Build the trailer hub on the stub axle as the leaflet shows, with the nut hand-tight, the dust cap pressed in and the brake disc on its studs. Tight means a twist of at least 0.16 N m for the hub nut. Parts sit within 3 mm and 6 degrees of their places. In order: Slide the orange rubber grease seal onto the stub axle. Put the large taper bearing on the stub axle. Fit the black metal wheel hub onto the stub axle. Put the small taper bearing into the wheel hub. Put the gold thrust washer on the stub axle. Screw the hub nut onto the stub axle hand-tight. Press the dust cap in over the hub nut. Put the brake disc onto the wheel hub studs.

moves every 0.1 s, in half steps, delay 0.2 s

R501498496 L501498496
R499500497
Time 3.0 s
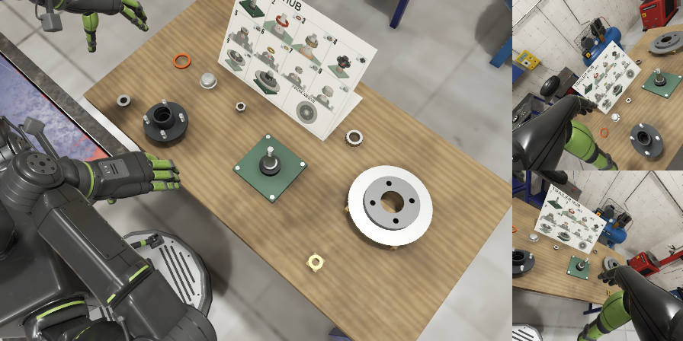C568 R445670310500600500587500549096t515488623i521606624m504606625r487607622l472604602e472641242 L425665392500600500413500451096t515512623i521394624m504394625r487393622l472396602e332643390

R496502499503502505500
R492506499503502511500e502502494 L499498497
R485510499505504516500e501500490
R478514503507508525500e502502488
R471516505508510532500e504504487
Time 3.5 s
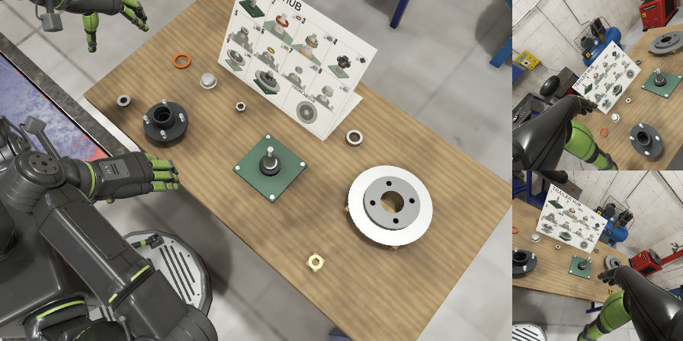C568 R443671311494600501588505548096t515488623i521606624m504606625r487607622l472604602e472641241 L425665393500600500413500451096t515512623i521394624m504394625r487393622l472396602e332643390

R465516505510514541500e506506483
R458516505511518550500e507508479
R453510508511524556500e506508477
R448502510511530564500e506508475
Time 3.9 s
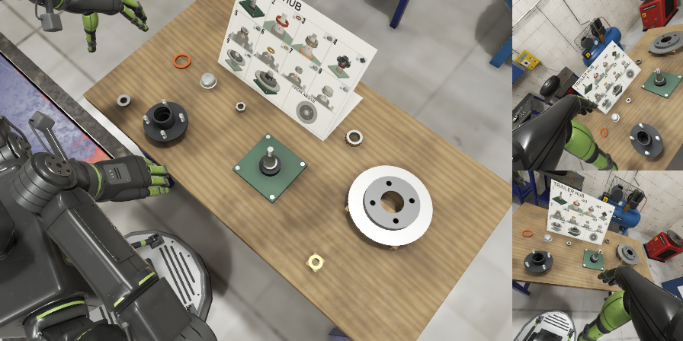C568 R435675313468594509588526540096t515488623i521606624m504606625r487607622l472604602e474642238 L424665393500600500413500451096t515512623i521394624m504394625r487393622l472396602e332643390

R446492512508536572500e507510471
R447480514505542582500e508512469
R451466520503548589500e507514466
R465452524499554594500e505514464
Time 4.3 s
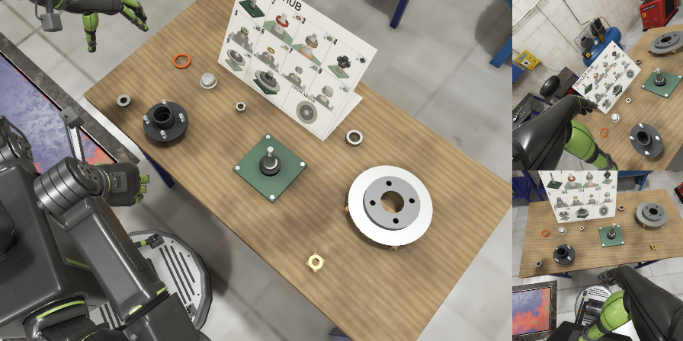C568 R422674317431566528572566523096t515488623i521606624m504606625r487607622l472604602e475644232 L424665392500600500413500451096t515512623i521394624m504394625r487393622l472396602e332643390

R480438529494560601500e506516462
R500426532490564608500e506518462
R526420536486566615500e507520460
R557420538481570622500e505522459
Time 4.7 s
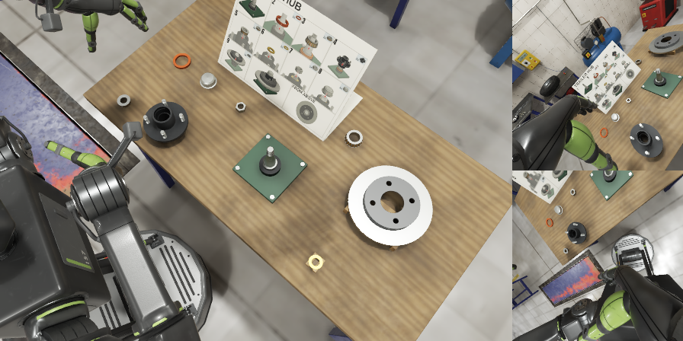C568 R415661324421510561514599501096t515488623i521606624m504606625r487607622l472604602e476647224 L424665392500600500413500451096t515512623i521394624m504394625r487393622l472396602e332643390

R585428536479568623500e503522459
R612440530479568630500e502524461
R634458522478566632500e502524461
R654482510479564636500e500526460
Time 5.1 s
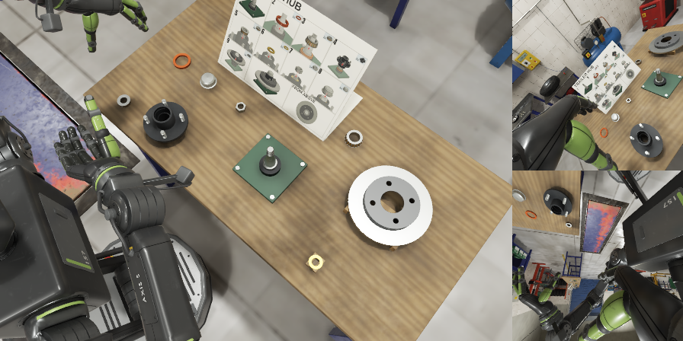C568 R431643334476471593429570503096t515488623i521606624m504606625r487607622l472604602e476651216 L425665392500600500413500451096t515512623i521394624m504394625r487393622l472396602e332643390

R661508496481564635500
R664532482484562634500
R656556467489562631500
R643578454491562625500e497528465
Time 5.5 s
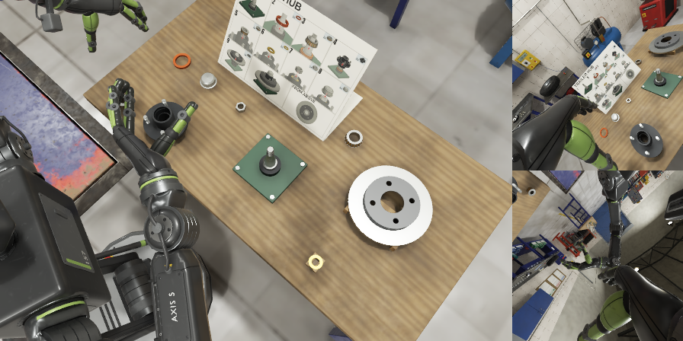C568 R467642336543499590411482542096t515488623i521606624m504606625r487607622l472604602e476656207 L425665392500600500413500451096t515512623i521394624m504394625r487393622l472396602e332643390

R626594442495562620500e494522467
R606602433497560613500e493522468
R585610427497560606500e493522470
R563612424495558599500e492520474
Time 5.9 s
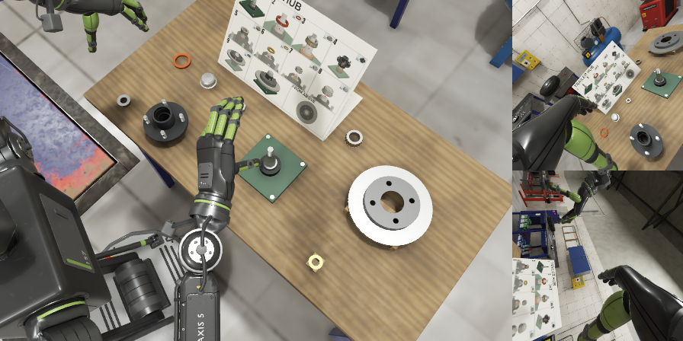C568 R498662325554554564485431571096t515488623i521606624m504606625r487607622l472604602e475662200 L425665392500600500413500451096t515512623i521394624m504394625r487393622l472396602e332643390

R541606425494556589500e493516477
R524598428496554578500e494514481
R509588434495548568500e493512483
R501578439493542559500
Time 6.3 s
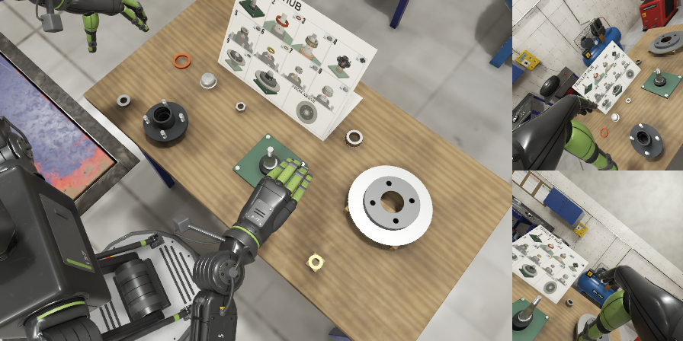C568 R509688308525586545560450562096t515488623i521606624m504606625r487607622l472604602e473666195 L425665392500600500413500451096t515512623i521394624m504394625r487393622l472396602e332643390

R493562449493536548500
R489550456493530540500
R490538467494522532500
R491526476495516522500
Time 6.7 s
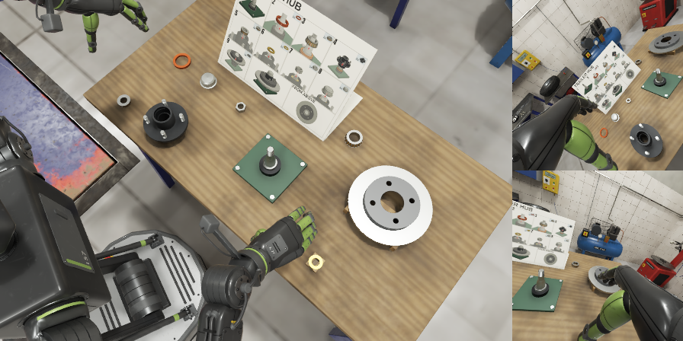C568 R508704296499593538591485539096t515488623i521606624m504606625r487607622l472604602e472669191 L425665392500600500413500451096t515512623i521394624m504394625r487393622l472396602e332643390

R494514485498510512500
R496506494498504506500
hold
R500496500
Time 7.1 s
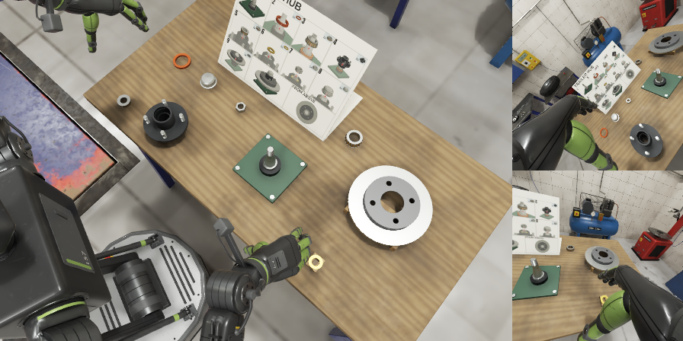C568 R507710291489593536596500530096t515488623i521606624m504606625r487607622l472604602e472670191 L425665392500600500413500451096t515512623i521394624m504394625r487393622l472396602e332643390

hold
hold
L497498503
L489500513499496497500
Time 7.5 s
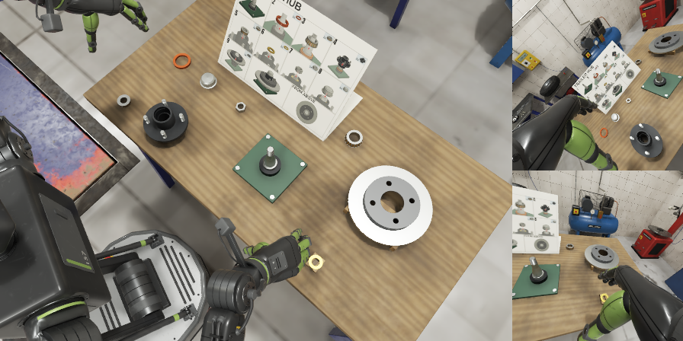C568 R507710291489593536596500530096t515488623i521606624m504606625r487607622l472604602e472670191 L425665392500600500413500451096t515512623i521394624m504394625r487393622l472396602e332643390

L480504529497490495500
L470510547494486492500e470532509
L462516559491484489500e460544512
L457526568490482486500e458560518
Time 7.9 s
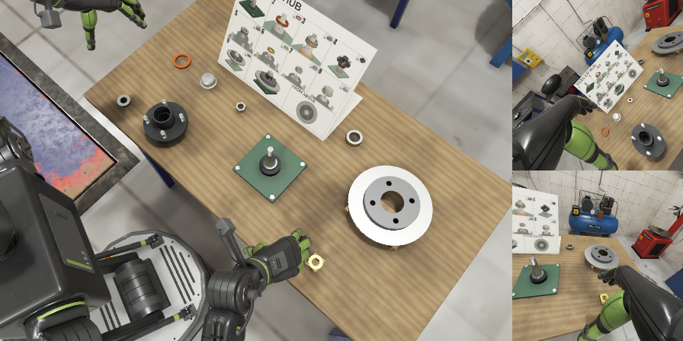C568 R507710291489593536596500530096t515488623i521606624m504606625r487607622l472604602e472670191 L422666397503600498415501447096t515512623i521394624m504394625r487393622l472396602e328648391

L458540571487480487500e461574523
L465554569485482489500e470584528
L476566560483486488500e480592529
L493576548483490488500e494600532
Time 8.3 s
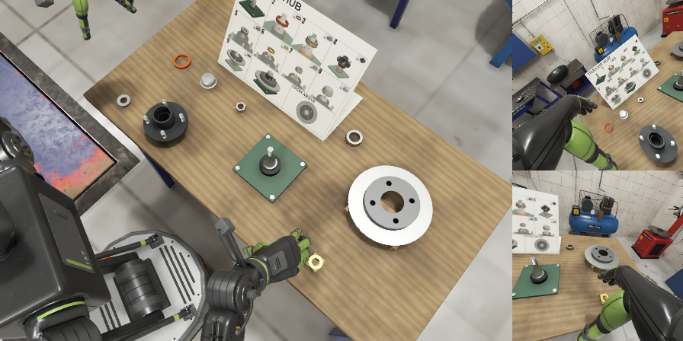C568 R507710291489593536596500530096t515488623i521606624m504606625r487607622l472604602e472670191 L414674411513599490424504436096t515512623i521394624m504394625r487393622l472396602e320664396

L513582532482494490500e509596530
Re498494499 L534582513484500493500e526594531
R501500498 L552578496487504494500e543588531
L565566481491508495500e555576531
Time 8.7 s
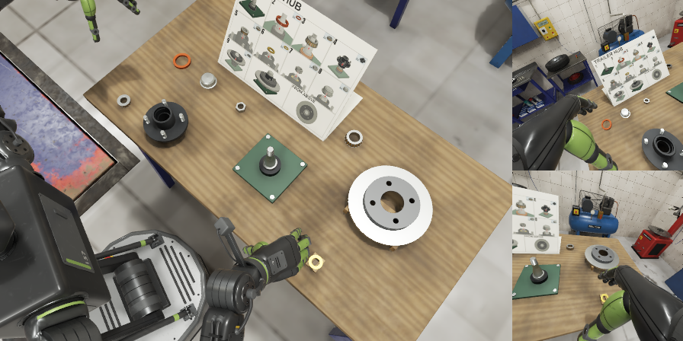C568 R506710291489593536596500530096t515488623i521606624m504606625r487607622l472604602e472670191 L414691420523595477428501431096t515512623i521394624m504394625r487393622l472396602e321686403

L571558468492512498500e563566527
L572540458497514497500e565548521
L568530453499514497500e566538517
L562520453501514498500e559526513
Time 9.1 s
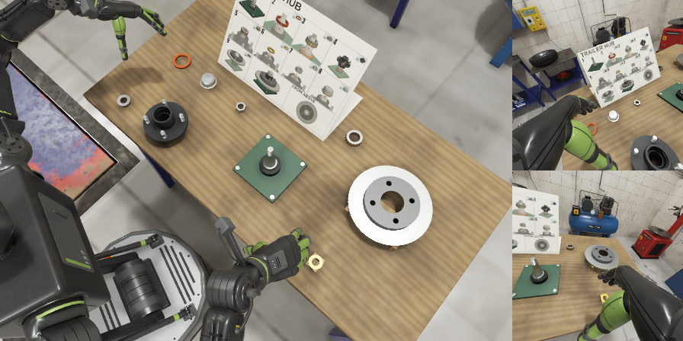C568 R507710291489593536596500530096t515488623i521606624m504606625r487607622l472604602e472670191 L429705416524592469423498436096t515512623i521394624m504394625r487393622l472396602e334700409

L548512461503512499500e548514509
L533506471503508499500
L516502482501504498500
L505498491501502498500
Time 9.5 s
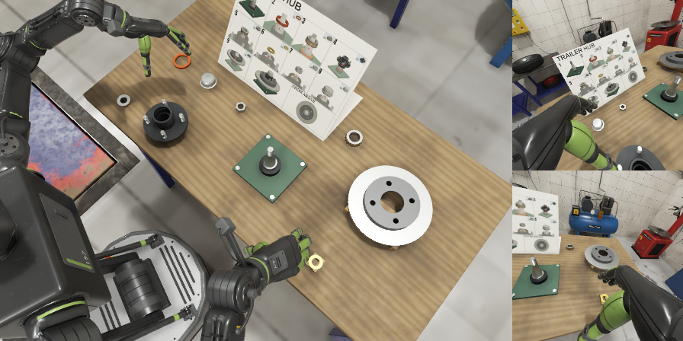C568 R507710291489593536596500530096t515488623i521606624m504606625r487607622l472604602e472670191 L441710407521592467417499444096t515512623i521394624m504394625r487393622l472396602e345705411

hold
hold
hold
hold
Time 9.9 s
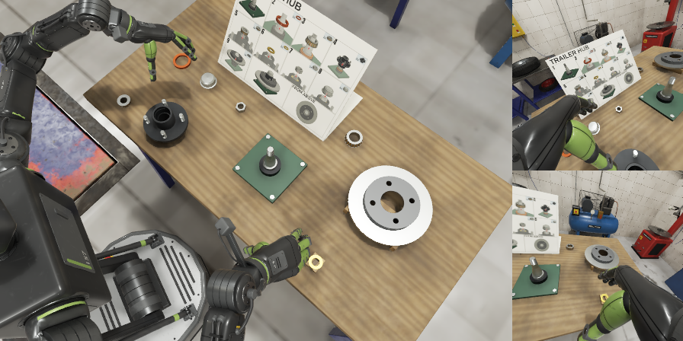C568 R507710291489593536596500530096t515488623i521606624m504606625r487607622l472604602e472670191 L443710405522592467416500445096t515512623i521394624m504394625r487393622l472396602e346705411

hold
hold
L497496497
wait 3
L496512513
L493528529
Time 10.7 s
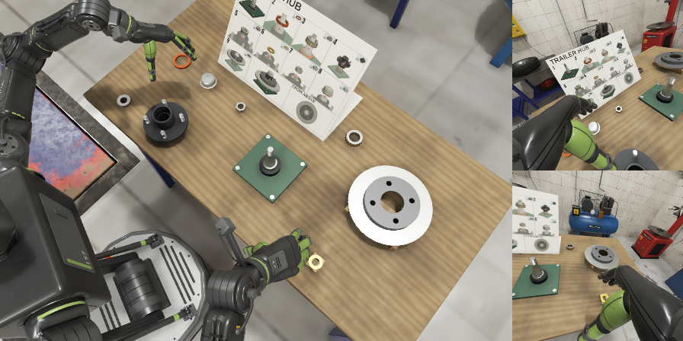C568 R507710291489593536596500530096t515488623i521606624m504606625r487607622l472604602e472670191 L443710405522592467416500445096t515512623i521394624m504394625r487393622l472396602e346705411

L487546546
L483558560
L483564570500500500500
L488564576
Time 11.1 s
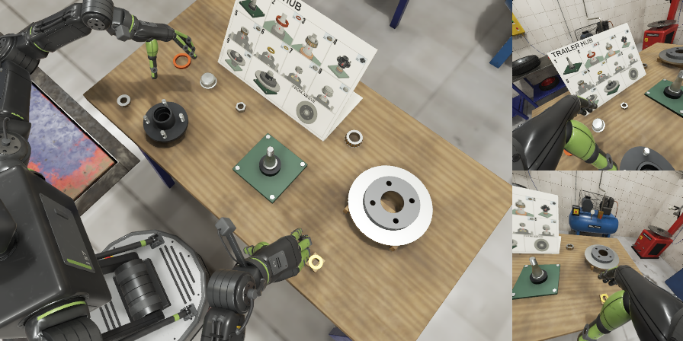C568 R507710291489593536596500530096t515488623i521606624m504606625r487607622l472604602e472670191 L441719415522592467416500445096t515512623i521394624m504394625r487393622l472396602e339705410

L488564576
L487564573
L487556567
L489548560
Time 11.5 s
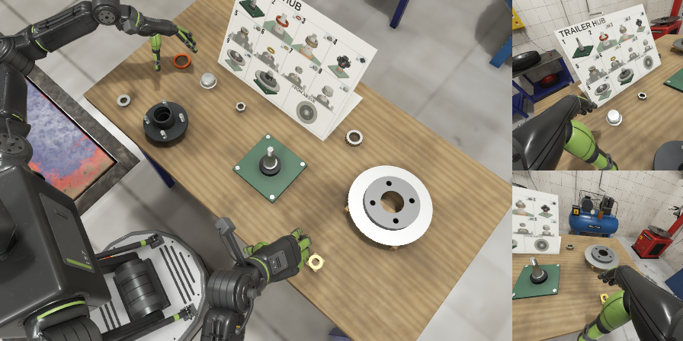C568 R507710291489593536596500530096t515488623i521606624m504606625r487607622l472604602e472670191 L438734432521592467416500446096t515512623i521394624m504394625r487393622l472396602e337707409

L491536548
L491526533
L494514519
L497508510
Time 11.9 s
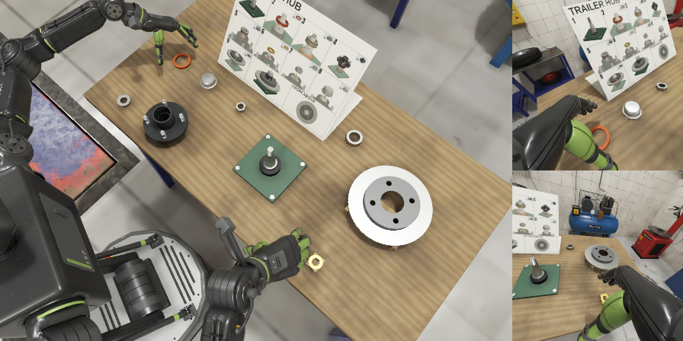C568 R507710291489593536596500530096t515488623i521606624m504606625r487607622l472604602e472670191 L436743443521592467416500446096t515512623i521394624m504394625r487393622l472396602e340711409

L499504504
L499502502
hold
hold
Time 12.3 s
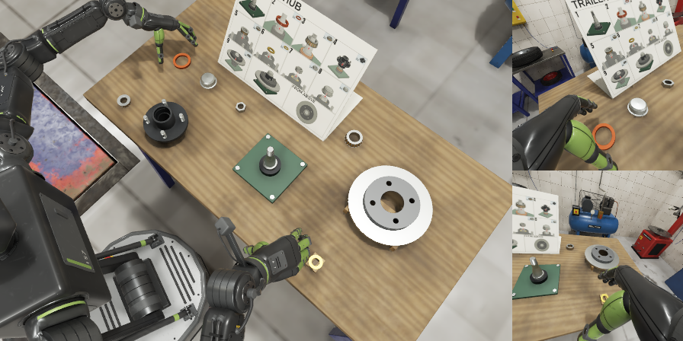C568 R507710291489593536596500530096t515488623i521606624m504606625r487607622l472604602e472670191 L436745445522592467416500445096t515512623i521394624m504394625r487393622l472396602e340712409

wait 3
Li499500500m500507500r500502500
Li497500500m500533494r500520501l501508504
Li495500500m501555473r501551487l503537506
Lm502549457r502561457l507561486
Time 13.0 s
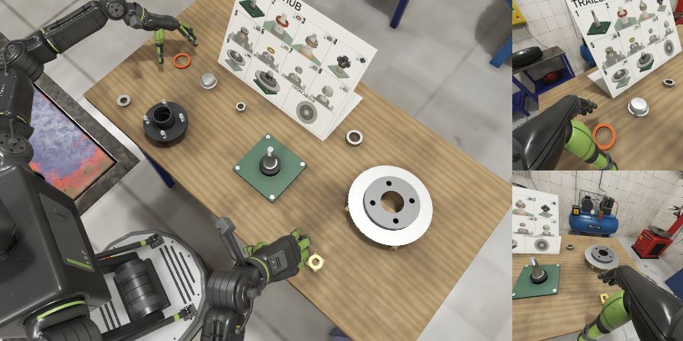C568 R507710291489593536596500530096t515488623i521606624m504606625r487607622l472604602e472670191 L436745445522592467416500445096t515512623i520394624m504407625r487400622l472398603e340712409

Li497500500m502526462r502540448l506552460
Lr502513464l504525456
Lm500502493r501501488l500503472
Lm500500495r500500498l500500492
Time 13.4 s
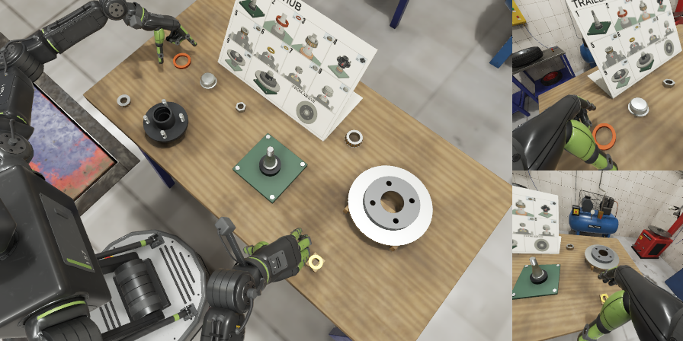C568 R507710291489593536596500530096t515488623i521606624m504606625r487607622l472604602e472670191 L436745445522592467416500445072t515512623i515395624m506456580r490460571l479462571e340712409

L501498498t500495501i500509501m500500496r500500496l500499496
L501508498t500488501i500516501
L503518497t500485501i500514501
L503522497t500488500i500506500
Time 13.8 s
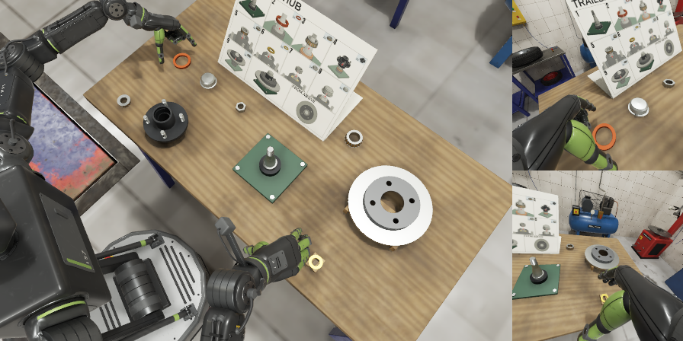C568 R507710291489593536596500530096t515488623i521606624m504606625r487607622l472604602e472670191 L436746445522592467416500445061t515506624i515405625m506456575r490460567l478461560e341712409

L503522499t500495500i500506500m500500499
L501518498t500488500i501515500m500500497r500499498l501500498
L499514497t500499500i500499500m501500500r500499500l501500500
L499514497m500500501r500500501
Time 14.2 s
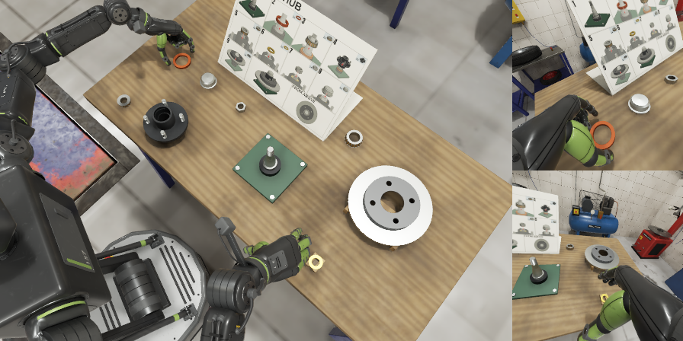C568 R507710291489593536596500530096t515488623i521606624m504606625r487607622l472604602e472670191 L437751445521592467416500445041t515493624i515417625m506456573r490460565l479461559e341714408

L499514497l500500501
L499508497i500498500
hold
hold
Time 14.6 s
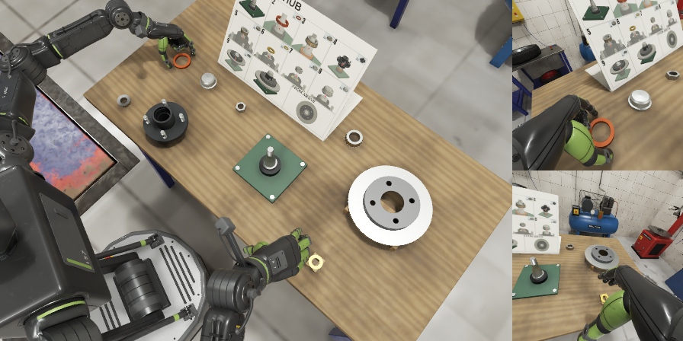C568 R507710291489593536596500530096t515488623i521606624m504606625r487607622l472604602e472670191 L436754445522592467416500445045t515494624i515412625m506457574r490460566l479461559e341715408

Lt500495500i500505500
L500496500
Li500505500
Lt500496500i500505500
Lt500496500i500505500
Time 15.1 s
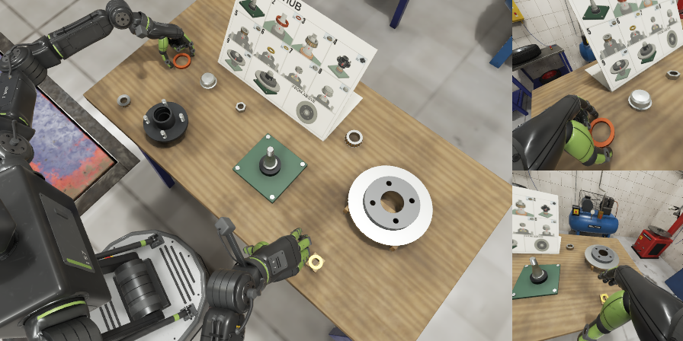C568 R507710291489593536596500530096t515488623i521606624m504606625r487607622l472604602e472670191 L437754445521592467416500445039t515490624i515417625m506457574r490460566l479461560e341715408

Li500505500
L499496497t500501500i500501500
Lt500497500i500504500m500500499r500500499l500500499
Lm500500497r500500497l500500498
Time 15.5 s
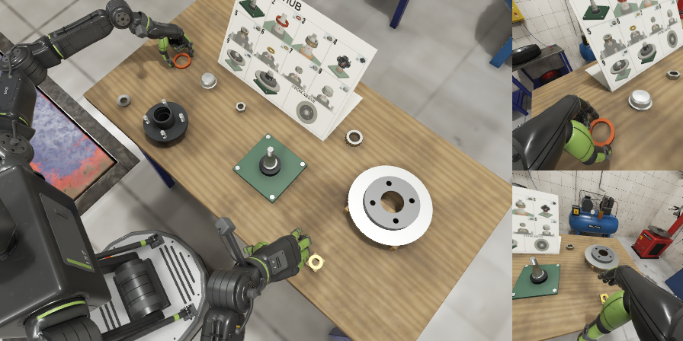C568 R507710291489593536596500530096t515488623i521606624m504606625r487607622l472604602e472670191 L437754445522592467416500445035t515488624i515420626m506457574r490460566l479461560e341715408

Lt500495500l500500497
Lt500495500i500504500m500500497r500500497
Lm500500497r500499498l500499498
hold
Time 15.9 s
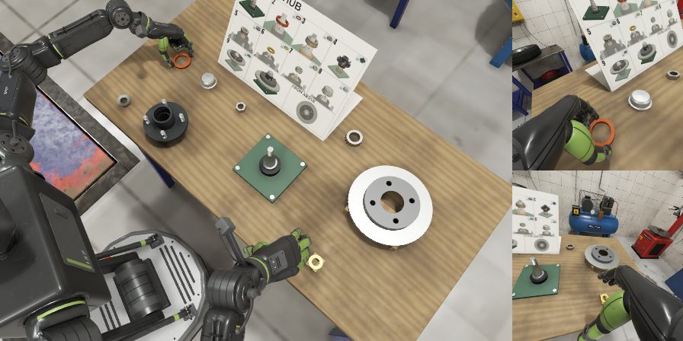C568 R507710291489593536596500530096t515488623i521606624m504606625r487607622l472604602e472670191 L437754445522592467416500445034t515488624i515421626m506456571r490460563l479461557e341715408

Lr500499499
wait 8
Le497484503
Le496470507
Le496468507
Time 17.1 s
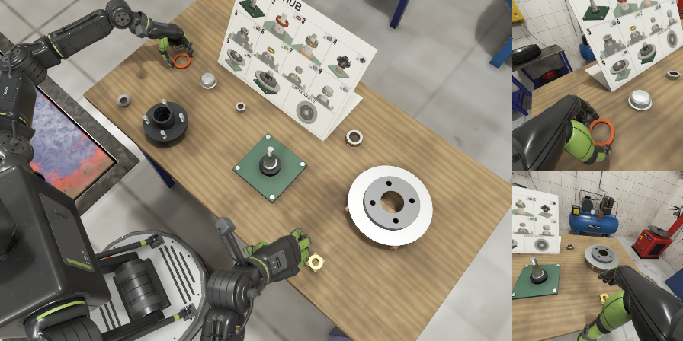C568 R507710291489593536596500530096t515488623i521606624m504606625r487607622l472604602e472670191 L437754445521592467416500445034t515488625i515421626m506456569r490459561l478460556e341713409

Le496472505
Le500472506
Le497476503
Le499478504
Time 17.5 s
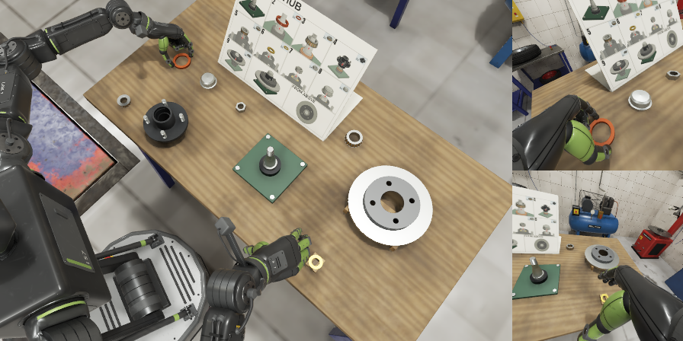C568 R507710291489593536596500530096t515488623i521606624m504606625r487607622l472604602e472670191 L437754445521592467416500445034t515488625i515421626m506456569r490459561l478460556e340707410

Le501476504
hold
Le501482503
Le501478503
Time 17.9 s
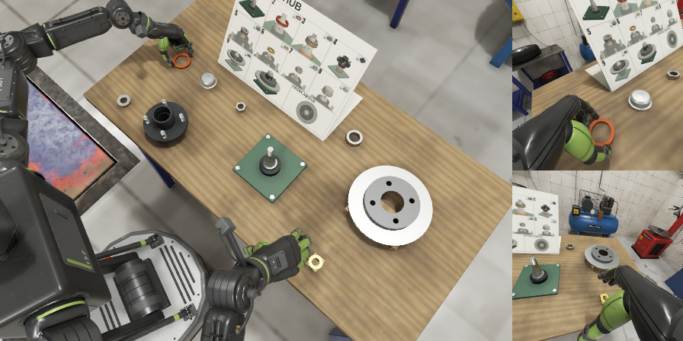C568 R507710291489593536596500530096t515488623i521606624m504606625r487607622l472604602e472670191 L437754445521592467416500445034t515488625i515421626m506456569r490459561l478460556e340703411

Le501478503
hold
Le501484503
Le503478503
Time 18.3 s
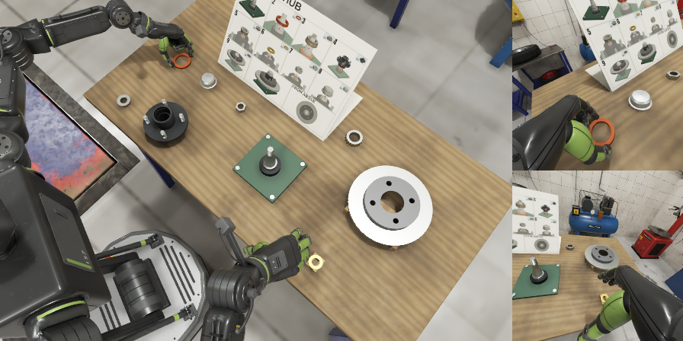C568 R507710291489593536596500530096t515488623i521606624m504606625r487607622l472604602e472670191 L437754445522592467416500445034t515487625i515421626m506456569r490459561l478460556e340699411

Le503480503
Re500500500 Le504482501
Re500500500 Le506480502
hold
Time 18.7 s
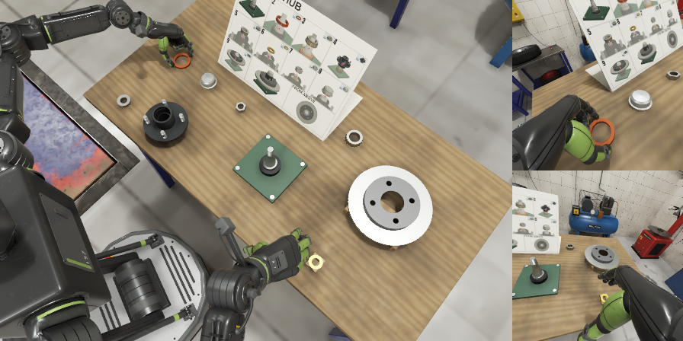C568 R507710291489593536596500530096t515488623i521606624m504606625r487607622l472604602e472670191 L437754445522592467416500445034t515487625i515421626m506456569r490459561l478460556e341694411

Re500500500 Le504484501
hold
hold
hold
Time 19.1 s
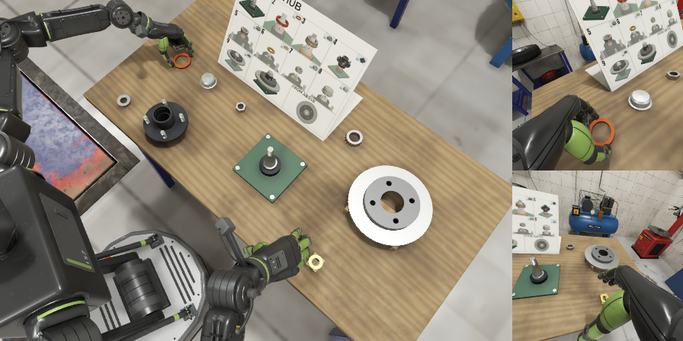C568 R507710291489593536596500530096t515488623i521606624m504606625r487607622l472604602e472670191 L437754445522592467416500445034t515487625i515421626m506456569r490459561l478460556e342691411

L497478497
L497456495
L504428489
L514410477
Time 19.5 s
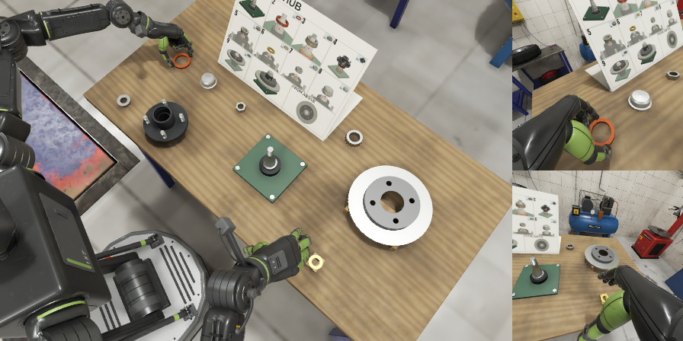C568 R507710291489593536596500530096t515488623i521606624m504606625r487607622l472604602e472670191 L436751445521592467416500445034t515487625i515421626m506456569r490459561l478460556e341690411

L526410460
L537424445
L548438431e520474502
L557452422e530470504
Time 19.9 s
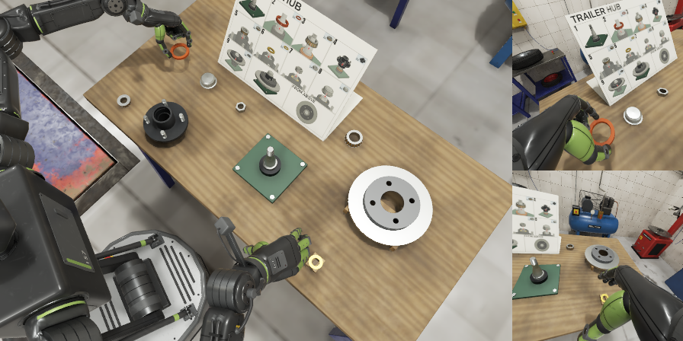C568 R507710291489593536596500530096t515488623i521606624m504606625r487607622l472604602e472670191 L440734439522592467416500445034t515487625i515421626m506456569r490459561l478460556e340687411

L563468415e539474504
L568482413e549472503
L568486413
L566486414
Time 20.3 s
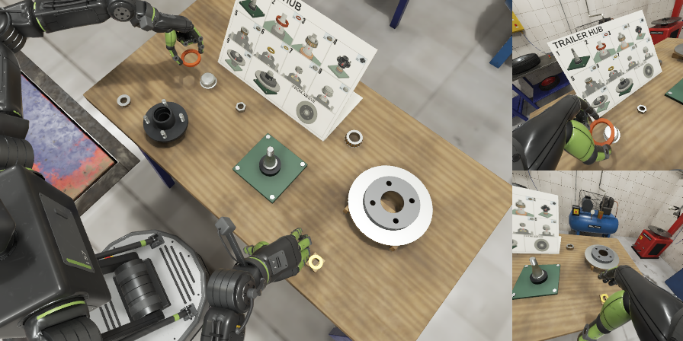C568 R507710291489593536596500530096t515488623i521606624m504606625r487607622l472604602e472670191 L454725422521592467416500445034t515487625i515421626m506456569r490459561l478460556e349680412

L564488414
L563488409e570466491
L565486412e576464485
L565486416e578468481
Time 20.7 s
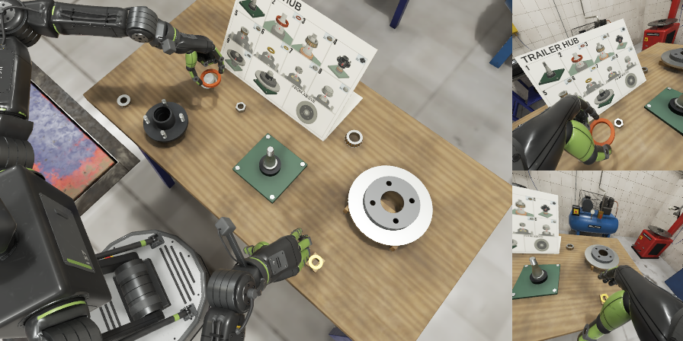C568 R507710291489593536596500530096t515488623i521606624m504606625r487607622l472604602e472670191 L469723403521592467416500445034t515487625i515421626m506456569r490459561l478460556e363674411

L565490416e581472476
L563492415
L562490413
L563484411t499496499
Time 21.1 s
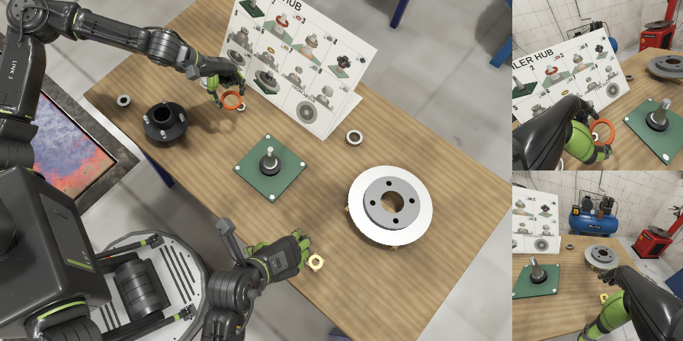C568 R507710291489593536596500530096t515488623i521606624m504606625r487607622l472604602e472670191 L484721384521592467416500445034t515487625i515421626m506456569r490459561l478460556e381668406

L560480412e581476453
L556480419e573478450
L544482436e558488458
L533488452e543492466
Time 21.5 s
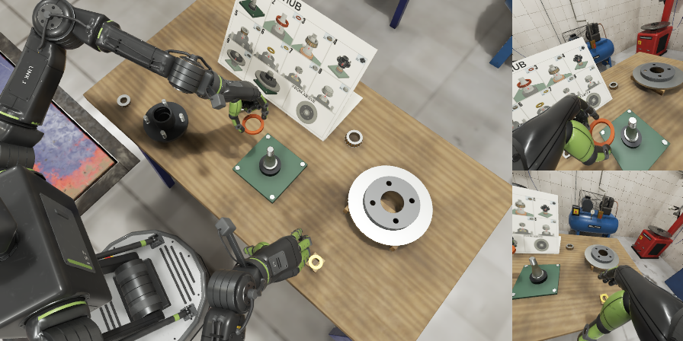C568 R507710291489593536596500530096t515488623i521606624m504606625r487607622l472604602e472670191 L498718365521592467416500445033t514487624i515421626m506456569r490459561l478460556e398663396

L521492469
L511494480
L506496489
L502498492
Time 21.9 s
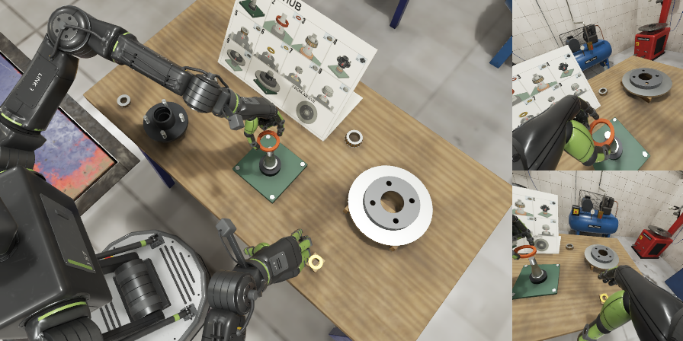C568 R507710291489593536596500530096t515488623i521606624m504606625r487607622l472604602e472670191 L505716355521592467416500445033t514487624i515421626m506456569r490459561l478460556e405662391

L499498497
hold
hold
hold
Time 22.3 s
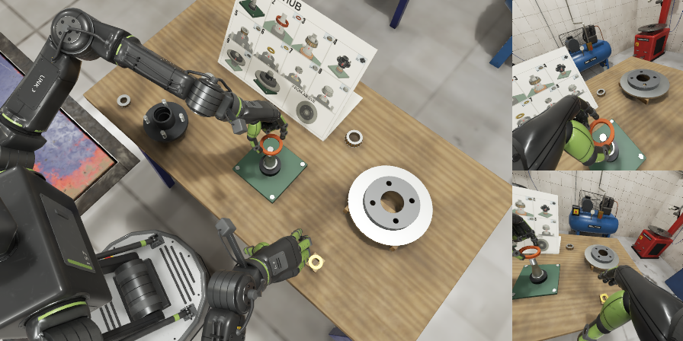C568 R507710291489593536596500530096t515488623i521606624m504606625r487607622l472604602e472670191 L506716354521592467416500445033t514487624i515421626m506456569r490459561l478460556e406662390

hold
hold
Lt501496500
L497498503
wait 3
L494512500
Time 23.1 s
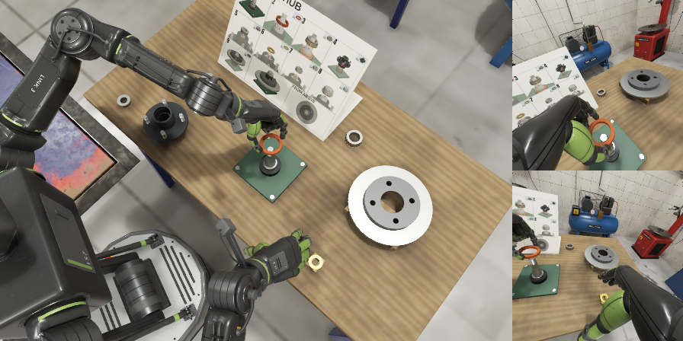C568 R507710291489593536596500530096t515488623i521606624m504606625r487607622l472604602e472670191 L506716354521592467416500445033t515487624i515421626m506456569r490459561l478460556e406662390

L492530499
L494546498
L498556499
L498562499e515526501
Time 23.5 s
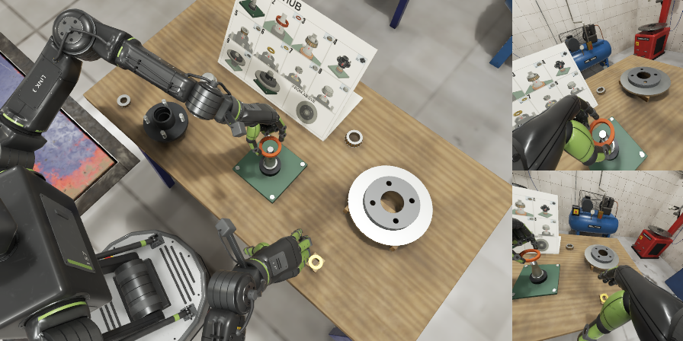C568 R507710291489593536596500530096t515488623i521606624m504606625r487607622l472604602e472670191 L505722354521592467416500445033t515487624i515421626m506456569r490459561l478460556e406665391

L498564499e515526499
L496558499e513526500
L494548500
L496532501
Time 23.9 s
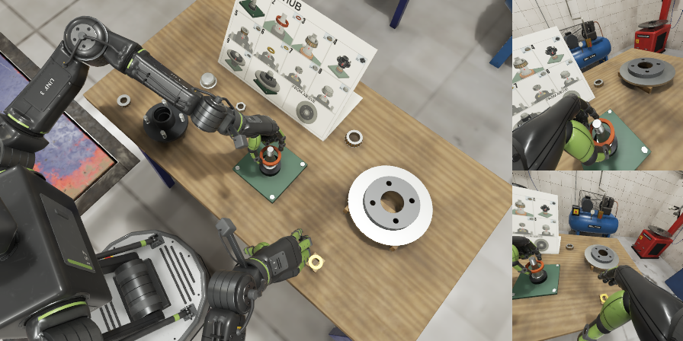C568 R507710291489593536596500530096t515488623i521606624m504606625r487607622l472604602e472670191 L505736354521592467416500445033t515487624i515421626m506456569r490459561l478460556e409670391

L496524501
L498516499
L498512499
L497510501
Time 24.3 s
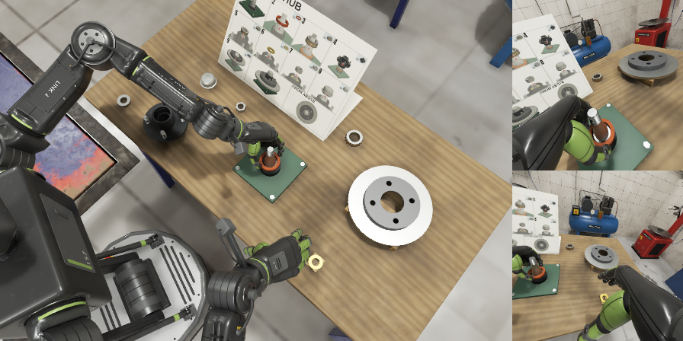C568 R507710291489593536596500530096t515488623i521606624m504606625r487607622l472604602e472670191 L505742354521592467416500445033t515487624i515421626m506456569r490459561l478460556e410674392

L496510501
L496512501
L496512501
L496510501
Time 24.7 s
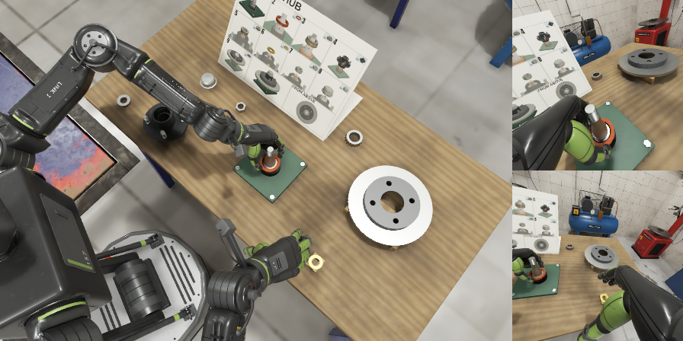C568 R507710291489593536596500530096t515488623i521606624m504606625r487607622l472604602e472670191 L505745354522592467416500445034t515487624i515421626m506456569r490459561l478460556e410676392

L496506501
hold
hold
L495502503
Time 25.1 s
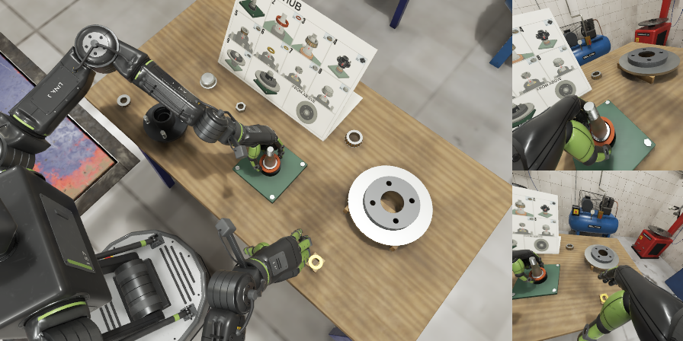C568 R507710291489593536596500530096t515488623i521606624m504606625r487607622l472604602e472670191 L505745354522592467416501445034t515487624i515421626m506456569r490459561l478460556e410676392

L496502505
hold
L497502503
hold
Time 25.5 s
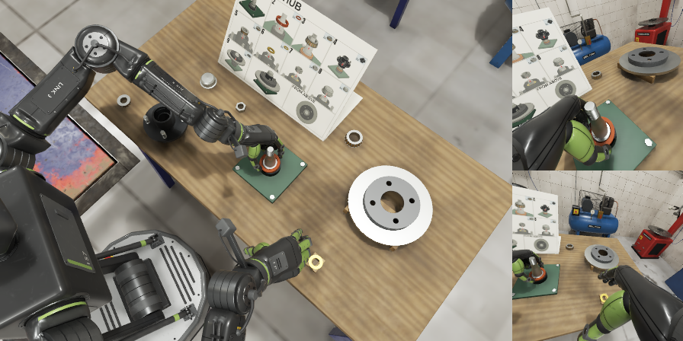C568 R507710291489593536596500530096t515488623i521606624m504606625r487607622l472604602e472670191 L505746354522592467416500445034t515487624i515421626m506456569r490459561l478460556e410677392

L497500503
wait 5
L497500501
hold
L498502499
hold
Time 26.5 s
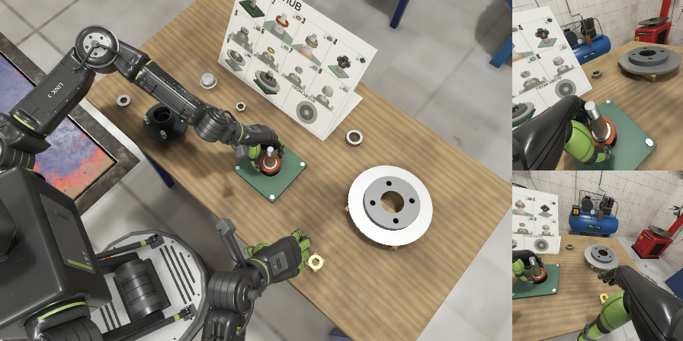C568 R507710291489593536596500530096t515488623i521606624m504606625r487607622l472604602e472670191 L505746354521592467416500445034t516487624i515421626m506456569r490459561l478460556e410677392

hold
hold
R516504507 Lt498497500
R541510516 L497494501t499499500i500501500
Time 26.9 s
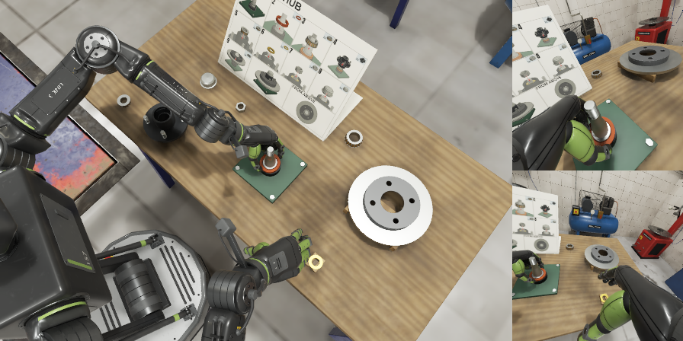C568 R507710291489593536596500530096t515488623i521606624m504606625r487607622l472604602e472670191 L505747354521592467416500445034t516487624i515421626m506456569r490459561l478460556e411677392

R566518524 L497478501t500501500i500499500
R584522525 L497456501t500503500i500497500e492472498
R591526523e528498549 L489434503t500506500i500493500e485456499
R594528522e531500554 L477420505t499508500i500490500m500500503r500500502l500500502
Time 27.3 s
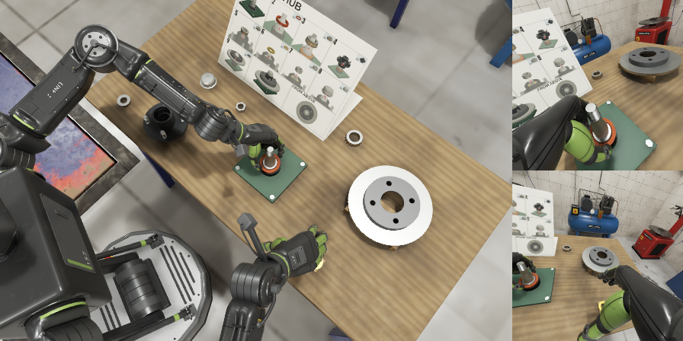C568 R521714295488593535595501530096t515488623i521606624m504606625r487607622l472604602e477669198 L505742354521592467416500445035t516488624i515420626m506456569r490459561l478460556e410674392

R597528525e535508562 L467422510i500493499m500500504l500501503
R600528530e536516571 L457434515t499503500m500500504
R595526531e533524572 L445446522r500500502
R584522527e528526568 L433456526l501500501
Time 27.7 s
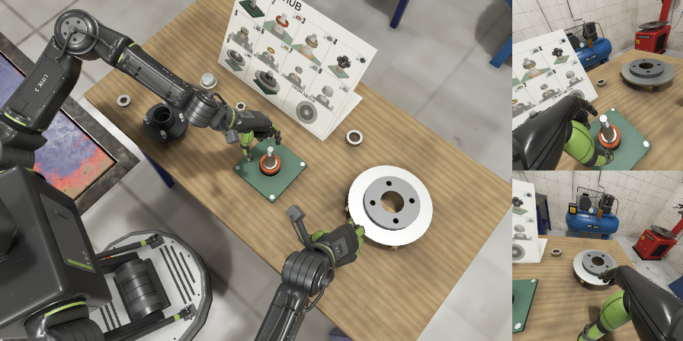C568 R543721301488593535595501530096t515488623i521606624m504606625r487607622l472604602e484671211 L499727356522592467416500445048t515496624i515411625m506457573r490459563l478461558e402665394

R565514519e521524557 L424468528m500500501
R544506512e514520542 L424480528r500501501
R529502507e508512532 L437490526
R517500506 L453496521
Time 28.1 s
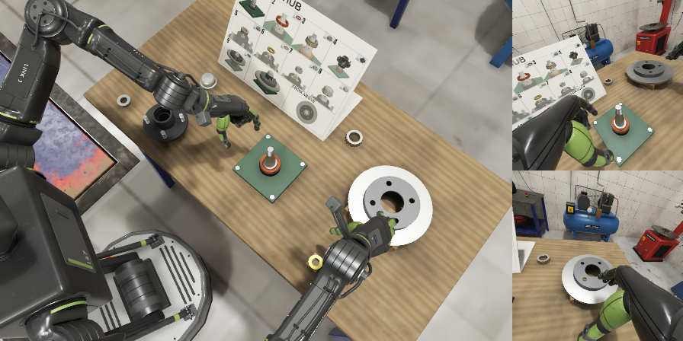C568 R558725305488593535595501530096t515488623i521606624m504606625r487607622l472604602e489676223 L484720362522592467416500445048t515496624i515410625m506457574r491459565l479461559e386661401

R511498504 L470498513
R508498502 L481498506
L489500503
L491500503
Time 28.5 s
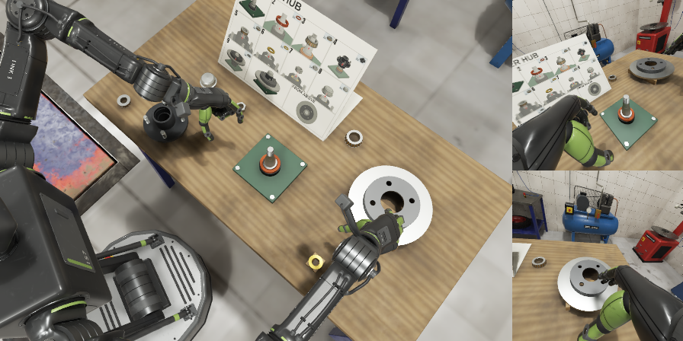C568 R561725306489593536595500530096t515488623i521606624m504606625r487607622l472604602e489677227 L477719366522592467416500445048t515496624i515410625m506457574r491460566l479461559e378662404

hold
hold
hold
hold
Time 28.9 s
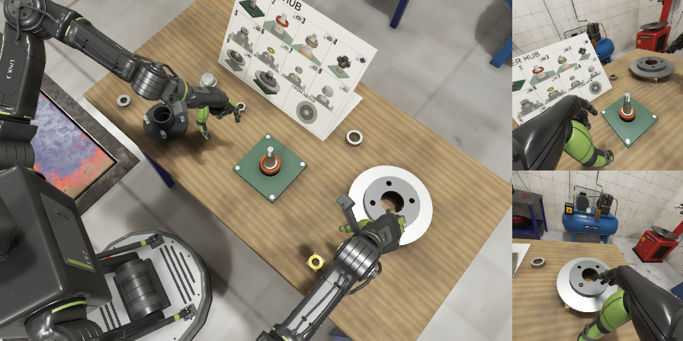C568 R561725306489593536596500530096t515488623i521606624m504606625r487607622l472604602e489677227 L476719366522592467416500445048t515496624i515410625m506457574r491460566l479461559e377663405

hold
L499498497
R494496500
hold
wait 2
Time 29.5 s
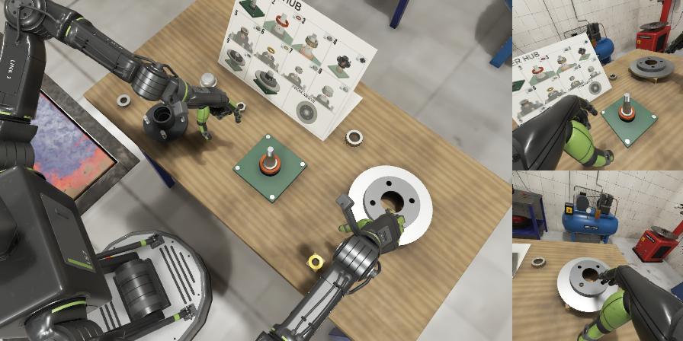C568 R561725307489593536596500530096t515488623i521606624m504606625r487607622l472604602e489677227 L476719366521592467416500445048t515496624i515410625m506457574r491460566l479461559e378663405

B501498503
R498496499 B503492513
B505484527
B508476541
B511469552
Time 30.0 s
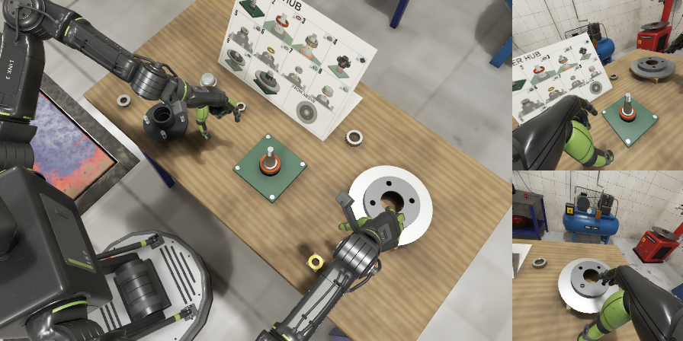C568 R562724310488593535595500532096t515488623i521606624m504606625r487607622l472604602e494677229 L475719368523592468418500443048t515496624i515410625m506457574r491460566l479461559e375663402

B514464562
B515461568
B516458571
B516457572
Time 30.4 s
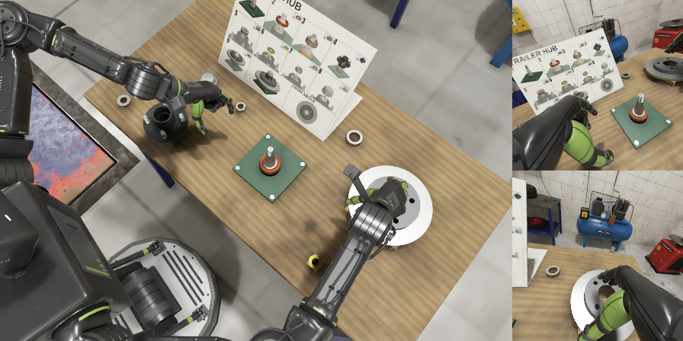C568 R567725331482593533588500547096t515488623i521606624m504606625r487607622l472604602e514677241 L471719373527592472428500430048t515496624i515410625m506457574r491460566l479461559e366663390

L499498497 B516460569
B515463565
B513466558
B510473547
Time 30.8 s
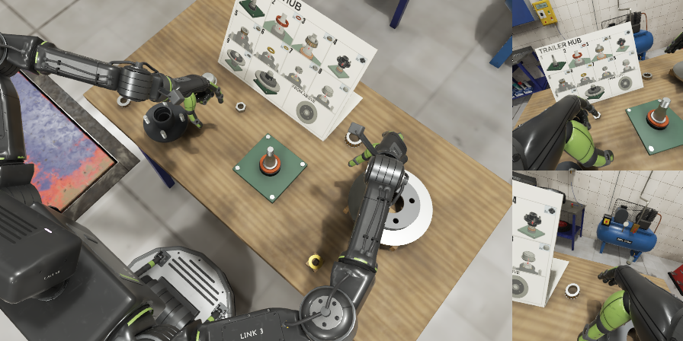C568 R567725358475593528576500565096t515488623i521606624m504606625r487607622l472604602e535677259 L465719379533592479445500416048t515496624i515410625m506457574r491460566l479461559e359663374

B507480534
B504488520
hold
hold
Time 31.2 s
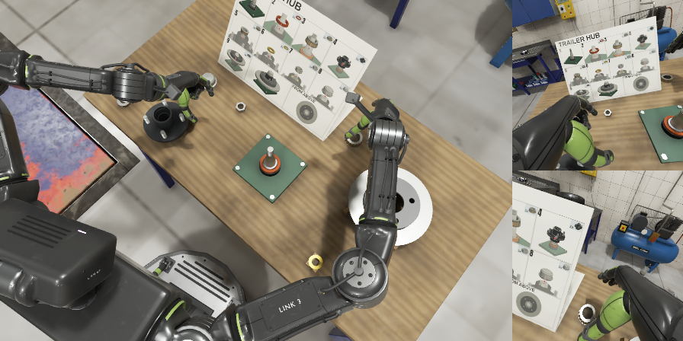C568 R564725376472593525566500575096t515488623i521606624m504606625r487607622l472604602e544677271 L461720382535592483457500410048t515496624i515410625m506457574r491460566l479461559e356663365

hold
hold
hold
hold
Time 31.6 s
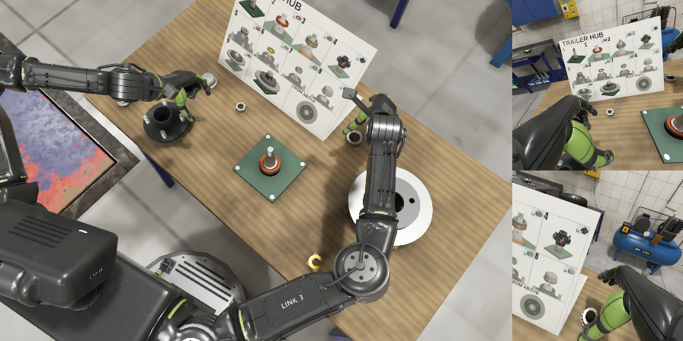C568 R563725376472593525566500575096t515488623i521606624m504606625r487607622l472604602e544677271 L460719383536592483457500410048t515496624i515410625m506457574r491460566l479461559e356663365

hold
hold
R499514496
R504534493
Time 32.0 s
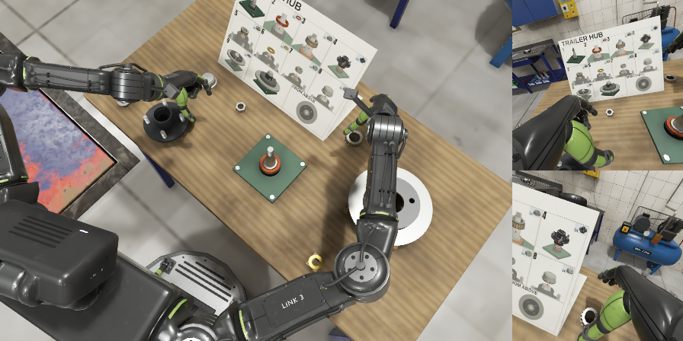C568 R564725376472593525566500575096t515488623i521606624m504606625r487607622l472604602e544677271 L460719382535592483457500410048t515496624i515410625m506457574r491460566l479461559e356663365

R510550489
R513556487
R510550489
R505534491
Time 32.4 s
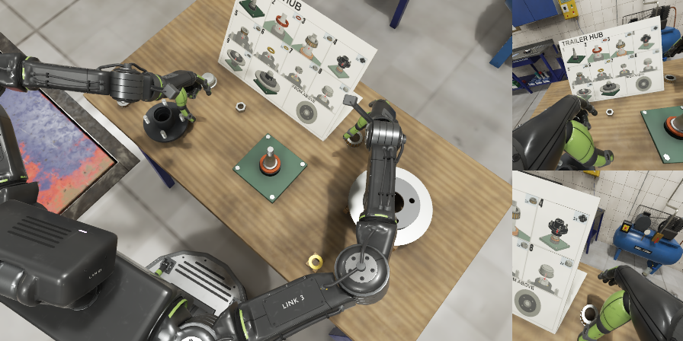C568 R566733375472593525566500575096t515488623i521606624m504606625r487607622l472604602e545682270 L460719383535592483457500410048t515496624i515410625m506457574r491460566l479461559e356663365

R502522492500502500500
R500514494
R499508496
R499504497
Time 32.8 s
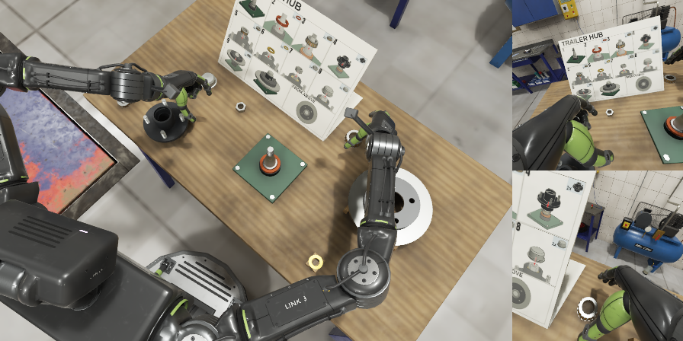C568 R567741373472593525567500574096t515488623i521606624m504606625r487607622l472604602e546685269 L460719382535592483457500410048t515496624i515410625m506457574r491460566l479461559e356663365

hold
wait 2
Rm500499500
Ri498500500m500485500r500492501l500498501
Ri496500500m500453485r500462496l502480507
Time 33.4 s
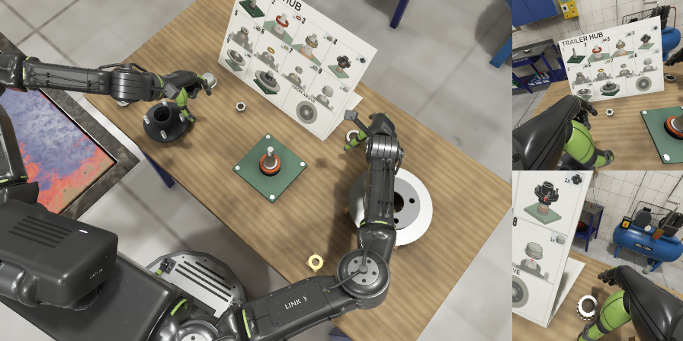C568 R567742373472593525567500574096t515488623i521606624m504606625r487607622l472604602e546685269 L460719382535592483457500410048t515496624i515410625m506457574r491460566l479461559e356663365

Ri495500500m501446465r502438471l505449498
Rm502460454r502448450l507439471
Ri498500500m502484466r503476452l505461452
Rl502488463
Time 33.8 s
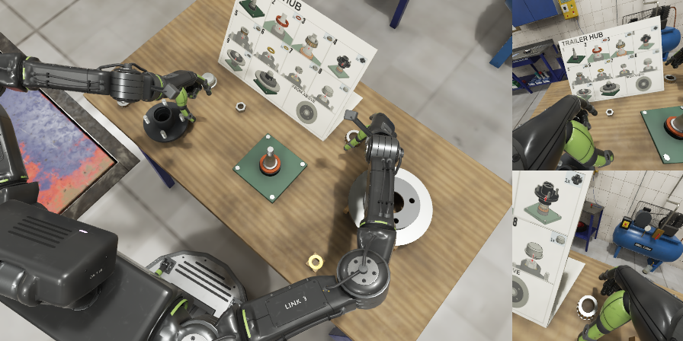C568 R567742373472593525567500574076t515488623i517605624m505552599r488551604l475564606e546685269 L460719382535592483457500410048t515496624i515410625m506457574r491460566l479461559e356663365

Rl500501484
hold
R496504501t500511501i500489501m500500499l500500498
R492518504i500489502e496504513
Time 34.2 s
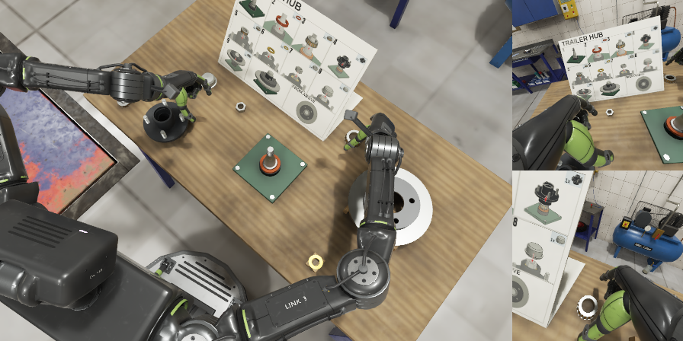C568 R567742373472593525567500574072t515488623i515606624m506544575r490540567l478539561e546685269 L460719382535592483457500410048t515496624i515410625m506457574r491460566l479461559e356663365

R492528506t500514501i500487501
R492530506t500508501i500492501m500500499r500500499l501500499
R493530502t500505500i500497500m499500500
R494522498t500509500i500493500m500500499
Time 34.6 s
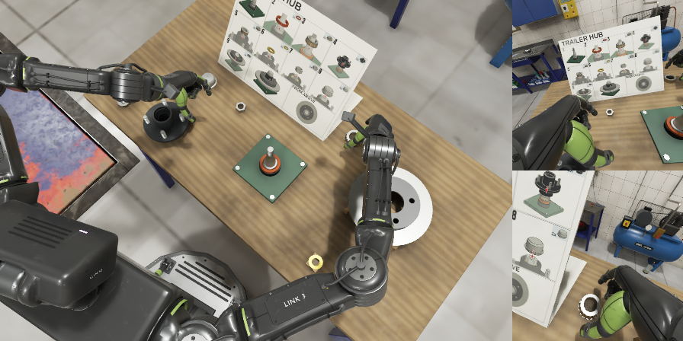C568 R566747374472593525567501574051t515502625i515591626m506544574r490540566l478539560e545687271 L460719382535592483457500410048t515496624i515410625m506457574r491460566l479461559e356663365

R497516497501500498500t501520499i501482499m500500497r500500497l500500498
R496514499t500504500i500497500m501500500r500501500l500501500
R496512499t499492500i499508500m500500502r500500501l500500501
R499506497t499487500i499513500m500500502
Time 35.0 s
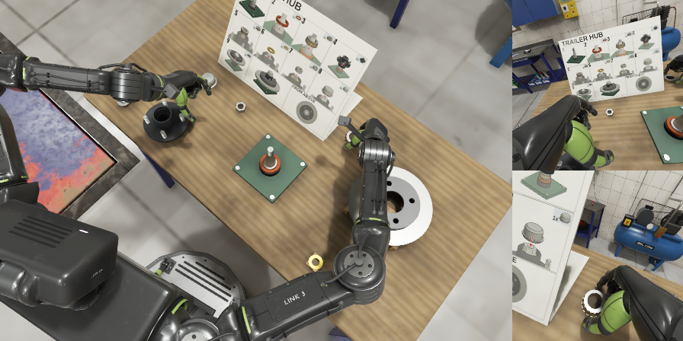C568 R566752374472593525567500574029t516517625i516578626m506544572r490540564l479539558e545689271 L460719382535592483457500410048t515496624i515410625m506457574r491460566l479461559e356663365

Ri500506499
hold
Rt500498500i500499500
Rt500498499
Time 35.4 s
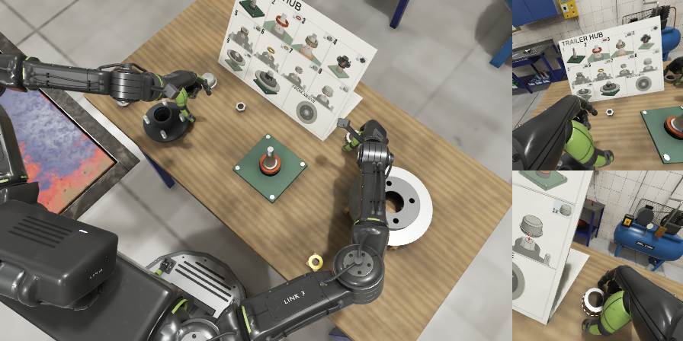C568 R566754374472593525567500574047t515505625i515590625m506544574r490540566l479539560e545690272 L460719382535592483457500410048t515496624i515410625m506457574r491460566l479461559e356663365

hold
Rt500504500i500496500
R498496499t500506501
Rt500506501i500496500
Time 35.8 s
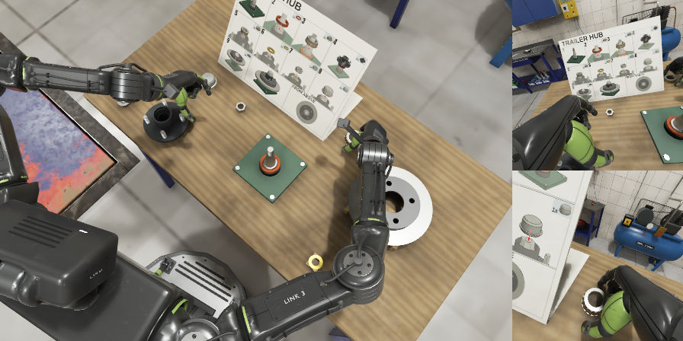C568 R566754374472593525567500574047t515504624i515588626m506544574r490540566l479539560e545690272 L460719382535592483457500410048t515496624i515410625m506457574r491460566l479461559e356663365

R498496499t500504500i500496500
Ri500496500
Rt500502500i500496500
Rt500503500i500495500
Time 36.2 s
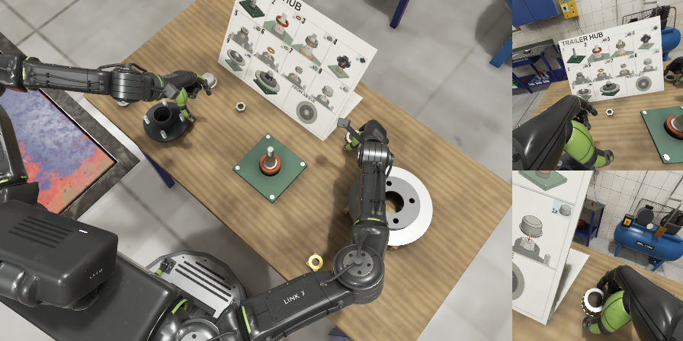C568 R566754374473593525567500574038t515510625i515583626m506544574r490540566l479539560e545690272 L460719382535592483457500410048t515496624i515410625m506457574r491460566l479461559e356663365

Rt500504500i500495500
Ri500495500
Rt500504500i500495500
Rt500504500i500500499
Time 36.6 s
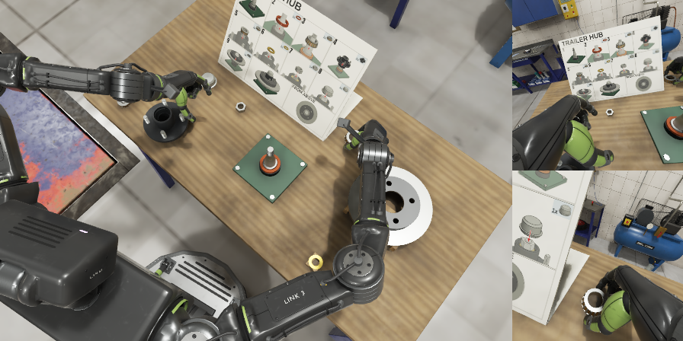C568 R566754374473593525567500574032t515514625i515577626m506544574r490540566l479539560e545690272 L460719382535592483457500410048t515496624i515410625m506457574r491460566l479461559e356663365

Rt500499500i500501500
Rt500503499i500494499
Rt500508499i501489499m500500497r500500498l500500498
Rt500509499i501489499r500500497l501500497
Rt500510499m500500497
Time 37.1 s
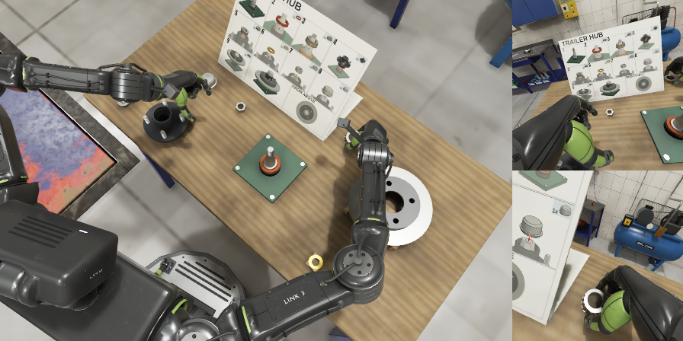C568 R566754374473593525567500574029t515515624i515575625m506544573r490540565l479539559e545690272 L460719382535592483457500410048t515496624i515410625m506457574r491460566l479461559e356663365

Rm500500497r500500497l501501497
Rm500500497r500500497
Rt501510499m500500497r500500497l500500498
Ri501490498m500500497r500500497l500500498
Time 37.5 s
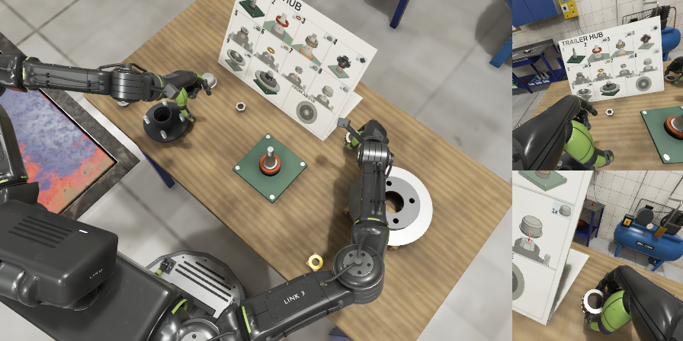C568 R566754374473593525567500574028t515516624i515574626m506544569r491540561l479540555e545690272 L460719382535592483457500410048t515496624i515410625m506457574r491460566l479461559e356663365

hold
Rm500500497r499501498l500501498
hold
hold
Rm500501498r500501499l500501499
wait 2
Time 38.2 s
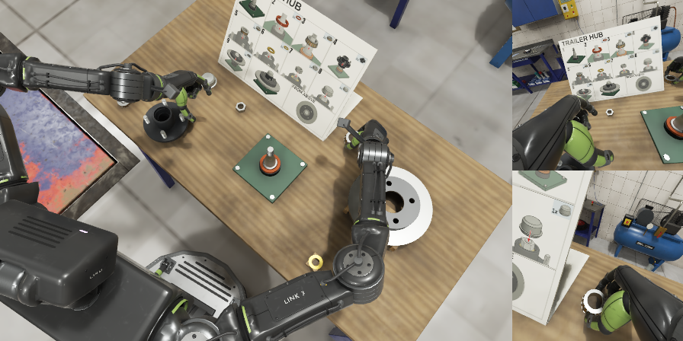C568 R566754374473593525567500574029t515516624i515574625m506545563r490541557l478541552e545690272 L460719382535592483457500410048t515496624i515410625m506457574r491460566l479461559e356663365

R494480492r500501499l500501499
R487460483500498500500
R469442465502492501500e513462460
R452434447500486500500i501491499r500501499
R441436437500482500500
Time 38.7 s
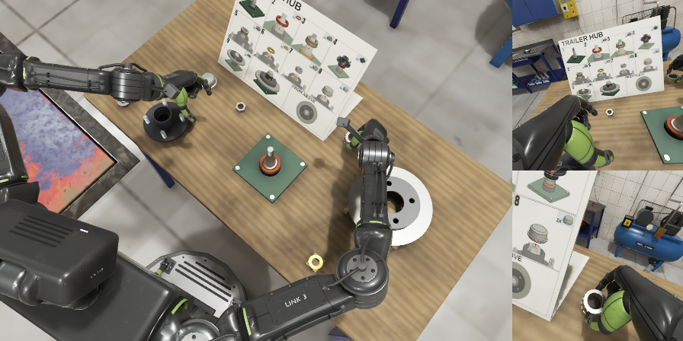C568 R563747371472593524565500576029t515515624i515574625m506545563r490542556l478542551e547685266 L460720383535592483457500410048t515496624i515410625m506457574r491460566l479461559e356663365

R435444435500478500500
R428444437499478502500
R418442442499478502500e503480444
R409442456500478500500e499478458
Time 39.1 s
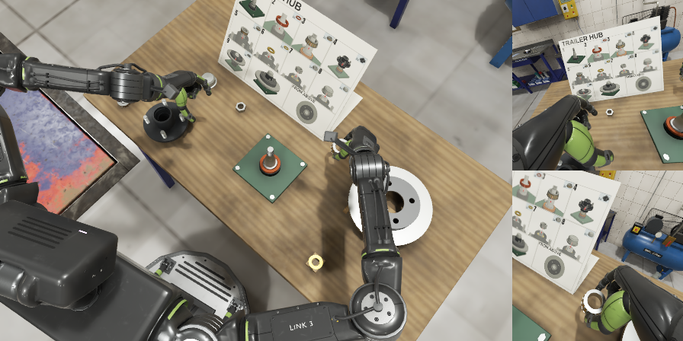C568 R549735357469593520553499585029t515516624i515574626m506545563r490543556l478542551e550679250 L460719382535592483457500410048t515496624i515410625m506457574r491460566l479461559e356663365

R404442471500478500500e497478478
R403442487497476501500
R405442501497476501500
R405452509499478502500
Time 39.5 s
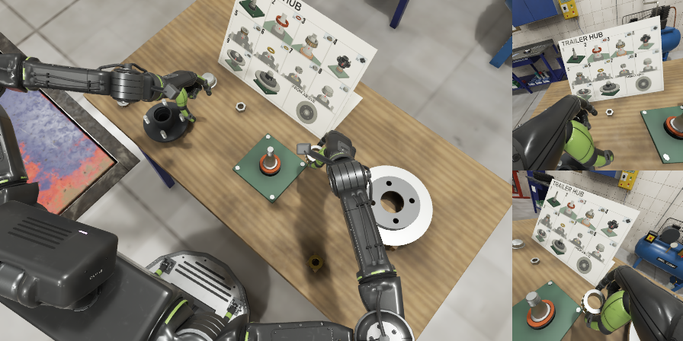C568 R529723350466593515539499592029t515516624i515574626m506545563r490543556l478542551e549674244 L460719382535592483457500410048t515496624i515410625m506457574r491460566l479461559e356663365

R408462512500480500500
R422474513500484500500e488476536
R442486511500488500500e490482530
R465498505e494490519
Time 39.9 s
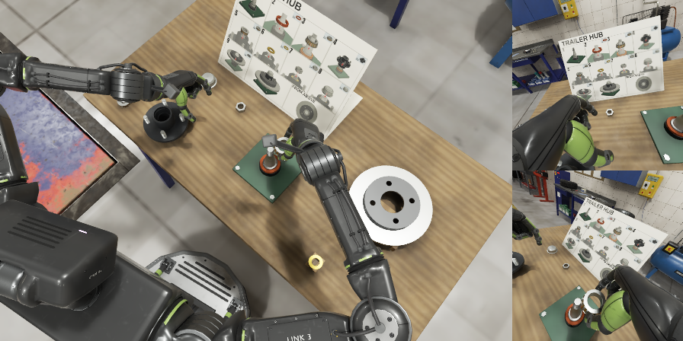C568 R510715352464593509525500597029t515516624i515574626m506545563r490543556l478542551e547669251 L460720383535592483457500410048t515496624i515410625m506457574r491460566l479461559e356663365

R482504503501496503500
R494506500
R499506497500498500500
hold
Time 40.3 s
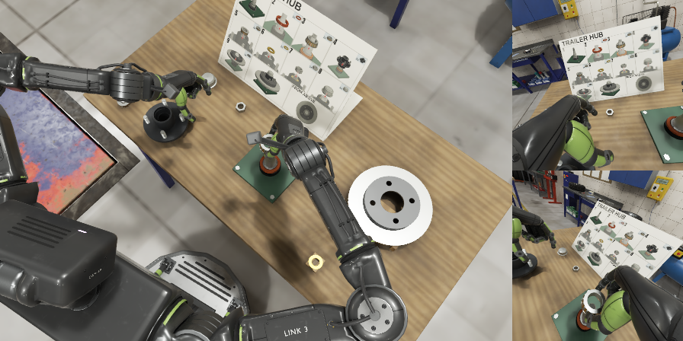C568 R505716353463593508521500598029t515516624i515574626m506545563r490543556l478542551e547668254 L460719382535592483457500410048t515496624i515410625m506457574r491460566l479461559e356663365

hold
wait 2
R500498500
hold
hold
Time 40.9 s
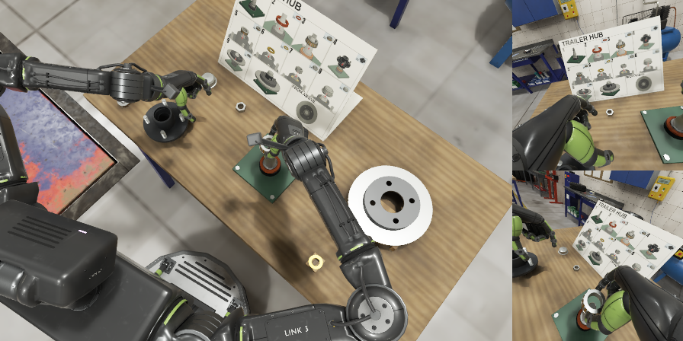C568 R506716353463593508521500598029t515516624i515574626m506545563r490543556l478542551e547669254 L460719382535592483457500410048t515496624i515410625m506457574r491460566l479461559e356663365

hold
R501510498
R503524499
R504542501
R504554501
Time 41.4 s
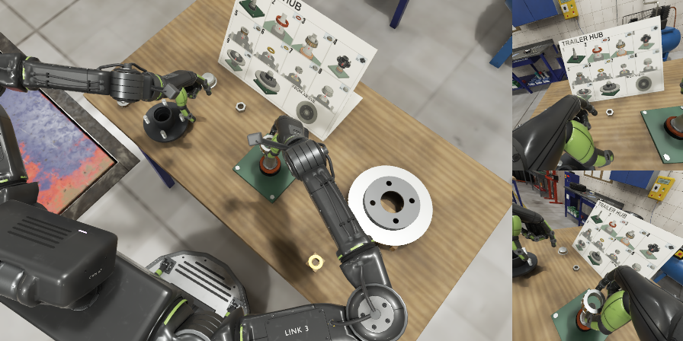C568 R506718353464593508521500598029t515516624i515574626m506545563r490543556l478542551e547670254 L460719382535592483457500410048t515496624i515410625m506457574r491460566l479461559e356663365

R503560499
R499558497e503518509
R497548497e501512509
R497534497
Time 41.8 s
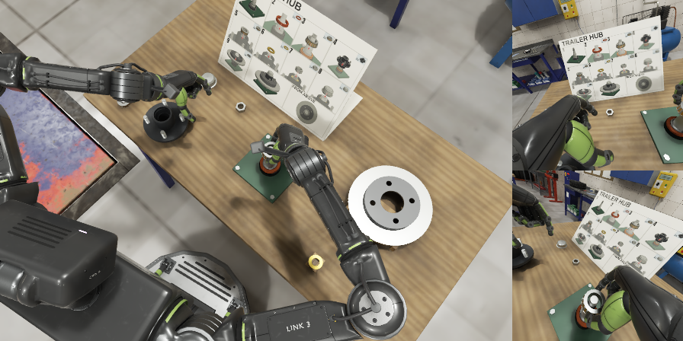C568 R507731354463593508520500598028t515516624i515574626m506545563r490543556l478542551e548675256 L460719383535592483457500410048t515496624i515410625m506457574r491460566l479461559e356662365

R499522497
R499516497
R499516497
R498518499
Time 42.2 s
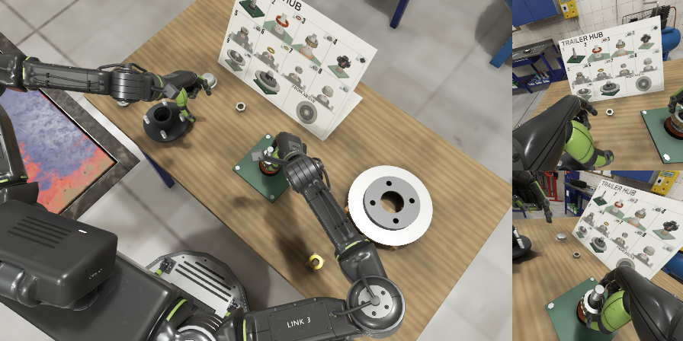C568 R506738353463593508521500598029t516516624i515574626m506545563r490543556l478542551e548677257 L460719382535592483457500410048t515496624i515410625m506457574r491460566l479461559e356663365

R501516498
R501512498
R501508498
hold
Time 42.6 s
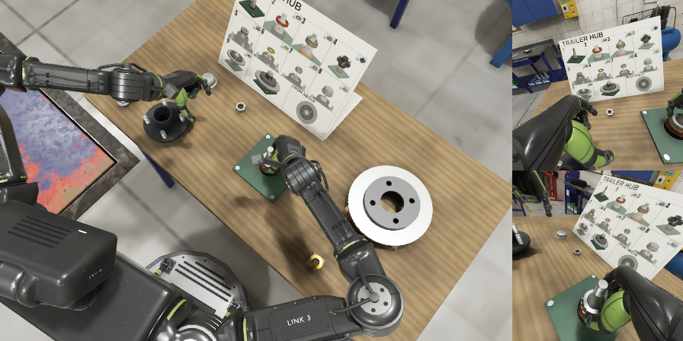C568 R506742353463593508520500598029t516516624i515574626m506545563r490543556l478542551e548679257 L460719383535592483457500410048t515496624i515410625m506457574r491460566l479461559e356663365

hold
Rt500507499i500493499 L479504506497502495500t500505500i500495500
R501496498t500502500i500498500 L453512514494504487500t500511500i500488500
R498478499t500499500i500501500 L426522522488506479500t500511500
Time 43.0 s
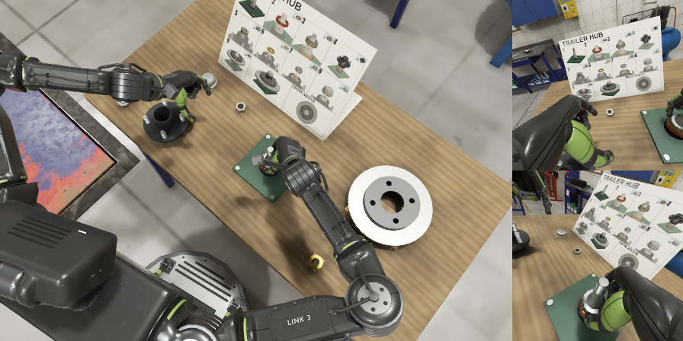C568 R506743353463593508521500598029t516516624i515574626m506545563r490543556l478542551e548679257 L460719383536592483456500410048t515496624i515410625m506457574r491460566l479461559e354664365

R498454499t499497500i500503500 L405528526485510474500
R496430499503504505500t499495500i500506500e499476485 L397530525485510474500
R494414500505510512500t499488500i500515500m500499505r500500503l500498503e498472480 L398530528483510474500
R487424502506510515500t499492500m500499506r500499503l500499503e495476488 L405530528485510474500
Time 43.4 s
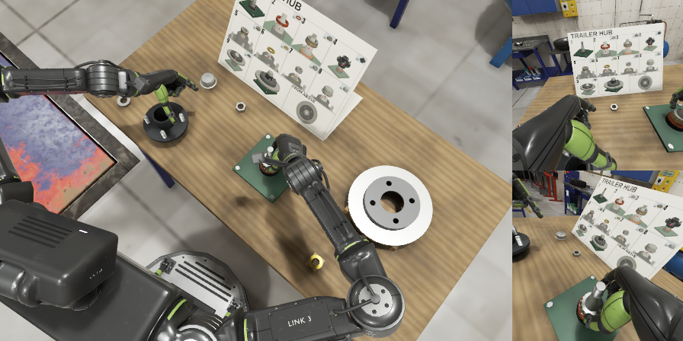C568 R506737354463593508521500598032t516513625i515576626m506545563r490543556l478542551e548676255 L443725387548583472451499413066t515508624i515398625m506457574r491460566l479461559e331679358

R475444507505508512500m500500506r500498507l501498505 L414526525487510475500
R454466512505510512500m500500506r500499504l500499503 L433518518490508480500
R436486517506510513500m500500505 L451512514492506485500
R421506523508512515500r500500502l500500502 L470506509495504490500
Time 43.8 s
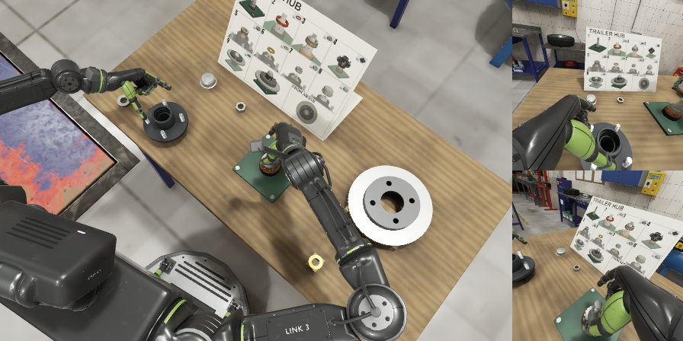C568 R502722355455588515529498596047t515505625i515589626m506544569r490541561l478540555e547671255 L423731393561569460446500416066t515508624i515398625m506457574r491460566l479461559e318690348

R410518530507514517500m500500502 L482502505497502495500
R403522534508516520500r500500502 L489502501499502497500
R401522533508516520500r500500502l501500502 L494500498
R401520533508516520500e473548584
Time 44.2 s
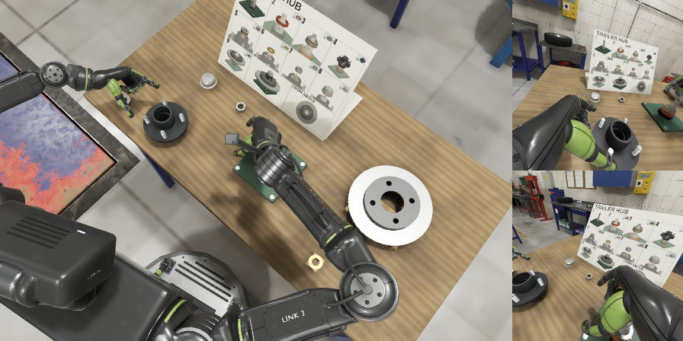C568 R483724362448582524538497593047t515504625i515590626m506544574r490541564l478540557e544673268 L417732395564563457444500417066t515508624i515398625m506457574r491460566l479461559e316692346

R402520529508516520500e467552582 L501498498
R407520529508516520500r500499501l500499501e459556579
R417518528509514518500e459558569
R436514521508510513500e464550551
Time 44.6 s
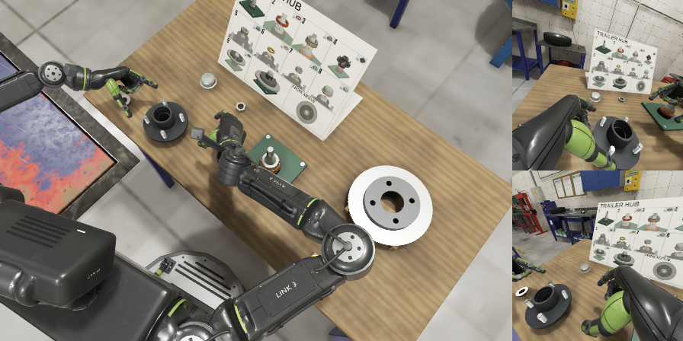C568 R461728370440572535549499587047t515504625i515590626m506544574r490541565l479540559e536685286 L417733395564563456444500417066t515508624i515398625m506457574r491460566l479461559e316692346

R455512515505508510500e471538539
R470508509504506508500e477524526 L501496496
R482502505503504505500e484512518
R489502501e491510510
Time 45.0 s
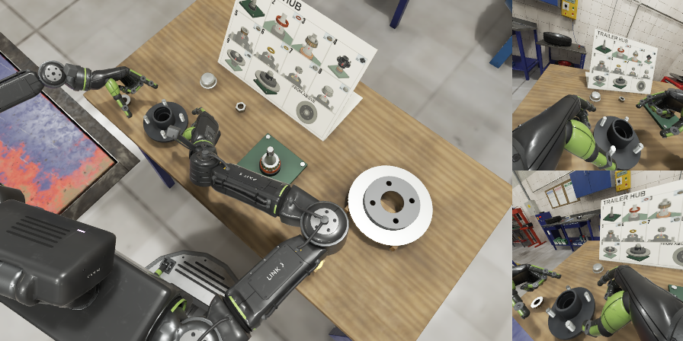C568 R448731375436564542555500584047t515504625i515590626m506544574r490540566l479539560e530693295 L417732395564563456443500417066t515508624i515398625m506457574r491460566l479461559e316691346

R494498498
R499498497
hold
R501498498
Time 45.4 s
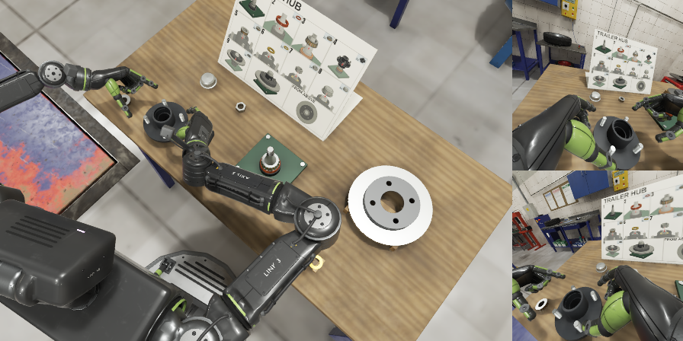C568 R445732376436563543556500583047t515504625i515590626m506544574r490540566l479539560e528694297 L417733395564563456443500418066t515508624i515398625m506457574r491460566l479461559e316692346

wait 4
R503498497 L501496496
L502496494
hold
R501498496
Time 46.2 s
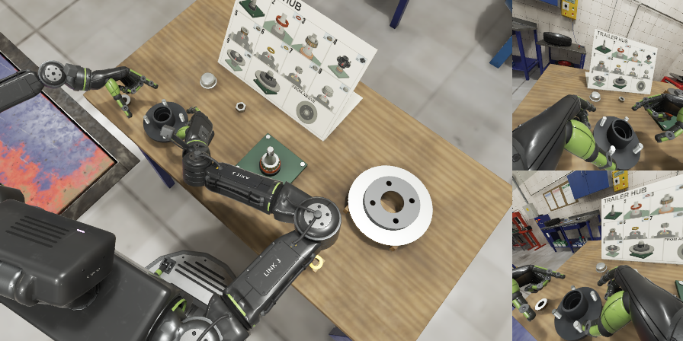C568 R446732376436563543556500583047t515504625i515590626m506544574r490540566l479539560e528694297 L417733395564563456443500418066t515508624i515398625m506457574r491460566l479461559e316692346

hold
hold
R497510501t500487499i500512499 L506510496
R494522504 L508524494
R492536504i500509499 L508538494
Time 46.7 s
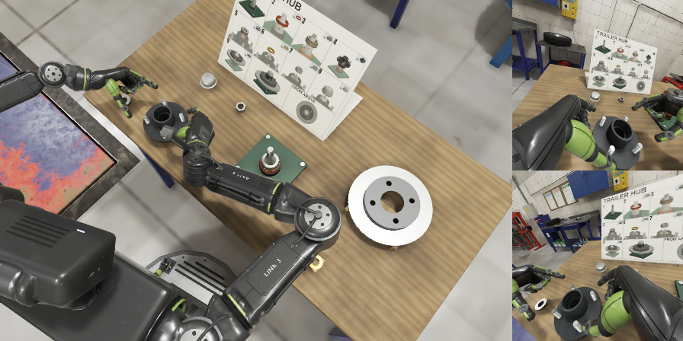C568 R445733376436563543556500583052t515501625i515593626m506544574r490540566l479539560e528695297 L417734395564563456444500417066t515508624i515398625m506457574r491460566l479461559e316692346

R494548500502502501500t500497500e487536508 L505548497
R497552497 L503550497
R499550496 L501548496
R501542496 L501540498
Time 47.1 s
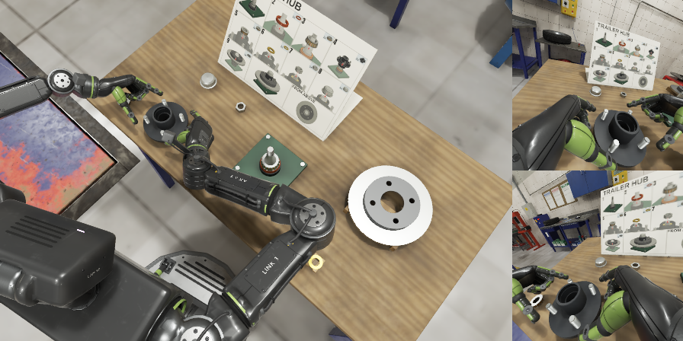C568 R444743377436563544557499582067t515491624i515602625m506544574r490540566l479539560e526702298 L418744394564563456443500418066t515508624i515398625m506457574r491460566l479461559e318694348

R501534498 L501530498
R496522499e492514504 L504520495
R493514502e491506508 L508514490
R492508504 L512508489
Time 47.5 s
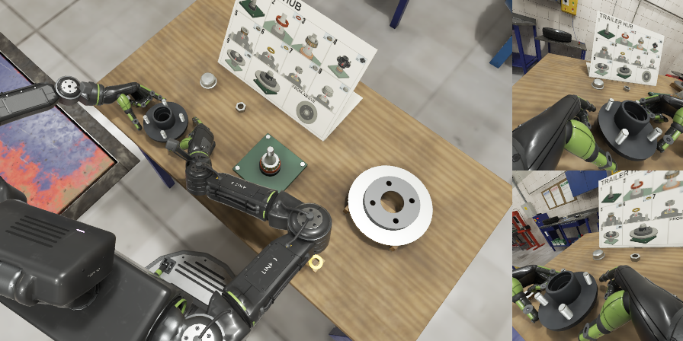C568 R444751377436563544556499583066t515492624i515602625m506544574r490540566l479539560e525709297 L419752394564563456443500418066t515508624i515398625m506457574r491460566l479461559e320696350

R491504503 L513504492500500500500
L508500494
hold
hold
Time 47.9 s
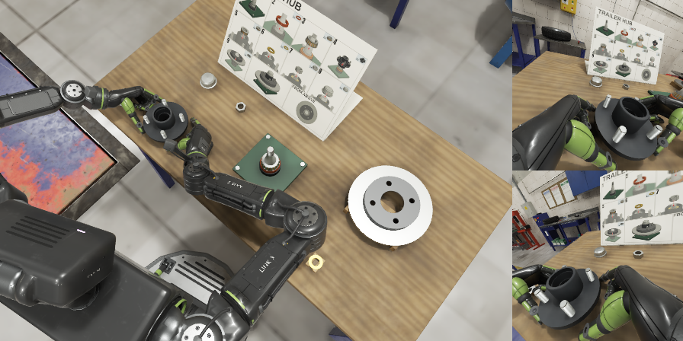C568 R442753378436563544557499583066t515492624i515602625m506544574r490540566l479539560e524710299 L421753393564563456443500418066t515508624i515398625m506457574r491460566l479461559e321696350

hold
R501498498t500513500i500486500 Lt500488500i500512500
hold
Rt500511500i500489500 Lt500490500i500511500
Rt500511500i500487500 Lt500490500i500511500
Rt500513500i500487500 Lt500488500i500512500
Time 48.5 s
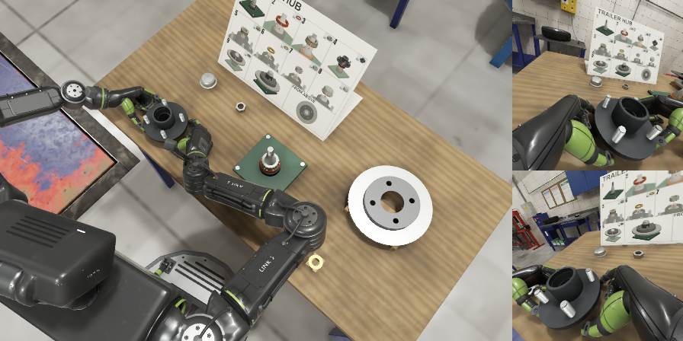C568 R442753378436563544557499582048t515503624i515589625m506544574r490540566l479539560e524710299 L421753393564563456443500418049t515497625i515410625m506457574r491460566l479461559e321696350

Rt500511500i500494500 L501498496t500490500i500510500
Rt500507499i500494499m500500499r500500499l500500499 Lt500492500
Rt500501500i500498500m500499500r499500500 Lt500498500i500503500
Rt500502500i500496500m500499500 Lt500498500
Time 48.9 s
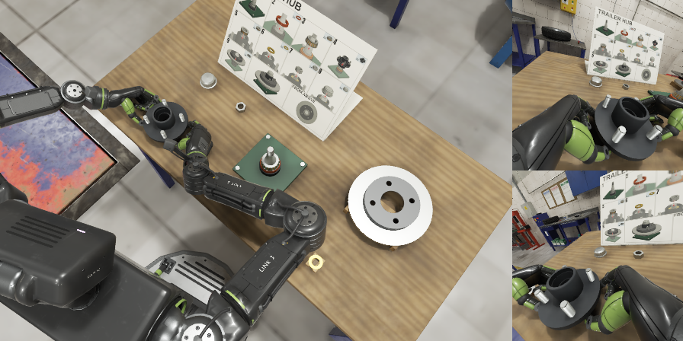C568 R442753378436563544557499582029t515517625i515577625m506544574r490540566l479539560e524710299 L421753393564563456443500418031t515485625i515423626m506457574r491460566l479461559e321696350

Rt501514498i502485498m500500498r500501498l501501498 Li500504499
Rt500505499i500495499m500501500r500501500l501500500 Lt501493499i501508499m500500498r499500499l500500499
Rt500497500i500505500r500500501 Lt500499500i500499500m500500501r499500501l500500501
Ri499511501 Lm500500501r500500501l500500501
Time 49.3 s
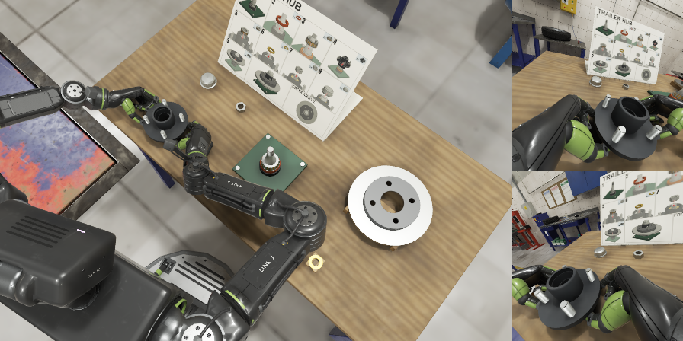C568 R442753378436563544557499582015t515525624i516567624m506543573r490540565l479539558e524710299 L421753393564563456443500418026t515483625i515426625m506457574r491460566l479461559e321696350

Ri499507501m500500501l500500501
Ri500502501 Lt500501500i500499500
R501490498i500499500 L501490498
R501480498i500499500 L501480498
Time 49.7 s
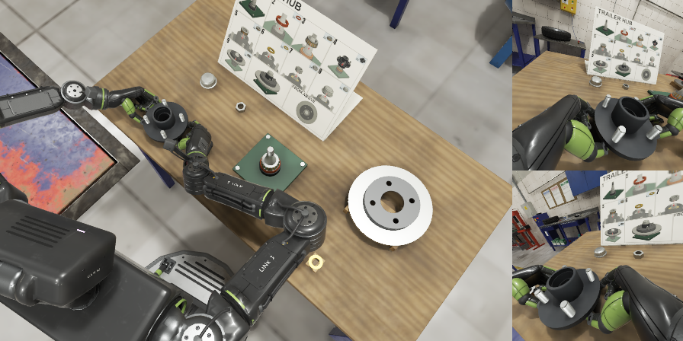C568 R442753378436563544557499582026t515519624i515576625m506544574r490540566l479539560e524710299 L421753393564563456443500418026t515481625i515425625m506457574r490460566l479461560e321696350

R503466497 L502466494
R508450494e511460499 L508452490
R518434491502498501500i501499500 L520434485501498498500
R528428484502496501500t505501501i501498500 L531424481t505499500i501502500
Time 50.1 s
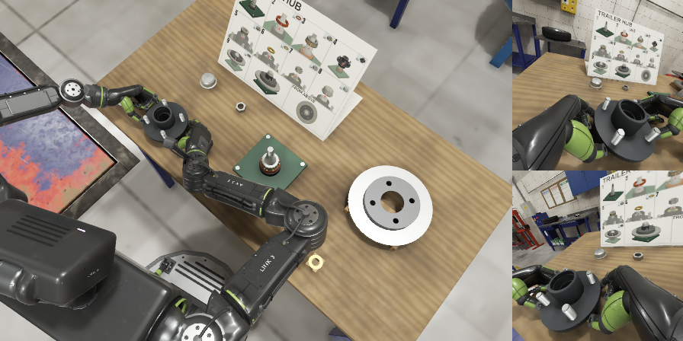C568 R443749378436563544557500582027t511518624i514576625m506544574r490540566l479539560e525705299 L421750393564563456444500417028t512483624i514423625m506457574r490460566l479461560e319695349

R540432479t506501501 L543426476502498501500t505498500i501503500
R550436474500496500500t507502501e543446459 L554432476500498500500t506498500
R557440472500496500500t508502500e543446451 L559438473501496498500t507498500e512486514
R562444472502496501500t508502500e544452443 L565442469i502503501e530470524
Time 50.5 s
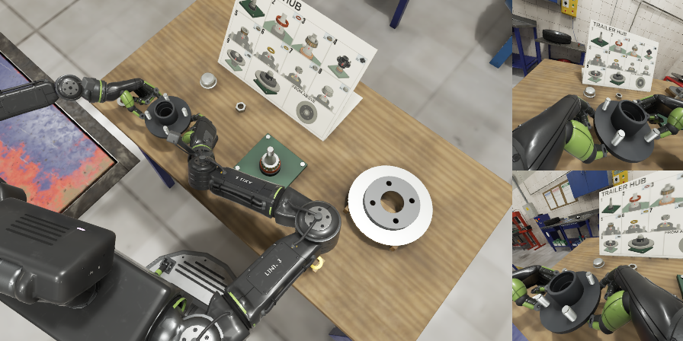C568 R450737375436563543556500583028t511517625i514576625m506544574r490540566l479539560e533696292 L427737390565563457445500416028t512483624i514423625m506457574r490460566l479461560e321691350

R564450470502496501500t508503500i502497500 L569448463501498498500t507497499i502504500
R569454468502496501500 L571452462503496499500t507497500
R568460465501494503500t508503500 L572462460e548464533
R567458467 L576458460501496498500
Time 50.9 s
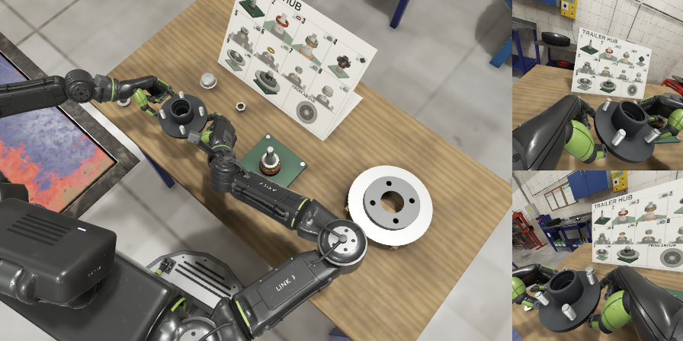C568 R464728369435563542554500584028t514517625i515576625m506544574r490540566l479539560e542688278 L441727384566563459447500415028t514483624i515423626m506457574r490460566l479461560e327683356

R565456469500496500500 L574458459t507496500i502504500
R565458469500496500500t508504500i501497500e517456428 L575456457501498498500
R565458469502494501500t508504499 L574458459501496498500t507495500
R566460471 L572462458
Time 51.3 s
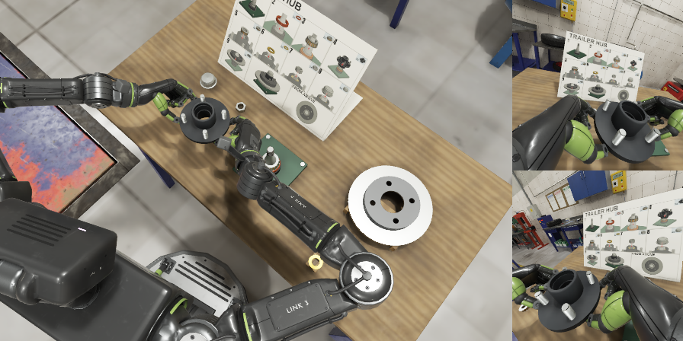C568 R480721363433563540551500586028t514517625i515576625m506544574r490540566l479539560e548681261 L457720377567563460449500414028t514483624i515424626m506457574r490460566l479461560e339678363

R567458474502496501500 L574460459503498499500e574478526
R566460471500496500500t508504500i501496500 L574462459502498501500i501505500e581474522
R566460471503496499500 L574462459501498498500i502506499e580476518
R564462472503496499500t509504500 L572468460501496498500
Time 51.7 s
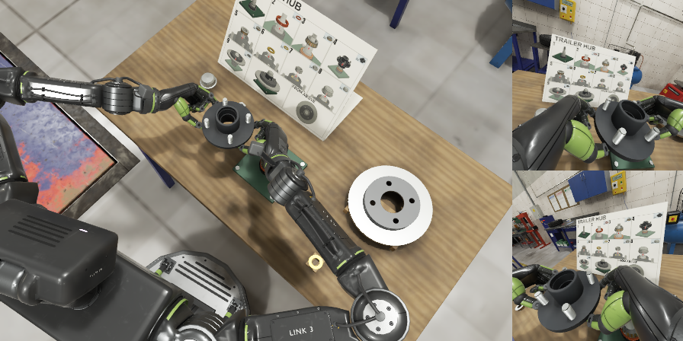C568 R496715356432563538549501587027t514518624i515576626m506544574r490540566l479539560e549675246 L472714369568563462452500413027t515482624i515423626m506457574r490460566l479461560e353674368

R559464475502496501500i502496499 L569474463i502506499
R552472477 L563480468
R542484480500498500500t509505500 L551488472501498498500t506495500
R530494487500498500500 L538496479
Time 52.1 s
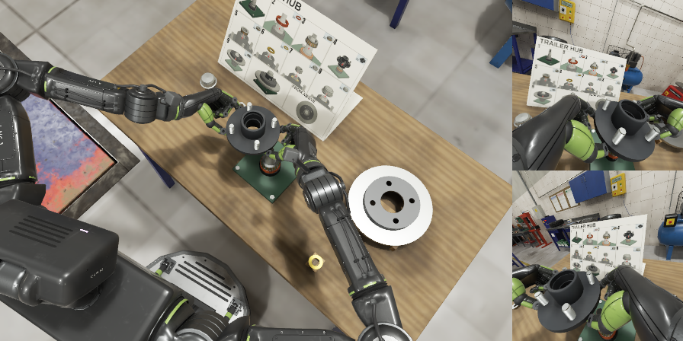C568 R511710350431563536547500588027t514517624i515575625m506544574r490540566l479539560e550678235 L487710363569563464454499411027t515482624i515424625m506457574r490460566l479461560e368672371

R516500490t506503500i501498500 L524502485
R502506494503498499500t502506500i501495500m500500499r500500499l500500499 L512506489i502506500
R496506499t501510499i501490499m500500497r500500497l501500497 L507504492t506495499
R494500500 L502502494
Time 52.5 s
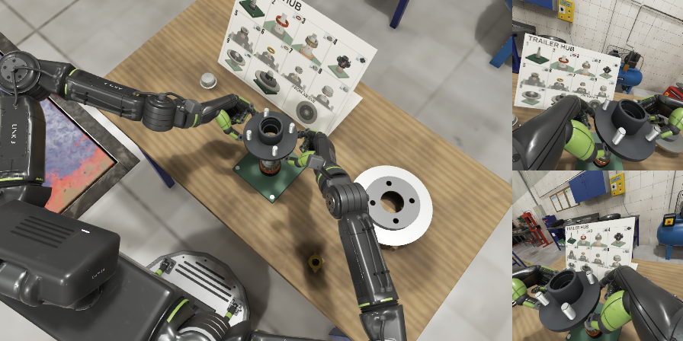C568 R518711347431563535546500589027t514518624i515576625m506544574r490540566l479539560e550682232 L494712360569563464454499411027t515482625i515424625m506457574r490460566l479461560e375674372

R492494499t503507499i501492499m500500497r500500497l501501497 L502498494e509496499
R491492501t504503500i502496500m500500497r500500497l500500497 Li501505500
Rt504501500i502497500m500500497r500500497l500500498 L499490496
Rt504500500i501498500m500500497r500501498l500501499 Lt506494500
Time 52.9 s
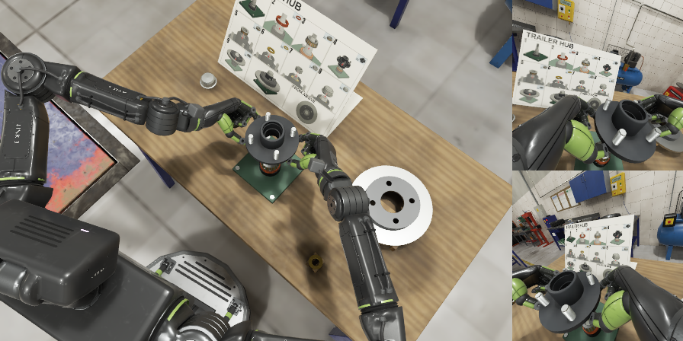C568 R518713347431563535546500589021t511522624i514573625m507544571r490540563l479539556e550683232 L495714359569563465455500411027t515483624i516425625m506457574r490460566l479461560e376675372

Rt504499500i501499500m500500499l500501500
Rm500500501r500501501l500500501 Lt506493500
Rt504499500i501500500m500500503r500500502l500500502
R492488499t504499501r500500502
Rm500500502r500500502l501500502 Li501505499
R489494503m500500502r500500502e499490508 L499498497501500498500
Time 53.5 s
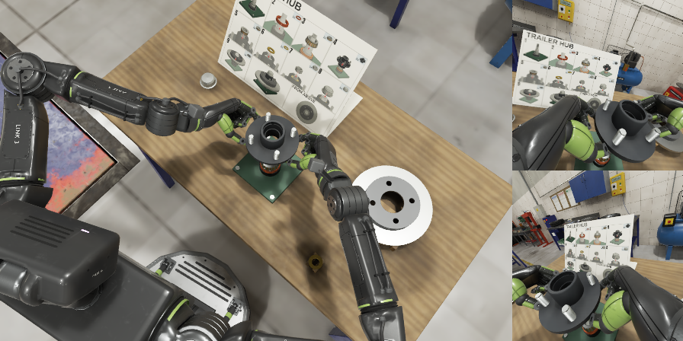C568 R518713347431563535546500589023t511521624i514575625m507544570r490541562l478540556e550683232 L494714359569563465455500411027t515482625i515425626m506457574r490460566l479461560e376675372

R485506506501500496500t504499500 L497512501501500496500
R484520505l500499501 L497528501501500496500t506493499
R487534502503498497500m500500501r500500501 L496540499501500496500
R490546499503498497500 L499548497t507493499
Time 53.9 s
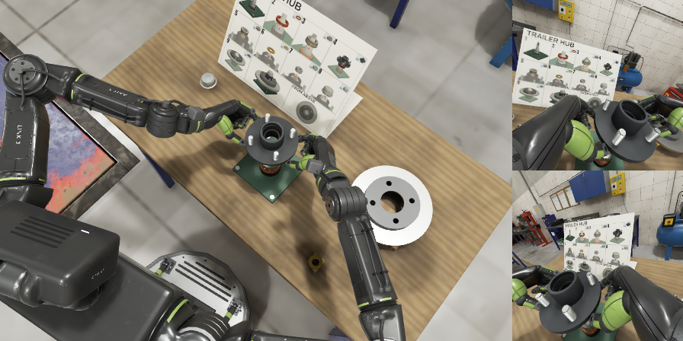C568 R518717348432564536546500589024t510521624i514575625m507544572r490541564l479539558e550682233 L494718360571562465455501411026t514482624i515425625m506457574r490460566l479461560e375679373

R492554499 L501554498e509546505
R492552499 L501552498i501504500e510542503
R494544500 L499546497e508538502
R493530502 L497534497e506528502
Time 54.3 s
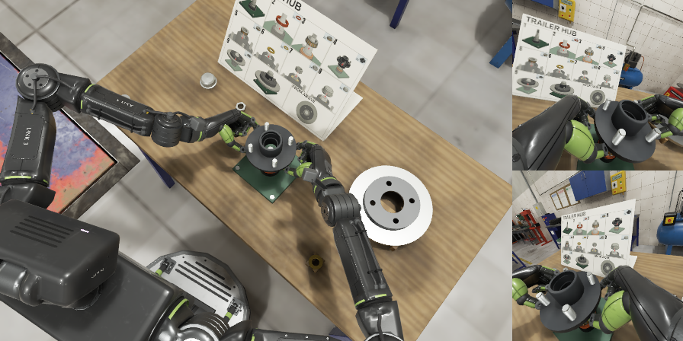C568 R518730347432565535545499589025t511520624i514576625m507544573r490540565l479539558e551685234 L494731360571561465455502411026t514482624i515425625m506457574r490460566l479461560e376690374

R492520504e502508507 L497522497t508493500e504520499
R491514501e501502509 L499516497e506516500
R493508502e501502511 L501508498e509510499
R493508502e501506511 L503510499e506510500
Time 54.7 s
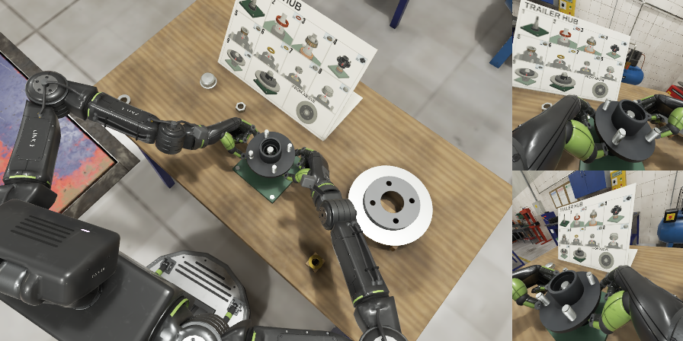C568 R518738348432565535545499589025t511520624i514576625m507544573r490540565l479539558e551687236 L494738360571561465455502411026t514481624i515424625m506457574r490460566l479461560e376696374

R491510503e501506511 L503512499e509512499
R489508503 L501510498e504514499
R489506501 L499508497t508494499e504510499
R491504501 L499504497e506502500
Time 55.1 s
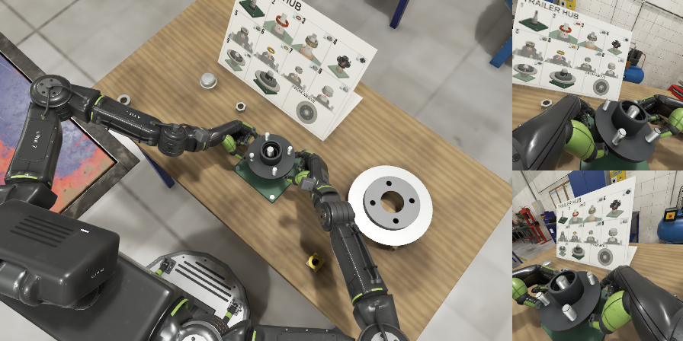C568 R518742348432564536546499589025t511519624i514576625m507544573r490540565l479539558e551689237 L494742360571561465455502411026t515481625i515425625m506457574r490460566l479461560e376699374

L501498496
hold
Li500503500
Lt506496500
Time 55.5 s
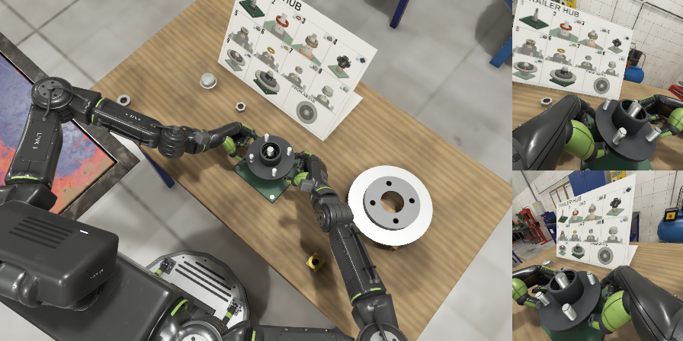C568 R518743348432564536545498589026t512519624i514576625m507544573r490540565l479539558e552690237 L494744360571561465455502411024t516480624i515426625m506457574r490460566l479461560e376700374

Rt503498501i501501501 Lt506509500i500490500
Rt503488502i501511502m500500501r500500501l500500501 Lt507521501i501474500
Rt503477501i500520501 Lt507529499i501471498
Rt504481500i501521499m500500501 L499496497500500500500t506525497i500485499
Rt503482498i501516497 Lt504518495i500496499
Rt502489497i501507498 Lt499508497i499500500
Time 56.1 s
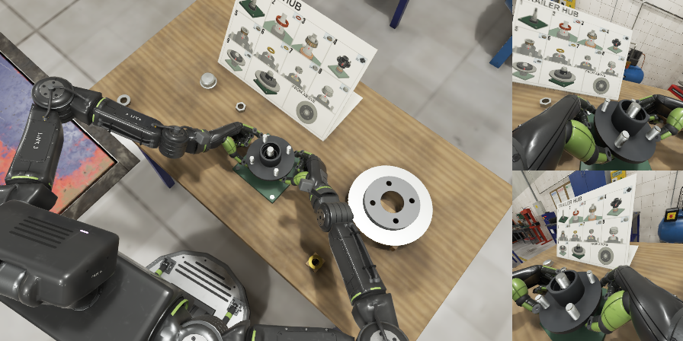C568 R517742348432564536545498589051t513502626i514592627m507544573r490540566l478539559e552689238 L494743360571561465455502411062t520505625i516399625m506457574r490460566l479461560e377700374

Rt500496499 Lt494497501
Lt495493503
Rt499502501 Lt495494502
R496498499i500503499
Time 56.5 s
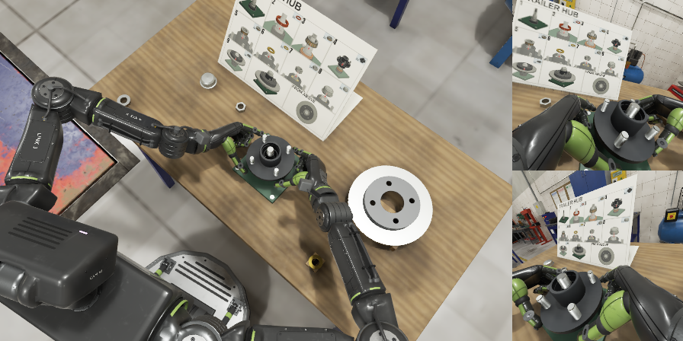C568 R517742348432564536545498589067t516490623i515599626m507544574r490540566l478539559e552689238 L494743360571561465455502411072t518514622i515397625m506457574r490460566l479461560e377700374

hold
hold
hold
Lt500499501
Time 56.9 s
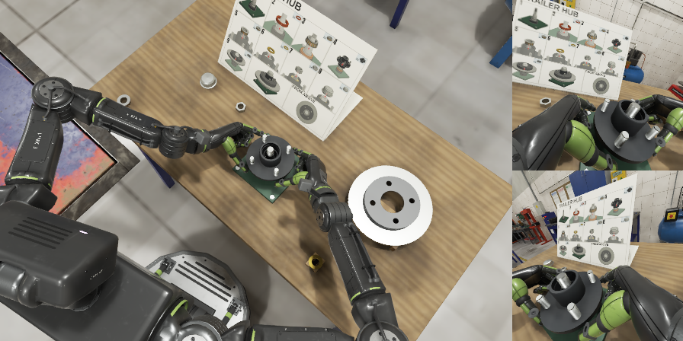C568 R517743348432564536545498589065t515491624i515599626m507544574r490540566l478539559e552689238 L494743360571561465455502411067t515509623i515397625m506457574r490460566l479461560e377700374

hold
hold
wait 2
R505496497 L491496503
R520494492 L477492512
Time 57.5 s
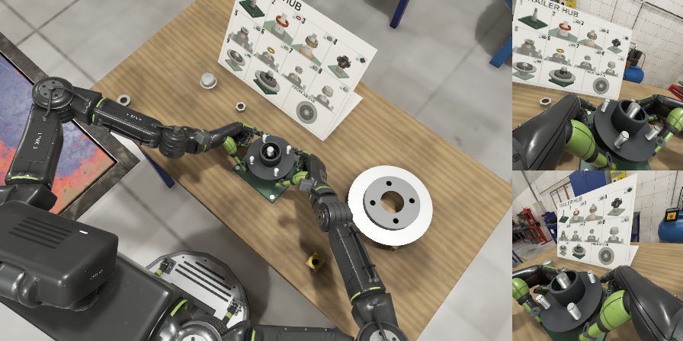C568 R517743348432564536545498589065t515491624i515599626m507544574r490540566l478539559e552689238 L494743360571561465455502411066t515508624i515397625m506457574r490460566l479461560e377700374

R523486488 L475482513502502501500
R511468491 L483466507503504503500
R509452492 L485458506505504504500
R514444490 L478458510506508506500
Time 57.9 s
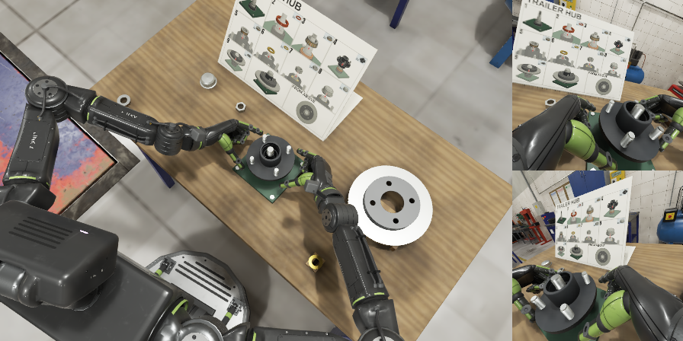C568 R521740347432564536545498589065t515491624i515599626m507544574r490540566l478539559e551691234 L491741362571562465454502411066t515508624i515397625m506457574r490460566l479461560e373696374

R525440481 L458468520510512509500e466430493
R543436470 L433476533515514513500
R547442467 L417488542518518516500
R537454470 L409498546520520517500e444418471
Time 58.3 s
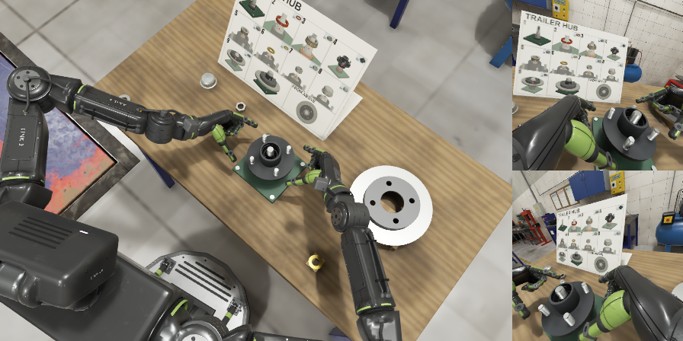C568 R526729344432564536545498589065t515491624i515599626m507544574r490540566l478539559e551690227 L484734365564568465448505415066t515508624i515397625m506457574r490460566l479461560e365682372

R526468479 L407504547520520517500e454414466
R515480486 L406508543519522519500e471412461
R508488490 L421506537516518516500e486422464
L445502526511510510500e488458477
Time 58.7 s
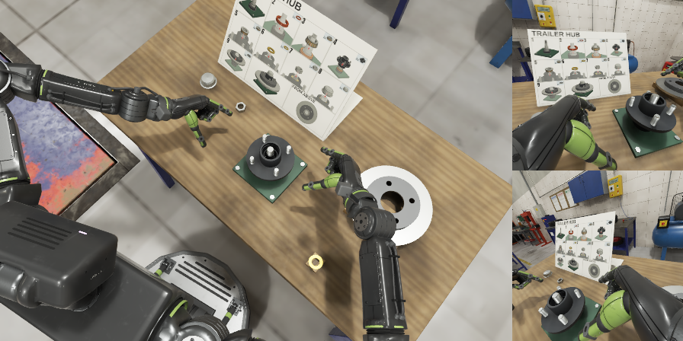C568 R534720338433564536545498589065t515491624i515599626m507544574r490540566l478539559e550690222 L464734375550580467435509425066t515508624i515397625m506457574r490460566l479461560e354665365

R501496498 L463502515510508508500e477502493
L469504511508508507500e465528499
R498496499 L470504509506508506500
R497496497 L470502509506508506500
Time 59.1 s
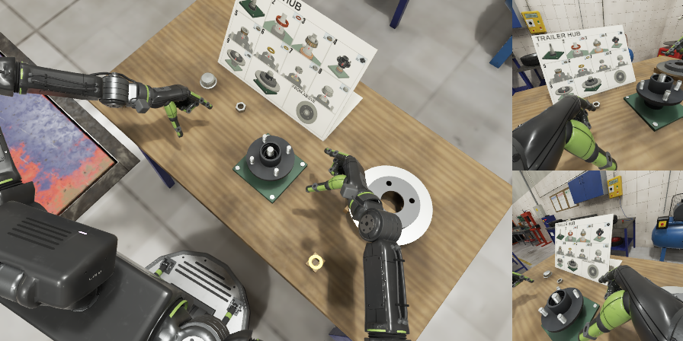C568 R535719337432564536545498589065t515491624i515599626m507544574r490540566l478539559e549690222 L452735381541586471428511431066t515508624i515397625m506457574r490460566l479461560e348663362

L464502514506508506500e459544497
L441504525511512510500e440562489
L416506538518518516500e429572479
L404506544520520517500e440564476
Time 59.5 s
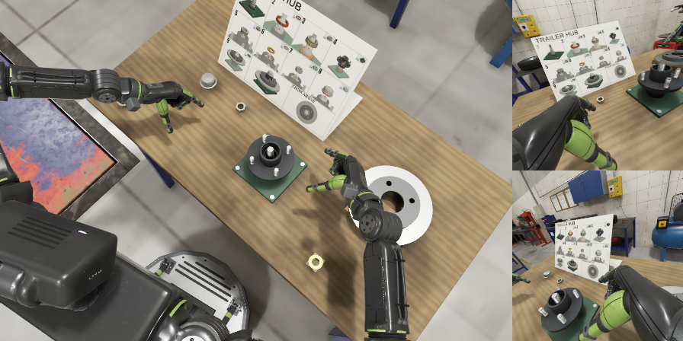C568 R535719337432564536545498589065t515491624i515599626m507544574r490540566l478539559e549690222 L445736384535590473424510436066t515508624i515397625m506457574r490460566l479461560e338673361

L405504547520520517500e452536474
L407508546520522517500
L410510542519522519500
R501498498 L414510539519520519500
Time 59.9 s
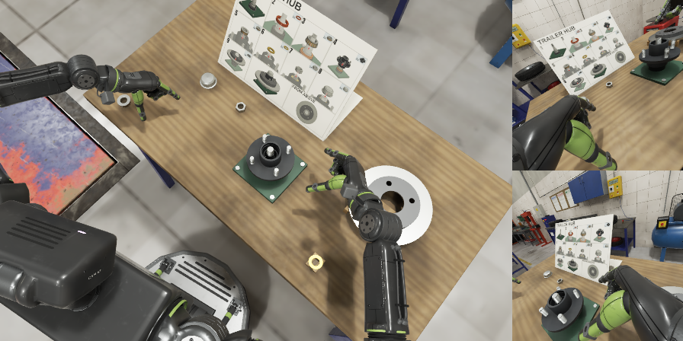C568 R535719337432564536545498589065t515491624i515599626m507544574r490540566l478539559e549690222 L423738395520596483414509450066t515508624i515397625m506457574r490460566l479461560e326683355

L417508536520518517500
L430506528517516514500
L445504522511512510500
L463502515508508507500
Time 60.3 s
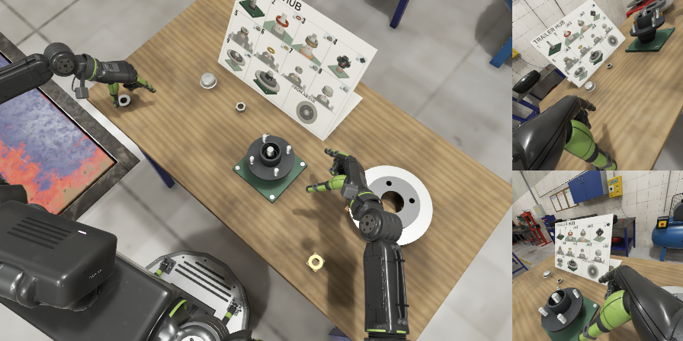C568 R535719337432564536545498589065t515491624i515599626m507544574r490540566l478539559e549690222 L404741404506600495407503463066t515508624i515397625m506457574r490460566l479461560e321686350

L478502510504504506500
L488502505503502503500
L494500500
L496500499
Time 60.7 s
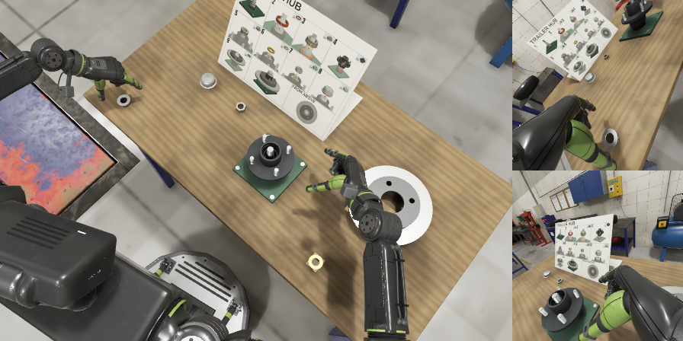C568 R535719337432564536545498589065t515491624i515599626m507544574r490540566l478539559e549690222 L397742407501600499405500469066t515508624i515397625m506457574r490460566l479461560e320687349

hold
L499498497
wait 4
R497498497 L498498499
hold
hold
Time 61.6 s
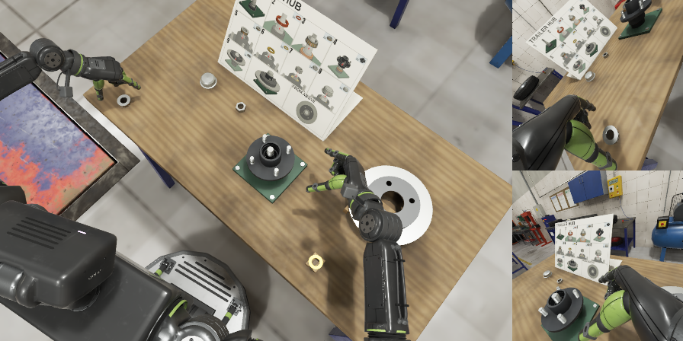C568 R535719337432564536545498589065t515491624i515599626m507544574r490540566l478539559e549690222 L396742408501600500405500469066t515508624i515397625m506457574r490460566l479461560e320687349

hold
L497510497t500488500i500515501
L495524496
L495530496t500490500i500512500e502496501
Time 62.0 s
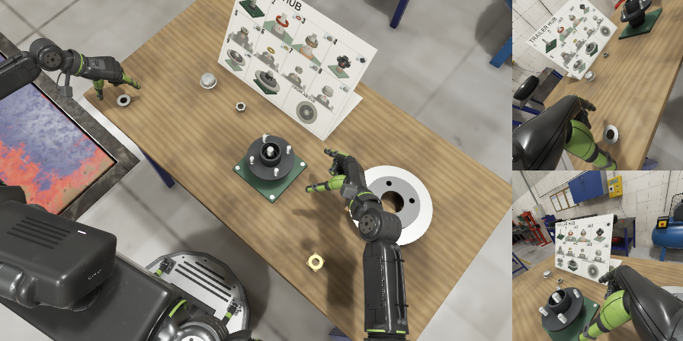C568 R535719337432564536545498589065t515491624i515599626m507544574r490540566l478539559e549690222 L396743408501600500405500469061t515505625i515402625m506457574r490460566l479461560e320688349

L497530495t500491500i500503500e503496503
L501522498t500495500i500504500e503500503
L499518497t500496500i500504500e501508503
L498514499t500499500i500502500e503504503
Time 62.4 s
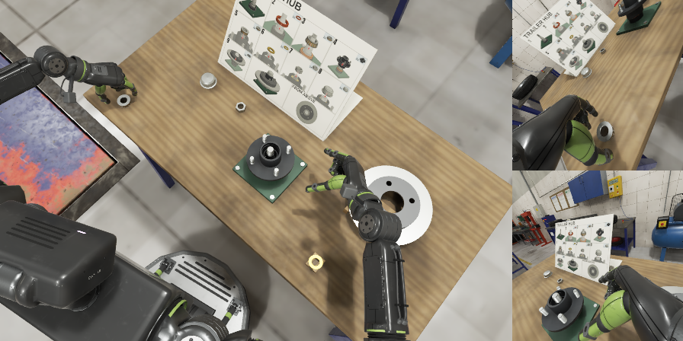C568 R535719337432564536545498589065t515491624i515599626m507544574r490540566l478539559e549690222 L396750407500600500405500469042t515492625i515414626m506457574r490460566l479461560e320687349

L499512497t500488499i501511499m500500498r500500498l500500498e503500503
L501506498t500497500i501505500m500500499r500500499l500500499e503498503
Lt500486498i501513498m500500497r500499498l500500498e501504503
Lt500505500i500494500m500500501r500500501l500500501
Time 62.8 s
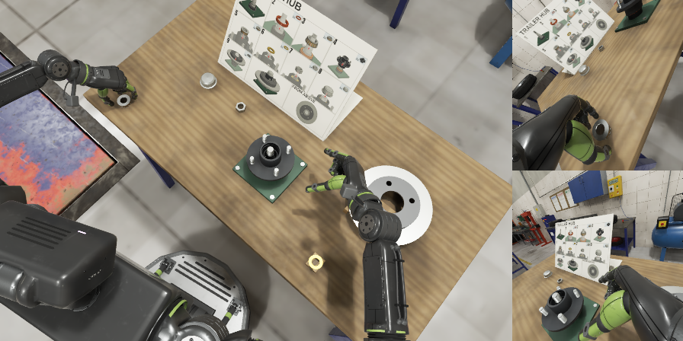C568 R535719337432565536545498589065t515491624i515599626m507544574r490540566l478539559e549690222 L396753407501600500405501469030t515484624i516423625m506457573r490460565l479461559e320688350

hold
R498498499 Lt500509501i499490501
Lt500504500i500497500
Lt500494500i500505500
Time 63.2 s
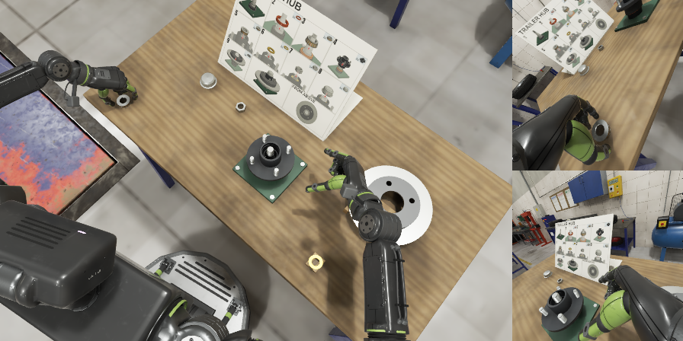C568 R535719337432564536545498589065t515491624i515599626m507544574r490540566l478539559e549690222 L396753407500600500405500469037t515489625i515417625m506457574r490460566l478461559e320688350

Li500505500
Li500505500
Lt500496500i500505500
Lt500497500i500505500
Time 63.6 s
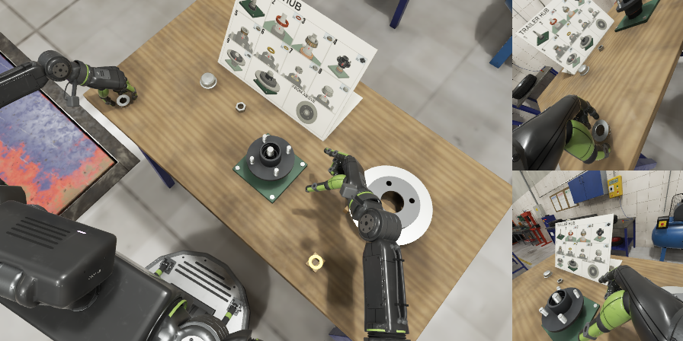C568 R535719337432564536545498589065t515491624i515599626m507544574r490540566l478539559e549690222 L396753407501600500405500469029t515483625i515422625m506457574r490460566l478461560e320688350

Lt500497500i500505500
Lt500496500i500505500
Lt500496500i500505500
Lt500499500i500502500
Lt500495499i500506499m500500499r500500499l501500499
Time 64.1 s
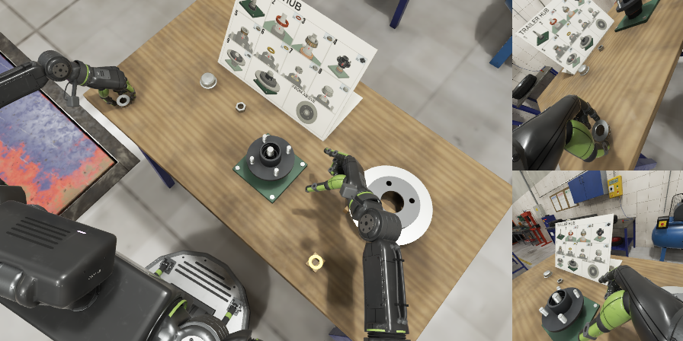C568 R535719337432564536545498589065t515491624i515599626m507544574r490540566l478539559e549690222 L396753407501600500405500469023t515480625i515427626m506457574r490460566l478461560e320688350

Lt501491498i501509498m500500497r500500497l501500497
Li501508498
Lt500490498i501509498m500500497r500500497l501500497
L501494498m500500497r500500497
L508482494m500500497r500500497l500500498
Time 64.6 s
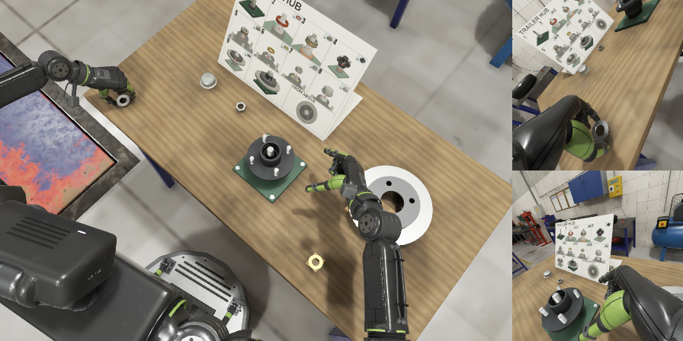C568 R535719337432564536545498589065t515491624i515599626m507544574r490540566l478539559e549690222 L396753407501600500405500469022t515479624i515428625m506457571r490460563l479461557e320688350

L519470487m500500497r500500497l500500498
L542462476
L566456467t501491499m500500497r500499497l500499498
L581458459e532470525
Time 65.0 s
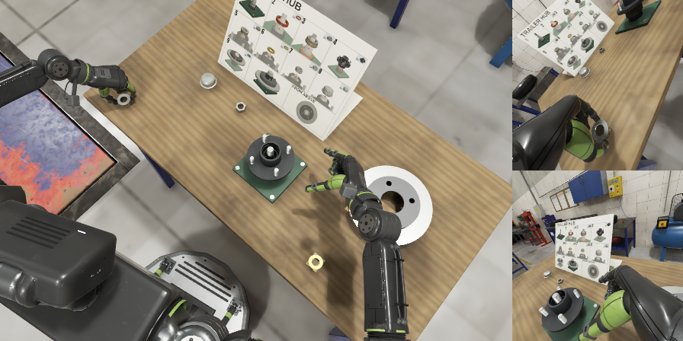C568 R535719337432565536545498589065t515491624i515599626m507544574r490540566l478539559e549690222 L399749406501600500405501469021t515479624i515428625m506457567r491460560l479461554e321687350

L588462457m500500497l500499498
L590464456m500499498r499499499
L593464453
L594462451e563458533
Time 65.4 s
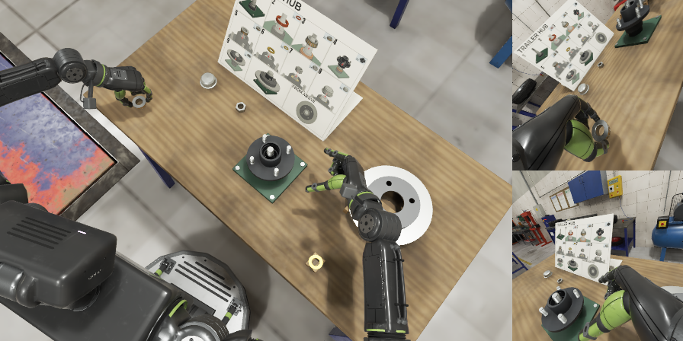C568 R535719337432564536545498589065t515491624i515599626m507544574r490540566l478539559e549690222 L417741397500600500405500469022t515479625i515428625m506456564r491459557l479459552e329681356

L592464450m500499499r500499499l500499499e569450529
L590468449
L589470451500500500500
L591468452
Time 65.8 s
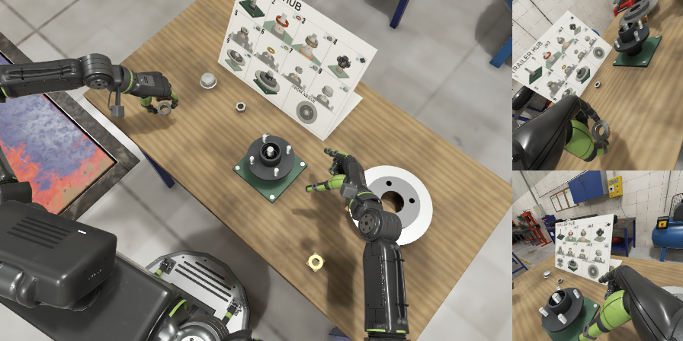C568 R535719337432564536545498589065t515491624i515599626m507544574r490540566l478539559e549690222 L438733387500600500405500469022t515479625i515428625m506455563r490458556l478459551e343671363

L591466452e588460514
L592464450e592458507
L594462451e592460501
L588466455e590470496
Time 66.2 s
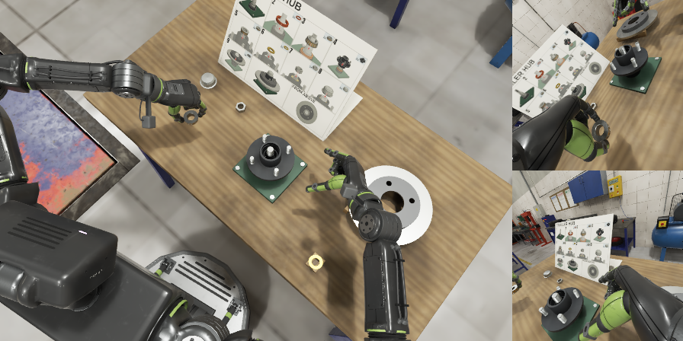C568 R535719337432564536545498589065t515491624i515599626m507544574r490540566l478539559e549690222 L458727376500600500405500469022t515479625i515428625m506455563r490458556l478458551e363662366

L585466458e587474491
L586466456e589476485
L589464453e593480480
L586464454e590484477
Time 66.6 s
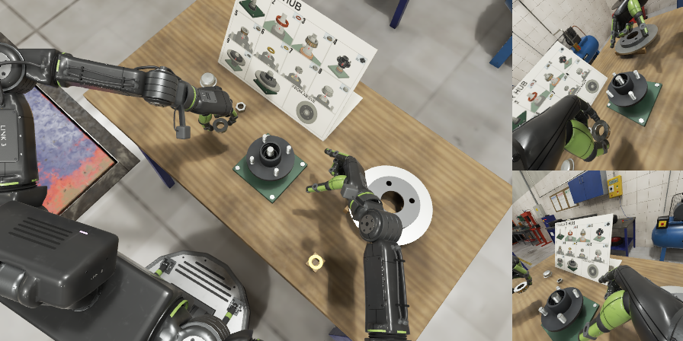C568 R535719337432564536545498589065t515491624i515599626m507544574r490540566l478539559e549690222 L479720367500600500405500469022t515479625i515428625m506455563r490458556l478458551e383655364

L581466459e582490474
L566474467e567494475
L549482474e551498479
L531486481
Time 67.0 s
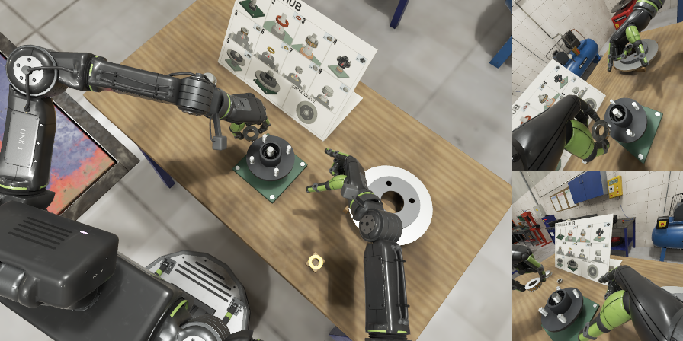C568 R535719337432564536545498589065t515491624i515599626m507544574r490540566l478539559e549690222 L498713357500600500405500469022t515479625i515428625m506455563r490458556l478458551e400653359

L517490487
L509492492
L504494495
hold
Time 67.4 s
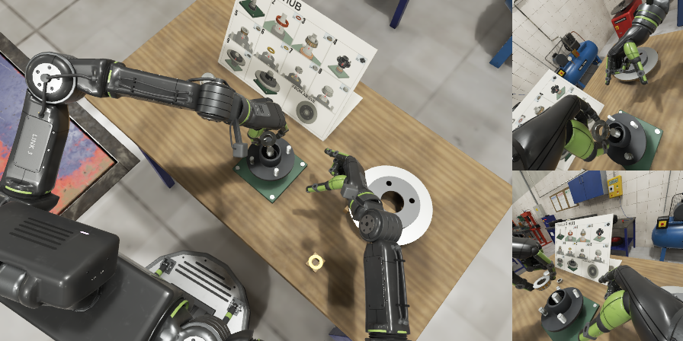C568 R535719337432564536545498589065t515491624i515599626m507544574r490540566l478539559e549690222 L505711354500600500405500469022t515479625i515428625m506455563r490458556l478458551e406653356

L499498497
hold
Lt502491498r500499500
hold
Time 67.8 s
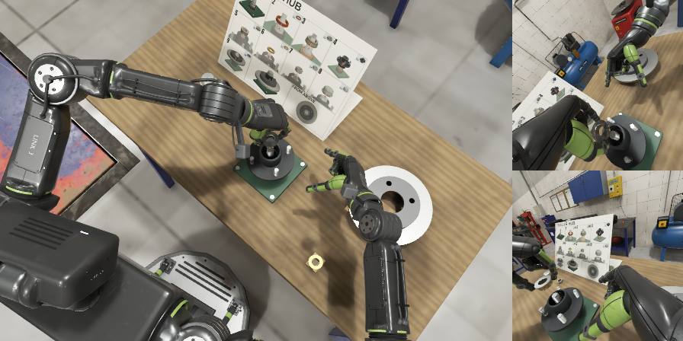C568 R535719337432564536545498589065t515491624i515599626m507544574r490540566l478539559e549690222 L506710353500600500405500469022t515479625i515428625m506455563r490458556l478458551e406653356

hold
hold
hold
L494498500
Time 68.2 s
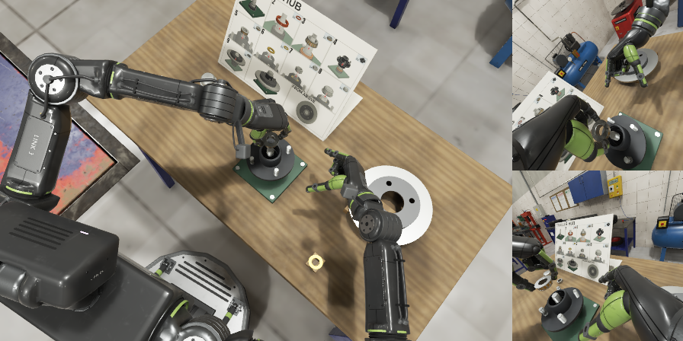C568 R535719337432564536545498589065t515491624i515599626m507544574r490540566l478539559e549690222 L506710353500600500405500469022t516479624i515428625m506455563r490457556l478458551e406653356

hold
L496496501
hold
hold
L498510499
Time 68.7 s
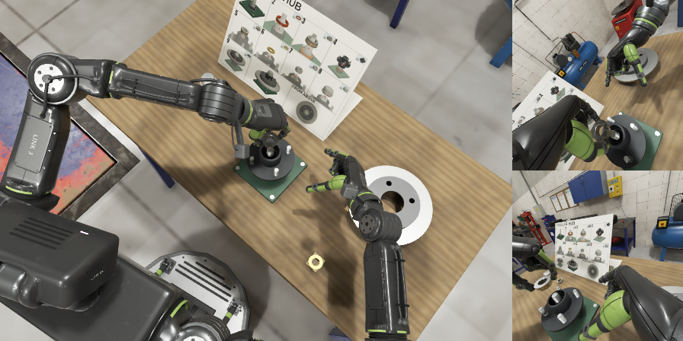C568 R535719337432564536545498589065t515491624i515599626m507544574r490540566l478539559e549690222 L505710353500600500405500469022t516479624i515428625m506455563r490457556l478458551e406653356

L498524499
L498534499
L499534497
L499526497
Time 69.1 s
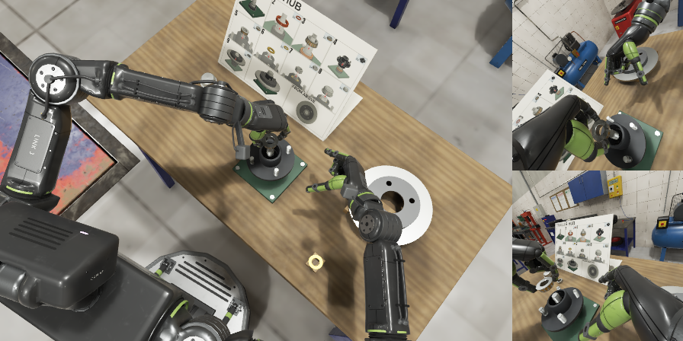C568 R535719337432564536545498589065t515491624i515599626m507544574r490540566l478539559e549690222 L505714354500600500405500469022t516479624i515428625m506455563r490457556l478458551e407655357

L496520499e506504500
L496516501e504502499
L497512501
L497512501
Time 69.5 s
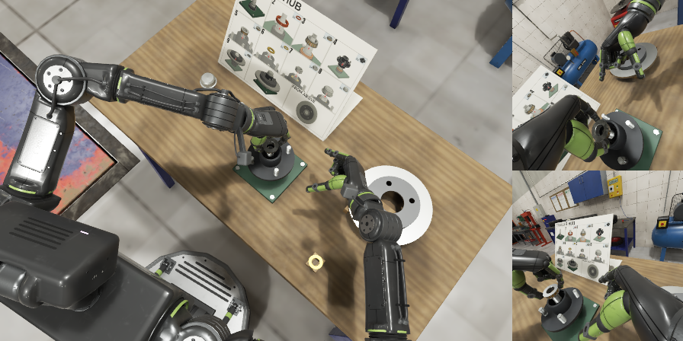C568 R535719337432564536545498589065t515491624i515599626m507544574r490540566l478539559e549690222 L505720353500600500405500469022t516479624i515428625m506455563r490457556l478458551e408656358

L496510499
L496510499t500491499
L498508499
L498504499
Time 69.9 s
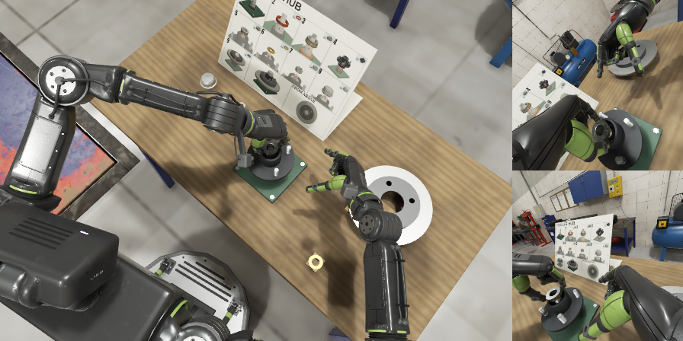C568 R535719337432564536545498589065t515491624i515599626m507544574r490540566l478539559e549690222 L505723354500600500405500469022t516479624i515428625m506455563r490457556l478458551e408657358

hold
hold
R485498495499494497500t500506500i500497500 Lt500493499i501507499
R469498492500486494500t500512500i500491500 L496496501t500498500i500502500
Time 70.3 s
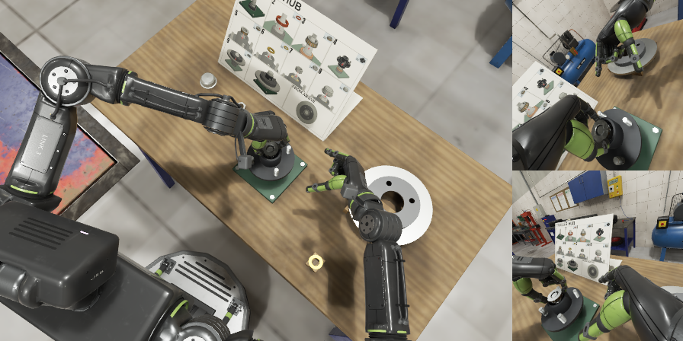C568 R535719337432564536545498589065t515491624i515599626m507544574r490540566l478539559e549690222 L506725354500600500405500469022t515479625i515428625m506455563r490457556l478458551e408657358

R451500488501476490500t500511500 L489486507t500501500i500499500
R439502487502472488500t500511500i500495499 L480478517t500503500i500497500
R432500488502468486500t500512500i500493499 L462482534500496500500t500505500i500495500
R432498488503466484500i500491500e503490518 L442490550500494500500t500508500i500492500m500501505r500500503l500501504e448494517
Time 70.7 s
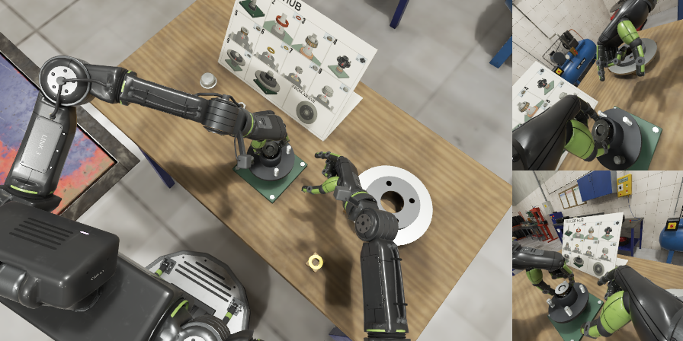C568 R528720334432568527533496594048t515503624i515590626m507544574r490540566l478539559e550690223 L505723355500600500405500469025t516480625i515427625m506455563r490457556l478458551e406657359

R430498488502466486500t500503500i500492500 L430498566500490500500i500494500m500502507r500501504l500501503e437498519
R430498488502466486500t500502500 L425504570500488500500m500502507r500502507l501502505e434506523
R433502487502466486500t500502500i500497500 L426510573500488500500m500500506l500500503e436510521
R435502485502466486500t501513498i501488498m500500498r500500498l501501499 L429512576500488500500m500500504r499500503l500500503e439514518
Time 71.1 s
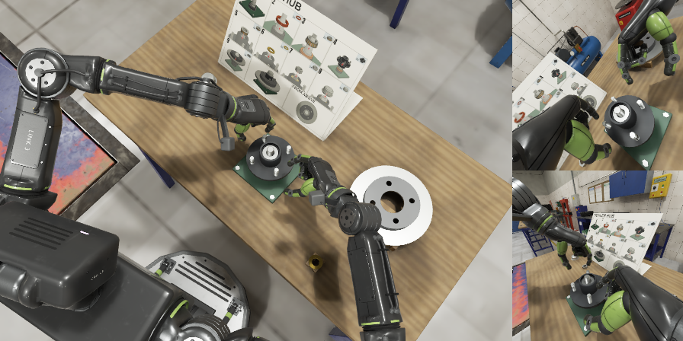C568 R513720331435575512508491599034t515513625i515581626m507544574r490540566l478539559e550688227 L492722367500600500407500463035t516487625i515419625m506457568r490458559l478459554e392657363

R436504483502468486500t500503499i500495499m499500500r500499500l501500500 L431512576499488502500m500500503r500500502l500500502e441518514
R432504482502468486500t500497500i500503500r500500501 L426512579499488502500m500500502r500500502e439520512
R430506482501466485500i499507501l500500501 L422512578500488500500t500499500l500500501e436522511
R430508482502466486500m500500501 L418512576500488500500r500501501l500500501e439520507
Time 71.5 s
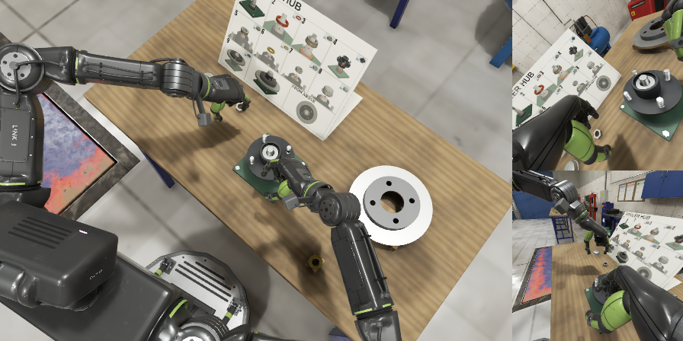C568 R499722327442582498482490598023t515520624i516573625m506543573r490540565l479539559e551686233 L477725384500600500411500455036t516488625i515419625m506457574r490459564l478460558e378660367

R433514485502466486500 L418514576500486500500
R437524486502466486500 L420512579500486500500
R443534488502468486500 L422510580502488501500
R449542490502468486500 L424506578502488501500l501501501e458520499
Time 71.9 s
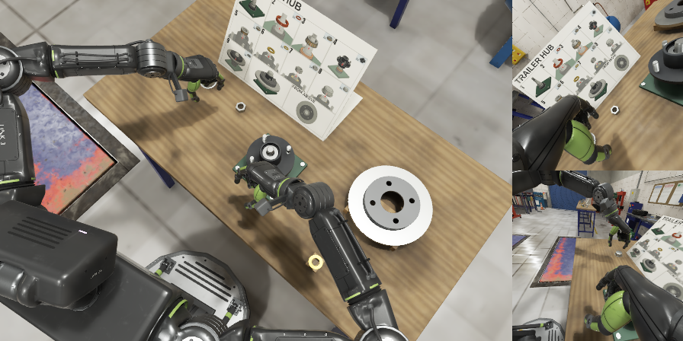C568 R485725323454588485456492589032t515514624i515579626m506543574r490540566l479539560e551685243 L459728401500600499416500446035t516488625i515419625m506457574r490460566l478460559e365666368

R461548491502468486500 L423508574500488500500e465520499
R473548493502472488500 L424508572500488500500e467522498
R485542495501478490500 L427510569500488500500e475524500
R492532498501482492500 L433508562502488501500e481520500
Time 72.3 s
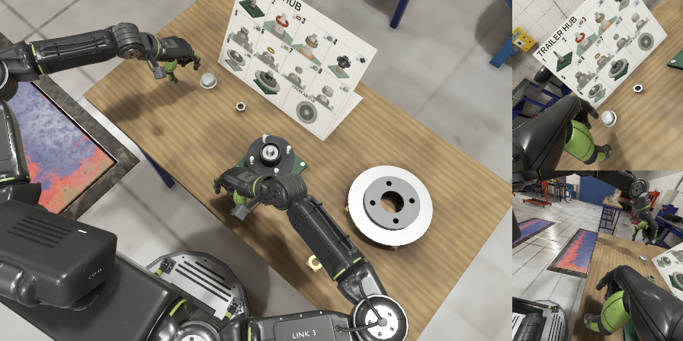C568 R476735321468592477435497576032t515514624i515579626m506543574r490540566l479539560e550686254 L442730418500600499421500439035t516488625i515419625m506457574r490460566l479461560e356671368

R498520499502488494500 L445506552502490501500e487514500
R501512498501494496500 L457506541500492500500
R501506498501496498500 L472502527
R501502498 L482500515502498501500
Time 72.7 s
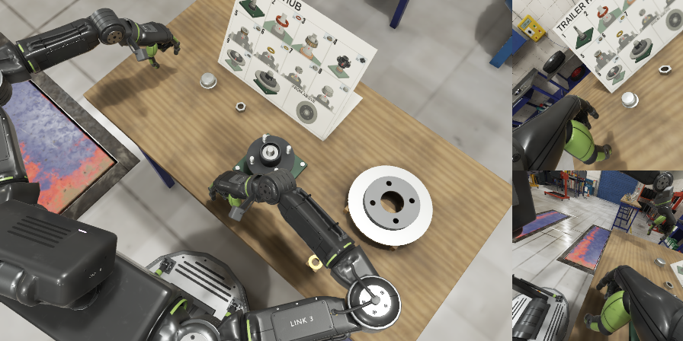C568 R475742321476594474426500568032t515514624i515579626m506543574r490540566l479539560e549687258 L429733432500600500426500433035t516488625i515419625m506457574r490460566l479461560e352674368

R501500498 L491496508502498501500
L495496503
hold
hold
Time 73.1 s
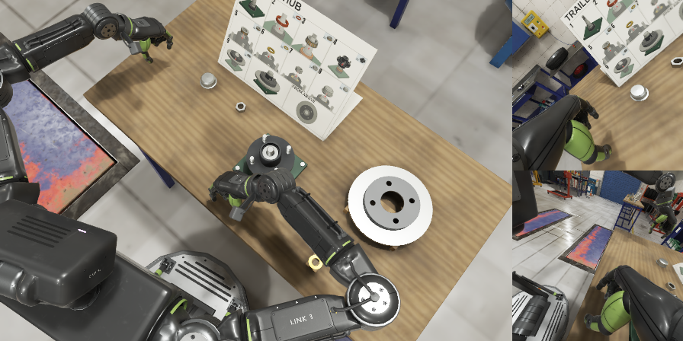C568 R475743321477594474425500567032t515514624i515579626m506543574r490540566l479539560e549688259 L425733435500600500427500431035t516488625i515419625m506457574r490460566l479461560e352675368

L501498498
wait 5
L501496496
L504496495
hold
hold
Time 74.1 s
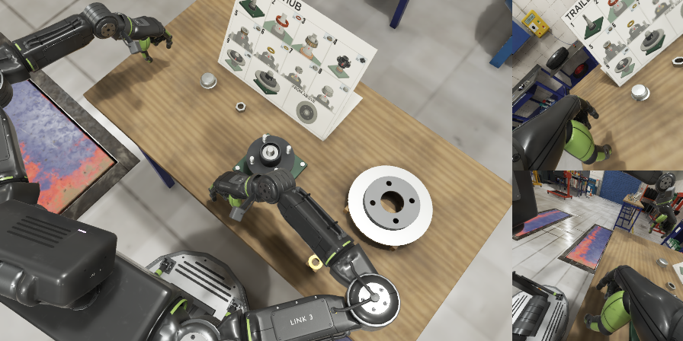C568 R475743321477594474425500567032t515514624i515579626m506543574r490540566l479539560e549688259 L425733435500600500427500431035t516488625i515419625m506457574r490460566l479461560e352675368

hold
B500498500
B500490500
B500479499
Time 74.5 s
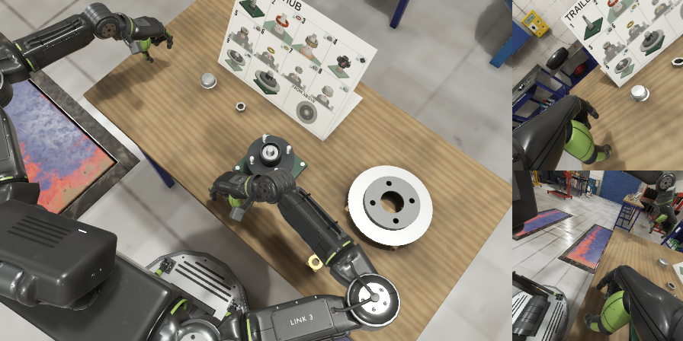C568 R475743321477594474425500567032t515514624i515579626m506543574r490540566l479539560e550688259 L426733435500600500427500431035t516488625i515419625m506457574r490460566l479461560e352675368

L506494494 B500467499
B499457499
B499449499
B500444499
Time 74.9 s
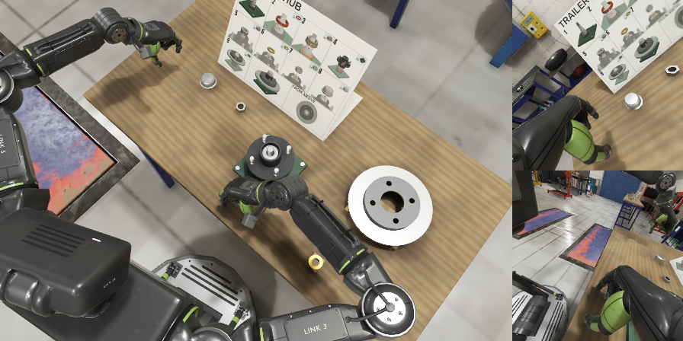C568 R487743314477594474426500567032t515514624i515579626m506543574r490540566l479539560e561688251 L437733429500600500427500432035t516488625i515419625m506457574r490460566l479461560e364675361

B500440499
B499439499
B499440498
B500443498
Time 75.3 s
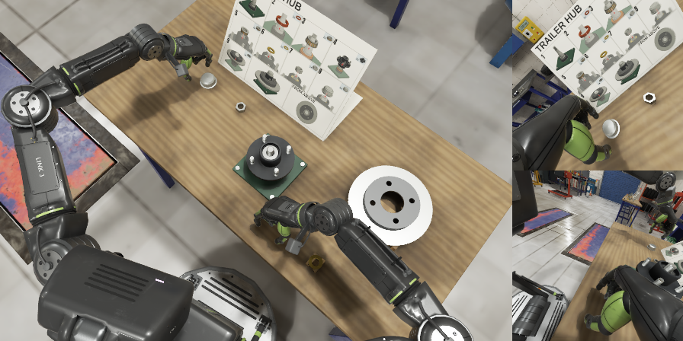C568 R510743301477594474426500567032t515514624i515579626m506543574r490540566l479539560e583688238 L461733415500600500427500432035t516488625i515419625m506457574r490460566l479461560e386675348

B500450499
B499457499
B499467499
B500477499
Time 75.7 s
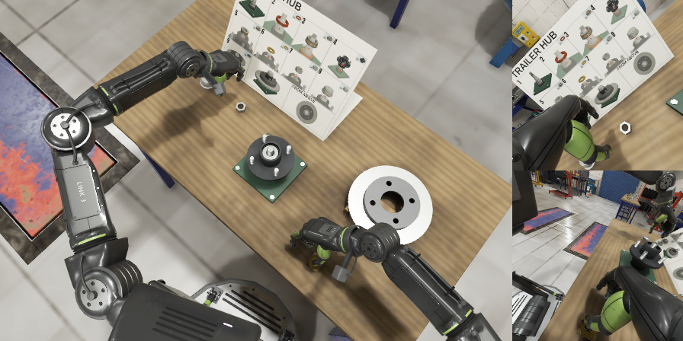C568 R530743289476594474426500567032t515514624i515579626m506543574r490540566l479539560e603688226 L482733403500600500427500432035t516488625i515419625m506457574r490460566l479461560e406675337

B500489500
hold
hold
hold
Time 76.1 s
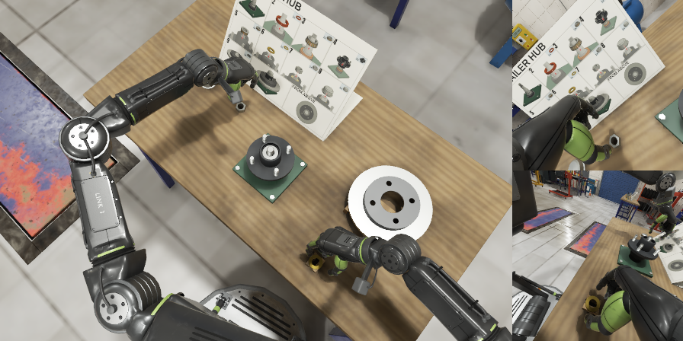C568 R535743286477594474426500567032t515514624i515579626m506543574r490540566l479539560e608688223 L487733400500600500427500432035t516488625i515419625m506457574r490460566l479461560e412675334

hold
R504498495
hold
hold
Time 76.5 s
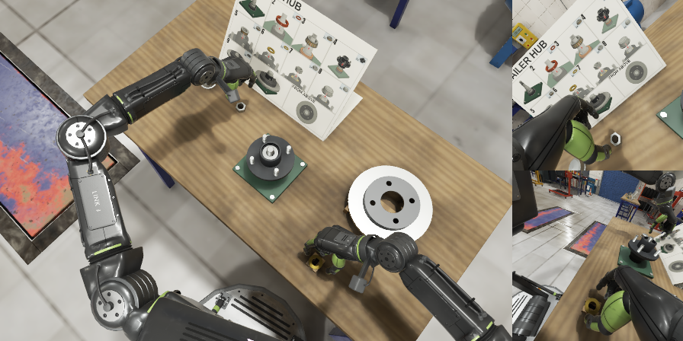C568 R534743286477594474426500567032t515514624i515579626m506543574r490540566l479539560e608688223 L486733401500600500427500432035t516488625i515419625m506457574r490460566l479461560e412675334

hold
R497512501
R499524504
R501528504500498500500
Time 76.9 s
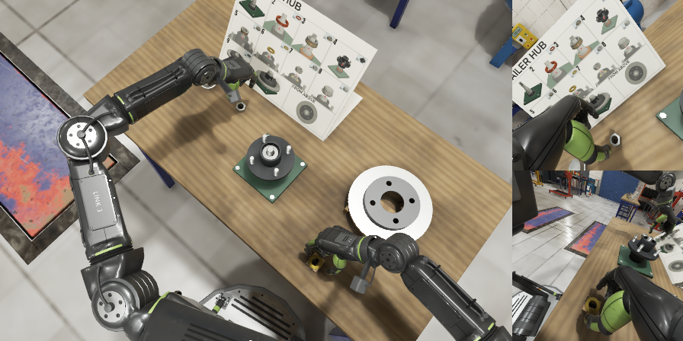C568 R534744286477594474426500567032t515514624i515579626m506543574r490540566l479539560e608688223 L486733401500600500427500432035t516488625i515419625m506457574r490460566l479461560e412675334

R499526502
R500524500
R499520497503500499500
R499514497
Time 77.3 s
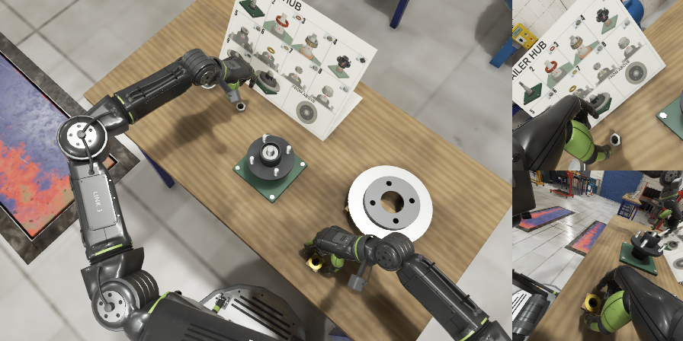C568 R534750287477594474426500567032t515514624i515579626m506543574r490540566l479539560e608691225 L486733401500600500427500432035t516488625i515419625m506457574r490460566l479461560e412675334

R498512499
hold
hold
hold
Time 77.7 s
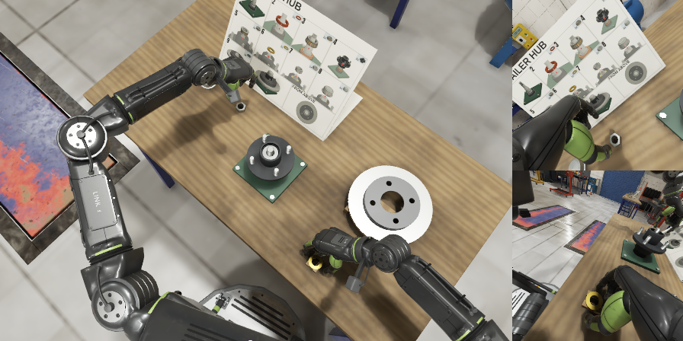C568 R534753288477594475426500567032t515514624i515579626m506543574r490540566l479539560e608693225 L486733401500600500427500432035t516488625i515419625m506457574r490460566l479461560e412675334

Rt500506500i500495500
hold
Rt500505500i500494500
Rt500504500i500494500
Rt500504500i500494500
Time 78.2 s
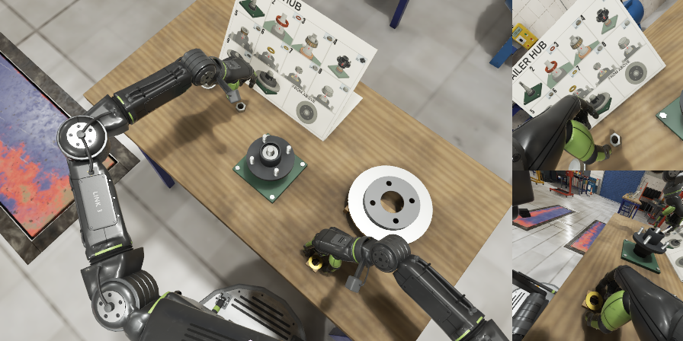C568 R534753288477594475426500567024t515520624i515574626m506543574r490540566l479539560e608693225 L486733401500600500427500432035t516488625i515419625m506457574r490460566l479461560e412675334

Ri500493500
Rt500499500i500498499
Rt500504499i501494498m500500499r500500499l500500499
Rt500506499i501494498m500500497r500500497l500500497
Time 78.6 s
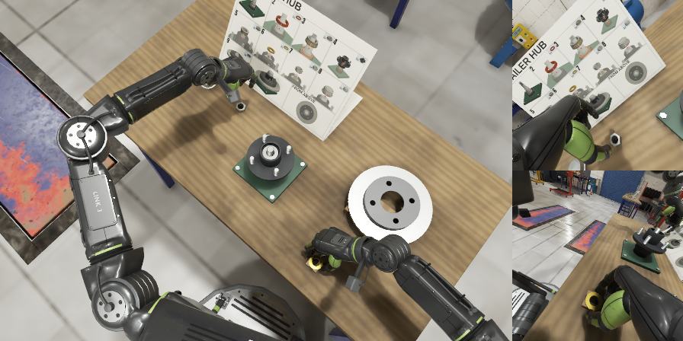C568 R534753288477594475426500567020t515521625i515570626m506543574r490540566l479539560e608693225 L486733401500600500427500432035t516488625i515419625m506457574r490460566l479461560e412675334

hold
Rm500500497r500500497l501500497
Rm500500497r500500497
Rm500500497r500500497l500501498
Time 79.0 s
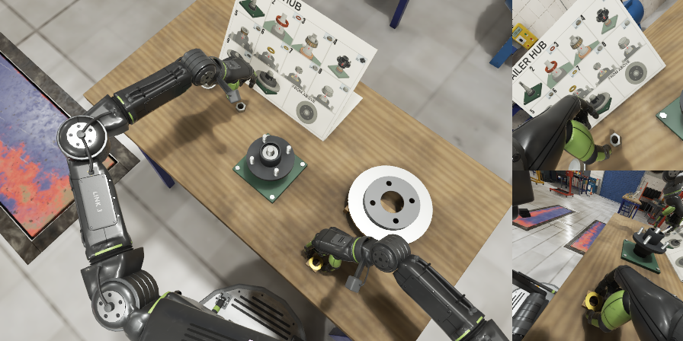C568 R534753288477594475426500567019t515522624i516569625m506543571r490540563l479539557e608693225 L486733401500600500427500432035t516488625i515419625m506457574r490460566l479461560e412675334

hold
Rt501506499m500500498r500501498l500501498
R501488498
R500470500
R495450509500506500500e499472502
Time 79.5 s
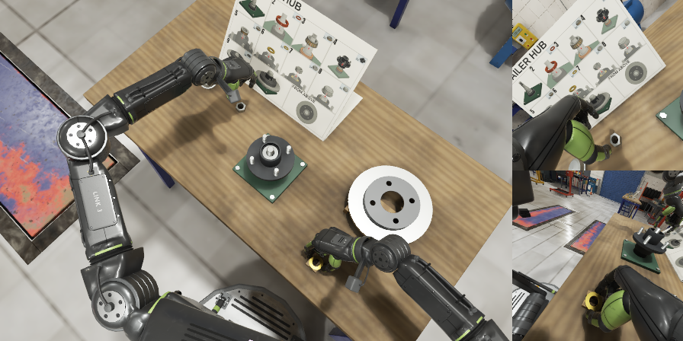C568 R534753288477594475426500567019t515522624i515569625m506544567r490541560l479541554e608692225 L486733401500600500427500432035t516488625i515419625m506457574r490460566l479461560e412675334

R488436523500520500500e494458511
R479432544500530500500e491452520
R471438562500534500500e483450539
R468450572500536500500
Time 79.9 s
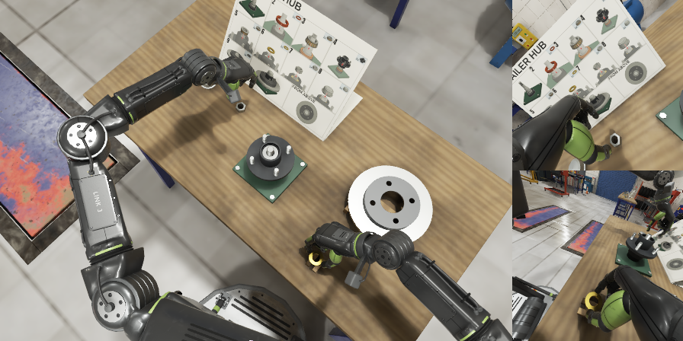C568 R532741292475594477433500574019t515522624i515569625m506544567r490541559l479541553e607684228 L486733401500600500427500432035t516488625i515419625m506457574r490460566l479461560e412675334

R469458576500538500500
R470462579500538500500
R468462580502536501500
R464460579502536501500e448442557
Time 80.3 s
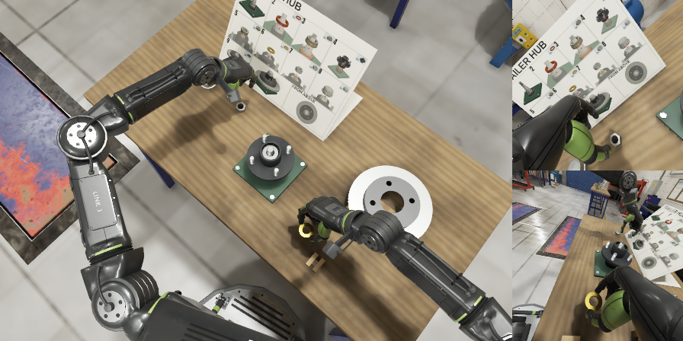C568 R525731308470594484455501589019t515522624i515569625m506544567r490541559l479541553e600674239 L486733401500600500427500432035t516488625i515419625m506457574r490460566l479461560e412675334

R464462579502538501500
R465464581502538501500
R467466582500538500500
R468466580500538500500
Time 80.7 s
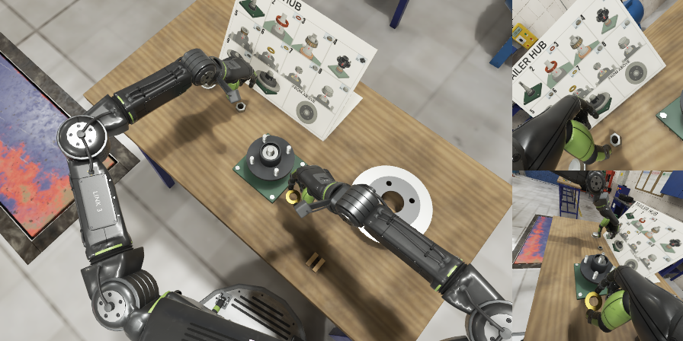C568 R517723327466594493481500598019t515522624i515569625m506544567r490541559l479541553e587662252 L486733401500600500427500432035t516488625i515419625m506457574r490460566l479461560e412675334

R468468574503536499500e421464548
R470472560503530499500e428472540
R476476547502524501500e443484532
R486484531500516500500
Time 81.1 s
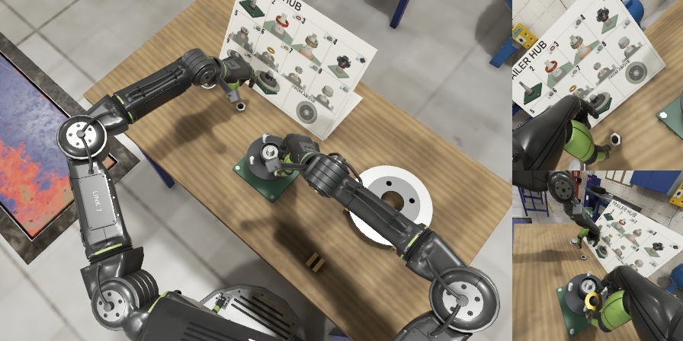C568 R510717345466594502508500600019t515522624i515569625m506544567r490541559l479541553e571655262 L486733401500600500427500432035t516488625i515419625m506457574r490460566l479461560e412675334

R493490516500510500500
R498494508502506501500
R499496504502504501500
R497498501
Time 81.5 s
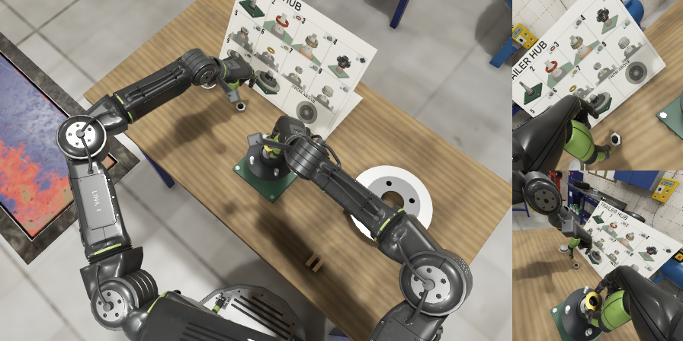C568 R507714352466594506519501598019t515522624i515569625m506544567r490541559l479541553e566654265 L486733401500600500427500432035t516488625i515419625m506457574r490460566l479461560e412675334

R498498499501502498500
hold
hold
hold
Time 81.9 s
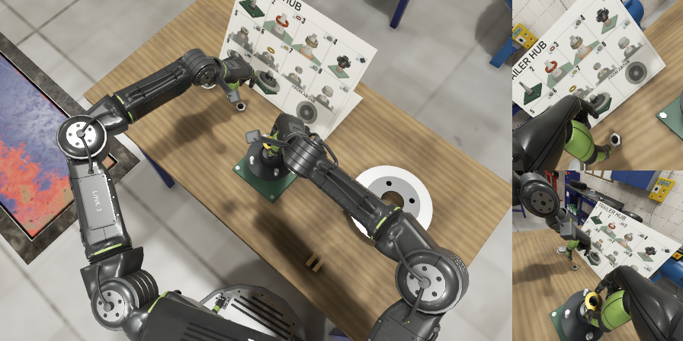C568 R506714353467594507521500598019t515522624i515569625m506544567r490541559l479541553e565653265 L486733401500600500427500432035t516488625i515419625m506457574r490460566l479461560e412675334

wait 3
R502496494
hold
R503498497
hold
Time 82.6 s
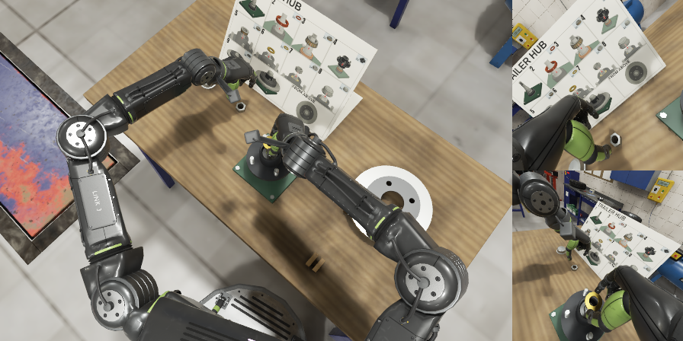C568 R506714352467594507521500598019t515522624i515569625m506544567r490541559l479541553e565653265 L486733401500600500427500432035t516488625i515419625m506457574r490460566l479461560e412675334

hold
R498508499
R497520503
R499528502
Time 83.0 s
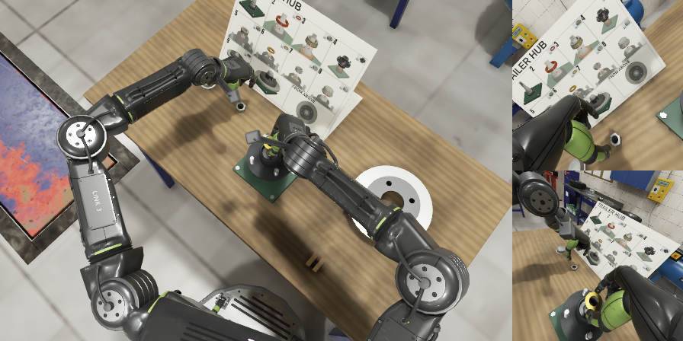C568 R507714353467594507521500598019t515522624i515569625m506544567r490541559l479541553e565654266 L486733401500600500427500432035t516488625i515419625m506457574r490460566l479461560e412675334

R501530498
R499526496
R499518496
R501512498
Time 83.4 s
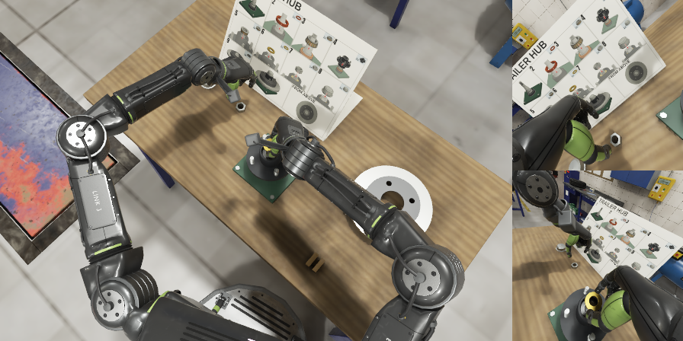C568 R506720353467594507521500598019t515522624i515569625m506544567r490541559l479541553e565656267 L486733401500600500427500432035t516488625i515419625m506457574r490460566l479461560e412675334

R499510497e494504504
R499510496e494502504
R499508496e497504503
Re499506504
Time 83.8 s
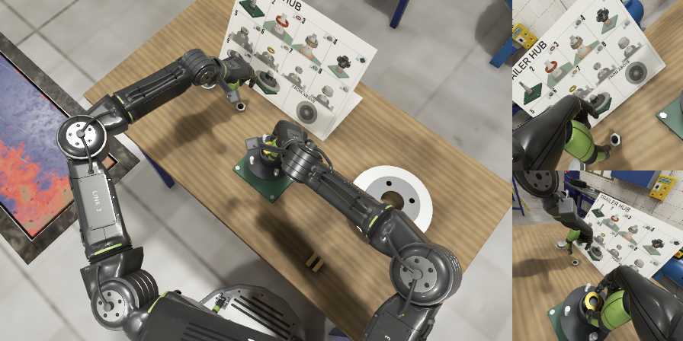C568 R506724353467594507521500598019t515522624i515569625m506544567r490541559l479541553e564657268 L486733401500600500427500432035t516488625i515419625m506457574r490460566l479461560e412675334

hold
hold
hold
R503498499
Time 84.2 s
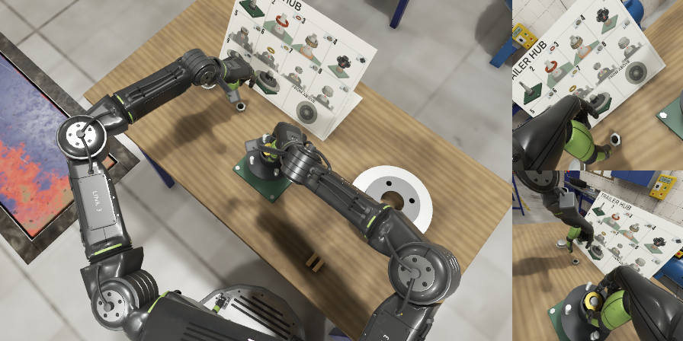C568 R506725353467594507521500598019t515522624i515569625m506544567r490541559l479541553e564657268 L486733401500600500427500432035t516488625i515419625m506457574r490460566l479461560e412675334

R505498497
hold
hold
hold
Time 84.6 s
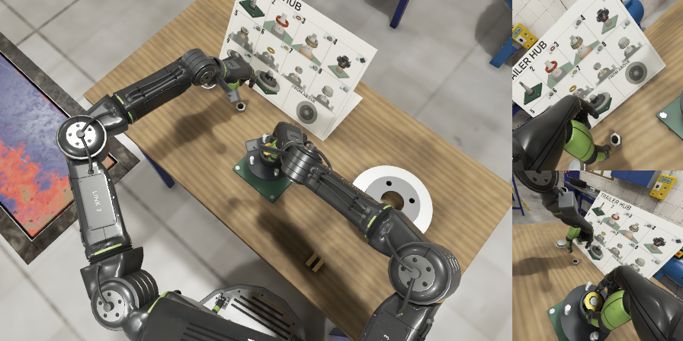C568 R506725353467594507521500598019t516522624i515569625m506544567r490541559l479541553e564658268 L486733401500600500427500432035t516488625i515419625m506457574r490460566l479461560e412675334

hold
hold
Rt500503500i500498500 L496514499t500495500i500505500
R503496497t499500500i500500501 L492530499
R510488495t500498500i500502500 L489536501500498500500t500498500i500503500
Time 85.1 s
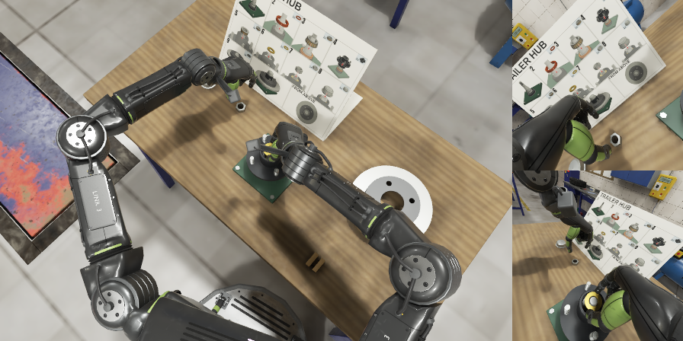C568 R506725353467594507521500598019t516522624i515569625m506544567r490541559l479541553e564658268 L486733401500600500427500432035t516487625i515419625m506457574r490460566l479461560e412676334

R520478490499500502500t500496500i500504500 L494532500t500488498i501511498m500500498r500499498l500500499
R538478481496508507500t500494500i500507500m500500502r500500502l500500501 L496524499t499495499i500505499m500500499r500499500l500499500
R555484474490516511500i500507500m500500504e534492473 L497514497t499501500i499498501m500500501r500500501l500500501
R567492469487522515500m500500505l500499502 L499506497i499494501m500500501l500500501
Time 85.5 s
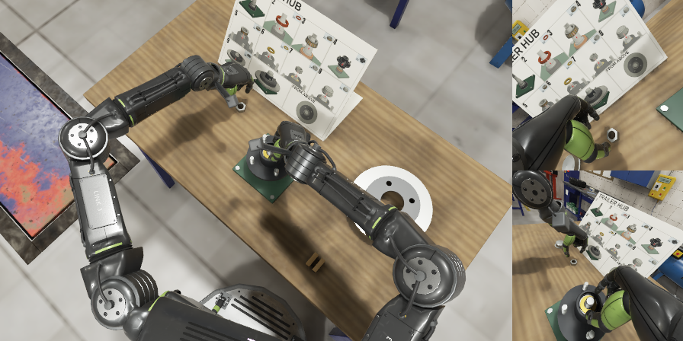C568 R510722352466594507521501598024t515519624i515572625m506543567r490541559l479541553e569657265 L484741402500600500427500432021t516478624i516429624m506457573r490460565l479461559e411679335

R571498468486526517500m500500504r500500502 L499502497
R573502469484528518500m500500503l500500502
R572506467484528518500r499500502l500500502
R572506467484528518500r499500502e541508465 L501498496
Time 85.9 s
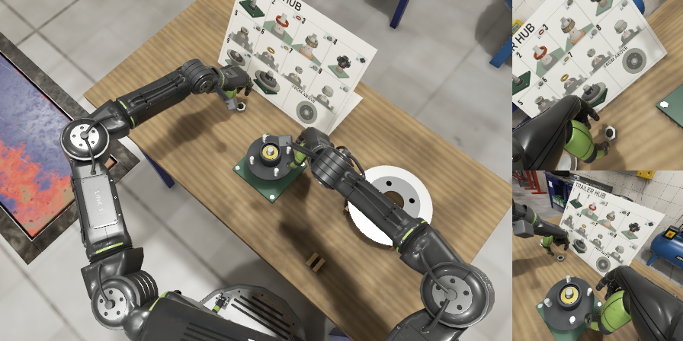C568 R524721346456590505538514592030t515515624i515578625m506543573r491541562l479540556e579657257 L484743402500600500427500432027t515482624i515424625m506457574r490460566l479461560e411680335

R573506463484528518500m500500501r500500502l500500502e540508462
R573502463484528518500r500500502e538510460
R573504463484528518500
R572502467484526518500r500499501
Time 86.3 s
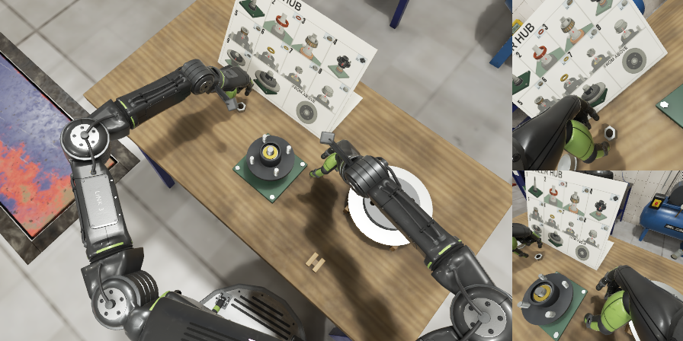C568 R539722339445583505553531579030t515515624i515578625m506543574r490541564l478540558e588658248 L484743402500600500427500432027t515482624i515424625m506457574r490460566l479461560e411680335

R573502469484526518500r500499501l501499501
R574504465484528518500
R572506460484528518500e525512462
R574506461484528518500
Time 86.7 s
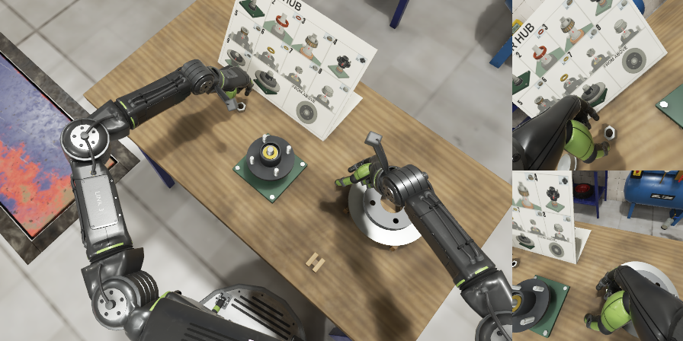C568 R555723333435576507563548562030t515515624i515578625m506543574r490540566l479539559e596663239 L484743402500600500427500432027t515482624i515424625m506457574r490460566l479461560e411680335

R574506465484528518500
R574508467484528518500
R569506468484526516500
R566504467484526516500e511510478
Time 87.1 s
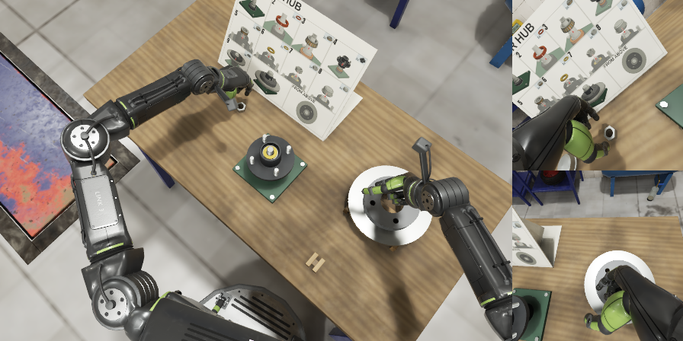C568 R571725325427567514566563540030t515515624i515578625m506543574r490540566l479539559e601666231 L484743401500600500427500432027t515482624i515424625m506457574r490460566l479461560e411680335

R566504465484528518500e511510478
R566504465484528518500e511514480
R566508467484528518500e509516486
R568508465484528518500e508516490
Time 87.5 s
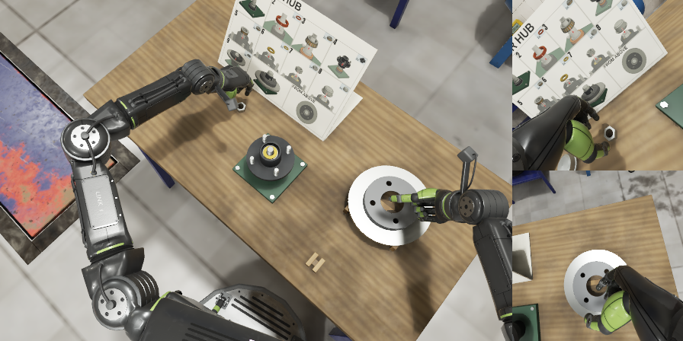C568 R586726318423559522563576518030t515515624i515578625m506543574r490540566l479539559e604669225 L484743402500600500427500432027t515482624i515424625m506457574r490460566l479461560e411680335

R570506466484526518500
R567510467484526516500e508526494
R563514468487526515500e509528497
R549518474489520513500e506524502
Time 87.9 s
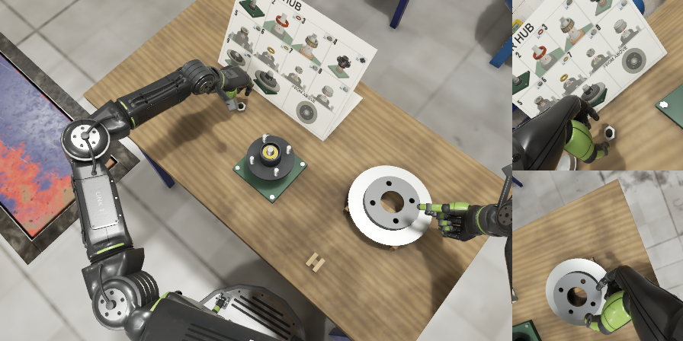C568 R601728312420552531553584496030t515515624i515578625m506543574r490540566l479539559e606673223 L484743401500600500427500432027t515482624i515424625m506457574r490460566l479461560e411680335

R533518483491514510500
R520516492494510506500
R508512496497508503500
R501508498497504501500
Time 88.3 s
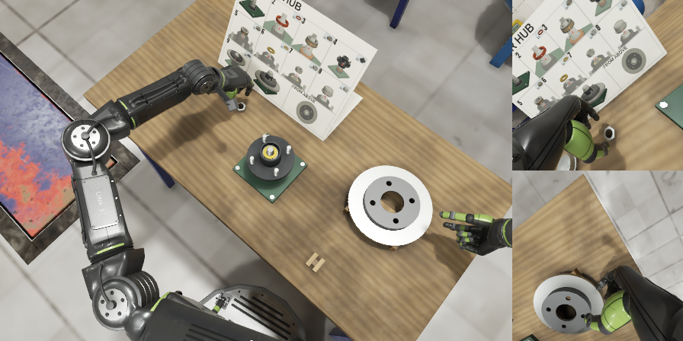C568 R612732308421548539544588482030t515515624i515578625m506543574r490540566l479539559e607677223 L484743401500600500427500432027t515482624i515424625m506457574r490460566l479461560e411680335

R500504500497502501500
R498500499
hold
hold
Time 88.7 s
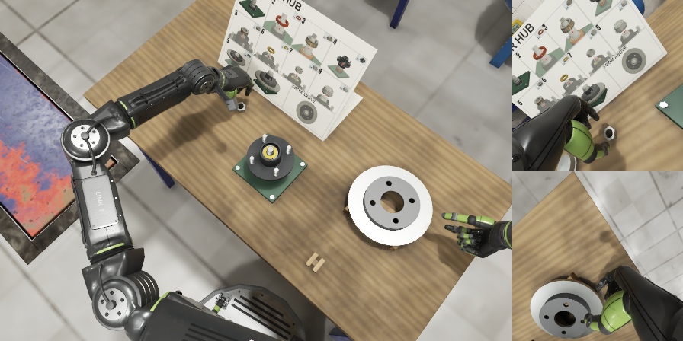C568 R612734308421547540542588479030t515515624i515578625m506543574r490540566l479539559e607678224 L484743401500600500427500432027t515482624i515424625m506457574r490460566l479461560e411680335

hold
hold
hold
R498498499
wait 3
L499510497
L498522499
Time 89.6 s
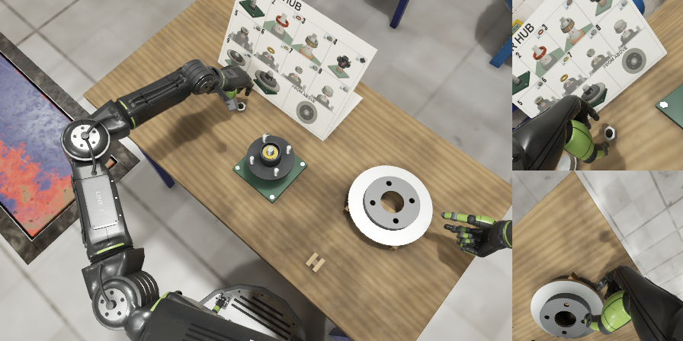C568 R612734308421547540542588479030t515515624i515578625m506543574r490540566l479539559e607678224 L484743401500600500427500432027t515482624i515424625m506457574r490460566l479461560e411680335

R498498499 L498528499
L499526497500498500500
L499522497e510502503
L499516496500500500500
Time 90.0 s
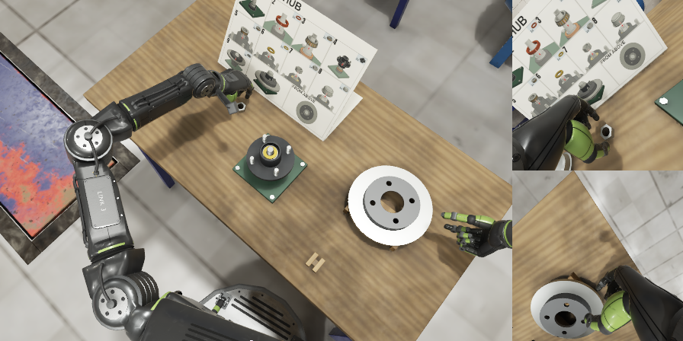C568 R612734308421547540542588479030t515515624i515578625m506543574r490540566l479539559e607678224 L484749402500600500428500431027t515482624i515424625m506457574r490460566l479461560e411682335

L499512496
L499512496
L501506498
L500500500
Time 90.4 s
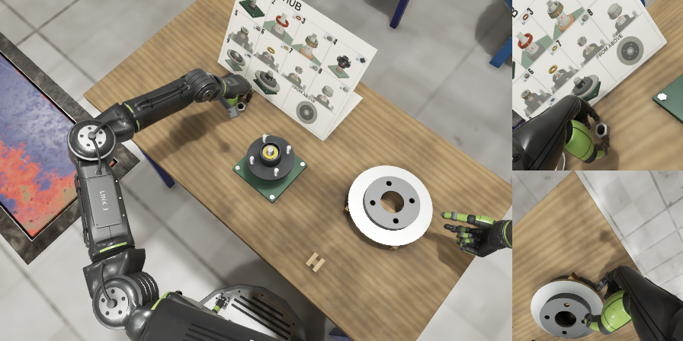C568 R612734308421547540542588479030t515515624i515578625m506543574r490540566l479539559e607678224 L484753401500600500428500431027t515482624i515424625m506457574r490460566l479461560e412683335

hold
L499498497
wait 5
L498498499
hold
hold
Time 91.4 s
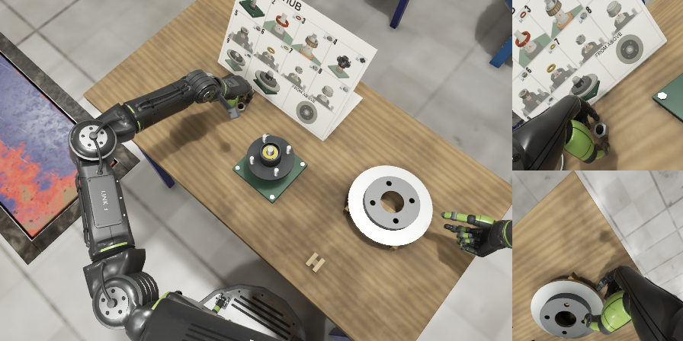C568 R612734308421547540542588479030t515515624i515578625m506543574r490540566l479539559e607678224 L484753401500600500428500431027t515482624i515424625m506457574r490460566l479461560e412683336

hold
Lt500494500i500505500
hold
Lt500494500
Lt500495500i500504500
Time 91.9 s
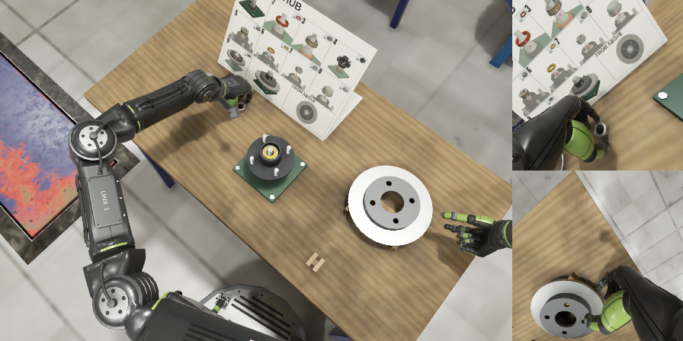C568 R612734308421547540542588479030t515515624i515578625m506543574r490540566l479539559e607678224 L484753401500600500428500431021t515478624i515427625m506457574r490460566l479461560e412683336

Lt500496500i500504500
Lt500496500i500504500
Lt500496500i500504500
Lt500495500i500504500
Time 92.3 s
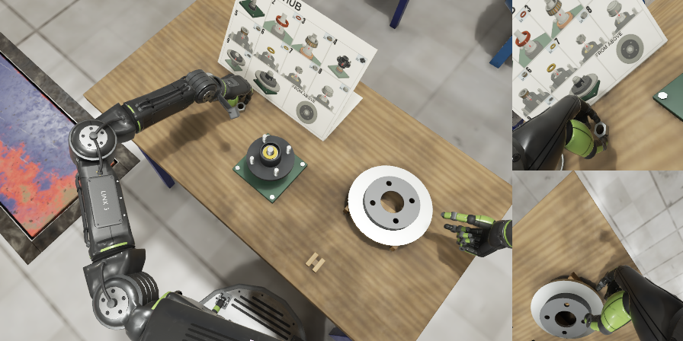C568 R612734308421547540542588479030t515515624i515578625m506543574r490540566l479539559e607678224 L484753401500600500428500431013t515472625i515432625m506457574r490460566l479461560e412683336

Lt500498499i500502499
Lt501494498i501506498m500500498r500500498l500500498
Lt501493498i501507498m500500497r500500497l501500497
Lm500500497r500500497
Lm500500497r500500497l501499497
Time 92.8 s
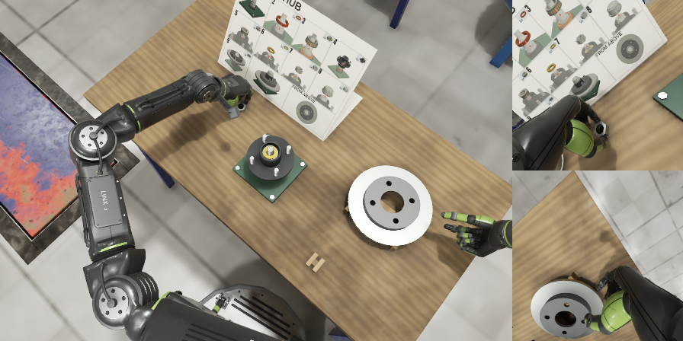C568 R612734308421547540542588479030t515515624i515578625m506543574r490540566l479539559e607678224 L484753402500600500428500431011t515471624i515433625m506457572r490460565l479461558e412683336

Lm500500497r500500497
Lm500500497r500500497l500500498
L499486497m500500497r500500497l500500498
L497468495
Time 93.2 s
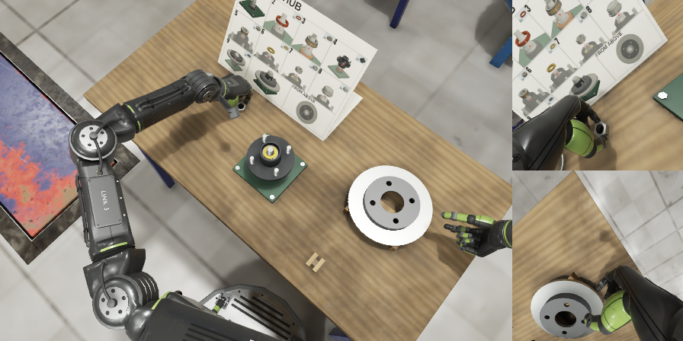C568 R612734308421547540542588479030t515515624i515578625m506543574r490540566l479539559e607678224 L484753401500600500428500431011t515471624i515433625m506457568r490460561l479460555e412683336

L503448484500494500500m500499497r500499498l500499498
L512434468500486500500
L521426450500478500500e487462487
L525426435500472500500r499499499l500499499
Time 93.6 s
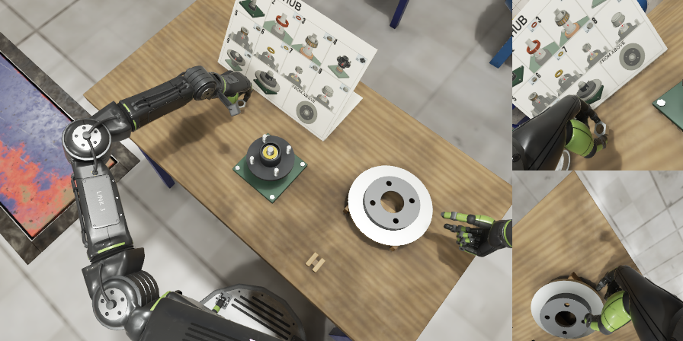C568 R612734308421547540542588479030t515515624i515578625m506543574r490540566l479539559e607678224 L485744398500600500431500428012t515471624i515433625m506456565r490459558l479459553e410678334

L531428424500470500500
L537432413499470502500
L539438407499472502500
L540448410498472499500e532450492
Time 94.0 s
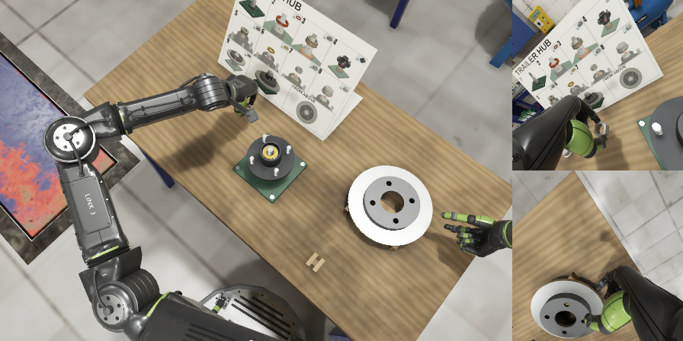C568 R612734308421547540542588479030t515515624i515578625m506543574r490540566l479539559e607678224 L492728382500600500449500414012t515471624i515433625m506456565r490458557l478458552e409668331

L539456414498472499500e542450493
L536456415497472501500e549450491
L531460424497476501500e547456490
L524468440500482500500
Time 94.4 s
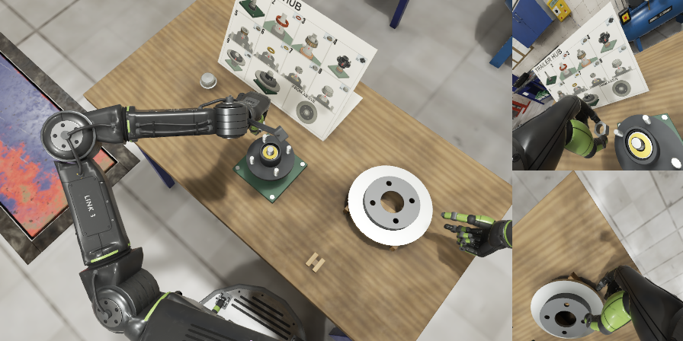C568 R612734308421547540542588479030t515515624i515578625m506543574r490540566l479539559e607678224 L500718364500600500468500405012t515471624i515433625m506456565r490458557l478458552e416657329

L516478459500488500500
L510486476497492501500
L504492487
L501494490500498500500
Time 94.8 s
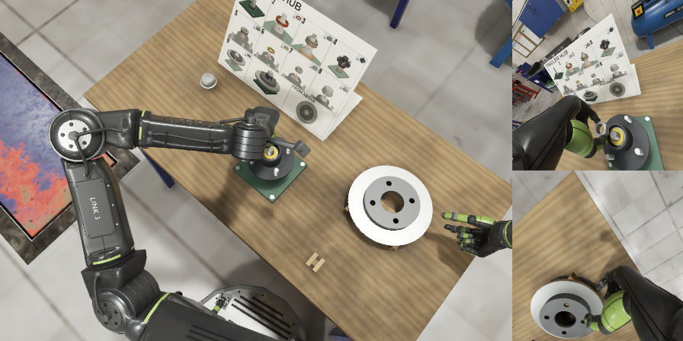C568 R612734308421547540542588479030t515515624i515578625m506543574r490540566l479539559e607678224 L504713354500600500478500402012t515471624i515433625m506456565r490458557l478458552e422652327

L500496494500498500500
hold
hold
hold
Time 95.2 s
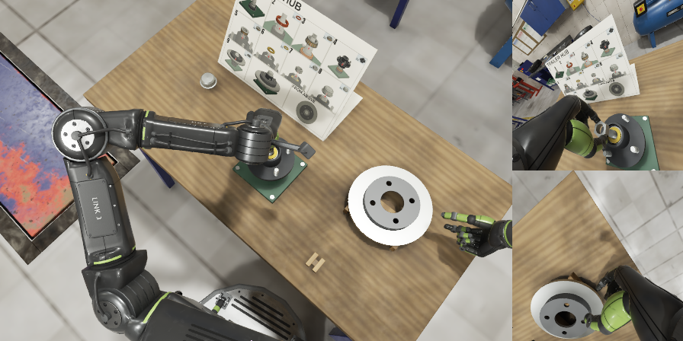C568 R612734308421547540542588479030t515515624i515578625m506543574r490540566l479539559e607678224 L505712353500600500479500402012t515471624i515433625m506456565r490458557l478458552e424651327

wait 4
L496498501
hold
hold
hold
L496510499
L496522499
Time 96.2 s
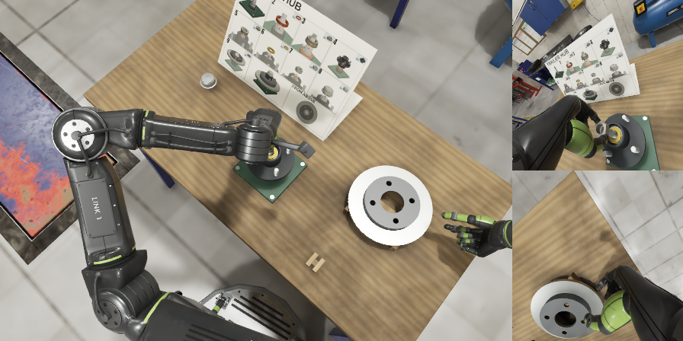C568 R612734308421547540542588479030t515515624i515578625m506543574r490540566l479539559e607678224 L505712353500600500479500402012t515471624i515433625m506456565r490458557l478458552e423651327

L497530501
L497530501
L498524499
L498514499
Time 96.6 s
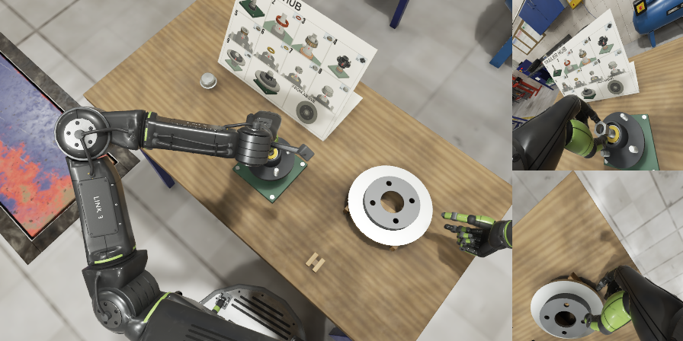C568 R612734308421547540542588479030t515515624i515578625m506543574r490540566l479539559e607678224 L505718353500600500479500402012t515471624i515433625m506456565r490458557l478458552e424654328

L498510499
L498510499e504500501
L497508501e504498499
L497508501
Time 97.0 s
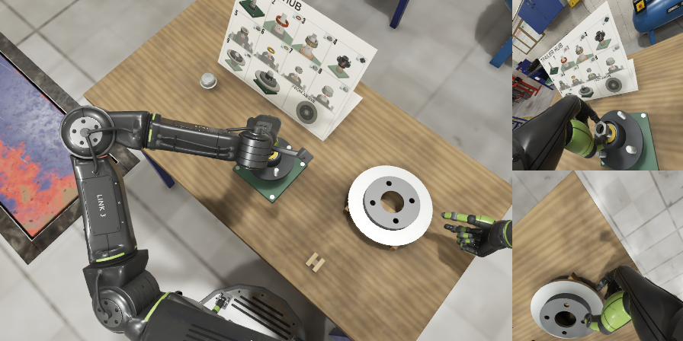C568 R612734308421547540542588479030t515515624i515578625m506543574r490540566l479539559e607678224 L505722353500600500479499402012t515471624i515433625m506456565r490458557l478458552e425655329

L496510501
L496510501501508498500
L497504501501544498500
L497500501500580500500
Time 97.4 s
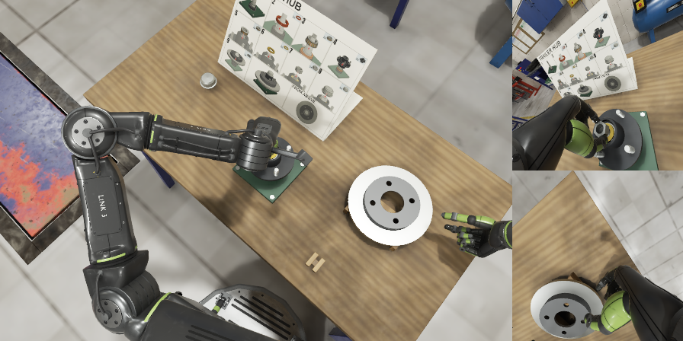C568 R612734308421547540542588479030t515515624i515578625m506543574r490540566l479539559e607678224 L505724353500600500478500402012t515472624i515434625m506456565r490458557l478458552e424655329

L496498501500590500500e433536499
L497498501501588498500
L497498501501584498500
L497498501501580498500
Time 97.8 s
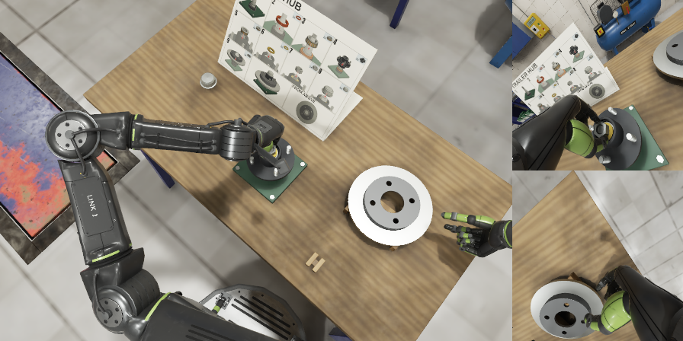C568 R612734308421547540542588479030t515515624i515578625m506543574r490540566l479539559e607678224 L505724354499600499430499428012t516472624i515434625m506456564r490458557l478458552e411663330

L499498502501578498500t498492498i501505499r500499500e490562518
L499498502500580500500e505580525
L497498501498584499500e521580526
L498498499499572497500
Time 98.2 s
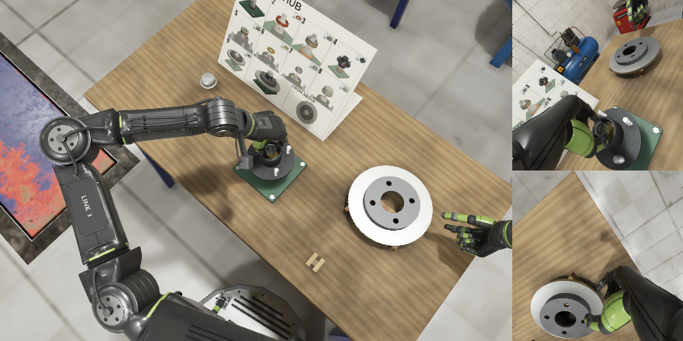C568 R612734308421547540542588479030t515515624i515578625m506543574r490540566l479539559e607678224 L505724354499600500402499480012t517472624i516434625m506456564r490458557l478458552e408676333

L498498499499538497500
L498498499500512500500
hold
hold
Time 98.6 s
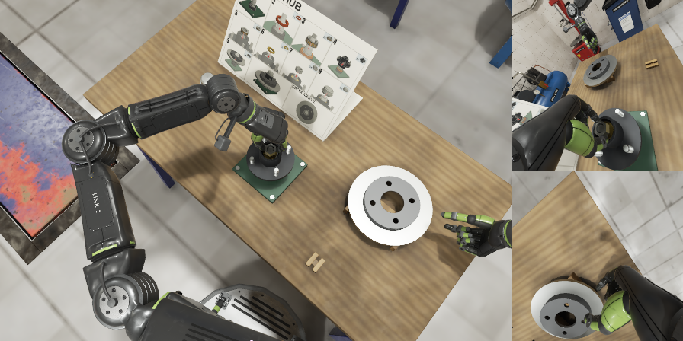C568 R612734308421547540542588479030t515515624i515578625m506543574r490540566l479539559e607678224 L505725354500600500402500520012t516471624i516433625m506456564r490458557l478458552e412682335

hold
L494500500t499497499i500504499
L487500502t500499500i500501500
L479500501t500502500i500499500
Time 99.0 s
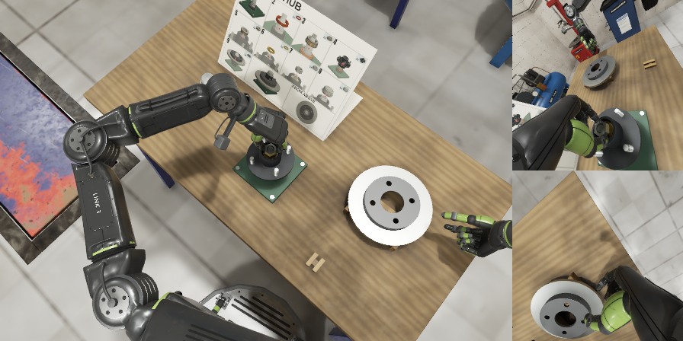C568 R612734308421547540542588479030t515515624i515578625m506543574r490540566l479539559e607678224 L505725354500600500402500521012t516470624i515432625m506456564r490458557l478458552e412683335

L472498501t500505500i500498500
L472498503t500512500i501495499m500500502r500501502l500501501
L472500501500498500500t500523500i501485499m500501505r500502503l500500503
L473500491500494500500t499521500i501485499m500501507r500503504l500502505
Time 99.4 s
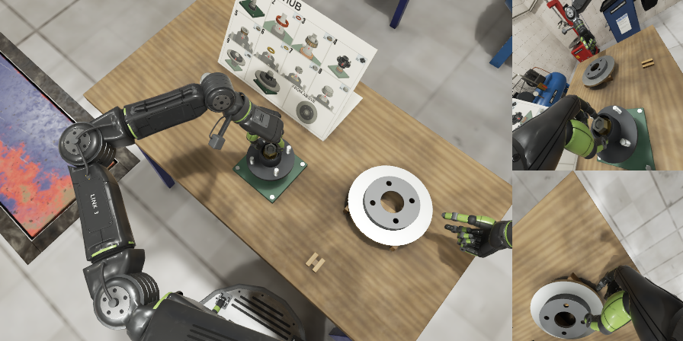C568 R613734308421547540542588479030t515515624i515578625m506543574r490540566l479539559e607678224 L502724354500600500402500521024t516476624i515419626m506456565r490458558l478459552e409683334

L475500481499490502500i501489499m500500506r500502504l500501503
L477498480500490500500i501494500m500500504r500500502
L480498485500490500500i501500500r500500502l501500502
L479498493500488500500i500503501m500500502r500500502
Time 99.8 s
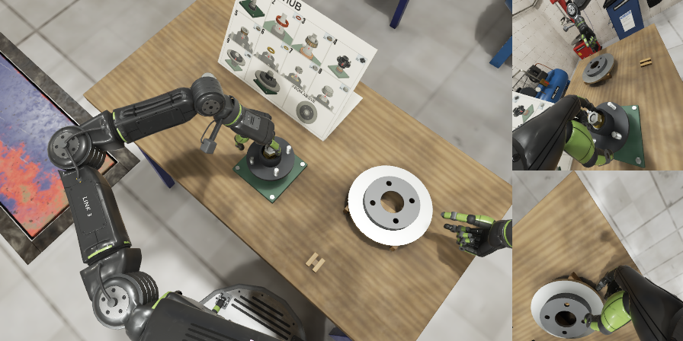C568 R612734308421547540542588479030t515515624i515578625m506543574r490540566l479539559e607678224 L497725352500600500401500515053t515496624i516400624m506456573r490461563l478460556e403684332

L478498497500488500500i499505501
L478496503500488500500i498507501r500499502l500500501
L481496513500488500500i497510501
L486498518500488500500i497511501l500501501
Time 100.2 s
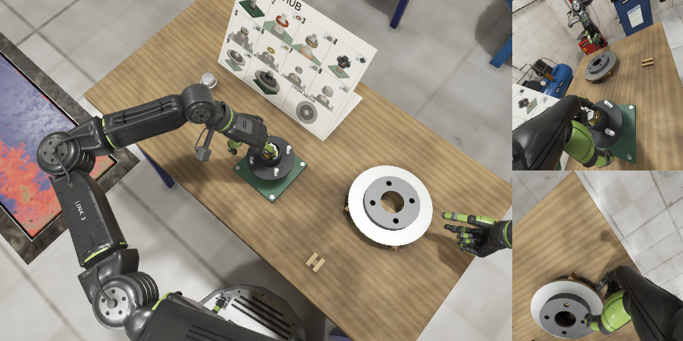C568 R612734308421547540542588479030t515515624i515578625m506543574r490540566l479539559e607678224 L493724351500600500400500507054t515497624i518399624m506456574r490460565l479460558e398684330

L489498526500486500500i494511501
L497500528500484500500i492512501
L505502529503482499500i490510501
L511504531503480499500i488509500
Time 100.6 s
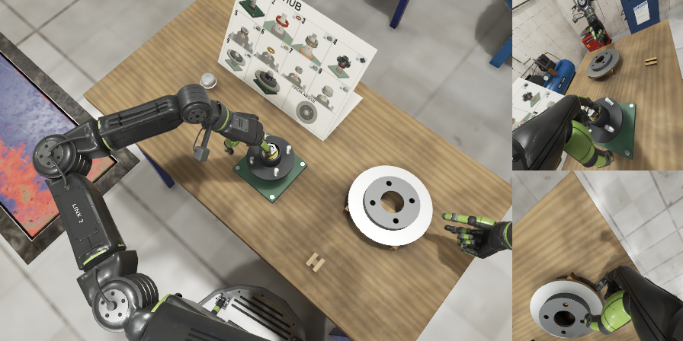C568 R612733307421547540542588479030t515515624i515578625m506543574r490540566l479539559e606678224 L492724351499600498400499502051t515497624i524406626m506456574r490460566l478461559e398684329

L515504530502478501500i486507499
L517506526504476501500i485503499
L518506523504476501500i484499498
L515506518502476501500i483496498
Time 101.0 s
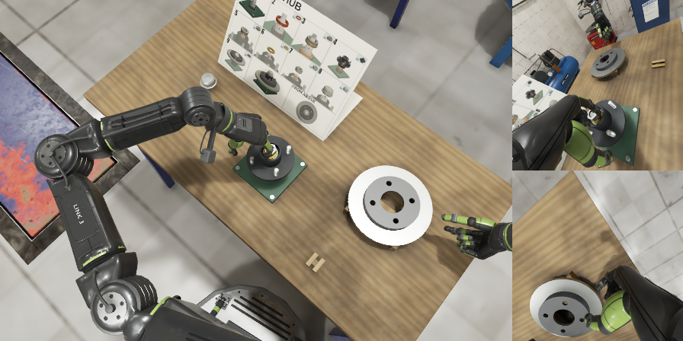C568 R612733307421547540542588479030t515515624i515578625m506543574r490540566l479539559e606678225 L495724351500600499400500494045t515497624i524416627m506456574r490460566l478461559e400683330

L511504510504478501500i482492498
L504504506504478501500i483491497
L496502499502480501500i488499497
L489500482500484500500i492503499
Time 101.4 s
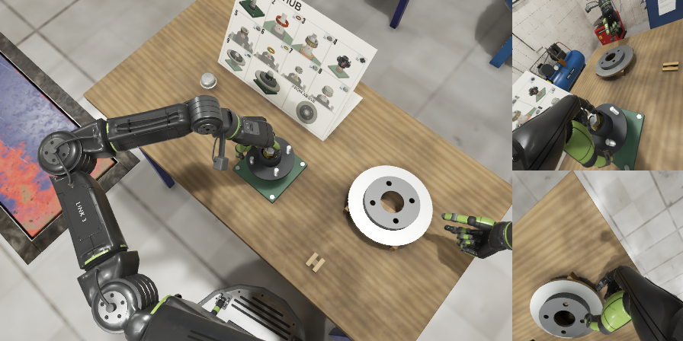C568 R613734308421547540542588479030t515515624i515578625m506543574r490540566l479539559e606678225 L499724350500600499402500483051t515497624i511405625m506456574r490460566l478461559e401682331

L483496475502486501500i493504499
L480494479502486501500i494507500
L479496487500486500500i495512501
L477498499500486500500i497516502
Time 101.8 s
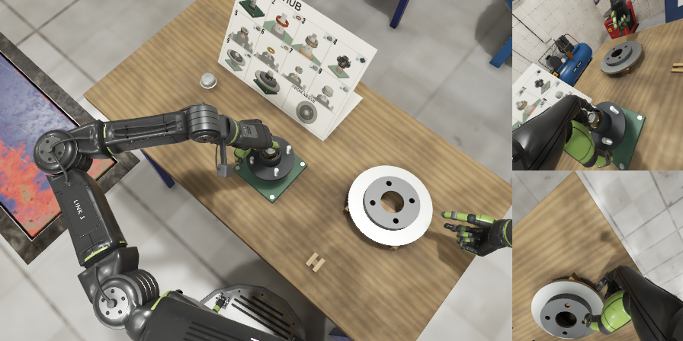C568 R612734308421547540542588479030t515515624i515578625m506543574r490540566l479539559e607678224 L497724347500600500404500473055t515497624i510397623m506456574r490460566l478461559e398682329

L474498508500486500500i498518502
L473498519500486500500i498521503
R491496501 L475500525500484500500i497523503
L479500531502482501500i494525502
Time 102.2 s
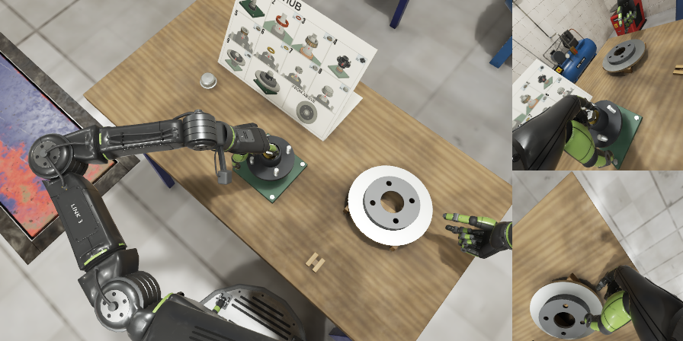C568 R613734307421547540541588479030t515515624i515578625m506543574r490540566l479539559e607678224 L495724346500600499406500467055t515497624i516397623m506456574r490460566l478461559e395682328

L484502535502480501500i493525501
L492502537501476503500i490526501
L496504537501476503500i488526500e516488507
L500504534501476503500i486523499e518486508
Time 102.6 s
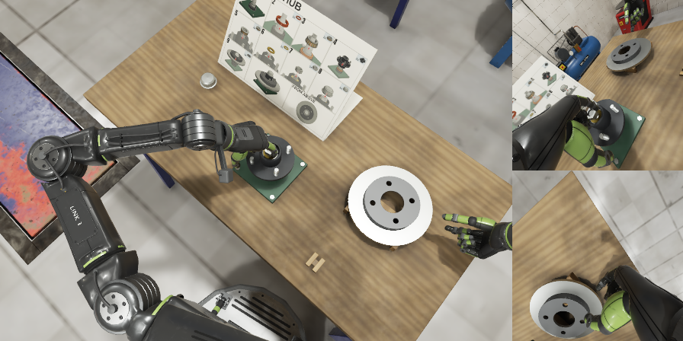C568 R612734307421547540542588479030t515515624i515578625m506543574r490540566l479539559e606678224 L496724347501600499408500461051t515497624i524405625m506456574r490460566l478461559e396682328

L499506529501474503500i485520498e518488508
L500506521501474503500i485518498
L499506508501476503500i486520498
L502502482499482502500i496520499
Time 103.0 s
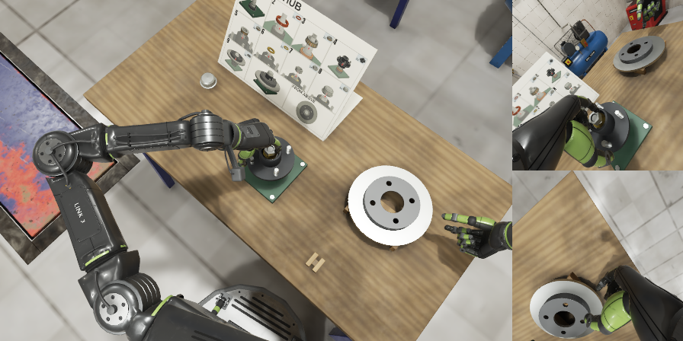C568 R612734308421547540542588479030t515515624i515578625m506543574r490540566l479539559e606678224 L499724351501600500413501451049t515497624i511409625m506456574r490460566l478461559e400680330

L505498464499486502500i495514499
L505498458499488502500i495513499
L501498458499490502500i496515500
L490498465499492502500i497520500
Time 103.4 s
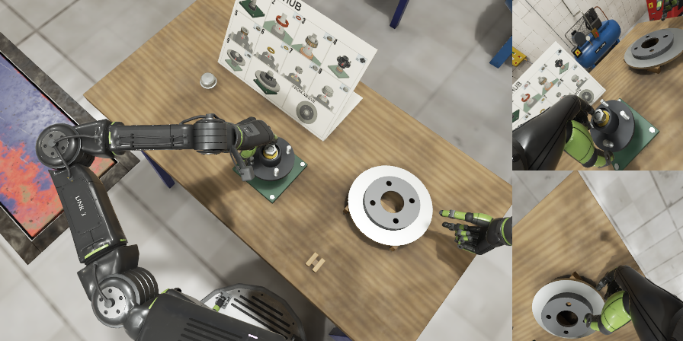C568 R612734309421547540542588478030t515515624i515578625m506543574r490540566l479539559e607678224 L499724349501600500420501440051t515497624i511405625m506456574r490460566l478461559e402678331

L479498474499490502500i498523501
L471498486499488502500i498525501
L465500499499486502500i499525500
L467504512499482502500i498515499
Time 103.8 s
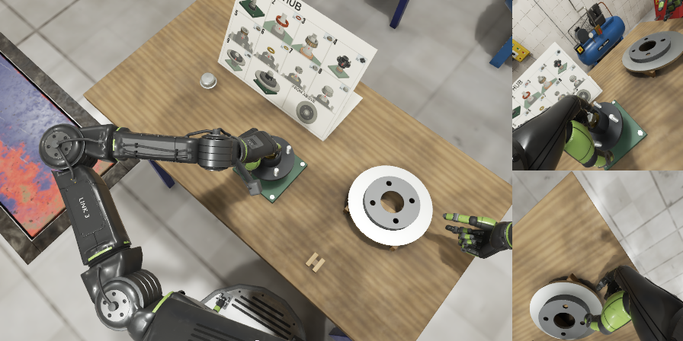C568 R613734307421547540541589479030t515515624i515578625m506543574r490540566l479539559e607678223 L499724342501600500423500436047t515497624i513414626m506456574r490460566l478461559e402677330

L483502513500486500500i498495500
L496502511500488500500i500486500
L503500511500488500500i501486500
L506498513499488502500i502491499
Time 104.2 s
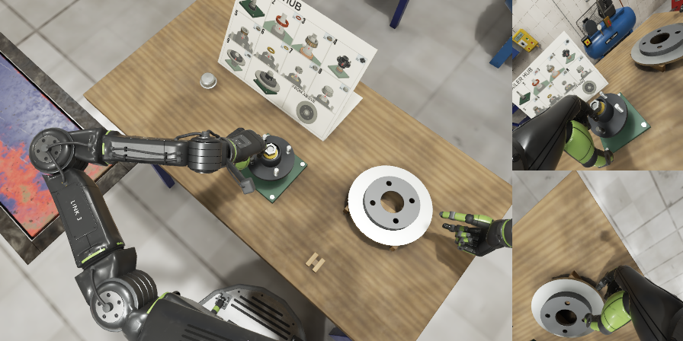C568 R611734308421547540542588479030t515515624i515578625m506543574r490540566l479539559e606678224 L494725345500600500431500428044t515496624i513419626m507456574r490460566l478461559e400678330

L511498512500488500500i502491499
L518498508500490500500i502491499
L524498504500490500500i503491500
L528498497500490500500i503492500e534484511
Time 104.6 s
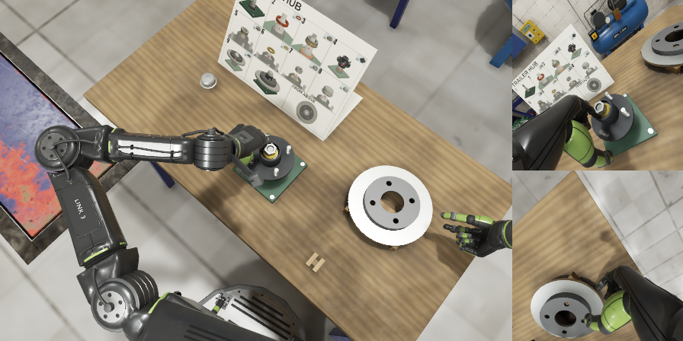C568 R612733308421547540542588479030t515515624i515578625m506543574r490540566l479539559e607678224 L495725348500600499438500421047t515497624i513413625m506456574r490460566l478461559e403677331

L529498488500490500500i503496500
L525498483502490501500i503500500
L517498480502490501500i502503501
L509498478500490500500i501505501
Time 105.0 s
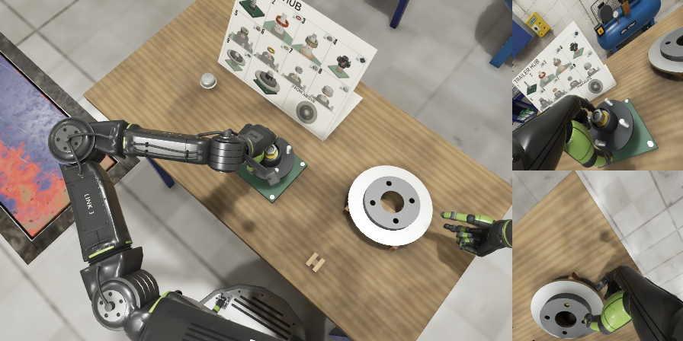C568 R612734308421547540542588479030t515515624i515578625m506543574r490540566l479539559e607678224 L502725347500600500445500416052t515497624i516403625m506456574r490460566l478461559e411674334

L502498475500490500500i499505501
L495496475500490500500i499507501
L490496478500490500500i499509501
L483496482500488500500i498510501
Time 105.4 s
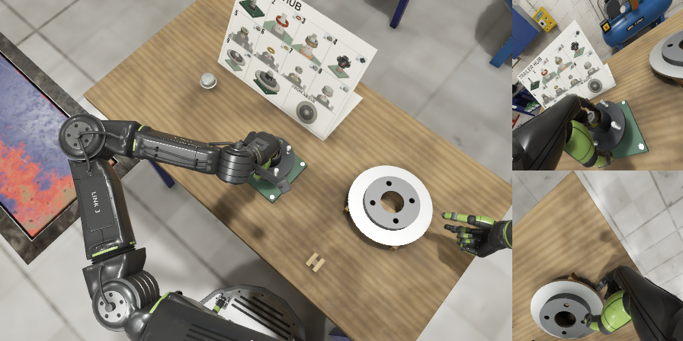C568 R612734308421547540542588479030t515515624i515578625m506543574r490540566l479539559e607678224 L503725342500600500452500412052t515497624i518403625m506456574r490460566l478461559e415673335

L478498489500486500500i498510501
L475498500500486500500
L476500509500486500500
L482500515500486500500i497498499
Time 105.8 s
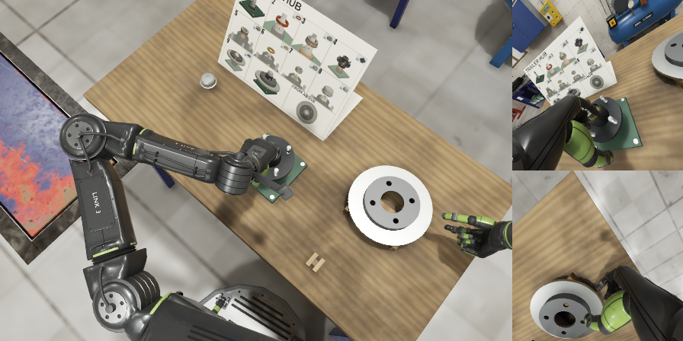C568 R612734307421547540542588479030t515515624i515578625m506543574r490540566l479539559e607678224 L500725339500600500459500409046t515497624i518416626m506456574r490460566l478461559e415672334

L489500520499488502500i496495499
L496500520500488500500i496493499
L503502518500488500500i497490499
L511502518500488500500i499488499e522492503
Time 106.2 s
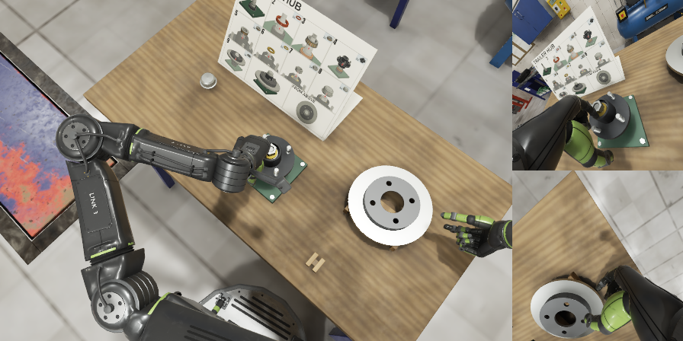C568 R612734308421547540542588479030t515515624i515578625m506543574r490540566l479539559e607678224 L498725342500600500468500405044t515497624i514419626m506456574r490460566l478461559e414672334

L520502517500488500500i500487499
L526500511500490500500i501489499
L525498502500490500500
L514498496i503499500
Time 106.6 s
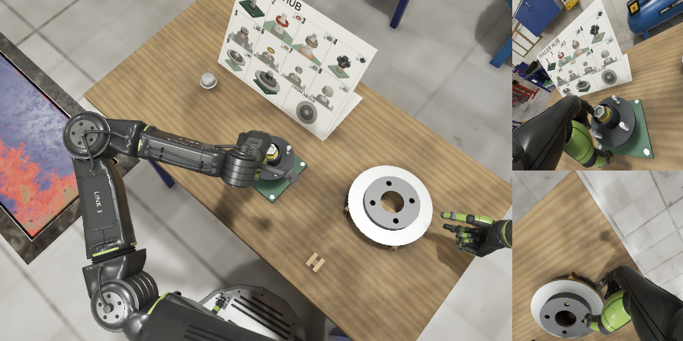C568 R612734308421547540542588479030t515515624i515578625m506543574r490540566l479539559e606678224 L501725346500600500477500403051t515497624i512405624m506456574r490460566l478461559e420671335

Li503502500
Li502503501
Li501504501
L498498499i501506501
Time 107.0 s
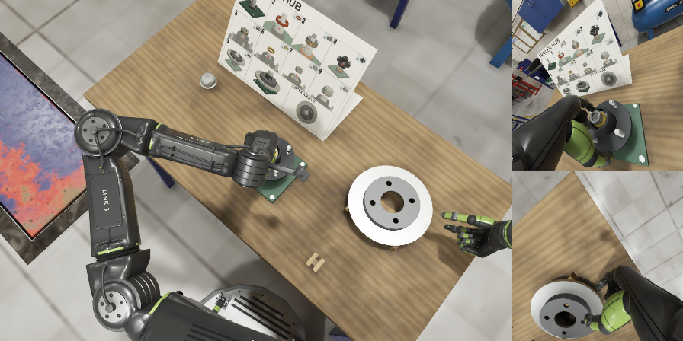C568 R612734308421547540542588479030t515515624i515578625m506543574r490540566l479539559e607678224 L503725346500600500479500402052t515497624i515403624m506456574r490460566l478461559e423671336

Li500507501
Li500507501
L504498493i500507501
L509498490i500508501
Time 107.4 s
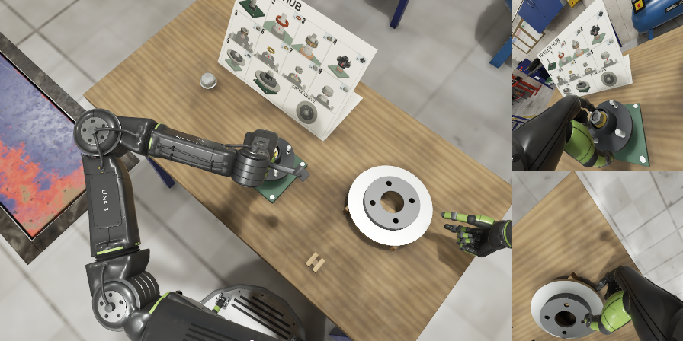C568 R612734308421547540542588479030t515515624i515578625m506543574r490540566l479539559e607678224 L503725346500600500479500402051t515497624i515405625m506456574r490460566l478461559e423671336

L511498485i500509501
L509496480i501510501
L503496478i501511501
L497496476i500513501
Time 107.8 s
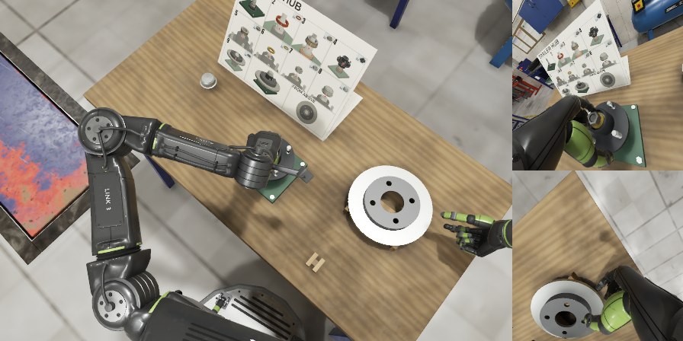C568 R612734308421547540542588479030t515515624i515578625m506543574r490540566l479539559e607678224 L506725345500600500479500402051t515497624i515404625m506456574r490460566l478461559e425670336

L490496478i499514501
L483498480i498513501
L477498486
L477496494i497501500
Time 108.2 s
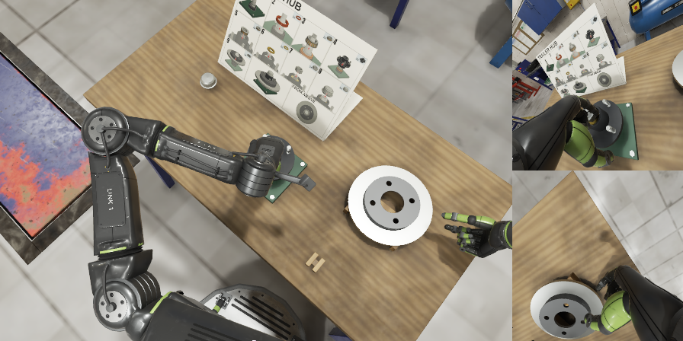C568 R612734307421547540542588479030t515515624i515578625m506543574r490540566l479539559e607678223 L506725340500600500478500402045t515497624i517417626m506456574r490460566l478461559e426670336

L479496500i498496500
L482498503i500492499
L484498505i500492499
L484496510i500491499
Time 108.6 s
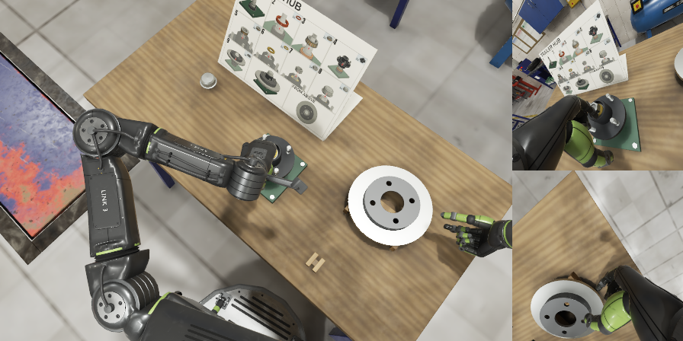C568 R612734308421547540542588479030t515515624i515578625m506543574r490540566l479539559e607678224 L501725339500600500479500402045t515497624i515417626m506456574r490460566l478461559e422670335

L488498517i500490499
L493500521i500490499
L499502523i500488499
L505502523i501486499e500498500
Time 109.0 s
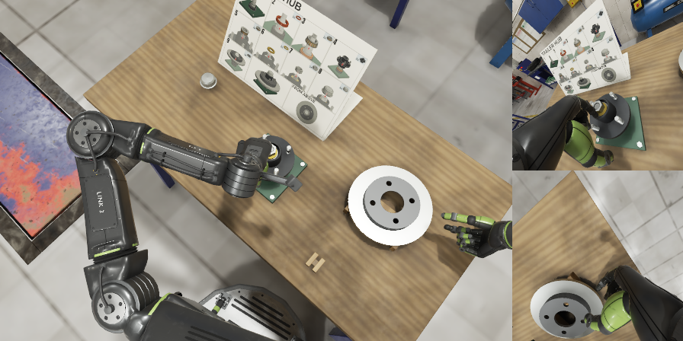C568 R612734307421547540542588479030t515515624i515578625m506543574r490540566l479539559e607678224 L499724341500600500479500402045t515497624i515417625m506456574r490460566l478461559e419671335

L513502519i502486499
L517500512
L517500506
L515498501i500504501
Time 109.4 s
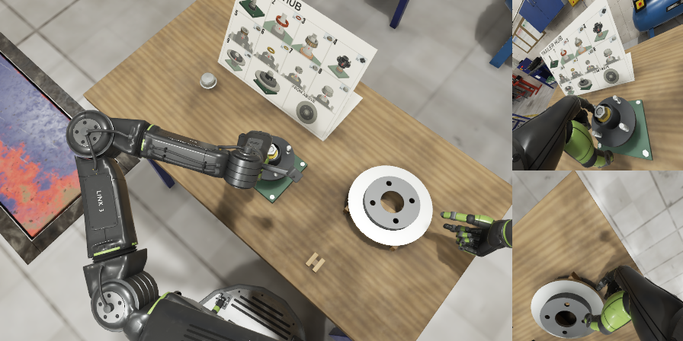C568 R612734308421547540542588478030t515515624i515578625m506543574r490540566l479539559e607678224 L501725346500600500480500402053t515497624i515402624m506456574r490460566l478461559e421671335

L514496496i499507501
L513496492i499507501
L511498487
L507498484i501507501
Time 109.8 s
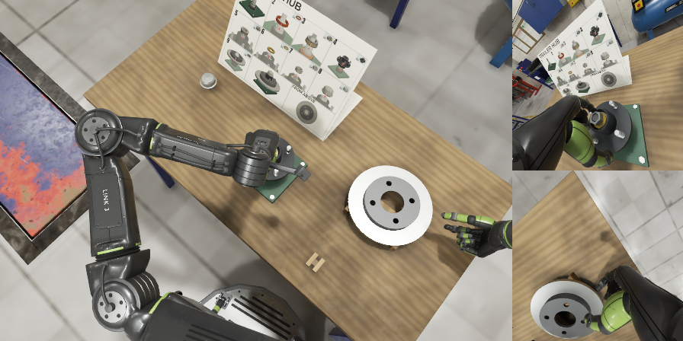C568 R612734308421547540542588479030t515515624i515578625m506543574r490540566l479539559e607678224 L505725346500600500479500402051t515497624i514405625m506456574r490460566l478461559e424670336

L505498478i501508501
L499498477i501510501
L491498476i500511501
L483498480i499511500
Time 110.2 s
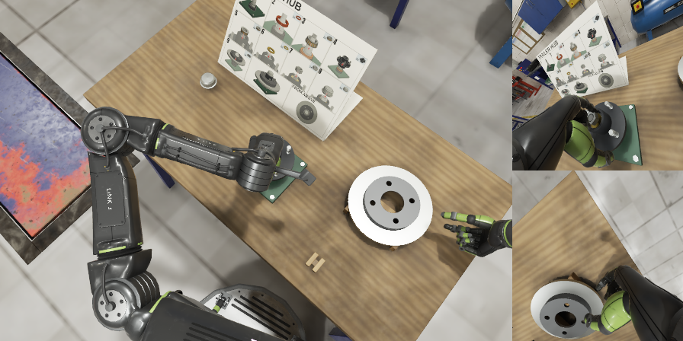C568 R612734308421547540542588479030t515515624i515578625m506543574r490540566l479539559e607678224 L507725343500600500479500402051t515497624i516404625m506456574r490460566l478461559e426670336

L478498484i498510500
L475498492
L475498498i497501500
L478498503i497497500
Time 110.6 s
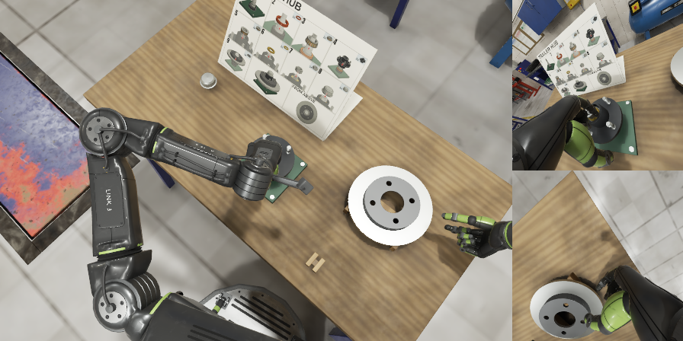C568 R612734307421547540542588479030t515515624i515578625m506543574r490540566l479539559e607678224 L504725339500600500478500402045t515497624i517417625m506456574r490460566l478461559e424670336

L481498506i498495500
L484498510i499495500
L489498515i500494500
L492500518i500492500e490498497
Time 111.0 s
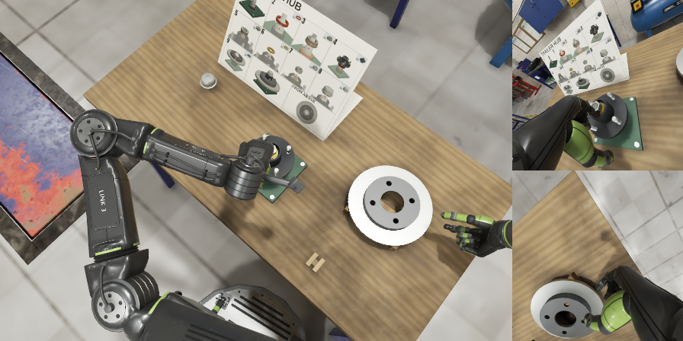C568 R612734308421547540542588479030t515515624i515578625m506543574r490540566l479539559e607678224 L500725340500600500479500402045t515497624i514417625m506456574r490460566l478461559e420671335

L498500520i500490500
L502500520i501488499
L509502518i502488499
L515502513i503490499
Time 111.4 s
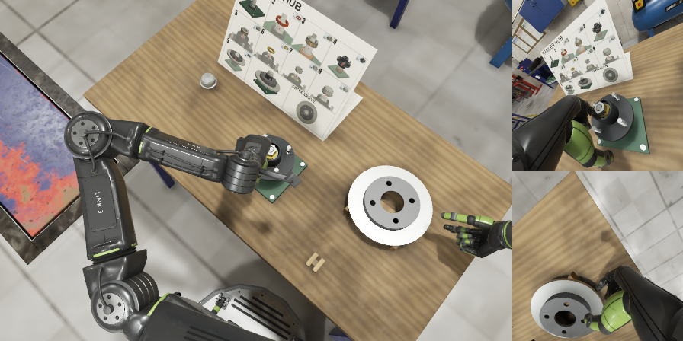C568 R612734308421547540542588479030t515515624i515578625m506543574r490540566l479539559e607678224 L499725344500600500480500402047t515497624i513413626m506456574r490460566l478461559e419671335

L519500506
L519498500i502499500
Li501502500
Li500505500
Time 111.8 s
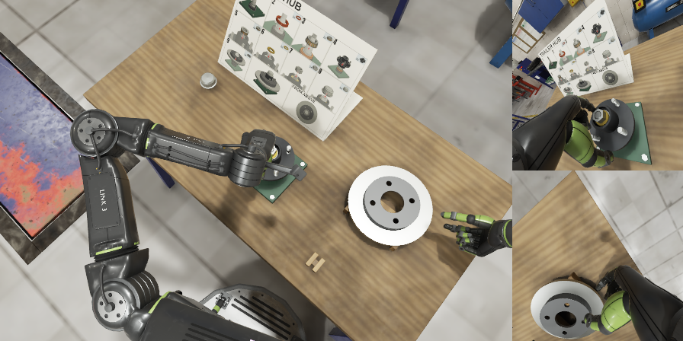C568 R612734308421547540542588479030t515515624i515578625m506543574r490540566l479539559e607678224 L503725346500600500479500402052t515497624i516403625m506456574r490460566l478461559e422671336

Li500506501
L498498499i499506501
Li499507501
Li499507501
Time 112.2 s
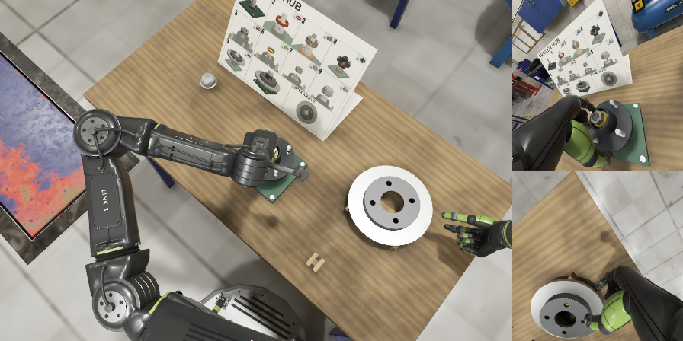C568 R612734308421547540542588479030t515515624i515578625m506543574r490540566l479539559e607678224 L503725346500600500479500402051t515497624i516405625m506456574r490460566l478461559e422671336

Li500508501
L501498496
L508500494i500509500
L509500492
L508498488i501509501
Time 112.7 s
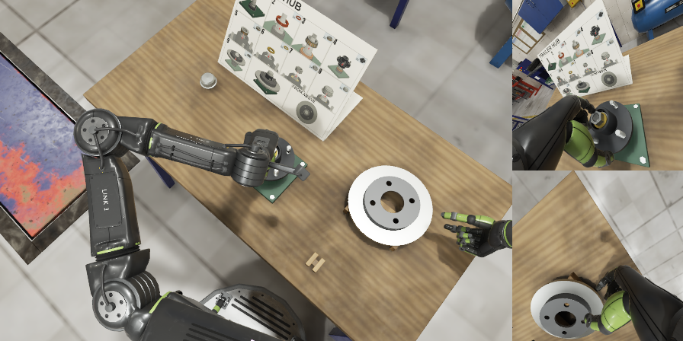C568 R612734308421547540542588479030t515515624i515578625m506543574r490540566l479539559e607678224 L504725346500600500479500402050t515497624i514407625m506456574r490460566l478461559e424671336

L507498485i502509501
L505496485i502510501
L501496484i501511501
L499496485i500511501
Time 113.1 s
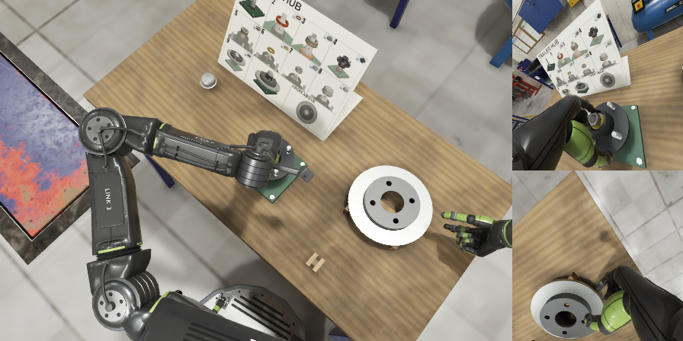C568 R612734308421547540542588479030t515515624i515578625m506543574r490540566l479539559e607678224 L506725345500600500479500402050t515497624i515407625m506456574r490460566l478461559e426670336

L495496484i499511501
L492498485
L490498486i498508500
L487500487i497504499
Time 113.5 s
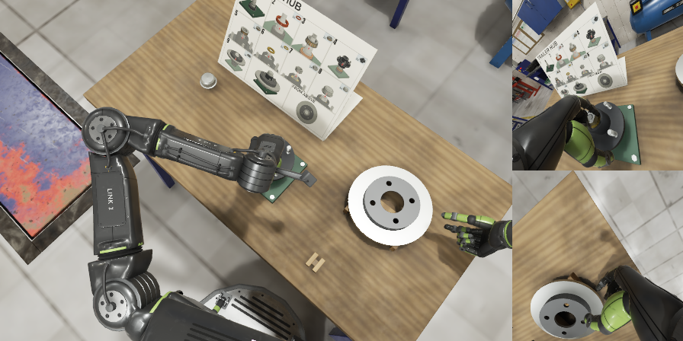C568 R612734308421547540542588479030t515515624i515578625m506543574r490540566l479539559e607678224 L507725342500600500478500402047t515497624i517413626m506456574r490460566l478461559e427670336

L486500491i497500499
L485498493i498497500
L485498495i498494500
L486498498i498493500
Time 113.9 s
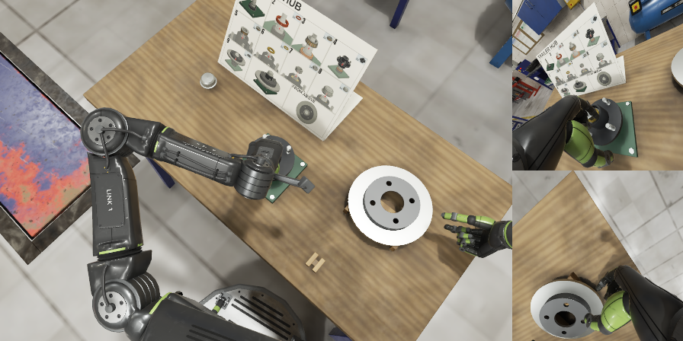C568 R612734308421547540542588479030t515515624i515578625m506543574r490540566l479539559e607678224 L505725340500600500478500402044t515497624i515419625m506456574r490460566l478461559e426670336

L485498499i498492499
L483496501i498492499
L484496503i499491499
L485496506i499491499
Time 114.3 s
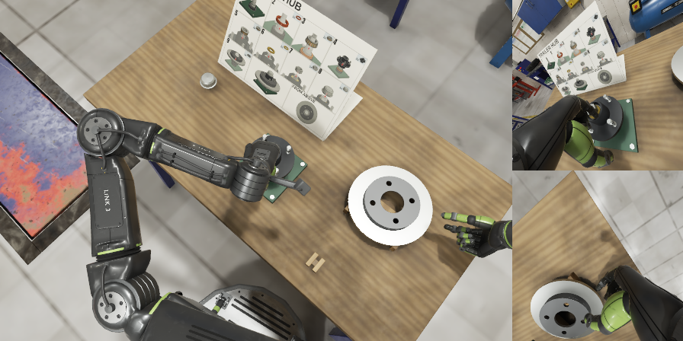C568 R612734308421547540542588479030t515515624i515578625m506543574r490540566l479539559e607678224 L503725339500600500479500402046t515497624i515416626m506456574r490460566l478461559e424670336

L485496508i499490499
L486498512i499490499
L489498515i499489499
L491498516i500488498e490496497
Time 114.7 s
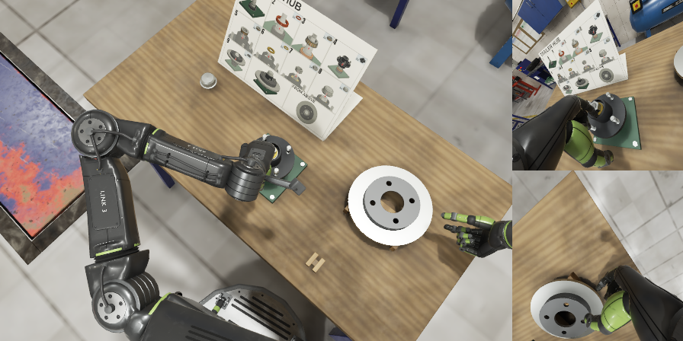C568 R612734308421547540542588479030t515515624i515578625m506543574r490540566l479539559e607678224 L501725339500600500479500402046t515497624i514414626m506456574r490460566l478461559e421671335

L493498515i500487498
L498498514i501487498
L501498515i502489499
L503500511
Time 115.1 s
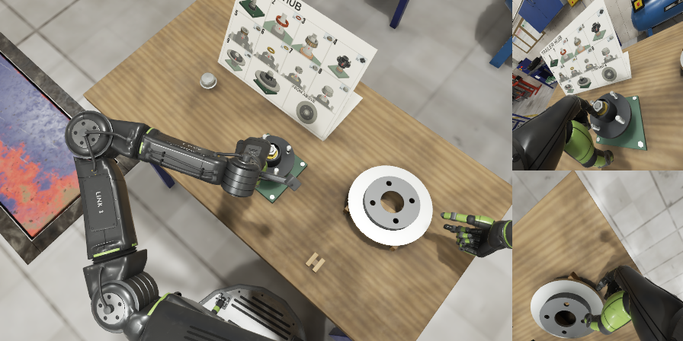C568 R612734308421547540542588479030t515515624i515578625m506543574r490540566l479539559e606678224 L498725342500600500479500402049t515497624i513409625m506456574r490460566l478461559e419670335

L503500509i503497500
L503498509i503501501
L504496508i503503501
L504498506i502505501
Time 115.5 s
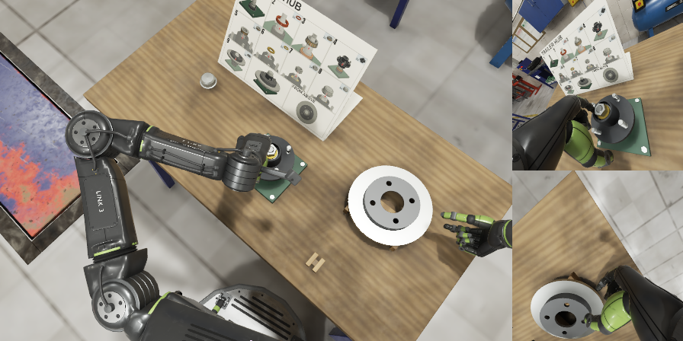C568 R612734308421547540542588479030t515515624i515578625m506543574r490540566l479539559e607678224 L499725345500600500480500402053t515497624i514401624m506456574r490460566l478461559e419671335

L507498504i501506501
L510498503i500506501
L510500501i500506501
L509500499i500506500
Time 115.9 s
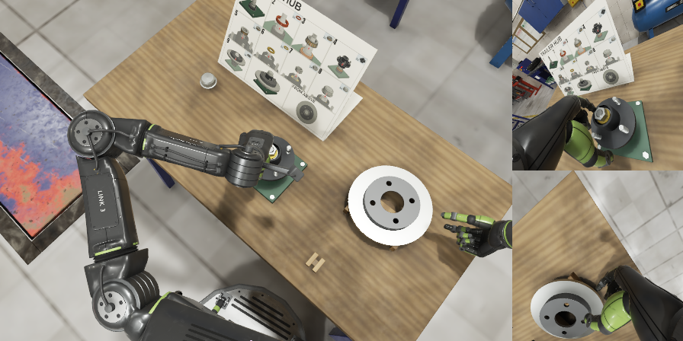C568 R612734308421547540542588479030t515515624i515578625m506543574r490540566l479539559e607678224 L501725346500600500479500402051t515497624i516405625m506456574r490460566l478461559e421671335

L509498497i500506500
L510498495i500506500
L509498490i501506501
L511498487i501507501
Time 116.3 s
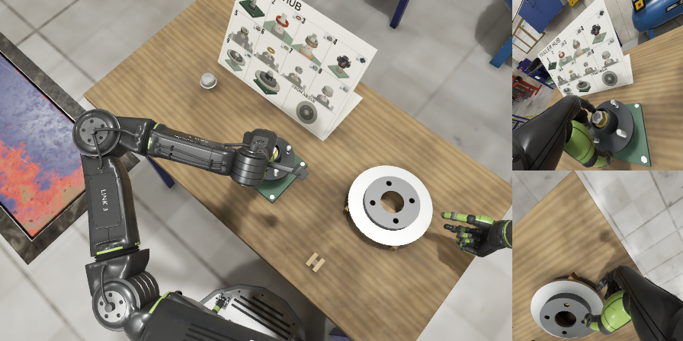C568 R612734308421547540542588479030t515515624i515578625m506543574r490540566l479539559e607678224 L503725347500600500480500402050t515497624i515407625m506456574r490460566l478461559e423671336

L509498486
L506498487i501509501
L502496486i500510501
L501496485i500510501
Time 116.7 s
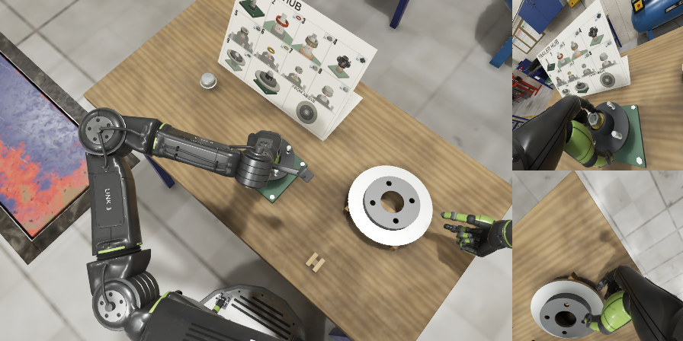C568 R612734308421547540542588479030t515515624i515578625m506543574r490540566l479539559e607678224 L506725345500600500479500402050t515497624i515406625m506456574r490460566l478461559e426671336

L497498484
L494498485i499509500
L492498487
L490496491
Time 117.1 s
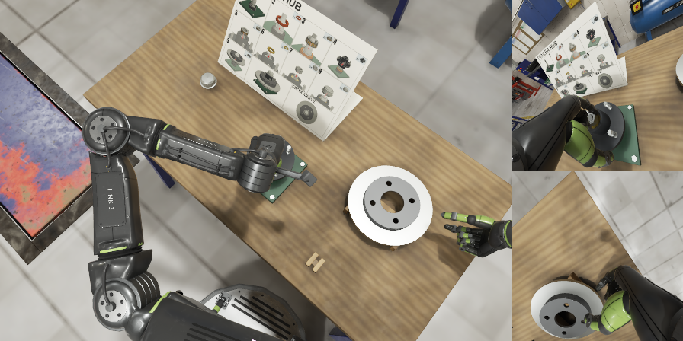C568 R612734308421547540542588479030t515515624i515578625m506543574r490540566l479539559e607678224 L507725343500600500478500402048t515497624i517411626m506456574r490460566l478461559e427670336

L488496492i498502500
L486498491i498500500
L483498494i498498500
L482498496i497497500
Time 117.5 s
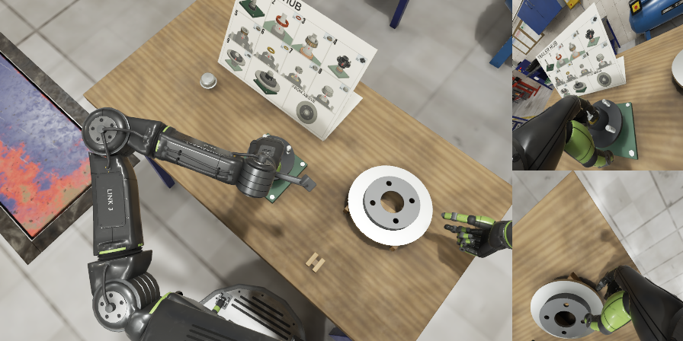C568 R612734308421547540542588479030t515515624i515578625m506543574r490540566l479539559e607678224 L506725340500600500478500402045t515497624i516416626m506456574r490460566l478461559e426670336

L482498498i497495500
L481498500i497493499
L482498503i498492499
L484498505i499491499e489494496
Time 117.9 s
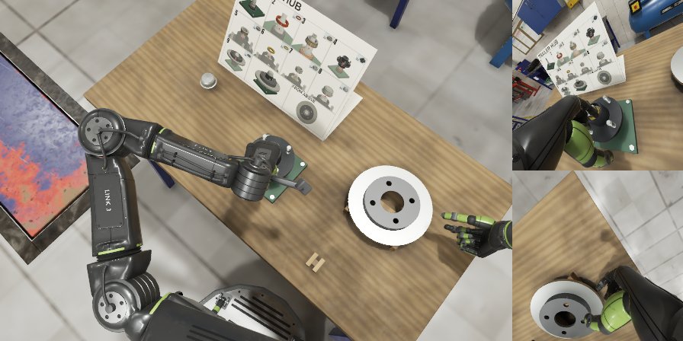C568 R612734308421547540542588479030t515515624i515578625m506543574r490540566l479539559e607678224 L504725339500600500478500402045t515497624i515416626m506456574r490460566l478461559e424670336

L485498508500498500500i499491499
L486498510i499490499
L487498513i499489499
L487498515i499488498
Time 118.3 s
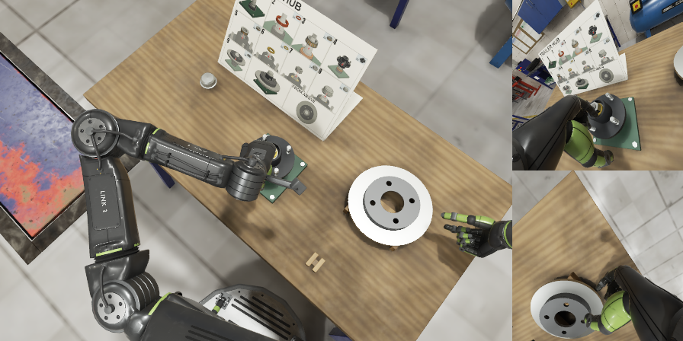C568 R612734308421547540542588479030t515515624i515578625m506543574r490540566l479539559e607678224 L501725339500600500479500402046t515497624i515415626m506456574r490460566l478461559e421670335

L489498515i499486498
L493498515i500485498
L497496516i500484498
L500498519i501482498
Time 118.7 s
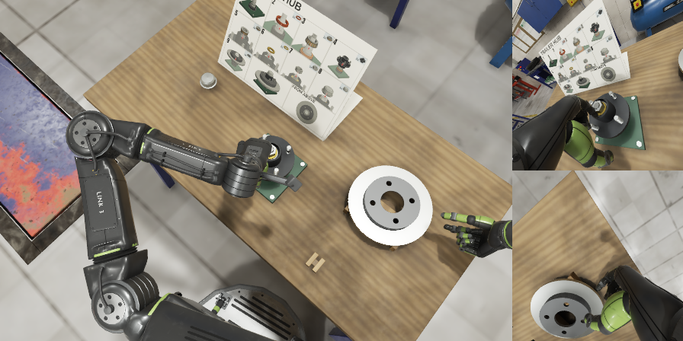C568 R612734308421547540542588479030t515515624i515578625m506543574r490540566l479539559e607678224 L499725341500600499479499402046t515497624i514416625m506456574r490460566l478461559e419671335

L496498499i501480497
Li502478497
Li502481497
Li502483497
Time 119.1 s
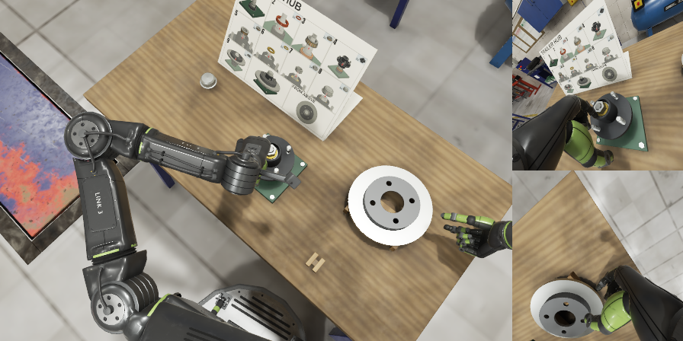C568 R612734308421547540542588479030t515515624i515578625m506543574r490540566l479539559e606678224 L498725340499600499479499402048t515497624i514411625m506456574r490460566l478461559e419671335

hold
Li502483497
L498496506i503482497
L492494504
L491494501
L491496501
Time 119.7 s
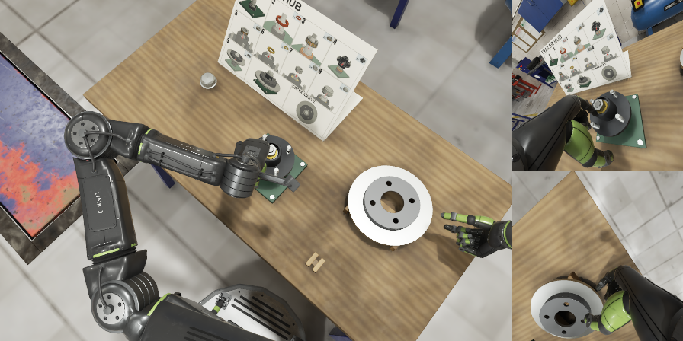C568 R612734308421547540542588479030t515515624i515578625m506543574r490540566l479539559e607678224 L498725340499600499479499402049t515497624i515409625m506456574r490460566l478461559e418671335

L489498503i501499499
L488496511i499507501
L491496522i498513502
L496498532i498513502
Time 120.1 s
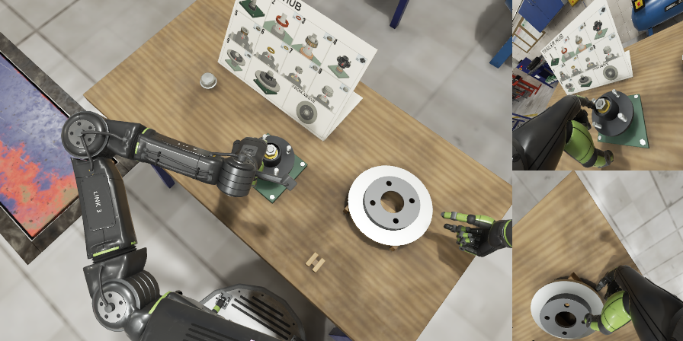C568 R612734308421547540542588479030t515515624i515578625m506543574r490540566l479539559e607678224 L496725341500600500479500402056t515497624i517395623m506456574r490460566l478461559e416671334

L507498536i499508502
L520498534i500504501
L530498524
L529498516
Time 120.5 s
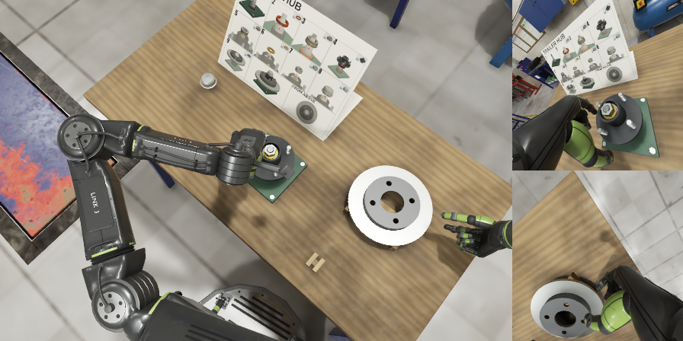C568 R612734308421547540542588479030t515515624i515578625m506543574r490540566l479539559e607678224 L497724349500600499479499402049t515497624i515409625m506456574r490460566l478461559e416672335

L522498511
L514498509e516494501
L506498506
hold
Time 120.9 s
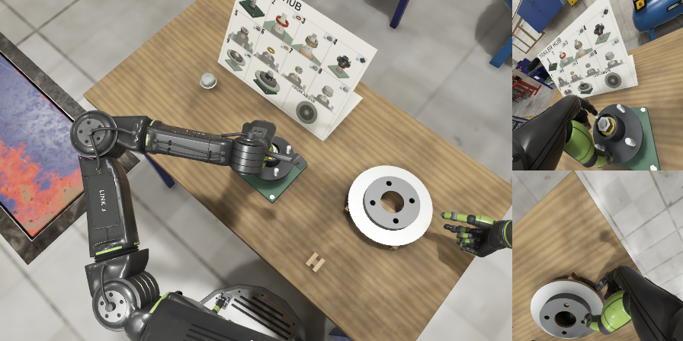C568 R612734308421547540542588479030t515515624i515578625m506543574r490540566l479539559e607678224 L503725353500600499479499402049t515497624i515410625m506456574r490460566l478461559e421672336

L497498501
hold
hold
hold
L501498498500486500500t500494500i500505500
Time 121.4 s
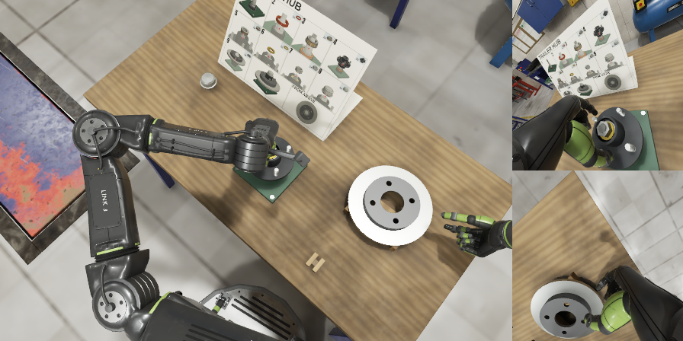C568 R612734308421547540542588479030t515515624i515578625m506543574r490540566l479539559e607678224 L504725353500600500479500402049t515497624i515410625m506456574r490460566l478461559e422672336

L503500499500472500500
L505500497500468500500t500494500i500505500
L504500499500468500500t500495500i500505500
L502498501500470500500t500495500i500505500
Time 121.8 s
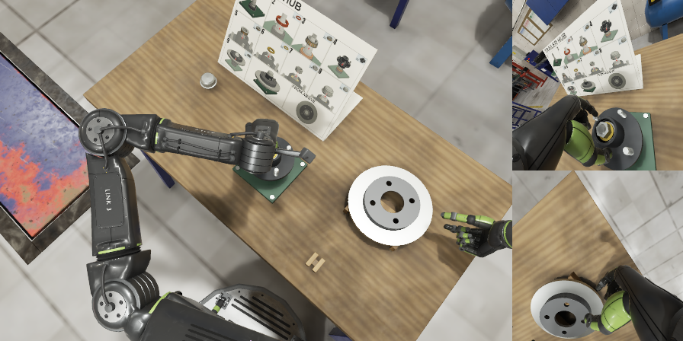C568 R612734308421547540542588479030t515515624i515578625m506543574r490540566l479539559e607678224 L504725353500600499496499400041t515491624i515415625m506456574r490460566l478461559e427671336

L498498499500474500500i500505500
L497498497500484500500t500497500i500505500
Lt500497500i500505500
L498500499t500496500i500505500
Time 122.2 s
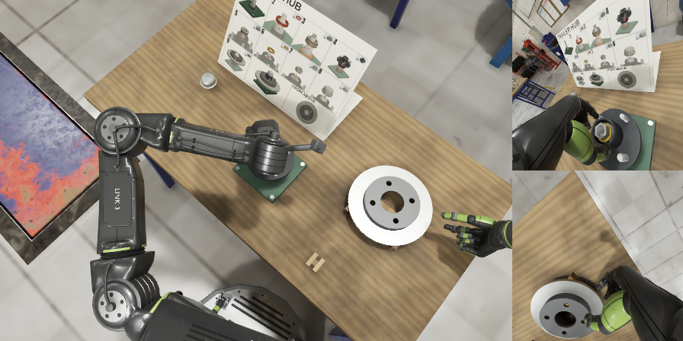C568 R612734308421547540542588479030t515515624i515578625m506543574r490540566l479539559e607678224 L505725353500600499514499401033t515486624i515421625m506456574r490460566l478461559e432670337

Lt500496500i500505500
Lt500496500i500505500
Lt500496500i500505500
Lt500496500i499500500
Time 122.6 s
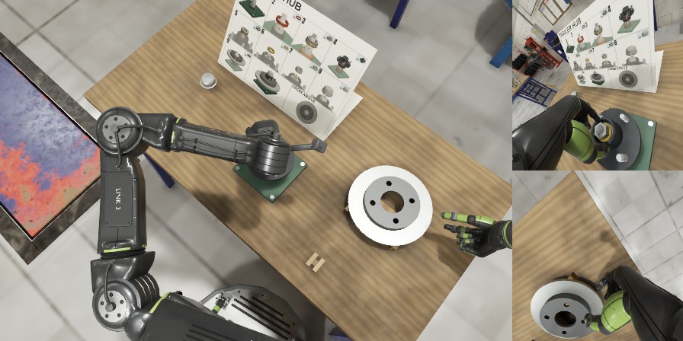C568 R612734308421547540542588479030t515515624i515578625m506543574r490540566l479539559e607678224 L505725353500600499514499401025t515482624i515427625m506456574r490460566l478461559e433671337

Lt500496500i500499500
Lt500496500
Lt500496500
Li500505499
Lt501494499i501509499m500500498r500500499l501500499
Lm500500497r500500498l501499498
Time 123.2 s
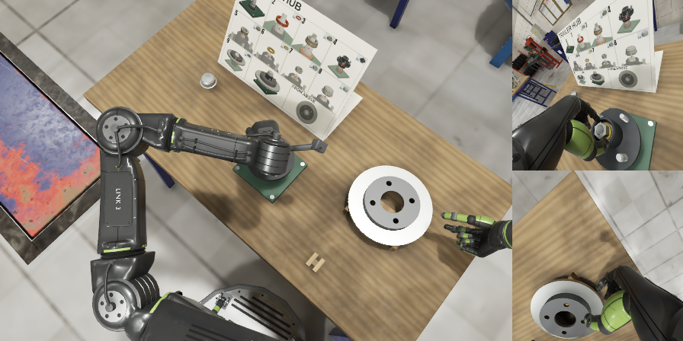C568 R612734308421547540542588479030t515515624i515578625m506543574r490540566l479539559e607678224 L505725353500600499514499401020t515477625i515427625m507456574r490460566l478461559e433671337

Lm500500497r500500497
Lm500500498l500499498
L499498497t500497499m500500498r500499498
L498498499l500500499
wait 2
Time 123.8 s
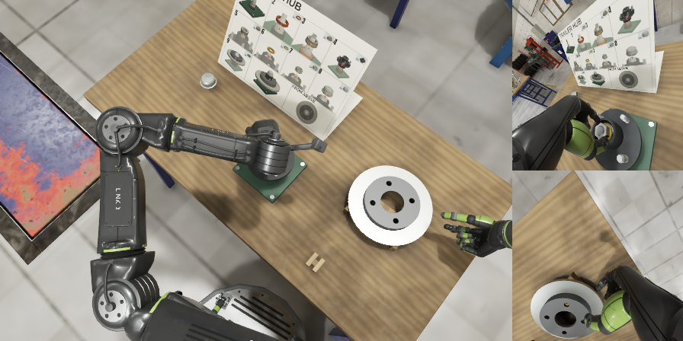C568 R612734308421547540542588479030t515515624i515578625m506543574r490540566l479539559e607678224 L505725354500600500514500401017t515475624i515429626m507456570r490459562l479460556e433670337

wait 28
L497498497
hold
Lt500494499i500506498
Lt500493499i500506499m500500499r500500499
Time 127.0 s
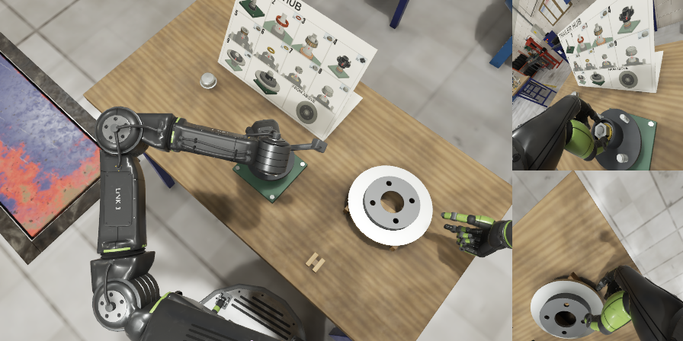C568 R612734308421547540542588479030t515515624i515578625m506543574r490540566l479539559e607678224 L505725353500600499514499401013t515473624i515434625m507456569r490459562l479460556e432670337

Lt500492499i500507499l500500499
Lt500491498i501508498m500500499
Lt501489497i502510497m500500499r500499499l500500499
Lt501487497i502512497m500499498r500499498l500500499
Lt501486497l501499498
L498498499t501485496i502513496
Lt501484496i502514496m500500499r500500499
Lt501483495i502516495m500500498r500500499l500500499
hold
Lt501481494i502518494r500499498
Lt501480494m500500499l500499499
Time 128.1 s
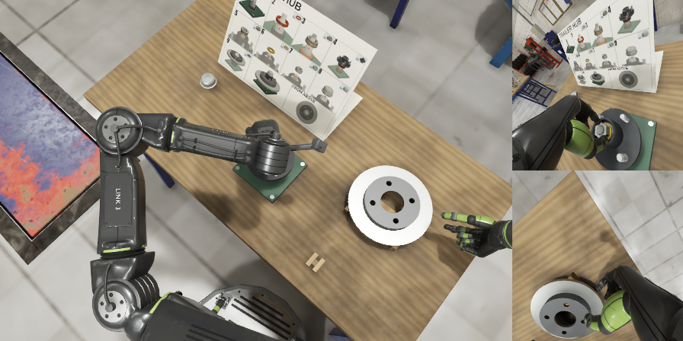C568 R612734308421547540542588479030t515515624i515578625m506543574r490540566l479539559e607678224 L505725353500600499514499401011t515472624i515435625m507456565r490458558l479459553e433671337

Lt502479493i503519493m500500499
L498498499500506500500
L498500499500512500500
L498500499501516498500t502479493i503520493m500499499r499500499l500500499
L497500501501518498500
L497500501500520500500
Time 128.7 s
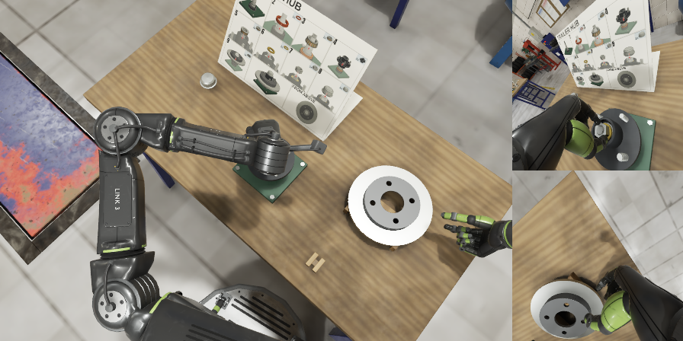C568 R612734308421547540542588479030t515515624i515578625m506543574r490540566l479539559e607678224 L505725353500600499509499400011t516471624i515435625m507456564r490457557l478458552e431671337

L497500501500522500500
L498500499500526500500t498479493
L498500499500526500500
L500500500500520500500
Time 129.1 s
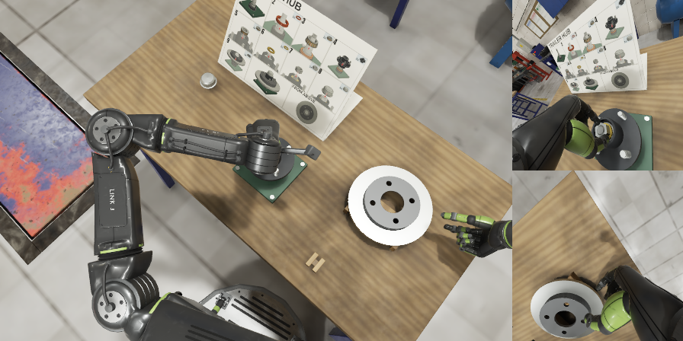C568 R612734308421547540542588479030t515515624i515578625m506543574r490540566l479539559e607678224 L505725353500600499493499400012t519472624i515435625m507455563r490457556l478458551e426672336

L500500500500516500500t496479493
L498500499501514498500
L498500499501512498500
L500500500500512500500t494479493
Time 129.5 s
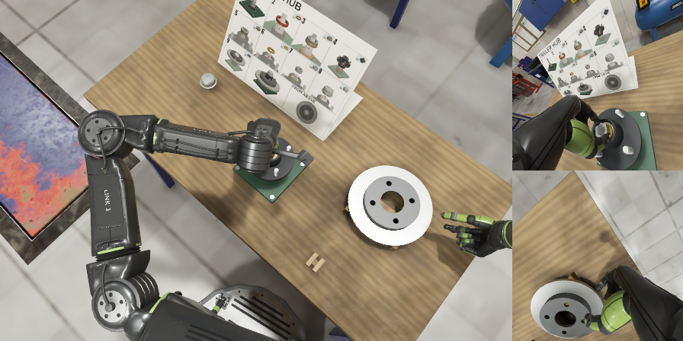C568 R612734308421547540542588479030t515515624i515578625m506543574r490540566l479539559e607678224 L505725353500600499479499402012t519472624i515435625m507455563r490457556l478458551e423673336

L498498499500500500500
hold
hold
hold
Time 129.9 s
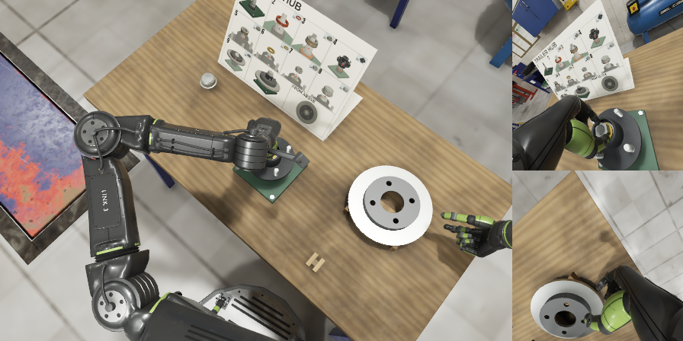C568 R612734308421547540542588479030t515515624i515578625m506543574r490540566l479539559e607678224 L505725353500600499477499403012t519472624i515435625m507455563r490457556l478458551e422674336

Lt493479493
hold
L498498499500504500500
L498498499500510500500
L496500501501514498500
L496500501501514498500t492479493i504521493
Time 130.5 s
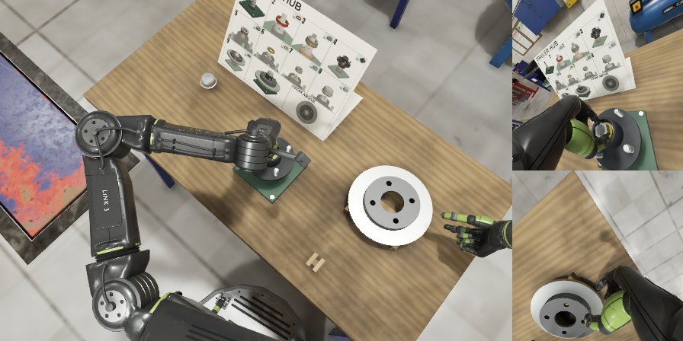C568 R612734308421547540542588479030t515515624i515578625m506543574r490540566l479539559e607678224 L505725353500600499475499403012t519472624i515435625m507455563r490457556l478458551e421674336

L496500499500512500500
L498500499500508500500
L498498499500500500500t491479493i504522492
hold
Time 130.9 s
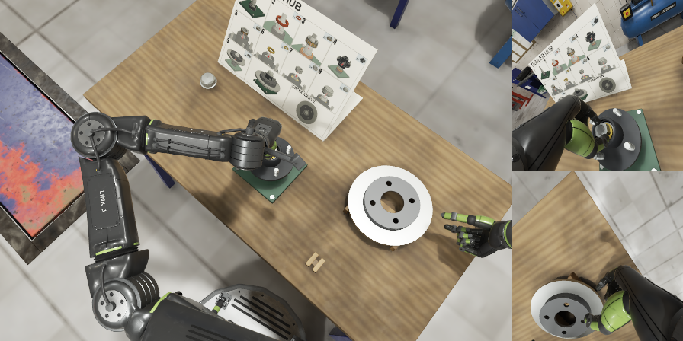C568 R612734308421547540542588479030t515515624i515578625m506543574r490540566l479539559e607678224 L505725353500600499467499405012t519471624i515435625m507455563r490457556l478458551e419675336

hold
Lt490479492
hold
Lt492482494i503519494
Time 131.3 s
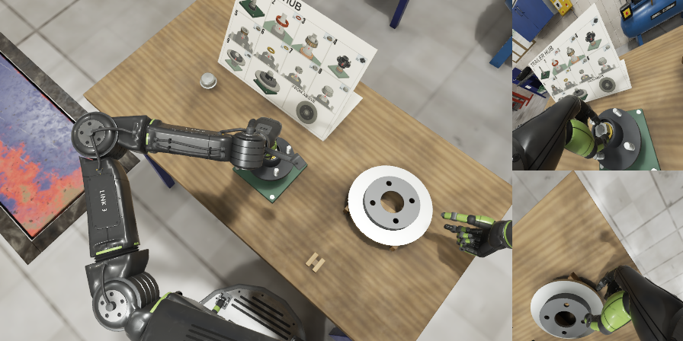C568 R612734308421547540542588479030t515515624i515578625m506543574r490540566l479539559e607678224 L505725353500600499469499405012t518471624i515435625m507455563r490457556l478458551e420674336

Lt496493498i501508498
Lt500501500i500499500
Lt500503500i500497500
Lt500504500i500496500
Lt498511500i500489500m500501504r500501502l501502502
Lt497510500i500491500m500500506r500502506l501502503
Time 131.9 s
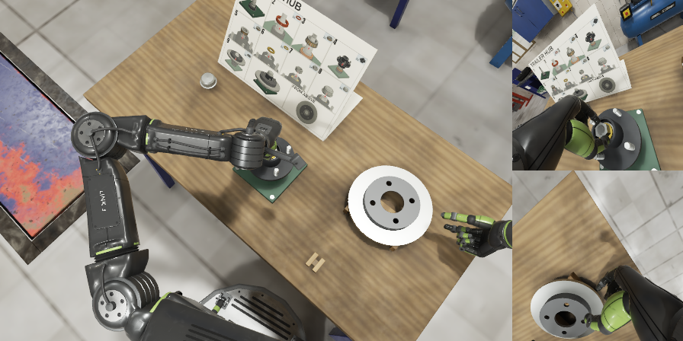C568 R612734308421547540542588479030t515515624i515578625m506543574r490540566l479539559e607678224 L505725353500600499468499405017t518475624i515432625m507455563r490457556l478458551e420674336

Lt497507500m500500506l501502505
Lt498502500m499500505
Lm499501504r500500502
Lm500501504r500500502l500500502
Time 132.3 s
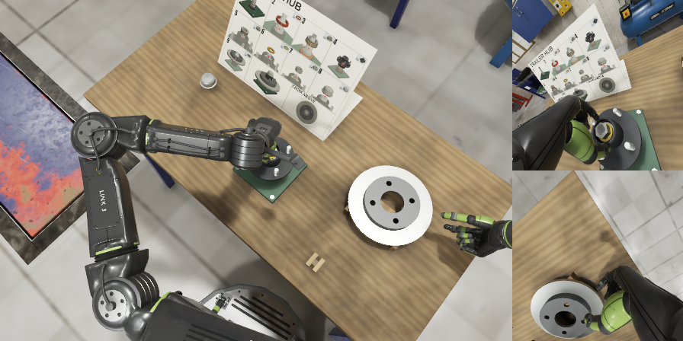C568 R612734308421547540542588479030t515515624i515578625m506543574r490540566l479539559e607678224 L505725353500600499468499405030t515484624i515423625m507455570r490459562l479461556e420675336

L494488504
L489474513r500500502l500500502
L479478531500498500500r500500502
L466490552l501500502
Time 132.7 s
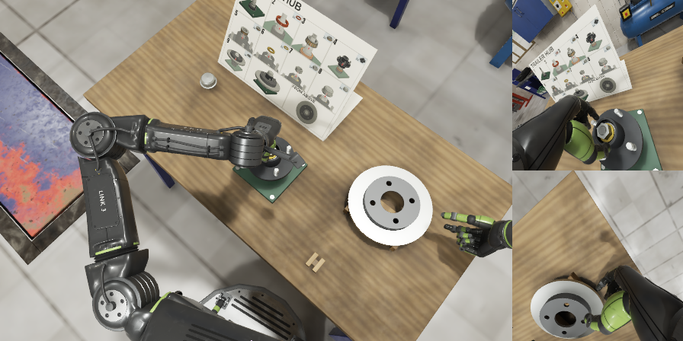C568 R612734308421547540542588479030t515515624i515578625m506543574r490540566l479539559e607678224 L504722355500600499468499405030t515484624i515423625m506456574r490459564l478461558e419674336

L449506572500498500500
L437516583501496498500e453518489
L435518588501496498500
L439514590502496501500
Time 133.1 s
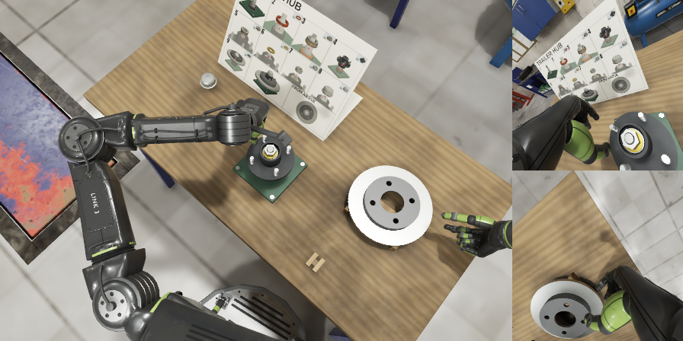C568 R612734308421547540542588479030t515515624i515578625m506543574r490540566l479539559e607678224 L494723370500600499470499405030t515484624i515423625m506456574r490459566l479461560e410677334

L442514586502496501500
L442514586503496499500
L438514587501496498500
L439514585500496500500e499510502
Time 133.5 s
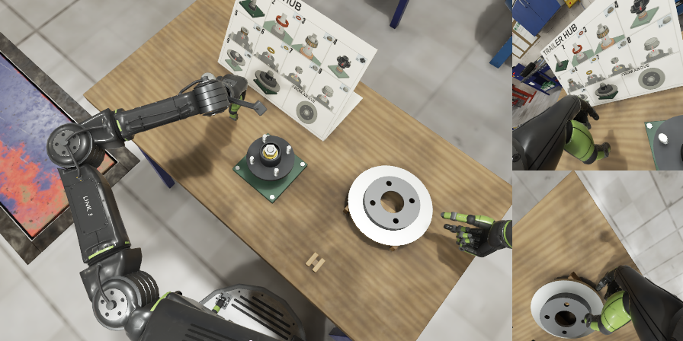C568 R612734308421547540542588479030t515515624i515578625m506543574r490540566l479539559e607678224 L481727390500600499473500404030t515484624i515423625m506456574r490459566l479461560e405681332

L441516584502494501500e507506504
L446518583e513508506
L451522581502496501500
L454522576502496501500
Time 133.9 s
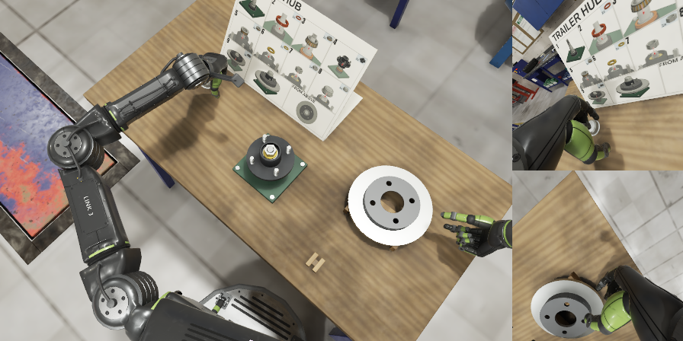C568 R612734308421547540542588479030t515515624i515578625m506543574r490540566l479539559e607678224 L468731409500600499476499403030t515484624i515423625m506456574r490459566l479461560e405683333

L464524558503496499500
L472526541
L484522524502498501500
L492518510
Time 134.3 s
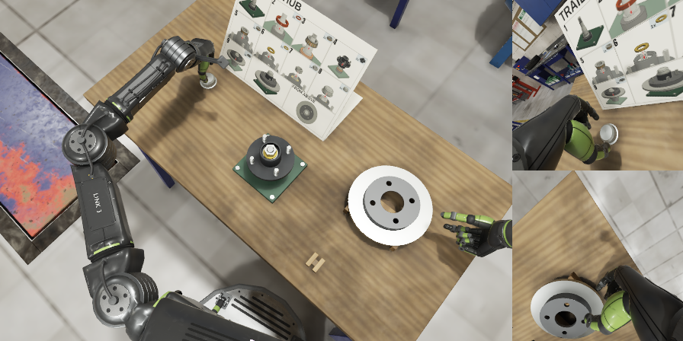C568 R612734308421547540542588479030t515515624i515578625m506543574r490540566l479539559e607678224 L460737423501600499478500402030t515484624i515423625m506456574r490459566l479461560e410687335

L497512501
L498508499
hold
hold
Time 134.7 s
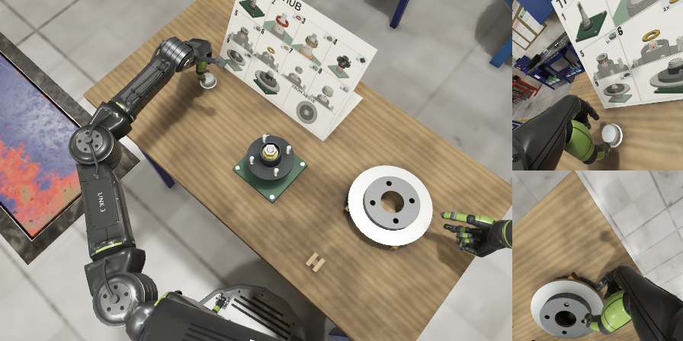C568 R612734308421547540542588479030t515515624i515578625m506543574r490540566l479539559e607678224 L459740424500600500478500402030t515484624i515423625m506456574r490459566l479461560e411689336

hold
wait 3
L501496496
hold
hold
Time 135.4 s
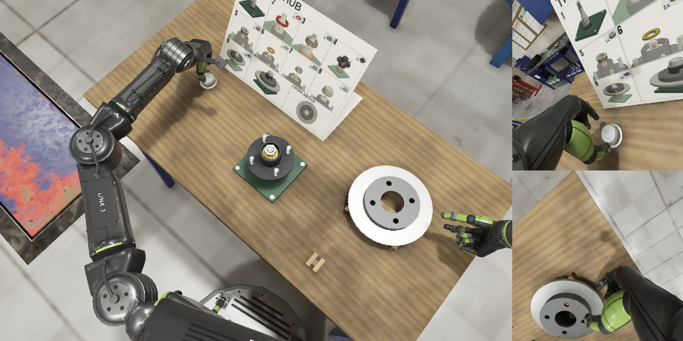C568 R612734308421547540542588479030t515515624i515578625m506543574r490540566l479539559e607678224 L459741424500600500479500402030t515484624i515423625m506456574r490459566l479461560e412689336

hold
Lt500502501i501497501m500500503
Lt500509502i503489502m499498518
Lt500519500i505479500m498479540
Lt500523498i506479498m499456543
Lt500518497i506487498m501447530
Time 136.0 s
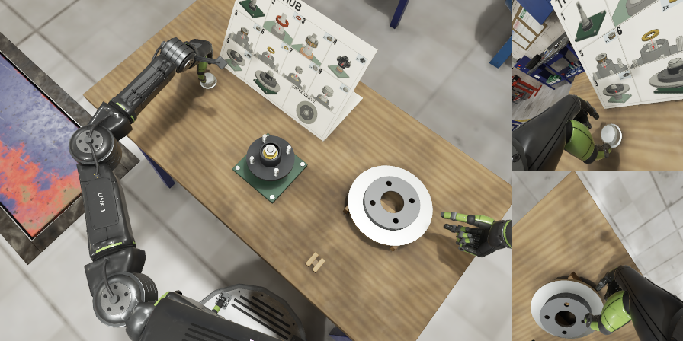C568 R612734308421547540542588479030t515515624i515578625m506543574r490540566l479539559e607678224 L459740424500600500479500402040t515490626i517414627m506456587r490459566l479461560e412689336

Lt500510498i504493499
Li502496499m501478501
hold
hold
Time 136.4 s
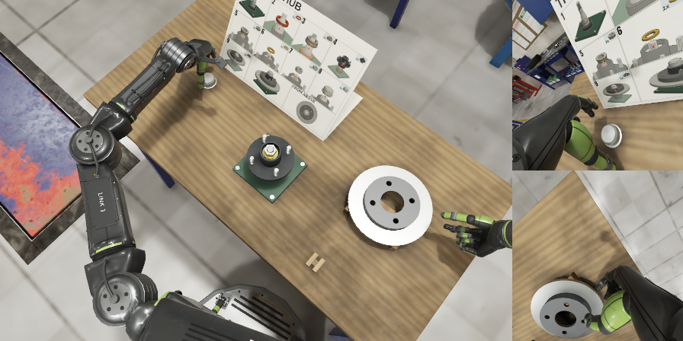C568 R612734308421547540542588479030t515515624i515578625m506543574r490540566l479539559e607678224 L459740424500600500479500402096t515512623i524395625m506401627r490459566l479461560e412689336

hold
hold
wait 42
L496512501t500486501i500514501m500509500
L495526503t500484501i500516501m500512500
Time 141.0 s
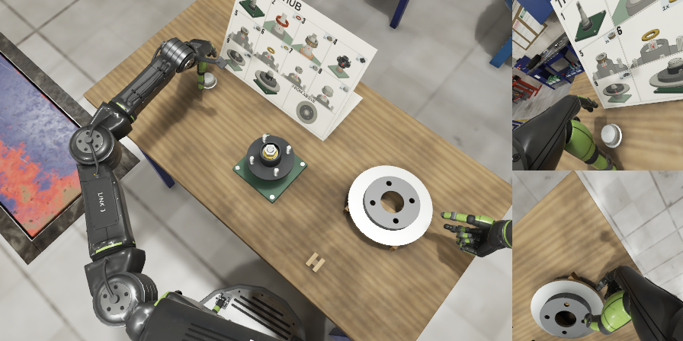C568 R612734308421547540542588479030t515515624i515578625m506543574r490540566l479539559e607678224 L459740424500600500479500402096t515512623i524394624m506394625r490459566l479461560e412689336

L496534501t500486500i500513500m500512500
L496532501t500495500i500505500m500511500
L496526501t500497500i500503500m500505500
L497520497i500501500m501500500
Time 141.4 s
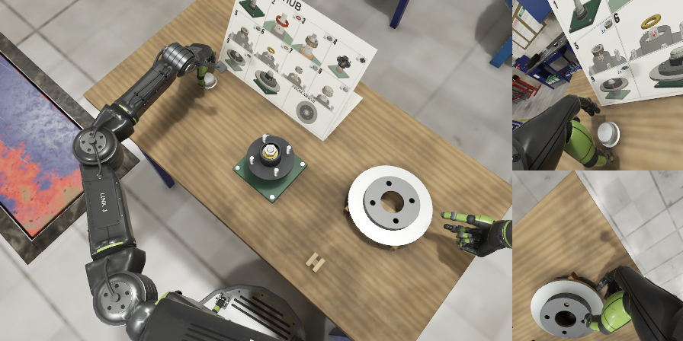C568 R612734308421547540542588479030t515515624i515578625m506543574r490540566l479539559e607678224 L458747425500600500479500402071t515495624i524411625m506409625r490459566l479461560e412692336

L499514496i500501500m500502500
L499510496
hold
hold
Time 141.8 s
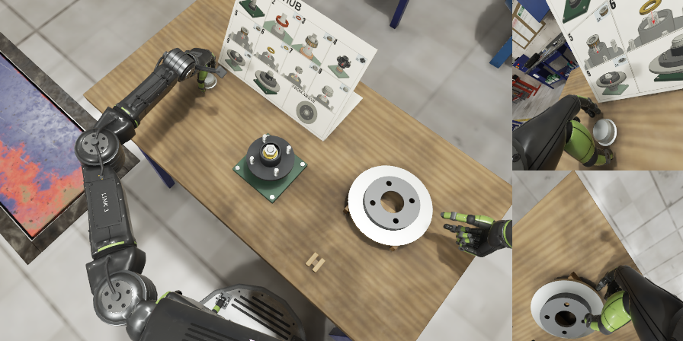C568 R612734308421547540542588479030t515515624i515578625m506543574r490540566l479539559e607678224 L458752425500600500479500402067t515494624i524413625m506412625r490459566l479461560e412694336

L499498497
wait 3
Lt500494500i500506500m500505500
hold
Lt500495500i500505500m500505500
Lt500496500i500505500m500505500
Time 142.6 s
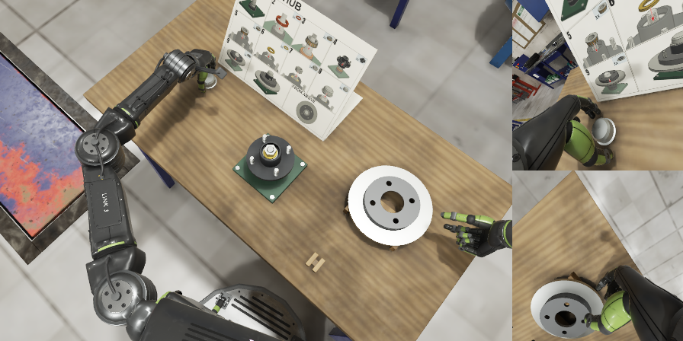C568 R612734308421547540542588479030t515515624i515578625m506543574r490540566l479539559e607678224 L458752425500600500479500402060t515491624i524416625m506415625r490459566l479461560e412694336

Lt500496500i500505500m500505500
Lt500496500i500505500m500505500
Lt500496500i500505500m500505500
Lt500496500i500505500m500505500
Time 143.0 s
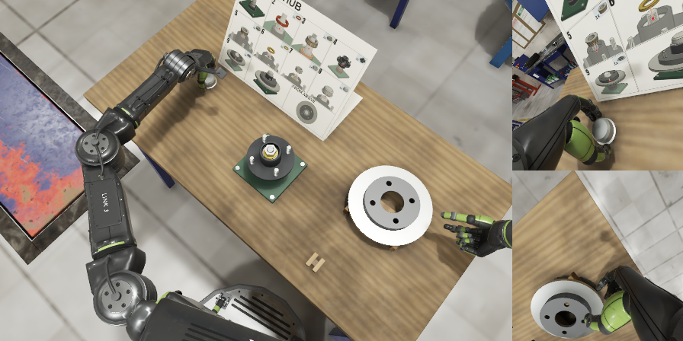C568 R612734308421547540542588479030t515515624i515578625m506543574r490540566l479539559e607678224 L458752425500600500479500402049t515486624i524422625m506422625r490459566l479461560e412694336

Lt500496500i500505500m500505500
Lt500496500i500499500m500505500
Lt500501500i500499500m500505500
Lt500499500i500501500m500501500
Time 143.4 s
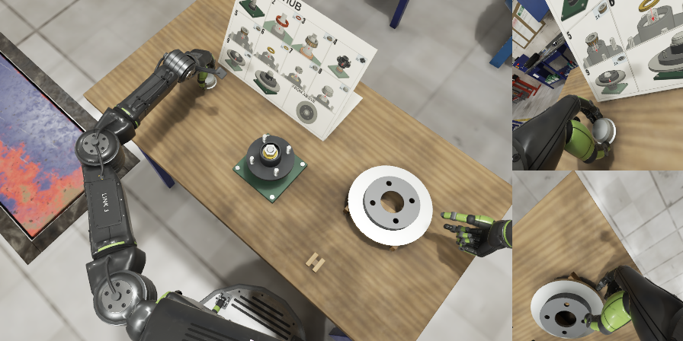C568 R612734308421547540542588479030t515515624i515578625m506543574r490540566l479539559e607678224 L458752425500600500479500402040t515482624i524427625m506428625r490459566l479461560e412694336

Lt500493499i500504500m500503499r500500499l500500499
Lt501488498i499506499m500504498r500500497l500500497
Lt500490498i499504499l501500497
L502488492t501489498i499506499m500505498r500500497
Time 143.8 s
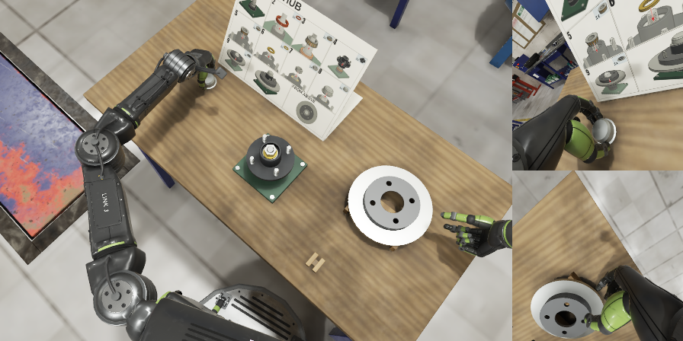C568 R612734308421547540542588479030t515515624i515578625m506543574r490540566l479539559e607678224 L458752425500600500479500402038t515482624i524427625m506430625r490459565l479461558e412694336

Re499500504 L507474485t501488498r500500497l501499497e496482499
L519458468t501487498i500507499m500506498
L534448446r500500497l500500498
L546446431t501486498i499508499r500499497l500500498
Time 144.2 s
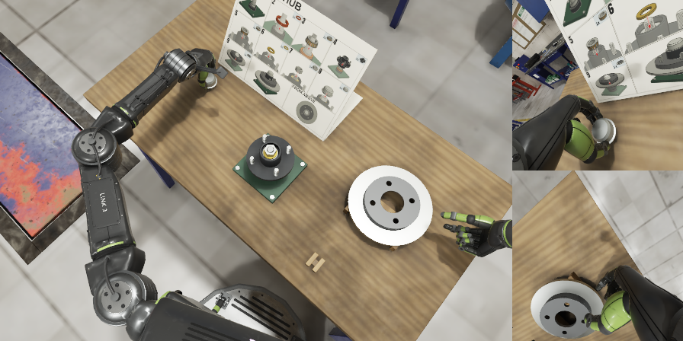C568 R612734308421547540542588479030t515515624i515578625m506543574r490540566l479539559e607678224 L460747422500600500479500402038t515481624i524427625m506430625r490460561l479460555e410691335

L548448423t501484497i499509498m500507498l500500498
L549452419t501483497m500508498r500499497l500499498
L554452417e494474494
L555454415r500499498l500499499e501472496
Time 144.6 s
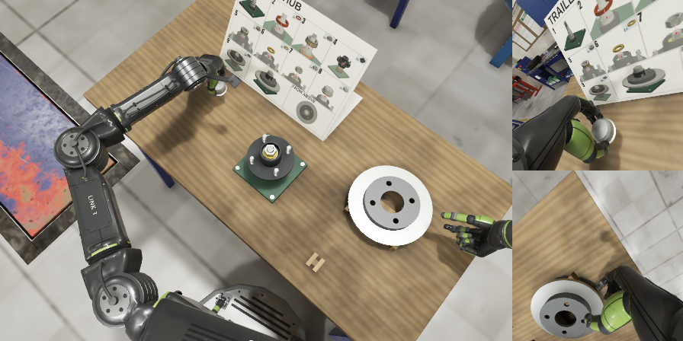C568 R612734308421547540542588479030t515515624i515578625m506543574r490540566l479539559e607678224 L470736406500600501479501402037t515481624i524428625m506430625r490459558l479460552e404686333

L554452412
L552450410
L552450412
L552452410498500499500
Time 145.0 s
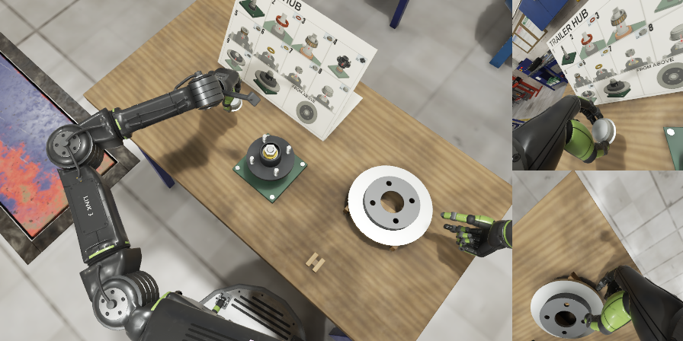C568 R612734308421547540542588479030t515515624i515578625m506543574r490540566l479539559e607678224 L482726387500600501479501402037t515481624i524428625m506430625r490458556l478459551e405680333

L554452410e538464506
L555456415
L556458417t503482496i498509498r500499500l500499499
L551466428
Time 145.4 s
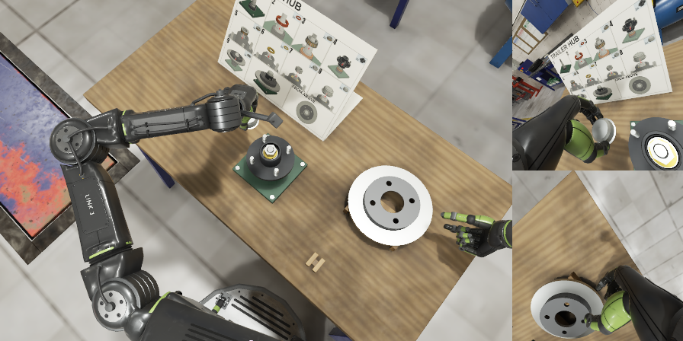C568 R612734308421547540542588479030t515515624i515578625m506543574r490540566l479539559e607678224 L494716368501600501479501402037t515481624i524428625m506430625r490458556l478459551e412673334

L538474441
L524488457
L515502473
L506510487
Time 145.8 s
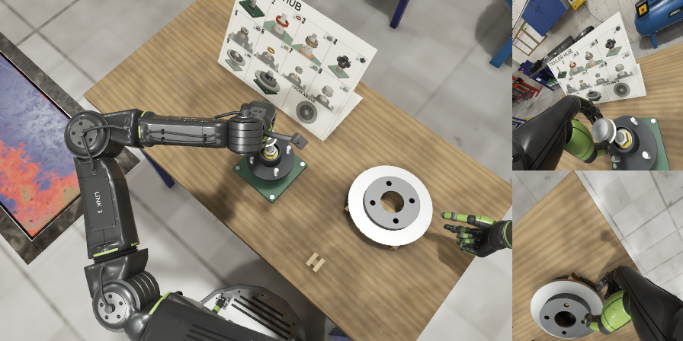C568 R612734308421547540542588479030t515515624i515578625m506543574r490540566l479539559e607678224 L503711355500600500479500402037t516480624i524427625m506430625r490457556l478458550e420669335

L501508496
L498504499
Lt501483496
hold
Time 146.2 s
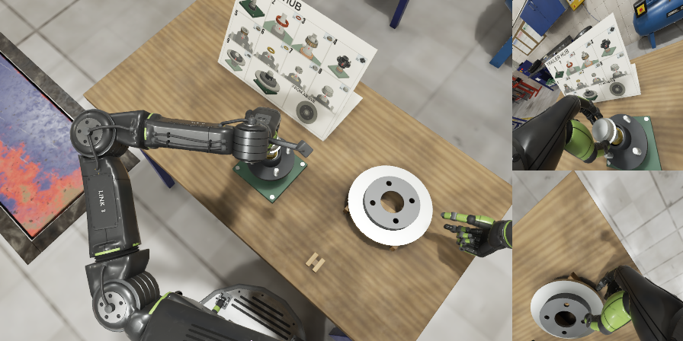C568 R612734308421547540542588479030t515515624i515578625m506543574r490540566l479539559e607678224 L504713354500600500479500402037t516480624i524427625m506430625r490457556l478458550e422670335

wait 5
L496498499
L496498501
hold
hold
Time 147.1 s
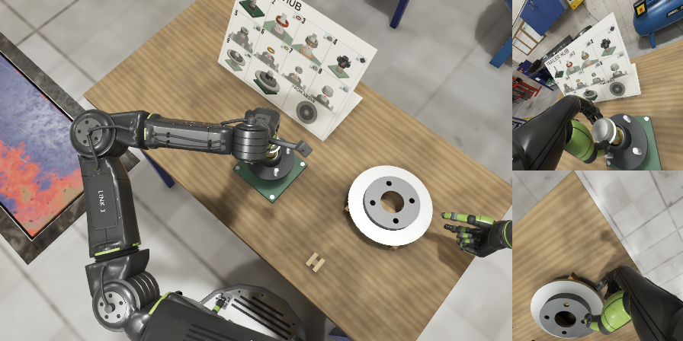C568 R612734308421547540542588479030t515515624i515578625m506543574r490540566l479539559e607678224 L504713354500600500479500402037t516480624i524427625m506430625r490457556l478458550e422670335

hold
L499512496e504498499
L502526492
L502530494
L499528497
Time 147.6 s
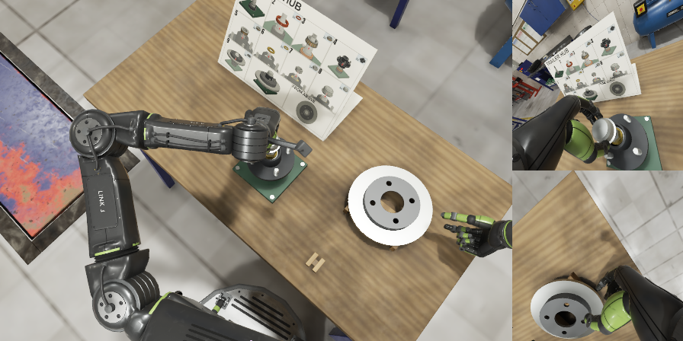C568 R612734308421547540542588479030t515515624i515578625m506543574r490540566l479539559e607678224 L504716354500600500479500402037t516480624i524427625m506430625r490457556l478458550e422670335

L498522499t500483497
L498512499
L496508499
L496508499
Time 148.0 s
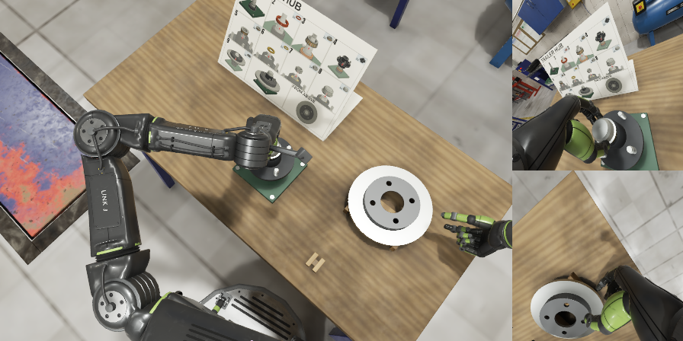C568 R612734308421547540542588479030t515515624i515578625m506543574r490540566l479539559e607678224 L505721354500600500479500402037t515481624i524427625m506430625r490457556l478458550e422672336

L496508499
L496508499
L498508499
L498506499
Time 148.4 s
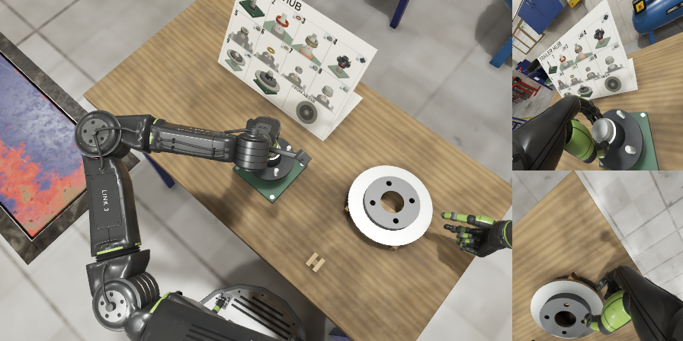C568 R612734308421547540542588479030t515515624i515578625m506543574r490540566l479539559e607678224 L505723354500600500479500402037t514480624i524428625m506430625r490457556l478458550e422674336

L498508499
L498512499
L498514499
L498516499t503482497
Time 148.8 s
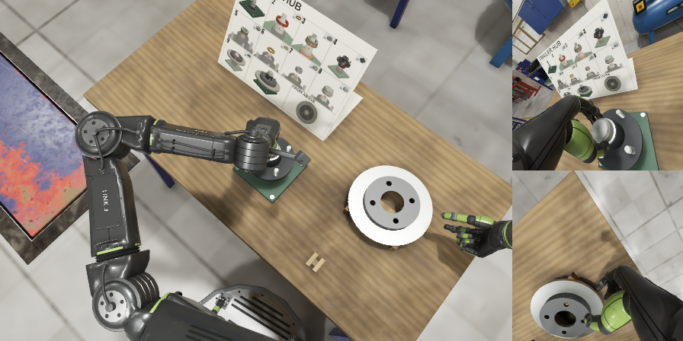C568 R612734308421547540542588479030t515515624i515578625m506543574r490540566l479539559e607678224 L505724354501600500479501402037t514481624i524428625m506430625r490457556l478458550e422674336

hold
L497514497
L497510497
L497504497
L497500497
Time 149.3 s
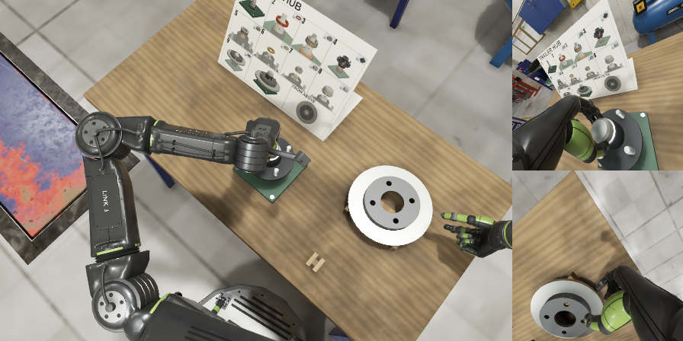C568 R612734308421547540542588479030t515515624i515578625m506543574r490540566l479539559e606678224 L505725354501600501479501402037t514481624i524428625m506431625r490457556l478458550e422674336

L497496497
hold
hold
hold
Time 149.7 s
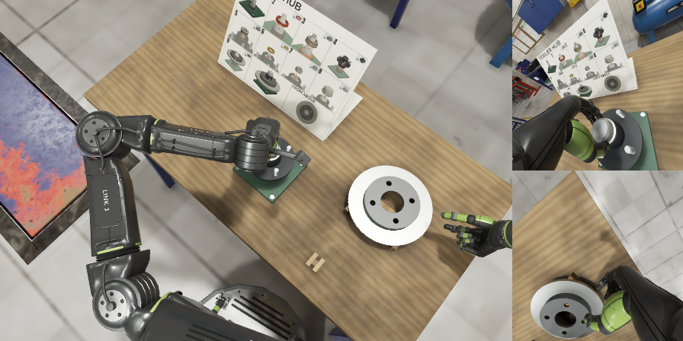C568 R612734308421547540542588479030t515515624i515578625m506543574r490540566l479539559e607678224 L505724354500600500479500402037t515480624i524427625m506430625r490457556l478458550e422674336

hold
R487496487500502500500 Lt501491499i500505500m500504499
R476496477500504500500 L498494499t500501500i500501500m500501500
R476496476500506500500 L499478496t500502500i500498500m500498500
R482498477 L504462495500498500500t500504500i499496500m500496500
R488498484500504500500 L514460496493490496500t500509500i500490500m500488500r500501502l500501501e520478498
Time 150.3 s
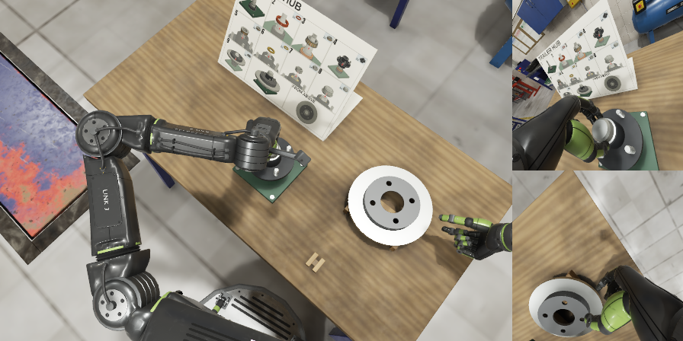C568 R609734305422547542541588478030t515515624i515578625m506543574r490540566l479539559e608677218 L504724354500600500479500402039t515482625i524426626m506429626r490457556l478458550e422673336

R491498489 L524472497484482493500t500512500i500488500m500484500r500500504l501502505e532484500
R494498494 L532484498480478491500m500488500r500501504l500501504e537490502
R496500494 L538492500478474489500t501504500r500503504l501502504e541498503
L540496498477474488500m500499500r500502504l501501504
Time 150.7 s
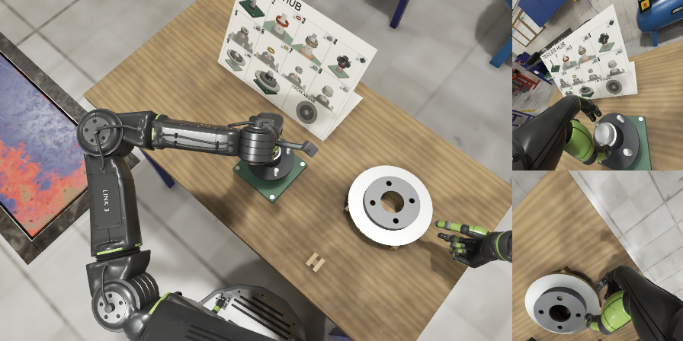C568 R607734302423547544541588477030t515515624i515578625m506543574r490540566l479539559e608677214 L509717353504600492488493401062t514492625i524415626m506415626r490458559l478460553e428670336

L542504495477474488500r500501505l501501504
L540508494477472488500
L540510494477472488500
L537514495477474488500l500500501
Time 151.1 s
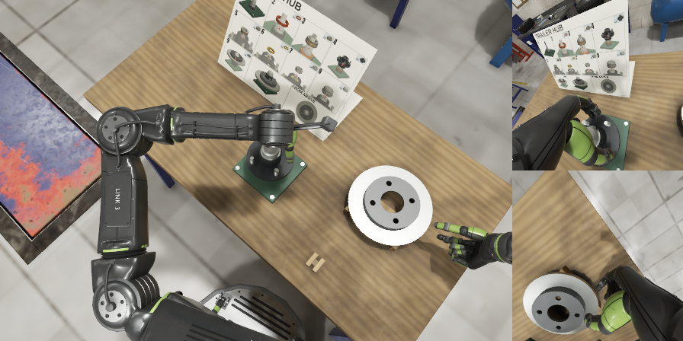C568 R607734302423547544541588477030t515515624i515578625m506543574r490540566l479539559e608677214 L519717351516596477506475403066t515494625i524413625m506412626r490460565l479461558e437671337

L537516495477474488500
L537516495477474488500
L537516495477474488500
L537516495477474488500
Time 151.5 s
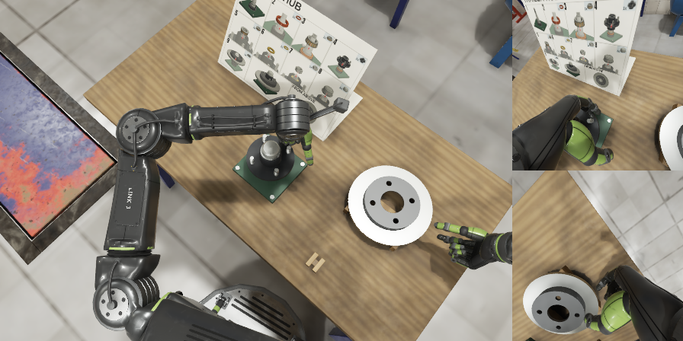C568 R607734302423547543541588477030t515515624i515578625m506543574r490540566l479539559e608677214 L528720350530589464523457413066t515494625i524413625m506412626r490460566l479461560e444676337

L535518495477472488500
L533520494478472489500
L533522494478474489500
R496496499 L535520495477474488500
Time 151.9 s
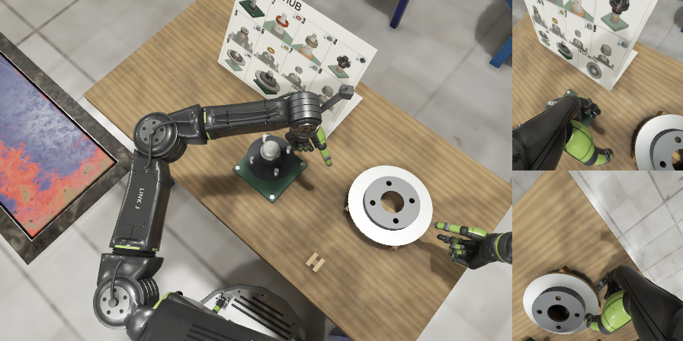C568 R607734302423547543541588477030t515515624i515578625m506543574r490540566l479539559e608677214 L538724349545578457535440428066t515494625i524413625m506412626r490460566l479461560e450681338

L537520495477474486500
L537518491477474486500e520520498
L537518491477472488500
L534518492478474489500
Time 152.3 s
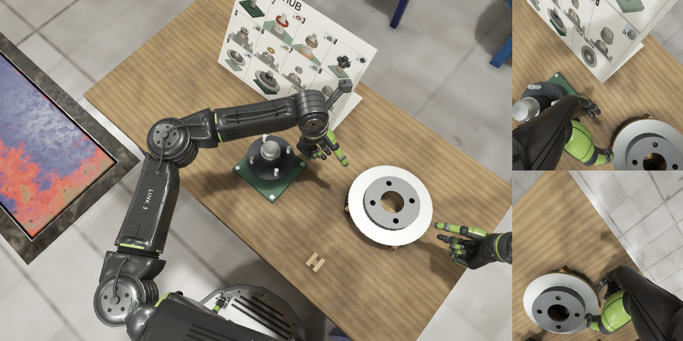C568 R607734302423547543541588477030t515515624i515578625m506543574r490540566l479539559e608677214 L547729347561566455541426447066t515494625i524413625m506412626r490460566l479461560e455686337

L532520492478476489500
L525514493482480490500
L518510495487484494500
L511504497491490495500
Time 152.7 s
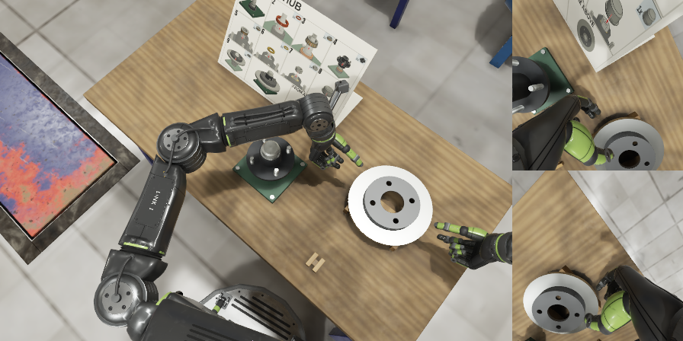C568 R607734302423547543541588477030t515515624i515578625m506543574r490540566l479539559e608677214 L556733346574553458543415469066t515494625i524413625m506412626r490460566l479461560e458692337

L507502498495494496500
L503500499496496499500
L499498497498498499500
hold
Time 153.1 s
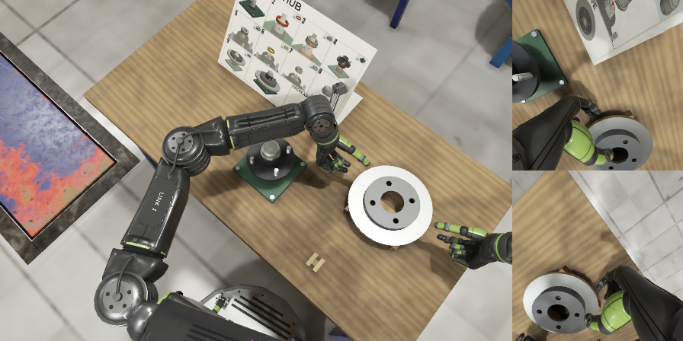C568 R607734302423547543541588477030t515515624i515578625m506543574r490540566l479539559e608677214 L559734345578548460542412478066t515494625i524413625m506412626r490460566l479461560e459693336

hold
hold
L498496499
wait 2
R496498501
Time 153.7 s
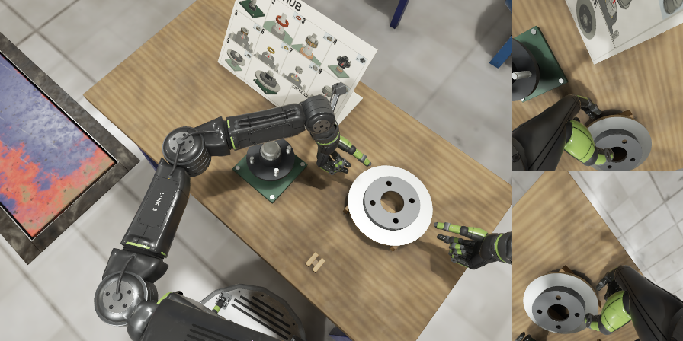C568 R607734302423547543541588477030t515515624i515578625m506543574r490540566l479539559e608677214 L559734345579548461543412479066t515494625i524413625m506412626r490460566l479461560e459693336

hold
L496498499
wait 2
Rt500497501i500505501m500500504
Rt500489501i503514501m499502520
Rt500480500i505518500m499522541
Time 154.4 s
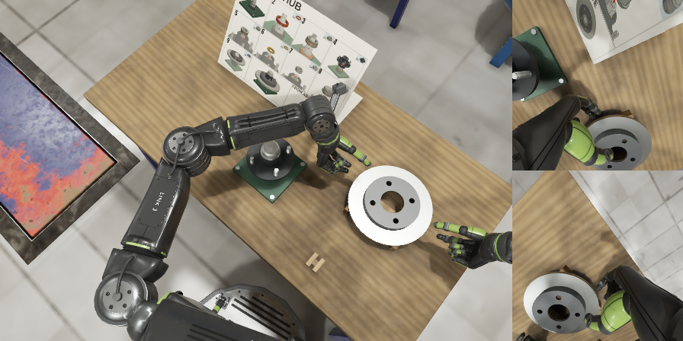C568 R607734302423547543541588477031t515515624i515578625m506543575r490540566l479539559e608677214 L559734345579548460542412478066t515494625i524413625m506412626r490460566l479461560e459693336

Rt500478498i506521498m500555543
Rt500484497i506514498m501553527
Rt500492498m501535508
Rm501517500
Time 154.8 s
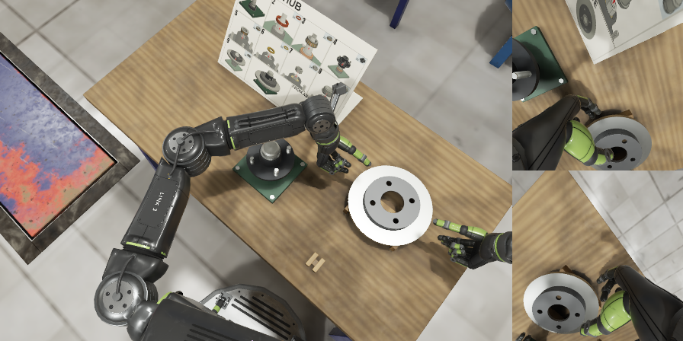C568 R607734302423547543541588477083t515493624i521602625m505580623r490540566l479539559e608677214 L559734345579548460543412478066t515494625i524413625m506412626r490460566l479461560e459693336

hold
hold
Rm500501500
hold
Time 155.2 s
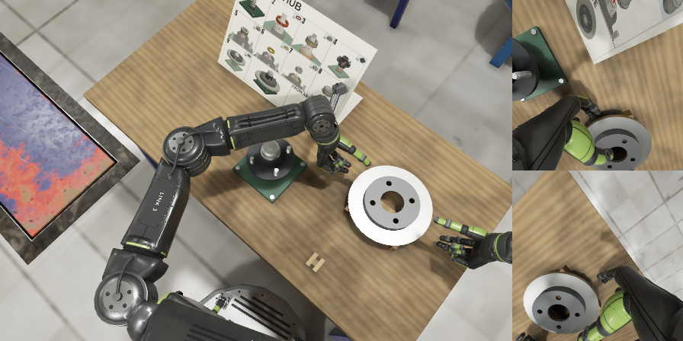C568 R607734302423547543541588477096t515488623i524606624m506607625r490540566l479539559e608677214 L559734345579548460543412478066t515494625i524413625m506412626r490460566l479461560e459693336

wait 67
R493510502t500510502i500495501m500494500 L502512494t500495500i500506500m500506500
R492526506t500517502i500488501m500488500 L506530489t500489500i500512500m500512500
R492544506t500515501i500487501m500488500 L505544491i500512500m500512500
R496552505t500510500i500489500m500488500 L501548496t500490500i500512500m500513500
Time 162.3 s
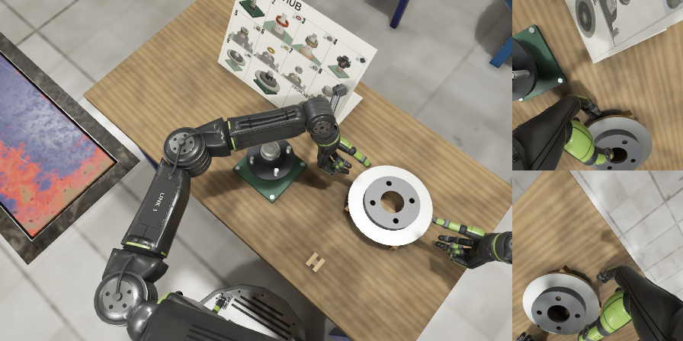C568 R606737302423547543541588477087t515497625i524599626m506600625r490540566l479539559e608678215 L560737344579548460542412478055t515489625i524419626m506418626r490460566l479461560e460695336

R497546503t500510500i500490500m500488500 L500540500t500490500i500506500m500508500
R494534504t500513500i500490500m500488500 L499532497t500490500i500506500m500506500
R489522507t500512500i500490500m500488500 L503520490t500497499i500504499m500504499
R484514510t500510499i500489499m500489500e498502514 L509512486t501488497i499510498m500509497r500500498l500499498
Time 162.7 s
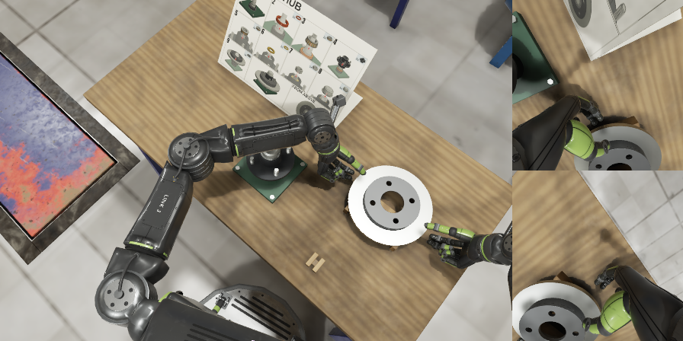C568 R606746304423547544541588477054t515512625i524584626m506580625r490540566l479539559e609682217 L561746344579548460542412478031t515476625i524431626m506431626r490460566l479461560e461700336

R481508513t500509500i500488500m500495501e496494513 L513504485t500495499i500502500m500503499r499500500l500499500
R478502516t500508500i500489500m500497501 L513500485t500487497i499504499m500505498r500500498l500500498
R479498514t500503500i500495500m500498501 L513498485t499504501i500497501m500496501r500500501l500500501
R480498510m500499500 L510498489
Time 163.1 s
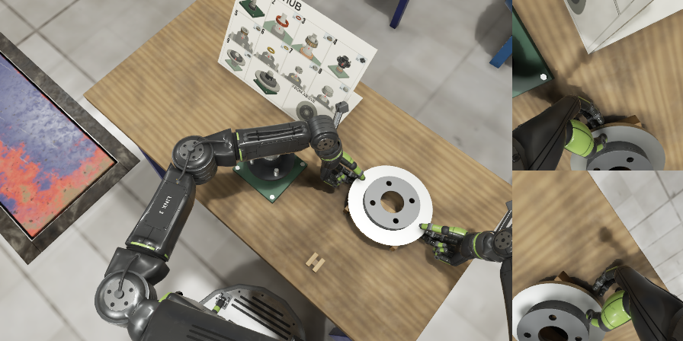C568 R603749306423547543541588476029t515525625i524570626m506567625r490540566l479539559e608682220 L564748341578548460543412478016t516467623i523437625m506437624r490460565l479460559e463701335

Rt500506498i499496499m500496499r500500499l500500499 L507498492i501497501m500496502
Rt501511497i499493498m500494498r500500497l500500497 Lt500503501m500499501
Rt501514496i499492498m500494497l501500497
Rt500496502i501502501m500503501r500500501l500500501
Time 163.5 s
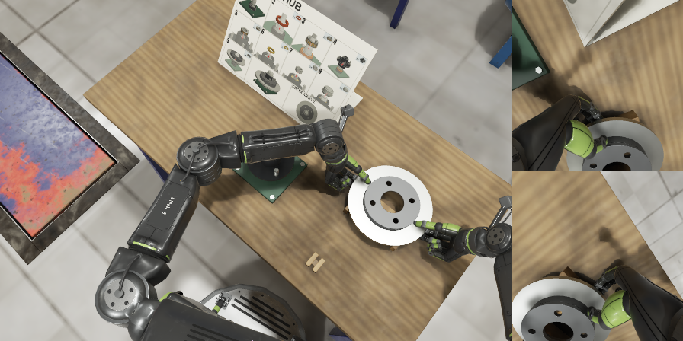C568 R601749308423547543541588477017t515531623i523564624m506563624r490540565l479539558e608682221 L566749339579548461543412478023t515472624i524434625m506433626r490460566l478460559e465701334

Rt499491503i501505502m500506502l500500502
Rt499490502
Rt500497500l500500501
Rt500498500
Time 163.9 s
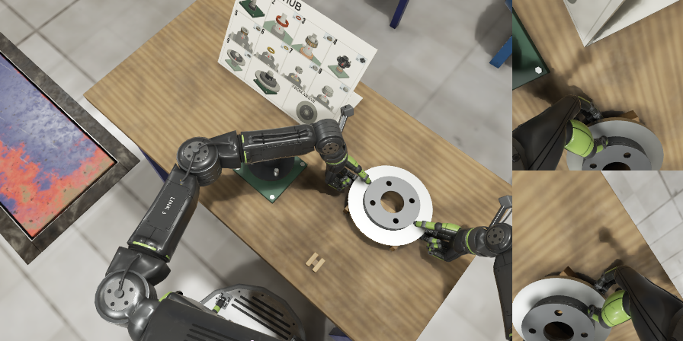C568 R601749308423547543541588477023t515528624i524566626m506566625r490540566l479539559e608682221 L566749339579548461543412478024t515472624i524434625m506433625r490460566l478460559e465701334

Rt500505500i500494500m500495500 Lt500495500i500505500m500505500
Rt500504500
Rt500504500i500494500m500495500 Lt500495500i500506500m500506500
Rt500503500i500494500m500495500 Lt500496500i500506500m500506500
Rt500503500i500494499m500495500 Lt500496500i500506500m500506500
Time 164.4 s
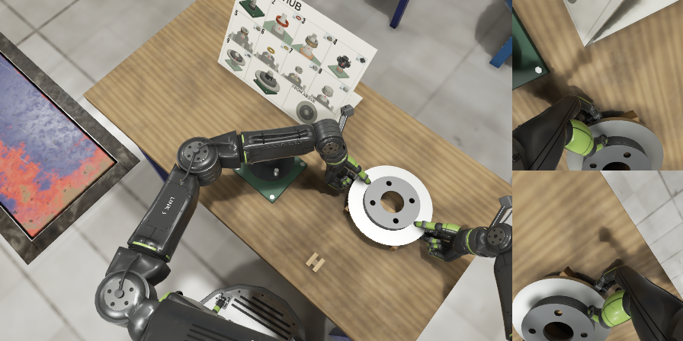C568 R601749308423547543541588477015t515531624i524561626m506562625r490540566l478539559e608682220 L566749339579548460542412478015t515468624i524438626m506438626r490460566l478460559e465701334

Rt500504500i499498499m500495500 L496496499t500496500i500500499m500501499
Rt500504500m500500499 Lt500496498i499504498m500503498
Rt501508498i499493498m500496498r500500499l501500499 Lt501487495i498509497m500508496r500500498l501500498
Rt502516494i498488496m500491495r500500497l501500498 Lt502479491i497514495m499513494r500500497
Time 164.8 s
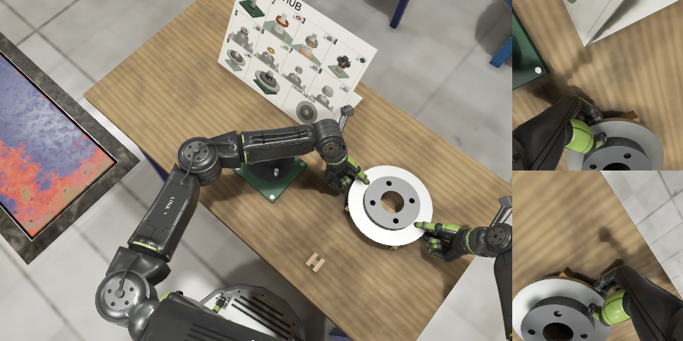C568 R601749308423547543540588477010t515534624i524559626m506559626r490540566l478539559e608682220 L566749339579548460542412479009t515464624i524440626m506440626r490460566l478460559e465701334

Rt503523490i497484494m499486493l501500497 Lt502477491i497515495m499514494r500500497l501500497
Rr500500497 Lm499513493r500500497
Rm499487494r500500497l501500497 Lt503479491r500500497l500500498
Rr500500497 Lm499513493r500500497l500500498
Rr500500497l500500498 Lr500500497l500500498
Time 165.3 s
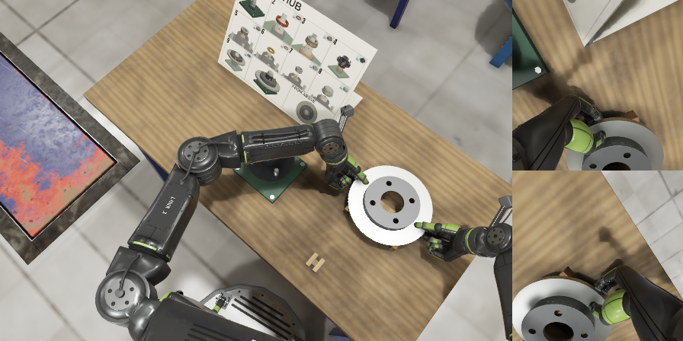C568 R601749308423547544540589477006t515536624i524557626m506558625r490540562l479539556e608682220 L566749339579547460542412479006t515463624i524442626m506442626r490460562l479460556e465701334

Rr500501497l500500498
Lr500499498l500499498
Rr500501498l500501498
R498494499 L494494498
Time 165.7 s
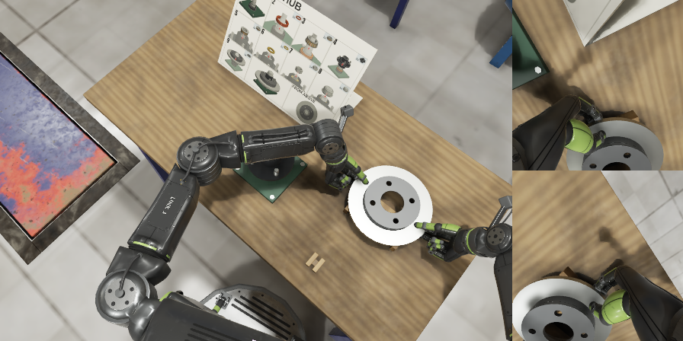C568 R601749308423546544540589477006t515536623i524557625m506557625r490540558l479539553e608682220 L566749339579547460542412479006t515463623i524442626m506442626r490459558l479459553e465701334

Lr500499498l500499498
Rt502522491r499501499l500501499
hold
Li497515494r499498499
R498492499r500502499l500501500 L494492498
R499482497 L494482500e500486500
R497470497 L494470500
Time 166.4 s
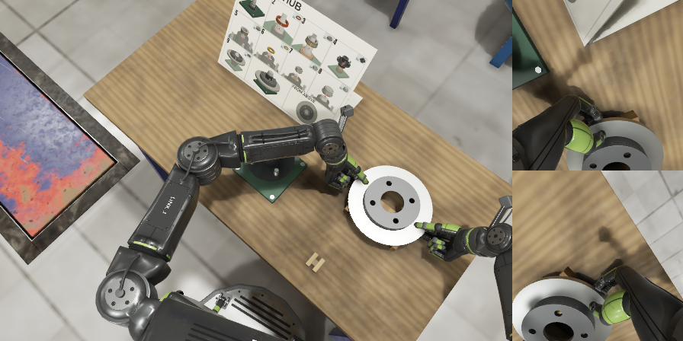C568 R601749308423546543540589477006t515536623i524557626m506558625r490542556l478541551e608682220 L566749339579547460542412479006t515462623i524442626m506442626r490457556l478458551e465701334

R496452499 L492450499501498498500
R494438500503498499500t503519492i497484494m499484492 L487434496t503482493m499516492
R489424503503496499500 L477422501501496498500
R483422507501496498500t504517493m498482490 L467422504500496500500m499519490
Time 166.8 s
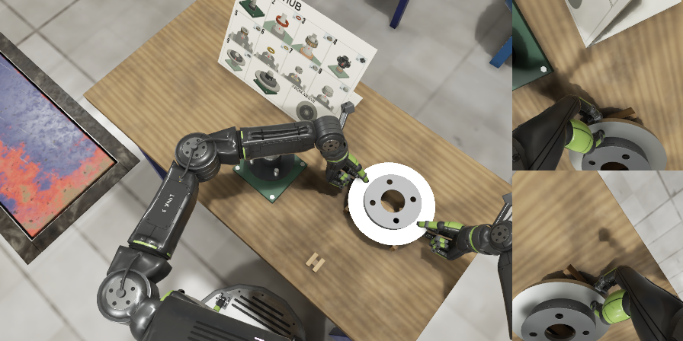C568 R600742308423546543540589477005t514539623i524558626m507560627r490543556l478542551e608679219 L565741339579547461542412479006t514461622i524441626m506439627r490457556l478458551e463697335

R472426514501496498500e489466520 L457426509500496500500
R463432517500496500500 L449434513500494500500
R453438521500494500500 L440440516500494500500
R445444522500494500500t505517493m496481489 L431446519502494501500e446474510
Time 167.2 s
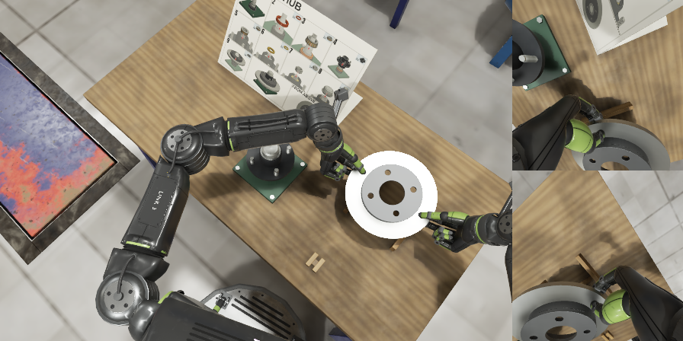C568 R595728311421547541541589479004t514539623i525557626m509560627r490543556l478542551e606673221 L558727340581547464543412481006t514461623i525442626m509439627r490457556l478458551e456690337

R440450523500494500500 L428454521e447476508
R436454523501496498500 L427460523500496500500t505483493e446482505
R433460526501496498500 L425464524500494500500
R431466530500496500500 L422466527500494500500
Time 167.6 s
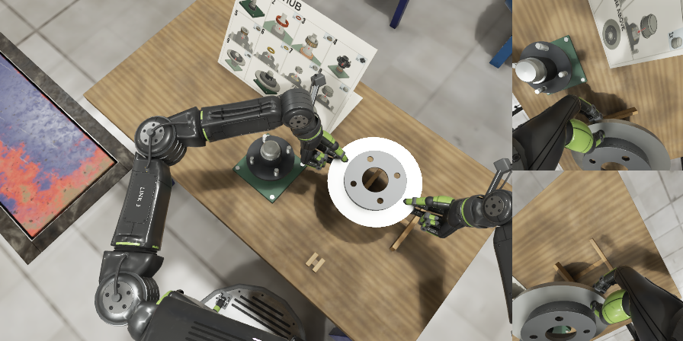C568 R582718317420547537543588481004t514539623i525557626m509560627r490543556l478542551e603668226 L544719345582547467543412482006t514461623i525442626m509439627r490457556l478458551e443686339

R433470531500496500500e479480546 L420466527500494500500t506483493m496520489
R433472531500494500500t506517493m496480489e474478546 L418468526
R434470527500494500500 L420468525502496501500
R433470525500496500500 L422468525501494503500
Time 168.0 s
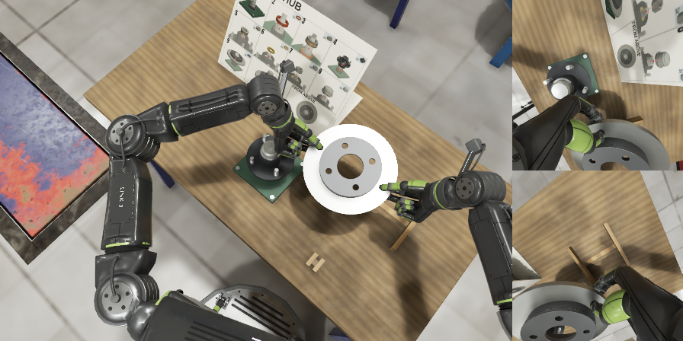C568 R567713324418547534543588482004t515539623i525557626m510560626r490543556l478542551e599664234 L528713350583546470544411484005t515461623i525442626m511439627r490457556l478458551e428685339

R433466525500496500500 L424466521501494503500t506483493m494521488
R435466525500496500500t506518493m494480488 L424470520500494500500
R434468527502496501500e464484545 L424472520500494500500
R433470526502496501500e462484545 L424472520500494500500t509483493m501519490
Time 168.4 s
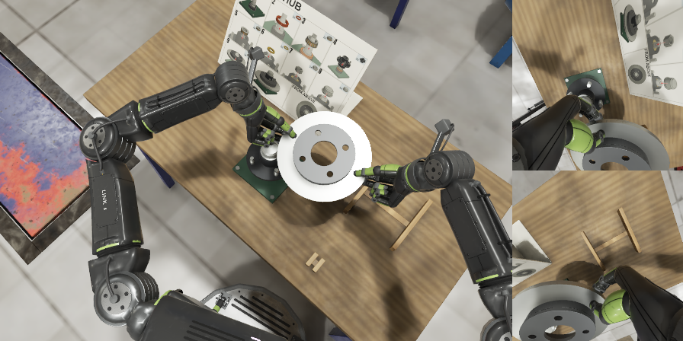C568 R552708330417547530544588483005t516539623i525557626m510560626r490543556l478542551e593660243 L513708355584547473544412486006t514461623i524442626m505439627r490457556l478458551e416684337

R433474526501496498500m497482490e460488546 L424472520500494500500m502517491
R431482526501496498500e459494548 L424476520
R439492524500496500500t504518493m501484491e460498544 L431486518501496503500t504483493m496518490
R449500521500496500500m506487493e464502541 L443496515
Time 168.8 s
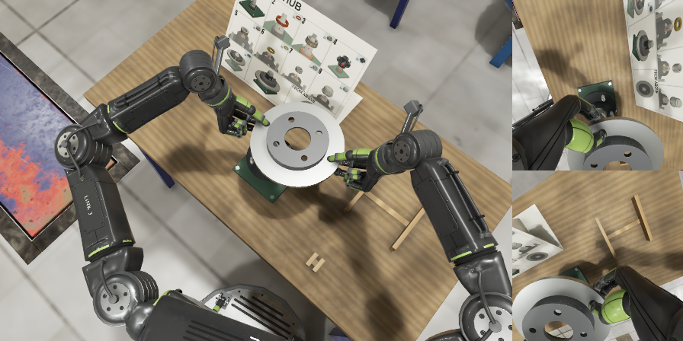C568 R537704337416547528545588485005t517538623i525559626m499558625r490543556l478542551e585658252 L496705360585546476545411488006t517461623i525441626m508441626r490457556l478458551e404684333

R463508517t502518493i496482493m505487493e472508533 L457506509501496503500t503483494i496518493m500516491
R471516512502498501500t500517493i495481493m501485492e478510529 L467512506m505513493
R481520506503498499500 L479518501500498500500
R489524503501498498500 L486522498500498500500t501484494m502515492
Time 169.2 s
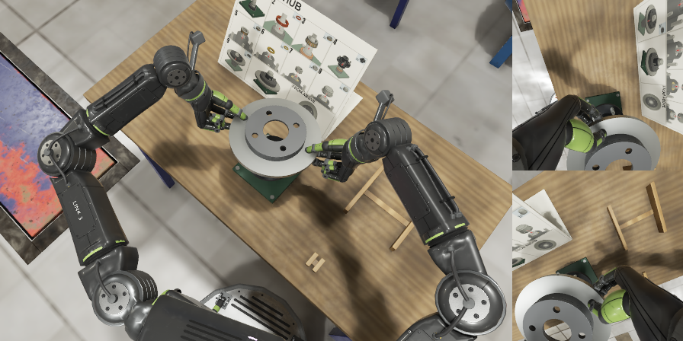C568 R527707342415546525544589486005t519538623i526560627m507558625r490543556l478542551e579659258 L486707364586547479546412489005t518460623i524440626m503442626r490457556l478458551e397686330

R496518499501498498500 L491518495t499485494m500516491
R502510494t498516493m499485491 L497512495501498503500
R504504493 L499504496
R504502493 L499500496
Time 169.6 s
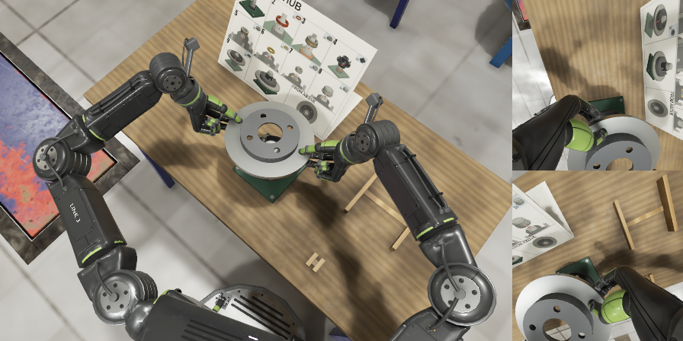C568 R526713343415547524545588487005t519539623i524560627m505558625r490543556l478542551e579661260 L484713365586547480546412490005t519460623i524439626m507441626r490457556l478458551e395688328

Lt498485494
hold
Rt498516494m502486492
hold
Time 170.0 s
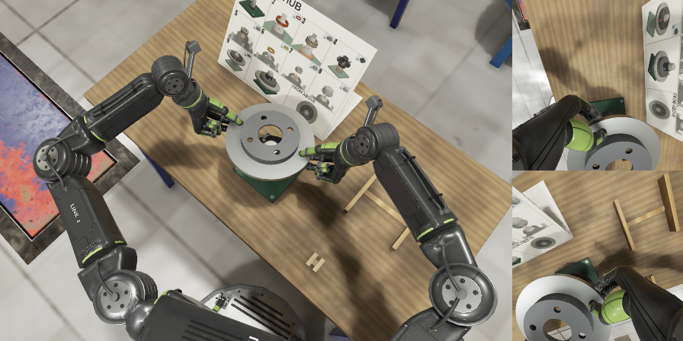C568 R526714343415547525545588487005t518538623i524560627m503557625r490543556l478542551e579662260 L484714364586547480546412490005t519460623i524439626m507441626r490457556l478458551e395689328

Lt497485494
hold
Rt497516494m501485492
hold
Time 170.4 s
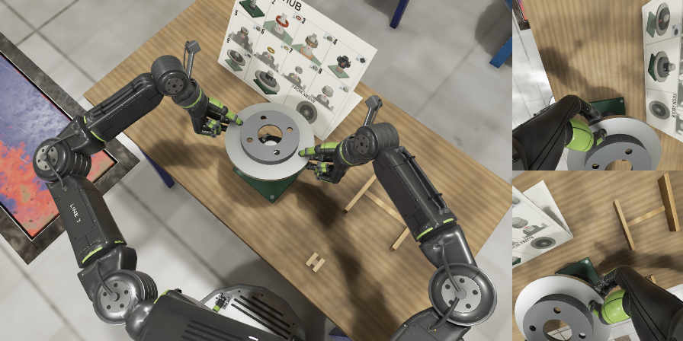C568 R526714343415547525545588487005t517538623i524559627m504558625r490543556l478542551e579662260 L484714364586547480546412490005t518460623i524440626m507441626r490457556l478458551e395689328

L499492496
R505498491503500497500 L500496494504500499500
R507504485506500496500t496516493 L501502490507500498500t497486494
R506512483508500494500 L501512490509502497500
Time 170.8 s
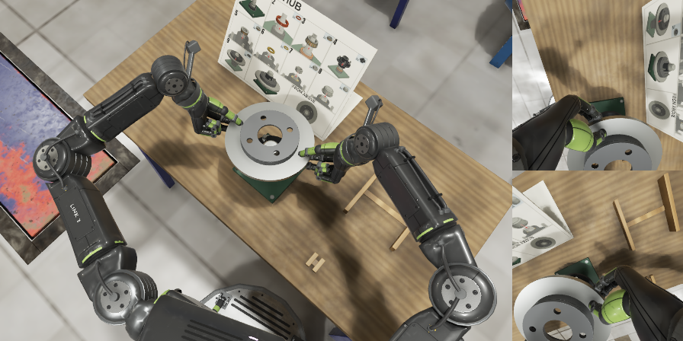C568 R526714343415547525545588488005t517538623i524559626m503558626r490543556l478542551e579661260 L484714364586547481545412489005t518460623i524440626m507441626r490457556l478458551e394689328

R503520484511502493500 L502520492512502495500
R504532489510502495500 L501530496509502497500
R502538494506500496500t497516494m502483490 L501538498
R503540497e498516512 L501538498502500501500
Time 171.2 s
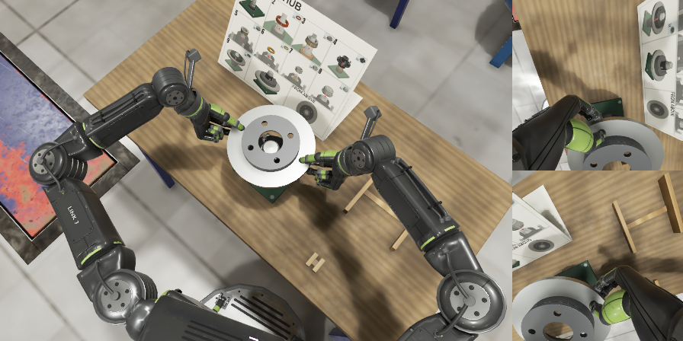C568 R527720341417548529548587493005t515538623i524558626m503559626r490543556l478542551e583662257 L485720364588545483542411482006t516461623i524441626m507440626r490457556l478458551e392691326

R501532496e497512510 L499532496502500501500i498516493m498519489
R500520494e498510508 L500522494
R501510492t501517494i498487495e498508506 L498512493
R502500492t504516494e499506504 L498500493t502486495i496513495m496522488
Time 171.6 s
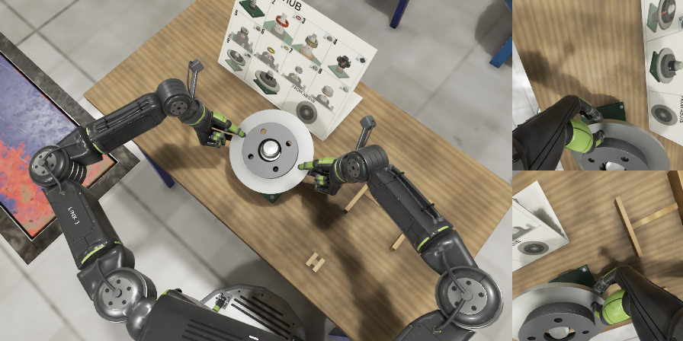C568 R527730341418549529549587493004t511538623i523555625m511559626r490543556l478542551e583665259 L486729364588545483542411482006t513461623i525443625m509438627r490457556l478458551e390694326

Re499504504
R502496494500500500500 L499498496t503485495
Rt505517494i496489495m494482489
hold
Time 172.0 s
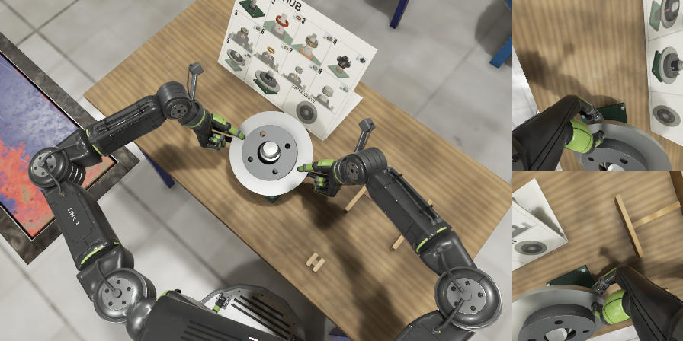C568 R527730341418548530549587494004t512538623i525555626m511559626r490543556l478542551e583665259 L485730364588544483541411481006t513461623i524442625m507438627r490457556l478458551e390694325

R502494492 Lt505485495
R504494495498500499500t506517494m494481489 L500492494499500504500
R505494497495500503500 L501492496496500505500
R505494497492500504500t507517494i498488495 L501492498494500506500
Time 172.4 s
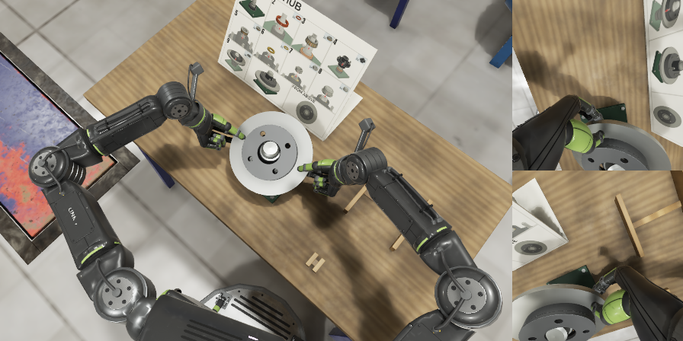C568 R527730341417548529549587494004t512538623i524555625m511559626r490543556l478542551e583666259 L485730364588545483542411482006t513461623i524442625m507439627r490457556l478458551e390694326

R504492499492498506500 L502492501492498506500
R504492501492498504500t508517494m494480488 L501492503492498506500
R503492503492500504500 L499490502494498506500
L498490499496500505500
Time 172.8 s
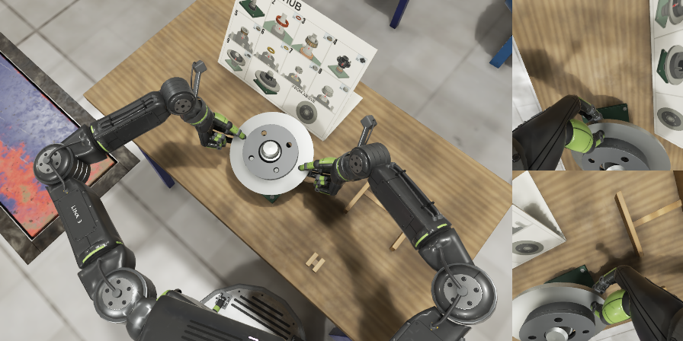C568 R527730342415547526546588489004t513538623i525556626m510559626r490543556l478542551e582669261 L486730364586547481545412488006t514461623i524442626m507439627r490457556l478458551e393694327

hold
R502490494500500500500 Lt504486495i497516494m498521488
hold
Rt508516494
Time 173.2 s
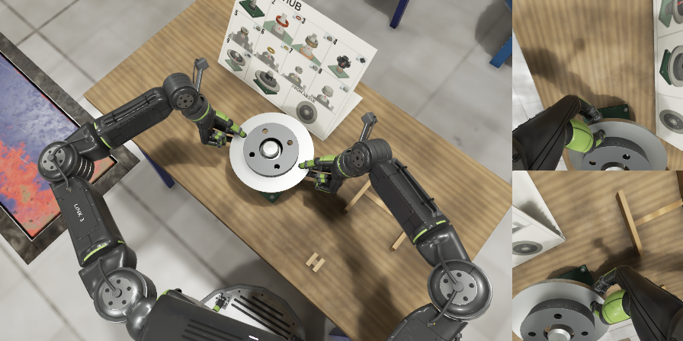C568 R527730342415546524544589486005t514538623i525557626m509559626r490543556l478542551e582670262 L486730365585548479547412489006t515461623i524441626m508440627r490457556l478458551e394694328

R502494494 Lm495522487
hold
hold
Lm499520488
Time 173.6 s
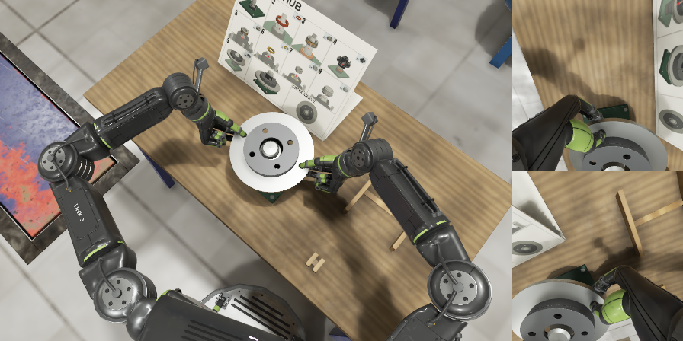C568 R527731342415546524544589486005t514538623i525557626m509559626r490543556l478542551e582670262 L486730365585548479547412489006t515461623i524441626m506440626r490457556l478458551e395694328

R504492493 L502492494
R504494493t507516494i496484494
R504494493 L502492494t502485494m495520487
hold
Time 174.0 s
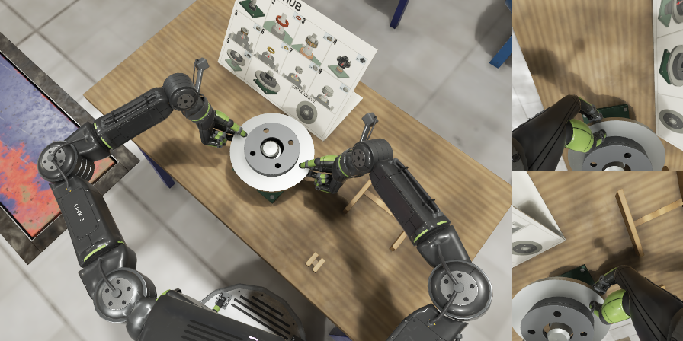C568 R528731342415546524544589486005t515538623i525558626m509559626r490543556l478542551e582670261 L486730365585548479547412489006t517462623i525441626m510441626r490457556l478458551e395694328

hold
R500492494 L496492494
R498494493 L494492494500498500500
R498496493 L492494491
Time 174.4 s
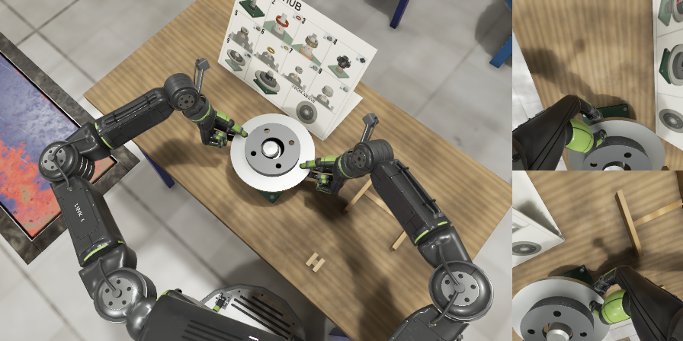C568 R528731342415546524544589486005t516538623i525558626m509559626r490543556l478542551e582670261 L486730365585548479547412489006t517462623i525441626m510441626r490457556l478458551e395694328

R498496493 L492496491
R498496493501498498500 L494496492
R498494493 L494496494
R500494494
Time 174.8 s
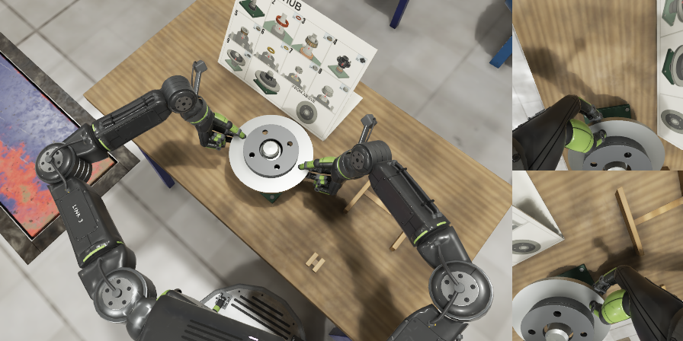C568 R527731342414546524544589487005t516538623i526558626m509559626r490543556l478542551e582670261 L485731364586547480546412490006t517462623i525441626m510441626r490457556l478458551e393694327

hold
hold
R502494494 L499494496
R502498494 L499498496
R502502494 L499502497
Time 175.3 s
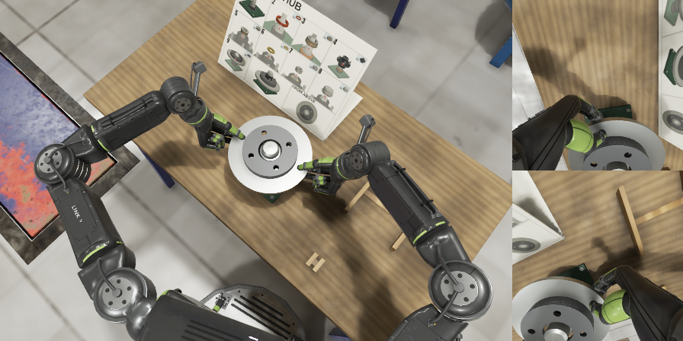C568 R526732341414546524544589487005t516538623i526558626m509559626r490543556l478542551e582670261 L485732363586547480546412490006t517462623i525441626m510441626r490457556l478458551e393694327

R501504496 L497502497
R503504497 L497502497
R504504495 L497502495i497514494m495519488
R502504494 L499502497
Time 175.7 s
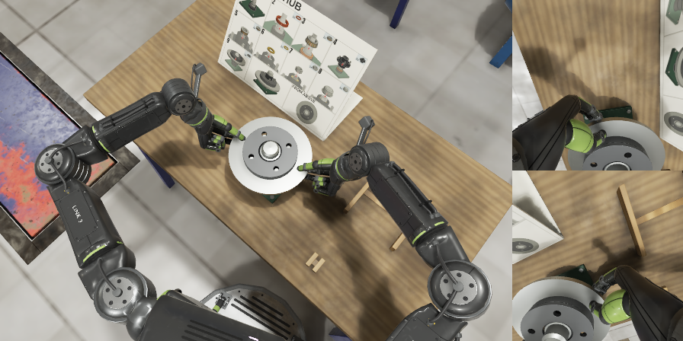C568 R526734341414546524544589487005t516538623i526558626m509559626r490543556l478542551e582671262 L485734364586547480546412490006t517462623i525441626m510441626r490457556l478458551e393695327

R502502494501502498500 L499500497
R502502494e494500506 L499500496
R502502494e491498510 L499502496e503496503
R501502496 L499502497e505494504
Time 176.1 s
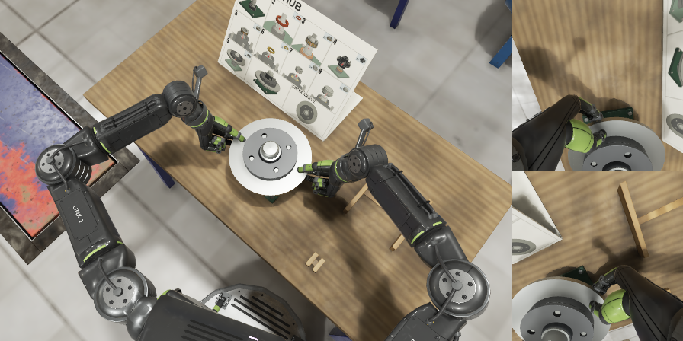C568 R526737341415546524544589487005t516538623i526558626m509559626r490543556l478542551e582672262 L485736364586547480546412490006t517462623i525441626m510441626r490457556l478458551e393696327

R503502497 L499500497
R504504495 L499502496
R504504495 L499502496
R502502494 L497502495
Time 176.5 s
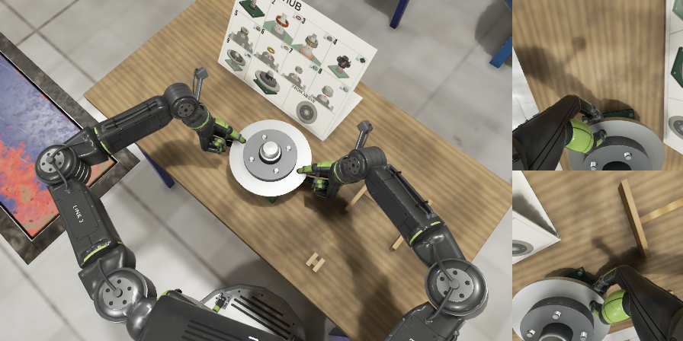C568 R527739342415546524544589487005t516538623i526558626m509559626r490543556l478542551e582673263 L485738364586547480546412490006t517462623i526441626m510441626r490457556l478458551e393695327

R502502494 L498500493
R502502494 L497502495
R502504494 L497502495
R501504496 L497502497
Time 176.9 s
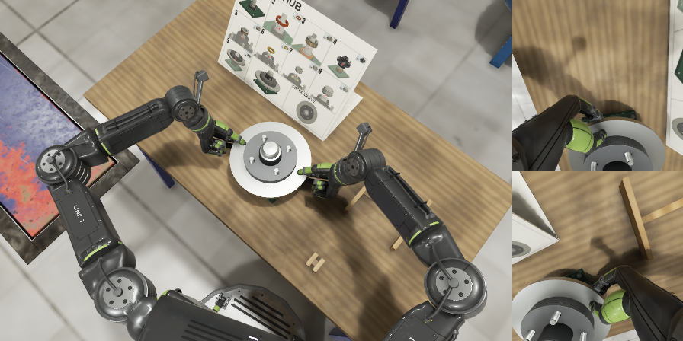C568 R527741341415546524544589487005t516538623i526558626m509559626r490543556l478542551e582674263 L485741363586547480546412490006t517462623i526441626m510441626r490457556l478458551e392696327

R501504496 L497504497
R501500496 L497502497
Rt501520491i496484494m497488494 Lt500480492i496514495m496512495
Ri496487495 L501496496
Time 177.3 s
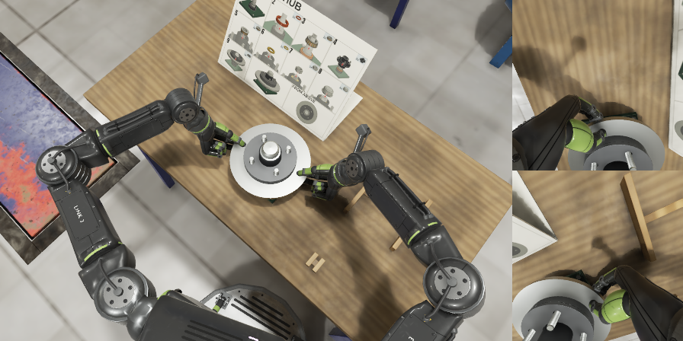C568 R527743341415546524544589487000t519540623i525555625m508555624r490543556l478542551e582675263 L484743363586547480546412490000t518459622i525444625m510444624r490457555l478458551e392696327

hold
Lt501482492m497513494
Rm500488494
hold
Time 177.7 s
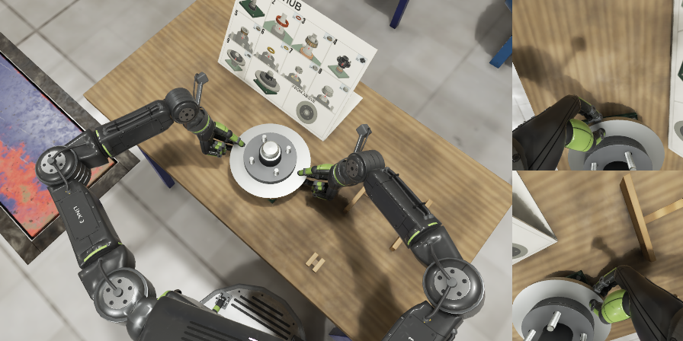C568 R527743342415546525544589487001t517540623i524556626m505556625r490543556l478542551e582675263 L484742364586547480546412490001t516458623i524442626m507442626r490457555l478458551e392696327

R501492496500500500500 L499492497
hold
R501494496t500519492i496483493m498486492 Lt502483492i497516493m500516491
L499494496
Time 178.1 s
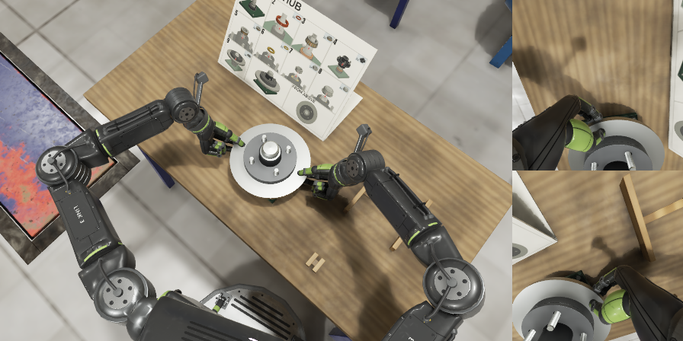C568 R527742342415546524544589487003t517539623i524558627m507558626r490543556l478542551e582675263 L484742364586548480547412490003t516459623i524441626m505441627r490457555l478458551e392696327

R502492494 L499492497
Ri498482493m500484492 Lt501483493i496517493
R501494496t502515494
hold
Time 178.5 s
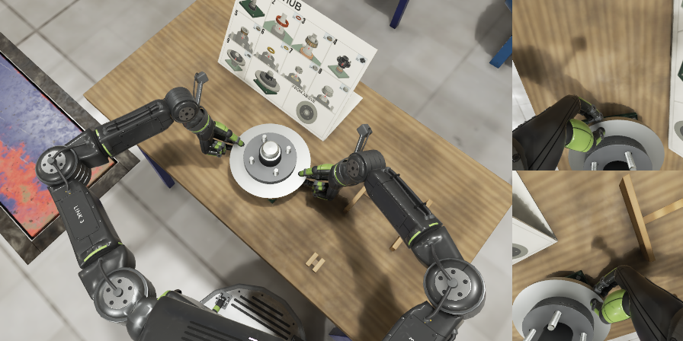C568 R527742342415546525544589487000t516542622i523557626m505557626r490543556l478542551e582675263 L484742364586548480547412490000t517457621i525442626m508442626r490457555l478458551e392696327

R499498497t500511496i497488496m500489495 L501498496t500490496i496512496m498511495
Rt500503499i498497499m500497498 Lt500498500i499504499m499503499r500500501
Rt500498500i499503500m500502500 Lt500502501i500498500m500498500
Rt500496500i500505499m500504499 Lt500504500i501497499m500496499
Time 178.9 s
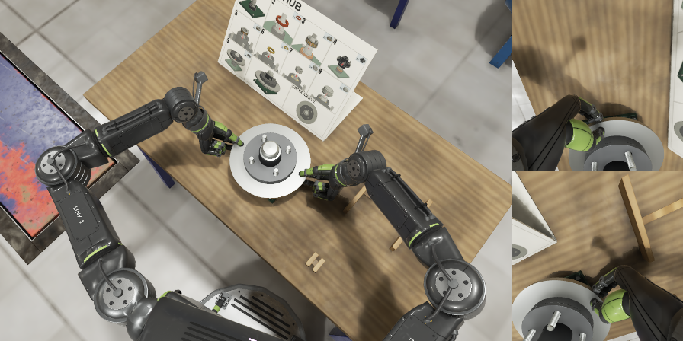C568 R527742342415546525544589487000t516542622i524557627m505557626r490543556l478542551e583675263 L484742364586547480546412490000t516457622i525441626m508441626r490457556l478458551e392696327

Rt500494500i500506499m500505499r500499501l500500501 Lt500507500i500496499m500495499l500500501
Rt499484502i500511499m500511499r500498503l501498503 Lt499517501i500490499m500490499r500500503l500501503
Rt499483502m501510499r500497505l500499503 Lt499518502i500490499m499491499r500502506l501503504
Rt499490502i500504500m501505500r500499506l500498505 Lt499510502i498495500m499496500r501504505l501502505
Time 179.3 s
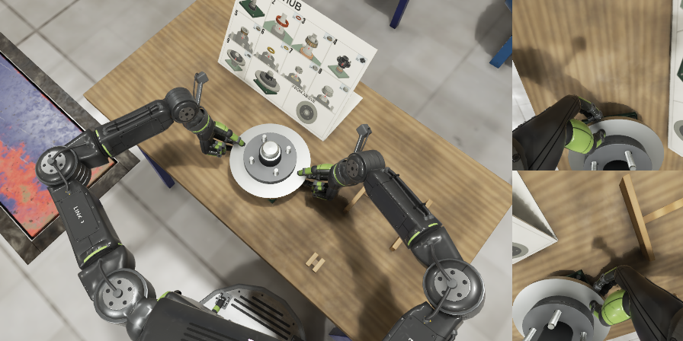C568 R527742342415546525544589487016t516534622i524566626m505565625r490542557l478541552e582675263 L484742364586548480546412490016t516466623i526435625m508434626r490457557l478459552e393696327

Rm501500500r500499504l500499503 Li498500500r500502505l500501503
Rl500500503 Lm499502500r500501503l500500502
R504500495t500501500r500500502l501500502 L499498497l500500502
R515504486r500500502 L484502503t499501500r500500502
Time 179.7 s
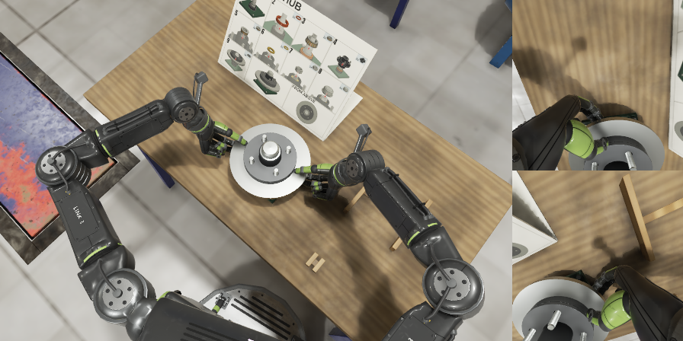C568 R527742342415546525544589487031t515524624i524570626m506570625r490540563l478540557e582675263 L484742364586548480547412490030t515475624i524430625m507430626r490460564l478461557e392696327

R526506477r500500502 L471504512l500500502
R531498476r500500502l500500501 L470498515
R527488481 L475490513
R515472486 L482476505
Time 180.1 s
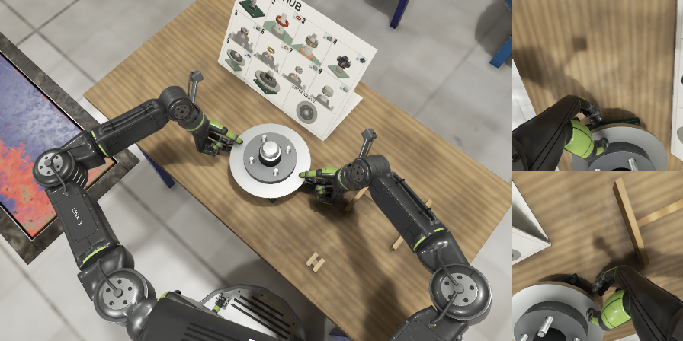C568 R531743338415546525544589487030t515524624i524570626m506570625r490540565l479539559e586676260 L479743366586548480547412490031t515476624i524430625m506431625r490460566l478461559e390697325

R507458485 L484462497
R502442475 L479444487
R499432464e507456471 L472434476
R498430455 L469430471
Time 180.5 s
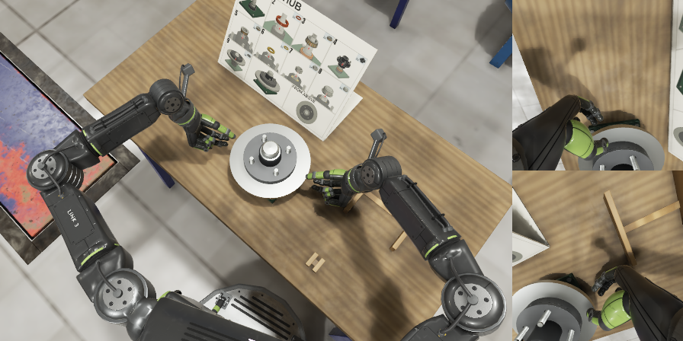C568 R534735335415546525544589487030t515524624i524570626m506570625r490540566l479539559e588671255 L475735366586548480547412490031t515476624i524430625m506431625r490460566l478461559e388695324

R496436453 L471434472
R498452461 L475450479
R500468473498498499500 L482464486
R501480484 L488478492
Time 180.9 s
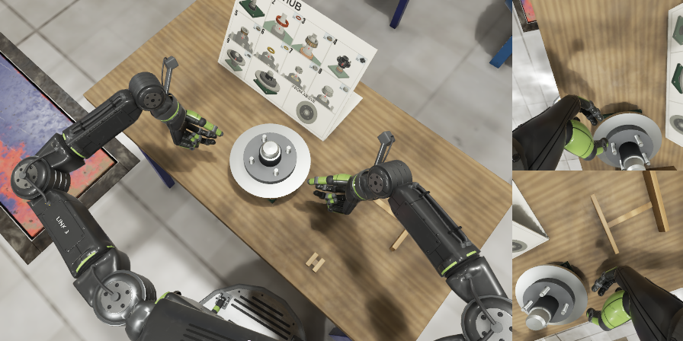C568 R533722326415546525544589487030t515524624i524570626m506570625r490540566l479539559e591663247 L468722361586548481547412490031t515476624i524430625m506431625r490460566l478461559e383692319

R499488489 L494486494
R501490492 L496490494
L496494492
hold
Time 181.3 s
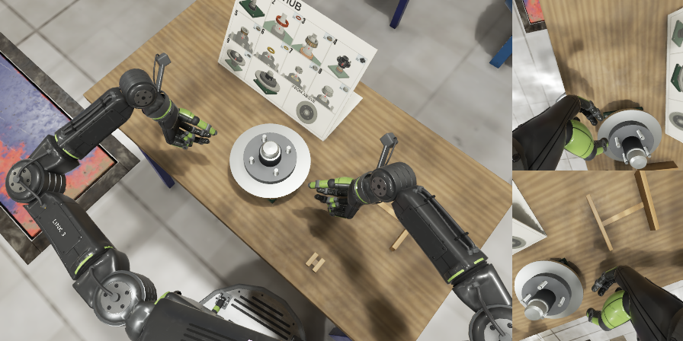C568 R533719324415547524545588486030t515524624i524570626m506570625r490540566l479539559e592661245 L466719360586548480547412490031t515476624i524430625m506431625r490460566l478461559e382692318

hold
hold
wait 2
L501498498
R499498497
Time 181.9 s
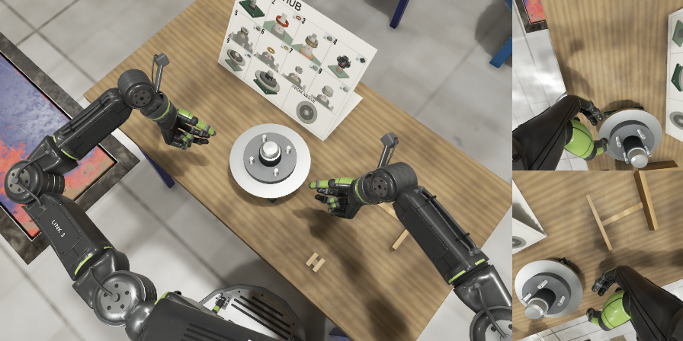C568 R533719324415547524545588487030t515524624i524570626m506570625r490540566l479539559e592661245 L466719360586548480547412490031t515476624i524430625m506431625r490460566l478461559e381692318

hold
R501498498
hold
hold
hold
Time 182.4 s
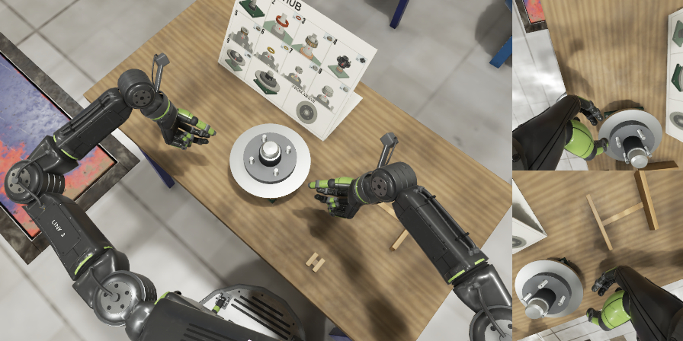C568 R533719324415547524545588487030t515524624i524570626m506570625r490540566l479539559e591661245 L466719360586548480547412490031t515476624i524430625m506431625r490460566l478461559e381692318

hold
hold
hold
hold
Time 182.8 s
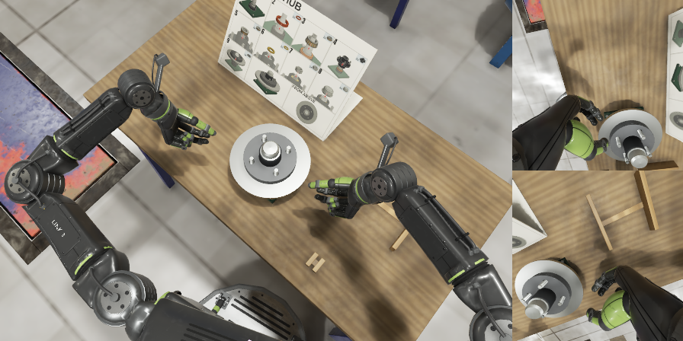C568 R533719324415547524545588487030t515524624i524570626m506570625r490540566l479539559e591661245 L466719360586548480547412490031t515476624i524430625m506431625r490460566l478461559e381692318

hold
hold
hold
hold
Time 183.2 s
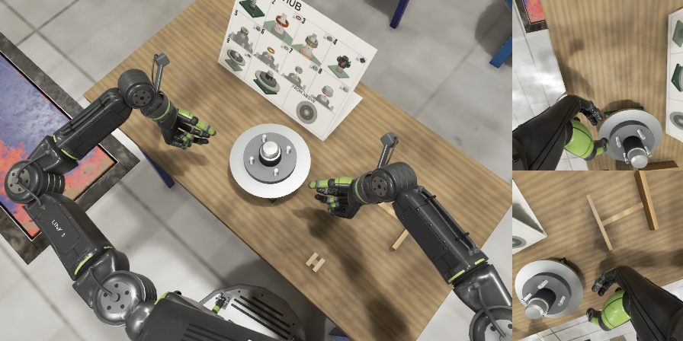C568 R533719324415547524545588487030t515524624i524570626m506570625r490540566l479539559e591661245 L466719360586548480547412490031t515476624i524430625m506431625r490460566l478461559e381692318

done
